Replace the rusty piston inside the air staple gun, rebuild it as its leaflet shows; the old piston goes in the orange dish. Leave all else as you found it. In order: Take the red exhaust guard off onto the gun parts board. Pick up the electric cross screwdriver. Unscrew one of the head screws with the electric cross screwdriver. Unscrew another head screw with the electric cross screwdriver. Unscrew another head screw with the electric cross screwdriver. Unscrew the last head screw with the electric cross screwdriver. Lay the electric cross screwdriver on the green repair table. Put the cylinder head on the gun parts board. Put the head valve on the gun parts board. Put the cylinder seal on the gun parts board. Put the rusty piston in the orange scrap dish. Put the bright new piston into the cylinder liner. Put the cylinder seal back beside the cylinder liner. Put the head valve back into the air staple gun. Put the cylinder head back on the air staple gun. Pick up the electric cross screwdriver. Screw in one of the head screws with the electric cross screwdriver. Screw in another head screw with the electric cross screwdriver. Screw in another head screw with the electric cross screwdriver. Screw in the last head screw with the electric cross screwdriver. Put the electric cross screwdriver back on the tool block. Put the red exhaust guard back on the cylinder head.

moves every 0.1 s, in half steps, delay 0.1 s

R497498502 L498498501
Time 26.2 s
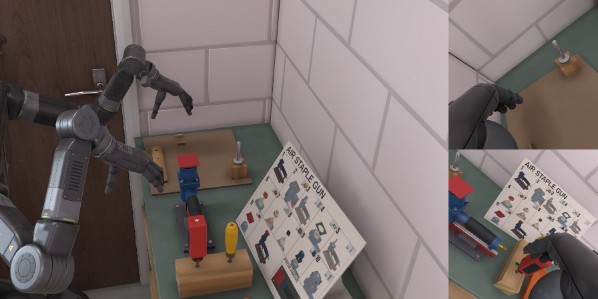C535 R451701504500600500597500526096t515488623i521606624m504606625r487607622l472604602e413705442 L463725628500600500403500474096t515512623i521394624m504394625r487393622l472396602e394739636

B501495500
B504484499
B508469498
B511457497
B513452496
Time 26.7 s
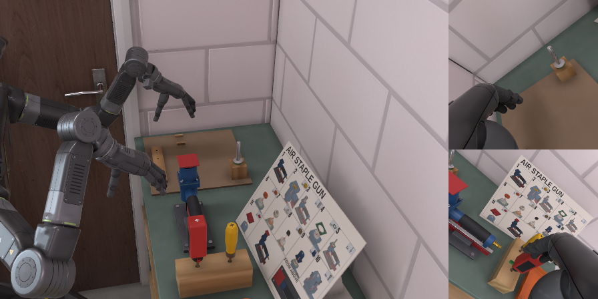C535 R456701495500600500597500525096t515488623i521606624m504606625r487607622l472604602e417705432 L468725619500600500403500475096t515512623i521394624m504394625r487393622l472396602e400738626

R502500492 B512455496
B509465498
L491498512 B505481499
hold
B500500500
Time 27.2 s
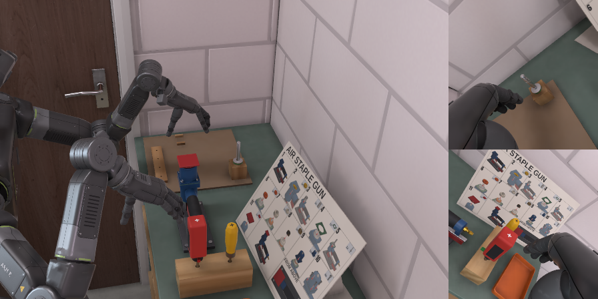C535 R464701479500600500597500525096t515488623i521606624m504606625r487607622l472604602e425705419 L477725603500600500403500476096t515512623i521394624m504394625r487393622l472396602e408739612

B500500500
B501497500
B501495499
B501494500
B501494500
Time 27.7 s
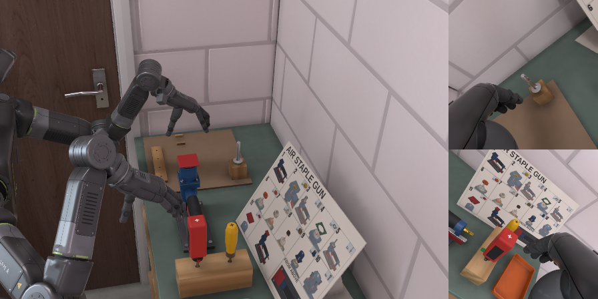C535 R464701478500600500597500524096t515488623i521606624m504606625r487607622l472604602e425705416 L478725602500600500403500476096t515512623i521394624m504394625r487393622l472396602e409739610

B502493500
B502492499
B502492499
B503491499
B503490500
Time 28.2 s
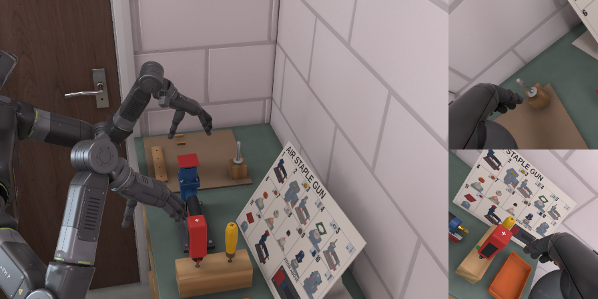C535 R466701474500600500597500524096t515488623i521606624m504606625r487607622l472604602e427705413 L479725598500600500403500476096t515512623i521394624m504394625r487393622l472396602e411739607

B503490500
B502490499
B503489499
B503489499
B503489499
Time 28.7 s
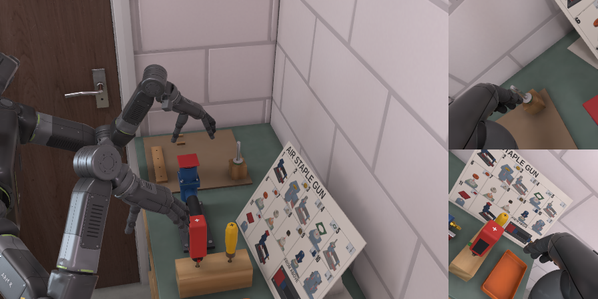C535 R469701469500600500597500524096t515488623i521606624m504606625r487607622l472604602e429705408 L482725593500600500403500476096t515512623i521394624m504394625r487393622l472396602e414739602

B503489499
B503489499
B502490499
B502490499
B503490500
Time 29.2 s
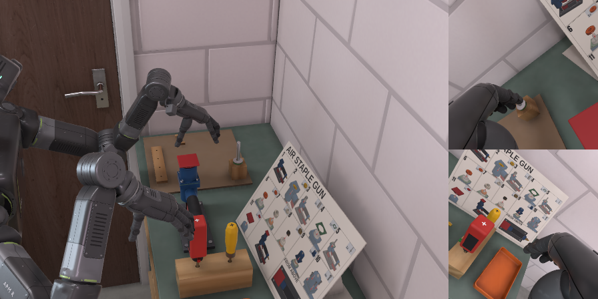C535 R471701464500600500597500524096t515488623i521606624m504606625r487607622l472604602e432705402 L485725588500600500403500476096t515512623i521394624m504394625r487393622l472396602e417739597

B503491500
B502492500
B502492499
B502493499
B501494499
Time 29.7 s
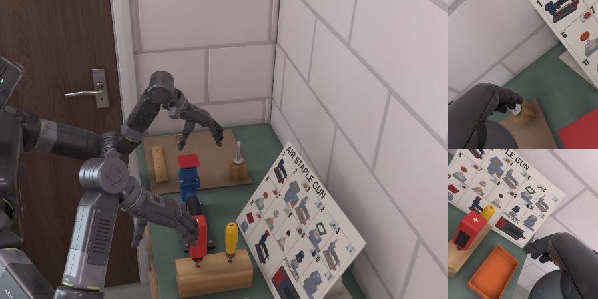C535 R473701460500600500597500524096t515488623i521606624m504606625r487607622l472604602e434705398 L488725584500600500403500476096t515512623i521394624m504394625r487393622l472396602e420739593

B501495500
B501496500
B501497500
hold
hold
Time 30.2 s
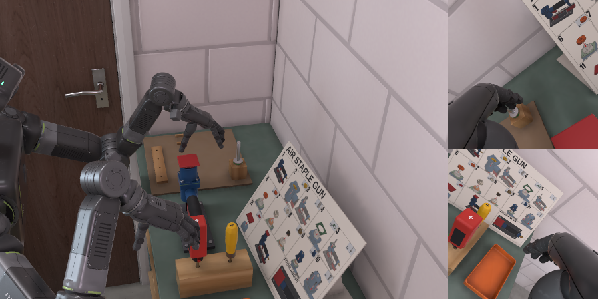C535 R474701458500600500597500523096t515488623i521606624m504606625r487607622l472604602e434705397 L489725582500600500403500476096t515512623i521394624m504394625r487393622l472396602e421739591

B500499500
hold
hold
B501499500
hold
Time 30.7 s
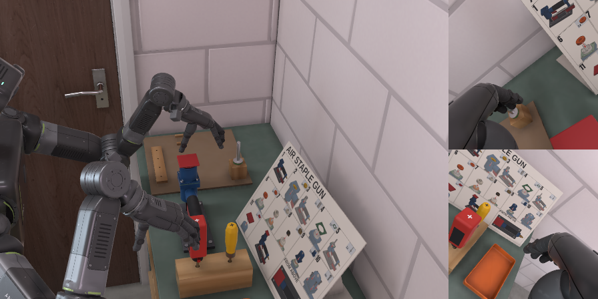C535 R474701458500600500597500523096t515488623i521606624m504606625r487607622l472604602e435705396 L489725581500600500403500476096t515512623i521394624m504394625r487393622l472396602e421739590

B501498500
B500498500
B500497500
B501497500
B501496499
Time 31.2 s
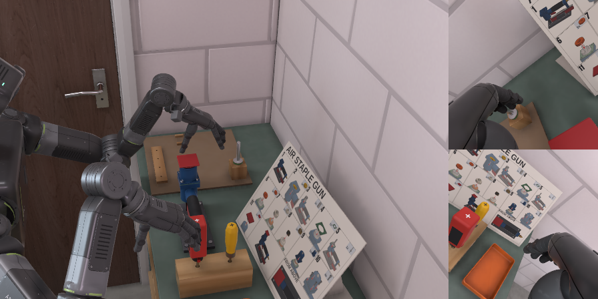C535 R475701457500600500597500523096t515488623i521606624m504606625r487607622l472604602e435705395 L489725580500600500403500476096t515512623i521394624m504394625r487393622l472396602e421739589

B501496499
B501496500
B501496500
B501496500
B501496499
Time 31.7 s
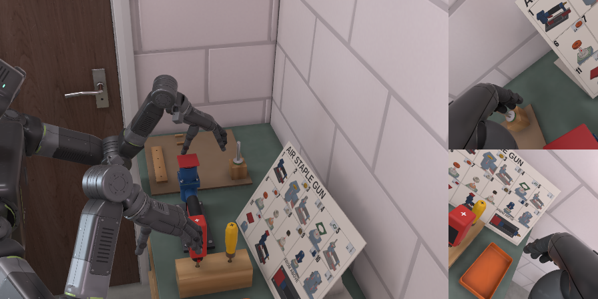C535 R476701454500600500597500523096t515488623i521606624m504606625r487607622l472604602e436705393 L490725578500600500403500477096t515512623i521394624m504394625r487393622l472396602e422739587

B501495500
B501495500
B502495500
B502495499
B502494499
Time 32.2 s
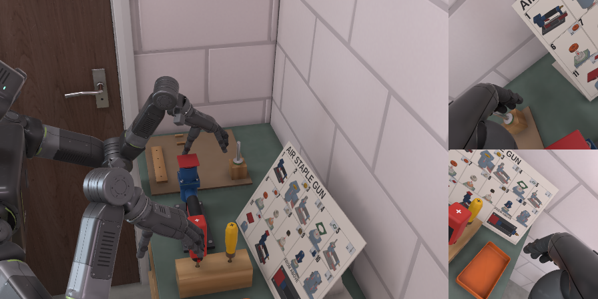C535 R477701452500600500597500523096t515488623i521606624m504606625r487607622l472604602e437705391 L492725576500600500403500477096t512513623i521394624m504394625r487393622l472396602e424739585

Lt504499501 B501494499
B501494500
Lt509498502 B501495500
Lt512498502 B502495499
Lt515497502 B502494499
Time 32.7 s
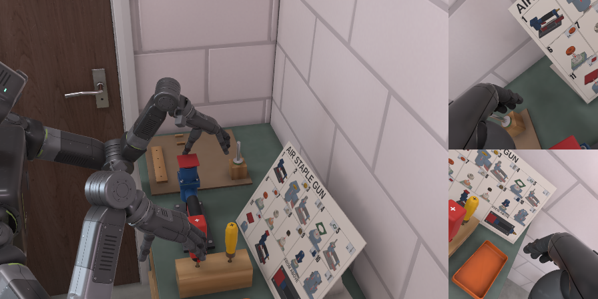C535 R478701450500600500597500523096t515488623i521606624m504606625r487607622l472604602e438705388 L493725574500600500402500478096t505515621i521394624m504394625r487393622l472396602e425739583

Lt518496503 B501494499
Lt520495504 B501494499
Lt521494504 B501495499
Lt525494504 B502495500
Lt528493504 B502495499
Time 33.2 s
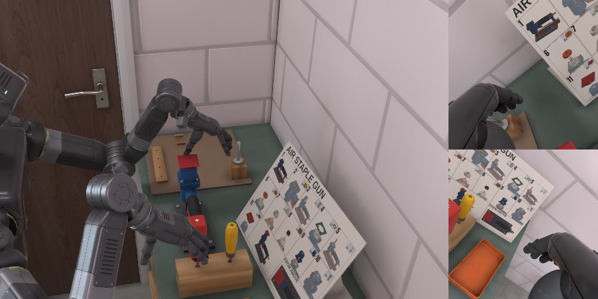C535 R479701447500600500597500523096t515488623i521606624m504606625r487607622l472604602e439705386 L494725572499600500402500479096t501514620i521394624m504394625r487393622l472396602e426739581

Lt531493504 B501495499
Lt534494503 B501495499
Lt538495503 B501495500
Lt540496502 B501495499
B501496499
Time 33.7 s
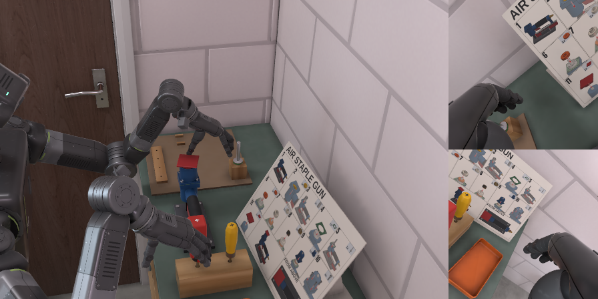C535 R480701445500600500597500523096t515488623i521606624m504606625r487607622l472604602e441705383 L495725571499600500402499480096t498510621i521394624m504394625r487393622l472396602e428738579

Lt540495503 B501496499
B501496499
Lt541494504 B501496499
B501497499
Lt542493505 B501497500
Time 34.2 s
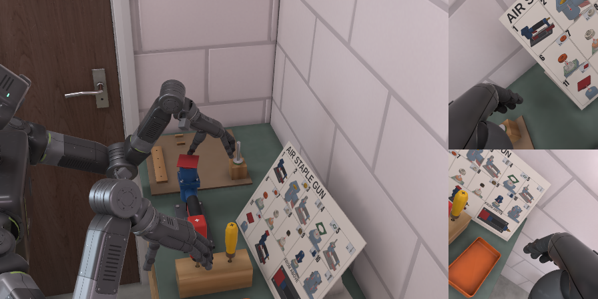C535 R481701444500600500597500523096t515488623i521606624m504606625r487607622l472604602e441705381 L496725570499600500402499482096t493510619i521394624m504394625r487393622l472396602e428738577

hold
B500498500
Lt544494505
hold
B500499500
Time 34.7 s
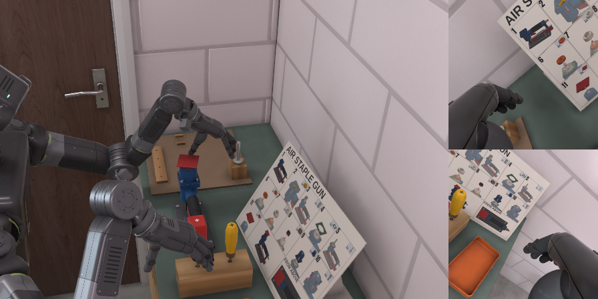C535 R481701443500600500597500523096t515488623i521606624m504606625r487607622l472604602e441705380 L496725569499600501402499482096t491509619i521394624m504394625r487393622l472396602e429738576

Lt545494506
B502493499
Lt546493506 B505482498
Lt546493507 B508472498
Lt543490506 B508471498
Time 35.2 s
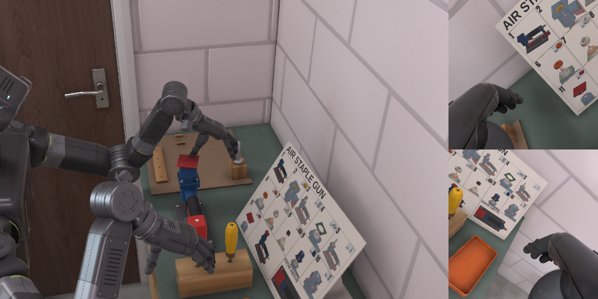C535 R484700436500600500597500522096t515488623i521606624m504606625r487607622l472604602e443705374 L500723561499600500402499481096t516512623i521394624m504394625r487393622l472396602e434737569

Lt526489501 B505480500
Lt494504499
Lt481509499
Lt478509499
hold
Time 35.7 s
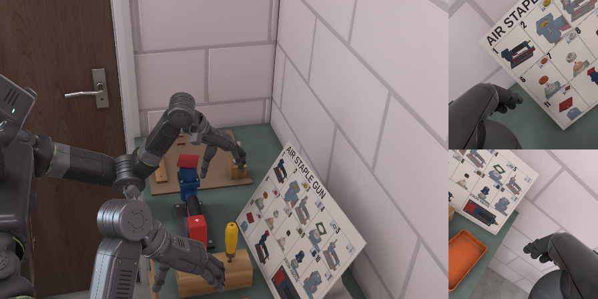C535 R486700432500600500597500522096t515488623i521606624m504606625r487607622l472604602e447705371 L502725556500600500403500478096t520510624i521394624m504394625r487393622l472396602e435739565

Lt495502499
hold
hold
hold
R496496505 L496498505
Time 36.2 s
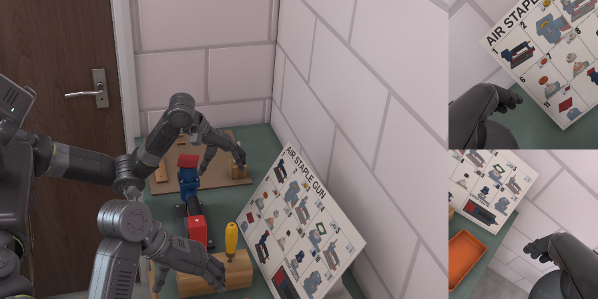C535 R487701430500600500598500522096t515488623i521606624m504606625r487607622l472604602e446705370 L503725554500600500402500478096t515512623i521394624m504394625r487393622l472396602e435739564

R497492502 L497492502
R497480499e491480496 L497480499e498482497
R496464500e484460493 L497462499e493464495
R494448501501500497500e483444494 L496448500501500497500e489448493
R494440501e488442500 L494440501e492442493
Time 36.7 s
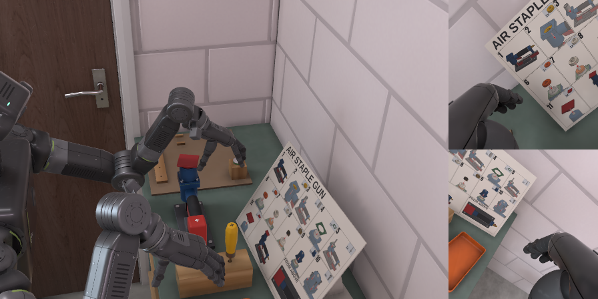C535 R487694431500600500597500522096t515488623i521606624m504606625r487607622l472604602e445698369 L503718554500600500403500478096t515512623i521394624m504394625r487393622l472396602e434732563

R497444502e491446501 L497444502e493444495
R499448503e494448501 L499450503e494444494
R499454503e491452501 L501456502e493450495
R499454503e490450499 L499456503e493450495
R498458501e490454499 L497458502e491454496
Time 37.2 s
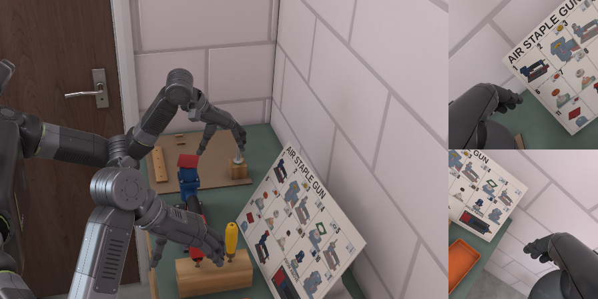C535 R487682431501600500597499522096t515488623i521606624m504606625r487607622l472604602e443685369 L503706554500600500403500478096t515512623i521394624m504394625r487393622l472396602e433718562

R498456501e492452498 L497456502e493452495
R497454502500500500500e493452500 L498456501e495452496
R499456503e495452499 L498460501498500501500e495454496
R499460503e495454499 L498462501e495456496
R499468503e491460496 L499468503e493462495
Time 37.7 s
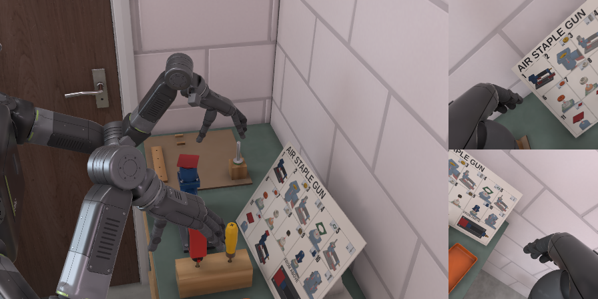C535 R487672431500600500597500522096t515488623i521606624m504606625r487607622l472604602e441673369 L503696554500600500402500478096t515512623i521394624m504394625r487393622l472396602e431707561

R498478501500500500500e490470494 L499480503e493474495
Re493484495
hold
hold
hold
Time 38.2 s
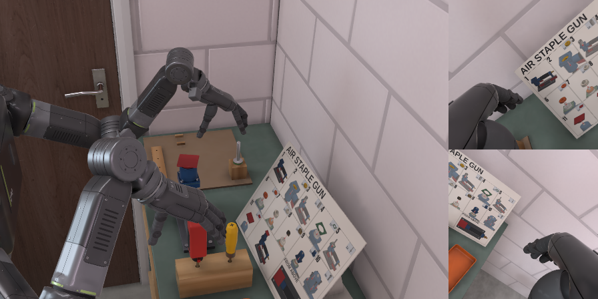C535 R487670431500600500597500522096t515488623i521606624m504606625r487607622l472604602e439670368 L503694554500600500403500478096t515512623i521394624m504394625r487393622l472396602e430704561

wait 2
R496498505
R495500512504498502500
R493502520509496504500
R490502531516496504500e496500498
R486504540523494508500e496504498
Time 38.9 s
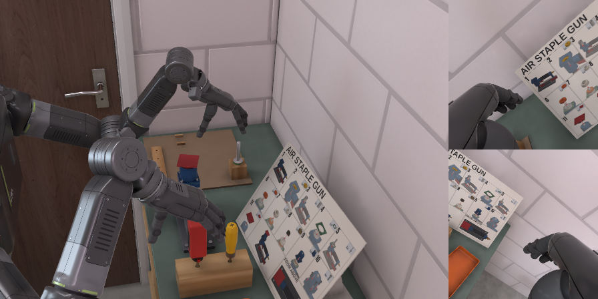C535 R486670433498600504597501524096t515488623i521606624m504606625r487607622l472604602e440670368 L503694554500600500403500478096t515512623i521394624m504394625r487393622l472396602e430704561

R482504549528492512500e495504496
R478504559534492515500e495506496
R472500567539492519500e491502492
R466496573546492524500e493506495
R459488577552494530500e493510495
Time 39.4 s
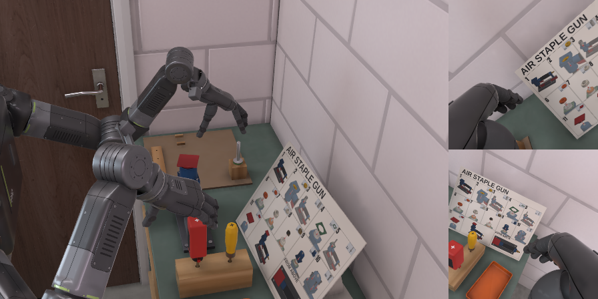C535 R481671448484594531595506531096t515488623i521606624m504606625r487607622l472604602e438671367 L503694554500600500403500478096t515512623i521394624m504394625r487393622l472396602e430704561

R455480579558496536500e493512495
R452466578562498543500e488504491
R453454575567502552500e489508493
R458438568569506560500e488508491
R468428557571508568500e488510491
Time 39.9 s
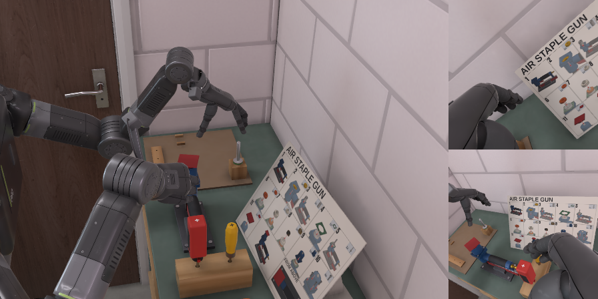C535 R469663468456556570589522539096t515488623i521606624m504606625r487607622l472604602e436673366 L503694554500600500403500478096t515512623i521394624m504394625r487393622l472396602e430704561

R482414545573512576500e484506488
R503410529576516584500e486512492
R524408509575520591500e481510488
R551418492575522598500e486510492
R574428476575524602500e485506490
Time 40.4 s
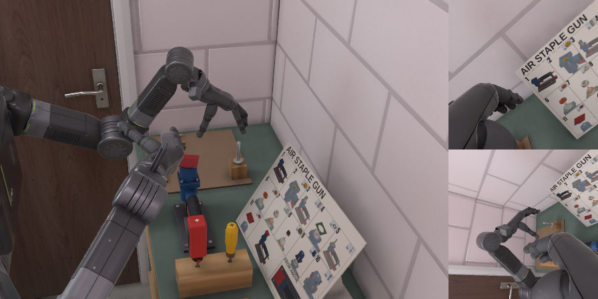C535 R470638476457470585569551552096t515488623i521606624m504606625r487607622l472604602e433675363 L503694554500600500403500478096t515512623i521394624m504394625r487393622l472396602e430704561

R592450463571524604500e489508493
R597470456569526601500e490508494
R587486459563524590500
R566494474557522580500
R542498492552518571500
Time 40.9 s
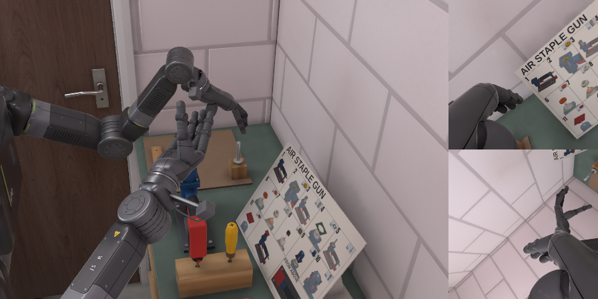C535 R495627465525418551533557576096t515488623i521606624m504606625r487607622l472604602e432677363 L503694554500600500402500478096t515512623i521394624m504394625r487393622l472396602e430704561

R524502509547512570500e531504522
R514512524545506575500e540504530
R507532537544498585500e544498537
R501546546542492589500
R490560552538488594500
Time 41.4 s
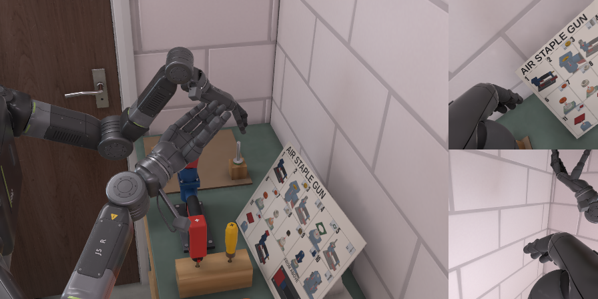C535 R503632468579441519505536593096t515488623i521606624m504606625r487607622l472604602e441677370 L503694554500600500403500478096t515512623i521394624m504394625r487393622l472396602e430704561

R481566555531488591500
R467568556524490586500e535484533
R456568553516492581500e531480530
R446566547511494575500e528480528
R441562541505494569500e525482532
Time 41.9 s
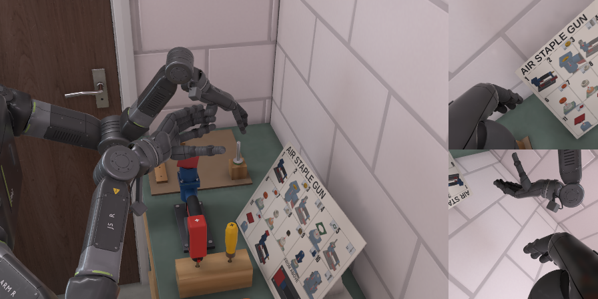C535 R497652481598507519480508598096t515488623i521606624m504606625r487607622l472604602e449673379 L503694554500600500403500478096t515512623i521394624m504394625r487393622l472396602e430704561

R439558535500496564500e524484530
R438550529496498558500e522482527
R440544520494500550500e518484524
R443536514492500542500e515488519
R448530509493500536500e512490516
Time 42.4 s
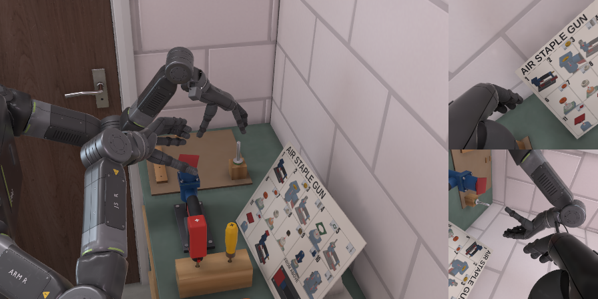C535 R482668488582553520477499597096t515488623i521606624m504606625r487607622l472604602e454669385 L503694554500600500403500478096t515512623i521394624m504394625r487393622l472396602e430704561

R456526507494500529500e509488516
R465518504494500522500
R473512502493500516500
R482506501496500509500
R492502502499500505500
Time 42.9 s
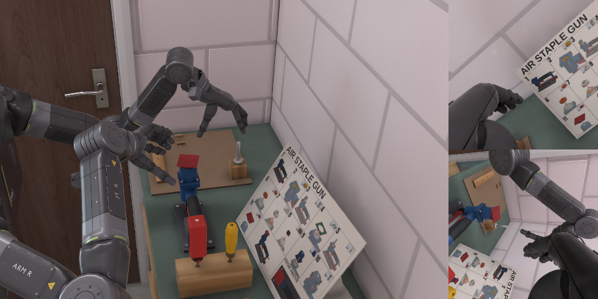C535 R472674489570570516477500597096t515488623i521606624m504606625r487607622l472604602e456667387 L503694554500600500403500478096t515512623i521394624m504394625r487393622l472396602e430704561

R497498502
hold
hold
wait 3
R496496500
hold
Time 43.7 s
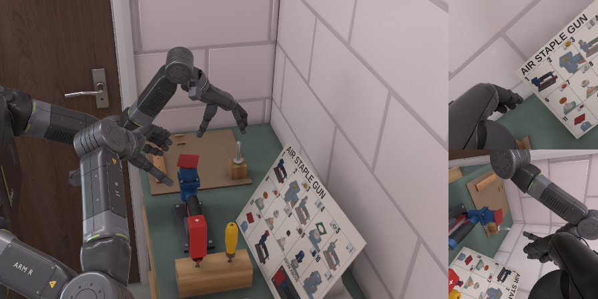C535 R472674489569571516477500597096t515488623i521606624m504606625r487607622l472604602e456667388 L503694554500600500403500478096t515512623i521394624m504394625r487393622l472396602e430704561

hold
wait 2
Li501500500r500505501
Lm501500500r500528499l501515506
Li502500500m502500500r501560478l505546502
Lr502560452l507564478
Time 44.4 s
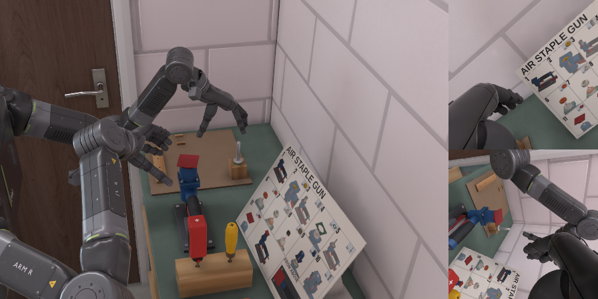C535 R472674489569571516477500597096t515488623i521606624m504606625r487607622l472604602e456667388 L503694554500600500403500478096t515512623i522395624m504394625r487402623l472398604e430704561

Lr503536447l506548454
Lr502509465l503521458
Ll500500478
Ll501500495
Ll501500498
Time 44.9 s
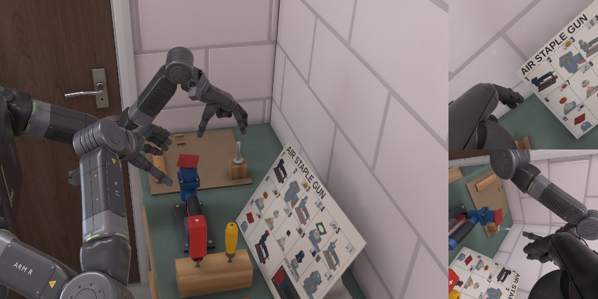C535 R472674489569571516477500597096t515488623i521606624m504606625r487607622l472604602e456667388 L503694554500600500403500478096t515512623i523394624m506394625r490460567l478461562e430704561

L489504504i501501500m500501500l501500498
L475518512t500499500e480518525
L455538521e459534553
L434556533l500500499e439548570
L421570539e424564560
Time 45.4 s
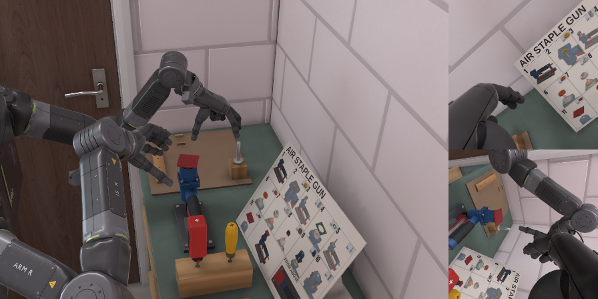C535 R472674489569571516477500597096t515488623i521606624m504606625r487607622l472604602e456667388 L497699557500600500403500478096t515511623i524396624m506395625r490460566l479461561e426708565

L417572541
L428570535
L448564523501500502500
L469558513
L483546507
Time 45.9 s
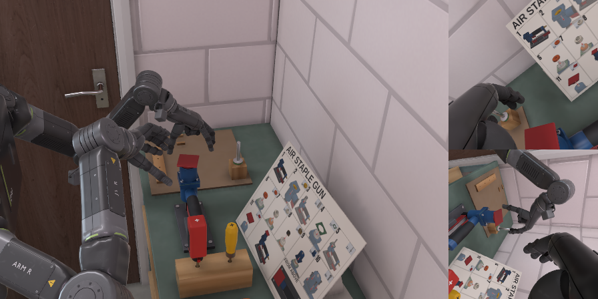C535 R472674489569571516477500597096t515488623i521606624m504606625r487607622l472604602e456667388 L480718565500600500403500478096t515511623i524396624m506395625r490460566l479461560e404725576

L493530504
hold
hold
L499498498
hold
hold
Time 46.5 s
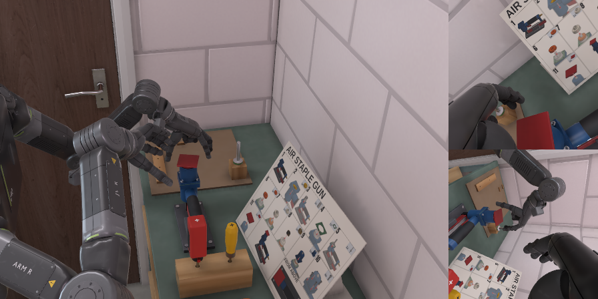C535 R472674489569571516477500597096t515488623i521606624m504606625r487607622l472604602e456667388 L480722565500600500403500478096t515511623i524396624m506395625r490460566l479461560e401727576

hold
L497496499
L497494499
hold
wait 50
L497500499500508500500
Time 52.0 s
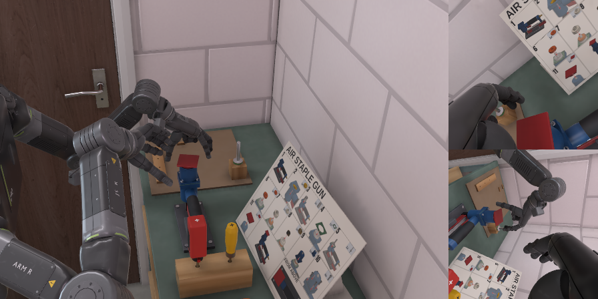C535 R472674489569571516477500597096t515488623i521606624m504606625r487607622l472604602e456667388 L480722565500600500403500478096t515511623i524396624m506395625r490460566l479461560e402727576

L497500499500516500500
L497502499499524498500
L499502498499530498500
L499504498500530500500
L499502498500526500500
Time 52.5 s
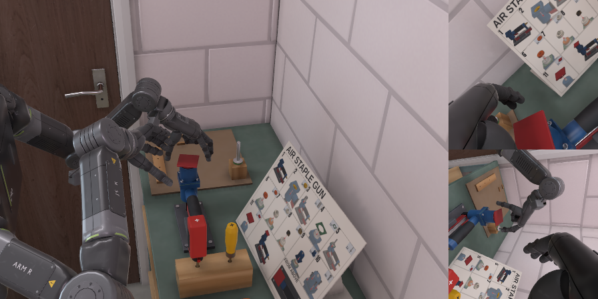C535 R472674489569571516477500597096t515488623i521606624m504606625r487607622l472604602e456667388 L480723565500600500400500498096t515511623i524396624m506395625r490460566l479461560e400726578

L499500498500520500500
L497500499500514500500
hold
hold
hold
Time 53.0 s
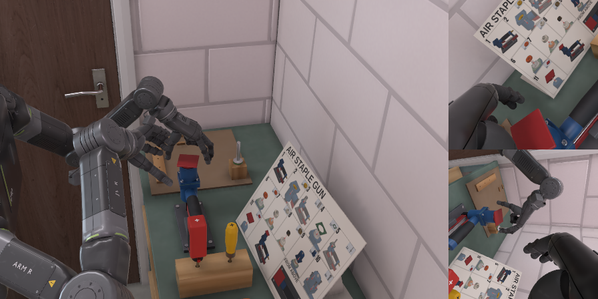C535 R472674489569571516477500597096t515488623i521606624m504606625r487607622l472604602e456667388 L480723565500600500400500508096t515511623i524396624m506395625r490460566l479461560e399726580

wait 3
L499504498t500489501i500509501m500506500
L499510498t500484501i500515501m500511500
L499508498t500484501i500514501m500512500
Lt500486500i500512500m500512500
Lt500493500i500512500m500512500
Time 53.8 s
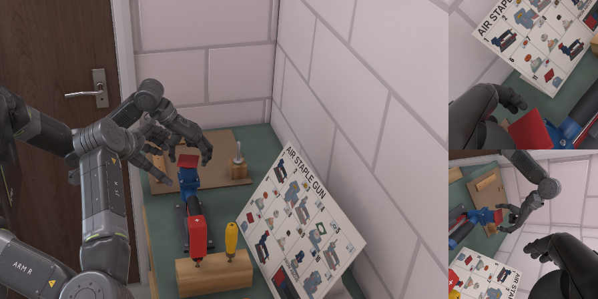C535 R472674489569571516477500597096t515488623i521606624m504606625r487607622l472604602e456667388 L480725564500600500400500508069t515494624i524412626m506408625r490460566l479461560e399726579

L497498499t500493500i500510500m500512500
Lt500499500i500505500m501510500
Li499500500m501505500
Lt500495500i499503500m500501500r500500499
Lt501482499i499509499m500505499r500500497l500499498
Lt502471495i499514498m499511497l501500497
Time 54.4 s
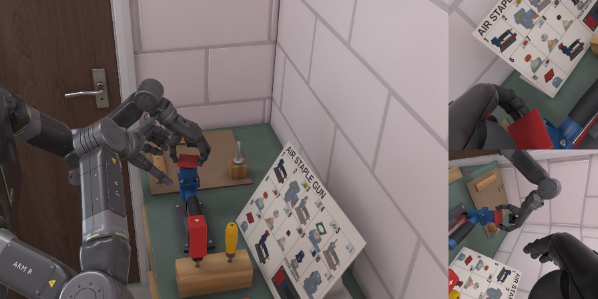C535 R472674489569571516477500597096t515488623i521606624m504606625r487607622l472604602e456667388 L480725564500600500400500508055t515490624i523420626m506419625r490460566l479461560e398727579

Lt502471495i499515498m500512497r500500497l501499497
L499498498499500498500t502473495i499515498m500513497r500500497l501499497
Lt501476496i499514498m500511498r500500497
L499490498t501479497i499512498m499509498r500500497l500500498
L499484498t501482498i500510499m499507499r500500497l500500498
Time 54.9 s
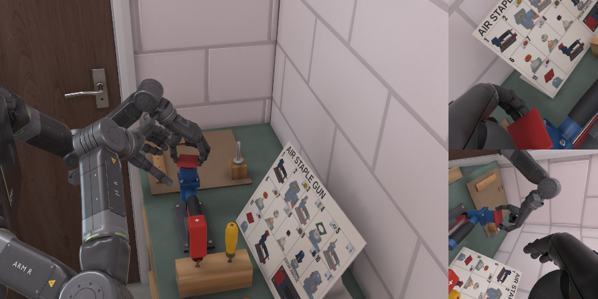C535 R472674489569571516477500597096t515488623i521606624m504606625r487607622l472604602e456667388 L480725564500600500400500508052t515488624i524421625m507420625r490460561l479460555e398727579

L500476500500500500500t501485498i500509499m500507499l500500498
L499466498t501486498i500508499m500506499r500499497l500499498
L497466499t501487499m500505499l500499498
L497470499t501487499l500499498
L498480501r500499499
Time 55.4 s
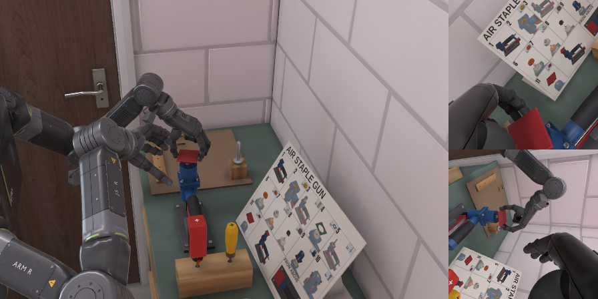C535 R472674489569571516477500597096t515488623i521606624m504606625r487607622l472604602e456667388 L480720564500600500400500508053t515489624i524421625m506420625r490459558l478459553e401724580

Lt501485499l500499499
Lm500506498r499499499
Lt502484498i499508499m500506499r499499499
Lr499498499
R496510500t500501500r500496500l500497502 L498496508500496500500t502483498i499509499
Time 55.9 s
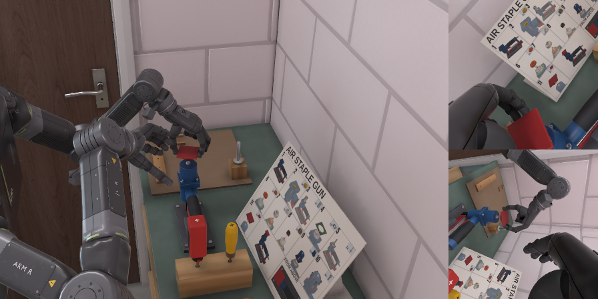C535 R472674489569571516477500597096t515488623i521606624m504606625r487607622l472604602e456667388 L480717564500600500400500508053t515488624i524421625m507420625r490458556l478458551e402723580

R496532500t500508502i500496501m500498500 L500496523500488500500t501484498
R494564501500502500500t500502501i500498501r500498500l500499501 L503496545502478499500
R493590500t500508502i500497501m500497500r500499500l500499500 L504498563502470499500t501485498
R491608501t500499500m500497500 L503504574502466499500
R491614501499500498500i500499500m500498500 L504516576503468498500
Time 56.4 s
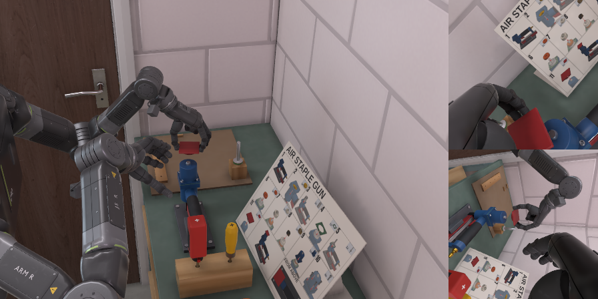C535 R471685489569571516478500598096t515493624i521603625m504604625r488603622l472601604e454674386 L481717572500600500400500495053t515488624i524420625m507420625r490457556l478458551e402722582

R494612501 L503536574503476498500
R501602502 L504556571502486499500
R508592502500502500500 L503574570
R514580504 L503584565
R515568503 L502590564
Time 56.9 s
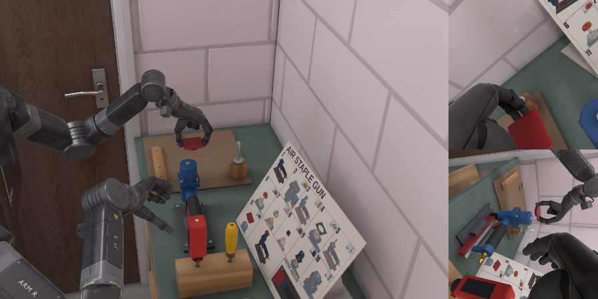C535 R472714490569571515479500598095t515492624i521602625m504602625r488603622l473598606e448692383 L482730592500600501403501478053t515488624i524420625m507420625r490457556l478458551e392725586

R513550502 L504592560t501486499i499508499m499506499
R507530500 L504590555
L502584547
L500580532
L500574516
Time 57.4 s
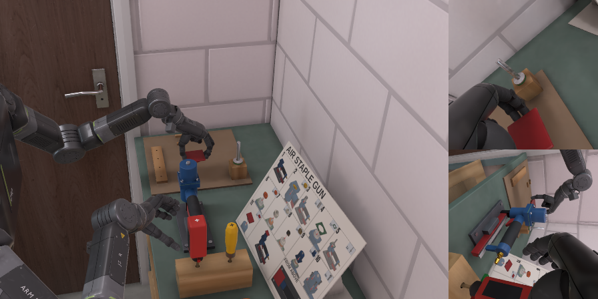C535 R474724491569571515479500598095t515492624i521602625m504602625r488603622l473598606e446695383 L483753606500600501403501478053t515489624i524420625m506420625r490457556l478458551e386728586

L500562504t501484498i500509499
L499548498
L499534498
L499524498
L497516499t501485499
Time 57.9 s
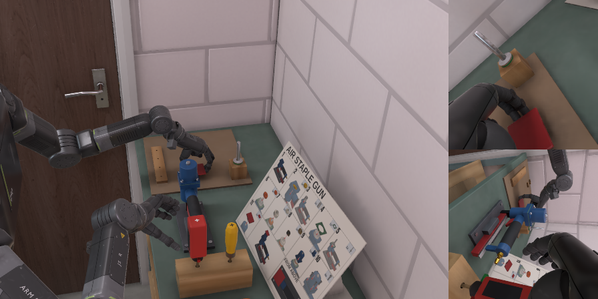C535 R474723491569571515479500598095t515492624i521602625m504602625r488603622l473598606e446695383 L483767608501600502403501478053t515488624i524420625m506420625r490457556l478458551e385731583

hold
L499500498
hold
hold
hold
hold
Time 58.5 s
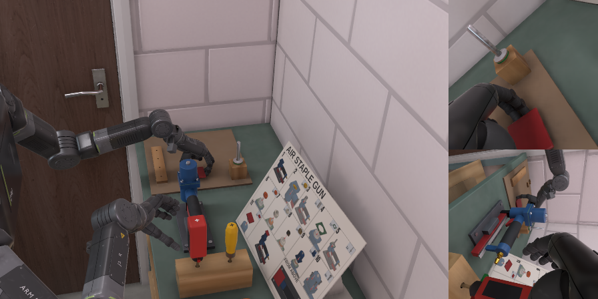C535 R474723491569571515479500598095t515492624i521602625m504602625r488603622l473598606e446695383 L483768608501600502403501478053t515489625i524421625m506420625r490457556l478458551e384731583

R499498498
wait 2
R518510499502498499500t500505500i500493500m500494500r500495500l500494503 Lt500492500i500504500m500503500
R536520502t500511500i500487500m500489500r500489500l500489504 L497496499t500501500i500501500m500501500
R549528504t500511500i500488500m500488500r500488500l500488503 Li500499500m500499500
R546526508t500510500i500488500m500488500r500488500l500488501 Lt500501500i500498500m500498500
R539520508t500511500i500487500m500488500r500488500l499493499 L500496500t500501500i500497500m500497500
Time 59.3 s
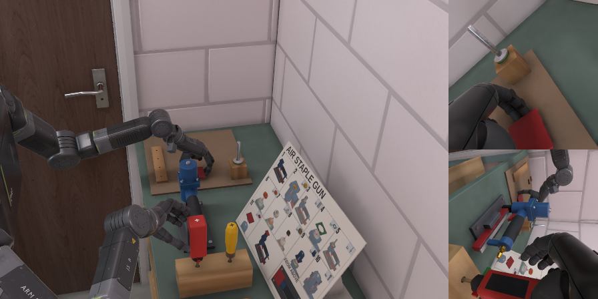C535 R483728492569571516478500598070t515504625i521588625m504590625r488590622l473583611e447696384 L483768608501600502403501478057t515491625i524419625m506419626r490457556l478458551e384731583

R526514506t500512500i500488500m500488500r500488500 L500492500t500502500i500497500m500497500
R514506501t500510500i500488500m500488500r500488500l499494499 L499472498t500507500i500491500m500492500r500502504l501502502
Rt500510500i500489500m500488500r500488500l500496500 L496450498t500507500m500492500r500501503l500501503
R499498498t500510500i500495500m500493500r500495500l500495500 L493422500496502500500t500505500i499493500r500502507l501502506
Rt500509500i500501500m500495500r500495500l500496500 L486406496488504500500l500501503e508484518
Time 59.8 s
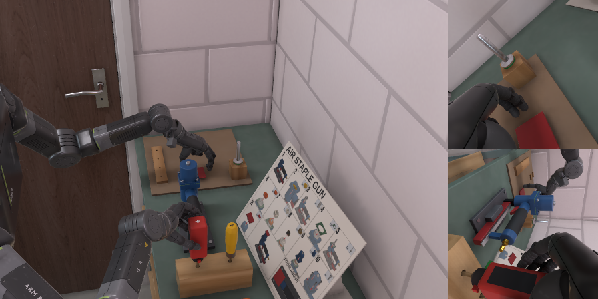C535 R487731493569570516478500598039t515518625i521572626m504572625r488572622l472574609e448696385 L483760607501600501402501478073t515498625i524410626m506410626r490459560l478459554e385729585

Rt500504499i500496499m500499499r500494500l500494500 L473400497473506497500r500500504
Rt501514497i500489498m500496499r500495499 L459412493460508495500r500500502l500500502
Rt502526493i500483496m500492498l501499500 L450414494450510494500r500500502
R497496499t502530491i499484496m500493498r500496499l501499500 L448418493449512495500
R497484499t502532491i499482496m500491498e506486499 L448418493446512494500r500500502l501500502
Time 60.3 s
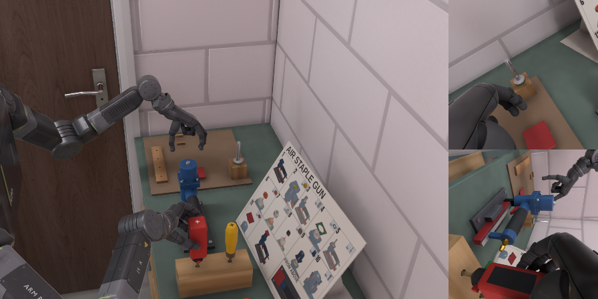C535 R487731493569570516478500598036t516519624i521570625m504571625r487570622l473570609e448697385 L473738605504595469401499485074t515498625i523408626m506409626r490459565l478460558e383726591

R497470499t502531491l500499500 L449420492449512495500
R500456500t501529491 L454426492453512495500
R497446499t501527493i500484496m500492498 L459438493459510496500l500501501
R497426499t500523494i500486496m500493497 L469456495468506497500r500501500
R496408498t499520496i500487497m501494498r501497499 L479468496478504499500
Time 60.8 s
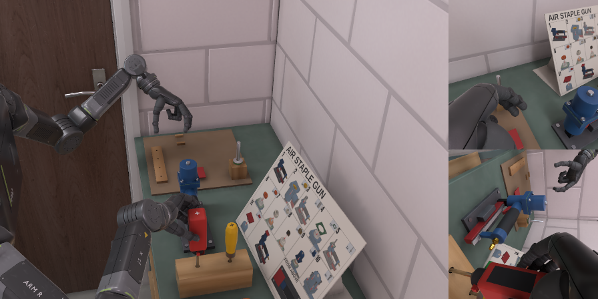C535 R486720493569571515478500598036t516519624i521570626m504570626r487570622l473570610e450691385 L463721602504577437400500494074t515498625i523408626m506409626r490459566l478461560e383723593

R491398496t499518496i499489497m501495498 L488482495
R481402495t499516497r500498499
R466422492i499490498m500496499
R455440489t498517497l500499500
R456462488t499520495i500489497r500499500
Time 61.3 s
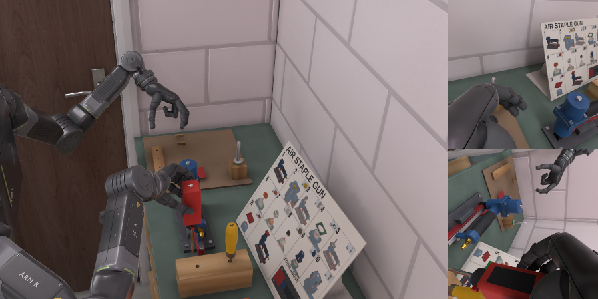C535 R481700491569570516478500598037t516518625i521570626m504570626r487570621l473569609e453681385 L462719602504574433400500494074t515498625i523408626m506409626r490460566l478461560e383723593

R467476491i500488497m500495498
R483486494t499520496l500499500
Rt499521495r501498499
Rt499523494i499486496m500494498r501497499l500498500
Rt499524494
Rr500498500
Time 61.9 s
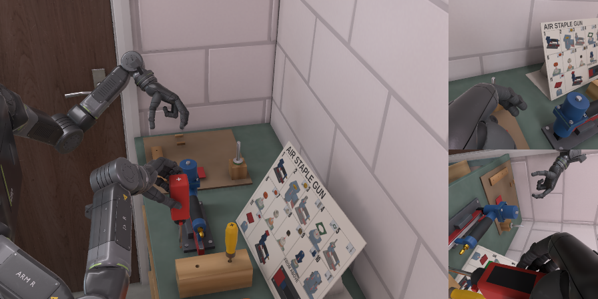C535 R477697490569570516478500598037t516518624i521570626m504570625r488570621l472569610e453679384 L462719602504574433400500494074t515498625i523408626m506409626r490460566l478461560e383723593

hold
hold
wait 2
Rt498525494r500508500l500509500
Rl501511500
Rr501508500l501511499
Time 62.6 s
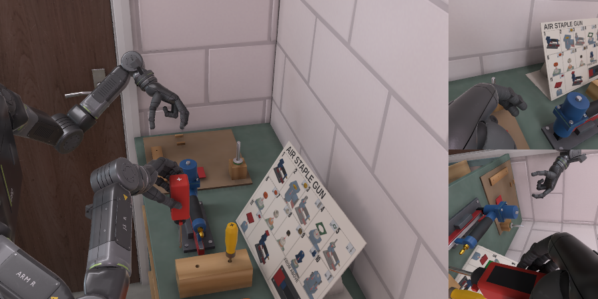C535 R477697490569570516478500598037t515519624i521570626m504571625r488573622l472573610e453679384 L462719602504574433400500494074t515498625i523408626m506409626r490460566l478461560e383723593

Rt501524494i500485496m500492497r500502500l500502500
Rt502524494r500499500l499496500
Rt503524494r500497500
hold
hold
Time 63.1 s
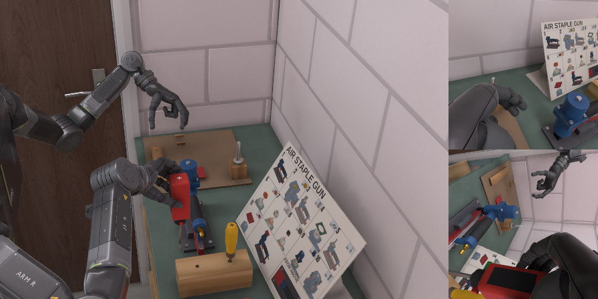C535 R477697490569570516478500598036t514519624i522570626m504571625r488577622l472576610e453679384 L462719602504574433400500494074t515498625i523408626m506409626r490460566l478461560e383723593

hold
R502494520500496500500
R509490543500494500500
R517486573502490499500
R521484589501490497500e543494579
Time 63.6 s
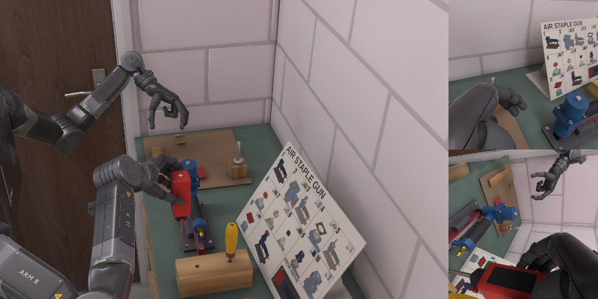C535 R478696496569571518475500597036t515519624i522570626m504571625r488575622l472575610e457679392 L462719601504574433400500494074t515498625i523408626m506409626r490460566l478461560e383723593

R522484603502488499500e543490591 L499498498
R521482605502488499500
R521482605503486498500
R523482604502486496500
R525482603502486496500
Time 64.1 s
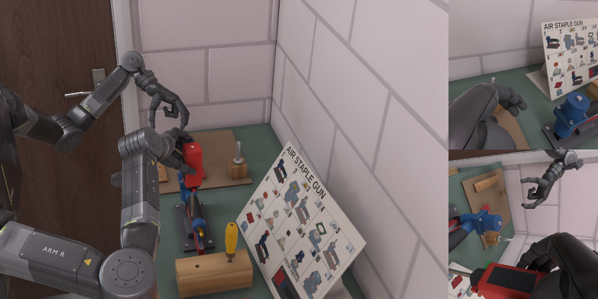C535 R484693523567570526465499594036t515519624i522570626m504571625r488575622l472575610e465677416 L462719602504574433400500494074t515498625i523408626m506409626r490460566l478461560e383723593

R525482603503486498500
R522482603503488498500
R519482597503488498500
R509490580501490497500
R498498561501492497500
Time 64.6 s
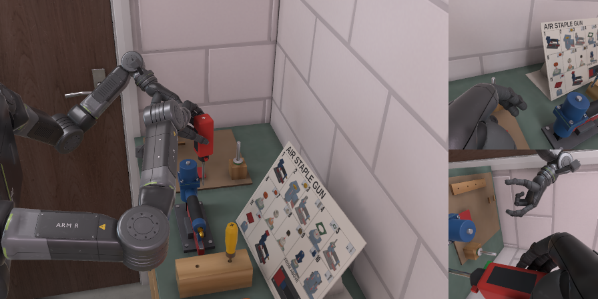C535 R490690549564569533455498589036t515519624i522570626m504571625r488575622l472575610e466674439 L462719602504574433400500494074t515498625i523408626m506409626r490460566l478461560e383723593

R484508544
R477514532
R473516522
R476512514
R482506505
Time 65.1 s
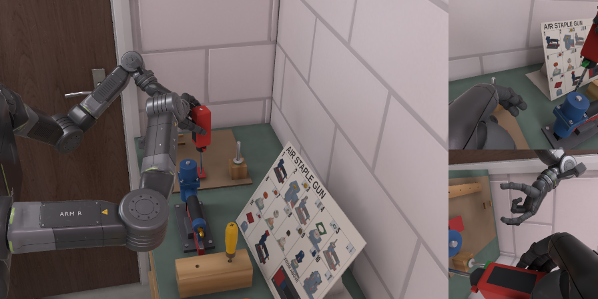C535 R486693559564568535453499588036t515519624i522570626m504571625r488575622l472575610e465676446 L462719602504574433400500494074t515498625i523408626m506409626r490460566l478461560e383723593

hold
hold
R498496497
hold
hold
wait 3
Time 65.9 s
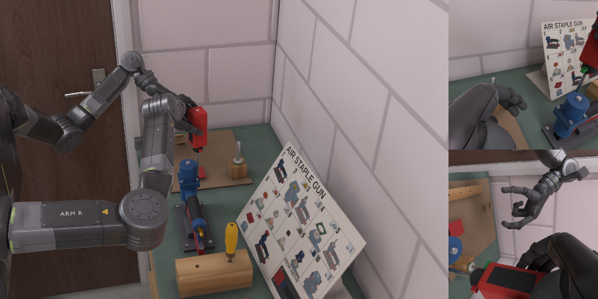C535 R484694560564568535453499588036t515519624i522570626m504571625r488575622l472575610e465676447 L462719602504574433400500494074t515498625i523408626m506409626r490460566l478461560e383723593

R494500494502498499500
R493506495
R493508495
R496506498
R498506497
R498508497
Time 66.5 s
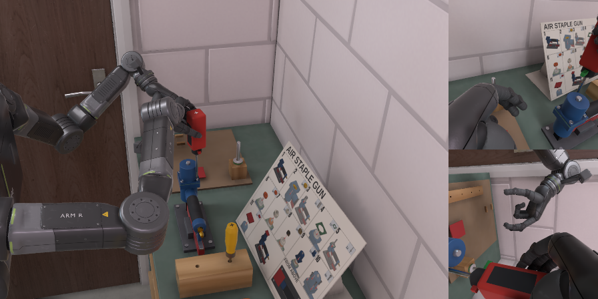C535 R484696560564568536452498588036t515519624i522570626m504571625r488575622l472575610e465678446 L462719602504574433400500494074t515498625i523408626m506409626r490460566l478461560e383723593

hold
hold
hold
hold
R499506498
R502512499
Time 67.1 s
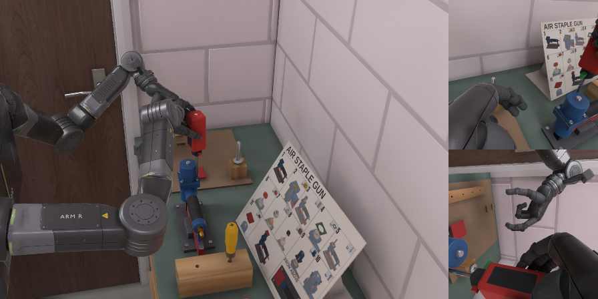C535 R483697560564568536452498588036t514519624i521570626m504571625r488575622l472575610e465679446 L462719602504574433400500494074t515498625i523408626m506409626r490460566l478461560e383723593

R502514499
R503516498
R502516496
hold
hold
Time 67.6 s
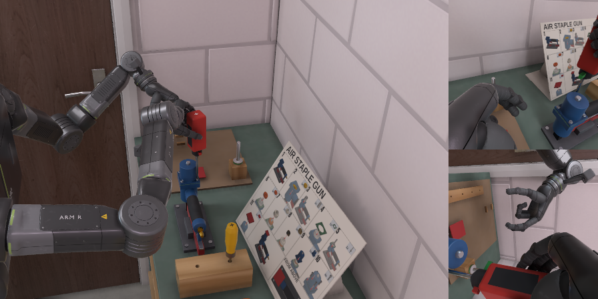C535 R483698560564567537452497588036t512519624i521570625m503571625r488575622l472575610e465679446 L462719601504574433400500494074t515498625i523408626m506409626r490460566l478461560e383723593

hold
hold
hold
hold
hold
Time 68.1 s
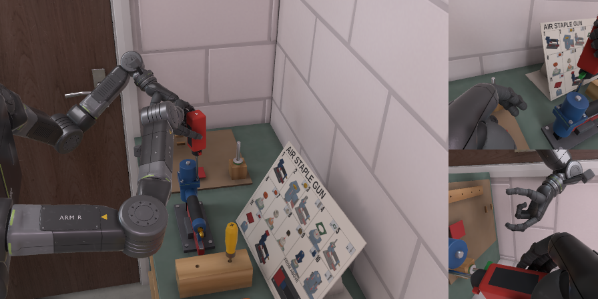C535 R483698560564567537452497588036t512519624i521570625m503571625r488575622l472575610e465680446 L462719601504574433400500494074t515498625i523408626m506409626r490460566l478461560e383723593

hold
hold
hold
R502514496
hold
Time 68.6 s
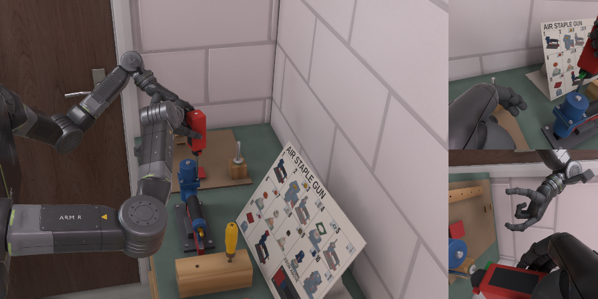C535 R483698560564567537452497588036t511519624i521570625m503571625r488575622l472575610e465680446 L462719601504574433400500494074t515498625i523408626m506409626r490460566l478461560e383723593

hold
R505514497
hold
R504514495
hold
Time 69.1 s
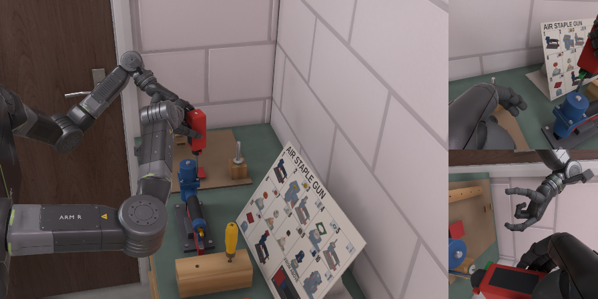C535 R483697560564567537452497588036t511519624i521570625m503571625r488575622l472575610e465679446 L462719601504574433400500494074t515498625i523408626m506409626r490460566l478461560e383723593

R504514495
hold
hold
hold
hold
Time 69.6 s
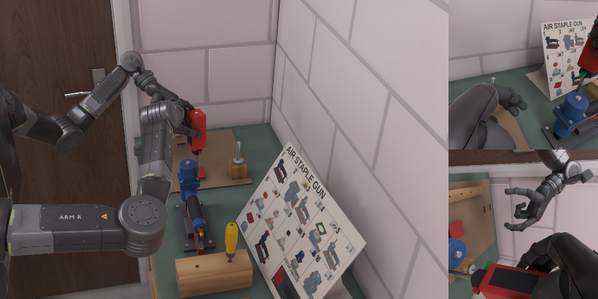C535 R483697560564567537452497588036t511519624i521570625m503571625r488575622l472575610e465679446 L462719601504574433400500494074t515498625i523408626m506409626r490460566l478461560e383723593

hold
hold
hold
hold
R502514496
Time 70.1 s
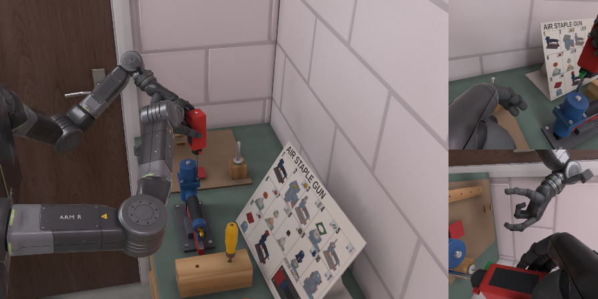C535 R483697560564567537452497588036t511519624i521570625m503571625r488575622l472575610e465679446 L462719601504574433400500494074t515498625i523408626m506409626r490460566l478461560e383723593

R501504495e501492502
R500494493e502488499
R501488495e502486499
R501482497
R505478501
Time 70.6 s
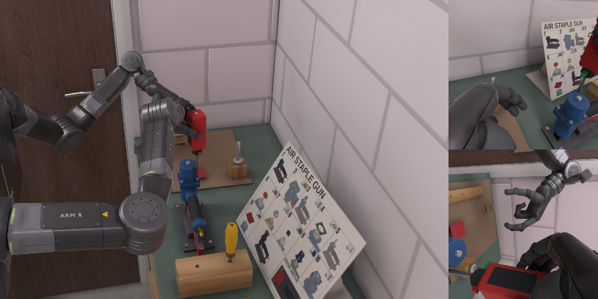C535 R484696560564568536452498588036t514519624i522570625m504571625r488575622l472575610e465678445 L462719602504574433400500494074t515498625i523408626m506409626r490460566l478461560e383723593

R510474510
R510484526
R502490543
R488496544
R479496535e491484533
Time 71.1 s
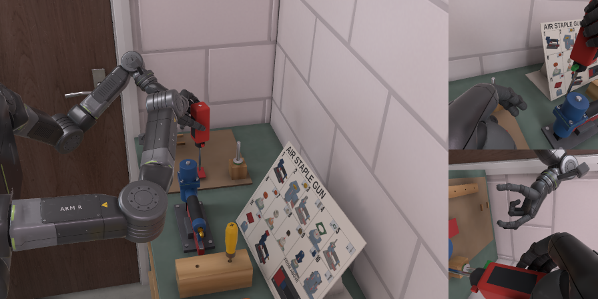C535 R485693567564568536452498588036t514519624i522570625m504571625r488575622l472575610e463674454 L462719602504574433400500494074t515498625i523408626m506409626r490460566l478461560e383723593

R474498519e496478521
R474498508e499480505
R483498498e499490503
Re499496503
hold
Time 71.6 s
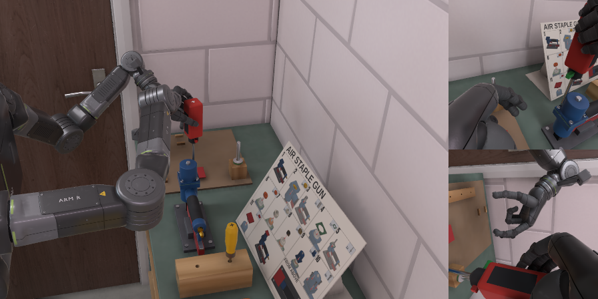C535 R481694570564568536452498588036t514519624i522570625m504571625r488575622l472575610e463671455 L462719601504574433400500494074t515498625i523408626m506409626r490460566l478461560e383723593

hold
hold
R497502499502500499500e500496500
R497508499501500497500e499496503
R496510498e500492500
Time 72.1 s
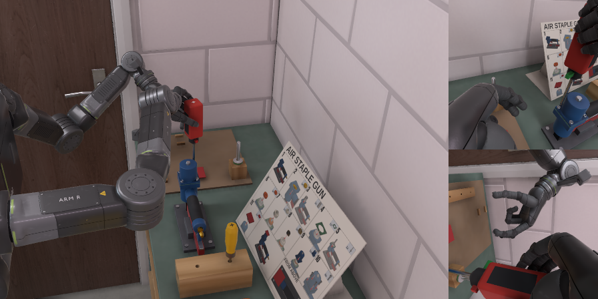C535 R481695571564568536452498588036t515519624i522570625m504571625r488575622l472575610e463671455 L462719602504574433400500494074t515498625i523408626m506409626r490460566l478461560e383723593

R496506498e500486500
R498508497e501486497
R499506498e499490503
R498504497e499494503
Re499496503
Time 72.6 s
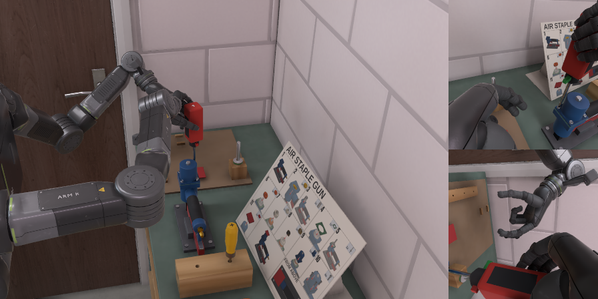C535 R481697571565567536452499588036t514519624i522570625m504571625r488575622l472575610e463668455 L462719602504574433400500494074t515498625i523408626m506409626r490460566l478461560e383723593

hold
hold
hold
R501506497
R502510499
R502514499
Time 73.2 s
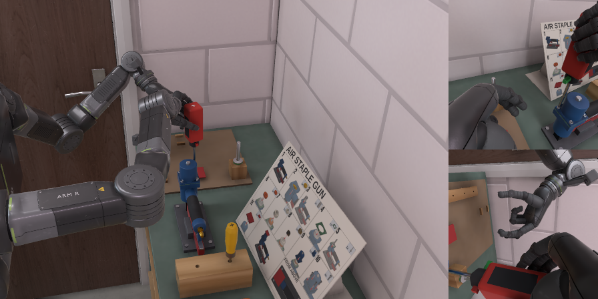C535 R481698571565567537452498588036t513519624i521570625m504571625r488575622l472575610e463668455 L462719601504574433400500494074t515498625i523408626m506409626r490460566l478461560e383723593

R502516499
hold
hold
hold
hold
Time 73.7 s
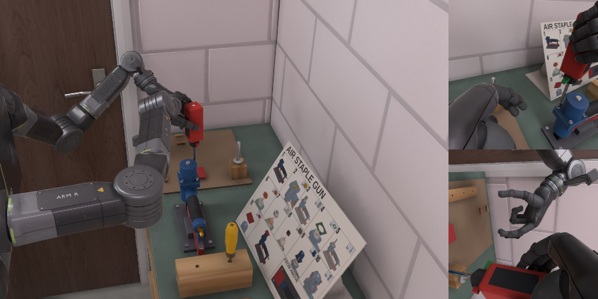C535 R481698571565567537452498588036t512519624i521570625m503571625r488575622l472575610e463669455 L462719601504574433400500494074t515498625i523408626m506409626r490460566l478461560e383723593

hold
hold
R502514496498502501500
hold
hold
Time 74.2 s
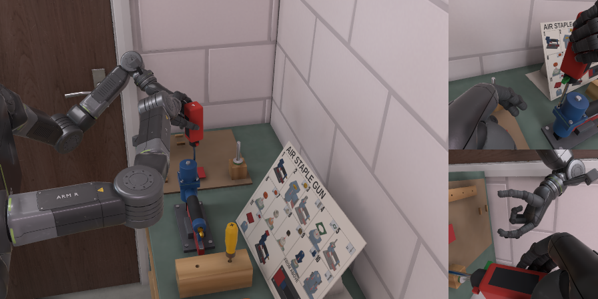C535 R481698571565566537453498588036t511519624i521570625m503571625r488575622l472575610e463669455 L462719601504574433400500494074t515498625i523408626m506409626r490460566l478461560e383723593

hold
R502514496
hold
hold
R502514496
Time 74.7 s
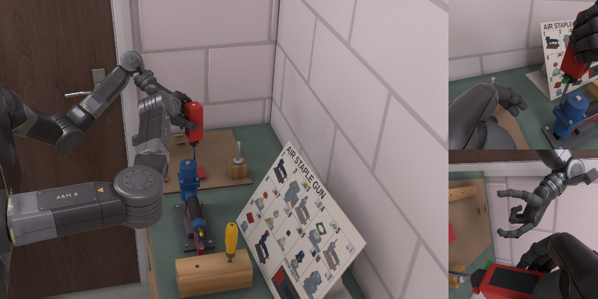C535 R481698571565566537453497588036t511519624i521570625m503571625r488575622l472575610e463669455 L462719601504574433400500494074t515498625i523408626m506409626r490460566l478461560e383723593

hold
hold
hold
hold
hold
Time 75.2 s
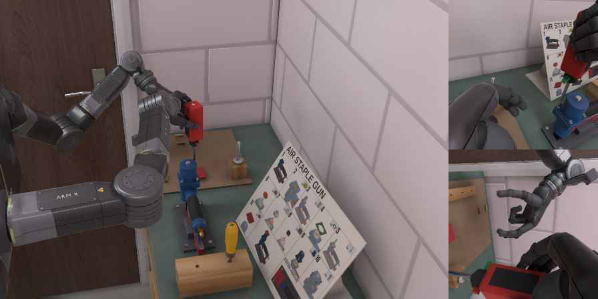C535 R481697571565566537453497588036t511519624i521570625m503571625r488575622l472575610e463669455 L462719601504574433400500494074t515498625i523408626m506409626r490460566l478461560e383723593

R504514495
hold
hold
hold
hold
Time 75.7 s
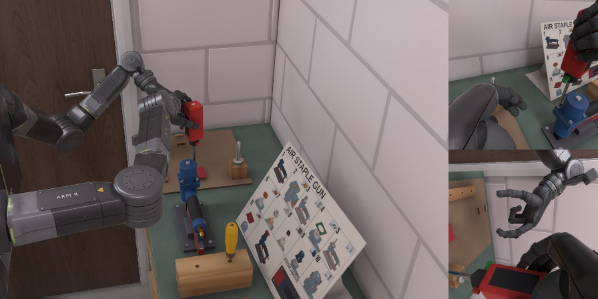C535 R481697571565566537453497588036t511519624i521570625m503571625r488575622l472575610e463669455 L462719601504574433400500494074t515498625i523408626m506409626r490460566l478461560e383723593

hold
R502516496
hold
R502514496
R501504495
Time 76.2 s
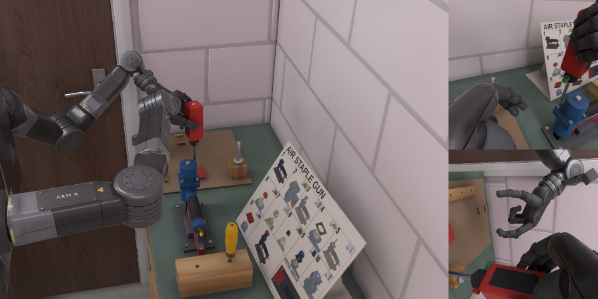C535 R481697571565566537453497588036t511519624i521570625m503571625r488575622l472575610e463669455 L462719601504574433400500494074t515498625i523408626m506409626r490460566l478461560e383723593

R499494494
R499488494e500482500
R498482497e499474503
R493478504e496470509
R484476512e493470520
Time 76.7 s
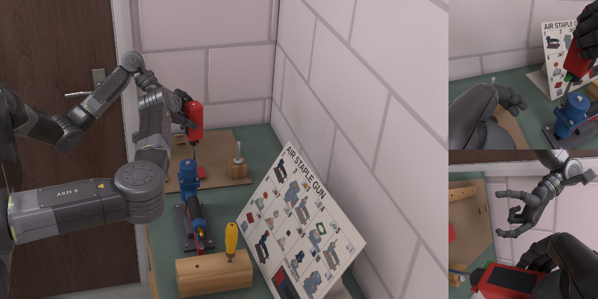C535 R481696571565567536453498588036t514519624i522570625m504571625r488575622l472575610e463666455 L462719602504574433400500495074t515498625i523408626m506409626r490460566l478461560e383723593

R467482510e494478517
R452494500e498492504
R452494488
R463496480
R476500474
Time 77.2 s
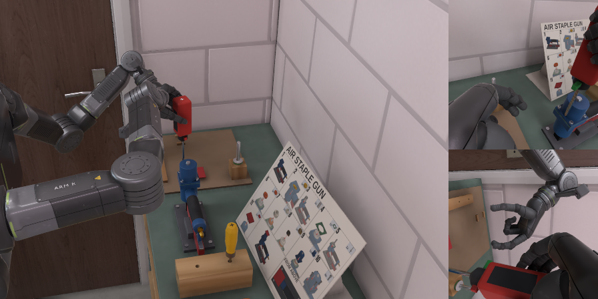C535 R473693572565567536453498588036t514519624i522570625m504571625r488575622l472575610e463661456 L462719602504574433400500494074t515498625i523408626m506409626r490460566l478461560e383723593

R484500477
R493498483
hold
hold
hold
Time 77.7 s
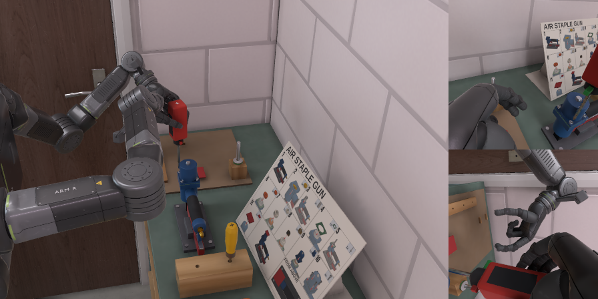C535 R470694568565567536453498588036t514519624i522570625m504571625r488575622l472575610e464662453 L462719602504574433400500494074t515498625i523408626m506409626r490460566l478461560e383723593

R496502498
R496508498501500497500
R496510498
R498506497
R498506497
R498508497
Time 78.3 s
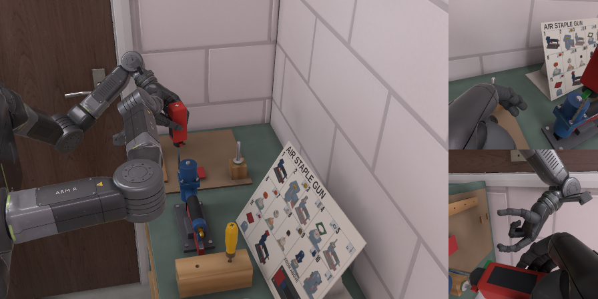C535 R470696568565566536453499588036t514519624i522570625m504571625r488575622l472575610e464664453 L462719602504574433400500494074t515498625i523408626m506409626r490460566l478461560e383723593

R498506497
hold
hold
R501504497
R502510499
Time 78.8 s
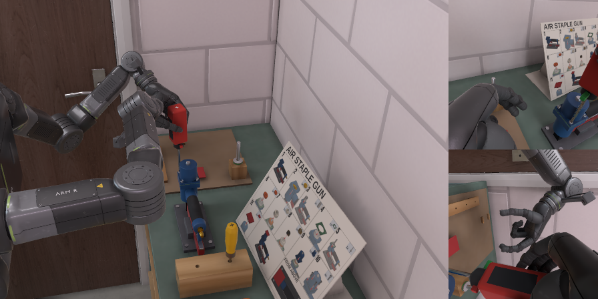C535 R470697568566566536453499588036t514519624i522570625m504571625r488575622l472575610e464665453 L462719602504574433400500494074t515498625i523408626m506409626r490460566l478461560e383723593

R502514499
R501516497
hold
hold
hold
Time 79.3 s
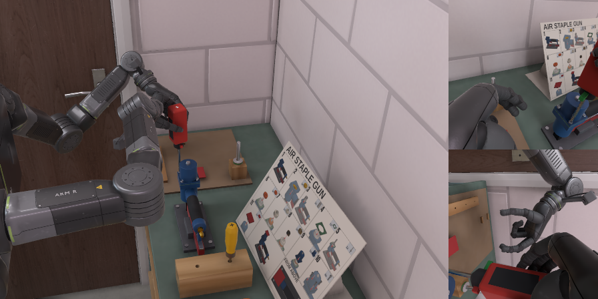C535 R470698569566566537453498588036t512519624i521570625m503571625r488575622l472575610e464666453 L462719601504574433400500494074t515498625i523408626m506409626r490460566l478461560e383723593

hold
hold
hold
hold
hold
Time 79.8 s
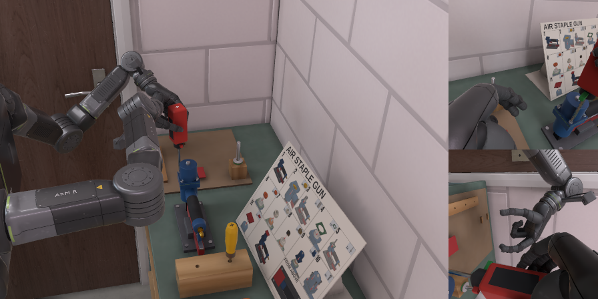C535 R470698569566566537453498588036t512519624i521570625m503571625r488575622l472575610e464666453 L462719601504574433400500494074t515498625i523408626m506409626r490460566l478461560e383723593

hold
hold
hold
R502512496
hold
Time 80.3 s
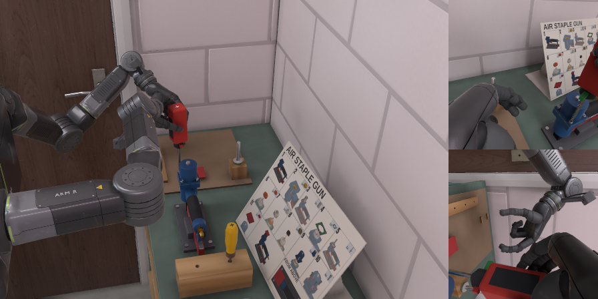C535 R470698569566566537453498588036t511519624i521570625m503571625r488575622l472575610e464666453 L462719601504574433400500494074t515498625i523408626m506409626r490460566l478461560e383723593

hold
hold
hold
hold
hold
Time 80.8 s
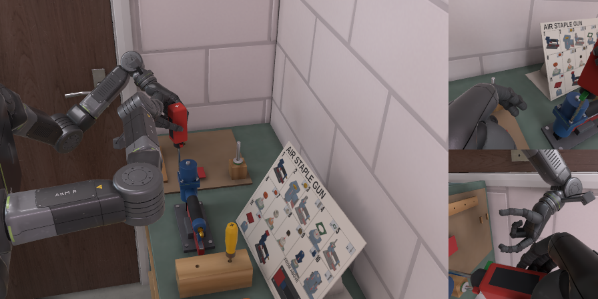C535 R470698569566566537453498588036t511519624i521570625m503571625r488575622l472575610e464665453 L462719601504574433400500494074t515498625i523408626m506409626r490460566l478461560e383723593

hold
hold
R504514495
hold
hold
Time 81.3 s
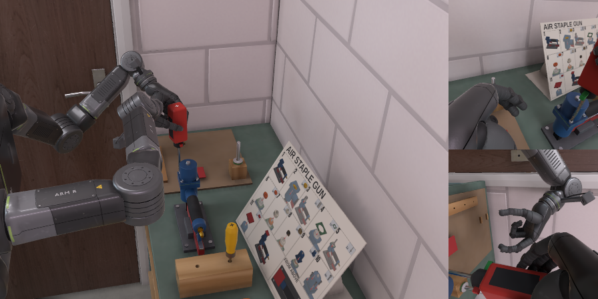C535 R470697569566566537453498588036t511519624i521570625m503571625r488575622l472575610e464665453 L462719601504574433400500494074t515498625i523408626m506409626r490460566l478461560e383723593

hold
hold
hold
hold
R502512496
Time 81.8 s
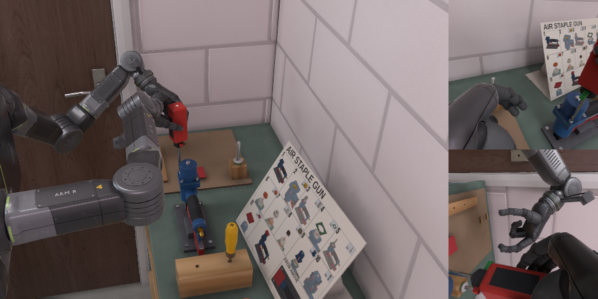C535 R470697569566566537453498588036t511519624i521570625m503571625r488575622l472575610e464665453 L462719601504574433400500494074t515498625i523408626m506409626r490460566l478461560e383723593

R501504495
R500494496
R500486496
R497482495
R490478490
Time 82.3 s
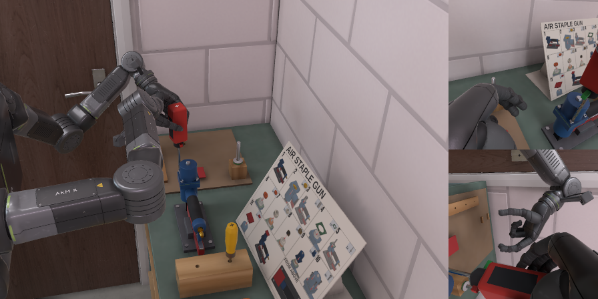C535 R470696568565567536453499588036t514519624i522570625m504571625r488575622l472575610e464664453 L462719602504574433400500494074t515498625i523408626m506409626r490460566l478461560e383723593

R483478482
R483482466
R493490451
R506496450e509494456
R517500461
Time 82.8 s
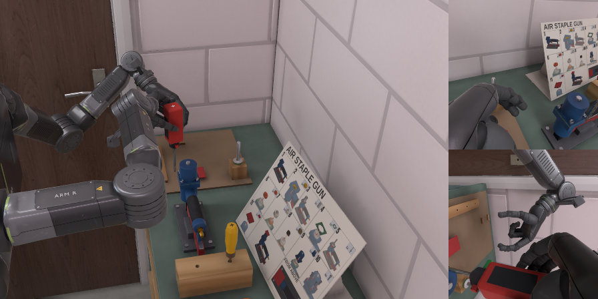C535 R469693560566566536453499588036t514519624i522570625m504571625r488575622l472575610e466662446 L462719602504574433400500494074t515498625i523408626m506409626r490460566l478461560e383723593

R521500476
R518500487
R511498496
R502496496
hold
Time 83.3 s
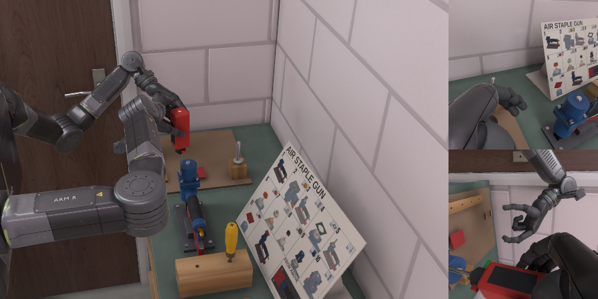C535 R473694557565567536453499588036t514519624i522570625m504571625r488575622l472575610e466662442 L462719602504574433400500494074t515498625i523408626m506409626r490460566l478461560e383723593

hold
hold
R498502497501500497500
R498508497
R498512497501500497500
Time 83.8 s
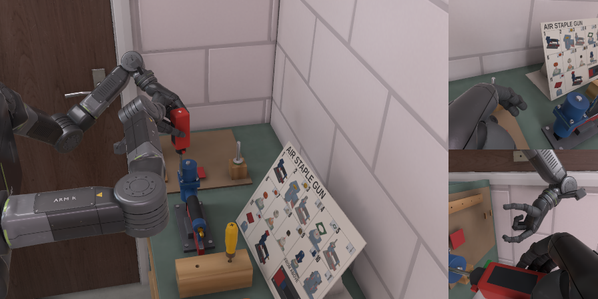C535 R473695557566566536453499588036t514519624i522570625m504571625r488575622l472575610e466663442 L462719602504574433400500494074t515498625i523408626m506409626r490460566l478461560e383723593

R498508497
R498508497
R498508497
hold
hold
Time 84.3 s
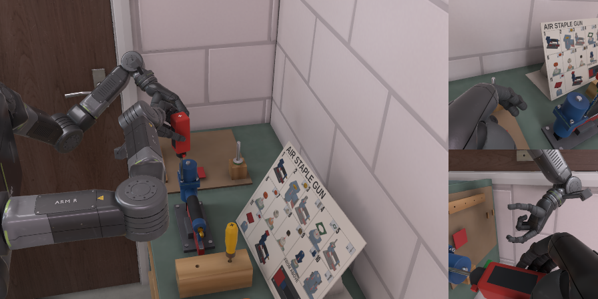C535 R473698557567565536453499588036t514519624i522570625m504571625r488575622l472575610e466665442 L462719602504574433400500494074t515498625i523408626m506409626r490460566l478461560e383723593

hold
R499504498
R499510498
R499512498
R501514497
hold
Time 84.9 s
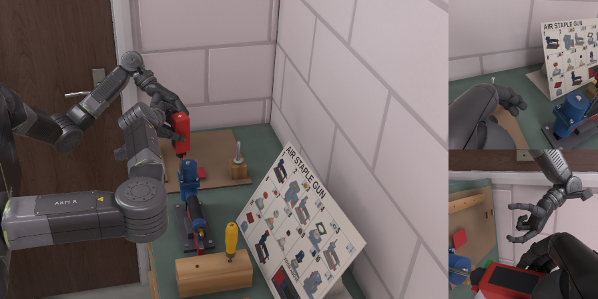C535 R473698557567565537453499588036t513519624i521570625m503571625r488575622l472575610e466666442 L462719601504574433400500494074t515498625i523408626m506409626r490460566l478461560e383723593

hold
R502514496498500501500
hold
hold
R502512496
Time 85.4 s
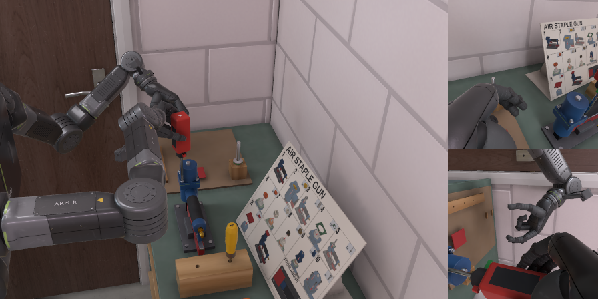C535 R473698558567564537452498588036t512519624i521570625m503571625r488575622l472575610e466666442 L462719601504574433400500494074t515498625i523408626m506409626r490460566l478461560e383723593

hold
hold
hold
hold
hold
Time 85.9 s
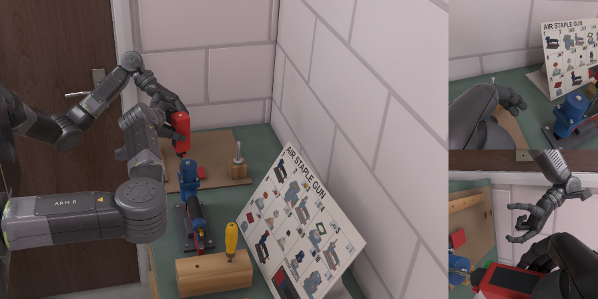C535 R473698558567564537453498588036t512519624i521570625m503571625r488575622l472575610e466666442 L462719601504574433400500494074t515498625i523408626m506409626r490460566l478461560e383723593

hold
hold
hold
R502514496
hold
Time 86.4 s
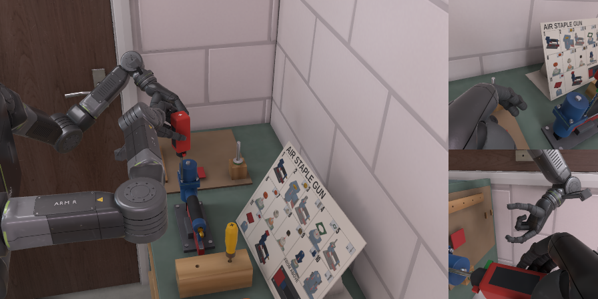C535 R473698558567564538452498588036t512519624i521570625m503571625r488575622l472575610e466666442 L462719601504574433400500494074t515498625i523408626m506409626r490460566l478461560e383723593

hold
hold
hold
R502514496
hold
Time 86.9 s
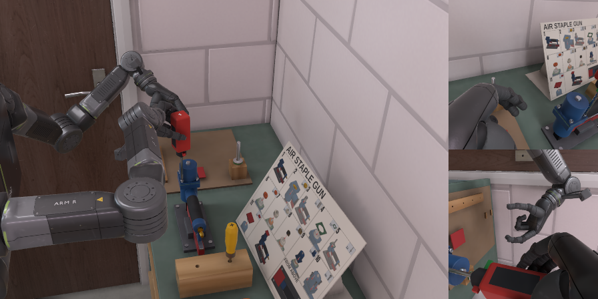C535 R473697558567564538452498588036t511519624i521570625m503571625r488575622l472575610e466666442 L462719601504574433400500494074t515498625i523408626m506409626r490460566l478461560e383723593

hold
hold
hold
hold
hold
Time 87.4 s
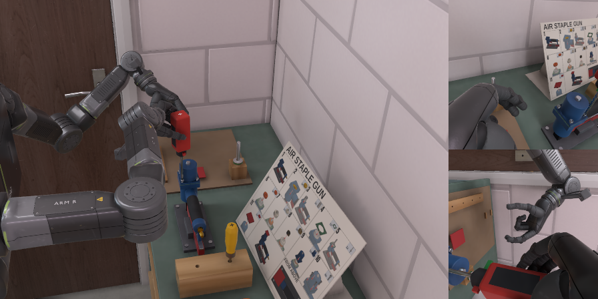C535 R473697558567564538452498588036t511519624i521570625m503571625r488575622l472575610e466666442 L462719601504574433400500494074t515498625i523408626m506409626r490460566l478461560e383723593

hold
R501514495
R501504495
R499494494
R500488496
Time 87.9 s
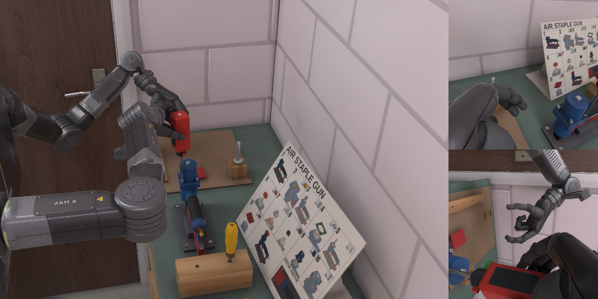C535 R473697557567565537453499588036t513519624i521570625m504571625r488575622l472575610e466665442 L462719602504574433400500494074t515498625i523408626m506409626r490460566l478461560e383723593

R497480495
R493466488
R486456480
R484460477
R485468478
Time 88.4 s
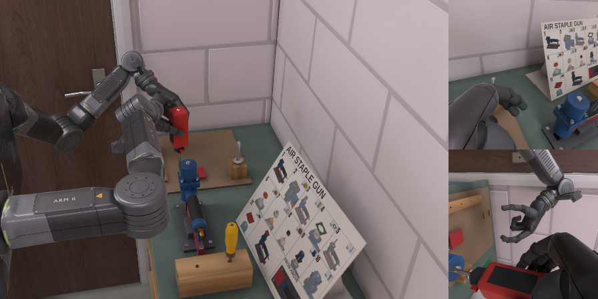C535 R471690555567565536453499588036t514519624i522570625m504571625r488575622l472575610e466661440 L462719602504574433400500495074t515498625i523408626m506409626r490460566l478461560e383723593

R490480487
hold
hold
hold
hold
R495504491504506507500 L504490486510498501500t500506500i500494500m500493500
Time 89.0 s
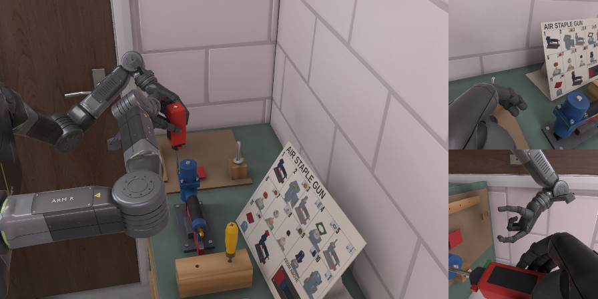C535 R470688553566565536453499588036t514519624i522570625m504571625r488575622l472575610e466659439 L462719602504574433400500494074t515498625i523408626m506409626r490460566l478461560e383723593

R493514488509516516500 L511484475522496501500t500510500i500490500m500490500
R491528480516526528500 L520476459537492504500
R492536477520532535500e502560487 L526472448545490506500e518496503
R491540475522536538500 L529468442550488506500
R489540476520536539500 L531468441552488507500
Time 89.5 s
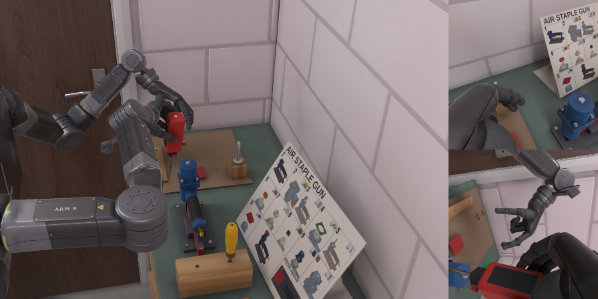C535 R469695550559574532472481594036t514519624i522570625m504571625r488575622l472575610e467672435 L467716594504589455401498489094t515508624i524398626m506399626r490460566l478461560e386722594

R488540475520536539500 L532470443552488507500
R488542475522536538500 L531478441551488505500
R488542475522538538500 L528490433541490504500
R490542474521538541500 L527500422532494503500
R490542474521538541500 L525518414517496502500
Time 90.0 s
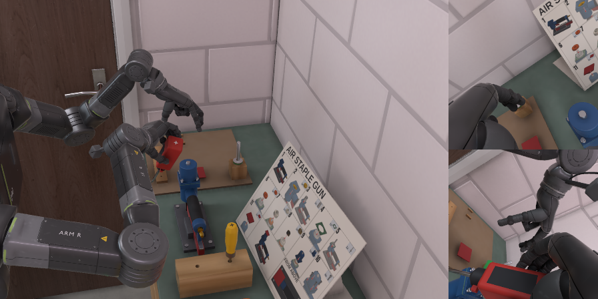C535 R466706544541586531512462591036t514519624i522570625m504571625r488575622l472575610e463692432 L475711581501600495402500478094t515508624i524398626m506399626r490460566l478461560e397716592

R490544474520538539500 L522534414
R488544475522538538500 L518544430
R490542474522538538500 L510546453
R490542474520536539500 L503542477
R491544473520536539500e460560482 L498534489
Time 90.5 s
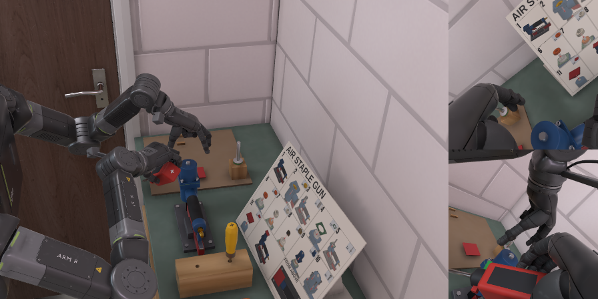C535 R463718538520591537554458573036t514519624i522570625m504571625r488575622l472575610e455711428 L480721565500600500403500477094t515508624i524398626m506399626r490460566l478461560e400722585

R490546474521538541500e454560480 L498520497
R490544474522538538500e451560482
R490544474522536538500
R490546471521536541500
R490546474521536541500
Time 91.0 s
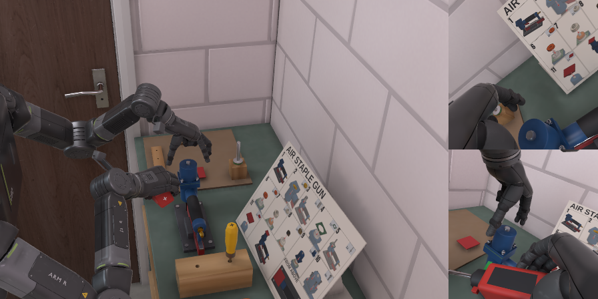C535 R461730532503587550586472544036t513519624i522570625m504571625r488575622l472575610e442726423 L480725565500600499403500477094t515508624i524398626m506399626r490460566l478461560e398723585

R491546475520536539500
R492550477518534536500
R494552481517530529500e446536487
R498566488511518519500e457526481
R501580490e465518479
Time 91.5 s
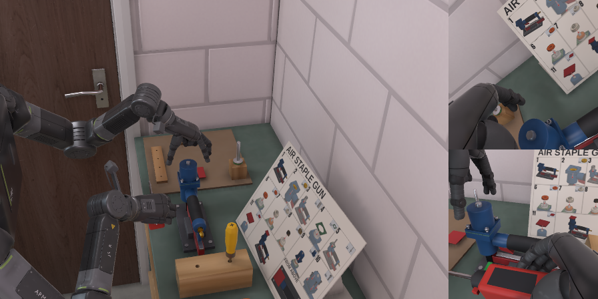C535 R459743528493577564599497514036t513519624i522570625m504571625r488575622l472575610e428736419 L480725565500600499403500477094t515508624i524398626m506399626r490460566l478461560e398723585

R506584494e471514482
R505578497e475512489
R504560500e482508497
R502542499e487506498
R502528499e491504501
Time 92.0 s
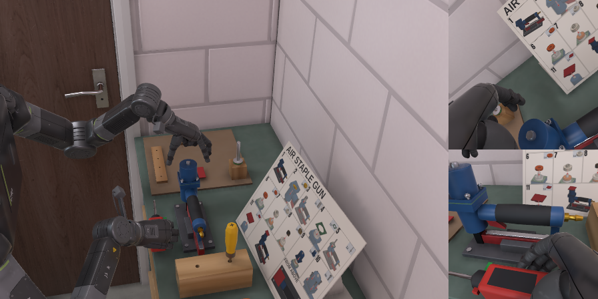C535 R460762527492576564599498514036t513519624i522570625m504571625r488575622l472575610e422738416 L480724565500600499403500477094t515508624i524398626m506399626r490460566l478461560e398723585

R499520498500502500500e493504500
hold
hold
R499498498
hold
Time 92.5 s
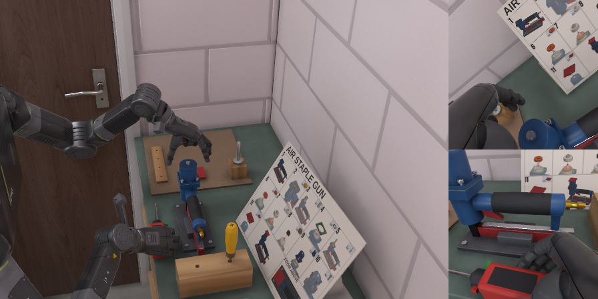C535 R460766528493576564599498513036t513519624i522570625m504571625r488575622l472575610e422739416 L480725565500600499403500477094t515508624i524398626m506399626r490460566l478461560e398723585

hold
Rt501512498i500492499m500496499 L499518498t500494500i500505500m500505500
Rt501500500i500499500m500499500 L499538498t500489500i500511500m500511500
Rt500499500i500501500m500501500r500501500l500501500 L499538498501500502500t500488500i500511500m500511500
Rt500498500i500501500m500501500r500502500l500502500 L499522498t500489500i500510500m500511500
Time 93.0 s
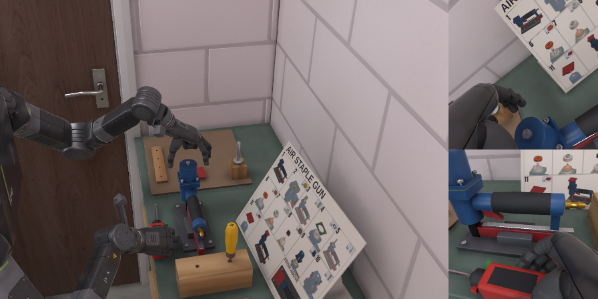C535 R460766527493576564599499513039t513518624i522571626m504572625r488575622l472575610e421739416 L480730565500600499403500477078t515500625i523407626m506407626r490460566l478461560e395725584

Rt500499500i500502500m500502500r500503500l500503500 Lt500488500i500510500m500512500
R499492498t500498500i500503500m500503500r500504500l500504500 Lt500488500i500510500m500512500
R499472498t501493500i500510500m500509500r500508500l501506500 Lt500489500i500510500m500512500
R498446497t501489500i500514500m500513500r500513500l501510500 L499498498t500491500i500510500m500505500
R497418495t502491500m500511500r500509500 Lt500502500i500505500m500505500
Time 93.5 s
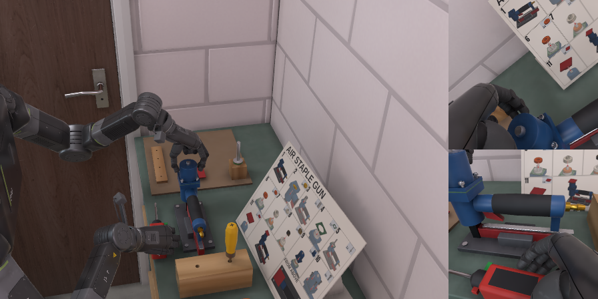C535 R460763528493576564599498513051t513513624i522578626m504578626r488582622l473581610e423738417 L480731565500600500403500477047t515484625i523422626m506424626r490460566l478461560e395725584

R499404491499498498500t501495500i499506499r499503500e538480501 Lt501500499i500502499m500502499
R508410486494488490500t501499500l500503499 Lt502488498i499507499m500508498r500499498l501499498
R515434478485478478500 L498498497t503475495i499513497m500513496r500500497
R517456474478470469500 L498490497t503469492i499516496m500516495l501499497
R519466473473464465500 L500480496t506472493i499514497m500514496r500500497
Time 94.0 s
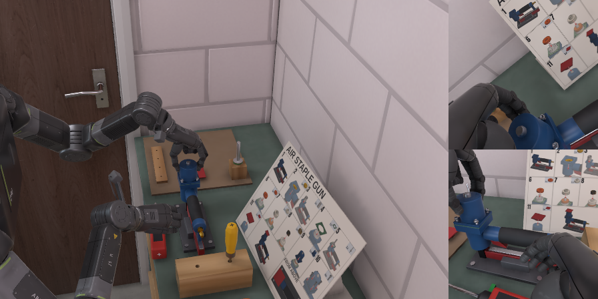C535 R462744524495581559597490522066t515506624i521587625m503587625r487588622l473590609e434731414 L480731565500600500403500477037t511480624i524428625m506428624r490460564l479460558e395725584

R523474471471462461500 L500464496t505478495i498512498r500500497l501500497
R525476467473460460500 L500450496t505481496i498511498m500512497
R524480465474462462500 L498440497t504484497i498509499m500509498r500500497l500500498
R525480463471462461500 L499434498t502488498i499507499m500507499r500499497l500500498
R524480465471460461500e537432460 L497440499t500491499i499506499m500504499l500500498
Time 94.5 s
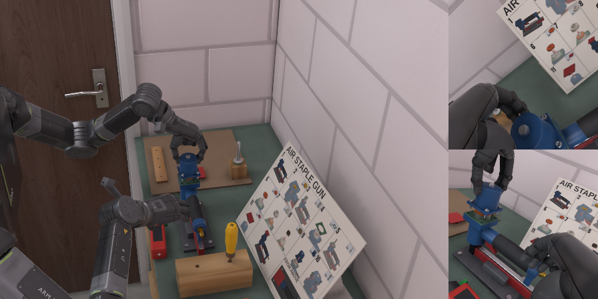C535 R469738516509592538577470556066t515506624i521587625m503587625r487588622l473590609e445717405 L480721565500600500403500477038t514481624i524426626m506429625r490460560l479460555e401721585

R524480465473460460500e533430461 L497456499t499493499i499505499m500503499r500499498l500499498
R524482465473460460500 L497476499t499494499r500499499
R523484464471462461500 L499490498t500494499i499504499m500503499r500498499
R523482464471462461500 Lt500491499i499505499r500499500
R523482464473462460500 Lt501486498i499507499m500505499
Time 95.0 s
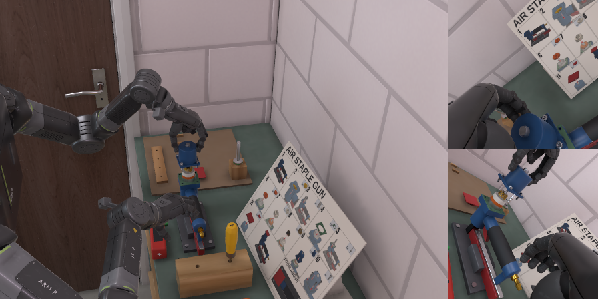C535 R476734507531593521541467585066t515506624i521587625m503587625r487588622l473590609e452701396 L480714565499600500403499477043t513484624i524425626m506428626r490458557l478459553e404718585

R521482465473460460500 Lt501482497i499509499m500507498r500499499l500499499
R523484464471462461500 L497496499t501481497
R523484464471462461500 Lt501482497
R523486464472462463500 Lt501484497l500500499
R522486466476464466500
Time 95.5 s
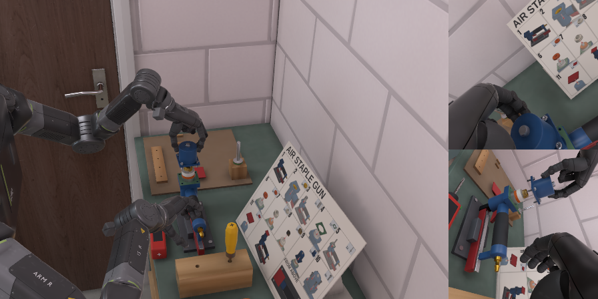C535 R483730498556582515500482598066t515506624i521587625m503587625r487588622l473590609e453686389 L480714565500600500403499477042t512483624i525425626m506427626r490457557l478458552e404718585

R520486470479470471500 Lt501486498r499500499
R515490478483478478500 Li499508498
R507492484488486484500 Lm501506498
R502496492495492491500 Lt501486498
hold
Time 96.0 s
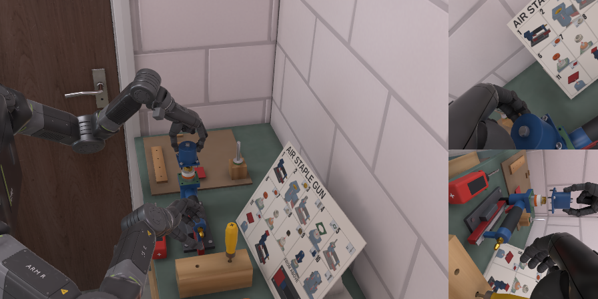C535 R488728492569571516478499598066t515506624i521587625m503587625r487588622l473590609e453679385 L480714565500600500403499477042t512484624i525426625m506428626r490457556l478458551e404718585

Lt502483497i498508499m500507498
Lt502482497i498509499
Lm500508498
Lt502483497
hold
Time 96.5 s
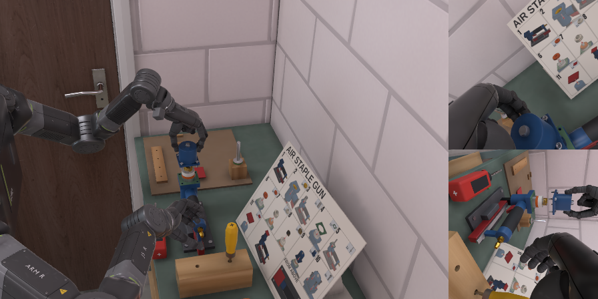C535 R488728492569571517477499597066t515506624i521587625m503587625r487588622l473590609e453679385 L480714565500600500403499477042t512483624i525425626m507427626r489457556l478458551e404718585

R497498502 L498498501t502485498m500507498
hold
hold
R498498501 Lt501486498i499508499
hold
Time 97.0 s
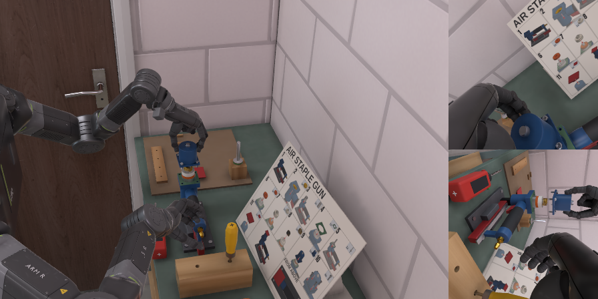C535 R488728493569571517477499597066t515506624i521587625m503587625r487588622l473590609e453679385 L480714565500600500403500477042t512484624i525426626m507427626r489457556l478458551e404718585

hold
L485496518499502498500m500506498
L472496539498504497500
L459498565496504498500t502487498i498507498
L449506580496506498500
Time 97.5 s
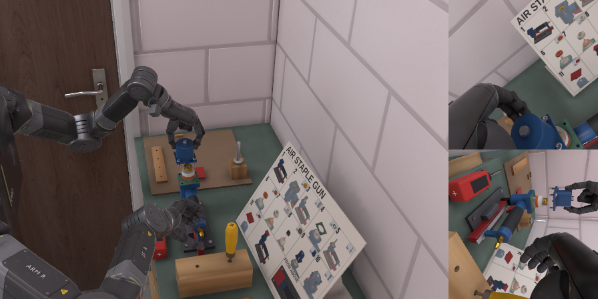C535 R488728492569571517477499597066t515506624i521587625m503587625r487588622l473590609e453679385 L476714571501600499402501479042t512484624i525426626m507427625r489457556l478458551e398719589

L448522583496504498500
L448538578t501484497i499508499m500507498
L453556571t502481497i499510499m500508498
L457568566500502500500t502480496e412524507
L458578563i498510498
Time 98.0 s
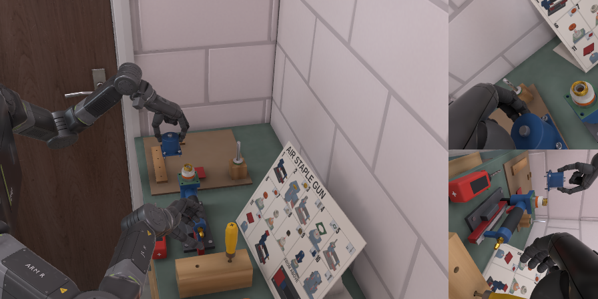C535 R488728493569571517477499597066t515506624i521587625m503587625r487588622l473590609e453679385 L463725590502600497402501481042t512483624i525426626m507427625r489457556l478458551e376723596

L458580563t501482497
L461580557t501484497i498509498
L466578549
L478572534t502485498m500508498
L488564519t502484498
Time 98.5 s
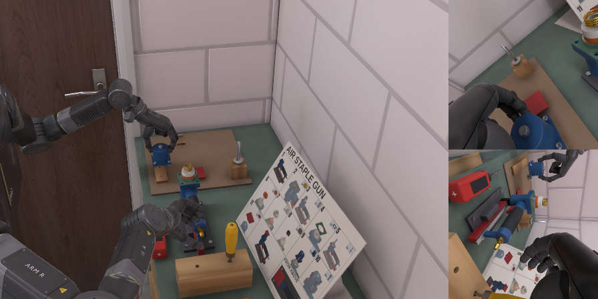C535 R488728493569570517477500597066t515506624i521587625m503587625r487588622l473590609e453679385 L455745604502600496402501482042t512483624i524426626m507428625r489457556l478458551e359727594

L494552506
L498536501
L499518498
hold
hold
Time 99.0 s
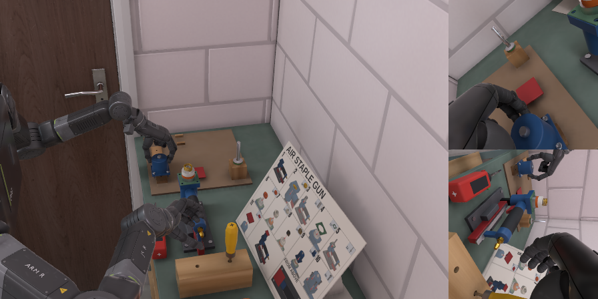C535 R488728493569570517477500597066t515506624i521587625m503587625r487588622l473590609e453679385 L454754605502600497402501482042t512484624i524426626m507428625r489457556l478458551e356729591

hold
hold
hold
L501496497
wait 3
L501502502
L502508503498500501500
L501514502
L500518500
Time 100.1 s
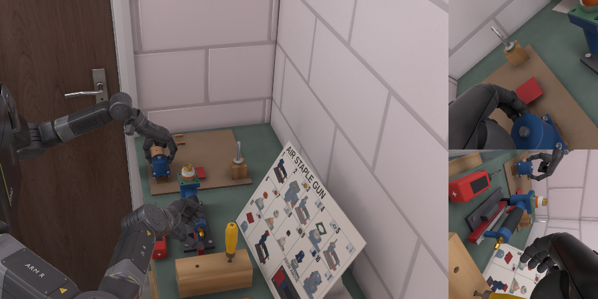C535 R488728493569570517477500597066t515506624i521587625m503587625r487588622l473590609e453679385 L455755605502600496402501482042t512484624i524426626m507428625r489457556l478458551e357729591

L499518498
L499512498
L499506498t502485498i499507499m499507498
hold
hold
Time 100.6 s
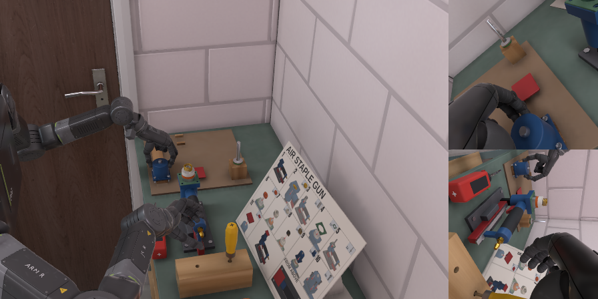C535 R488728493569571517477500597066t515506624i521587625m503587625r487588622l473590609e453679385 L455759605502600496402501482042t512484624i524426626m506428625r489457556l478458551e356730590

hold
Lt501492499i499504499m500504499
Lt499500500i500501500m501500500
Lt500501500i500499500m500499500
Lt500501500i500498500m500498500
L500496500t500502500i500497500m500498500
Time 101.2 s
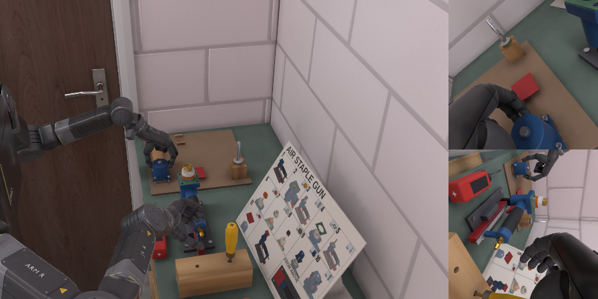C535 R488728493569570517477500597066t515506624i521587625m503587625r487588622l473590609e453679385 L455759605502600496402501482046t512486624i524424626m506426626r489457556l478458551e356730590

L500490500t500502500i500497500m500497500
L499470498t501507500i500492500m500490500r500501504l501501503
L501448497t502511500i500488500m500485500l500501503
L510422485t503514500i499485500m500483500r500502507l501502506
L522408469503498501500t502509500
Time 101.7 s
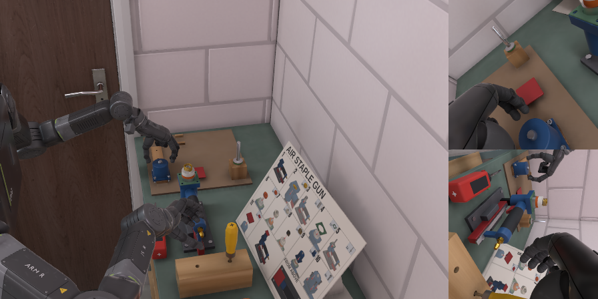C535 R488728493569570517477500597066t515506624i521587625m503587625r487588622l473590609e453679385 L455750605502600496402501482070t513497625i524411626m506411626r490459560l478460554e358728593

L537404449r500499503l500500503
L548410438504496502500r500500502l500500502e587488503
L554414430504496502500r500500502e601488495
L554416425503496501500r500501503l501501502
L552426422503496501500r500500501l501500501
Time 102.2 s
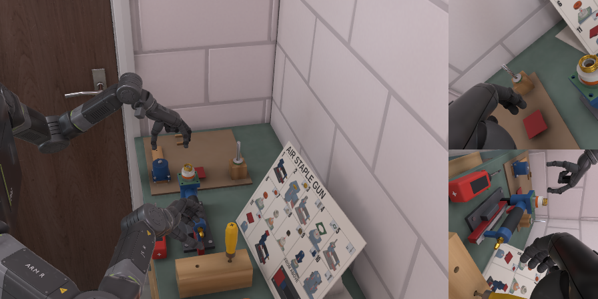C535 R488728493569571516477500597066t515506624i521587625m503587625r487588622l473590609e453679385 L467728590501600499402500479080t514501625i524406626m506406626r490459565l478461559e379724594

L549438417r500501501l501500501
L548460406
L542484404
L530510420500500500500
L519526445
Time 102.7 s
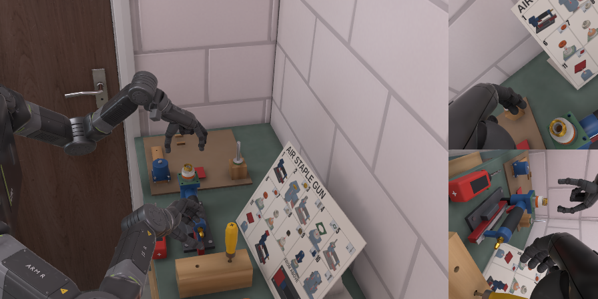C535 R488728493569571517477499597066t515506624i521587625m503587625r487588622l473590609e453679385 L479720569500600500403500477080t514501625i524406626m506406626r490460566l479461559e399722585

L507532473
L501530490
L499520498
L497508499
hold
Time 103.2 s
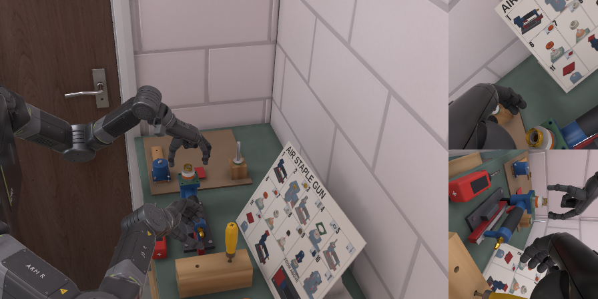C535 R488728493569571517477499597066t515506624i521587625m503587625r487588622l473590609e453679385 L480727565500600500403500477080t514501625i524406626m506406626r490460566l479461559e397725583

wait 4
L497498502
hold
L497498502
hold
hold
hold
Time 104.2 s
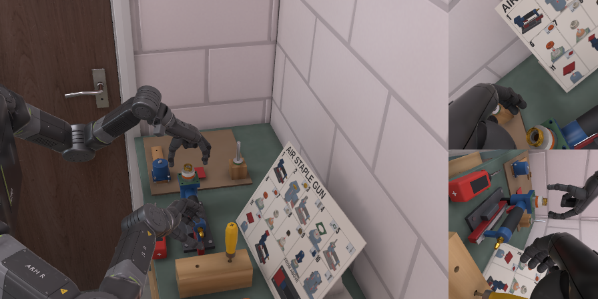C535 R488728493569571517477499597066t515506624i521587625m503587625r487588622l473590609e453679385 L480727565500600500403500477080t514501625i524406626m506406626r490460566l479461559e397725583

L498518497t501495500i500504500m500505500
L497538495t501490500i500510500m500511500
L497540495t500489500i500510500m500511500
L496522498t500489500i500510500m500512500
L497508499t500490500i500511500m500512500
Lt500490500i500511500m500513500
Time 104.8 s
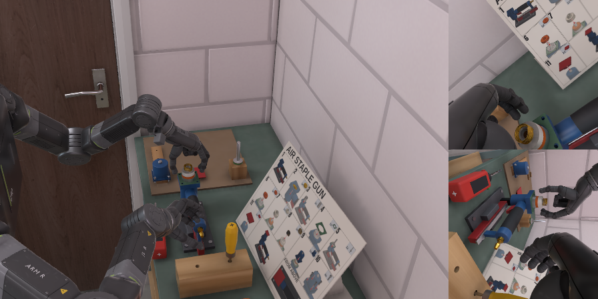C535 R488728493569571517477499597066t515506624i521587625m503587625r487588622l473590609e453679385 L479733564500600500403500477055t515488625i523418626m506419626r490460566l479461559e394727582

Lt500491500i500512500m500512500
Lt500490500i500506500m500506500
Lt500492500i500507500m500504500
Lt500494499i500505499m500505498r500500499
Lt501486496i499509497m500511496r500500497l500500498
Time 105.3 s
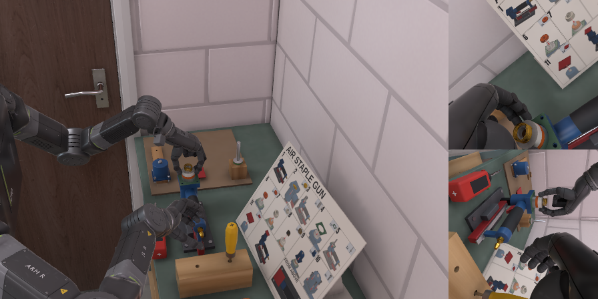C535 R488728493569571517477499597066t515506624i521587625m503587625r487588622l473590609e453679385 L480734565500600500403500477031t515477625i524431626m506431626r490460566l479461559e394727582

Lt501485495
L497490499t501488497i499505499m500507498r500500497l501500497
L497482499t501486497i499507499m500509498r500500497
L500476500t501485497l501499498
L499476498m500509497r500500497l500500498
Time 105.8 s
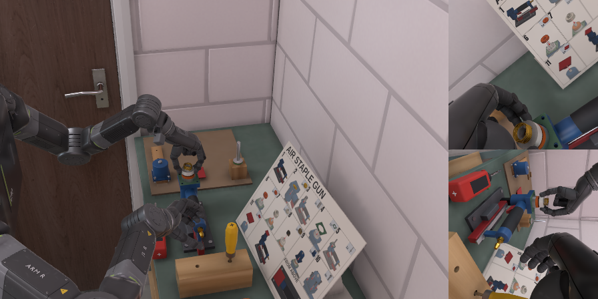C535 R488728493569571517477499597066t515506624i521587625m503587625r487588622l473590609e453679385 L479732565500600500403500477028t515477624i523433625m506434626r490460562l479461556e395727582

L497476499
L497476499t500487497m500508497r500499497l500500498
L498482501t500488498i500505499m500507498r500499497l500499498
Lt500489498l500499498
Lr500499498l500499498
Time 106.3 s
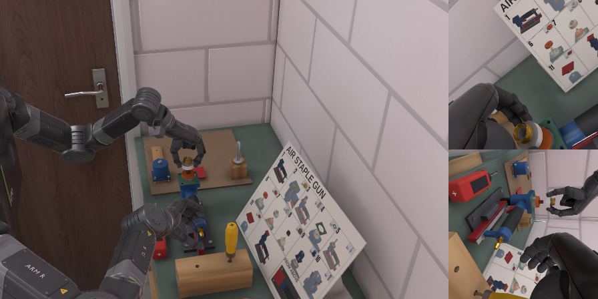C535 R488728493569571517477499597066t515506624i521587625m503587625r487588622l473590609e453679385 L480727565500600500403500477029t515478624i524433625m506434626r490460558l478460553e397725583

L497498499t500490498m500506497
Li499504499r500499499l500499499
L492496509t500491498m499506498r500499499l500499499
L484496528502500499500t500490498
L472496555t500488498r500498499
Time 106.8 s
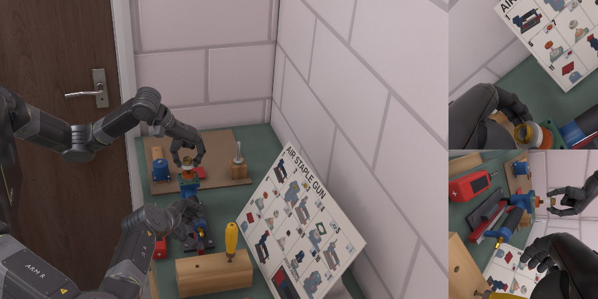C535 R488728493569571517477499597066t515506624i521587625m503587625r487588622l473590609e453679385 L479727565500600500403500477029t515478624i524433625m506434625r490458556l478459551e397725583

L460500578503500498500i499505499
L452508594
L451520595502500499500
L451534595t500489498
L453546591t500490498i500505499
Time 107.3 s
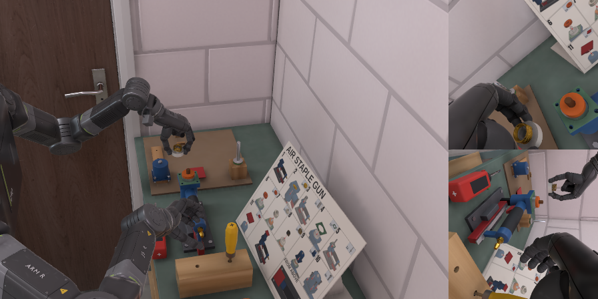C535 R488728493569571517477499597066t515506624i521587625m503587625r487588622l473590609e453679385 L469730586501600502403502477029t515478624i523433626m506434626r490457556l478458551e378724594

L455552590t500491498i500504499
L454554589
L454554589
L454554589503500501500
L459554581t499490498
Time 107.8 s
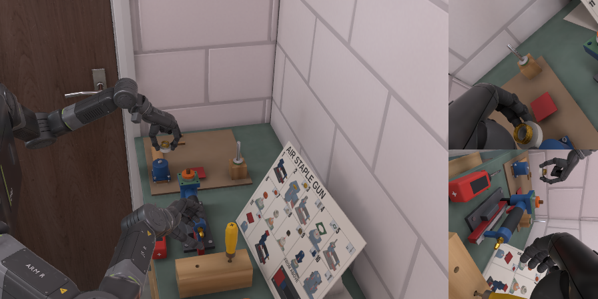C535 R488728493569571517477499597066t515506624i521587625m503587625r487588622l473590609e453679385 L457743609501600502403501477029t515478624i524433625m506435626r490457556l478458551e359723598

L465554568
L475560549
L487564526
L495560507
L499548498
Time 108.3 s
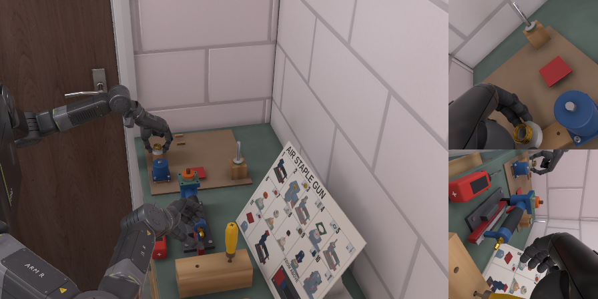C535 R488728493569570517477500597066t515506624i521587625m503587625r487588622l473590609e453679385 L451759622501600502403501478029t515478624i524433625m506435626r490457556l478458551e353724596

L499534498
L499526498
L499516498
hold
L501500497
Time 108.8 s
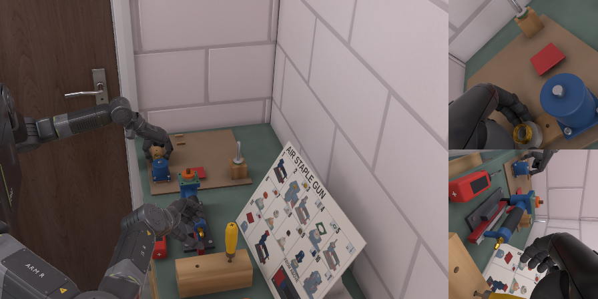C535 R488728493569570517477500597066t515506624i521587625m503587625r487588622l473590609e453679385 L450766622501600503403501478029t515478624i524433625m506435626r490457556l478458551e352726594

hold
hold
Lt501490498
hold
L501500497
L502500496
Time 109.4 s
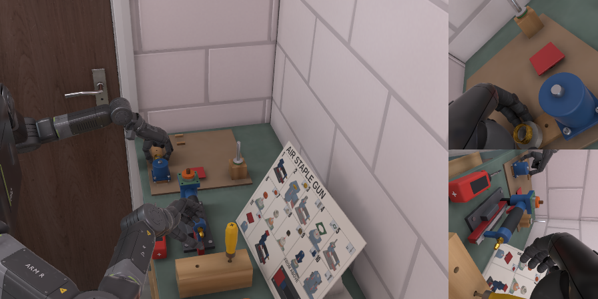C535 R488728493569570517477500597066t515506624i521587625m503587625r487588622l473590609e453679385 L451766622501600503403501477029t515478624i524433625m506435626r490457556l478458551e353726594

Lt500489498i499504499m501506498
hold
hold
L499498498t500494499i500502499m500503499
Lt500499500i501500500m499500500
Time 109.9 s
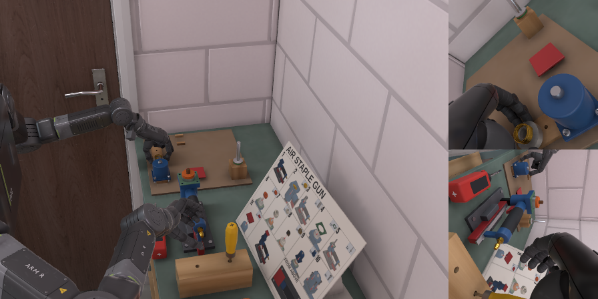C535 R488728493569570517477500597066t515506624i521587625m503587625r487588622l473590609e453679385 L451766622501600503403502477029t515478624i524434625m507435626r490457556l478458551e353726594

Lt500501500i500499500m499499500
Lt500502500i500498500m499498500
Lt500502500i499497500m500497500
L500492500t500502500i500497500m500497500
L500474500t500507500i500491500m500487500r500502504l500501503
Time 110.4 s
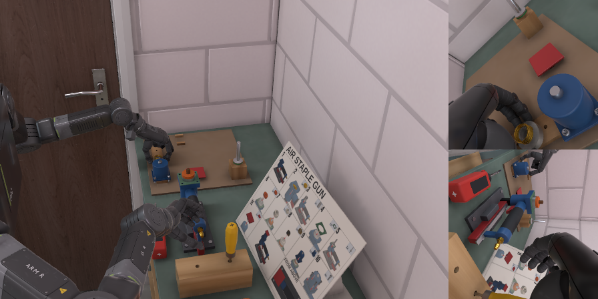C535 R488728493569570517477500597066t515506624i521587625m503587625r487588622l473590609e453679385 L451766622501600503403501477034t515481624i524431625m506433625r490457556l478458551e353726594

L501452497t500512500i500486500m500483500e504494507
L506432487t500516500i500482500m501481500r500502507l501502506
L515418470t500517500i500482500m501483500r500500504l501501503
L528418449t500510500r500500504l500500503
L538426430498500501500t500504500l500500502
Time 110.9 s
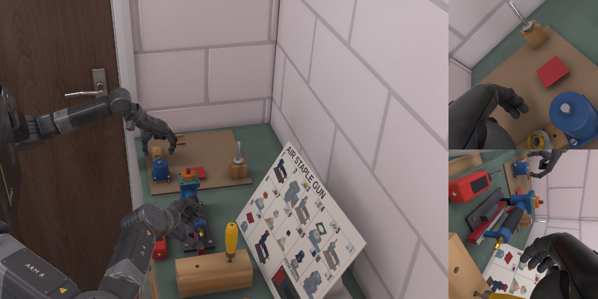C535 R488728493569570516477500597066t515506624i521587625m503587625r487588622l473590609e453679385 L453752618501600503403502477075t515499625i524409626m506409626r490459562l478460556e356724597

L543436418i500499500r500500502
L543436418r500500502
L545436417498500501500l501500501
L543436418r500501501
L545436417497500499500r500501501
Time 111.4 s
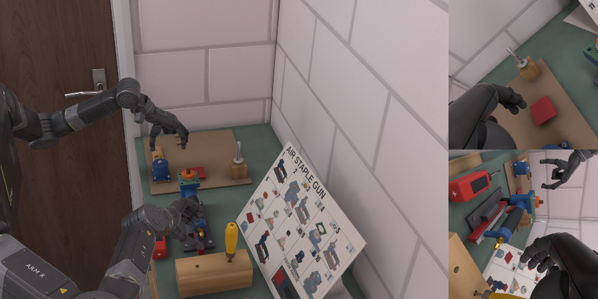C535 R488728493569570516477500597066t515506624i521587625m503587625r487588622l473590609e453679385 L464737599500600502403501477080t515501625i524406626m506406626r490459565l479460558e372723596

L544438415497500499500l500501501
L542448412
L540462408
L539478406
L534492411
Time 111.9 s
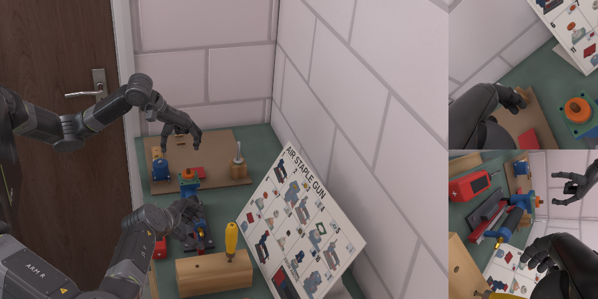C535 R488728493569571516477500597066t515506624i521587625m503587625r487588622l473590609e453679385 L475725577500600501403500477080t515501625i524406626m506406626r490460566l479461559e392722589

L524512433
L513526458
L505530481
L500528493
L499518498
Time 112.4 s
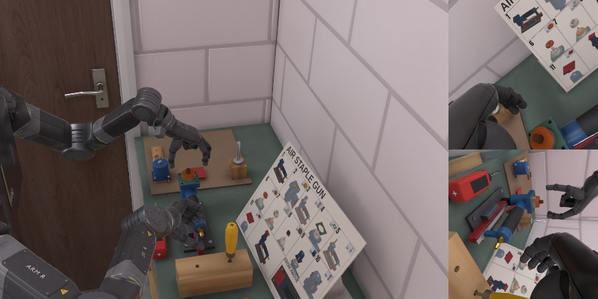C535 R488728493569571517477499597066t515506624i521587625m503587625r487588622l473590609e453679385 L480729565500600501403500477080t515501625i524406626m506406626r490460566l479461560e396725584

hold
hold
hold
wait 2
L495496503
hold
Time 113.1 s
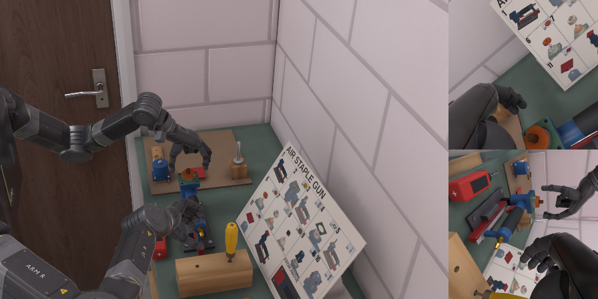C535 R488728493569571517477499597066t515506624i521587625m503587625r487588622l473590609e453679385 L480731565500600500403500477080t515501625i524406626m506406626r490460566l479461560e395726583

hold
hold
L497514499t500499500i500502500m500502500
L498528497t500493500i500508500m500508500
L498530497t500490500i500511500m500512500
L497518499t500490500i500511500m500512500
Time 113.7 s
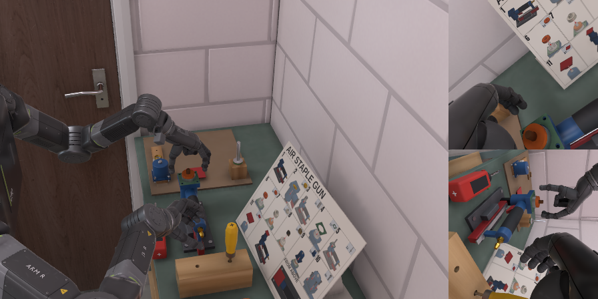C535 R488728493569571517477499597066t515506624i521587625m503587625r487588622l473590609e453679385 L480733565500600500403500477076t515499625i524409626m506408626r490460566l479461560e394727583

L497506499500500500500t500490500i500511500m500512500
Lt500491500i500512500m500512500
Lt500491500i500512500m500513500
Lt500491500i500506500m500506500
Lt500490500i500506500m500506500
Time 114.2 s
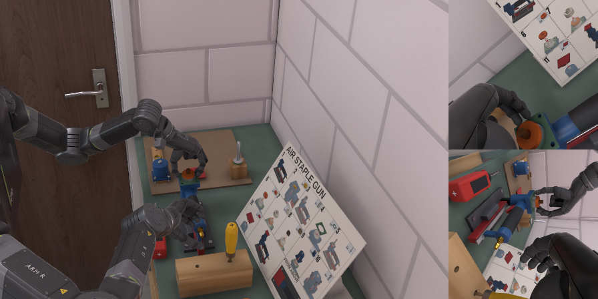C535 R488728493569571517477499597066t515506624i521587625m503587625r487588622l473590609e453679385 L480736565500600500403500477039t515483625i524429626m506430626r490460566l479461560e392727583

Lt500498499i500504499m500503499
Lt501490497i499509498m500509497r500500498l500499498
Lt501486496i499509497m499510496r500500497l501500497
L498490501t502481495i499510498m499510497
L497482499t502479494i498511497m499511496r500500497l501499497
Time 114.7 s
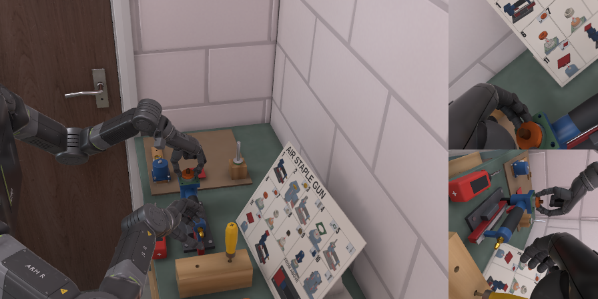C535 R488728493569571517477499597066t515506624i521587625m503587625r487588622l473590609e453679385 L480736565500600500403500477029t515477624i524433625m506433625r490460564l479461557e393727583

L497472499t502478494i498512497m500512496r500500497l501500498
L497468499t501479495l500500498
L498468501t501480495m500511497r500500497l500500498
L499470498t501481495i499511497m500510497l500500498
L497480499t501483496i499509498m500508497r499500497l500499498
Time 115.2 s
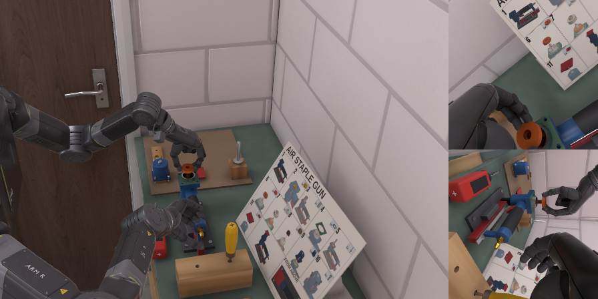C535 R488728493569571517477499597066t515506624i521587625m503587625r487588622l473590609e453679385 L480730565500600500403500477028t515477624i524434625m506435625r491460560l479460554e396725584

Lt500485497i499508498m500507497r499499498l500499498
Lt500487497i499507498
Lt500488498m500506498r500499499l500499499
Lt500489498i499506499m500505498r500499499l500499499
L494498510t500490498i499505499
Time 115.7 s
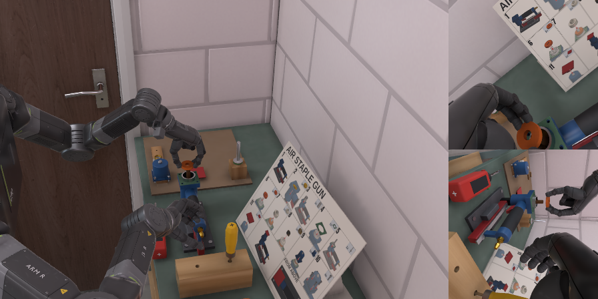C535 R488728493569571517477499597066t515506624i521587625m503587625r487588622l473590609e453679385 L480728565500600500403500477029t515478624i524434625m506435625r490459557l478459552e396725584

L486496531498500501500r500499499
L474496559497500499500m500504499r500499499
L463498581496500500500t501489498
L456506597496500500500r500498499
L455516602m500505498
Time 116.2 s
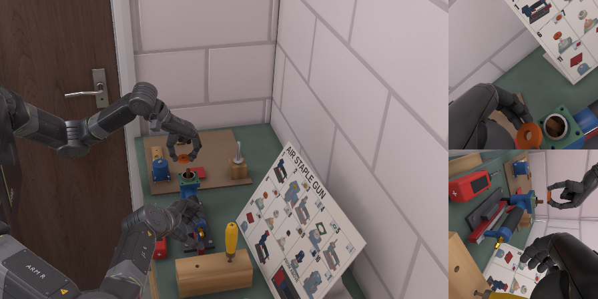C535 R488728493569571517477499597066t515506624i521587625m503587625r487588622l473590609e453679385 L474728577500600498403499477029t515478624i524434625m506435626r490458556l478458551e387724591

L455528599
L456536597
L456540597
L456542597
L456544597
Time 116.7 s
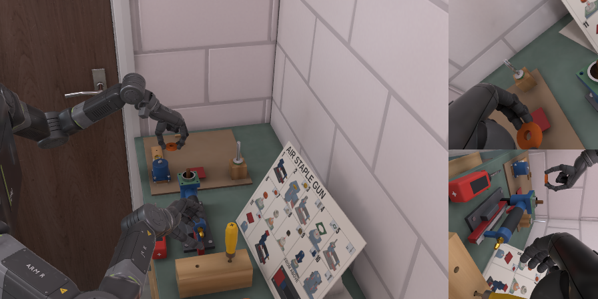C535 R488728493569571517477499597066t515506624i521587625m503587625r487588622l473590609e453679385 L464735599500600497403499477029t515478624i524434625m506435625r490457556l478458551e371722597

L456544597e447496508
L456544597
L458544596
L460544587
L467546572
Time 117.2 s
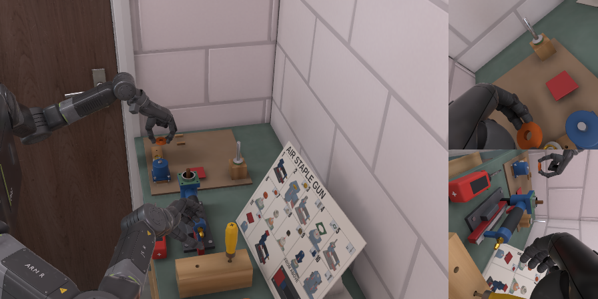C535 R488728493569570517477499597066t515506624i521587625m503587625r487588622l473590609e453679385 L452748626500600497403499477029t515478624i524434625m506435625r490457556l478458551e357720600

L475554553
L486560529
L495558507
L499548498
L501534497
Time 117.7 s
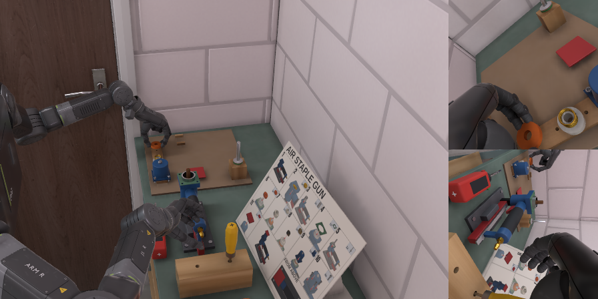C535 R488728493569571517477500597066t515506624i521587625m503587625r487588622l473590609e453679385 L448762636500600497403499477029t515478624i524434625m506435625r490457556l478458551e356722598

L499524498
L501516497
hold
L498504497500500500500
Lt501487497i499506498
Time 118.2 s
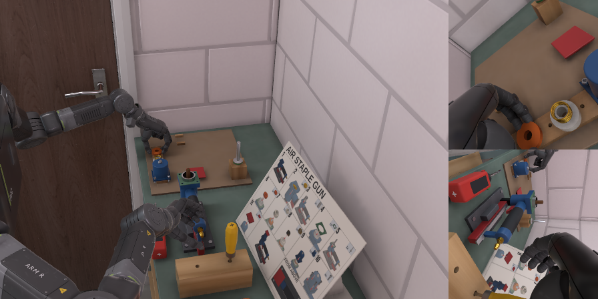C535 R488728493569570517477500597066t515506624i521587625m503587625r487588622l473590609e453679385 L448767636500600498403500477029t515479624i524434625m506435624r490457556l478458551e356723597

Lt501486497
Lm500505499
Rt500498500i501503501m501502500r500499499
Rt500493500i501507501m501506500r501483495l500492502
Rt500486500i502514500m502513500r501461478l504468498
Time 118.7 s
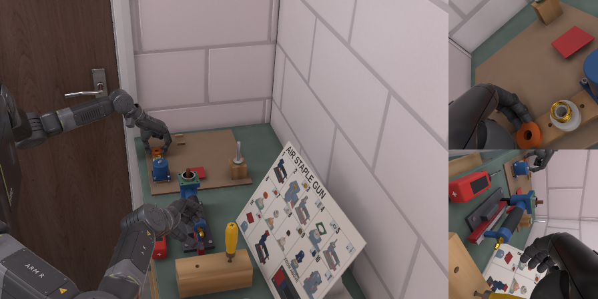C535 R488728493569570517477500597068t515505624i521589626m504588625r487587621l473590609e453679385 L448767636501600498403500477028t515478624i524434625m506435625r490457556l478458551e356724597

Rt500485499i502513499m502516500r502457459l507449477
Rt500489498m502513499r502471451l505459457
Ri501506499r502490466l502482454
Rm500503500l500499473
Rr501500496l500502492
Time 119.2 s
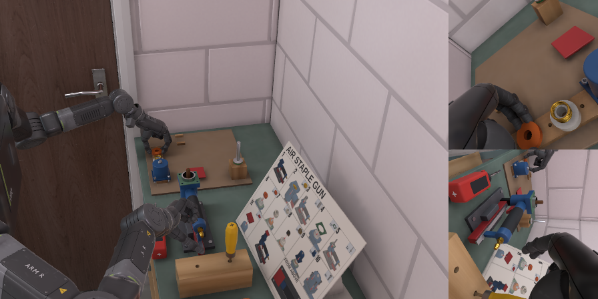C535 R488728493569570517477499597096t515489623i523605625m506606625r490540568l478538565e453679385 L448767636501600498403500477028t515478624i524434625m506435625r490457556l478458551e356724597

Rt500499500l501500498
R500498500498500501500t500508502i500494501m500497500r500500499l500500498 Lt500488498m500504500
R497494518501506509500t500514502i500489501m500492500 L499502498t500495500i500502500m500502500
R494488542501512518500t500516501i500485501m500488500l500500499e530492548 Lt500501500i500499500m500499500
R492480574503522529500t500512500i500488500m500488500e545490578 Lt500501500
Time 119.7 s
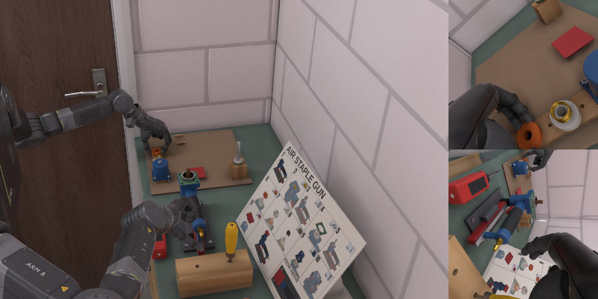C535 R487727496565574514481498598081t515500625i524595625m506599625r490540566l478539560e456679389 L448766636501600498403500477030t515480625i524434625m506435625r490457556l478458551e356723597

R490472596503528537500t500510500i500488500m500488500 Lt500501500i500498500m500498500
R487468606504532544500t500512500i500488500m500488500 Lt500502500i500497500m500497501
R486468609504532546500t500514500i500488500m500488500 L499496498t500503500i500496500m500494501
R487468611504534546500t500512500i500488500m500488500 L498476497t500503499m500493501
R486468609505534545500t500508500i500495500m500488500 L499452498t500502499i500498500m500493501
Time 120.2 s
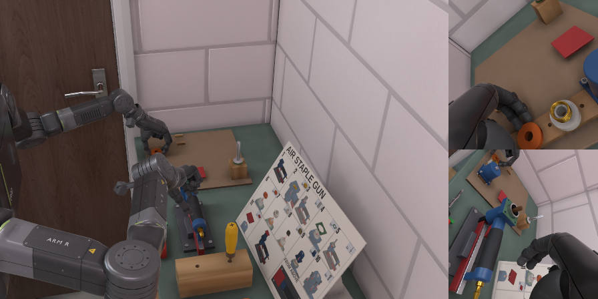C535 R483721519540592503506494600048t515516625i523578625m506582625r490540566l478539560e465677412 L448766636500600498403500477037t515483625i524430625m506432624r490457556l478458551e356723597

R487470606504534544500t500502500i500495500m500495500e509486620 L506422494t500499500i500497500m500495500r500501502l500501502
R489472605504532544500t500502500m500495500 L515404489t500497500i500497500r500502506l500502505
R492484603505528536500t500504499i500496499m500498499l500500499 L542410476r500502504l500501504
R492500603505522529500t500501500i500499500m500498500 L570428462t500498500r500502506
R498520598502512515500m500499500e476500606 L591448450503500501500r500501505l500500502
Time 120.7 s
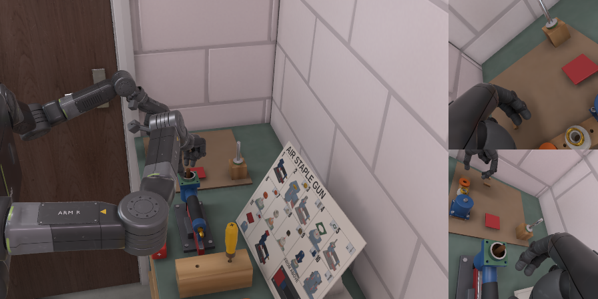C535 R479716546504600499534499594033t515523624i523571625m506572625r490540566l478539560e466674442 L454748633500600498403500477040t515482624i524426625m506426625r490459560l478460555e358719602

R503532593l501500500e471488598 L599452448r500501505
R504538571 L601454447r500500502
R502540547 L600452450502500499500r500500501l501500502
R502538520 L601458451
R500532504 L605460454
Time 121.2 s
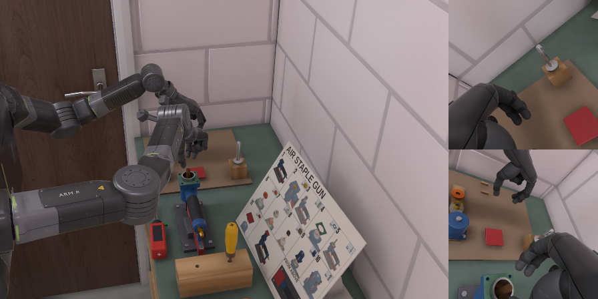C535 R479726566499600499537501593034t515522625i524571625m506572625r490540566l479539559e459676465 L481736620499600499403499477040t515481624i524426625m506426625r490460566l479460558e387715599

R499520498 L608466459l500500501
R499508498502500499500 L610470462
L610476467502500499500l500501501
L605480470
L581494477
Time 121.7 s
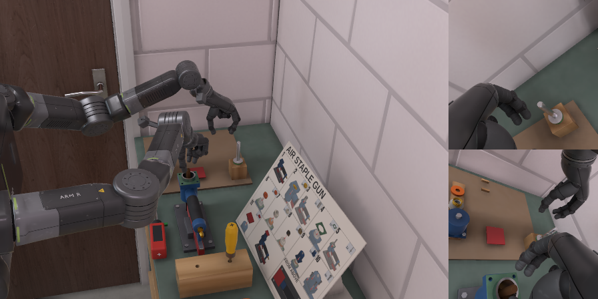C535 R479729566500600500537500593034t515522625i524571625m506572625r490540566l479539559e458678465 L507730613499600499403499477040t515481624i524426625m506426625r490460566l479461559e409706591

L555512483
L526526492
L510528497
L499520498
L498508497
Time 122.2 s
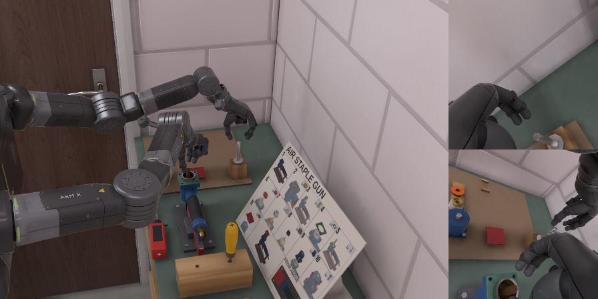C535 R479729566500600500537500593034t515522625i524571625m506572625r490540566l479539559e458678465 L517735610499600500403499477040t515481624i524426625m506426625r490460566l479461559e420700584

hold
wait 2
R498498497
R499498494 L497496495
hold
hold
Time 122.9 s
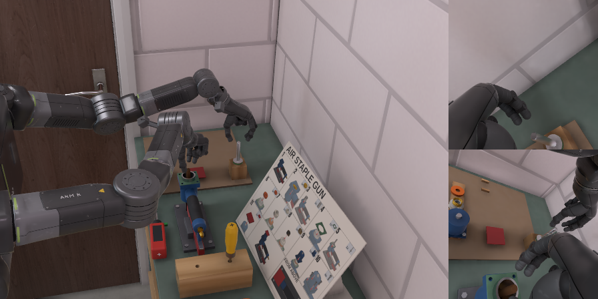C535 R480729565500600500537500593034t515522625i524571625m506572625r490540566l479539559e459678464 L517735610500600500403500477040t515481624i524426625m506426625r490460566l479461559e420700584

hold
R497514499t500503500i500498500m500498500 L499512498t500498500i499502500m500501500
R497528499t500506500i500495500m500495500 L498528497t500496500i499505500m500504500
R496530498i500495500 L500530496t500496500
R498516497t500505500i500495500m500495500 L498516497t500496500i500504500m500504500
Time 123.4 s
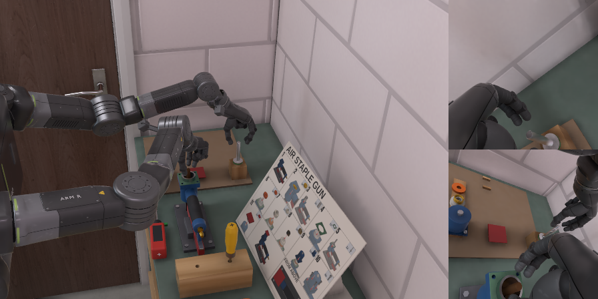C535 R479733565500600500537500593025t515527625i524567625m506568625r490540566l479539559e458681465 L517740610500600500403500477033t515478624i523430625m506429625r490460566l479461559e420701583

Rt500505500i500495500m500495500 L498504497t500497500i500504500m500504500
R498500497t500505500i500495500m500495500 Lt500497500i500504500m500504500
Rt500505500i500495500m500495500 Lt500497500i500504500m500504500
Rt500505500i500494500m500495500 Lt500496500i500504500m500504500
Rt500505500i500494500m500495500 Li500504500m500504500
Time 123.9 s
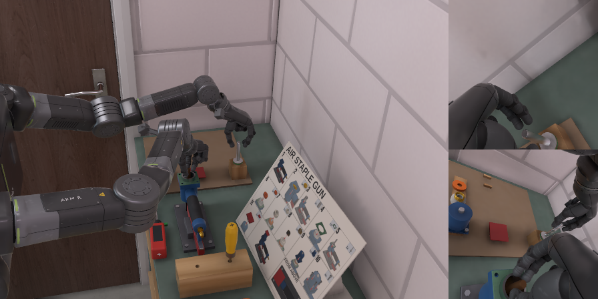C535 R479735565500600500537500593011t515534625i524560626m506560625r490540566l479539559e458681465 L517740610500600500403500477023t515473624i523436625m506434625r490460566l479461559e419702583

Rt500505500i500494500m500495500 Lt500496500i500504500m500504500
Rt500505500i500494500m500495500 Lt499496500i500505500m500504500
Rt500502500m500499500 Li500505500m500504500
Rt500507497i499498498m500498498 Lt500496500i500505500m500504500
Rt501512496i499497498m500496497r500500497l500500498 Lt500496500i500505500m500504500
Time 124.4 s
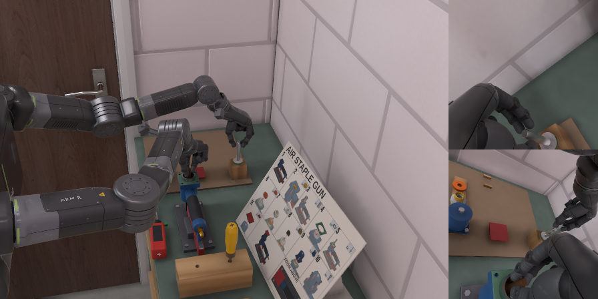C535 R479734565500600500537500593004t515536625i524553626m506558626r490540566l479539559e458681465 L517740610500600500403500477012t515468624i523443625m506440625r490460566l479461559e419702583

Rt501513495i499497498m500494497 Lt500496500i500505500m500504500
R499494498t501508497i499497499m500494498r500500497l501500497 Lt500498500i500505500m500504500
R498486497r500500497 L498488497t500501500i500500499m500504500
R498474497r500500497l501501498 L498478497m500504500
R498458497t500508498r500500497l500500498 L499464498t501497499i500503499m500500499
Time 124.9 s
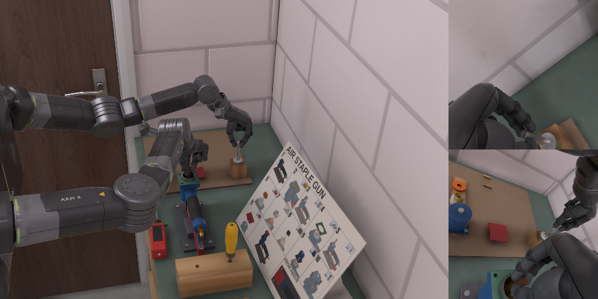C535 R479733565500600500537500593003t516538624i523554625m506557626r490540562l479539556e458680465 L517739610500600500403500477007t515468625i524446625m506446625r490460566l479461559e420701583

R499442498e504466502 L497456499t501490498i499506499m500501499r500500499l500500499
R499422498r500500497l500500498e504454502 L496440498m500501499r500500497l501500497
R496410498 L498432497t500492498i499504499m500502499
R496408498e501448502 L498438497t499502501i501500501m500500501r500500501l500500501
R498416497t499508497m500495497r500501498l500501498e499440503 L496454498t500499501m500502501
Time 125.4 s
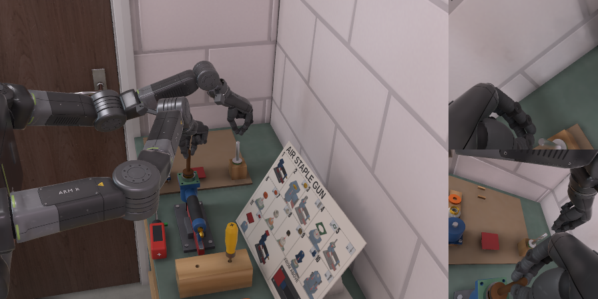C535 R479717565500600500537500593003t516538625i523554625m506557626r491540558l479540553e459672464 L517727610500600500403500477000t515460623i523450625m506447624r490460563l479461557e420698585

R501436497e497452506 L496476498
R499456498e496468505 Lt500497501
R496478498r499501499l500501499 L499498498t500499500
Lt501494498i498503499m500503499r500500499l501500499
R498496497 Lt501489496i498505498m500506498r500500497l501500497
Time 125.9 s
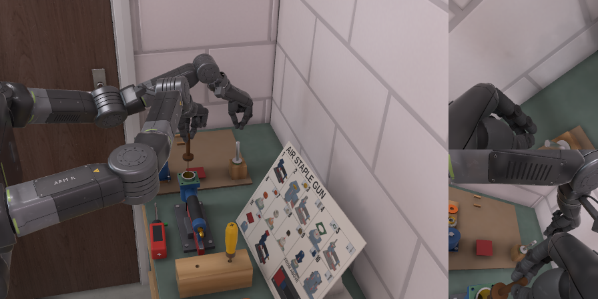C535 R479705565500600500537500593003t516538624i523554625m506557625r490541556l478541551e459662465 L517723610500600500403500477000t515459624i524450626m506449625r490460565l479461559e421695585

Rr500502499 Lt501487495i498506497m499507497
Lm499506497r500500497l501500497
R497496486501500497500 Lt501491496i499503498m499503497l500500499
R496498461501500490500 Lt501503499i500492501m500493499r500500501l500500501
R496498429502500483500 Lt500516501i500485501m501484502
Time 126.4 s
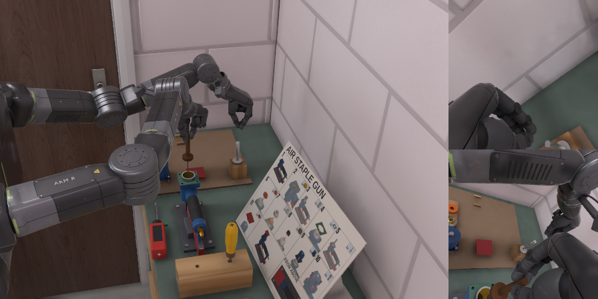C535 R479705564501600500537500593003t516538624i523554625m506558625r490543556l478541551e460662464 L517723610500600500403500477000t515457623i524450625m506450624r491460562l479461556e421695585

R492500398502498476500 Lt500520502i501484501m501481502l500500502
R490500381502498471500t499509497m499494497e527484383 L497504495i500487500m500485501r500500502l500500502
R488500378503498468500t499510497m499493497e519484381 L495520496t500508500i500492499m500493499
R489502377503498468500t500512496i499496498e510490381 L495538499r500500502l500500502
R488502378501498469500 L493544500i500498500
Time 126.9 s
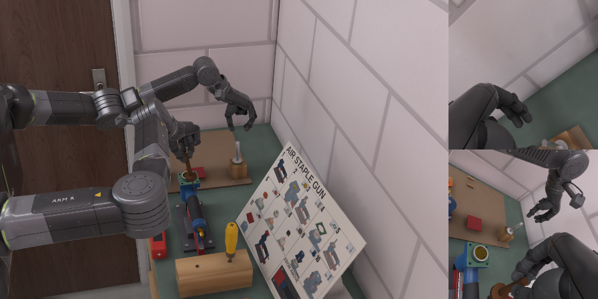C535 R479705539524597503535488593002t515538624i523554625m506557625r490543556l478541551e466659438 L517726609500600500403500477031t515476625i524431625m506430625r491460565l479461559e421696585

R491502376501498469500m500492497 L495542499
R491504376501498469500 L495534496
R493506375500498468500e475516380 L498522497
R494510377502498467500e465522379
R498518384503498468500e456532382
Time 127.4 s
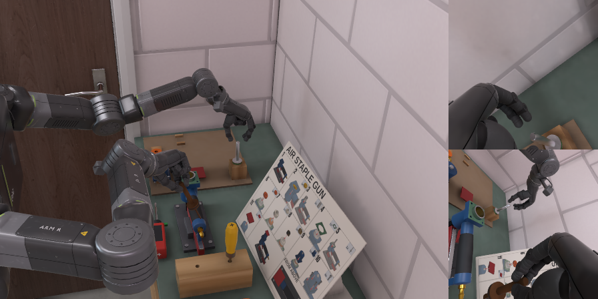C535 R478706506552585506527476593002t515539624i523554625m506557626r490543556l478541551e463662403 L517735609500600500403500477032t515477624i524430626m506430625r491460566l479461560e419701584

R503528388501498469500e446542386 L496496498
R509540396500498468500e438550392
R513550402501498465500t499507498i500498500m500494497e430556397
R519564408502498464500m500493497e423562410
R523572415502498464500t498507498e422560425
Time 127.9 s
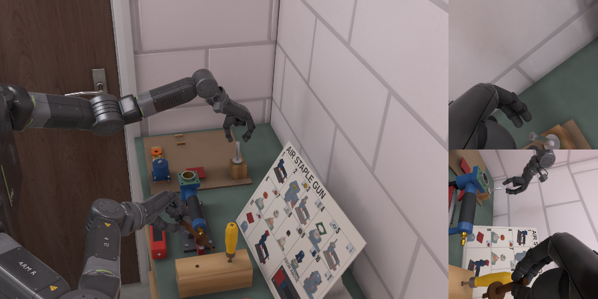C535 R482716481574567509518468593002t515538624i524554625m506557626r490543556l478541551e447675376 L516735609500600500403500477032t515477624i524430626m506430625r491460566l479461560e419701584

R529584419502498464500t499508497e423560438
R531586422504498463500t499509496m500493496e432552454
R529586430503498466500t499510496m500492496
R523584440502498467500
R516578459499498475500
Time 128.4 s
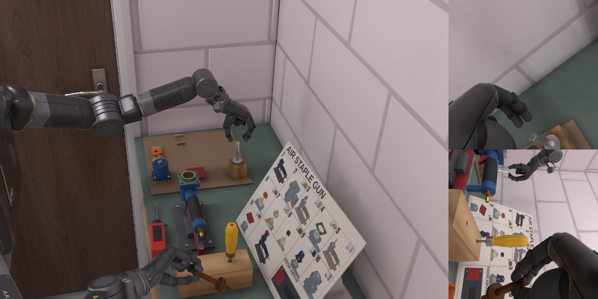C535 R490737462589543512506462592002t515538624i524553625m506557625r490543556l478541551e432688365 L516735609500600500403500477032t515477624i524430626m506430625r491460566l479461560e419701584

R508570474501498486500t499510497i499498499
R505558488t499511497i499497499
R502544496m500491496e511520515
R500528500t499511496
R498512501
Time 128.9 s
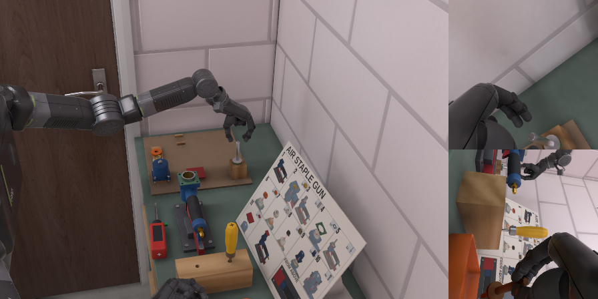C535 R492751458592537513503461592002t515539624i523553625m506558626r490543556l478541551e432694368 L516735609500600500403500477032t515477624i524430626m506430625r491460566l479461560e419701584

hold
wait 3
L498498501
R499496503 L499500503
hold
hold
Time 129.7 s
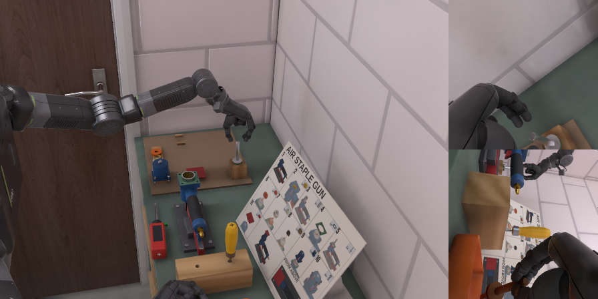C535 R492752459592538513503461592002t515539624i523553625m506558626r490543556l478541551e432695368 L517735610500600500403500477032t515477624i524430626m506430625r491460566l479461560e419701584

hold
R499516498
R501532497
R502540499
R500534500
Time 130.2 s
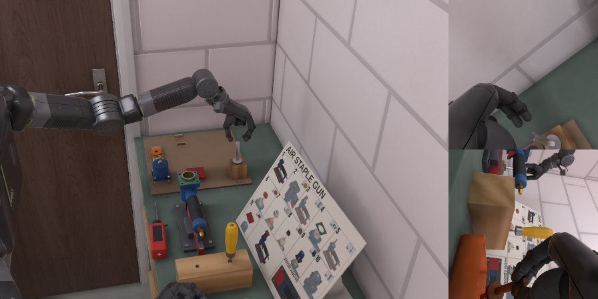C535 R492756458592537513503461592002t515539624i523553625m506558626r490543556l478541551e433697370 L517735610500600500403500477032t515477624i524430626m506430625r491460566l479461560e419701584

R499520498i500498499m499490495
R497506499
hold
hold
Rt499505499i500499500m500495498 L497514502t500495500i500506500m500505500
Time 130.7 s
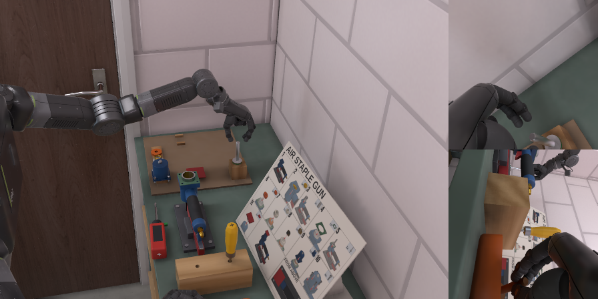C535 R493759458592537513503461592001t515539624i524553625m506557625r490543556l478541551e433699371 L517735609500600500403500477032t515477624i524430626m506430625r491460566l479461560e419701584

R498496501t500499500i499500500m501500500 L498528504
Ri500501500m500501500 L497530502i500506500
Rt500499500i500502500m500502500 L498516501t500496500i500506500m500505500
Rt500499500i500503500m499502500 L497506499t500497500i500506500
R497492499t500497500i500503500m500503500 Lt500496500i500506500m500505500
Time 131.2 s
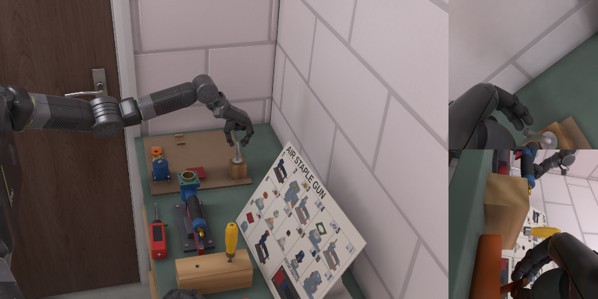C535 R493759459592538513503461592005t516537624i524554625m506559626r490543556l478541551e433699371 L516740610499600500403499477020t515471624i524437626m506435625r491460566l479461560e419702584

R493474500t500491500i500511500m500508499r500498504l500500502 Lt500496500i500506500m500505500
R488450500t500486500i500514500m501512499l500499503 Lt500496500i500506500m500505500
R484424509498498501500t500483500i500518500m501515500r500498507l501498506e493460476 Lt500496500i500506499m500505500
R483414523495496503500r500499505e500454479 Lt500496500m500505500
R489420545484488512500m500505500r500499504l500500503 Lt500501500i499501499m500505500
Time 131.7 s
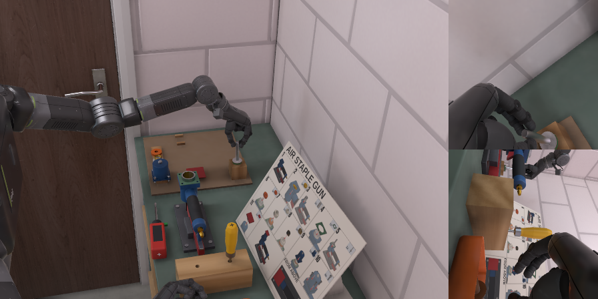C535 R490749460592538513503462592037t515521624i524572625m506574625r490541561l479540555e432692367 L516740610500600500403500477006t515466624i524446626m506444625r491460566l479461560e419702584

R493436564474480519500i500503500r500500502l500500502 Lt500498499i499501499m500501499
R496444578470476524500r500500502l500500502 Lt500492498i499503499m500502498r499500499l500500499
R495448588470474524500r500500502l501499502e577430550 Lt501488497i499505499r500500497l501500497
R497456587470474524500l500500501e589408571 Lt501490497m500503499
R497458583470476524500r500500501l500500501 Lm499504498r500500497
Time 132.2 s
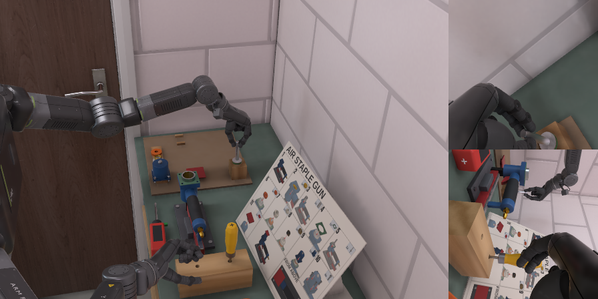C535 R489735477581556518490483598045t515516624i524577625m506577625r490540565l479539559e446677376 L516740610500600500403500477004t515464624i524447626m507444625r490460564l479461558e419702584

R498460577470480524500 L497496499m499505498r500500497l501500497
R496468558478484517500 L497486499i499505498
R500476539484490512500 L497474499r500500497
R498488517492496507500 L497458499i498506498r500500497l500500498
L498448497t501491497i498505498l500500498
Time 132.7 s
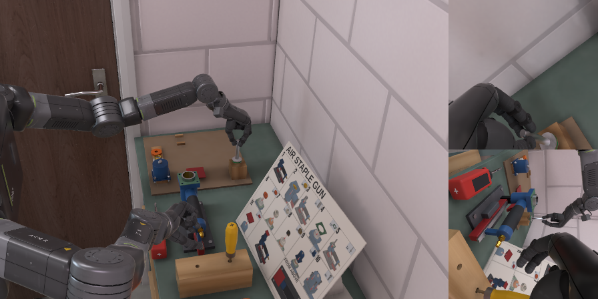C535 R488728493569570516477500597045t515516624i524577625m506577625r490540566l478539560e458655393 L516738610500600500403500477003t515464624i524448625m506445625r491460560l480461554e419701584

L499438498r500499498l500499498
L497434499
L497444499r499499499l500499499
L497460499t501490497i499506498r499499499l500499499
L497480499
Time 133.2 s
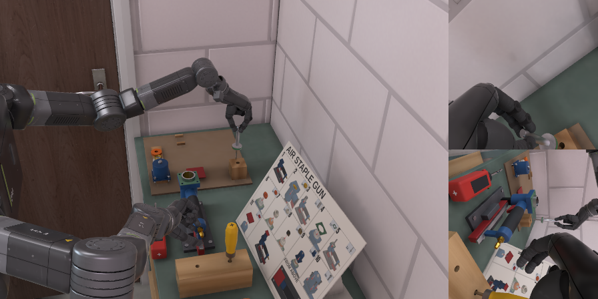C535 R488728493569571516477500597045t515516624i524577625m506577625r490540566l478539560e458655393 L516724610500600500403500477002t515464624i524447625m506445625r490459558l479460552e421696586

Lm500505498r500499499l500499499
Lt500490497r500499499
hold
hold
Lr500498499
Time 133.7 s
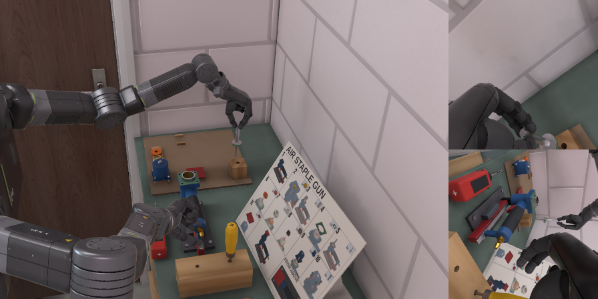C535 R488728493569571516477500597045t515516624i524577625m506577625r490540566l478539560e458655393 L516723610500600500403500477002t515463624i524448625m506445625r490458556l478459551e421696586

Lt500493498i499504498m500504498
R496498498 L498496497
hold
hold
hold
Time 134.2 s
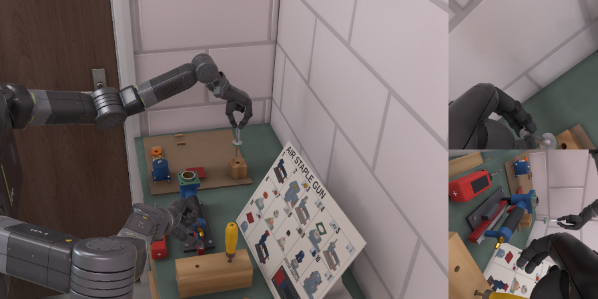C535 R488728493569571516477500597045t515516624i524577625m506577625r490540566l478539560e458655393 L516723610500600500403500477002t515464624i524448625m506445625r490457556l478459551e421696586

L487482485501502497500
L472468468502502496500
L452450449504500495500
L441442437504500495500t501492498i498504499m500505498
L429438428t501490497m500506497
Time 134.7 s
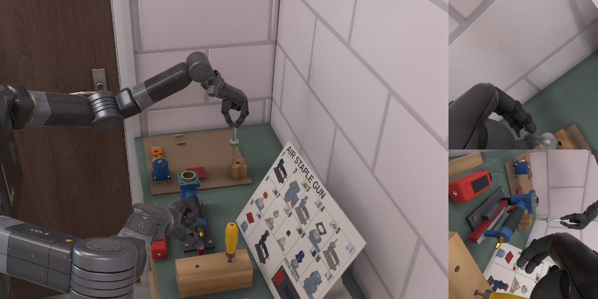C535 R488728493569571516477500597045t515516624i524577625m506577625r490540566l478539560e458655393 L511716603502600502403503478002t515464624i524449625m506445625r490457556l478459551e415703588

L423446426502500499500t501489496i498505498
L418454425
L418462425
L420470417t501490497
L429478412
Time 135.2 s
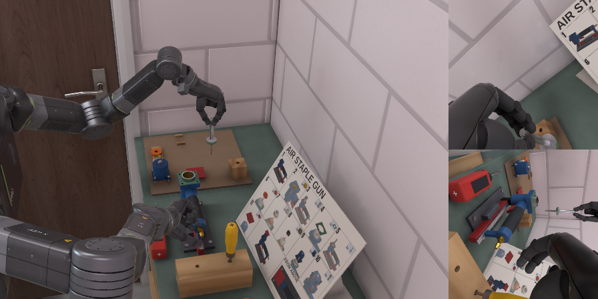C535 R488728493569571516477500597045t515516624i524577625m506577625r490540566l478539560e458655393 L492705584505600504403505478002t515463624i524448625m506445625r490457556l478459551e408710589

L438488409
L450498413e500512488
L466516437e490506503
L481534467e480510509
L491550489
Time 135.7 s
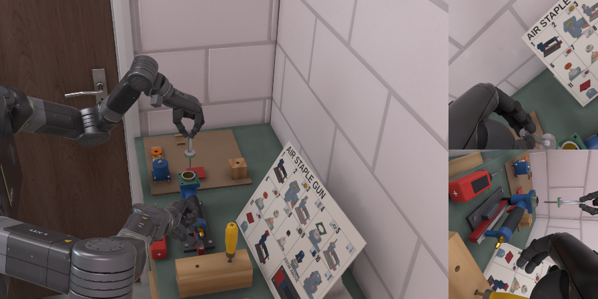C535 R488728492569571516477500597045t515516624i524577625m506577625r490540566l478539560e458655393 L480705565504600504403505478002t515463624i524448625m506445625r490457556l478459551e406713588

L495556496
L497550499
L497538499
L498520501
hold
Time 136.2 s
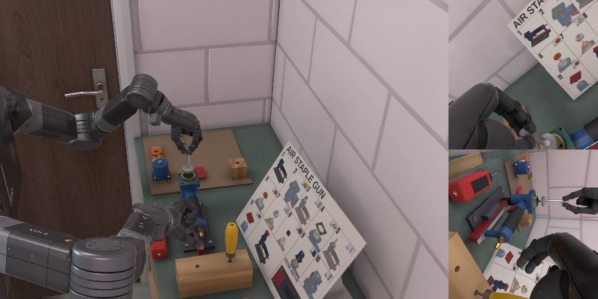C535 R488728493569571516477500597045t515516624i524577625m506577625r490540566l478539560e458655393 L479717564503600503403504478002t515463624i524448625m506445625r490457556l478459551e400719588

hold
hold
L497502499499500498500
L497508499498500497500
L497514499
L497518499499500498500
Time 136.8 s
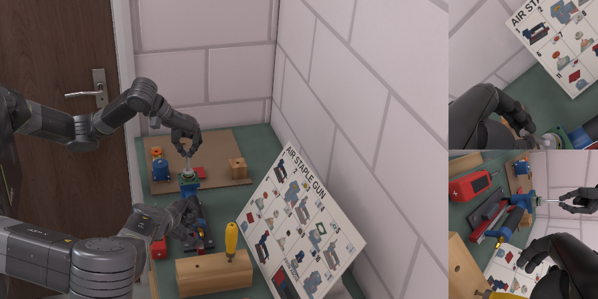C535 R488728492569571516477500597045t515516624i524577625m506577625r490540566l478539560e458655393 L479719565505600502403505478002t515463624i524448625m506445625r490457556l478459551e398720588

L497522499
L498524501
L500530500
L499538498
L497542499
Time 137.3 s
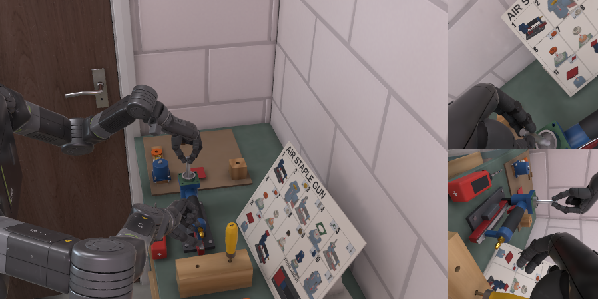C535 R488728492569571516477500597045t515516624i524577625m506577625r490540566l478539560e458655393 L479726565505600502403505478002t515463624i524448625m506445625r490457556l478459551e394723587

L497540499
L497530499m500507496
L497520499
L499508498
hold
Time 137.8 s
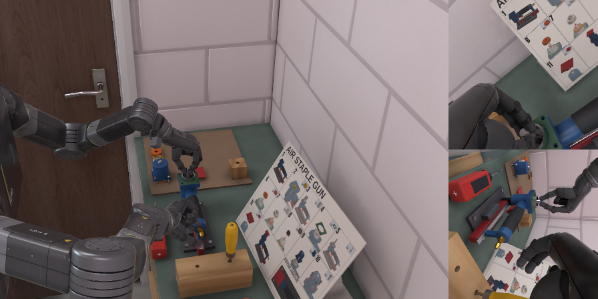C535 R488728492569571516477500597045t515516624i524577625m506577625r490540566l478539560e458655393 L479734565505600502403505478002t515463624i524448625m507445625r490457556l478459551e390726587

hold
hold
Lt500495498i499502499m500503498
L497496499t501500500i500501500m500501500
Lt500501500i500499500m500499500
Lt500502500i500498500m500498500
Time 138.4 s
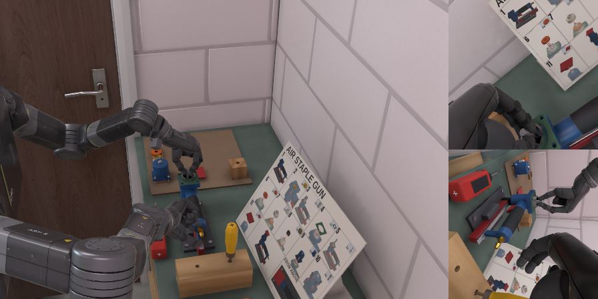C535 R488728492569571516477500597045t515516624i524577625m506577625r490540566l478539560e458655393 L479734564505600502403505478003t515464624i524448625m507444625r490457556l478459551e390726586

L498496501t500502500i500498500m500498500
L498492501t500502500i500497500m500497500
L497474502t500508500i500488500m500492500r500502504l500500502
L494454506t500513500i500484500m500487500l500501503
L487446530498500501500t500517500i500481500m500483500r500502507l501502506
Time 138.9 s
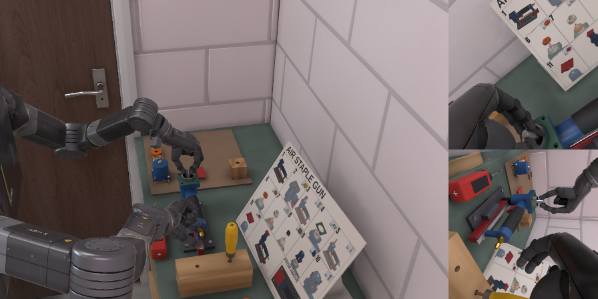C535 R488728492569571516477500597045t515516624i524577625m506577625r490540566l478539560e458655393 L479731565505600502403505477016t515470624i524440625m507437625r490458557l478459552e392724587

L478454559499500505500t500519500i500481500m500482500r500500504
L467474588498500508500t500519500i499481500m500482500r500500504l500500503
L460496603497500506500t500519500i499481500m500482500l500500502
L455520606498500504500t500512500r500500502l500500502
L453538603t500505500i500493500r500500502
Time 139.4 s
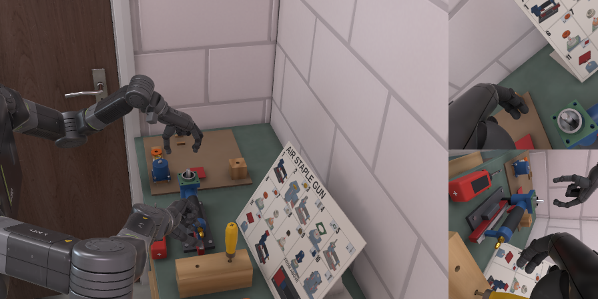C535 R488728492569571516477500597045t515516624i524577625m506577625r490540566l478539560e458655393 L474724580501600501403501478068t515495624i524413626m507413625r490459563l478460557e387720595

L454550598t500501500
L454554598r500501501l500500501
L455554595
L453554596r500501501
L454556593
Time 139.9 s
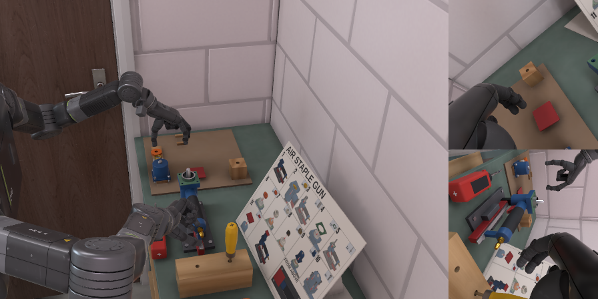C535 R488728493569571516477500597045t515516624i524577625m506577625r490540566l478539560e458655393 L461738608501600500403501478080t515501624i524405626m507406625r490459566l478461559e362718602

L454554593
L456554592
L458554588
L466554570
L479552544
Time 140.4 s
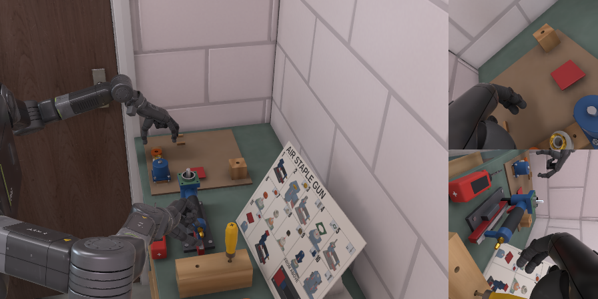C535 R488728493569571516477500597045t515516624i524577625m506577625r490540566l478539560e458655393 L450752631501600500403501478080t515501624i524405626m507406625r490460566l478461560e353716603

L490544519
L494536506
L497518499
L499508498
hold
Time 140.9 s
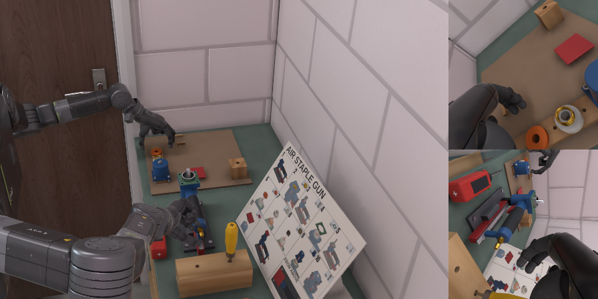C535 R488728493569571516477500597045t515516624i524577625m506577625r490540566l478539560e458655393 L448761635501600500403501478080t515501624i524405626m507406625r490460566l478461560e352718602

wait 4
L501496497
hold
L501496497
hold
hold
L498514497t500494500i500505500m500506500
L496528498t500489500i500511500m500511500
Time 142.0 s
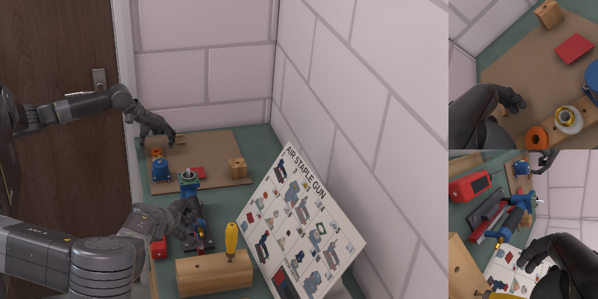C535 R488728493569571516477500597045t515516624i524577625m506577625r490540566l478539560e458655393 L448761635501600500403501478080t515501624i524405626m507406625r490460566l478461560e352718602

L496530498499500503500t500488500i500511500m500512500
L497516499t500489500i500511500m500512500
Lt500489500i500511500m500512500
L499500498t500490500i500512500m500512500
Lt500491500i500512500m500511500
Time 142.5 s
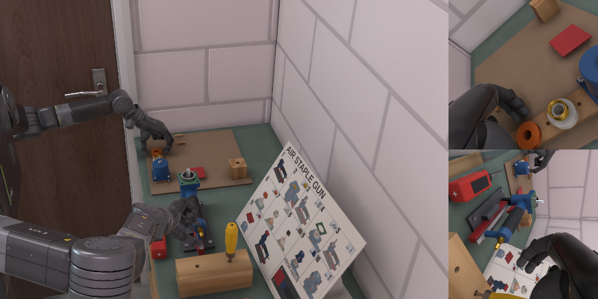C535 R488728493569571516477500597045t515516624i524577625m506577625r490540566l478539560e458655393 L448767635500600500403499478045t515484624i524423626m507424625r490460566l478461560e353719601

Lt500491500i500506500m500505500
Lt500501500i500501500m500501500
Lt501493498i500505498m499505498r500500499l500500499
Lt501493498m499506498r500500497l500500498
L499496498t501490498i499507499m499507498
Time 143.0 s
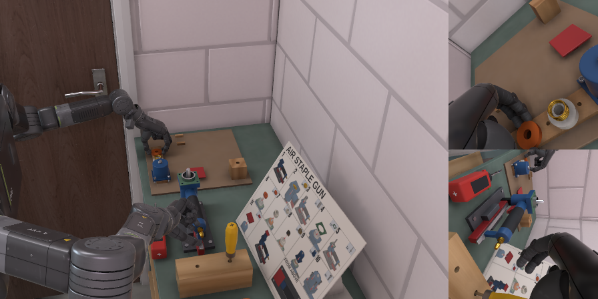C535 R488728493569571516477500597045t515516624i524577625m506577625r490540566l478539560e458655393 L448767635500600500403500478031t515477624i524432625m506431625r490460566l478461559e353719601

L499488498t500490498m500508498r500500497l501500497
L499478498t500489498i499507499r500500497
L499464498t501488497i499508498m500509497l501499498
L500454493t501485497i499509498m500508498r500499498l500499498
L510440473t501484497r500499498
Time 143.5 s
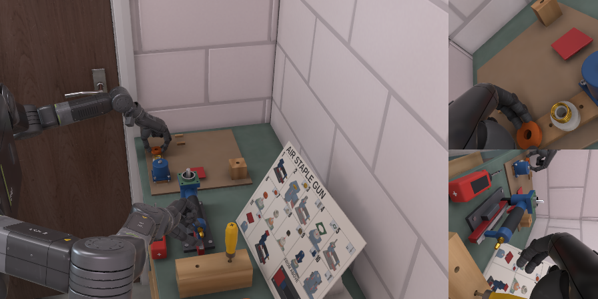C535 R488728493569571516477500597045t515516624i524577625m506577625r490540566l478539560e458655393 L448762635500600500403500477029t515477624i524433625m506434625r490460561l479460556e352718602

L521430449r500499497l500500498
L530424432t501485497i499508498l500499498
L533424421t501486497r499499497l500499498e529502502
L537426416t501487497i499507498m500507498l500499498
L538430414m500506498
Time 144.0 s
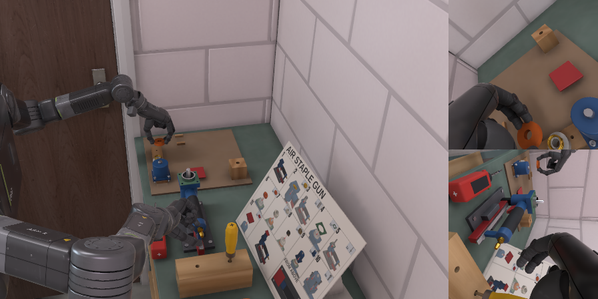C535 R488728493569571516477500597045t515516624i524577625m506577625r490540566l478539560e458655393 L454745621500600500403500477028t515477624i524433625m506434625r490458558l478459553e357717603

L540434413t501489498r500499499
L542444409t500490498i499506499m500505498l500500499
L546452402i499505499r500499499
L547460401t500490498
L549464400t501491498
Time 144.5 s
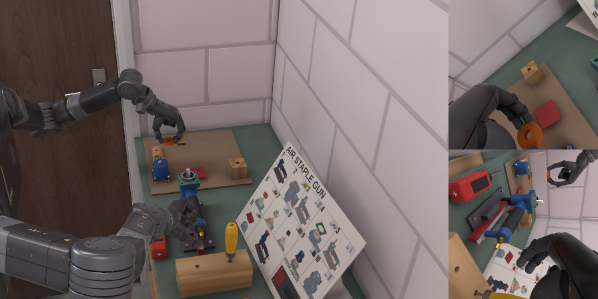C535 R488728493569571516477500597045t515516624i524577625m506577625r490540566l478539560e458655393 L465732599499600500403500477029t515477624i524433626m507434625r490457556l478458551e374717601

L550468398m500504498
L545476398t501492499i500504499m500504499
L540484397
L531494406499500498500t500491498i500505499
L525500419i499504499
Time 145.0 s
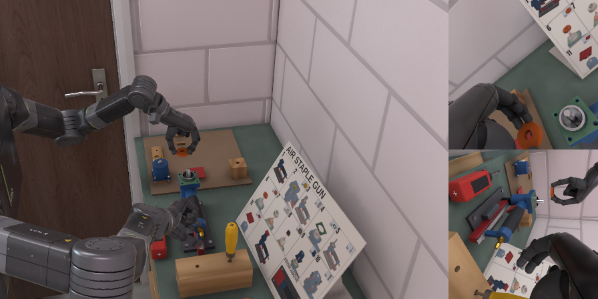C535 R488728493569571516477500597045t515516624i524577625m506577625r490540566l478539560e458655393 L477726574499600500403499477029t515478625i524433626m507434626r490457556l478458551e393720592

L516508447t500492498
L506514474r500500501l501500501
L499512491
Lt501491499
Li499505499r500500499
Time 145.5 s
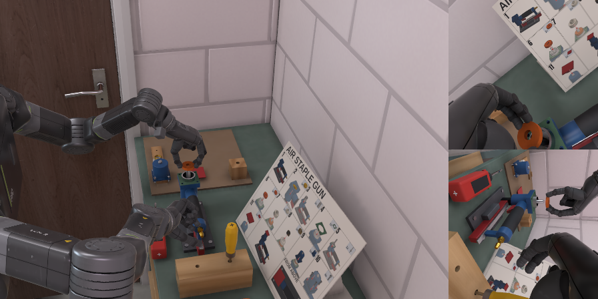C535 R488728492569571516477500597045t515516624i524577625m506577625r490540566l478539560e458655393 L480728565500600500403500477029t515478624i524433625m507434626r490457557l479458552e396722588

Ll500500499
Lt501491498
Li500504499
L498498501t500493499
L497498502r500500501l500500501
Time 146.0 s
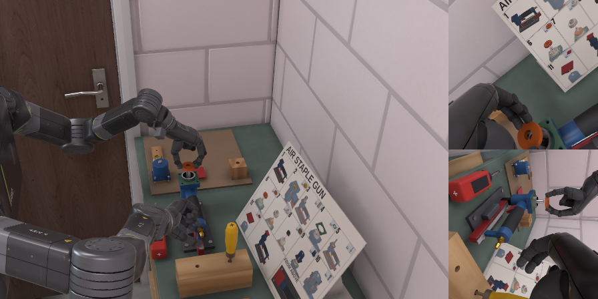C535 R488728492569571516477500597045t515516624i524577625m506577625r490540566l478539560e458655393 L480729565500600500403500477029t515477624i524433626m507434626r490457556l478458551e396722588

L497498502t500492499
L497498502
hold
Lt501493498m500503498
Lt501493499i499503499m500503499
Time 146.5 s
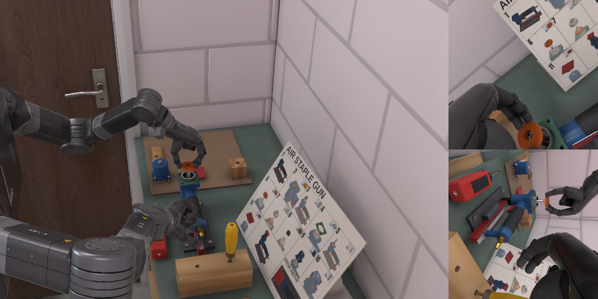C535 R488728492569571516477500597045t515516624i524577625m506577625r490540566l478539560e458655393 L480729565500600499403500477029t515478625i524433625m507434626r490458557l478458552e395722588

L499502498503500501500r500500501l501501501
L499508498504500502500t501491499i499504499
L499514498504500502500t501490498i499505499m499505498r499500500l501500500
L500522500r499499499l500499499
L497526499t501491498m500504498r500499498
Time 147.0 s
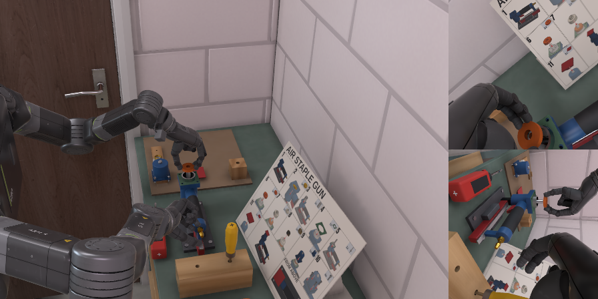C535 R488728492569571516477500597045t515516624i524577625m506577625r490540566l478539560e458655393 L480731565499600502403499477029t515477624i524433625m506434625r490458558l479459552e395722588

L497524499m500504499
L497516499
hold
hold
L497500499
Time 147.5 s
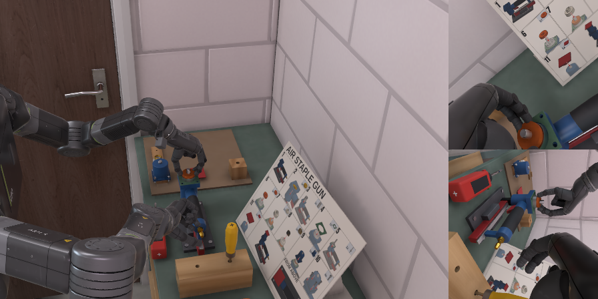C535 R488728492569571516477500597045t515516624i524577625m506577625r490540566l478539560e458655393 L480735565499600502403499477029t515477624i524433625m506434625r490457556l478458551e393724587

hold
Lt500493499i500504499m500503499
L497498499t500498500i500501500m500501500
Lt500501500i500499500m500499500
Lt500501500i500498500m500498500
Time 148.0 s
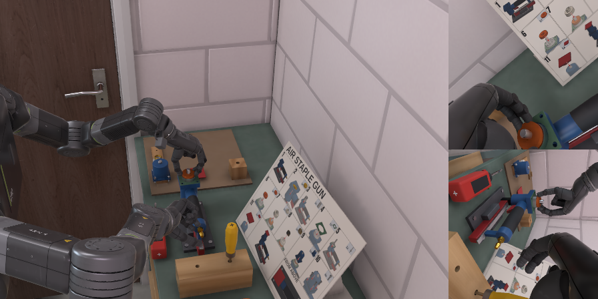C535 R488728492569571516477500597045t515516624i524577625m506577625r490540566l478539560e458655393 L480735565499600502403499477031t515479625i524432626m506434625r490457556l478458551e393724587

Lt500502500i500498500m500498500
Lt500502500i500497500m500497500
L498492501t500505500i500493500m500492500r500501501l500501501
L498474501t500510500i500488500m500485500r500500503l500500503
L497452506t500514500i500485500m500483500r500501504l501502505
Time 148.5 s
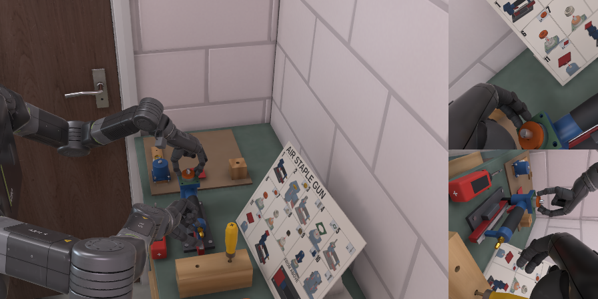C535 R488728493569571516477500597045t515516624i524577625m506577625r490540566l478539560e458655393 L480734565499600502403499477044t515484625i524425626m506425625r490457557l478459552e394723587

L486446529t500517500i500483500m500482500r500501503l500501503
L476454558499500498500t500513500i500486500m500487500r500503504l501503504
L462474586t500507500r500502504l500501504
L454498598497500499500l501501503
L450524602r500500502
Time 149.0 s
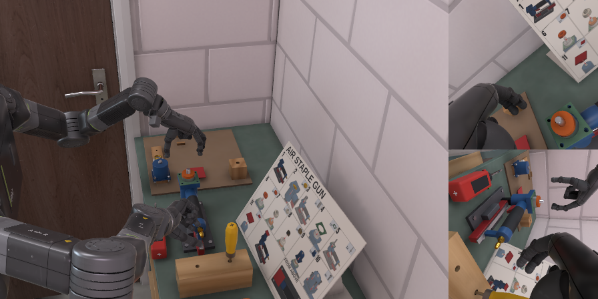C535 R488728492569571516477500597045t515516624i524577625m506577625r490540566l478539560e458655393 L473726580500600501403500477080t515501625i524406626m506406625r490460564l478461559e387719596

L451542595r500500502l500500501
L451556591
L451558588r500500502
L451562588
L451562588
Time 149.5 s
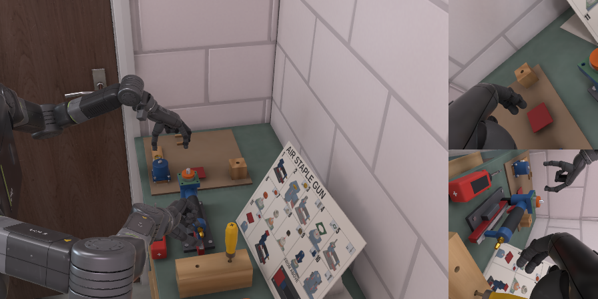C535 R488728493569571516477500597045t515516624i524577625m506577625r490540566l478539560e458655393 L461739604499600500403500477080t515501625i524406626m506406625r490460566l478461560e364718602

L451560583
L453560580e443500498
L464558562
L476554539
L488546519
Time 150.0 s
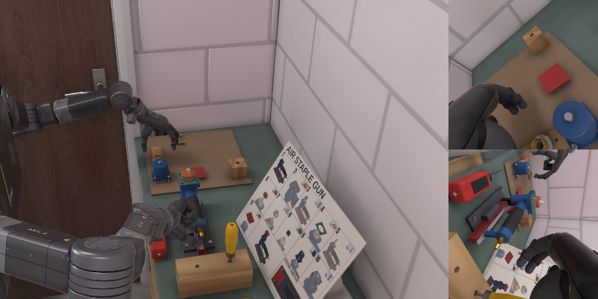C535 R488728493569571516477500597045t515516624i524577625m506577625r490540566l478539560e458655393 L451754621500600500403500477080t515501625i524406626m506406625r490460566l478461560e352718602

L494536506
L499518498
L501506497
hold
hold
hold
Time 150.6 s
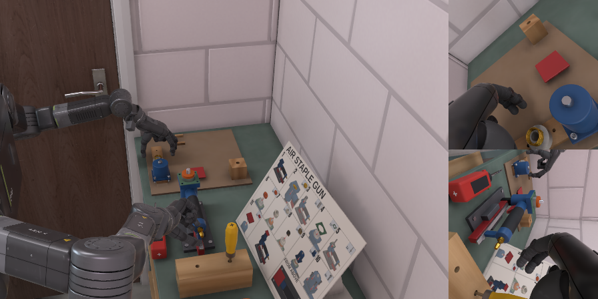C535 R488728493569571516477500597045t515516624i524577625m506577625r490540566l478539560e458655393 L451760622500600500403500477080t515501625i524406626m506406625r490460566l478461560e352719601

hold
hold
L500496496
hold
L501498497
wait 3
L498518497t500496500i500504500m500506500
L497536495499500498500t500491500i500510500m500511500
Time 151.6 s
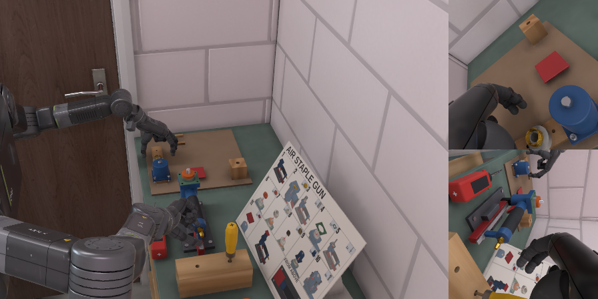C535 R488728493569571516477500597045t515516624i524577625m506577625r490540566l478539560e458655393 L451760622500600500403500477079t515500625i524406626m506407625r490460566l478461560e352719600

L497538495t500490500i500511500m500512500
L499522498t500490500i500510500m500512500
L500508500t500491500i500511500m500512500
L499502498t500491500i500512500m500512500
Lt500491500i500512500m500511500
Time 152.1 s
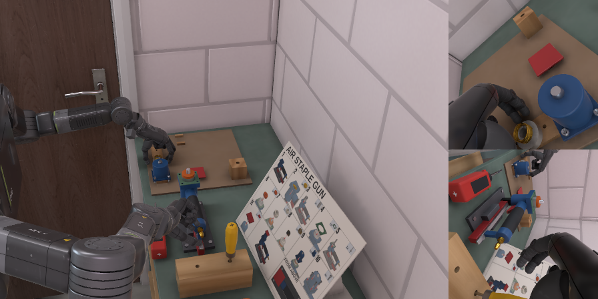C535 R488728493569571516477500597045t515516624i524577625m506577625r490540566l478539560e458655393 L451767621500600500403500477045t515486625i524424626m506426625r490460566l478461560e351722599

Lt500490500i500506500m500505500
Lt500490500i500506500m500504500
Lt500495499i499505499m500504499r500500499l501500499
Lt501485496i499511498m500510497r500500497l501499498
L501496497t502481494i498512496m500513495l501499497
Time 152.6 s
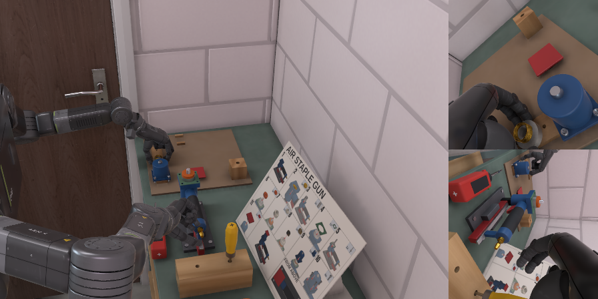C535 R488728493569571516477500597045t515516624i524577625m506577625r490540566l478539560e458655393 L451767621500600500403500477030t515477625i524432626m506432626r490460565l479461559e351722599

L499488498t502484495i499510497m500511496r500500497
L498478497t502484496i499512497m499512496r500500497l501500498
L498464497r500500497l500500498
L501454495i499510498m500509497r500500497l500500498
L510438478t501484496i498509498m500508498r500500497l500500498
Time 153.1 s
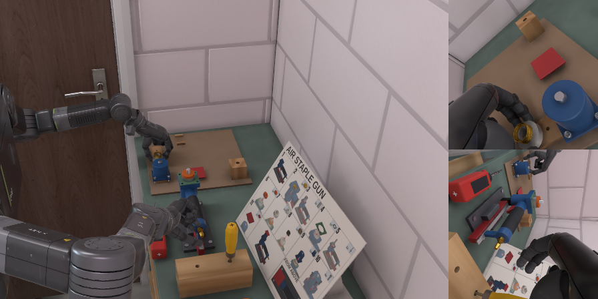C535 R488728493569571516477500597045t515516624i524577625m506577625r490540566l478539560e458655393 L451761621500600500403500477027t515477624i525434625m506436625r490460561l479460555e351720600

L521426456t501485497i498508498m500506498l500499498
L530416436t501487497i498507498m500506498r500499497l500499498
L535416429t500489498i499506498m500505498l500499498
L538418425t500490498l500499498
L540424422t500491499i499505499m500504499r499499499
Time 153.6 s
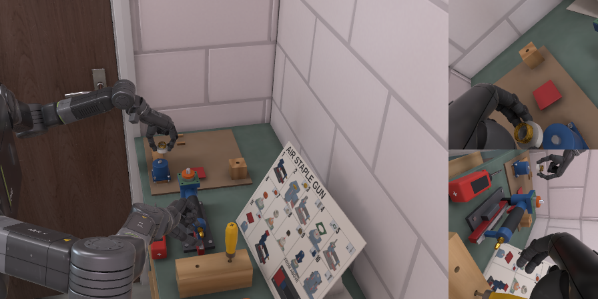C535 R488728493569571516477500597045t515516624i524577625m506577625r490540566l478539560e458655393 L457744609500600500403500477028t515478624i524434625m506435625r491459557l479459552e357718602

L544434420l500499499
L548440415t500490498r499499499
L552450410t500491498r500498499
L555456406t500492499
L553468403t500494499i500504499m500503499r500499500
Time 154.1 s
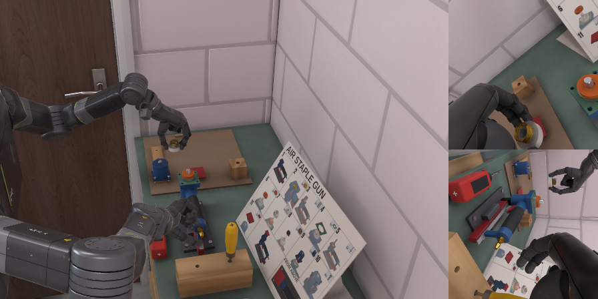C535 R488728493569571516477500597045t515516624i524577625m506577625r490540566l478539560e458655393 L471728586500600500403500477028t515478624i524434626m506435626r490457556l478458551e381718598

L546478402r500500501l501501501
L533492409
L524500422t500494499r500501502l500501502
L514508448
L506514474l500500501
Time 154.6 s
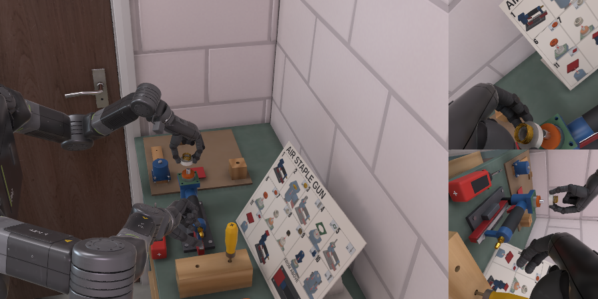C535 R488728492569571516477500597045t515516624i524577625m506577625r490540566l478539560e458655393 L480727566500600500403500477029t515479625i524434626m506435626r490458558l478459553e396721589

Lt501494499r500500501
hold
L498498501
hold
hold
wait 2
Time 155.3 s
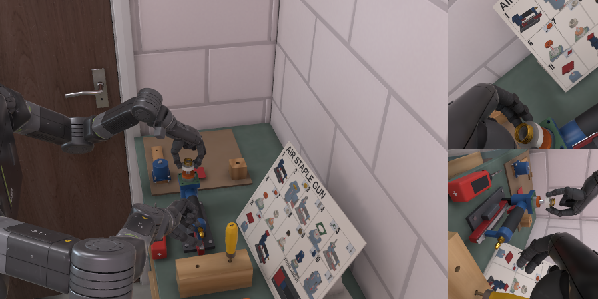C535 R488728492569571516477500597045t515516624i524577625m506577625r490540566l478539560e458655393 L480728565500600500403500477029t515479625i524434626m506435626r490458559l478459553e396721588

L497498502
hold
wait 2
L499500498504500500500
L499504498508500498500
L499512498
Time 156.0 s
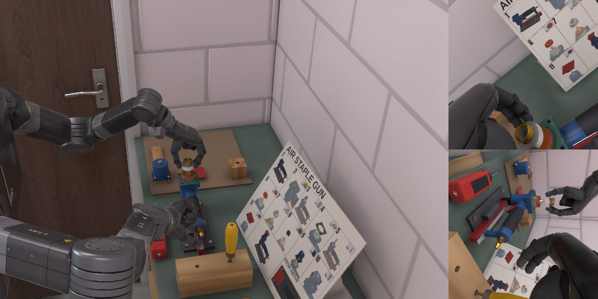C535 R488728492569571516477500597045t515516624i524577625m506577625r490540566l478539560e458655393 L480728565500600501403500477029t515479625i524434626m506435626r490458559l478459553e395721588

L497520499
L498522501
L498516501
L498510501
hold
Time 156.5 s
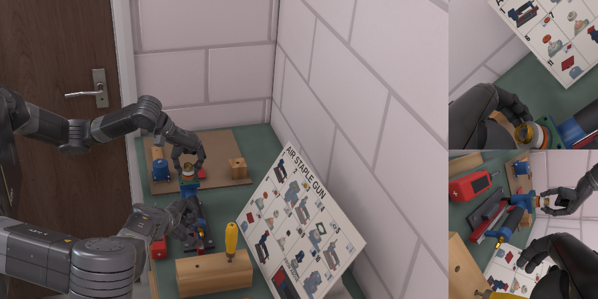C535 R488728493569571516477500597045t515516624i524577625m506577625r490540566l478539560e458655393 L480733565501600503403502477029t515479625i524434626m506435626r490458559l478459553e393723588

hold
Lt500493498i499504499m500503498
Lt500492498r500500499
Ri500501501m500501500 Lt500492499
Rt499494501i499509502m500505501r500500503l501499501 Lt500493499
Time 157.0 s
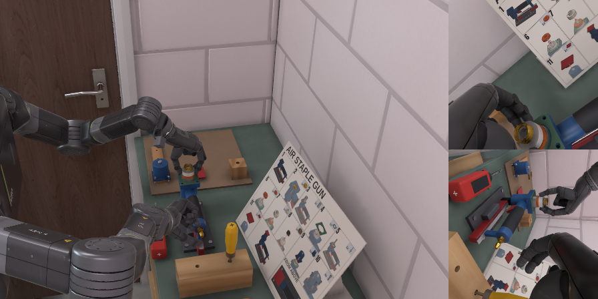C535 R488728492569571516477500597046t515516624i524577625m506577625r490540566l478539560e458655393 L480734565501600503403502477029t515478624i524434626m506435625r490458558l478459553e393723588

Rt499483501i498515501m499515501r499502527l502497513
Rt500479500i498523499m498521501r497527551l499509538
Rt500478497i498521497m498524499r496559551l493541547
Rr498559529l491565529
Rr500542506l494556506
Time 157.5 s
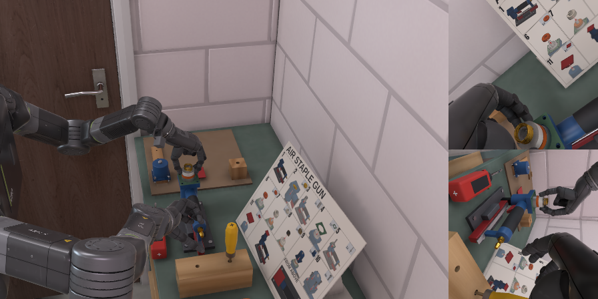C535 R488728492569571516477500597096t515491623i521605624m504604626r487589624l473574610e458655393 L480734565501600503403502477029t515479624i524434626m506435625r490458558l478459553e393723588

Rt500497500r501518498l498527495
Rl501508496
Rl500504498 Lt501490498i499505499m500504499
Lt500495499i499502499m500502499
Rl500503498 L499496498t500501500i501500500m500500499
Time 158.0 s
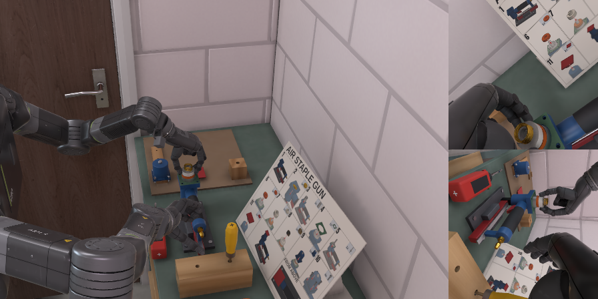C535 R488728493569571516477500597096t515488623i521606624m504606625r488606622l472603603e458655393 L480734565501600503403502477029t515478624i524434626m506435625r490458558l478459553e393723588

Li500499500m500499500
Lt500502500i500498500m500498500
Lt500502500i500497500m500497500
L497496499t500503500i500497500m500497500
L497484499t500507500i500490500m500489500r500500502l500500502
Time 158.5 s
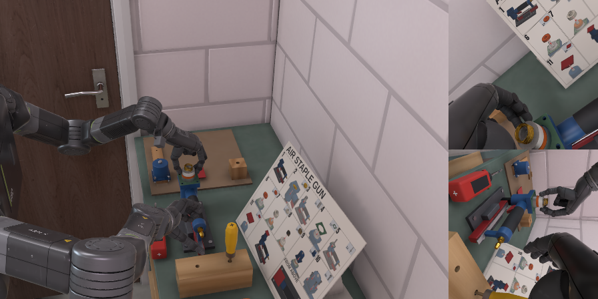C535 R488728492569571516477500597096t515488623i521606624m504606625r488606622l473601604e458655393 L480733565501600503403502477035t515481624i524431626m506432625r490458558l478459553e393723588

L496464500t500512500i499485500m500485501r500500504
L492450514t500516500i499482500m500481501l501502503
L482448538498500501500t500517500i500482500m500481500r500500503l501502503
L471462565497500502500t501515500i500482500m500481500
L460484587496500500500t500511500i500490500r500500502l500500503
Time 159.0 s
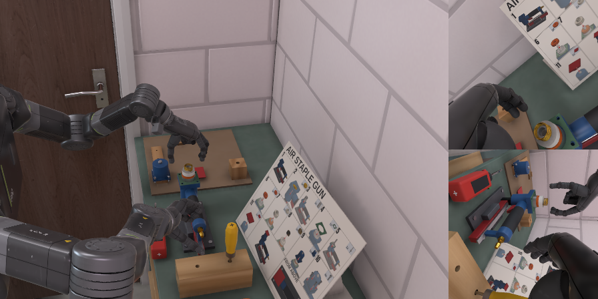C535 R488728492569571516477500597096t515488623i521606624m504606625r488606622l473601604e458655393 L477724572500600502403501477082t515503625i524405626m506406626r490458563l479461557e393719592

L453510591496500500500t500505500i500494500r500500502l500500502
L448534585
L445552577498502501500r500501501l500500501
L443564570r500501501
L444570567500502500500
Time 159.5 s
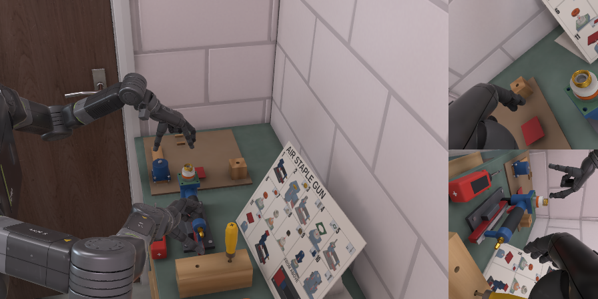C535 R488728493569571516477500597096t515488623i521606624m504606625r488606622l473601604e458655393 L466731591500600500402500478093t515507624i524399626m506399626r490459565l479461559e376718600

L445570561r500501501e411506502
L455566551503502501500
L468562537
L483552519
L492542507500500500500
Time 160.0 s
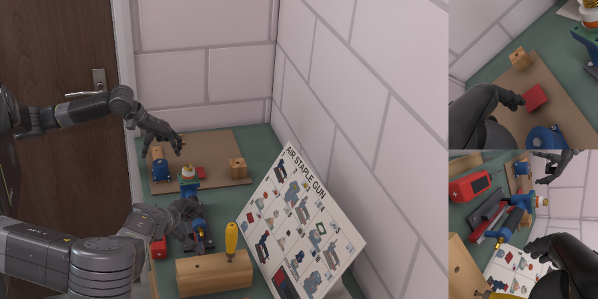C535 R488728493569571516477500597096t515488623i521606624m504606625r488606622l473601604e458655393 L455749604500600500402500480093t515508624i524399626m506399626r490460566l478461559e355720600

L497526499
L499512498
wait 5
L501496497
hold
hold
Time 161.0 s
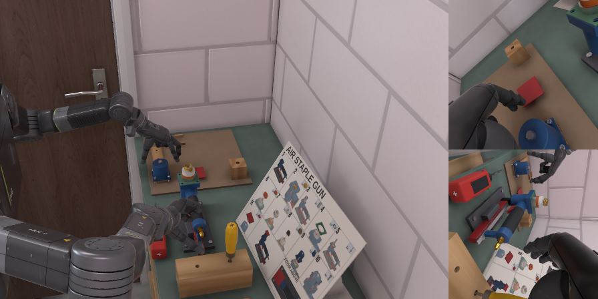C535 R488728493569571516477500597096t515488623i521606624m504606625r488606622l473601604e458655393 L454753604500600500402500479093t515508624i524399626m506399626r490460566l478461559e354721599

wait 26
L499518498t500496500i500501500m500504500
L499538498t500491500i500507500m500509500
L498540497t500489500i500509500m500511500
L499522498t500490500i500509499m500511500
L499508498t500490500i500509499m500512500
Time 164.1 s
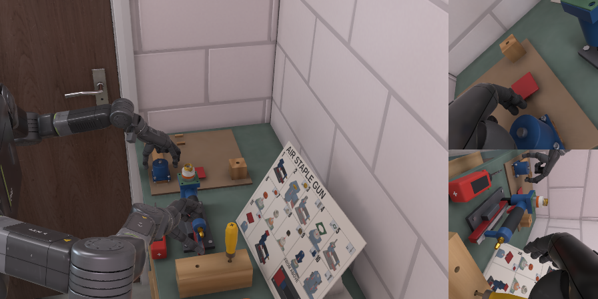C535 R488728493569571516477500597096t515488623i521606624m504606625r488606622l473601604e458655393 L454759604500600500402500480072t515496625i524408626m506410626r490460566l478461559e353723598

Lt500489500i500509500m500512500
Lt500490500i500512500m500512500
Lt500491500i500512500m500507500
Lt500491500i500511500m500506500
Lt500503500i500506500m500501500
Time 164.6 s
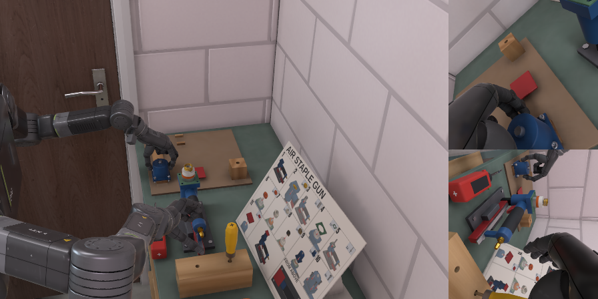C535 R488728493569571516477500597096t515488623i521606624m504606625r488606622l473601604e458655393 L454760604500600500402500479046t515485625i524423626m506424626r490460566l478461559e353723597

Lt500496499i499502500m500504499
Lt501484497i499507498m500509497r500500498l500500498
Lt502470493i499511497m500513495r500500497l501500497
Lt502470493i499513497m500514496
L499488498t502469492i498516497m500516495r500500497l501499497
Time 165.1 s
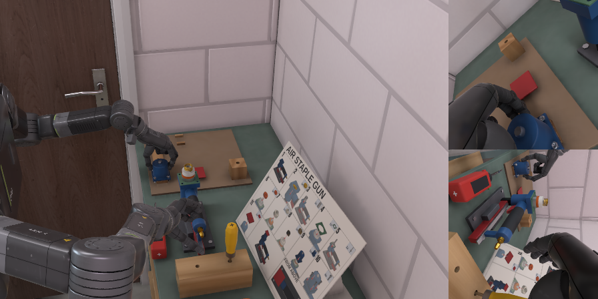C535 R488728493569571516477500597096t515488623i521606624m504606625r488606622l473601604e458655393 L454760604500600500402500479043t515484624i524425625m506426625r490460563l479461557e353723597

L499478498t502470493i498515497r500500497
L502466499t502472493m500515496l500500498
L501464497t502473494i499513497m500514496r500500497l500500498
L501464497t502476495i499512498m500513497l500500498
L499468498t501478496i499511498m500512497r500499497l500499498
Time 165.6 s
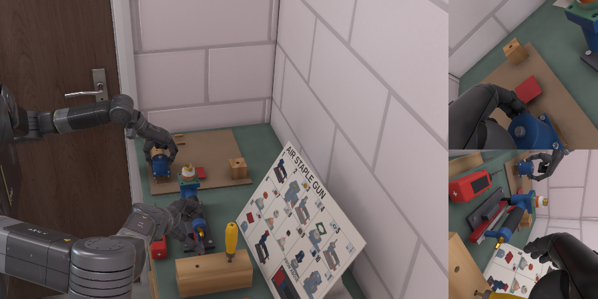C535 R488728493569571516477500597096t515488623i521606624m504606625r488606622l473601604e458655393 L455754604500600500402500479043t515484624i524426625m506426625r491460559l479460554e354721599

L499478498t501479496i498510498m500511497l500499498
Lt501481496
Li499509498m499510497r499499499l500499499
Lt501482497r499499499l500499499
Lt501480496
Lt502477496i499510499m500511497r500499499
Li499511498
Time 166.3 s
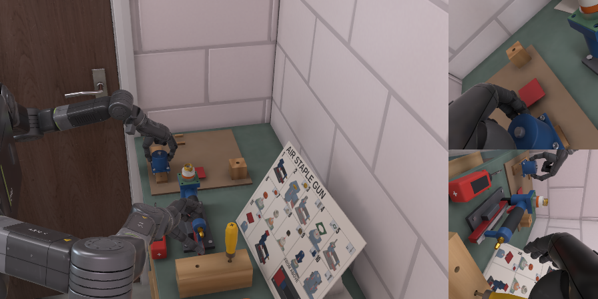C535 R488728493569571516477500597096t515488623i521606624m504606625r488606622l473601604e458655393 L454751604500600500402500479043t515484624i524426625m506426626r490459557l478458551e354720600

L501494497t502476495m500512496r500498499
L506476490t501478496
L513454479
L521428465t501479496i498510498m500511497
L526410453
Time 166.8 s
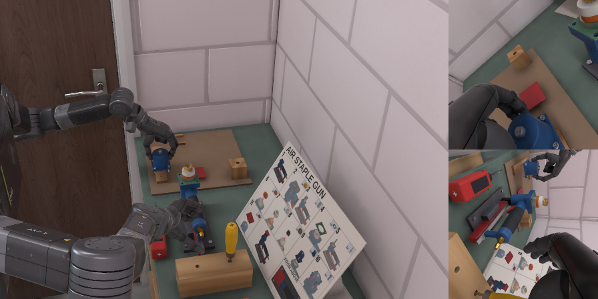C535 R488728493569571516477500597096t515488623i521606624m504606625r488606622l473601604e458655393 L456746602500600500402500479043t515484624i524426625m506427625r490457556l478458551e359719601

L530400448502500499500
L534398446
L541404442
L549414440
L558428432
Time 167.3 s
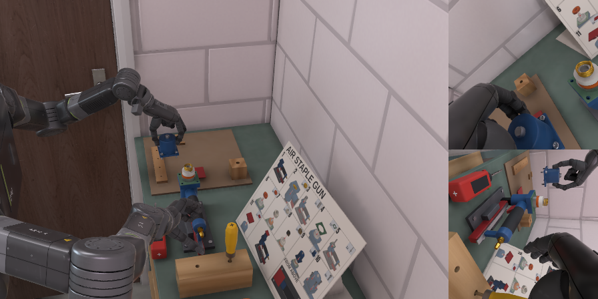C535 R488728493569571516477500597096t515488623i521606624m504606625r488606622l473601604e458655393 L465723589501600501402501479043t516484624i524426625m506427625r490457556l478458551e380715602

L560444424
L554466414
L540486413
L524502429
L513512451
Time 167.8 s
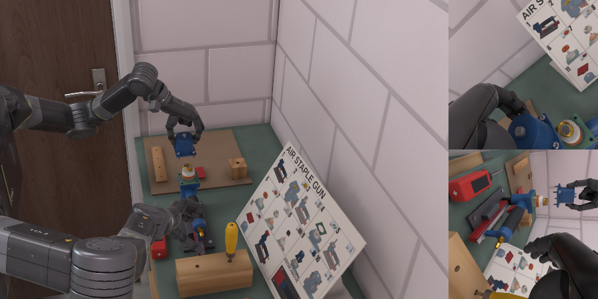C535 R488728493569571516477500597096t515488623i521606624m504606625r488606622l473601604e458655393 L479714570500600501402500480043t516484624i524426625m506427625r490457556l478458551e400713593

L504524475
L501534490
L499536498
L497530499
L497518499
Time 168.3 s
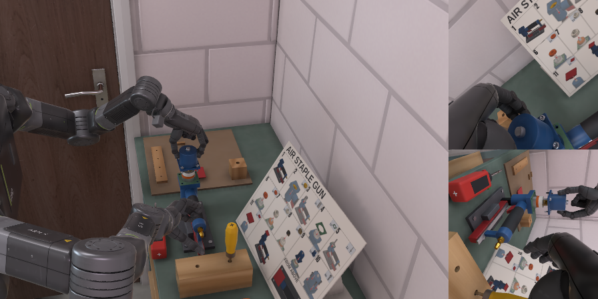C535 R488728493569571516477500597096t515488623i521606624m504606625r488606622l473601604e458655393 L480721565500600501402500479043t516484624i524426625m506427625r490457556l478458551e398717591

Lt500479496i499510498m500510497
hold
hold
hold
hold
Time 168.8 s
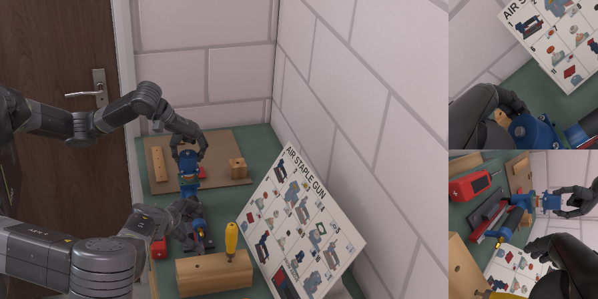C535 R488728492569571516477500597096t515488623i521606624m504606625r488606622l473601604e458655393 L480723565500600501402501479043t515484624i524426625m506426625r490457556l478458551e398718590

L497496502
hold
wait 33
L498506497
L498512497503500501500
L498518497
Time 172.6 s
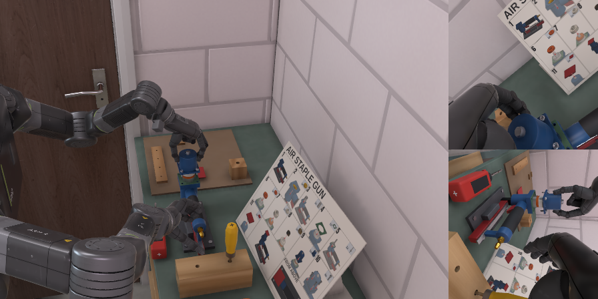C535 R488728493569571516477500597096t515488623i521606624m504606625r488606622l473601604e458655393 L480724565500600501402501480043t515484624i524426625m506426625r490457556l478458551e397718590

L497518499
L497516499
L497512499
L498508501
L497508499
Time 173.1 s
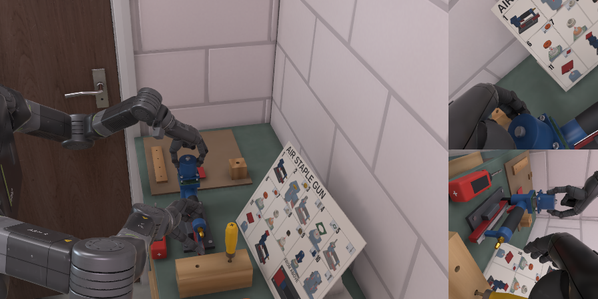C535 R488728493569571516477500597096t515488623i521606624m504606625r488606622l473601604e458655393 L480728565500600502402500479043t515484624i524426625m506426625r490457556l478458551e395720590

L497510499
L499512498t502481496i499511498m500510497
Lt502485497i499510498
Lt503486498i499509499m500509498
Lt503488498i499507499m500507498
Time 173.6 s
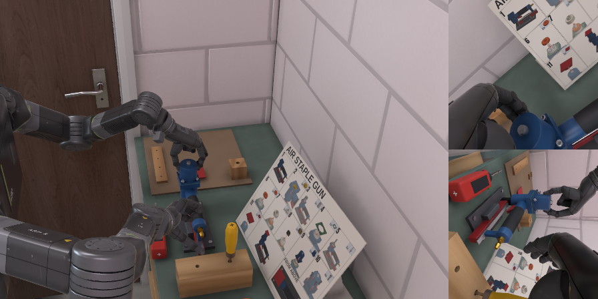C535 R488728493569571516477500597096t515488623i521606624m504606625r488606622l473601604e458655393 L480731565500600502402501479036t513480624i524428625m506429625r490456556l478458551e394721590

Lt503490499i499506499m500506499
Lt503491499i499506499m500504499
Lt503492499i499505499
Lt503492499m500503499r500501501
Li499505499l500500501
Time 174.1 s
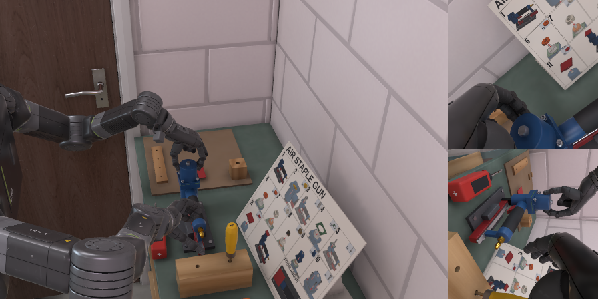C535 R488728493569571516477500597096t515488623i521606624m504606625r488606622l473601604e458655393 L480731565500600502402501480041t513484624i524427626m506429625r490456556l478458551e394720590

L496500498t504489499i499506499m501505499
Lt504486498i499507499
Lt504483497i499509498m500507498
Lt504482497m500508498r500499499l500500499
Lt504481497i499510498
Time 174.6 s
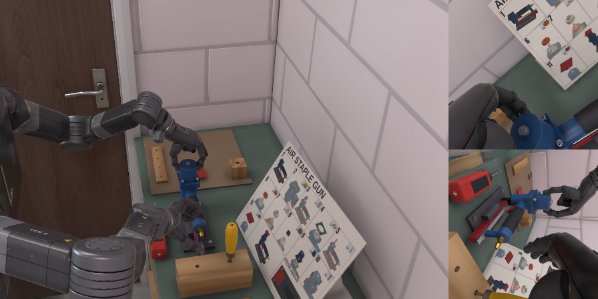C535 R488728493569571516477500597096t515488623i521606624m504606625r488606622l473601604e458655393 L480731565500600502402501480042t514484624i524426625m506428625r490457557l478458552e394721590

hold
Lt505481497m500509498
hold
hold
Lm500508498
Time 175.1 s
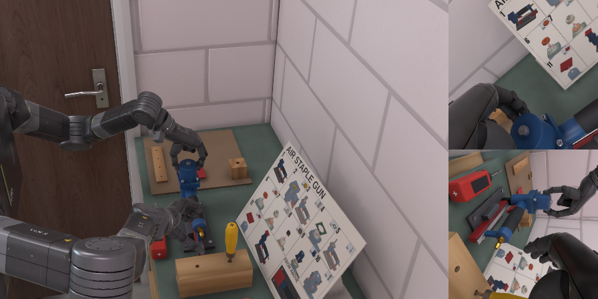C535 R488728493569571516477500597096t515488623i521606624m504606625r488606622l473601604e458655393 L480731565500600502402501480042t514484624i524426625m506428625r490457556l478458551e394721590

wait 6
Lt506482497
hold
hold
hold
hold
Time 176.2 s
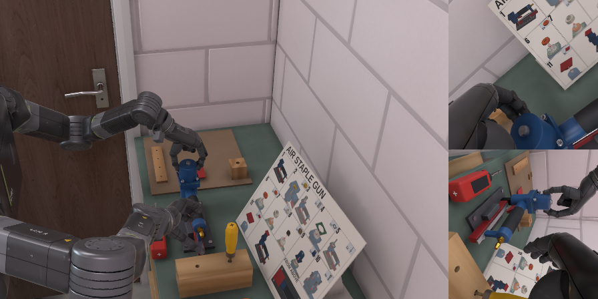C535 R488728493569571516477500597096t515488623i521606624m504606625r488606622l473601604e458655393 L480731565500600502402501480042t515484624i524426625m506429625r490457556l478458551e394721590

hold
hold
hold
hold
hold
hold
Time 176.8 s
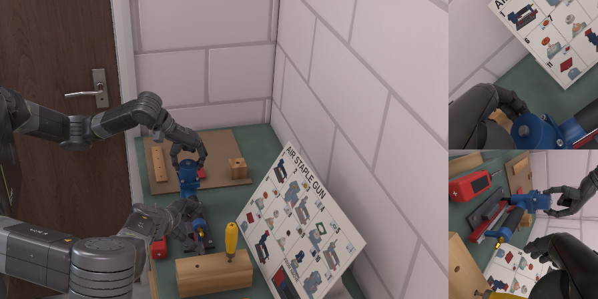C535 R488728493569571516477500597096t515488623i521606624m504606625r488606622l473601604e458655393 L480731565500600502402501480042t515484624i524426625m506429625r490457556l478458551e394720590

hold
hold
hold
hold
hold
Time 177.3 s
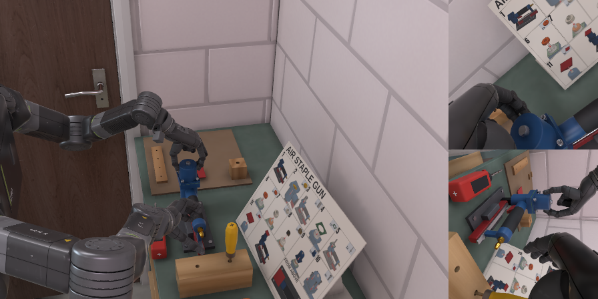C535 R488728493569571516477500597096t515488623i521606624m504606625r488606622l473601604e458655393 L480731565500600502402501480042t515484624i524426625m506429625r490457556l478458551e394720590

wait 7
Lt505486498i498508499m500506498
L498498497t502495500i499503500m500502500
Lt500501500i500499500m500499500
L500498496t500501500m500499500
L499498494t500502500i500498500m500498500
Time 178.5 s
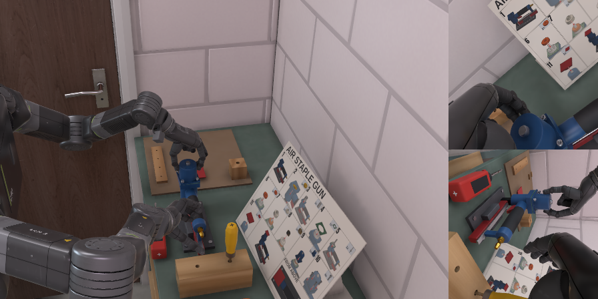C535 R488728493569571516477500597096t515488623i521606624m504606625r488606622l473601604e458655393 L480731565500600502402500480045t514486625i524424626m506427626r490457556l478458551e394721590

L497498495t500502500i500498500m500498500
Lt501505500i500494500m500493500r500501501l500501501
Lt501506500i500493500m500489500r500500503
Lt501502500m500490499r500501505l501503506
Lm500496500r500501505l501502507
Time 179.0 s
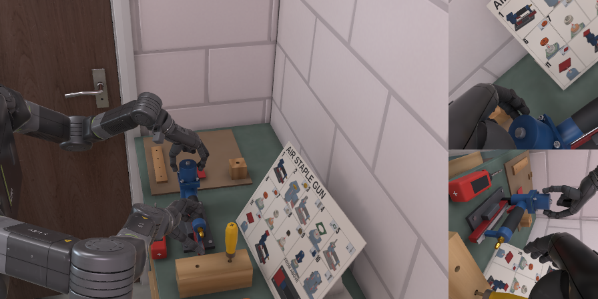C535 R488728492569571516477500597096t515488623i521606624m504606625r488606622l473601604e458655393 L480731564500600502402500480058t515491625i524418626m506418626r490457558l478459552e394721590

Lr500503506
Lm500502500
Lr500502503l500500502
Lr500500502
hold
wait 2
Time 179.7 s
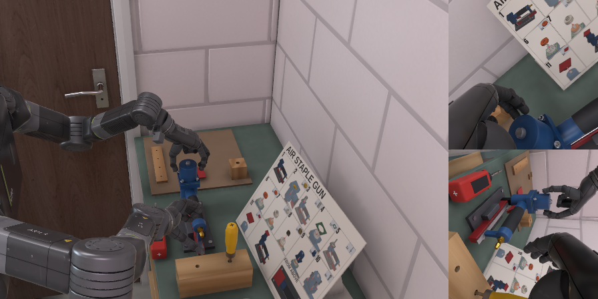C535 R488728493569571516477500597096t515488623i521606624m504606625r488606622l473601604e458655393 L480731564500600502402500479058t515490625i524417626m506417625r490460566l478461560e394721590

hold
hold
hold
hold
hold
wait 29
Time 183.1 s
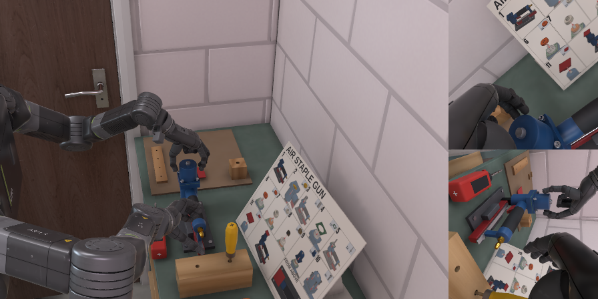C535 R488728492569571516477500597096t515488623i521606624m504606625r488606622l473601604e458655393 L480731564500600502402500479058t515490625i524417626m506417625r490460566l478461560e394721590

hold
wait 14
R498498501501500502500t500503501i500498501m500499500l499501500 L497494499i499499500m500499500
R494500506505506509500t500506501i500493501m500495500r500496500l499499501 L497474499t500506500i499493500m500494500
R490500510512514516500 L496450500t500508500i500492500m500492500
R484504516518524524500i500496501m500499500r500495500 L487430498497498499500t500507500
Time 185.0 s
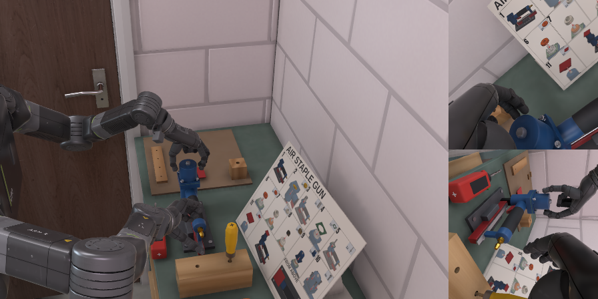C535 R487728493567573516480497598095t515492624i521601625m504603625r488604622l472601604e458656393 L480728564500600502402501479064t515493625i523413626m506413625r490460566l478461560e396719590

R479506519523530533500t500506501i500497500m500498500r500497500 L477426497
R476506523526534538500t501500500i500500501m500498500 L472438495497496499500
R477506525526534538500t500499500i500500499m500497500 L473460497
R475508526528536537500i500501500e503552505 L483478498498498501500
R477508525528534537500t500499500
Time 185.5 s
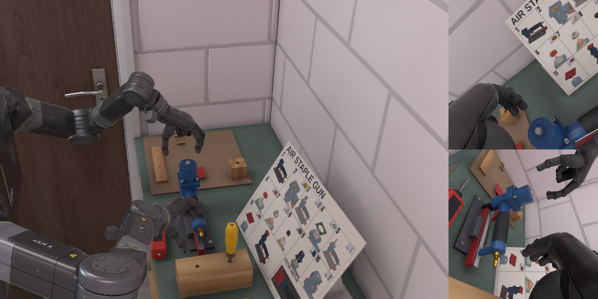C535 R482730499547587516510476597089t515495624i521599626m504600625r488600622l472599605e459668394 L475714564501600500403501477074t515498625i524409626m506409625r490460566l478461560e399715591

R477508525529534539500
R479508524526534538500
R476508523526534538500
R476508523526534538500
R476510523528536537500
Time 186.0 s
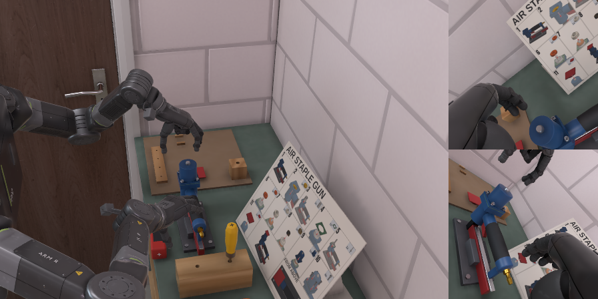C535 R476733505523594527548465581090t515494624i521599626m504599625r488600622l472599605e458682395 L474714564500600500403500477074t515498625i524409626m506409625r490460566l478461560e400715591

R478510522528536537500
R477510520528534537500e488554511
R475510521526534538500e489550513
R475512521527534540500e486554515
R477514520527534540500e481560515
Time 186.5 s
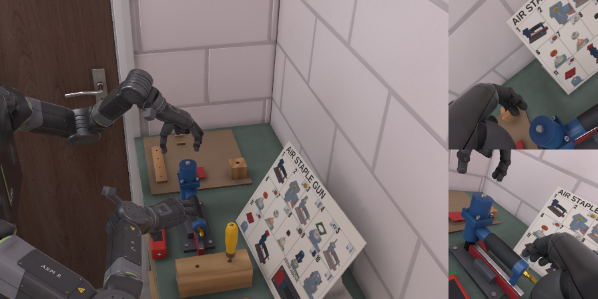C535 R469736511502589545580471553090t515494624i521599626m504599625r488600622l472599605e455696398 L474714564500600500403500477074t515498625i524409626m506409625r490460566l478461560e400715591

R479516519528534537500e478558515
R479518519526536538500e475560517
R482520517526536538500e471560517
R483524519524532534500e471558517
R483534526517520522500
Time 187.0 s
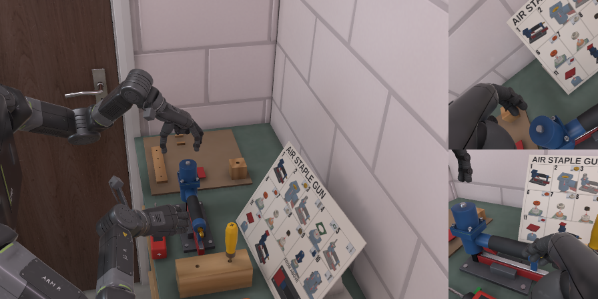C535 R464740517491575565597493521090t515494624i521599626m504599625r488600622l472599605e449710402 L474714564500600500403500477074t515498625i524409626m506409625r490460566l478461560e400715591

R480546534509510511500
R484558537
R488564535
R492554526e485528527
R496536516e492516518
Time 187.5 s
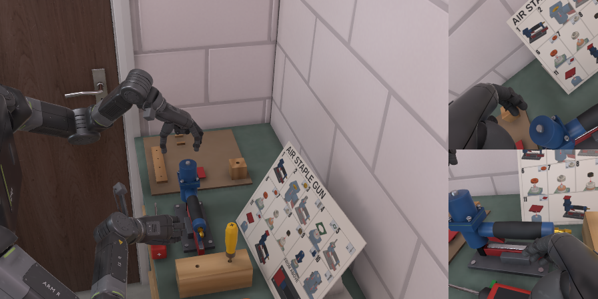C535 R461752525490571570599500514090t515494624i521599626m504599625r488600622l472599605e444720409 L474714564500600500403500477074t515498625i524409626m506409625r490460566l478461560e400715591

R498518508e497508511
Re498504504
hold
hold
hold
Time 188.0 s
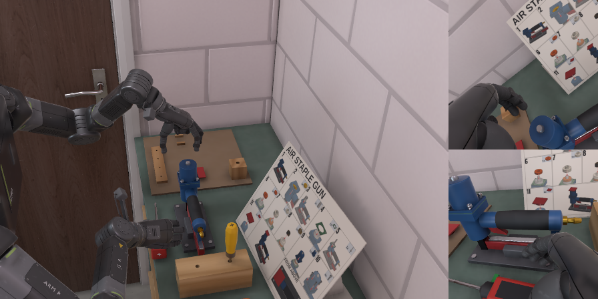C535 R460757528490571570599500515090t515494624i521599626m504599625r488600622l472599605e443722411 L474714564500600500403500477074t515498625i524409626m506409625r490460566l478461560e400715591

hold
L506516499t500498500i500502500m500503500
L516532500t500496500i500504500m500505500
L522548501t500496500i500504500
L523552503t500496500i500504500m500504500
L514556501i500501500m500501500
L506550499t500489500i499505500m500505500r500500499l501499498
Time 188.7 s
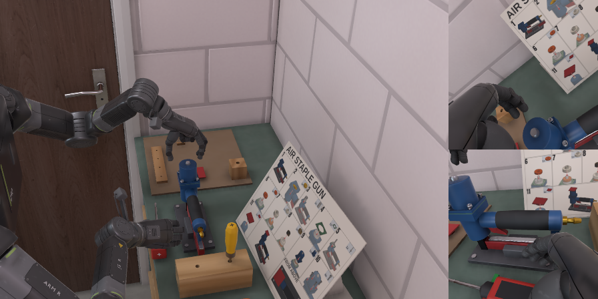C535 R460757528490571570599500514090t515494624i521599626m504599625r488600622l472599605e443722411 L479724565500600500403500477065t515494625i524413626m506414625r490460566l478461560e397719590

L501540497t500499500i500501500m500501500r500500501l501500500
L499528498t500492500i500505500m500504500r500500499l500500499
L497516499t500504500i500499500m500498500r500500501l500500501
hold
hold
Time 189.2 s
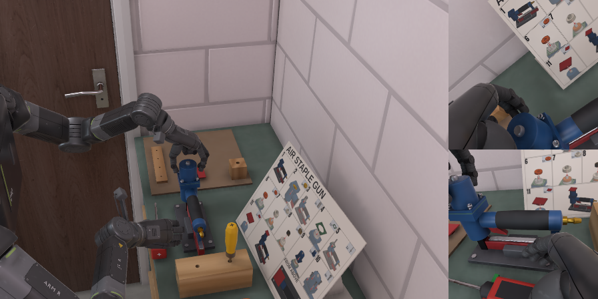C535 R460757528490571570599500515090t515494624i521599626m504599625r488600622l472599605e443722411 L479732565500600500403500477057t515488625i524417626m506416625r490460566l479461559e393722589

hold
hold
Lt500495500i500505500m500506500
Lt500489500i500510500m500511500
Lt500493500i500503500m500503500r500500499l500500499
Lt500500499i500501500m500501500r499500500l500501500
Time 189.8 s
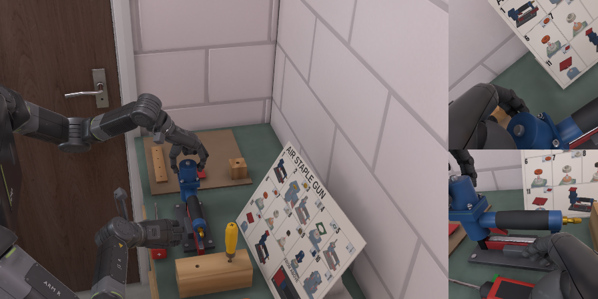C535 R460757528490571570599500514090t515494624i521599626m504599625r488600622l472599605e443722411 L479732565500600500403500477047t515484625i524422626m506423625r490460566l479461559e393722589

L501498497t500497500i500504500m500503500
L501498497t501493499i500505499m500505499r500500499l501500500
Lt501481497i499510499m500510498r500500497l501499498
L500498500t501496500i500502500m500502500r501500500l501499500
L501500502t503492499i500505499m500504499
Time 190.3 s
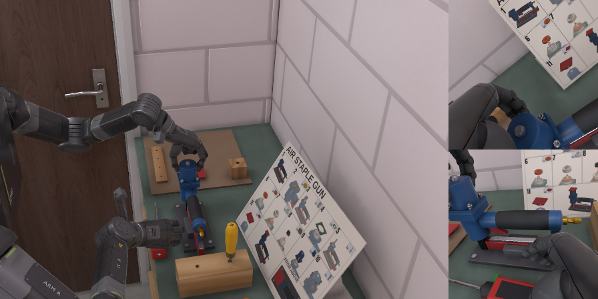C535 R460757528490571570599500515090t515494624i521599626m504599625r488600622l472599605e443722411 L479732565500600500403500477038t512480624i523426625m506427625r490460564l479461558e394722589

R499500498 Lt504485497i499509498m500507498r500499498l500500498
Lt504482497r500500497l501500497
Lt503486498i499507499m500506499
Lt503490499i499505500m500504500r500500497l501499498
Lt503493499i500503500m500502500l500500498
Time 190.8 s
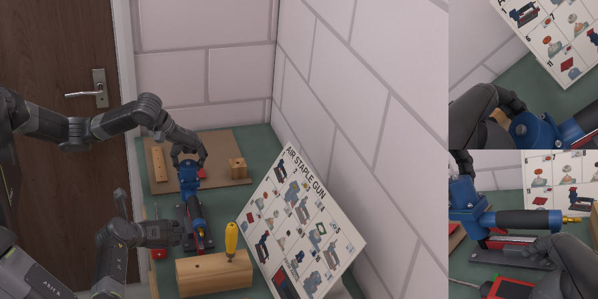C535 R460757528490571570599500514090t515494624i521599626m504599625r488600622l472599605e443722411 L480732565500600500403500477037t512480624i524427625m506428624r490460562l479461556e394722589

Lt503495499r500500497l500500498
Lt503496500i499503500m500501500r499499498l500500498
Lt502497500i499502500l500499499
Lt503497500m501500500r500499501l500499501
Li500501500m501500500r500500502l501500502
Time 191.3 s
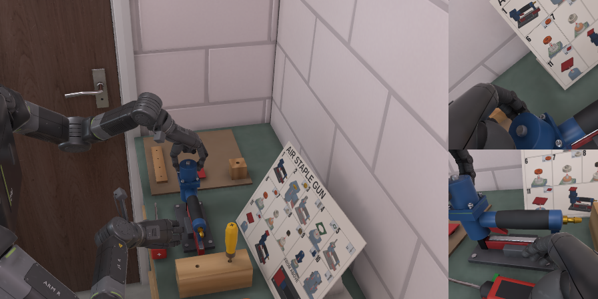C535 R460757528490571570599500515090t515494624i521599626m504599625r488600622l472599605e443722411 L480732565501600500403501477041t513483624i524426625m506427625r490459559l478460554e394721589

Lt502496500r500500503l501501502
Lt502497500i500501500m500499500l501501502
L499500498t502503500i499495500m500494500r500500503l501501502
Lt502511500i499488500m500487500r500501503l501500503
Lt501514500i499485500m500485500r500501503l500500503
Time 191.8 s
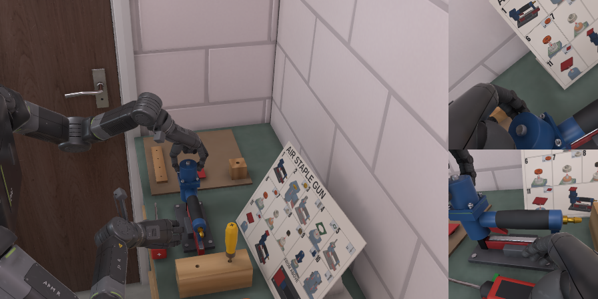C535 R460757528490571570599500514090t515494624i521599626m504599625r488600622l472599605e443722411 L480732565500600500403500477051t515486624i524420626m506420625r490459564l479461558e394721589

Ll500500502
L497496499r500500501
L497488499m500498500
L499474498
L498456497
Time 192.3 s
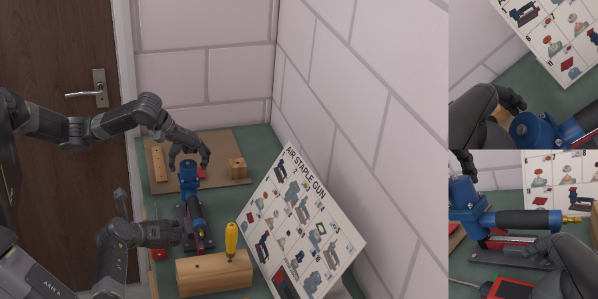C535 R460757528490571570599500515090t515494624i521599626m504599625r488600622l472599605e443722411 L480730566500600500403500477074t515498624i523409626m506409625r490460566l479461560e394721590

L494440494
L487434494
L479440491
L474452492
L477466492
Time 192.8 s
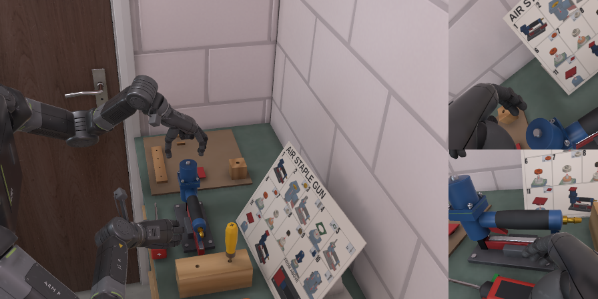C535 R460757528490571570599500515090t515494624i521599626m504599625r488600622l472599605e443722411 L476716564500600500403500477074t515498624i523409626m506409625r490460566l479461560e399716591

L485478495
L491490496501500502500
hold
L499498498
hold
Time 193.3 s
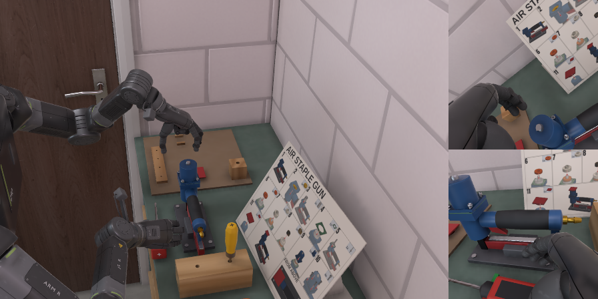C535 R460757528490571570599500514090t515494624i521599626m504599625r488600622l472599605e443722411 L474714564500600500403500477074t515498624i523409626m506409625r490460566l479461560e400715591

hold
hold
hold
L498498497
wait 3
R497516495t500504500i500497500m500495500r500496500l500496502
R496534493500498500500t500510500i500491500m500490500r500491500l500492504 L499496498
R496546493t500511500i500490500m500488500r500489500l501490504
R498540497t500510499i500490499m500488500r500489500l501490502e490510499
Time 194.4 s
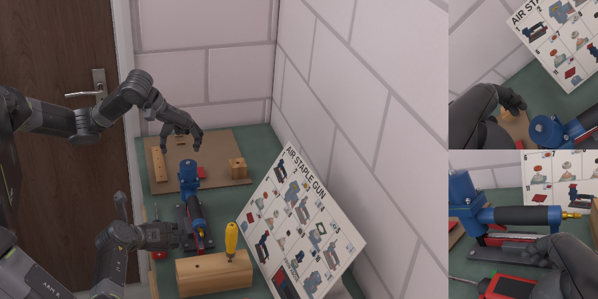C535 R460761527489571570599500515081t515499625i521595626m504595625r488596622l472596607e442723411 L474714564500600500403500477074t515498624i523409626m506409625r490460566l479461560e400715591

R499528498t500511499i500490499m500488500r500489500l500489501
R500514500t500511500i500489500m500488500r500489500l500488500 L499498498
Rt500512500i500487500m500488500r500488500l500488500
Rt500511500i500488500m500489500r500488500l500489500
Rt500510500i500495500m500495500r500495500l499495500
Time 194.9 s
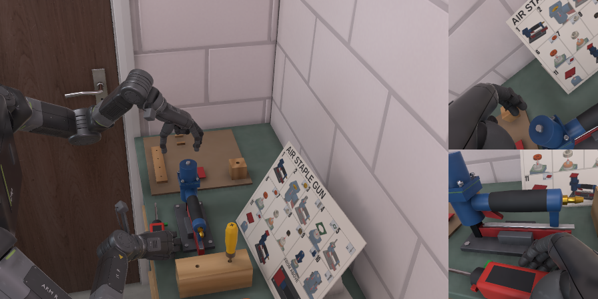C535 R460767527489571570599500515042t515517624i521576625m504574625r488577622l474576609e440725411 L475714564500600500403500477074t515498624i523409626m506409625r490460566l479461560e400715591

Rt500497500i500495500m499500500r500494500l499496500
Rt501508499i500495499m500497499r500495500l499497500
Rt501520496i500489498m500493498r500495499
Rt502531491i500486496m500491497
R497498499m500493498r500496499l499499500 L497498495
R497488499t502531491i499484496m500490498 L494498478495498499500
R500476496i499483496m501490497 L493496456486496496500
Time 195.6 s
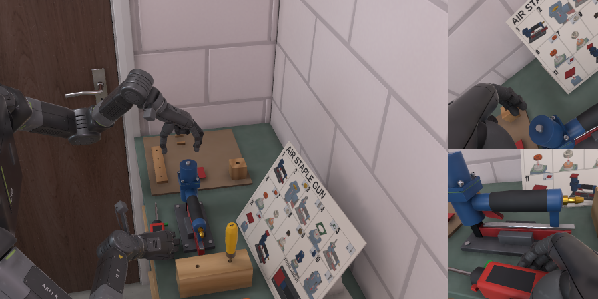C535 R460767527489571570599500516036t515520624i521571625m504571625r488571622l473571609e440725411 L474714563500600500403500477074t515498624i523409626m506409625r490460566l479461560e401716590

R509458483503498501500t502529491 L490496427476494495500e507508484
R516446468502496499500t502527492i500484496m501491497l500499500 L487496408470494496500e508500493
R524430449502496499500t501525494i500486497 L484496396467494496500e509504488
R528420440500494500500t501523494i500487497m500492498r500497499 L483496394467494494500e512522465
R532414435500494500500t500522495i500488497 L482496393467492494500
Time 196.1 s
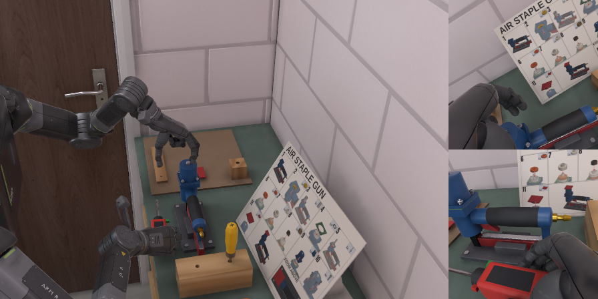C535 R463758521488571570599500517036t516520624i521571625m504571625r488571622l473571609e444719405 L473714545504598481404498473074t515498624i523409626m506409625r490460566l479461560e402717587

R530416436500494500500t500521495m500493498 L482500393465492495500
R525426444501494502500t500520495i500489497r500498500l501500500e513430442 L486516411469494495500
R522436453t500520496e509436451 L489538433476496495500
R515452466500496500500e504450463 L493560463487498498500
R509466479t501523494i499488497e500468477 L495570487
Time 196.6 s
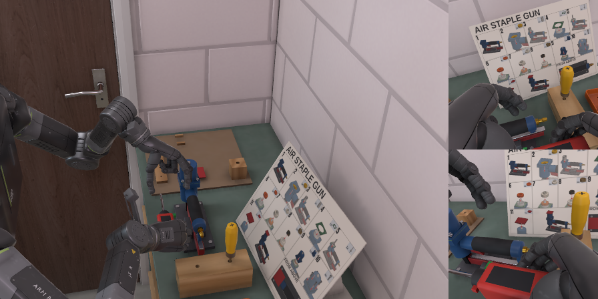C535 R471738506484571569598500522037t515519624i521571625m504571625r487571622l474571609e448699388 L470718519510589455405495468074t515498624i523409626m506409625r490460566l479461560e400729574

R505482488t502524494r500497499e499484487 L497568499
Rt502525494e499494494 L498556501
Rl499500500 L498540501
R498496501t501525493i500487497 L497532499
L497520499
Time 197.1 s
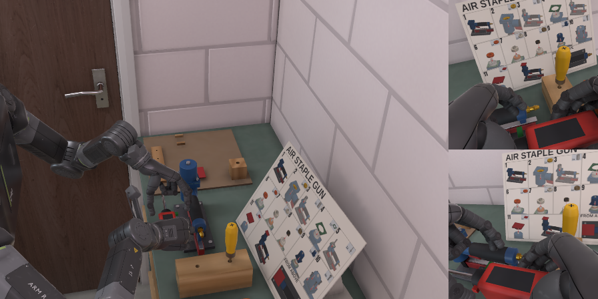C535 R472735504484571569597500523036t515519624i520571625m504571625r487571622l474571609e448697387 L470731519510589455405495468074t515498624i523409626m506409625r490460566l479461560e391733574

L498506501
hold
hold
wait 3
L497498502
R498498501
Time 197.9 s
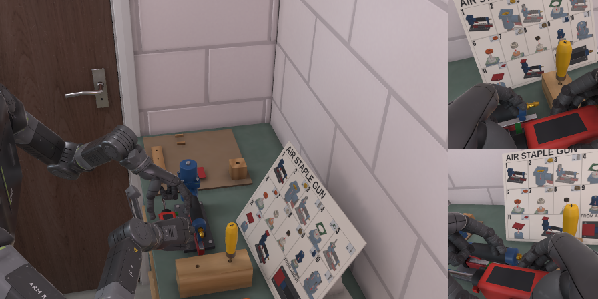C535 R472735504484571569597500523036t515520624i520571625m504571625r487571622l473571609e448697387 L470734519510589455405495468074t515498624i523409626m506409625r490460566l479461560e390734574

hold
L498498501
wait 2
Rt501524494m501492498r500507500l499504500
Rr500508500
Rr500508500
Rt503524494r500502500l500501500
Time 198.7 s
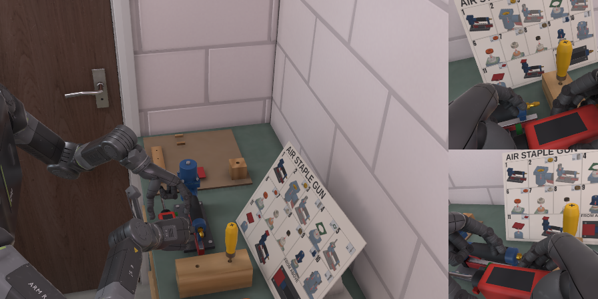C535 R472735504484571569597500523036t514520624i521571625m504571626r487576622l472574609e448697387 L470734519510589455405495468074t515498624i523409626m506409625r490460566l479461560e389734575

Rr500498500
Rr500496500
hold
hold
hold
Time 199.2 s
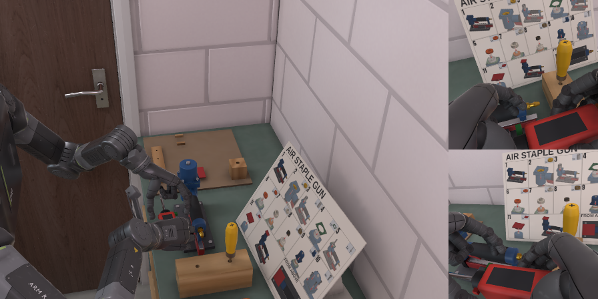C535 R472735504484571569597500523036t514520624i521571625m504572626r487575622l472575609e448697387 L470734519510589455405495468074t515498624i523409626m506409625r490460566l479461560e389734575

L498502501495498499500
L497508502490496499500
L495510503489496502500
L497506502491498501500
hold
R500496500 L498500501497500499500
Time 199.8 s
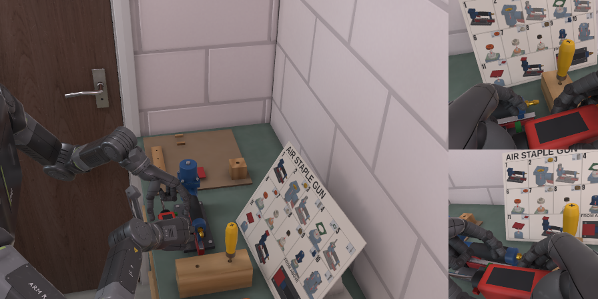C535 R472735504484571569597500523036t514520624i521571625m504572626r487575622l472575609e448697387 L469736519511585449406492467074t515498624i523409626m506409625r490460566l479461560e386736575

hold
hold
hold
Lt500494500i500504500m500506500
Lt500489500i500510500m500511500
Lt500488500i500511500m500512500
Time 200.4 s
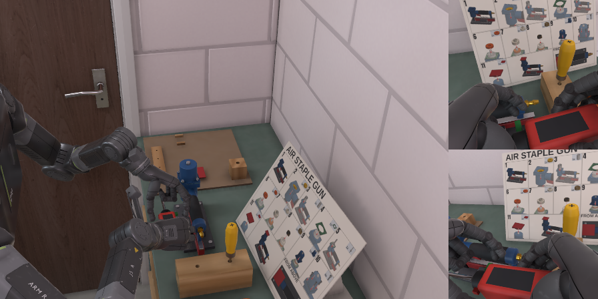C535 R472735504484571569597500523036t514520624i521571625m504572626r487575622l472575609e448697387 L469736519512585448406492467065t515493624i523413626m506414625r490460566l479461560e385736575

Lt500489500i500511500m500512500
Lt500490500i500511500m500512500
Lt500502500i500512500m500499500
Li500513500
Lt501490499i500503499m500506498r500500499l500500499
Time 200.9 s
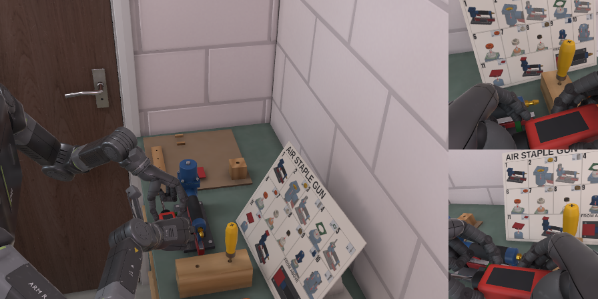C535 R472735504484571569597500523036t514520624i521571625m504572626r487575622l472575609e448697387 L469736519512585448406492467047t515488625i523431626m506420626r490460566l479461560e385736575

Lt502476496i499506498m500515497r500500497l500500497
Lt503467492i499509496m499519495l501500497
Lt503471493i499511496m499516496r500500497
Lt503471492i498517495m499514496r500500497l501499498
Ll501499498
Lr500500497l500500498
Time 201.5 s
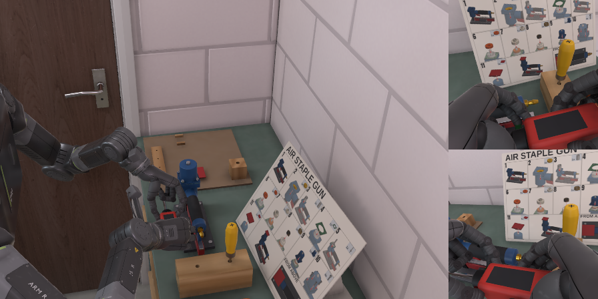C535 R472735504484571569597500522036t515520624i521571626m504572626r487575622l472575609e448697387 L469736519511585448406492467036t514482624i523432625m506430624r490460561l479460555e385736575

Lr500500497l500500498
hold
Li499515496r500499498l500499498
Lt502484497i500508498m500506498l500500499
L498496501t500499500i499500500m500501500r500500501l500500501
Lt500501500i499499500m500499500
Lt500501500i499498500m500498500
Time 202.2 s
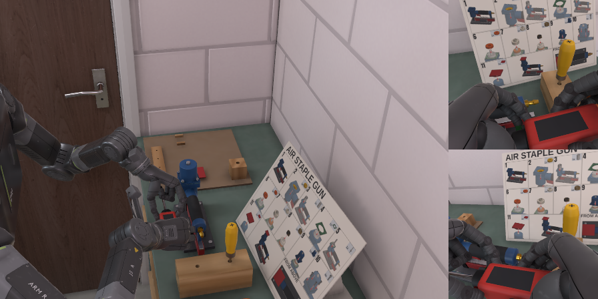C535 R472735504484571569597500523036t515520624i521571626m504572626r487575622l472575609e448697387 L469736519511585448406492467040t514485624i523431625m506429625r491460559l479460554e385736575

Lt500501500i500498500m500497500
Lt500502500i500497500m500497500
L498486501t501506499i501490500m500491500r500500502l500500502
L499464503t501511499i501484500m500487500r500500504l500501504
R499490503500496496500 L499440510503500501500t501512500i501482500m500484500
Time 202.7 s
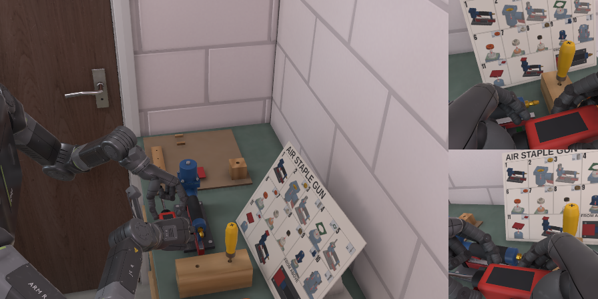C535 R472735504484571569597500523036t514520624i521571626m504572626r487575622l472575609e448697387 L469733519512585448406492467055t515491624i523421625m506420625r491460561l478460556e387735575

R500482507496488489500 L499424522t500507500r499499503l501501503
R500470516492478477500 L498424540513504502500r500500502
R501458525486470467500 L498438568525506504500r500500502l500500502
R501450530483466462500 L496452590538508506500r500500502l500500501
R501446530482464460500e536440526 L495460600541510507500
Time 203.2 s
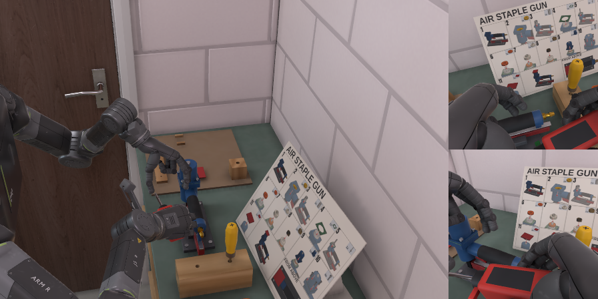C535 R472728508487579559589483542036t514520624i521571626m504572626r487575622l472575609e453691390 L469718532508592462405495468074t515498624i524409625m506409625r490460565l479461559e398725583

R500448528481462458500e534434527 L494466602541510507500e508434569
R498446529482460457500e530430529 L494468602541510507500e496420581
R498448529482460457500e527430531 L491472602537510504500e478426577
R498448529483462459500e524426530 L491480602527510503500e461446564
R499448526482462460500 L490494600505510501500
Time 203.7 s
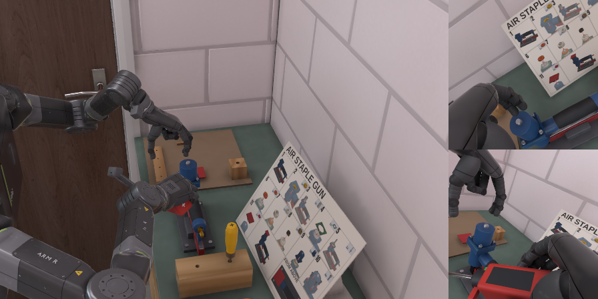C535 R473717515501590544560464571036t514520624i521571626m504572626r487575622l472575609e460674398 L467711559501600492403499476074t515498624i524409625m506409625r490460566l479461560e395708600

R499448526482462460500 L488504599478512499500
R499450526482462460500 L487512598459512493500
R497450527483462459500 L485516599451510491500
R497448527482462457500 L485520599451510491500
R499448526482462457500 L487524598450510494500e442518499
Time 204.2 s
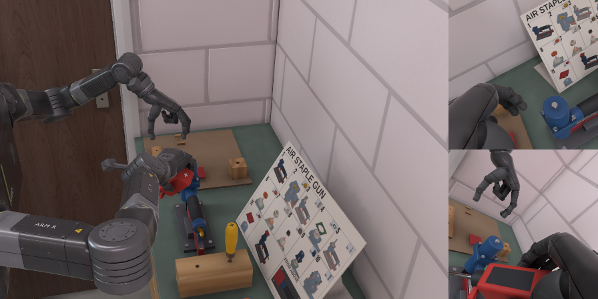C535 R474705522522592533519463591036t515520624i521571626m504572626r487575622l472575609e463653407 L464714583503593462401498486074t515498624i524409625m506409625r490460566l479461560e371708609

R500450523482462460500 L489522589455510494500
R500452523482462460500 L489520578459508493500
R498452524483462459500e461382561 L490516559469506495500
R495452524482462457500e447374572 L492512542477506497500
R495454524482462457500e430374584 L495504524487504498500
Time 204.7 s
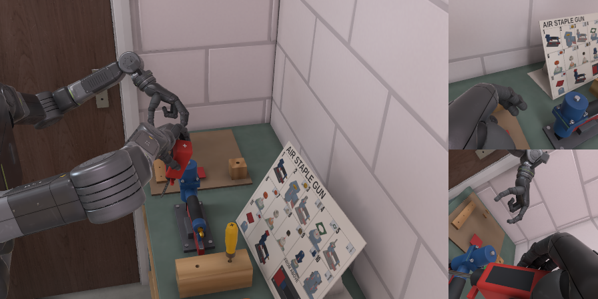C535 R475694529544585530477478595036t515520624i521571626m504572626r487575622l472575609e455625420 L462719600504576435400500493074t515498624i524409625m506409625r490460566l479461560e367711607

R494460526481462458500
R490470538485468465500
R481476559490480478500 L498498497
R476488574497492490500 L498498497500500500500
R477500580498498497500
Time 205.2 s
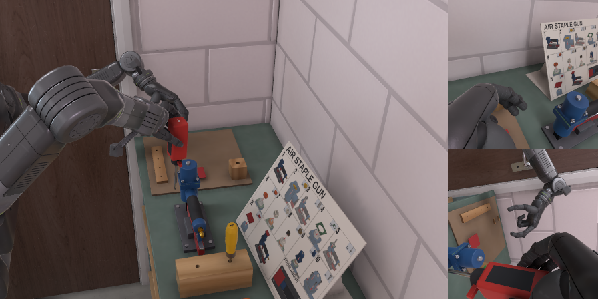C535 R472687541557576533453497588036t515520624i521571626m504572626r487575622l472575609e440607443 L461719602504574433400500494074t515498624i524409625m506409625r490460566l479461560e368712606

R487510570
R498514557
R507514540502500499500
R511514528
R510508517
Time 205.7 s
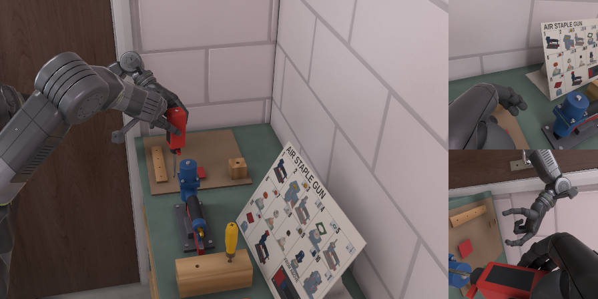C535 R472691555557576533453498588036t515520624i521571626m504572626r487575622l472575609e439611457 L461719602504574433400500494074t515498624i524409625m506409625r490460566l479461560e368712606

hold
R498496501
hold
hold
hold
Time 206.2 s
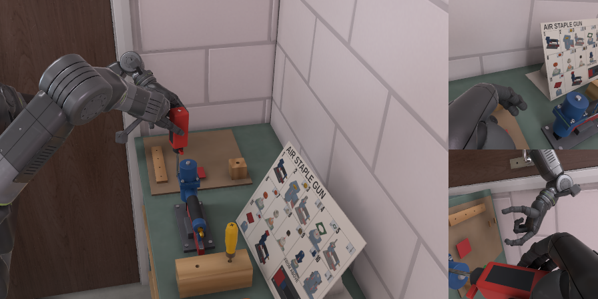C535 R472692557557575533453498588036t515520624i521571626m504572626r487575622l472575609e439612458 L461719602504574433400500494074t515498624i524409625m506409625r490460566l479461560e368712606

hold
R497496495 L501498497
R499496494
hold
hold
hold
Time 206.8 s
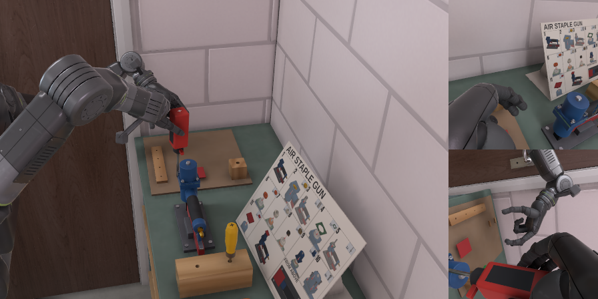C535 R473692556557575533453498588036t515520624i521571626m504572626r487575622l472575609e439612458 L462719602504574433400500494074t515498624i524409625m506409625r490460566l479461560e368712606

R498496497500500496500
R501498495502500492500
R502498492502500492500
R502498492502500492500e523518484
hold
hold
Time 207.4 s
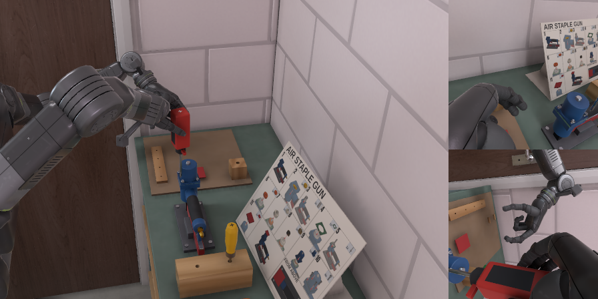C535 R474692556561572533453499588036t516520624i521571626m504572626r487575622l472575609e445616453 L462719601504574433400500494074t515498624i524409625m506409625r490460566l479461560e368712606

hold
hold
R500496496
hold
hold
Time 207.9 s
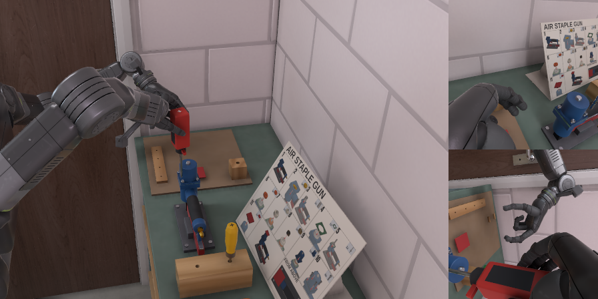C535 R474692556561572534452500588036t516520624i521571626m504572626r487575622l472575609e445616453 L462719602504574433400500494074t515498624i524409625m506409625r490460566l479461560e368712606

R498496497
R498496497
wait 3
Re509510495
Re523522487
Re532534479
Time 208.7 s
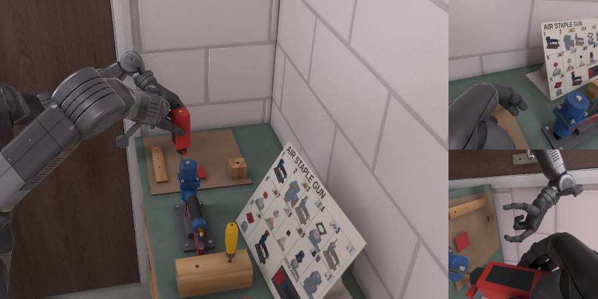C535 R474692556561571534452499588036t516520624i521571626m504572626r487575622l472575609e446616453 L462719602504574433400500494074t515498624i524409625m506409625r490460566l479461560e368712606

Re541546474
Re548562470
Re550574471
Re549584472
Re544592477
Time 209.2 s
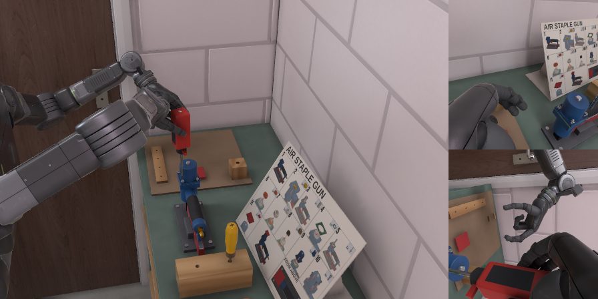C535 R474692556561572533453500588036t516520624i521571626m504572626r487575622l472575609e459633444 L462719602504574433400500494074t515498624i524409625m506409625r490460566l479461560e368712606

Re538598483
Re530600492
Re522600499
Re515602505 Le500500500
Re508592509
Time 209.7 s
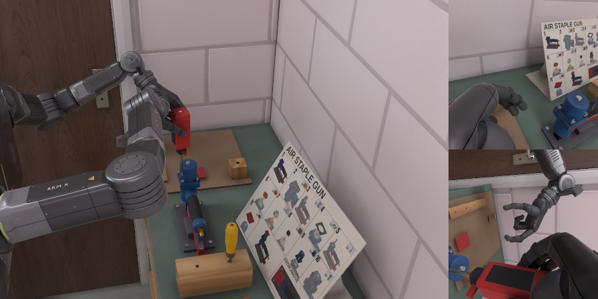C535 R474692556561572533452500588036t516520624i521571626m504572626r487575622l472575609e466658442 L462719602504574433400500494074t515498624i524409625m506409625r490460566l479461560e368712606

hold
hold
Re499506503
hold
hold
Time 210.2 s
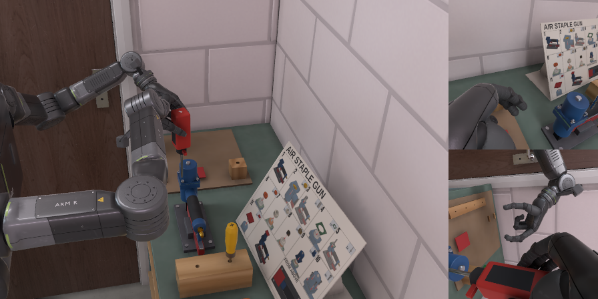C535 R474692556561572533453499588036t516520624i521571626m504572626r487575622l472575609e466666442 L462719602504574433400500494074t515498624i524409625m506409625r490460566l479461560e368711606

R497504499
R497508499501500497500
R497510499
R496506498
R498504497
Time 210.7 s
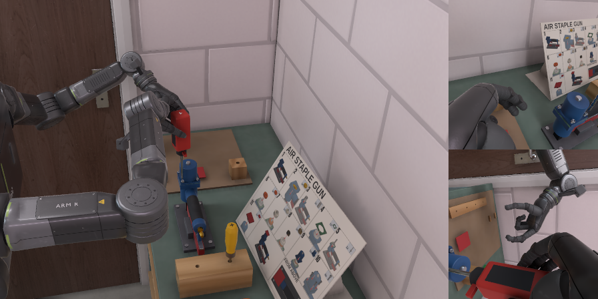C535 R474694556562571534452500588036t516520624i521571626m504572626r487575622l472575609e466667443 L462719602504574433400500494074t515498624i524409625m506409625r490460566l479461560e368711606

R498502497
R496500498
R497498499
R496498500
R497496502
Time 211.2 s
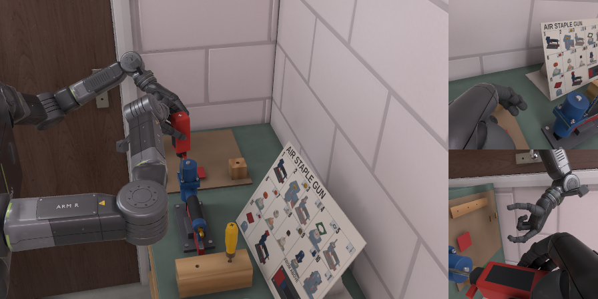C535 R474695556562571534453500588036t516520624i521571626m504572626r487575622l472575609e466668443 L462719602504574433400500494074t515498624i524409625m506409625r490460566l479461560e368711606

R495496503
R497496502
R497496502
hold
R496494498
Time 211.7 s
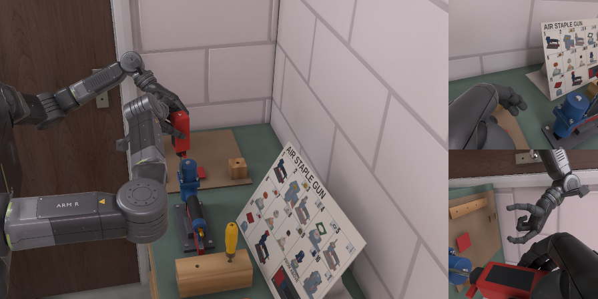C535 R473696558562571534452500588036t516520624i521571626m504572626r487575622l472575609e466668444 L462719602504574433400500494074t515498624i524409625m506409625r490460566l479461560e368711606

R499490494
R499486494
R499482494
R498486497
R498490497
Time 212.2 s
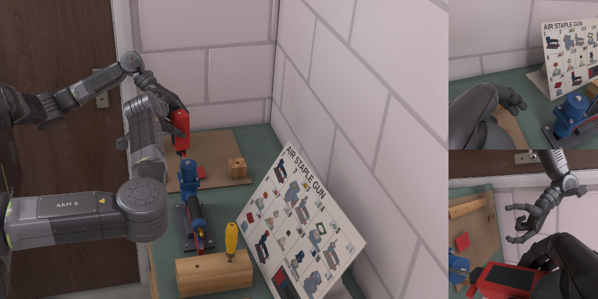C535 R473694557562571534452500588036t516520624i521571626m504572626r487575622l472575609e466667444 L462719602504574433400500494074t515498624i524409625m506409625r490460566l479461560e368711606

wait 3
R496496498
hold
R495496499
hold
hold
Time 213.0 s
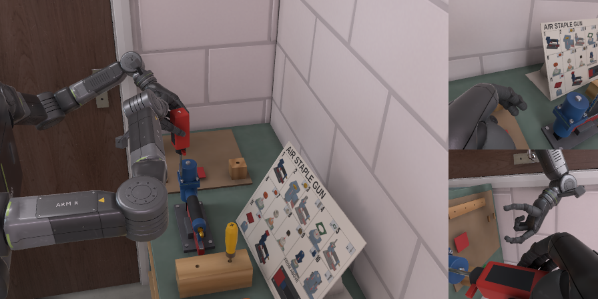C535 R473693557562571534452500588036t516520624i521571626m504572626r487575622l472575609e466667444 L462719602504574433400500494074t515498624i524409625m506409625r490460566l479461560e368711606

hold
R500498496502500499500
hold
R500502496
R498504497
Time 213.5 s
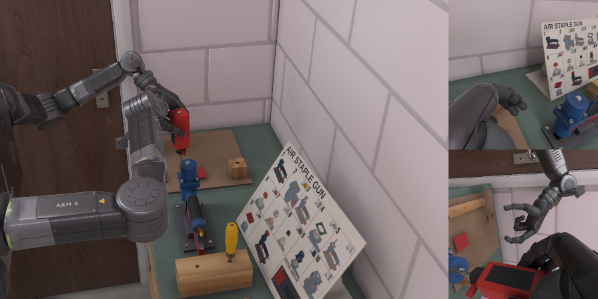C535 R473694557562570534452499588036t516520624i521571626m504572626r487575622l472575609e466667444 L462719602504574433400500494074t515498624i524409625m506409625r490460566l479461560e368711606

R498508497
R498506497
R498504497
hold
hold
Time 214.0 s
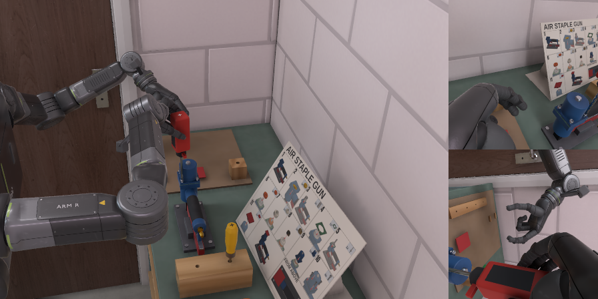C535 R473696557562570534452499588036t516520624i521571626m504572626r487575622l472575609e466668443 L462719602504574433400500494074t515498624i524409625m506409625r490460566l479461560e368711606

R499488498
R499482498
hold
hold
R497500495
R497502495
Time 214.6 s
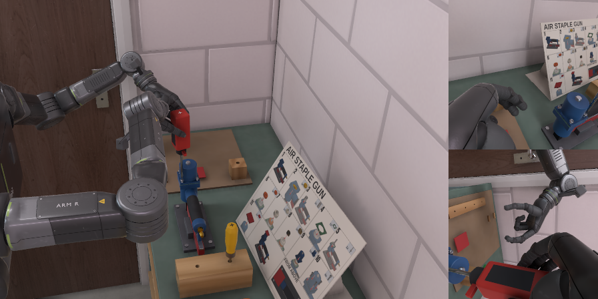C535 R473694557562570534452499588036t516520624i521571626m504572626r487575622l472575609e466668444 L462719602504574433400500494074t515498624i524409625m506409625r490460566l479461560e368711606

R498506497
R499508498
hold
hold
hold
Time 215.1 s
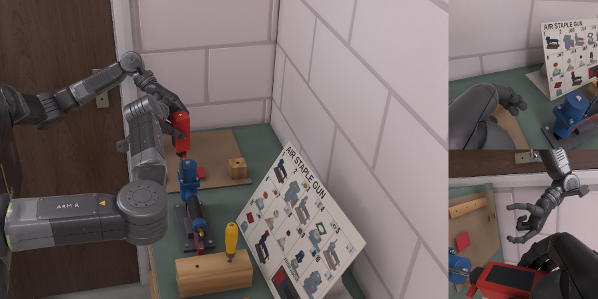C535 R473696557562570534452499588036t515520624i521571626m504572626r487575622l472575609e466669443 L462719602504574433400500494074t515498624i524409625m506409625r490460566l479461560e368711606

R498506497
R501512497
R501516497
R503518498
hold
hold
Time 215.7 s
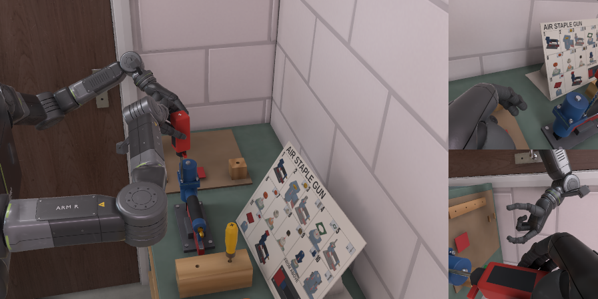C535 R473696558563570535452498588036t513520624i520571625m504572626r487575622l472575609e466670443 L461719601504574433400500494074t515498624i524409625m506409625r490460566l479461560e368711606

R502516496
R502518496
hold
hold
hold
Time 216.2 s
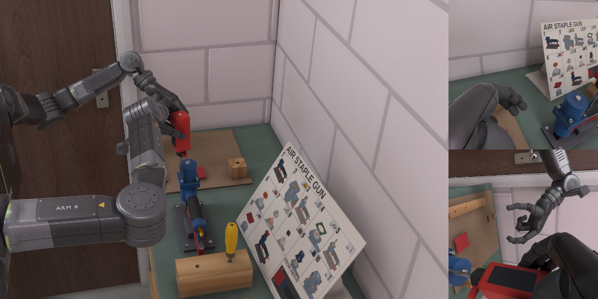C535 R473697558563569536452498588036t512520624i520571625m504572626r487575622l472575609e466670443 L461719602504574433400500494074t515498624i524409625m506409625r490460566l479461560e368711606

hold
R504518495
hold
hold
hold
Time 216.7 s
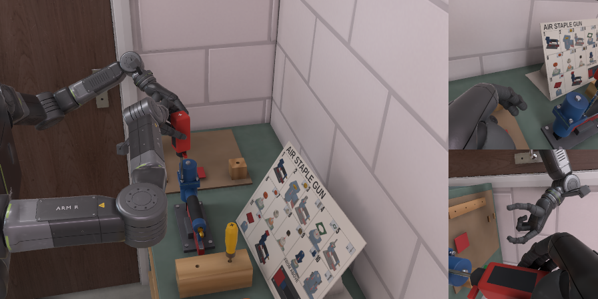C535 R473697558563569536452498588036t512520624i520571625m504572626r487575622l472575609e466670443 L461719602504574433400500494074t515498624i524409625m506409625r490460566l479461560e368711606

R502518496
hold
hold
R504518495
hold
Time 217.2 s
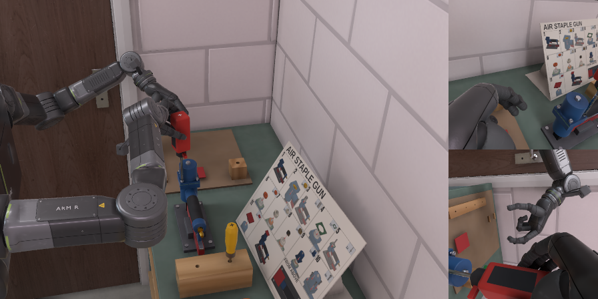C535 R473697558563569536452498588036t512520624i520571625m504572626r487575622l472575609e466670443 L461719602504574433400500494074t515498624i524409625m506409625r490460566l479461560e368711606

R504518495
hold
hold
hold
hold
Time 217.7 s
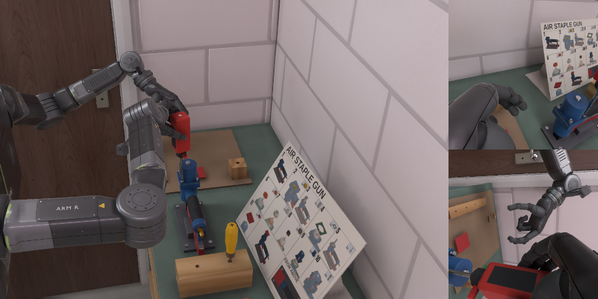C535 R473697558563569536452498588036t512520624i520571625m504572626r487575622l472575609e466671443 L461719602504574433400500494074t515498624i524409625m506409625r490460566l479461560e368711606

hold
hold
hold
hold
hold
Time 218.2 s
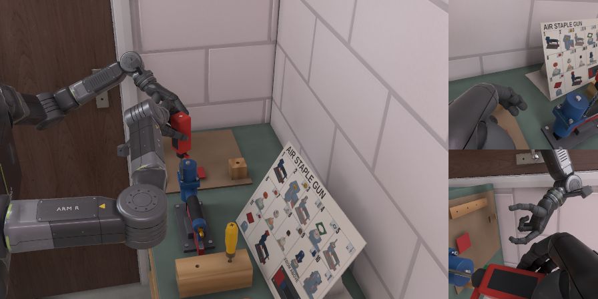C535 R473698557562570536451499587038t506517624i521567624m505571625r487575622l472575609e466671443 L462719601504574433400500494074t515498624i524409625m506409625r490460566l479461560e368711606

hold
hold
Rr500499500
hold
Rr500498500
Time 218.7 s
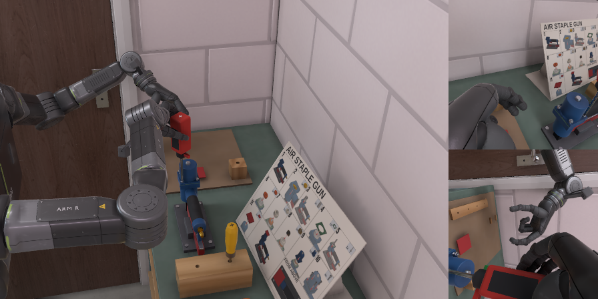C535 R473698558562570536451498587038t506517624i521567624m505572625r487575622l472575609e466671443 L462719602504574433400500494074t515498624i524409625m506409625r490460566l479461560e368711606

Rt511527494
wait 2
R501500495497494499500
R501492490497482499500
R501486490500476500500
R502484492500478500500
R501482495502478499500
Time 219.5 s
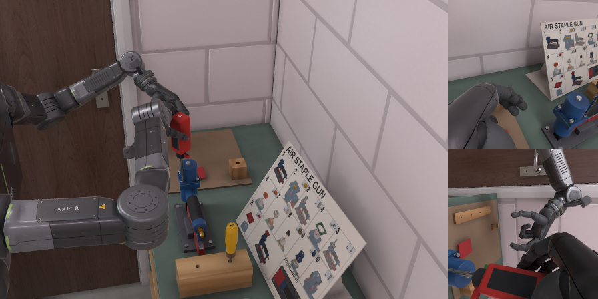C535 R474698557556571543440499580037t511518624i521569625m505572626r487575622l472575609e466670440 L462719602504574433400500494074t515498624i524409625m506409625r490460566l479461560e368711606

R500482496502476499500r500500499
R500484496502478499500t503525494
R499494494500480500500t501524494i499486496e499508503
R499494494500482500500t499524494
R499494494501484502500r500500501
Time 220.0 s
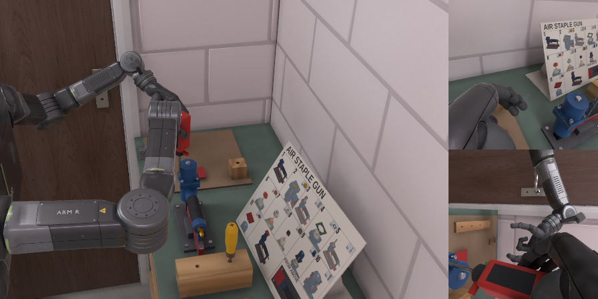C535 R474696557547570553426500567037t515519624i521571625m504572626r487575621l472575609e466671440 L462719602504574433400500494074t515498624i524409625m506409625r490460566l479461560e368711606

R499490494
R496488493
hold
hold
hold
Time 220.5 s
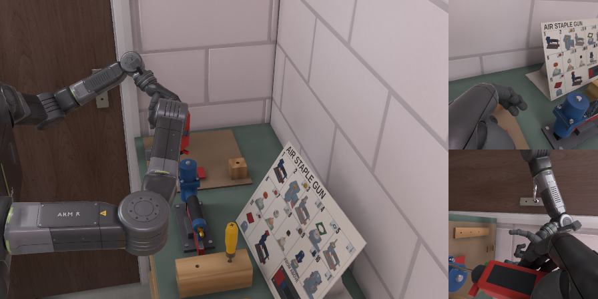C535 R473694556544570556422499563037t513520624i520571625m504572626r487575622l472575609e466672440 L462719602504574433400500494074t515498624i524409625m506409625r490460566l479461560e368711606

hold
R500490496499508498500
R500486496499516498500
R500486496500526500500e502462499
R499492494500532500500e501460497
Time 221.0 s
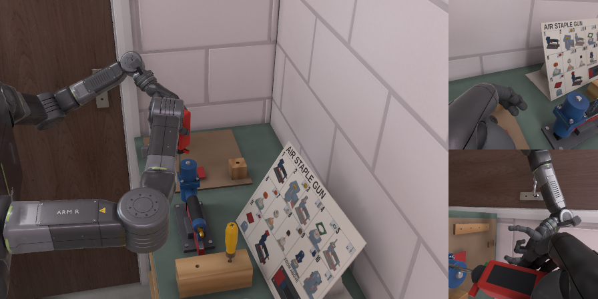C535 R474693556549571551429500570037t513520624i520571625m504572626r487575622l472575609e467668439 L462719602504574433400500494074t515498624i524409625m506409625r490460566l479461560e368711606

R502494492502538499500e500460500
R505496493502538499500
R515498494502532499500
R522496499500522500500
R535496505500512500500
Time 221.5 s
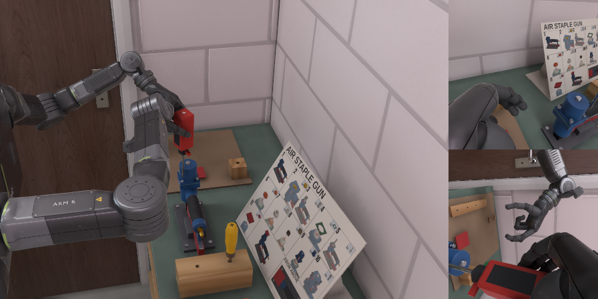C535 R478693554562570535451500587037t513520624i520571625m504572626r487575622l472575609e467662440 L462719602504574433400500494074t515498624i524409625m506409625r490460566l479461560e368712606

R539496517
R531498522
R513500523
R502498515
hold
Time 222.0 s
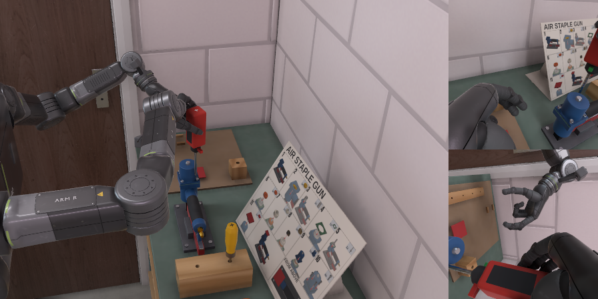C535 R484694560562570534453500588037t513520624i520571625m504572626r487575622l472575609e466663445 L462719602504574433400500494074t515498624i524409625m506409625r490460566l479461560e368712606

hold
hold
R498500497
R499504498499500498500
R499508498
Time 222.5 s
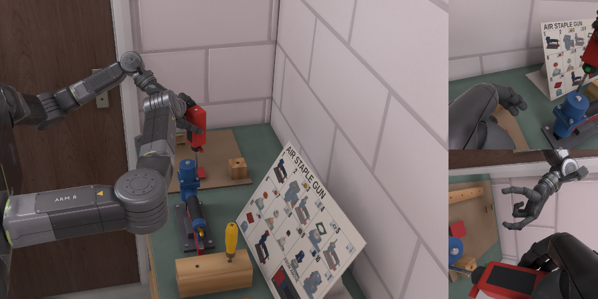C535 R484694560563570534453500588037t512520624i520571625m504572626r487575622l472575609e466663445 L462719602504574433400500494074t515498624i524409625m506409625r490460566l479461560e368712606

R498506497
R498506497
R498506497
R498504497
hold
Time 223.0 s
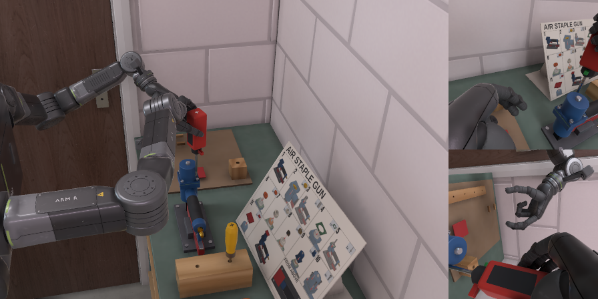C535 R484696560563570534452500588037t512520624i520571625m504572626r487575622l472575609e466664445 L462719602504574433400500494074t515498624i524409625m506409625r490460566l479461560e368712606

hold
hold
R499494498
R499486498
R501486497
R502488496
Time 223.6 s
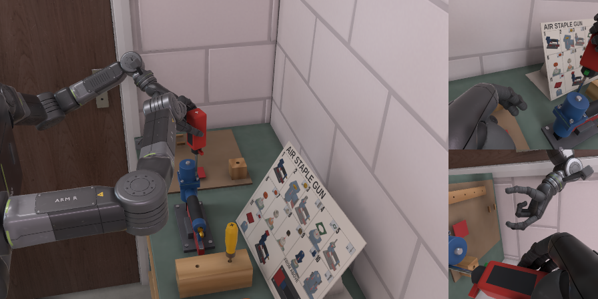C535 R484696560563570533453501588037t512520624i520571625m504572626r487575622l472575609e466664445 L462719602504574433400500494074t515498624i524409625m506409625r490460566l479461560e368712606

R501496495
R500500496
R498506497
R498508497
hold
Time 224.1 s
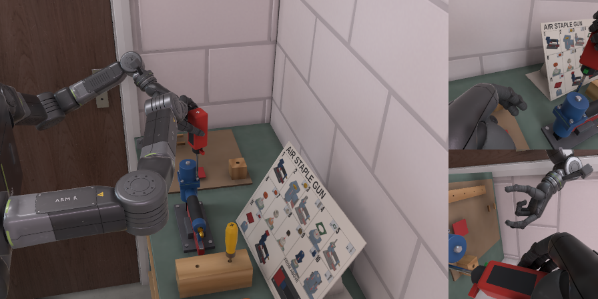C535 R485696560563570534453500588037t512520624i520571625m504572626r487575622l472575609e466665445 L462719602504574433400500494074t515498624i524409625m506409625r490460566l479461560e368712606

R498500497
hold
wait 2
R499504498
R500510500
R502514499
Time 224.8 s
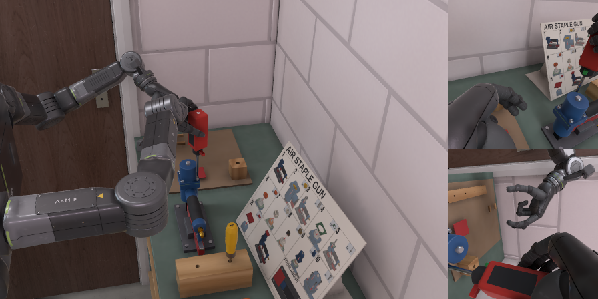C535 R485697560563570534452500588037t511520624i520571625m504572626r487575622l472575609e466665445 L462719602504574433400500494074t515498624i524409625m506409625r490460566l479461560e368712606

R501518497
hold
hold
R502516496
hold
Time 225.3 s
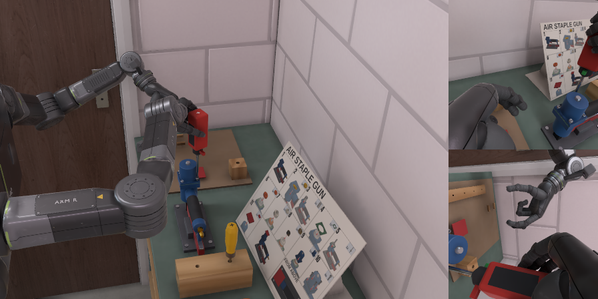C535 R485697560563569535452500588037t509519624i520570625m504572626r487575622l472575609e466666445 L461719602504574433400500494074t515498624i524409625m506409625r490460566l479461560e368712606

R502516496
hold
hold
R500518496
hold
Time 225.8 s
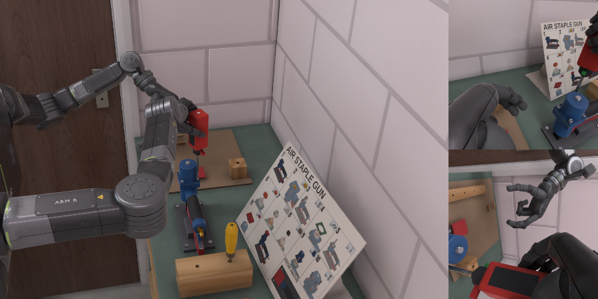C535 R485697560563569535452499588037t509519624i520570625m504572626r487575622l472575609e466666445 L461719602504574433400500494074t515498624i524409625m506409625r490460566l479461560e368712606

hold
hold
R502518496e499498503
hold
hold
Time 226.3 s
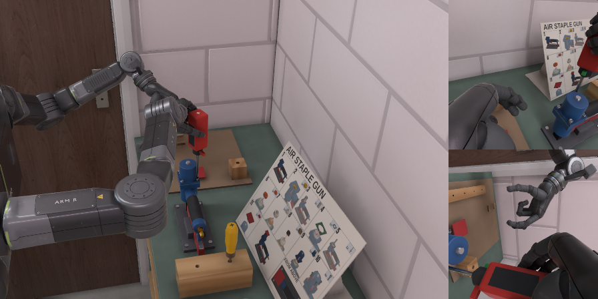C535 R485698560563569535452499588037t509519624i520570625m504572626r487575622l472575609e466665445 L461719602504574433400500494074t515498624i524409625m506409625r490460566l479461560e368712606

hold
hold
R502516496
hold
R501516495
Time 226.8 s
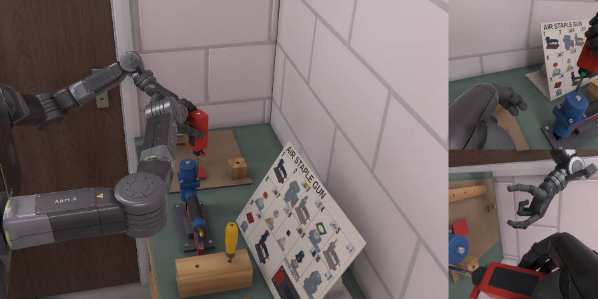C535 R485698560563569535452499588037t509519624i520570625m504572626r487575622l472575609e466666445 L461719602504574433400500494074t515498624i524409625m506409625r490460566l479461560e368712606

hold
R501516495
hold
hold
hold
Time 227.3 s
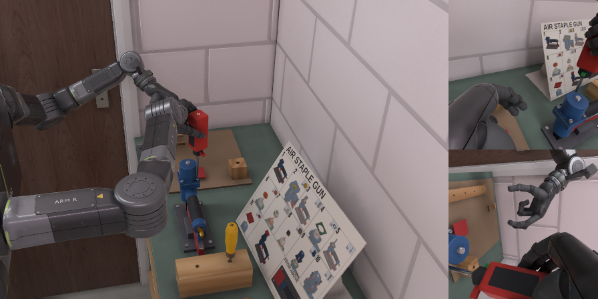C535 R485698560563569535452499588037t509519624i520570625m504572626r487575622l472575609e466666445 L461719602504574433400500494074t515498624i524409625m506409625r490460566l479461560e368712606

hold
hold
hold
hold
hold
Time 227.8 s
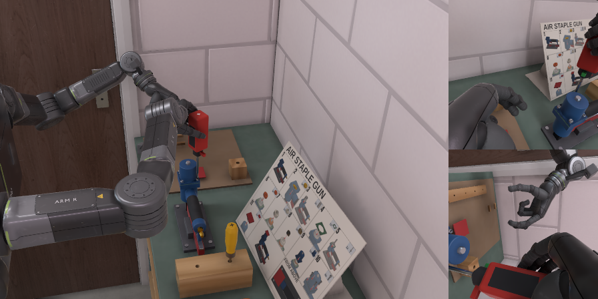C535 R485698560563569535452499588037t507518624i520569624m504572625r487575622l472575609e466666445 L461719601504574433400500494074t515498624i524409625m506409625r490460566l479461560e368712606

hold
Ri500490498
Rt509527494m500492499
hold
R505510497496506500500
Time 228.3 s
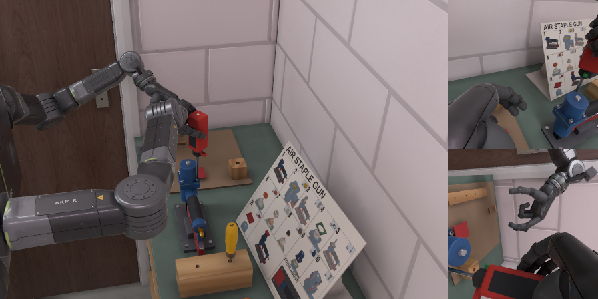C535 R485699560562569536450499587038t506516624i520567624m505572625r487575622l472575609e466666445 L461719602504574433400500494074t515498624i524409625m506409625r490460566l479461560e368712606

Rt510527495
hold
hold
R505504493496494498500
R504496491496482498500
R504490491497478499500
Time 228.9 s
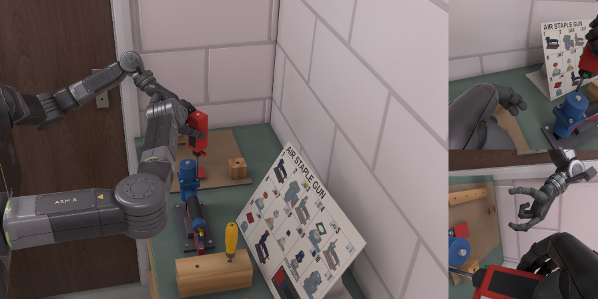C535 R485698560561570538447500585038t507517624i520568624m505572625r487575622l472575609e466666444 L461719602504574433400500494074t515498624i524409625m506409625r490460566l479461560e368712606

R503486494498478501500
R503486494500478500500
R501486495502476499500r500499499
R500488496501478497500t502524494i499487496
R498492497500480500500
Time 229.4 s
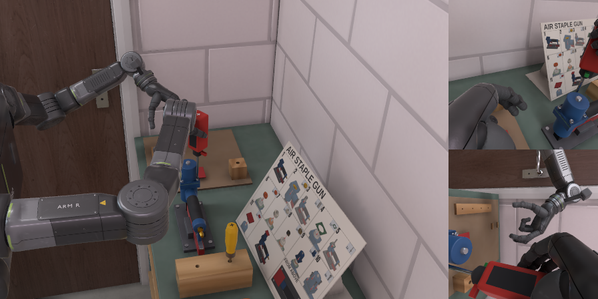C535 R486696559552570549431500572037t513519624i521570625m505572626r487574622l472575609e466670444 L462719602504574433400500494074t515498624i524409625m506409625r490460566l479461560e368712606

R500492496500482500500t500524494
R501490495500484500500
R501490495
R501488495
hold
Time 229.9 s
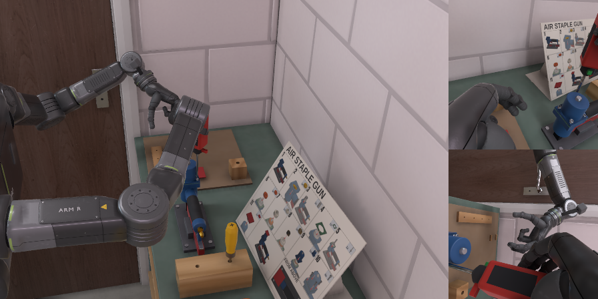C535 R486696559545570555422501563037t512519624i520571625m505572626r487575621l472575609e466672445 L462719602504574433400500494074t515498624i524409625m506409625r490460566l479461560e368712606

hold
hold
R499492498500506500500
R498486501500516500500
R499486505500526500500e501464502
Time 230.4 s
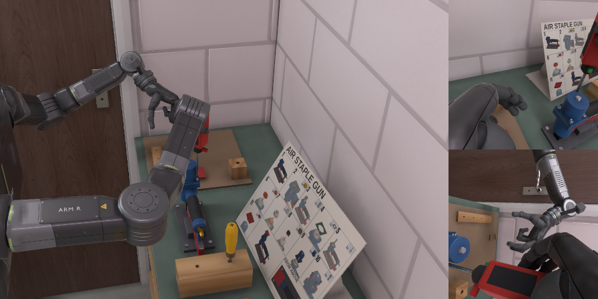C535 R486694559547570554424501565037t512519624i520571625m505572626r487575621l472575609e466670445 L462719602504574433400500494074t515498624i524409625m506409625r490460566l479461560e368712606

R500490507500532500500e500458504
R502494508502536499500e499456505
R502496511502538499500
R499496519502532499500
R496496525500524500500
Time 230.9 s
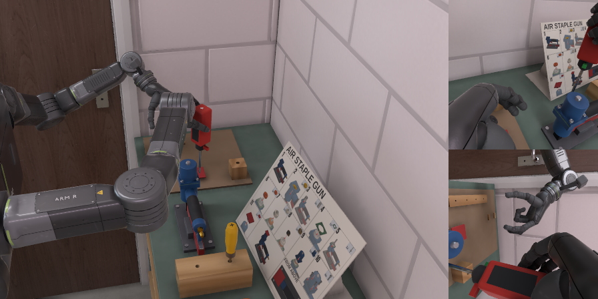C535 R488693562560570538446501584037t512519624i520571625m505572626r487575621l472575609e465660447 L462719602504574433400500494074t515498624i524409625m506409625r490460566l479461560e368712606

R488496535
R479496540
R472498532
R472498516502500499500
R480498502
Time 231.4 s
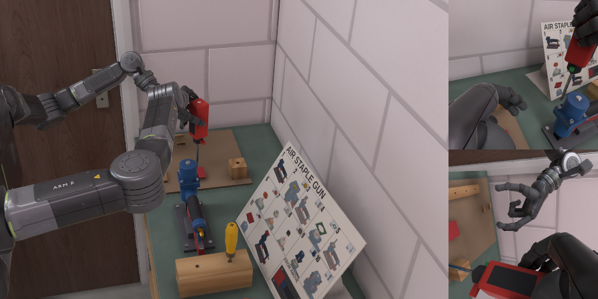C535 R484694570563570533453501588037t512519624i520571625m505572626r487575621l472575609e463659456 L462719602504574433400500494074t515498624i524409625m506409625r490460566l479461560e368712606

hold
hold
hold
hold
R491500501498500497500
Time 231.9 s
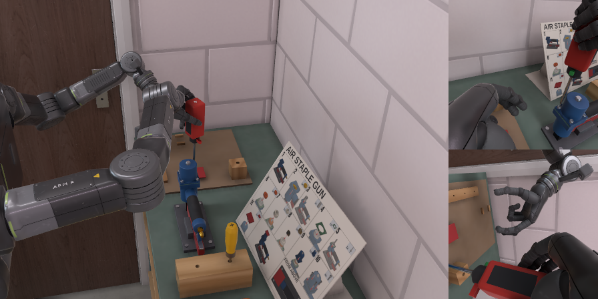C535 R483694570563570533453501588037t512519624i520571625m505572626r487575621l472575609e463659456 L462719602504574433400500494074t515498624i524409625m506409625r490460566l479461560e368712606

R487504501498500492500
R488506500
R494506497
R498504497
R498504497e499496505
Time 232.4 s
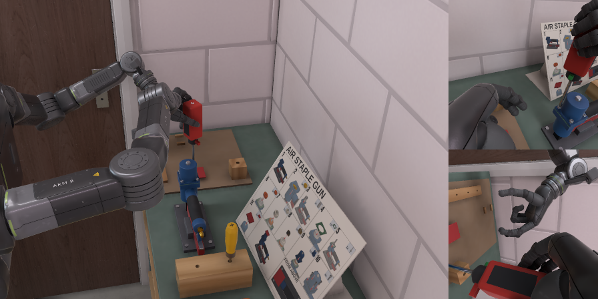C535 R481696571565568533453503588037t512519624i520571625m505572626r487575621l472575609e462659457 L462719602504574433400500494074t515498624i524409625m506409625r490460566l479461560e368712606

R500500496
hold
R501496497500500500500
hold
R501496497
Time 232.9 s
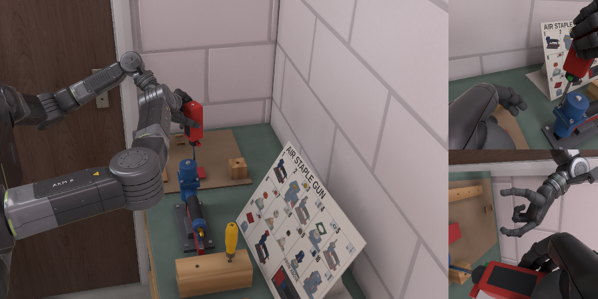C535 R482697571565568533453503588037t511519624i520571625m505573627r487575621l472575609e462659457 L462719602504574433400500494074t515498624i524409625m506409625r490460566l479461560e368712606

hold
R500496496
hold
R498494497
R496490498
R496484498
R495480496
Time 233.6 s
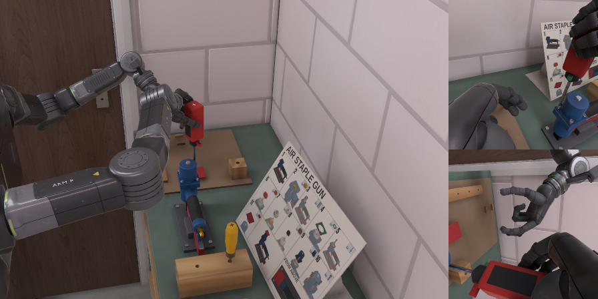C535 R482696571565568533453503588037t511519624i520571625m505573627r487575621l472575609e462658457 L462719602504574433400500494074t515498624i524409625m506409625r490460566l479461560e368712606

hold
R496492498
hold
hold
hold
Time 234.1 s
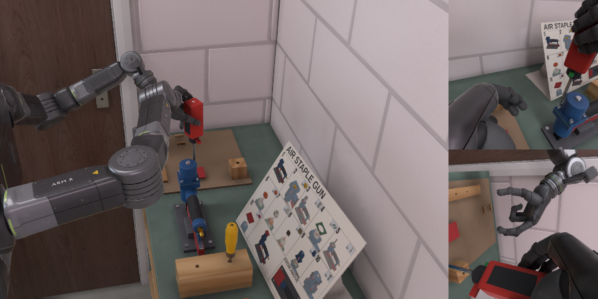C535 R482694571565568532453503588037t511519624i520571625m505573627r487575621l472575609e462658457 L462719602504574433400500494074t515498624i524409625m506409625r490460566l479461560e368712606

R497498495
R497500495
R497502495
R498504497
R498506497
R499506498
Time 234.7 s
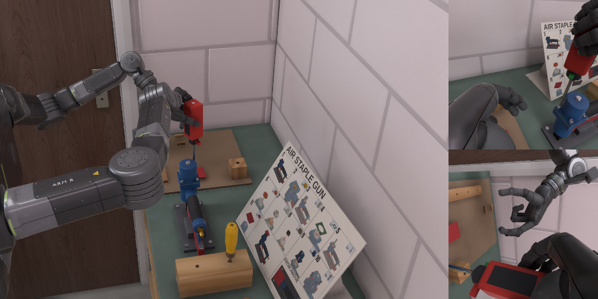C535 R482696571565568533453503588037t511519624i520571625m505573627r487575621l472575609e462659456 L462719602504574433400500494074t515498624i524409625m506409625r490460566l479461560e368712606

R498504497
R498500497
hold
hold
R499504498
R499510498
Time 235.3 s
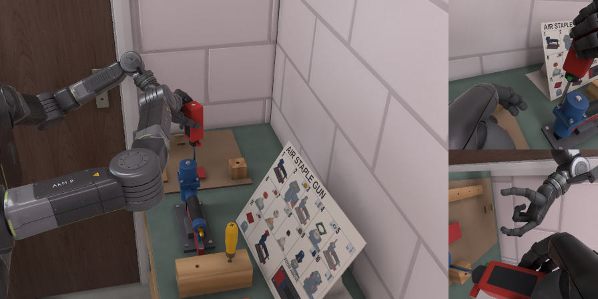C535 R482697571565568533453503588037t511519624i520571625m504573627r487575621l472575609e462659457 L462719602504574433400500494074t515498624i524409625m506409625r490460566l479461560e368712606

R501514497
R501516497
R502516496
hold
hold
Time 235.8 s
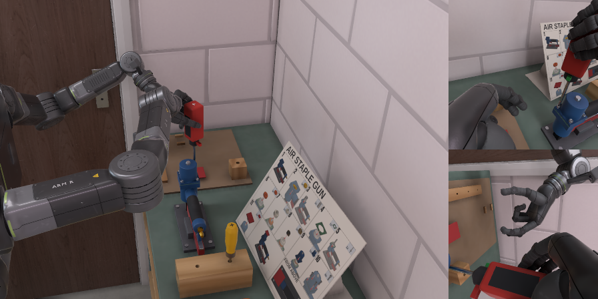C535 R482697571566568534452502588037t508519624i519570625m504572626r487575621l472575609e462660457 L461719601504574433400500494074t515498624i524409625m506409625r490460566l479461560e368712606

R502516496
hold
hold
hold
R501516495
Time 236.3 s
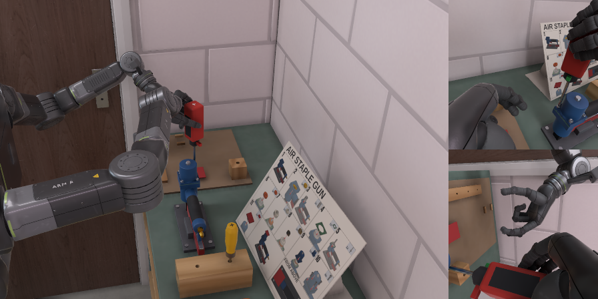C535 R482698571566567534452502588037t508519624i519570624m504572626r487575621l472575609e462661457 L461719602504574433400500494074t515498624i524409625m506409625r490460566l479461560e368712606

hold
hold
hold
R501516495
hold
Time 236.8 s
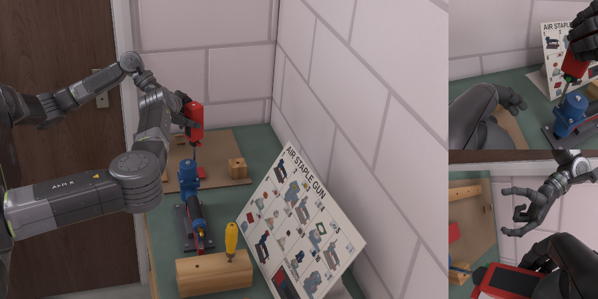C535 R482698571566567534452502588037t508519624i519570624m504572626r487575621l472575609e462661457 L461719602504574433400500494074t515498624i524409625m506409625r490460566l479461560e368712606

hold
R504516495
hold
hold
R501516495
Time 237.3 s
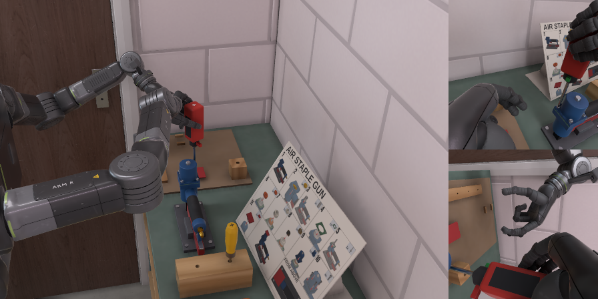C535 R482698571566567534452502588037t508519624i519570624m504572626r487575621l472575609e462661457 L461719602504574433400500494074t515498624i524409625m506409625r490460566l479461560e368712606

hold
R501516495
hold
hold
hold
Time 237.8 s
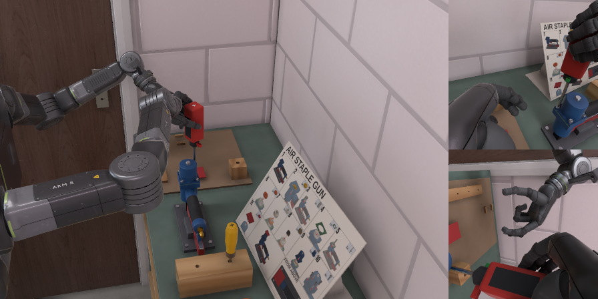C535 R482698571566567534452502588037t508519624i519570624m504572626r487575621l472575609e462661457 L461719602504574433400500494074t515498624i524409625m506409625r490460566l479461560e368712606

hold
hold
hold
hold
hold
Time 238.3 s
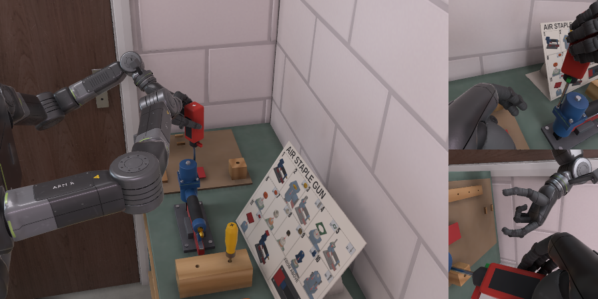C535 R482699571565568534452502588037t506518624i519569624m504572626r487575621l472575609e463661457 L461719602504574433400500494074t515498624i524409625m506409625r490460566l479461560e368712606

Rr500499501
Ri500490498r501499501
Rt508526495m500492499
hold
Rt509526495r500498500
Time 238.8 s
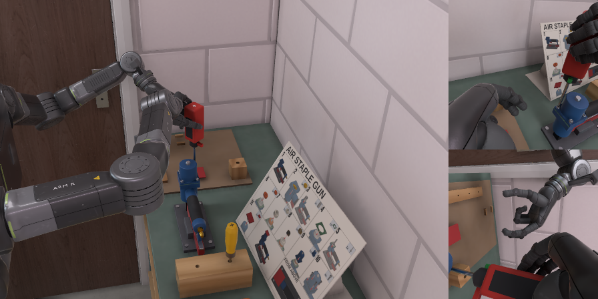C535 R482699571564568535451501587038t505517624i519568623m504572625r487575622l472575609e463662456 L461719602504574433400500494074t515498624i524409625m506409625r490460566l479461560e368712606

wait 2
R502504492496494500500
R501496490496484500500
R503490489497478499500
R502488492499476498500
R502486492499476498500
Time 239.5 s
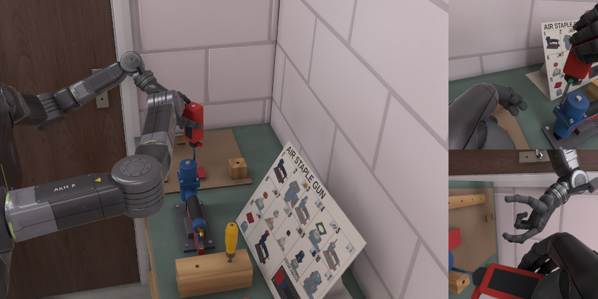C535 R482698571560569541442502581038t509518624i519569624m504572626r487575623l472575609e463662455 L462719602504574433400500494074t515498624i524409625m506409625r490460566l479461560e368712606

R500486493499476498500r500500499
R500488496500478500500t502524495r499501498
R500492496500480500500i500487497r499503498
R500492496500482500500t501524495r500501499e497508506
R501490497502486499500r500500501e498496508
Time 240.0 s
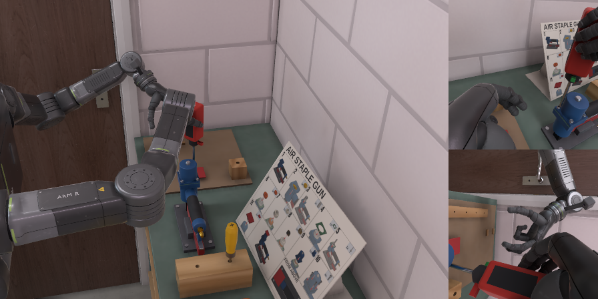C535 R482697570550569552426503567037t511519624i520571625m504572627r486576621l472575609e463668455 L462719602504574433400500494074t515498624i524409625m506409625r490460566l479461560e368712606

R500490500502492499500t500523494i500486496e498490508
R500488500e498486508
Re499488505
R499492498
hold
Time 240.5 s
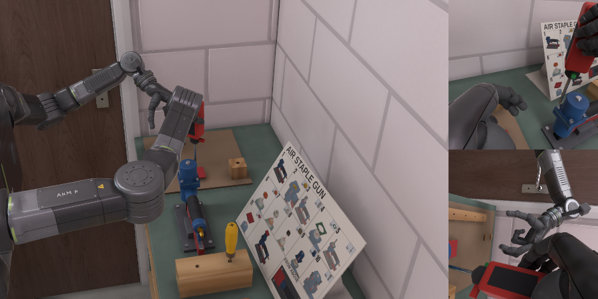C535 R483695571548568555422503563037t510519624i520570625m504573627r487576622l472575609e463666455 L462719602504574433400500494074t515498624i524409625m506409625r490460566l479461560e368712606

hold
hold
R495490499500508500500
R493486500500516500500
R489486504500526500500
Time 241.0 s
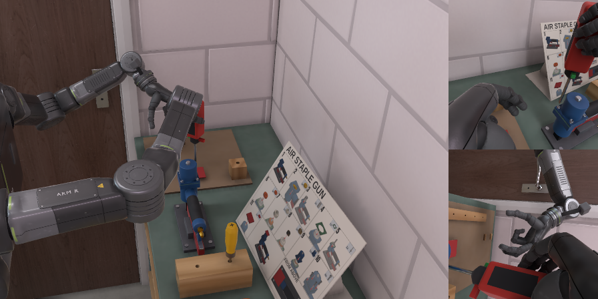C535 R483695571549569554424503565037t510519624i520570625m504573627r487576622l472575609e463663455 L462719602504574433400500494074t515498624i524409625m506409625r490460566l479461560e368712606

R487492505500532500500
R483494510500536500500
R482496508500536500500e488462523
R476496507502532499500e491486524
R469496502502524499500e495504512
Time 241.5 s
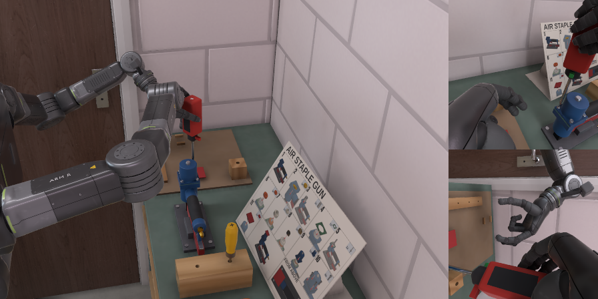C535 R480694573562569537445504584037t510519624i520570625m504573627r487576622l472575609e461654458 L462719602504574433400500494074t515498624i524409625m506409625r490460566l479461560e368712606

R460496491502514499500
R456498479
R465498472
R477500472
R491498480
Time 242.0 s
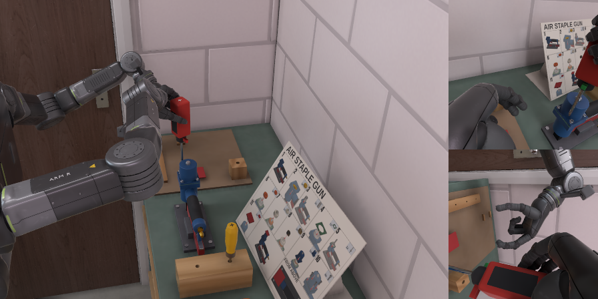C535 R471694570566568533453503588037t510519624i520570625m504573627r487576622l472575609e462654455 L462719602504574433400500494074t515498624i524409625m506409625r490460566l479461560e368712606

hold
hold
hold
hold
R495498496503500501500
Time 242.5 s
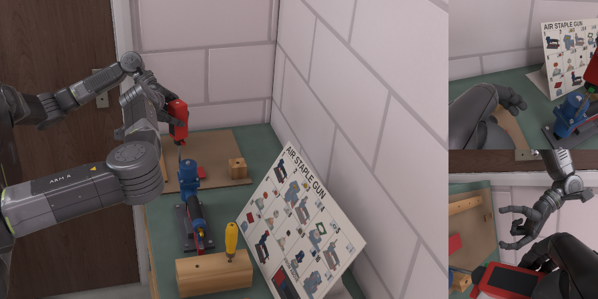C535 R471694568566568532453503588037t510519624i520570625m504573627r487576622l472575609e462654455 L462719602504574433400500494074t515498624i524409625m506409625r490460566l479461560e368712606

R493502495507500500500
R495506496
R498506497
R501506497
R498506497
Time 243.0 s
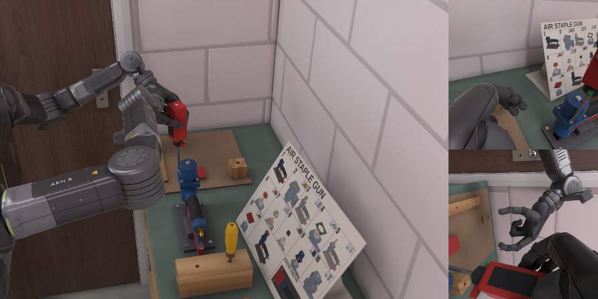C535 R471696568565567535453500588037t510519624i520570625m504573627r487576622l472575609e463656454 L462719602504574433400500494074t515498624i524409625m506409625r490460566l479461560e368712606

R498504497
hold
hold
hold
R499504498
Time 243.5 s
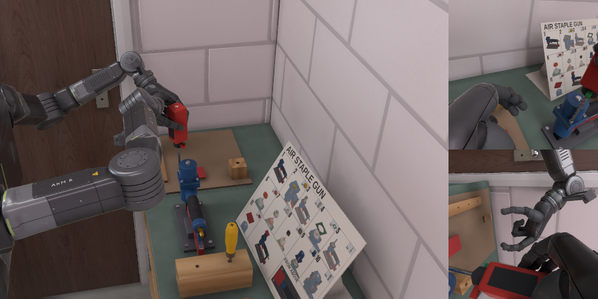C535 R471697568565567535453501588037t509519624i520570625m504573627r487576622l472575609e463657454 L462719602504574433400500494074t515498624i524409625m506409625r490460566l479461560e368712606

R499510498
R501514497
R501516497
hold
R502514496
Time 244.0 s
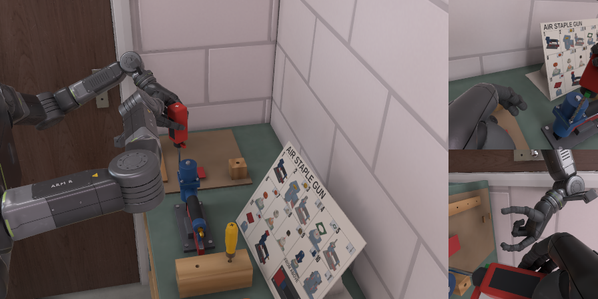C535 R470698569566567536453500588037t507519624i519569624m504572627r486576622l472575609e463658454 L461719601504574433400500494074t515498624i524409625m506409625r490460566l479461560e368712606

R502514496
hold
R502514496
hold
R502516496
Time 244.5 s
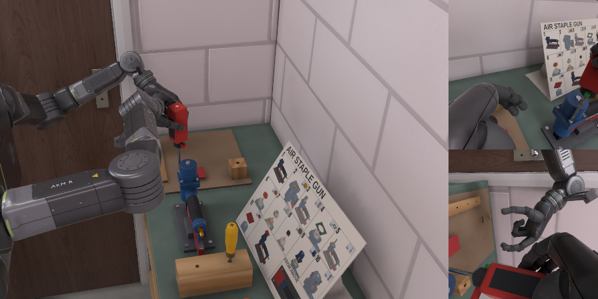C535 R471698569566566536453500588037t506519624i519569624m504572626r486576622l472575609e463658454 L461719602504574433400500494074t515498624i524409625m506409625r490460566l479461560e368712606

hold
hold
hold
hold
R501516495
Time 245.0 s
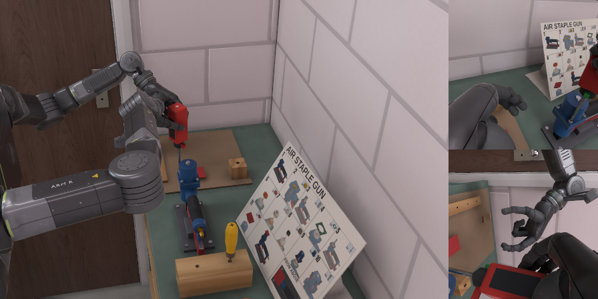C535 R471698569566566536453500588037t506519623i519569624m504572626r486576622l472575609e463658454 L461719602504574433400500494074t515498624i524409625m506409625r490460566l479461560e368712606

hold
hold
hold
hold
R504516495
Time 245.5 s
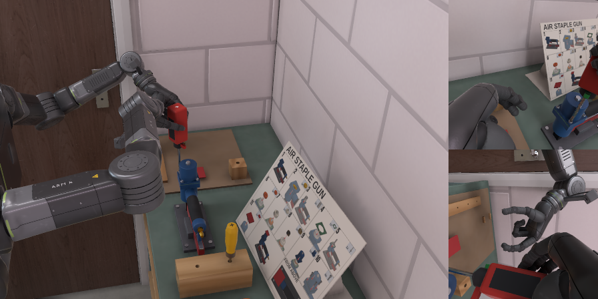C535 R470698569566566536453500588037t506519623i519569624m504572626r486576622l472575609e463659454 L461719602504574433400500494074t515498624i524409625m506409625r490460566l479461560e368712606

hold
hold
hold
hold
hold
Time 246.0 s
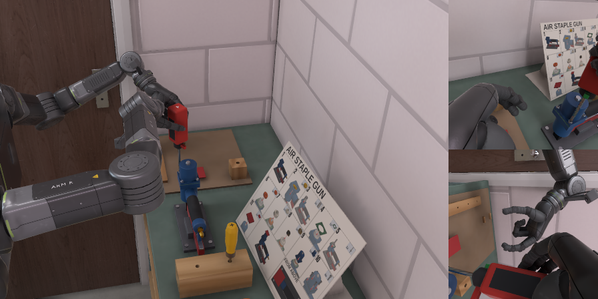C535 R471699569566566536453500588037t506519623i519569624m504572626r486576622l472575609e463659454 L461719602504574433400500494074t515498624i524409625m506409625r490460566l479461560e368712606

hold
hold
hold
hold
Ri500490498r501498500
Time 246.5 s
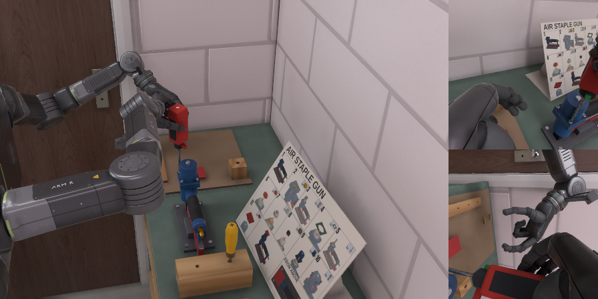C535 R471699569565567537451499587038t503516623i519567623m504572625r486576622l472575609e463659453 L462719602504574433400500494074t515498624i524409625m506409625r490460566l479461560e368712606

hold
Rt509525495
Rt509526495
Rm500493499r500497499l501499500
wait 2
R502504492496494500500
R501496490496482500500
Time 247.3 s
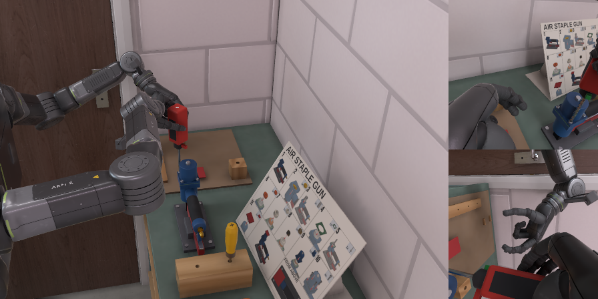C535 R470699569564567537451499587038t504517623i519567623m504572625r487575622l473575609e463659453 L461719602504574433400500494074t515498624i524409625m506409625r490460566l479461560e368712606

R503490489497476499500
R504488491499476498500
R503488494499476498500r500500501l499500500
R500486496502476499500t503524495i500487497
R500488496502478499500t501524495e503514498
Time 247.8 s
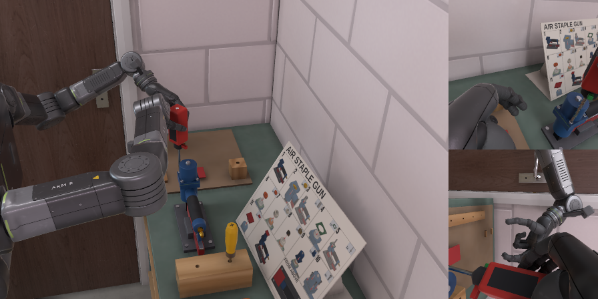C535 R471698568555568549433501575038t510519624i519570625m504572627r487575622l472575609e464658449 L462719602504574433400500494074t515498624i524409625m506409625r490460566l479461560e368712606

R501492495500480500500
R500490496500482500500t500523494i500486496m500491497r500499499
R498490497500486500500r500498498
R496488498502492499500
R495488499500496500500
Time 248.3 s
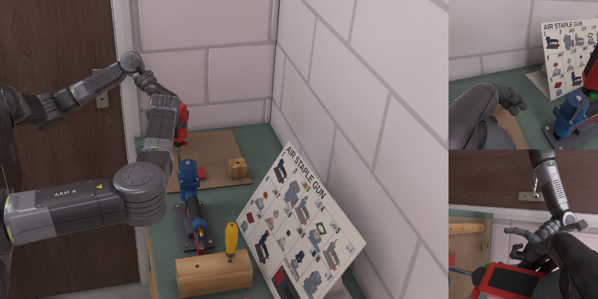C535 R471696568547568556423501564037t508519624i519570625m504573627r487575622l472575609e465662449 L462719602504574433400500494074t515498624i524409625m506409625r490460566l479461560e368712606

hold
hold
hold
R494488501501508502500 Lt500501500i500499500m500499500
R487478501501518502500 Lt500507500i500493500m500493500
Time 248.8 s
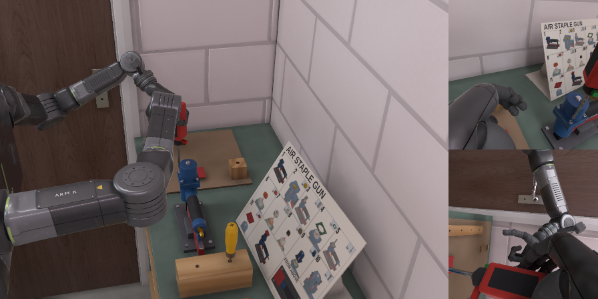C535 R470695568546568557422501563037t508519624i519570625m504572626r487575621l472575609e465663449 L462719602504574433400500494074t515498624i524409625m506409625r490460566l479461560e368712606

R471466494500528500500 Lt501511500i500489500m500488500
R461462476500534500500 Lt501511500m500488501
R464470442502536499500 Lt500508499i500496500m500492500
R482486409500536500500 Li500497499
R506500390501538502500 Lt500501500m500499500
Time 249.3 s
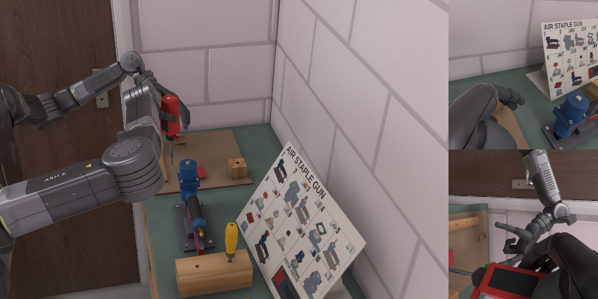C535 R465689561560568544441500580037t508519624i519570625m504572626r487575621l472575609e463643442 L461719602504574433400500494096t515511623i524398625m506395625r490460566l479461560e368712606

R526504388501542502500
R535508388500542500500
R536508390500542500500e501506426 Li500499500
R534510391500542500500
R534510391500542500500 L499500498503500501500
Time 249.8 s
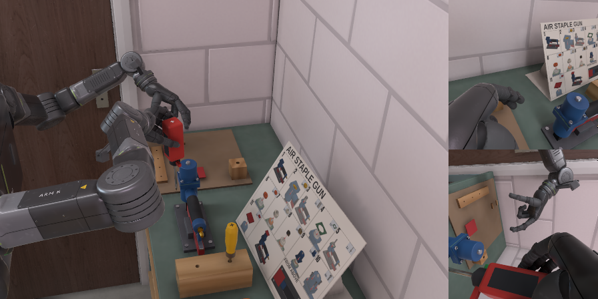C535 R472691533570568522471499596037t508519624i519570625m504572626r487575621l472575609e464646422 L462719602504574433400500494096t515511623i524395624m506395625r490460566l479461560e368712606

R534516391498538501500 L509516499513498502500
R536522390498530501500 L522536501523494503500
R537530391498518501500e481522410 L534562503537492504500
R536536394e472528403 L544582505547490505500
R527542411e471528417 L551592505554490506500
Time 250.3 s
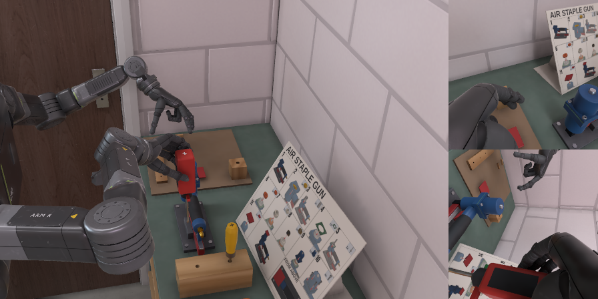C535 R482697506573568504495499600037t508519624i519570625m504572626r487575621l472575609e460652400 L467729603504585448400499490096t515511623i524395624m506395625r490460566l479461560e371712606

R518544434 L553594504557488507500
R510544462 L552596507557488507500
R506544478 L551596508554490506500
R501540490 L540586505543492503500
R499532494499502498500 L524572502529494502500
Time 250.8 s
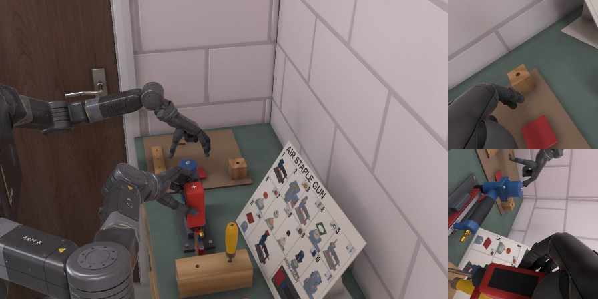C535 R486708494573568504495500600037t508519624i519570625m504572626r487575621l472575609e457660391 L480754607500600490402498481096t515511623i524395624m506395625r490460566l479461560e379717600

R498518497 L510556501516496500500
L502538499
R497498499 L499520498
hold
hold
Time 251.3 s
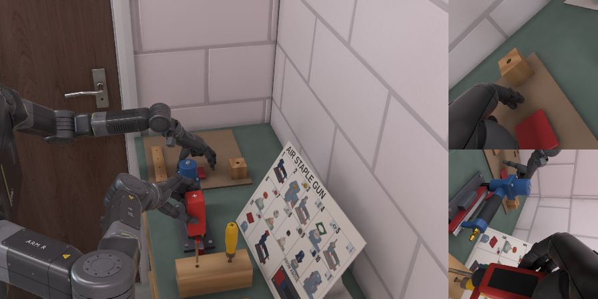C535 R486712493574568503496500600037t508519624i519570625m504572626r487575621l472575609e458662392 L482765608500600500402500479096t515511623i524395624m506395625r490460566l479461560e381720597

L499498498
hold
R499500498503498501500
R501506497
R502514496503500501500
R500522496
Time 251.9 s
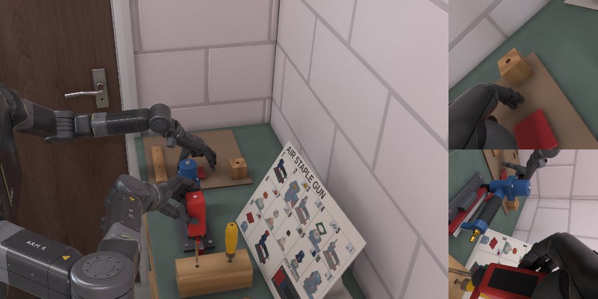C535 R486714493573568504496499600037t508519624i519570625m504572626r487575621l472575609e458663391 L482765608500600500402500479096t515511623i524395624m506395625r490460566l479461560e381720597

R498530497
R498542497
R499550498
R499556498e502534508
R497548499
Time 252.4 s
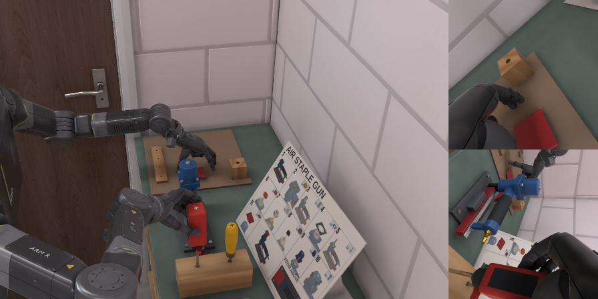C535 R487724493573568504496498600037t508519624i519570625m504572626r487575621l472575609e458671391 L482765608500600500402500479096t515511623i524395624m506395625r490460566l479461560e381720597

R497534499
R496520498
hold
hold
hold
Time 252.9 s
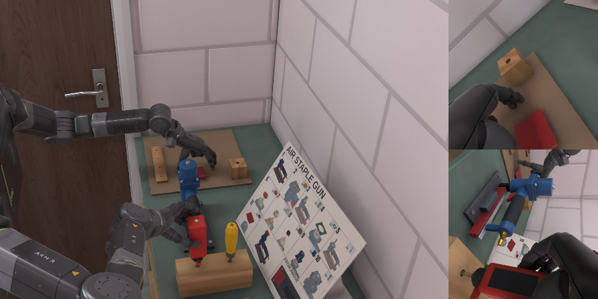C535 R487731493573568504496498600037t508519624i519570625m504572626r487575621l472575609e458675392 L482765608500600500402500479096t515511623i524395624m506395625r490460566l479461560e381720597

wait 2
R497498499t501512498i500493499m500496499r500500501 L501512497t500495501i500509501m500505500
Rt501500500i500499500m500499500r500499500 L502522499t500489501i500515501m500511500
Rt500499500i500501500m500501500r500501500l500501500 L501520497t500488501i500514501m500512500
Rt500499500i500502500m500502500r500502499l500502500 Lt500488500i500511500m500512500
Rt499499500i500502500m500503500r500503500l500503500 Lt500490500i500511500m500512500
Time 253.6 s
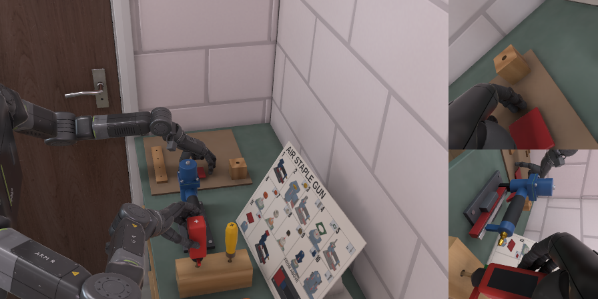C535 R487731493573568504496498600041t508516624i519571625m504573627r487575621l472575609e458675392 L483768608500600500402500479077t515500625i524409626m506406625r490460566l479461560e381721596

R492496498t499498500i500503500m500503500r500504500l500504500 Lt500489500i500511500m500512500
R477490497t502493500i500509500m500509499r500509501l500508500 Lt500490500i500504500m500510500
R460480495t505489500i501514500m500513499r500514501l500512500 Lt500497500i500503500m500505500
R451468496t506489500i501515500m500513499r500513500l501510499 Lt500497500i500503500
R451454496r501507500 Lt500486499i499510499m500506499r500500498l500499498
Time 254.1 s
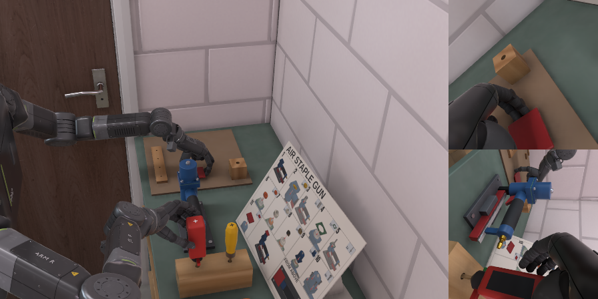C535 R481729493573568504496498600060t511508624i520583625m504585626r487588622l472588609e457675391 L483768608500600500402500479056t515490625i524419626m506419626r490460566l479461560e381721596

R460432495i501505500r501501500l501503499 Lt501473496i499514498m500511497r500500497l501500497
R471410489t501499500e498438488 Lt502471495i499515498m500513497
R487396477r500499500e485422474 Li499516497m500514496r500500497l501499497e502500499
R499396466e472420459 L499496498t502475495m500513497r500500497l501500497
R507408459 L499488498t502478497i498513498m500511498
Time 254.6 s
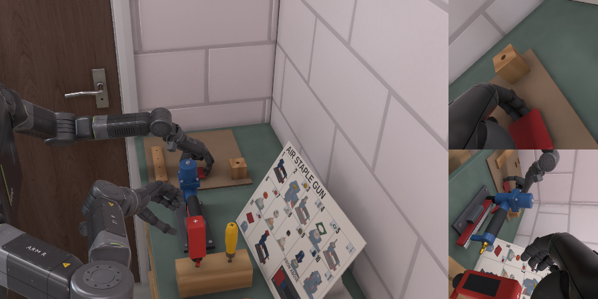C535 R475709490573568504496498600072t514503624i521590625m504590625r488591622l473592608e455660386 L483768608500600500402500479052t515488625i524421625m507420625r490460562l479460556e381721596

R508420461 L499478498t502481497i498511498m499509498r500500497l500500498
R505440469 L499462498t502482498i499510499m499508499l500500498
R502460480 L498448497t502484498i499509499m499507499r500499497
R501480490 L497426483t502485498m500506499l500499498
L496406465t501486499i499508499
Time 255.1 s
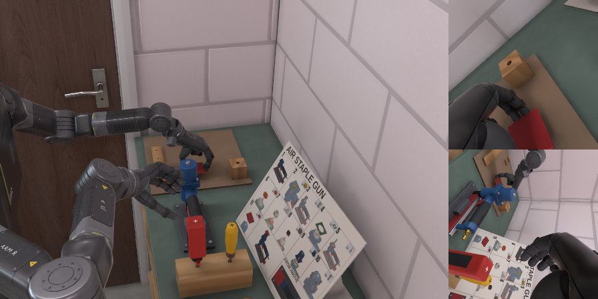C535 R476694483573568504496498600072t514503624i521590625m504590626r488591622l473593608e449653379 L483762608500600500402500479053t515489625i524421625m506421625r490460559l479460553e381719597

L495394452r499499499
L493392448500498500500l500499499
L493390444
L490396441498498501500r500499499
L480402433t500485498
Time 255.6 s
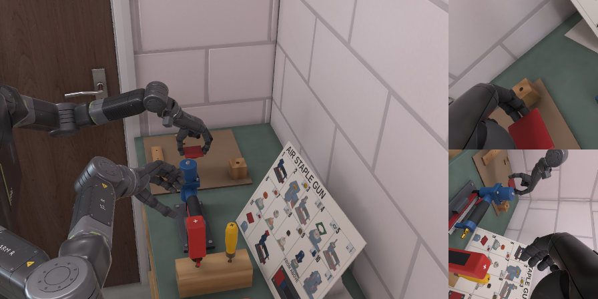C535 R476694483573568504496498600072t514503624i521590625m504590625r488591622l473593608e448652379 L482735596501600501403501478053t516489625i523421625m506421625r490458557l478459551e385714600

L471416425i500509499r500499499
L471436413
L481458407t501485499
L497478407t501486499i499508499
L513494414
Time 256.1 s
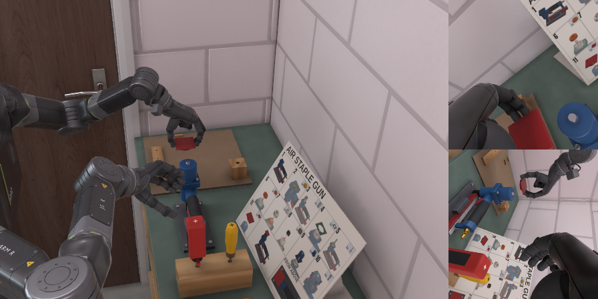C535 R476694483573568504496498600072t514503624i521590625m504590625r488591622l473593608e448652379 L477719575500600500403500477053t515489624i524421625m506421625r490457556l478459551e394713597

L514508439
L509514467
L501512490
hold
hold
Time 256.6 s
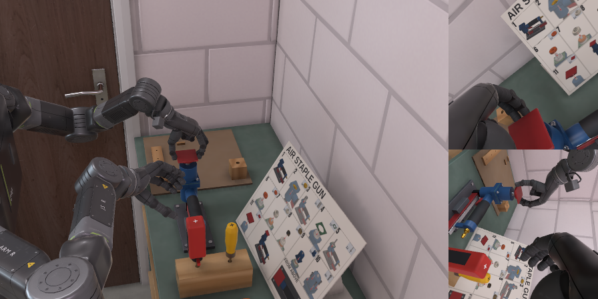C535 R476694482573568504496498600072t514503624i521590625m504590625r488591622l473593608e448652379 L479721565500600500403500477053t515489624i524421625m506421625r490457556l478459551e398715593

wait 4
R498498501
L498498501
hold
R498498501
hold
hold
L501498497502498499500
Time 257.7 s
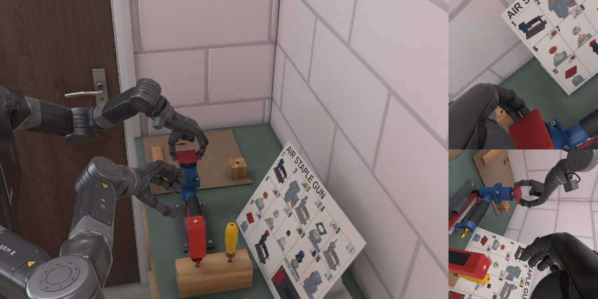C535 R477694483573568504496498600072t514503624i521590625m504590625r488591622l473593608e449652379 L479721565500600500403500477053t515489624i524421625m506421625r490457556l478459551e398715593

L502500496502496496500
L502504496502496496500
L499508498
L497510499
L497510499
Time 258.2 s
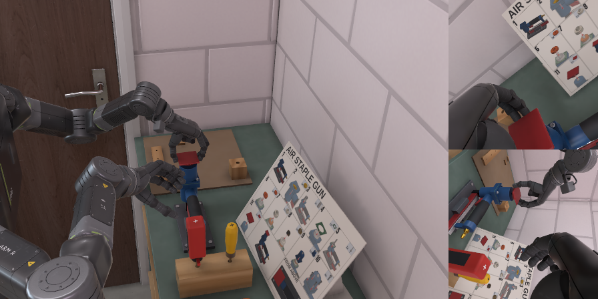C535 R477694483573568504496498600072t514503624i521590625m504590625r488591622l473593608e449652379 L480723565502600501403502475053t515489624i524421625m506421625r490457556l478459551e397716592

L498510501
L498510501
L497508499
L497508499
hold
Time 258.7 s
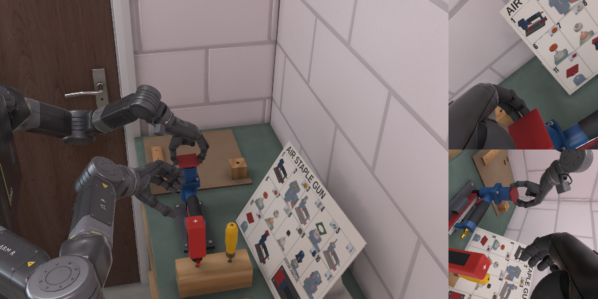C535 R476694483573568504496498600072t514503624i521590625m504590625r488591622l473593608e449652379 L480725565502600501403502475053t515489624i524421625m506421625r490457556l478459551e396717592

L497506499t502486499
hold
hold
L497502499
L497500499
L497498499
L497494499
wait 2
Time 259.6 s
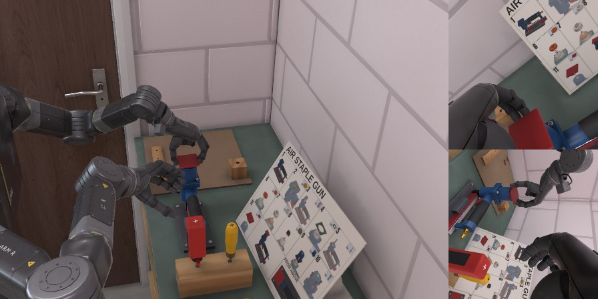C535 R477694483573568504496498600072t514503624i521590625m504590625r488591622l473593608e449652379 L480725565501600501403502475053t515489624i524421625m506421625r490457556l478459551e396717592

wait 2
Lt501489499i499506499m500505499
L497498499t500496500i500502500m500502500
L497500499t500501500i500499500m500499500
Lt500501500i500499500m500499500
Lt500502500i500498500m500498500
L497494499t500502500i500498500m500498500
L496474500t500506500i500493500m500493500r500501501l500501501
L492450502t500510500i500488500m500489500r500503503l501502503
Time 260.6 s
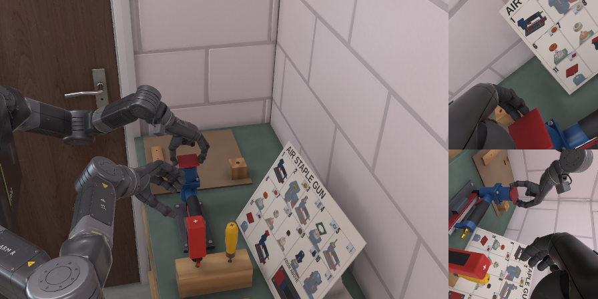C535 R476694483573568504496498600072t514503624i521590625m504590625r488591622l473593608e449652379 L480725565501600501403502475058t515492624i524418625m506418626r490457556l478459551e396717592

L473430513t500514500i500486500m500485500r500502506l500502505
L452422525t500510500i500489500m500488500r500501504e497466534
L430420538498502501500t500505500i500493500r500500503l500500502e471446563
L419426544r500500502l500499503e449426580
L419432544499502503500r500500502e437416580
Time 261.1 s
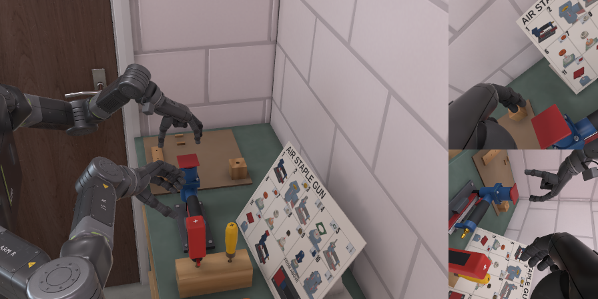C535 R477694483573568504496498600072t514503624i521590625m504590625r488591622l473593608e449653379 L472709569502600501403502476090t515506624i524402626m506401626r490460561l478461556e396709598

L430442538499502503500r500500502e433418568
L447456528r500500502l501500501e444432551
L464470518r500500502e460456530
L482486508r500500502l501500501e482480513
Ll500501501
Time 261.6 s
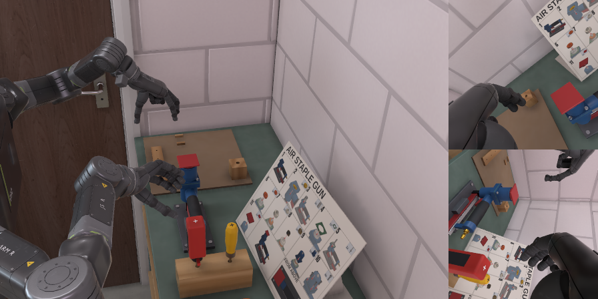C535 R476694483573568504496498600072t514503624i521590625m504590625r488591622l473593608e448652379 L456696577501600501403501477090t515506624i524400626m506401626r490460565l479460558e381692614

hold
L499498498
hold
hold
hold
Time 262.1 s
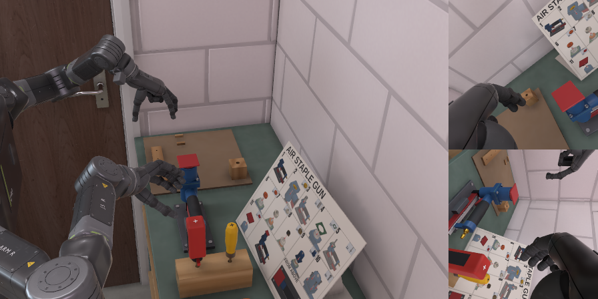C535 R476694483573568504496498600072t514503624i521590625m504590625r488591622l473593608e449653379 L456696578501600500403501477090t515506624i524400626m506401626r490460566l478461559e381692614

hold
hold
hold
hold
hold
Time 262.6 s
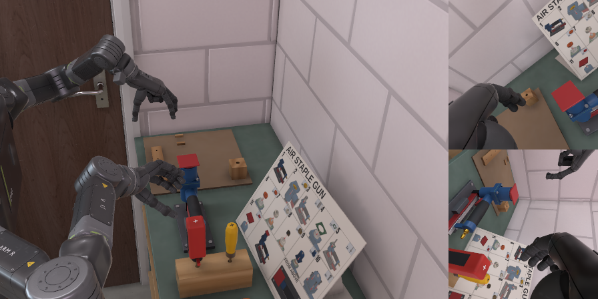C535 R476694483573568504496498600072t514503624i521590625m504590625r488591622l473593608e449653379 L456696578500600500403501477090t515506624i524400626m506401626r490460566l478461559e381692614

done
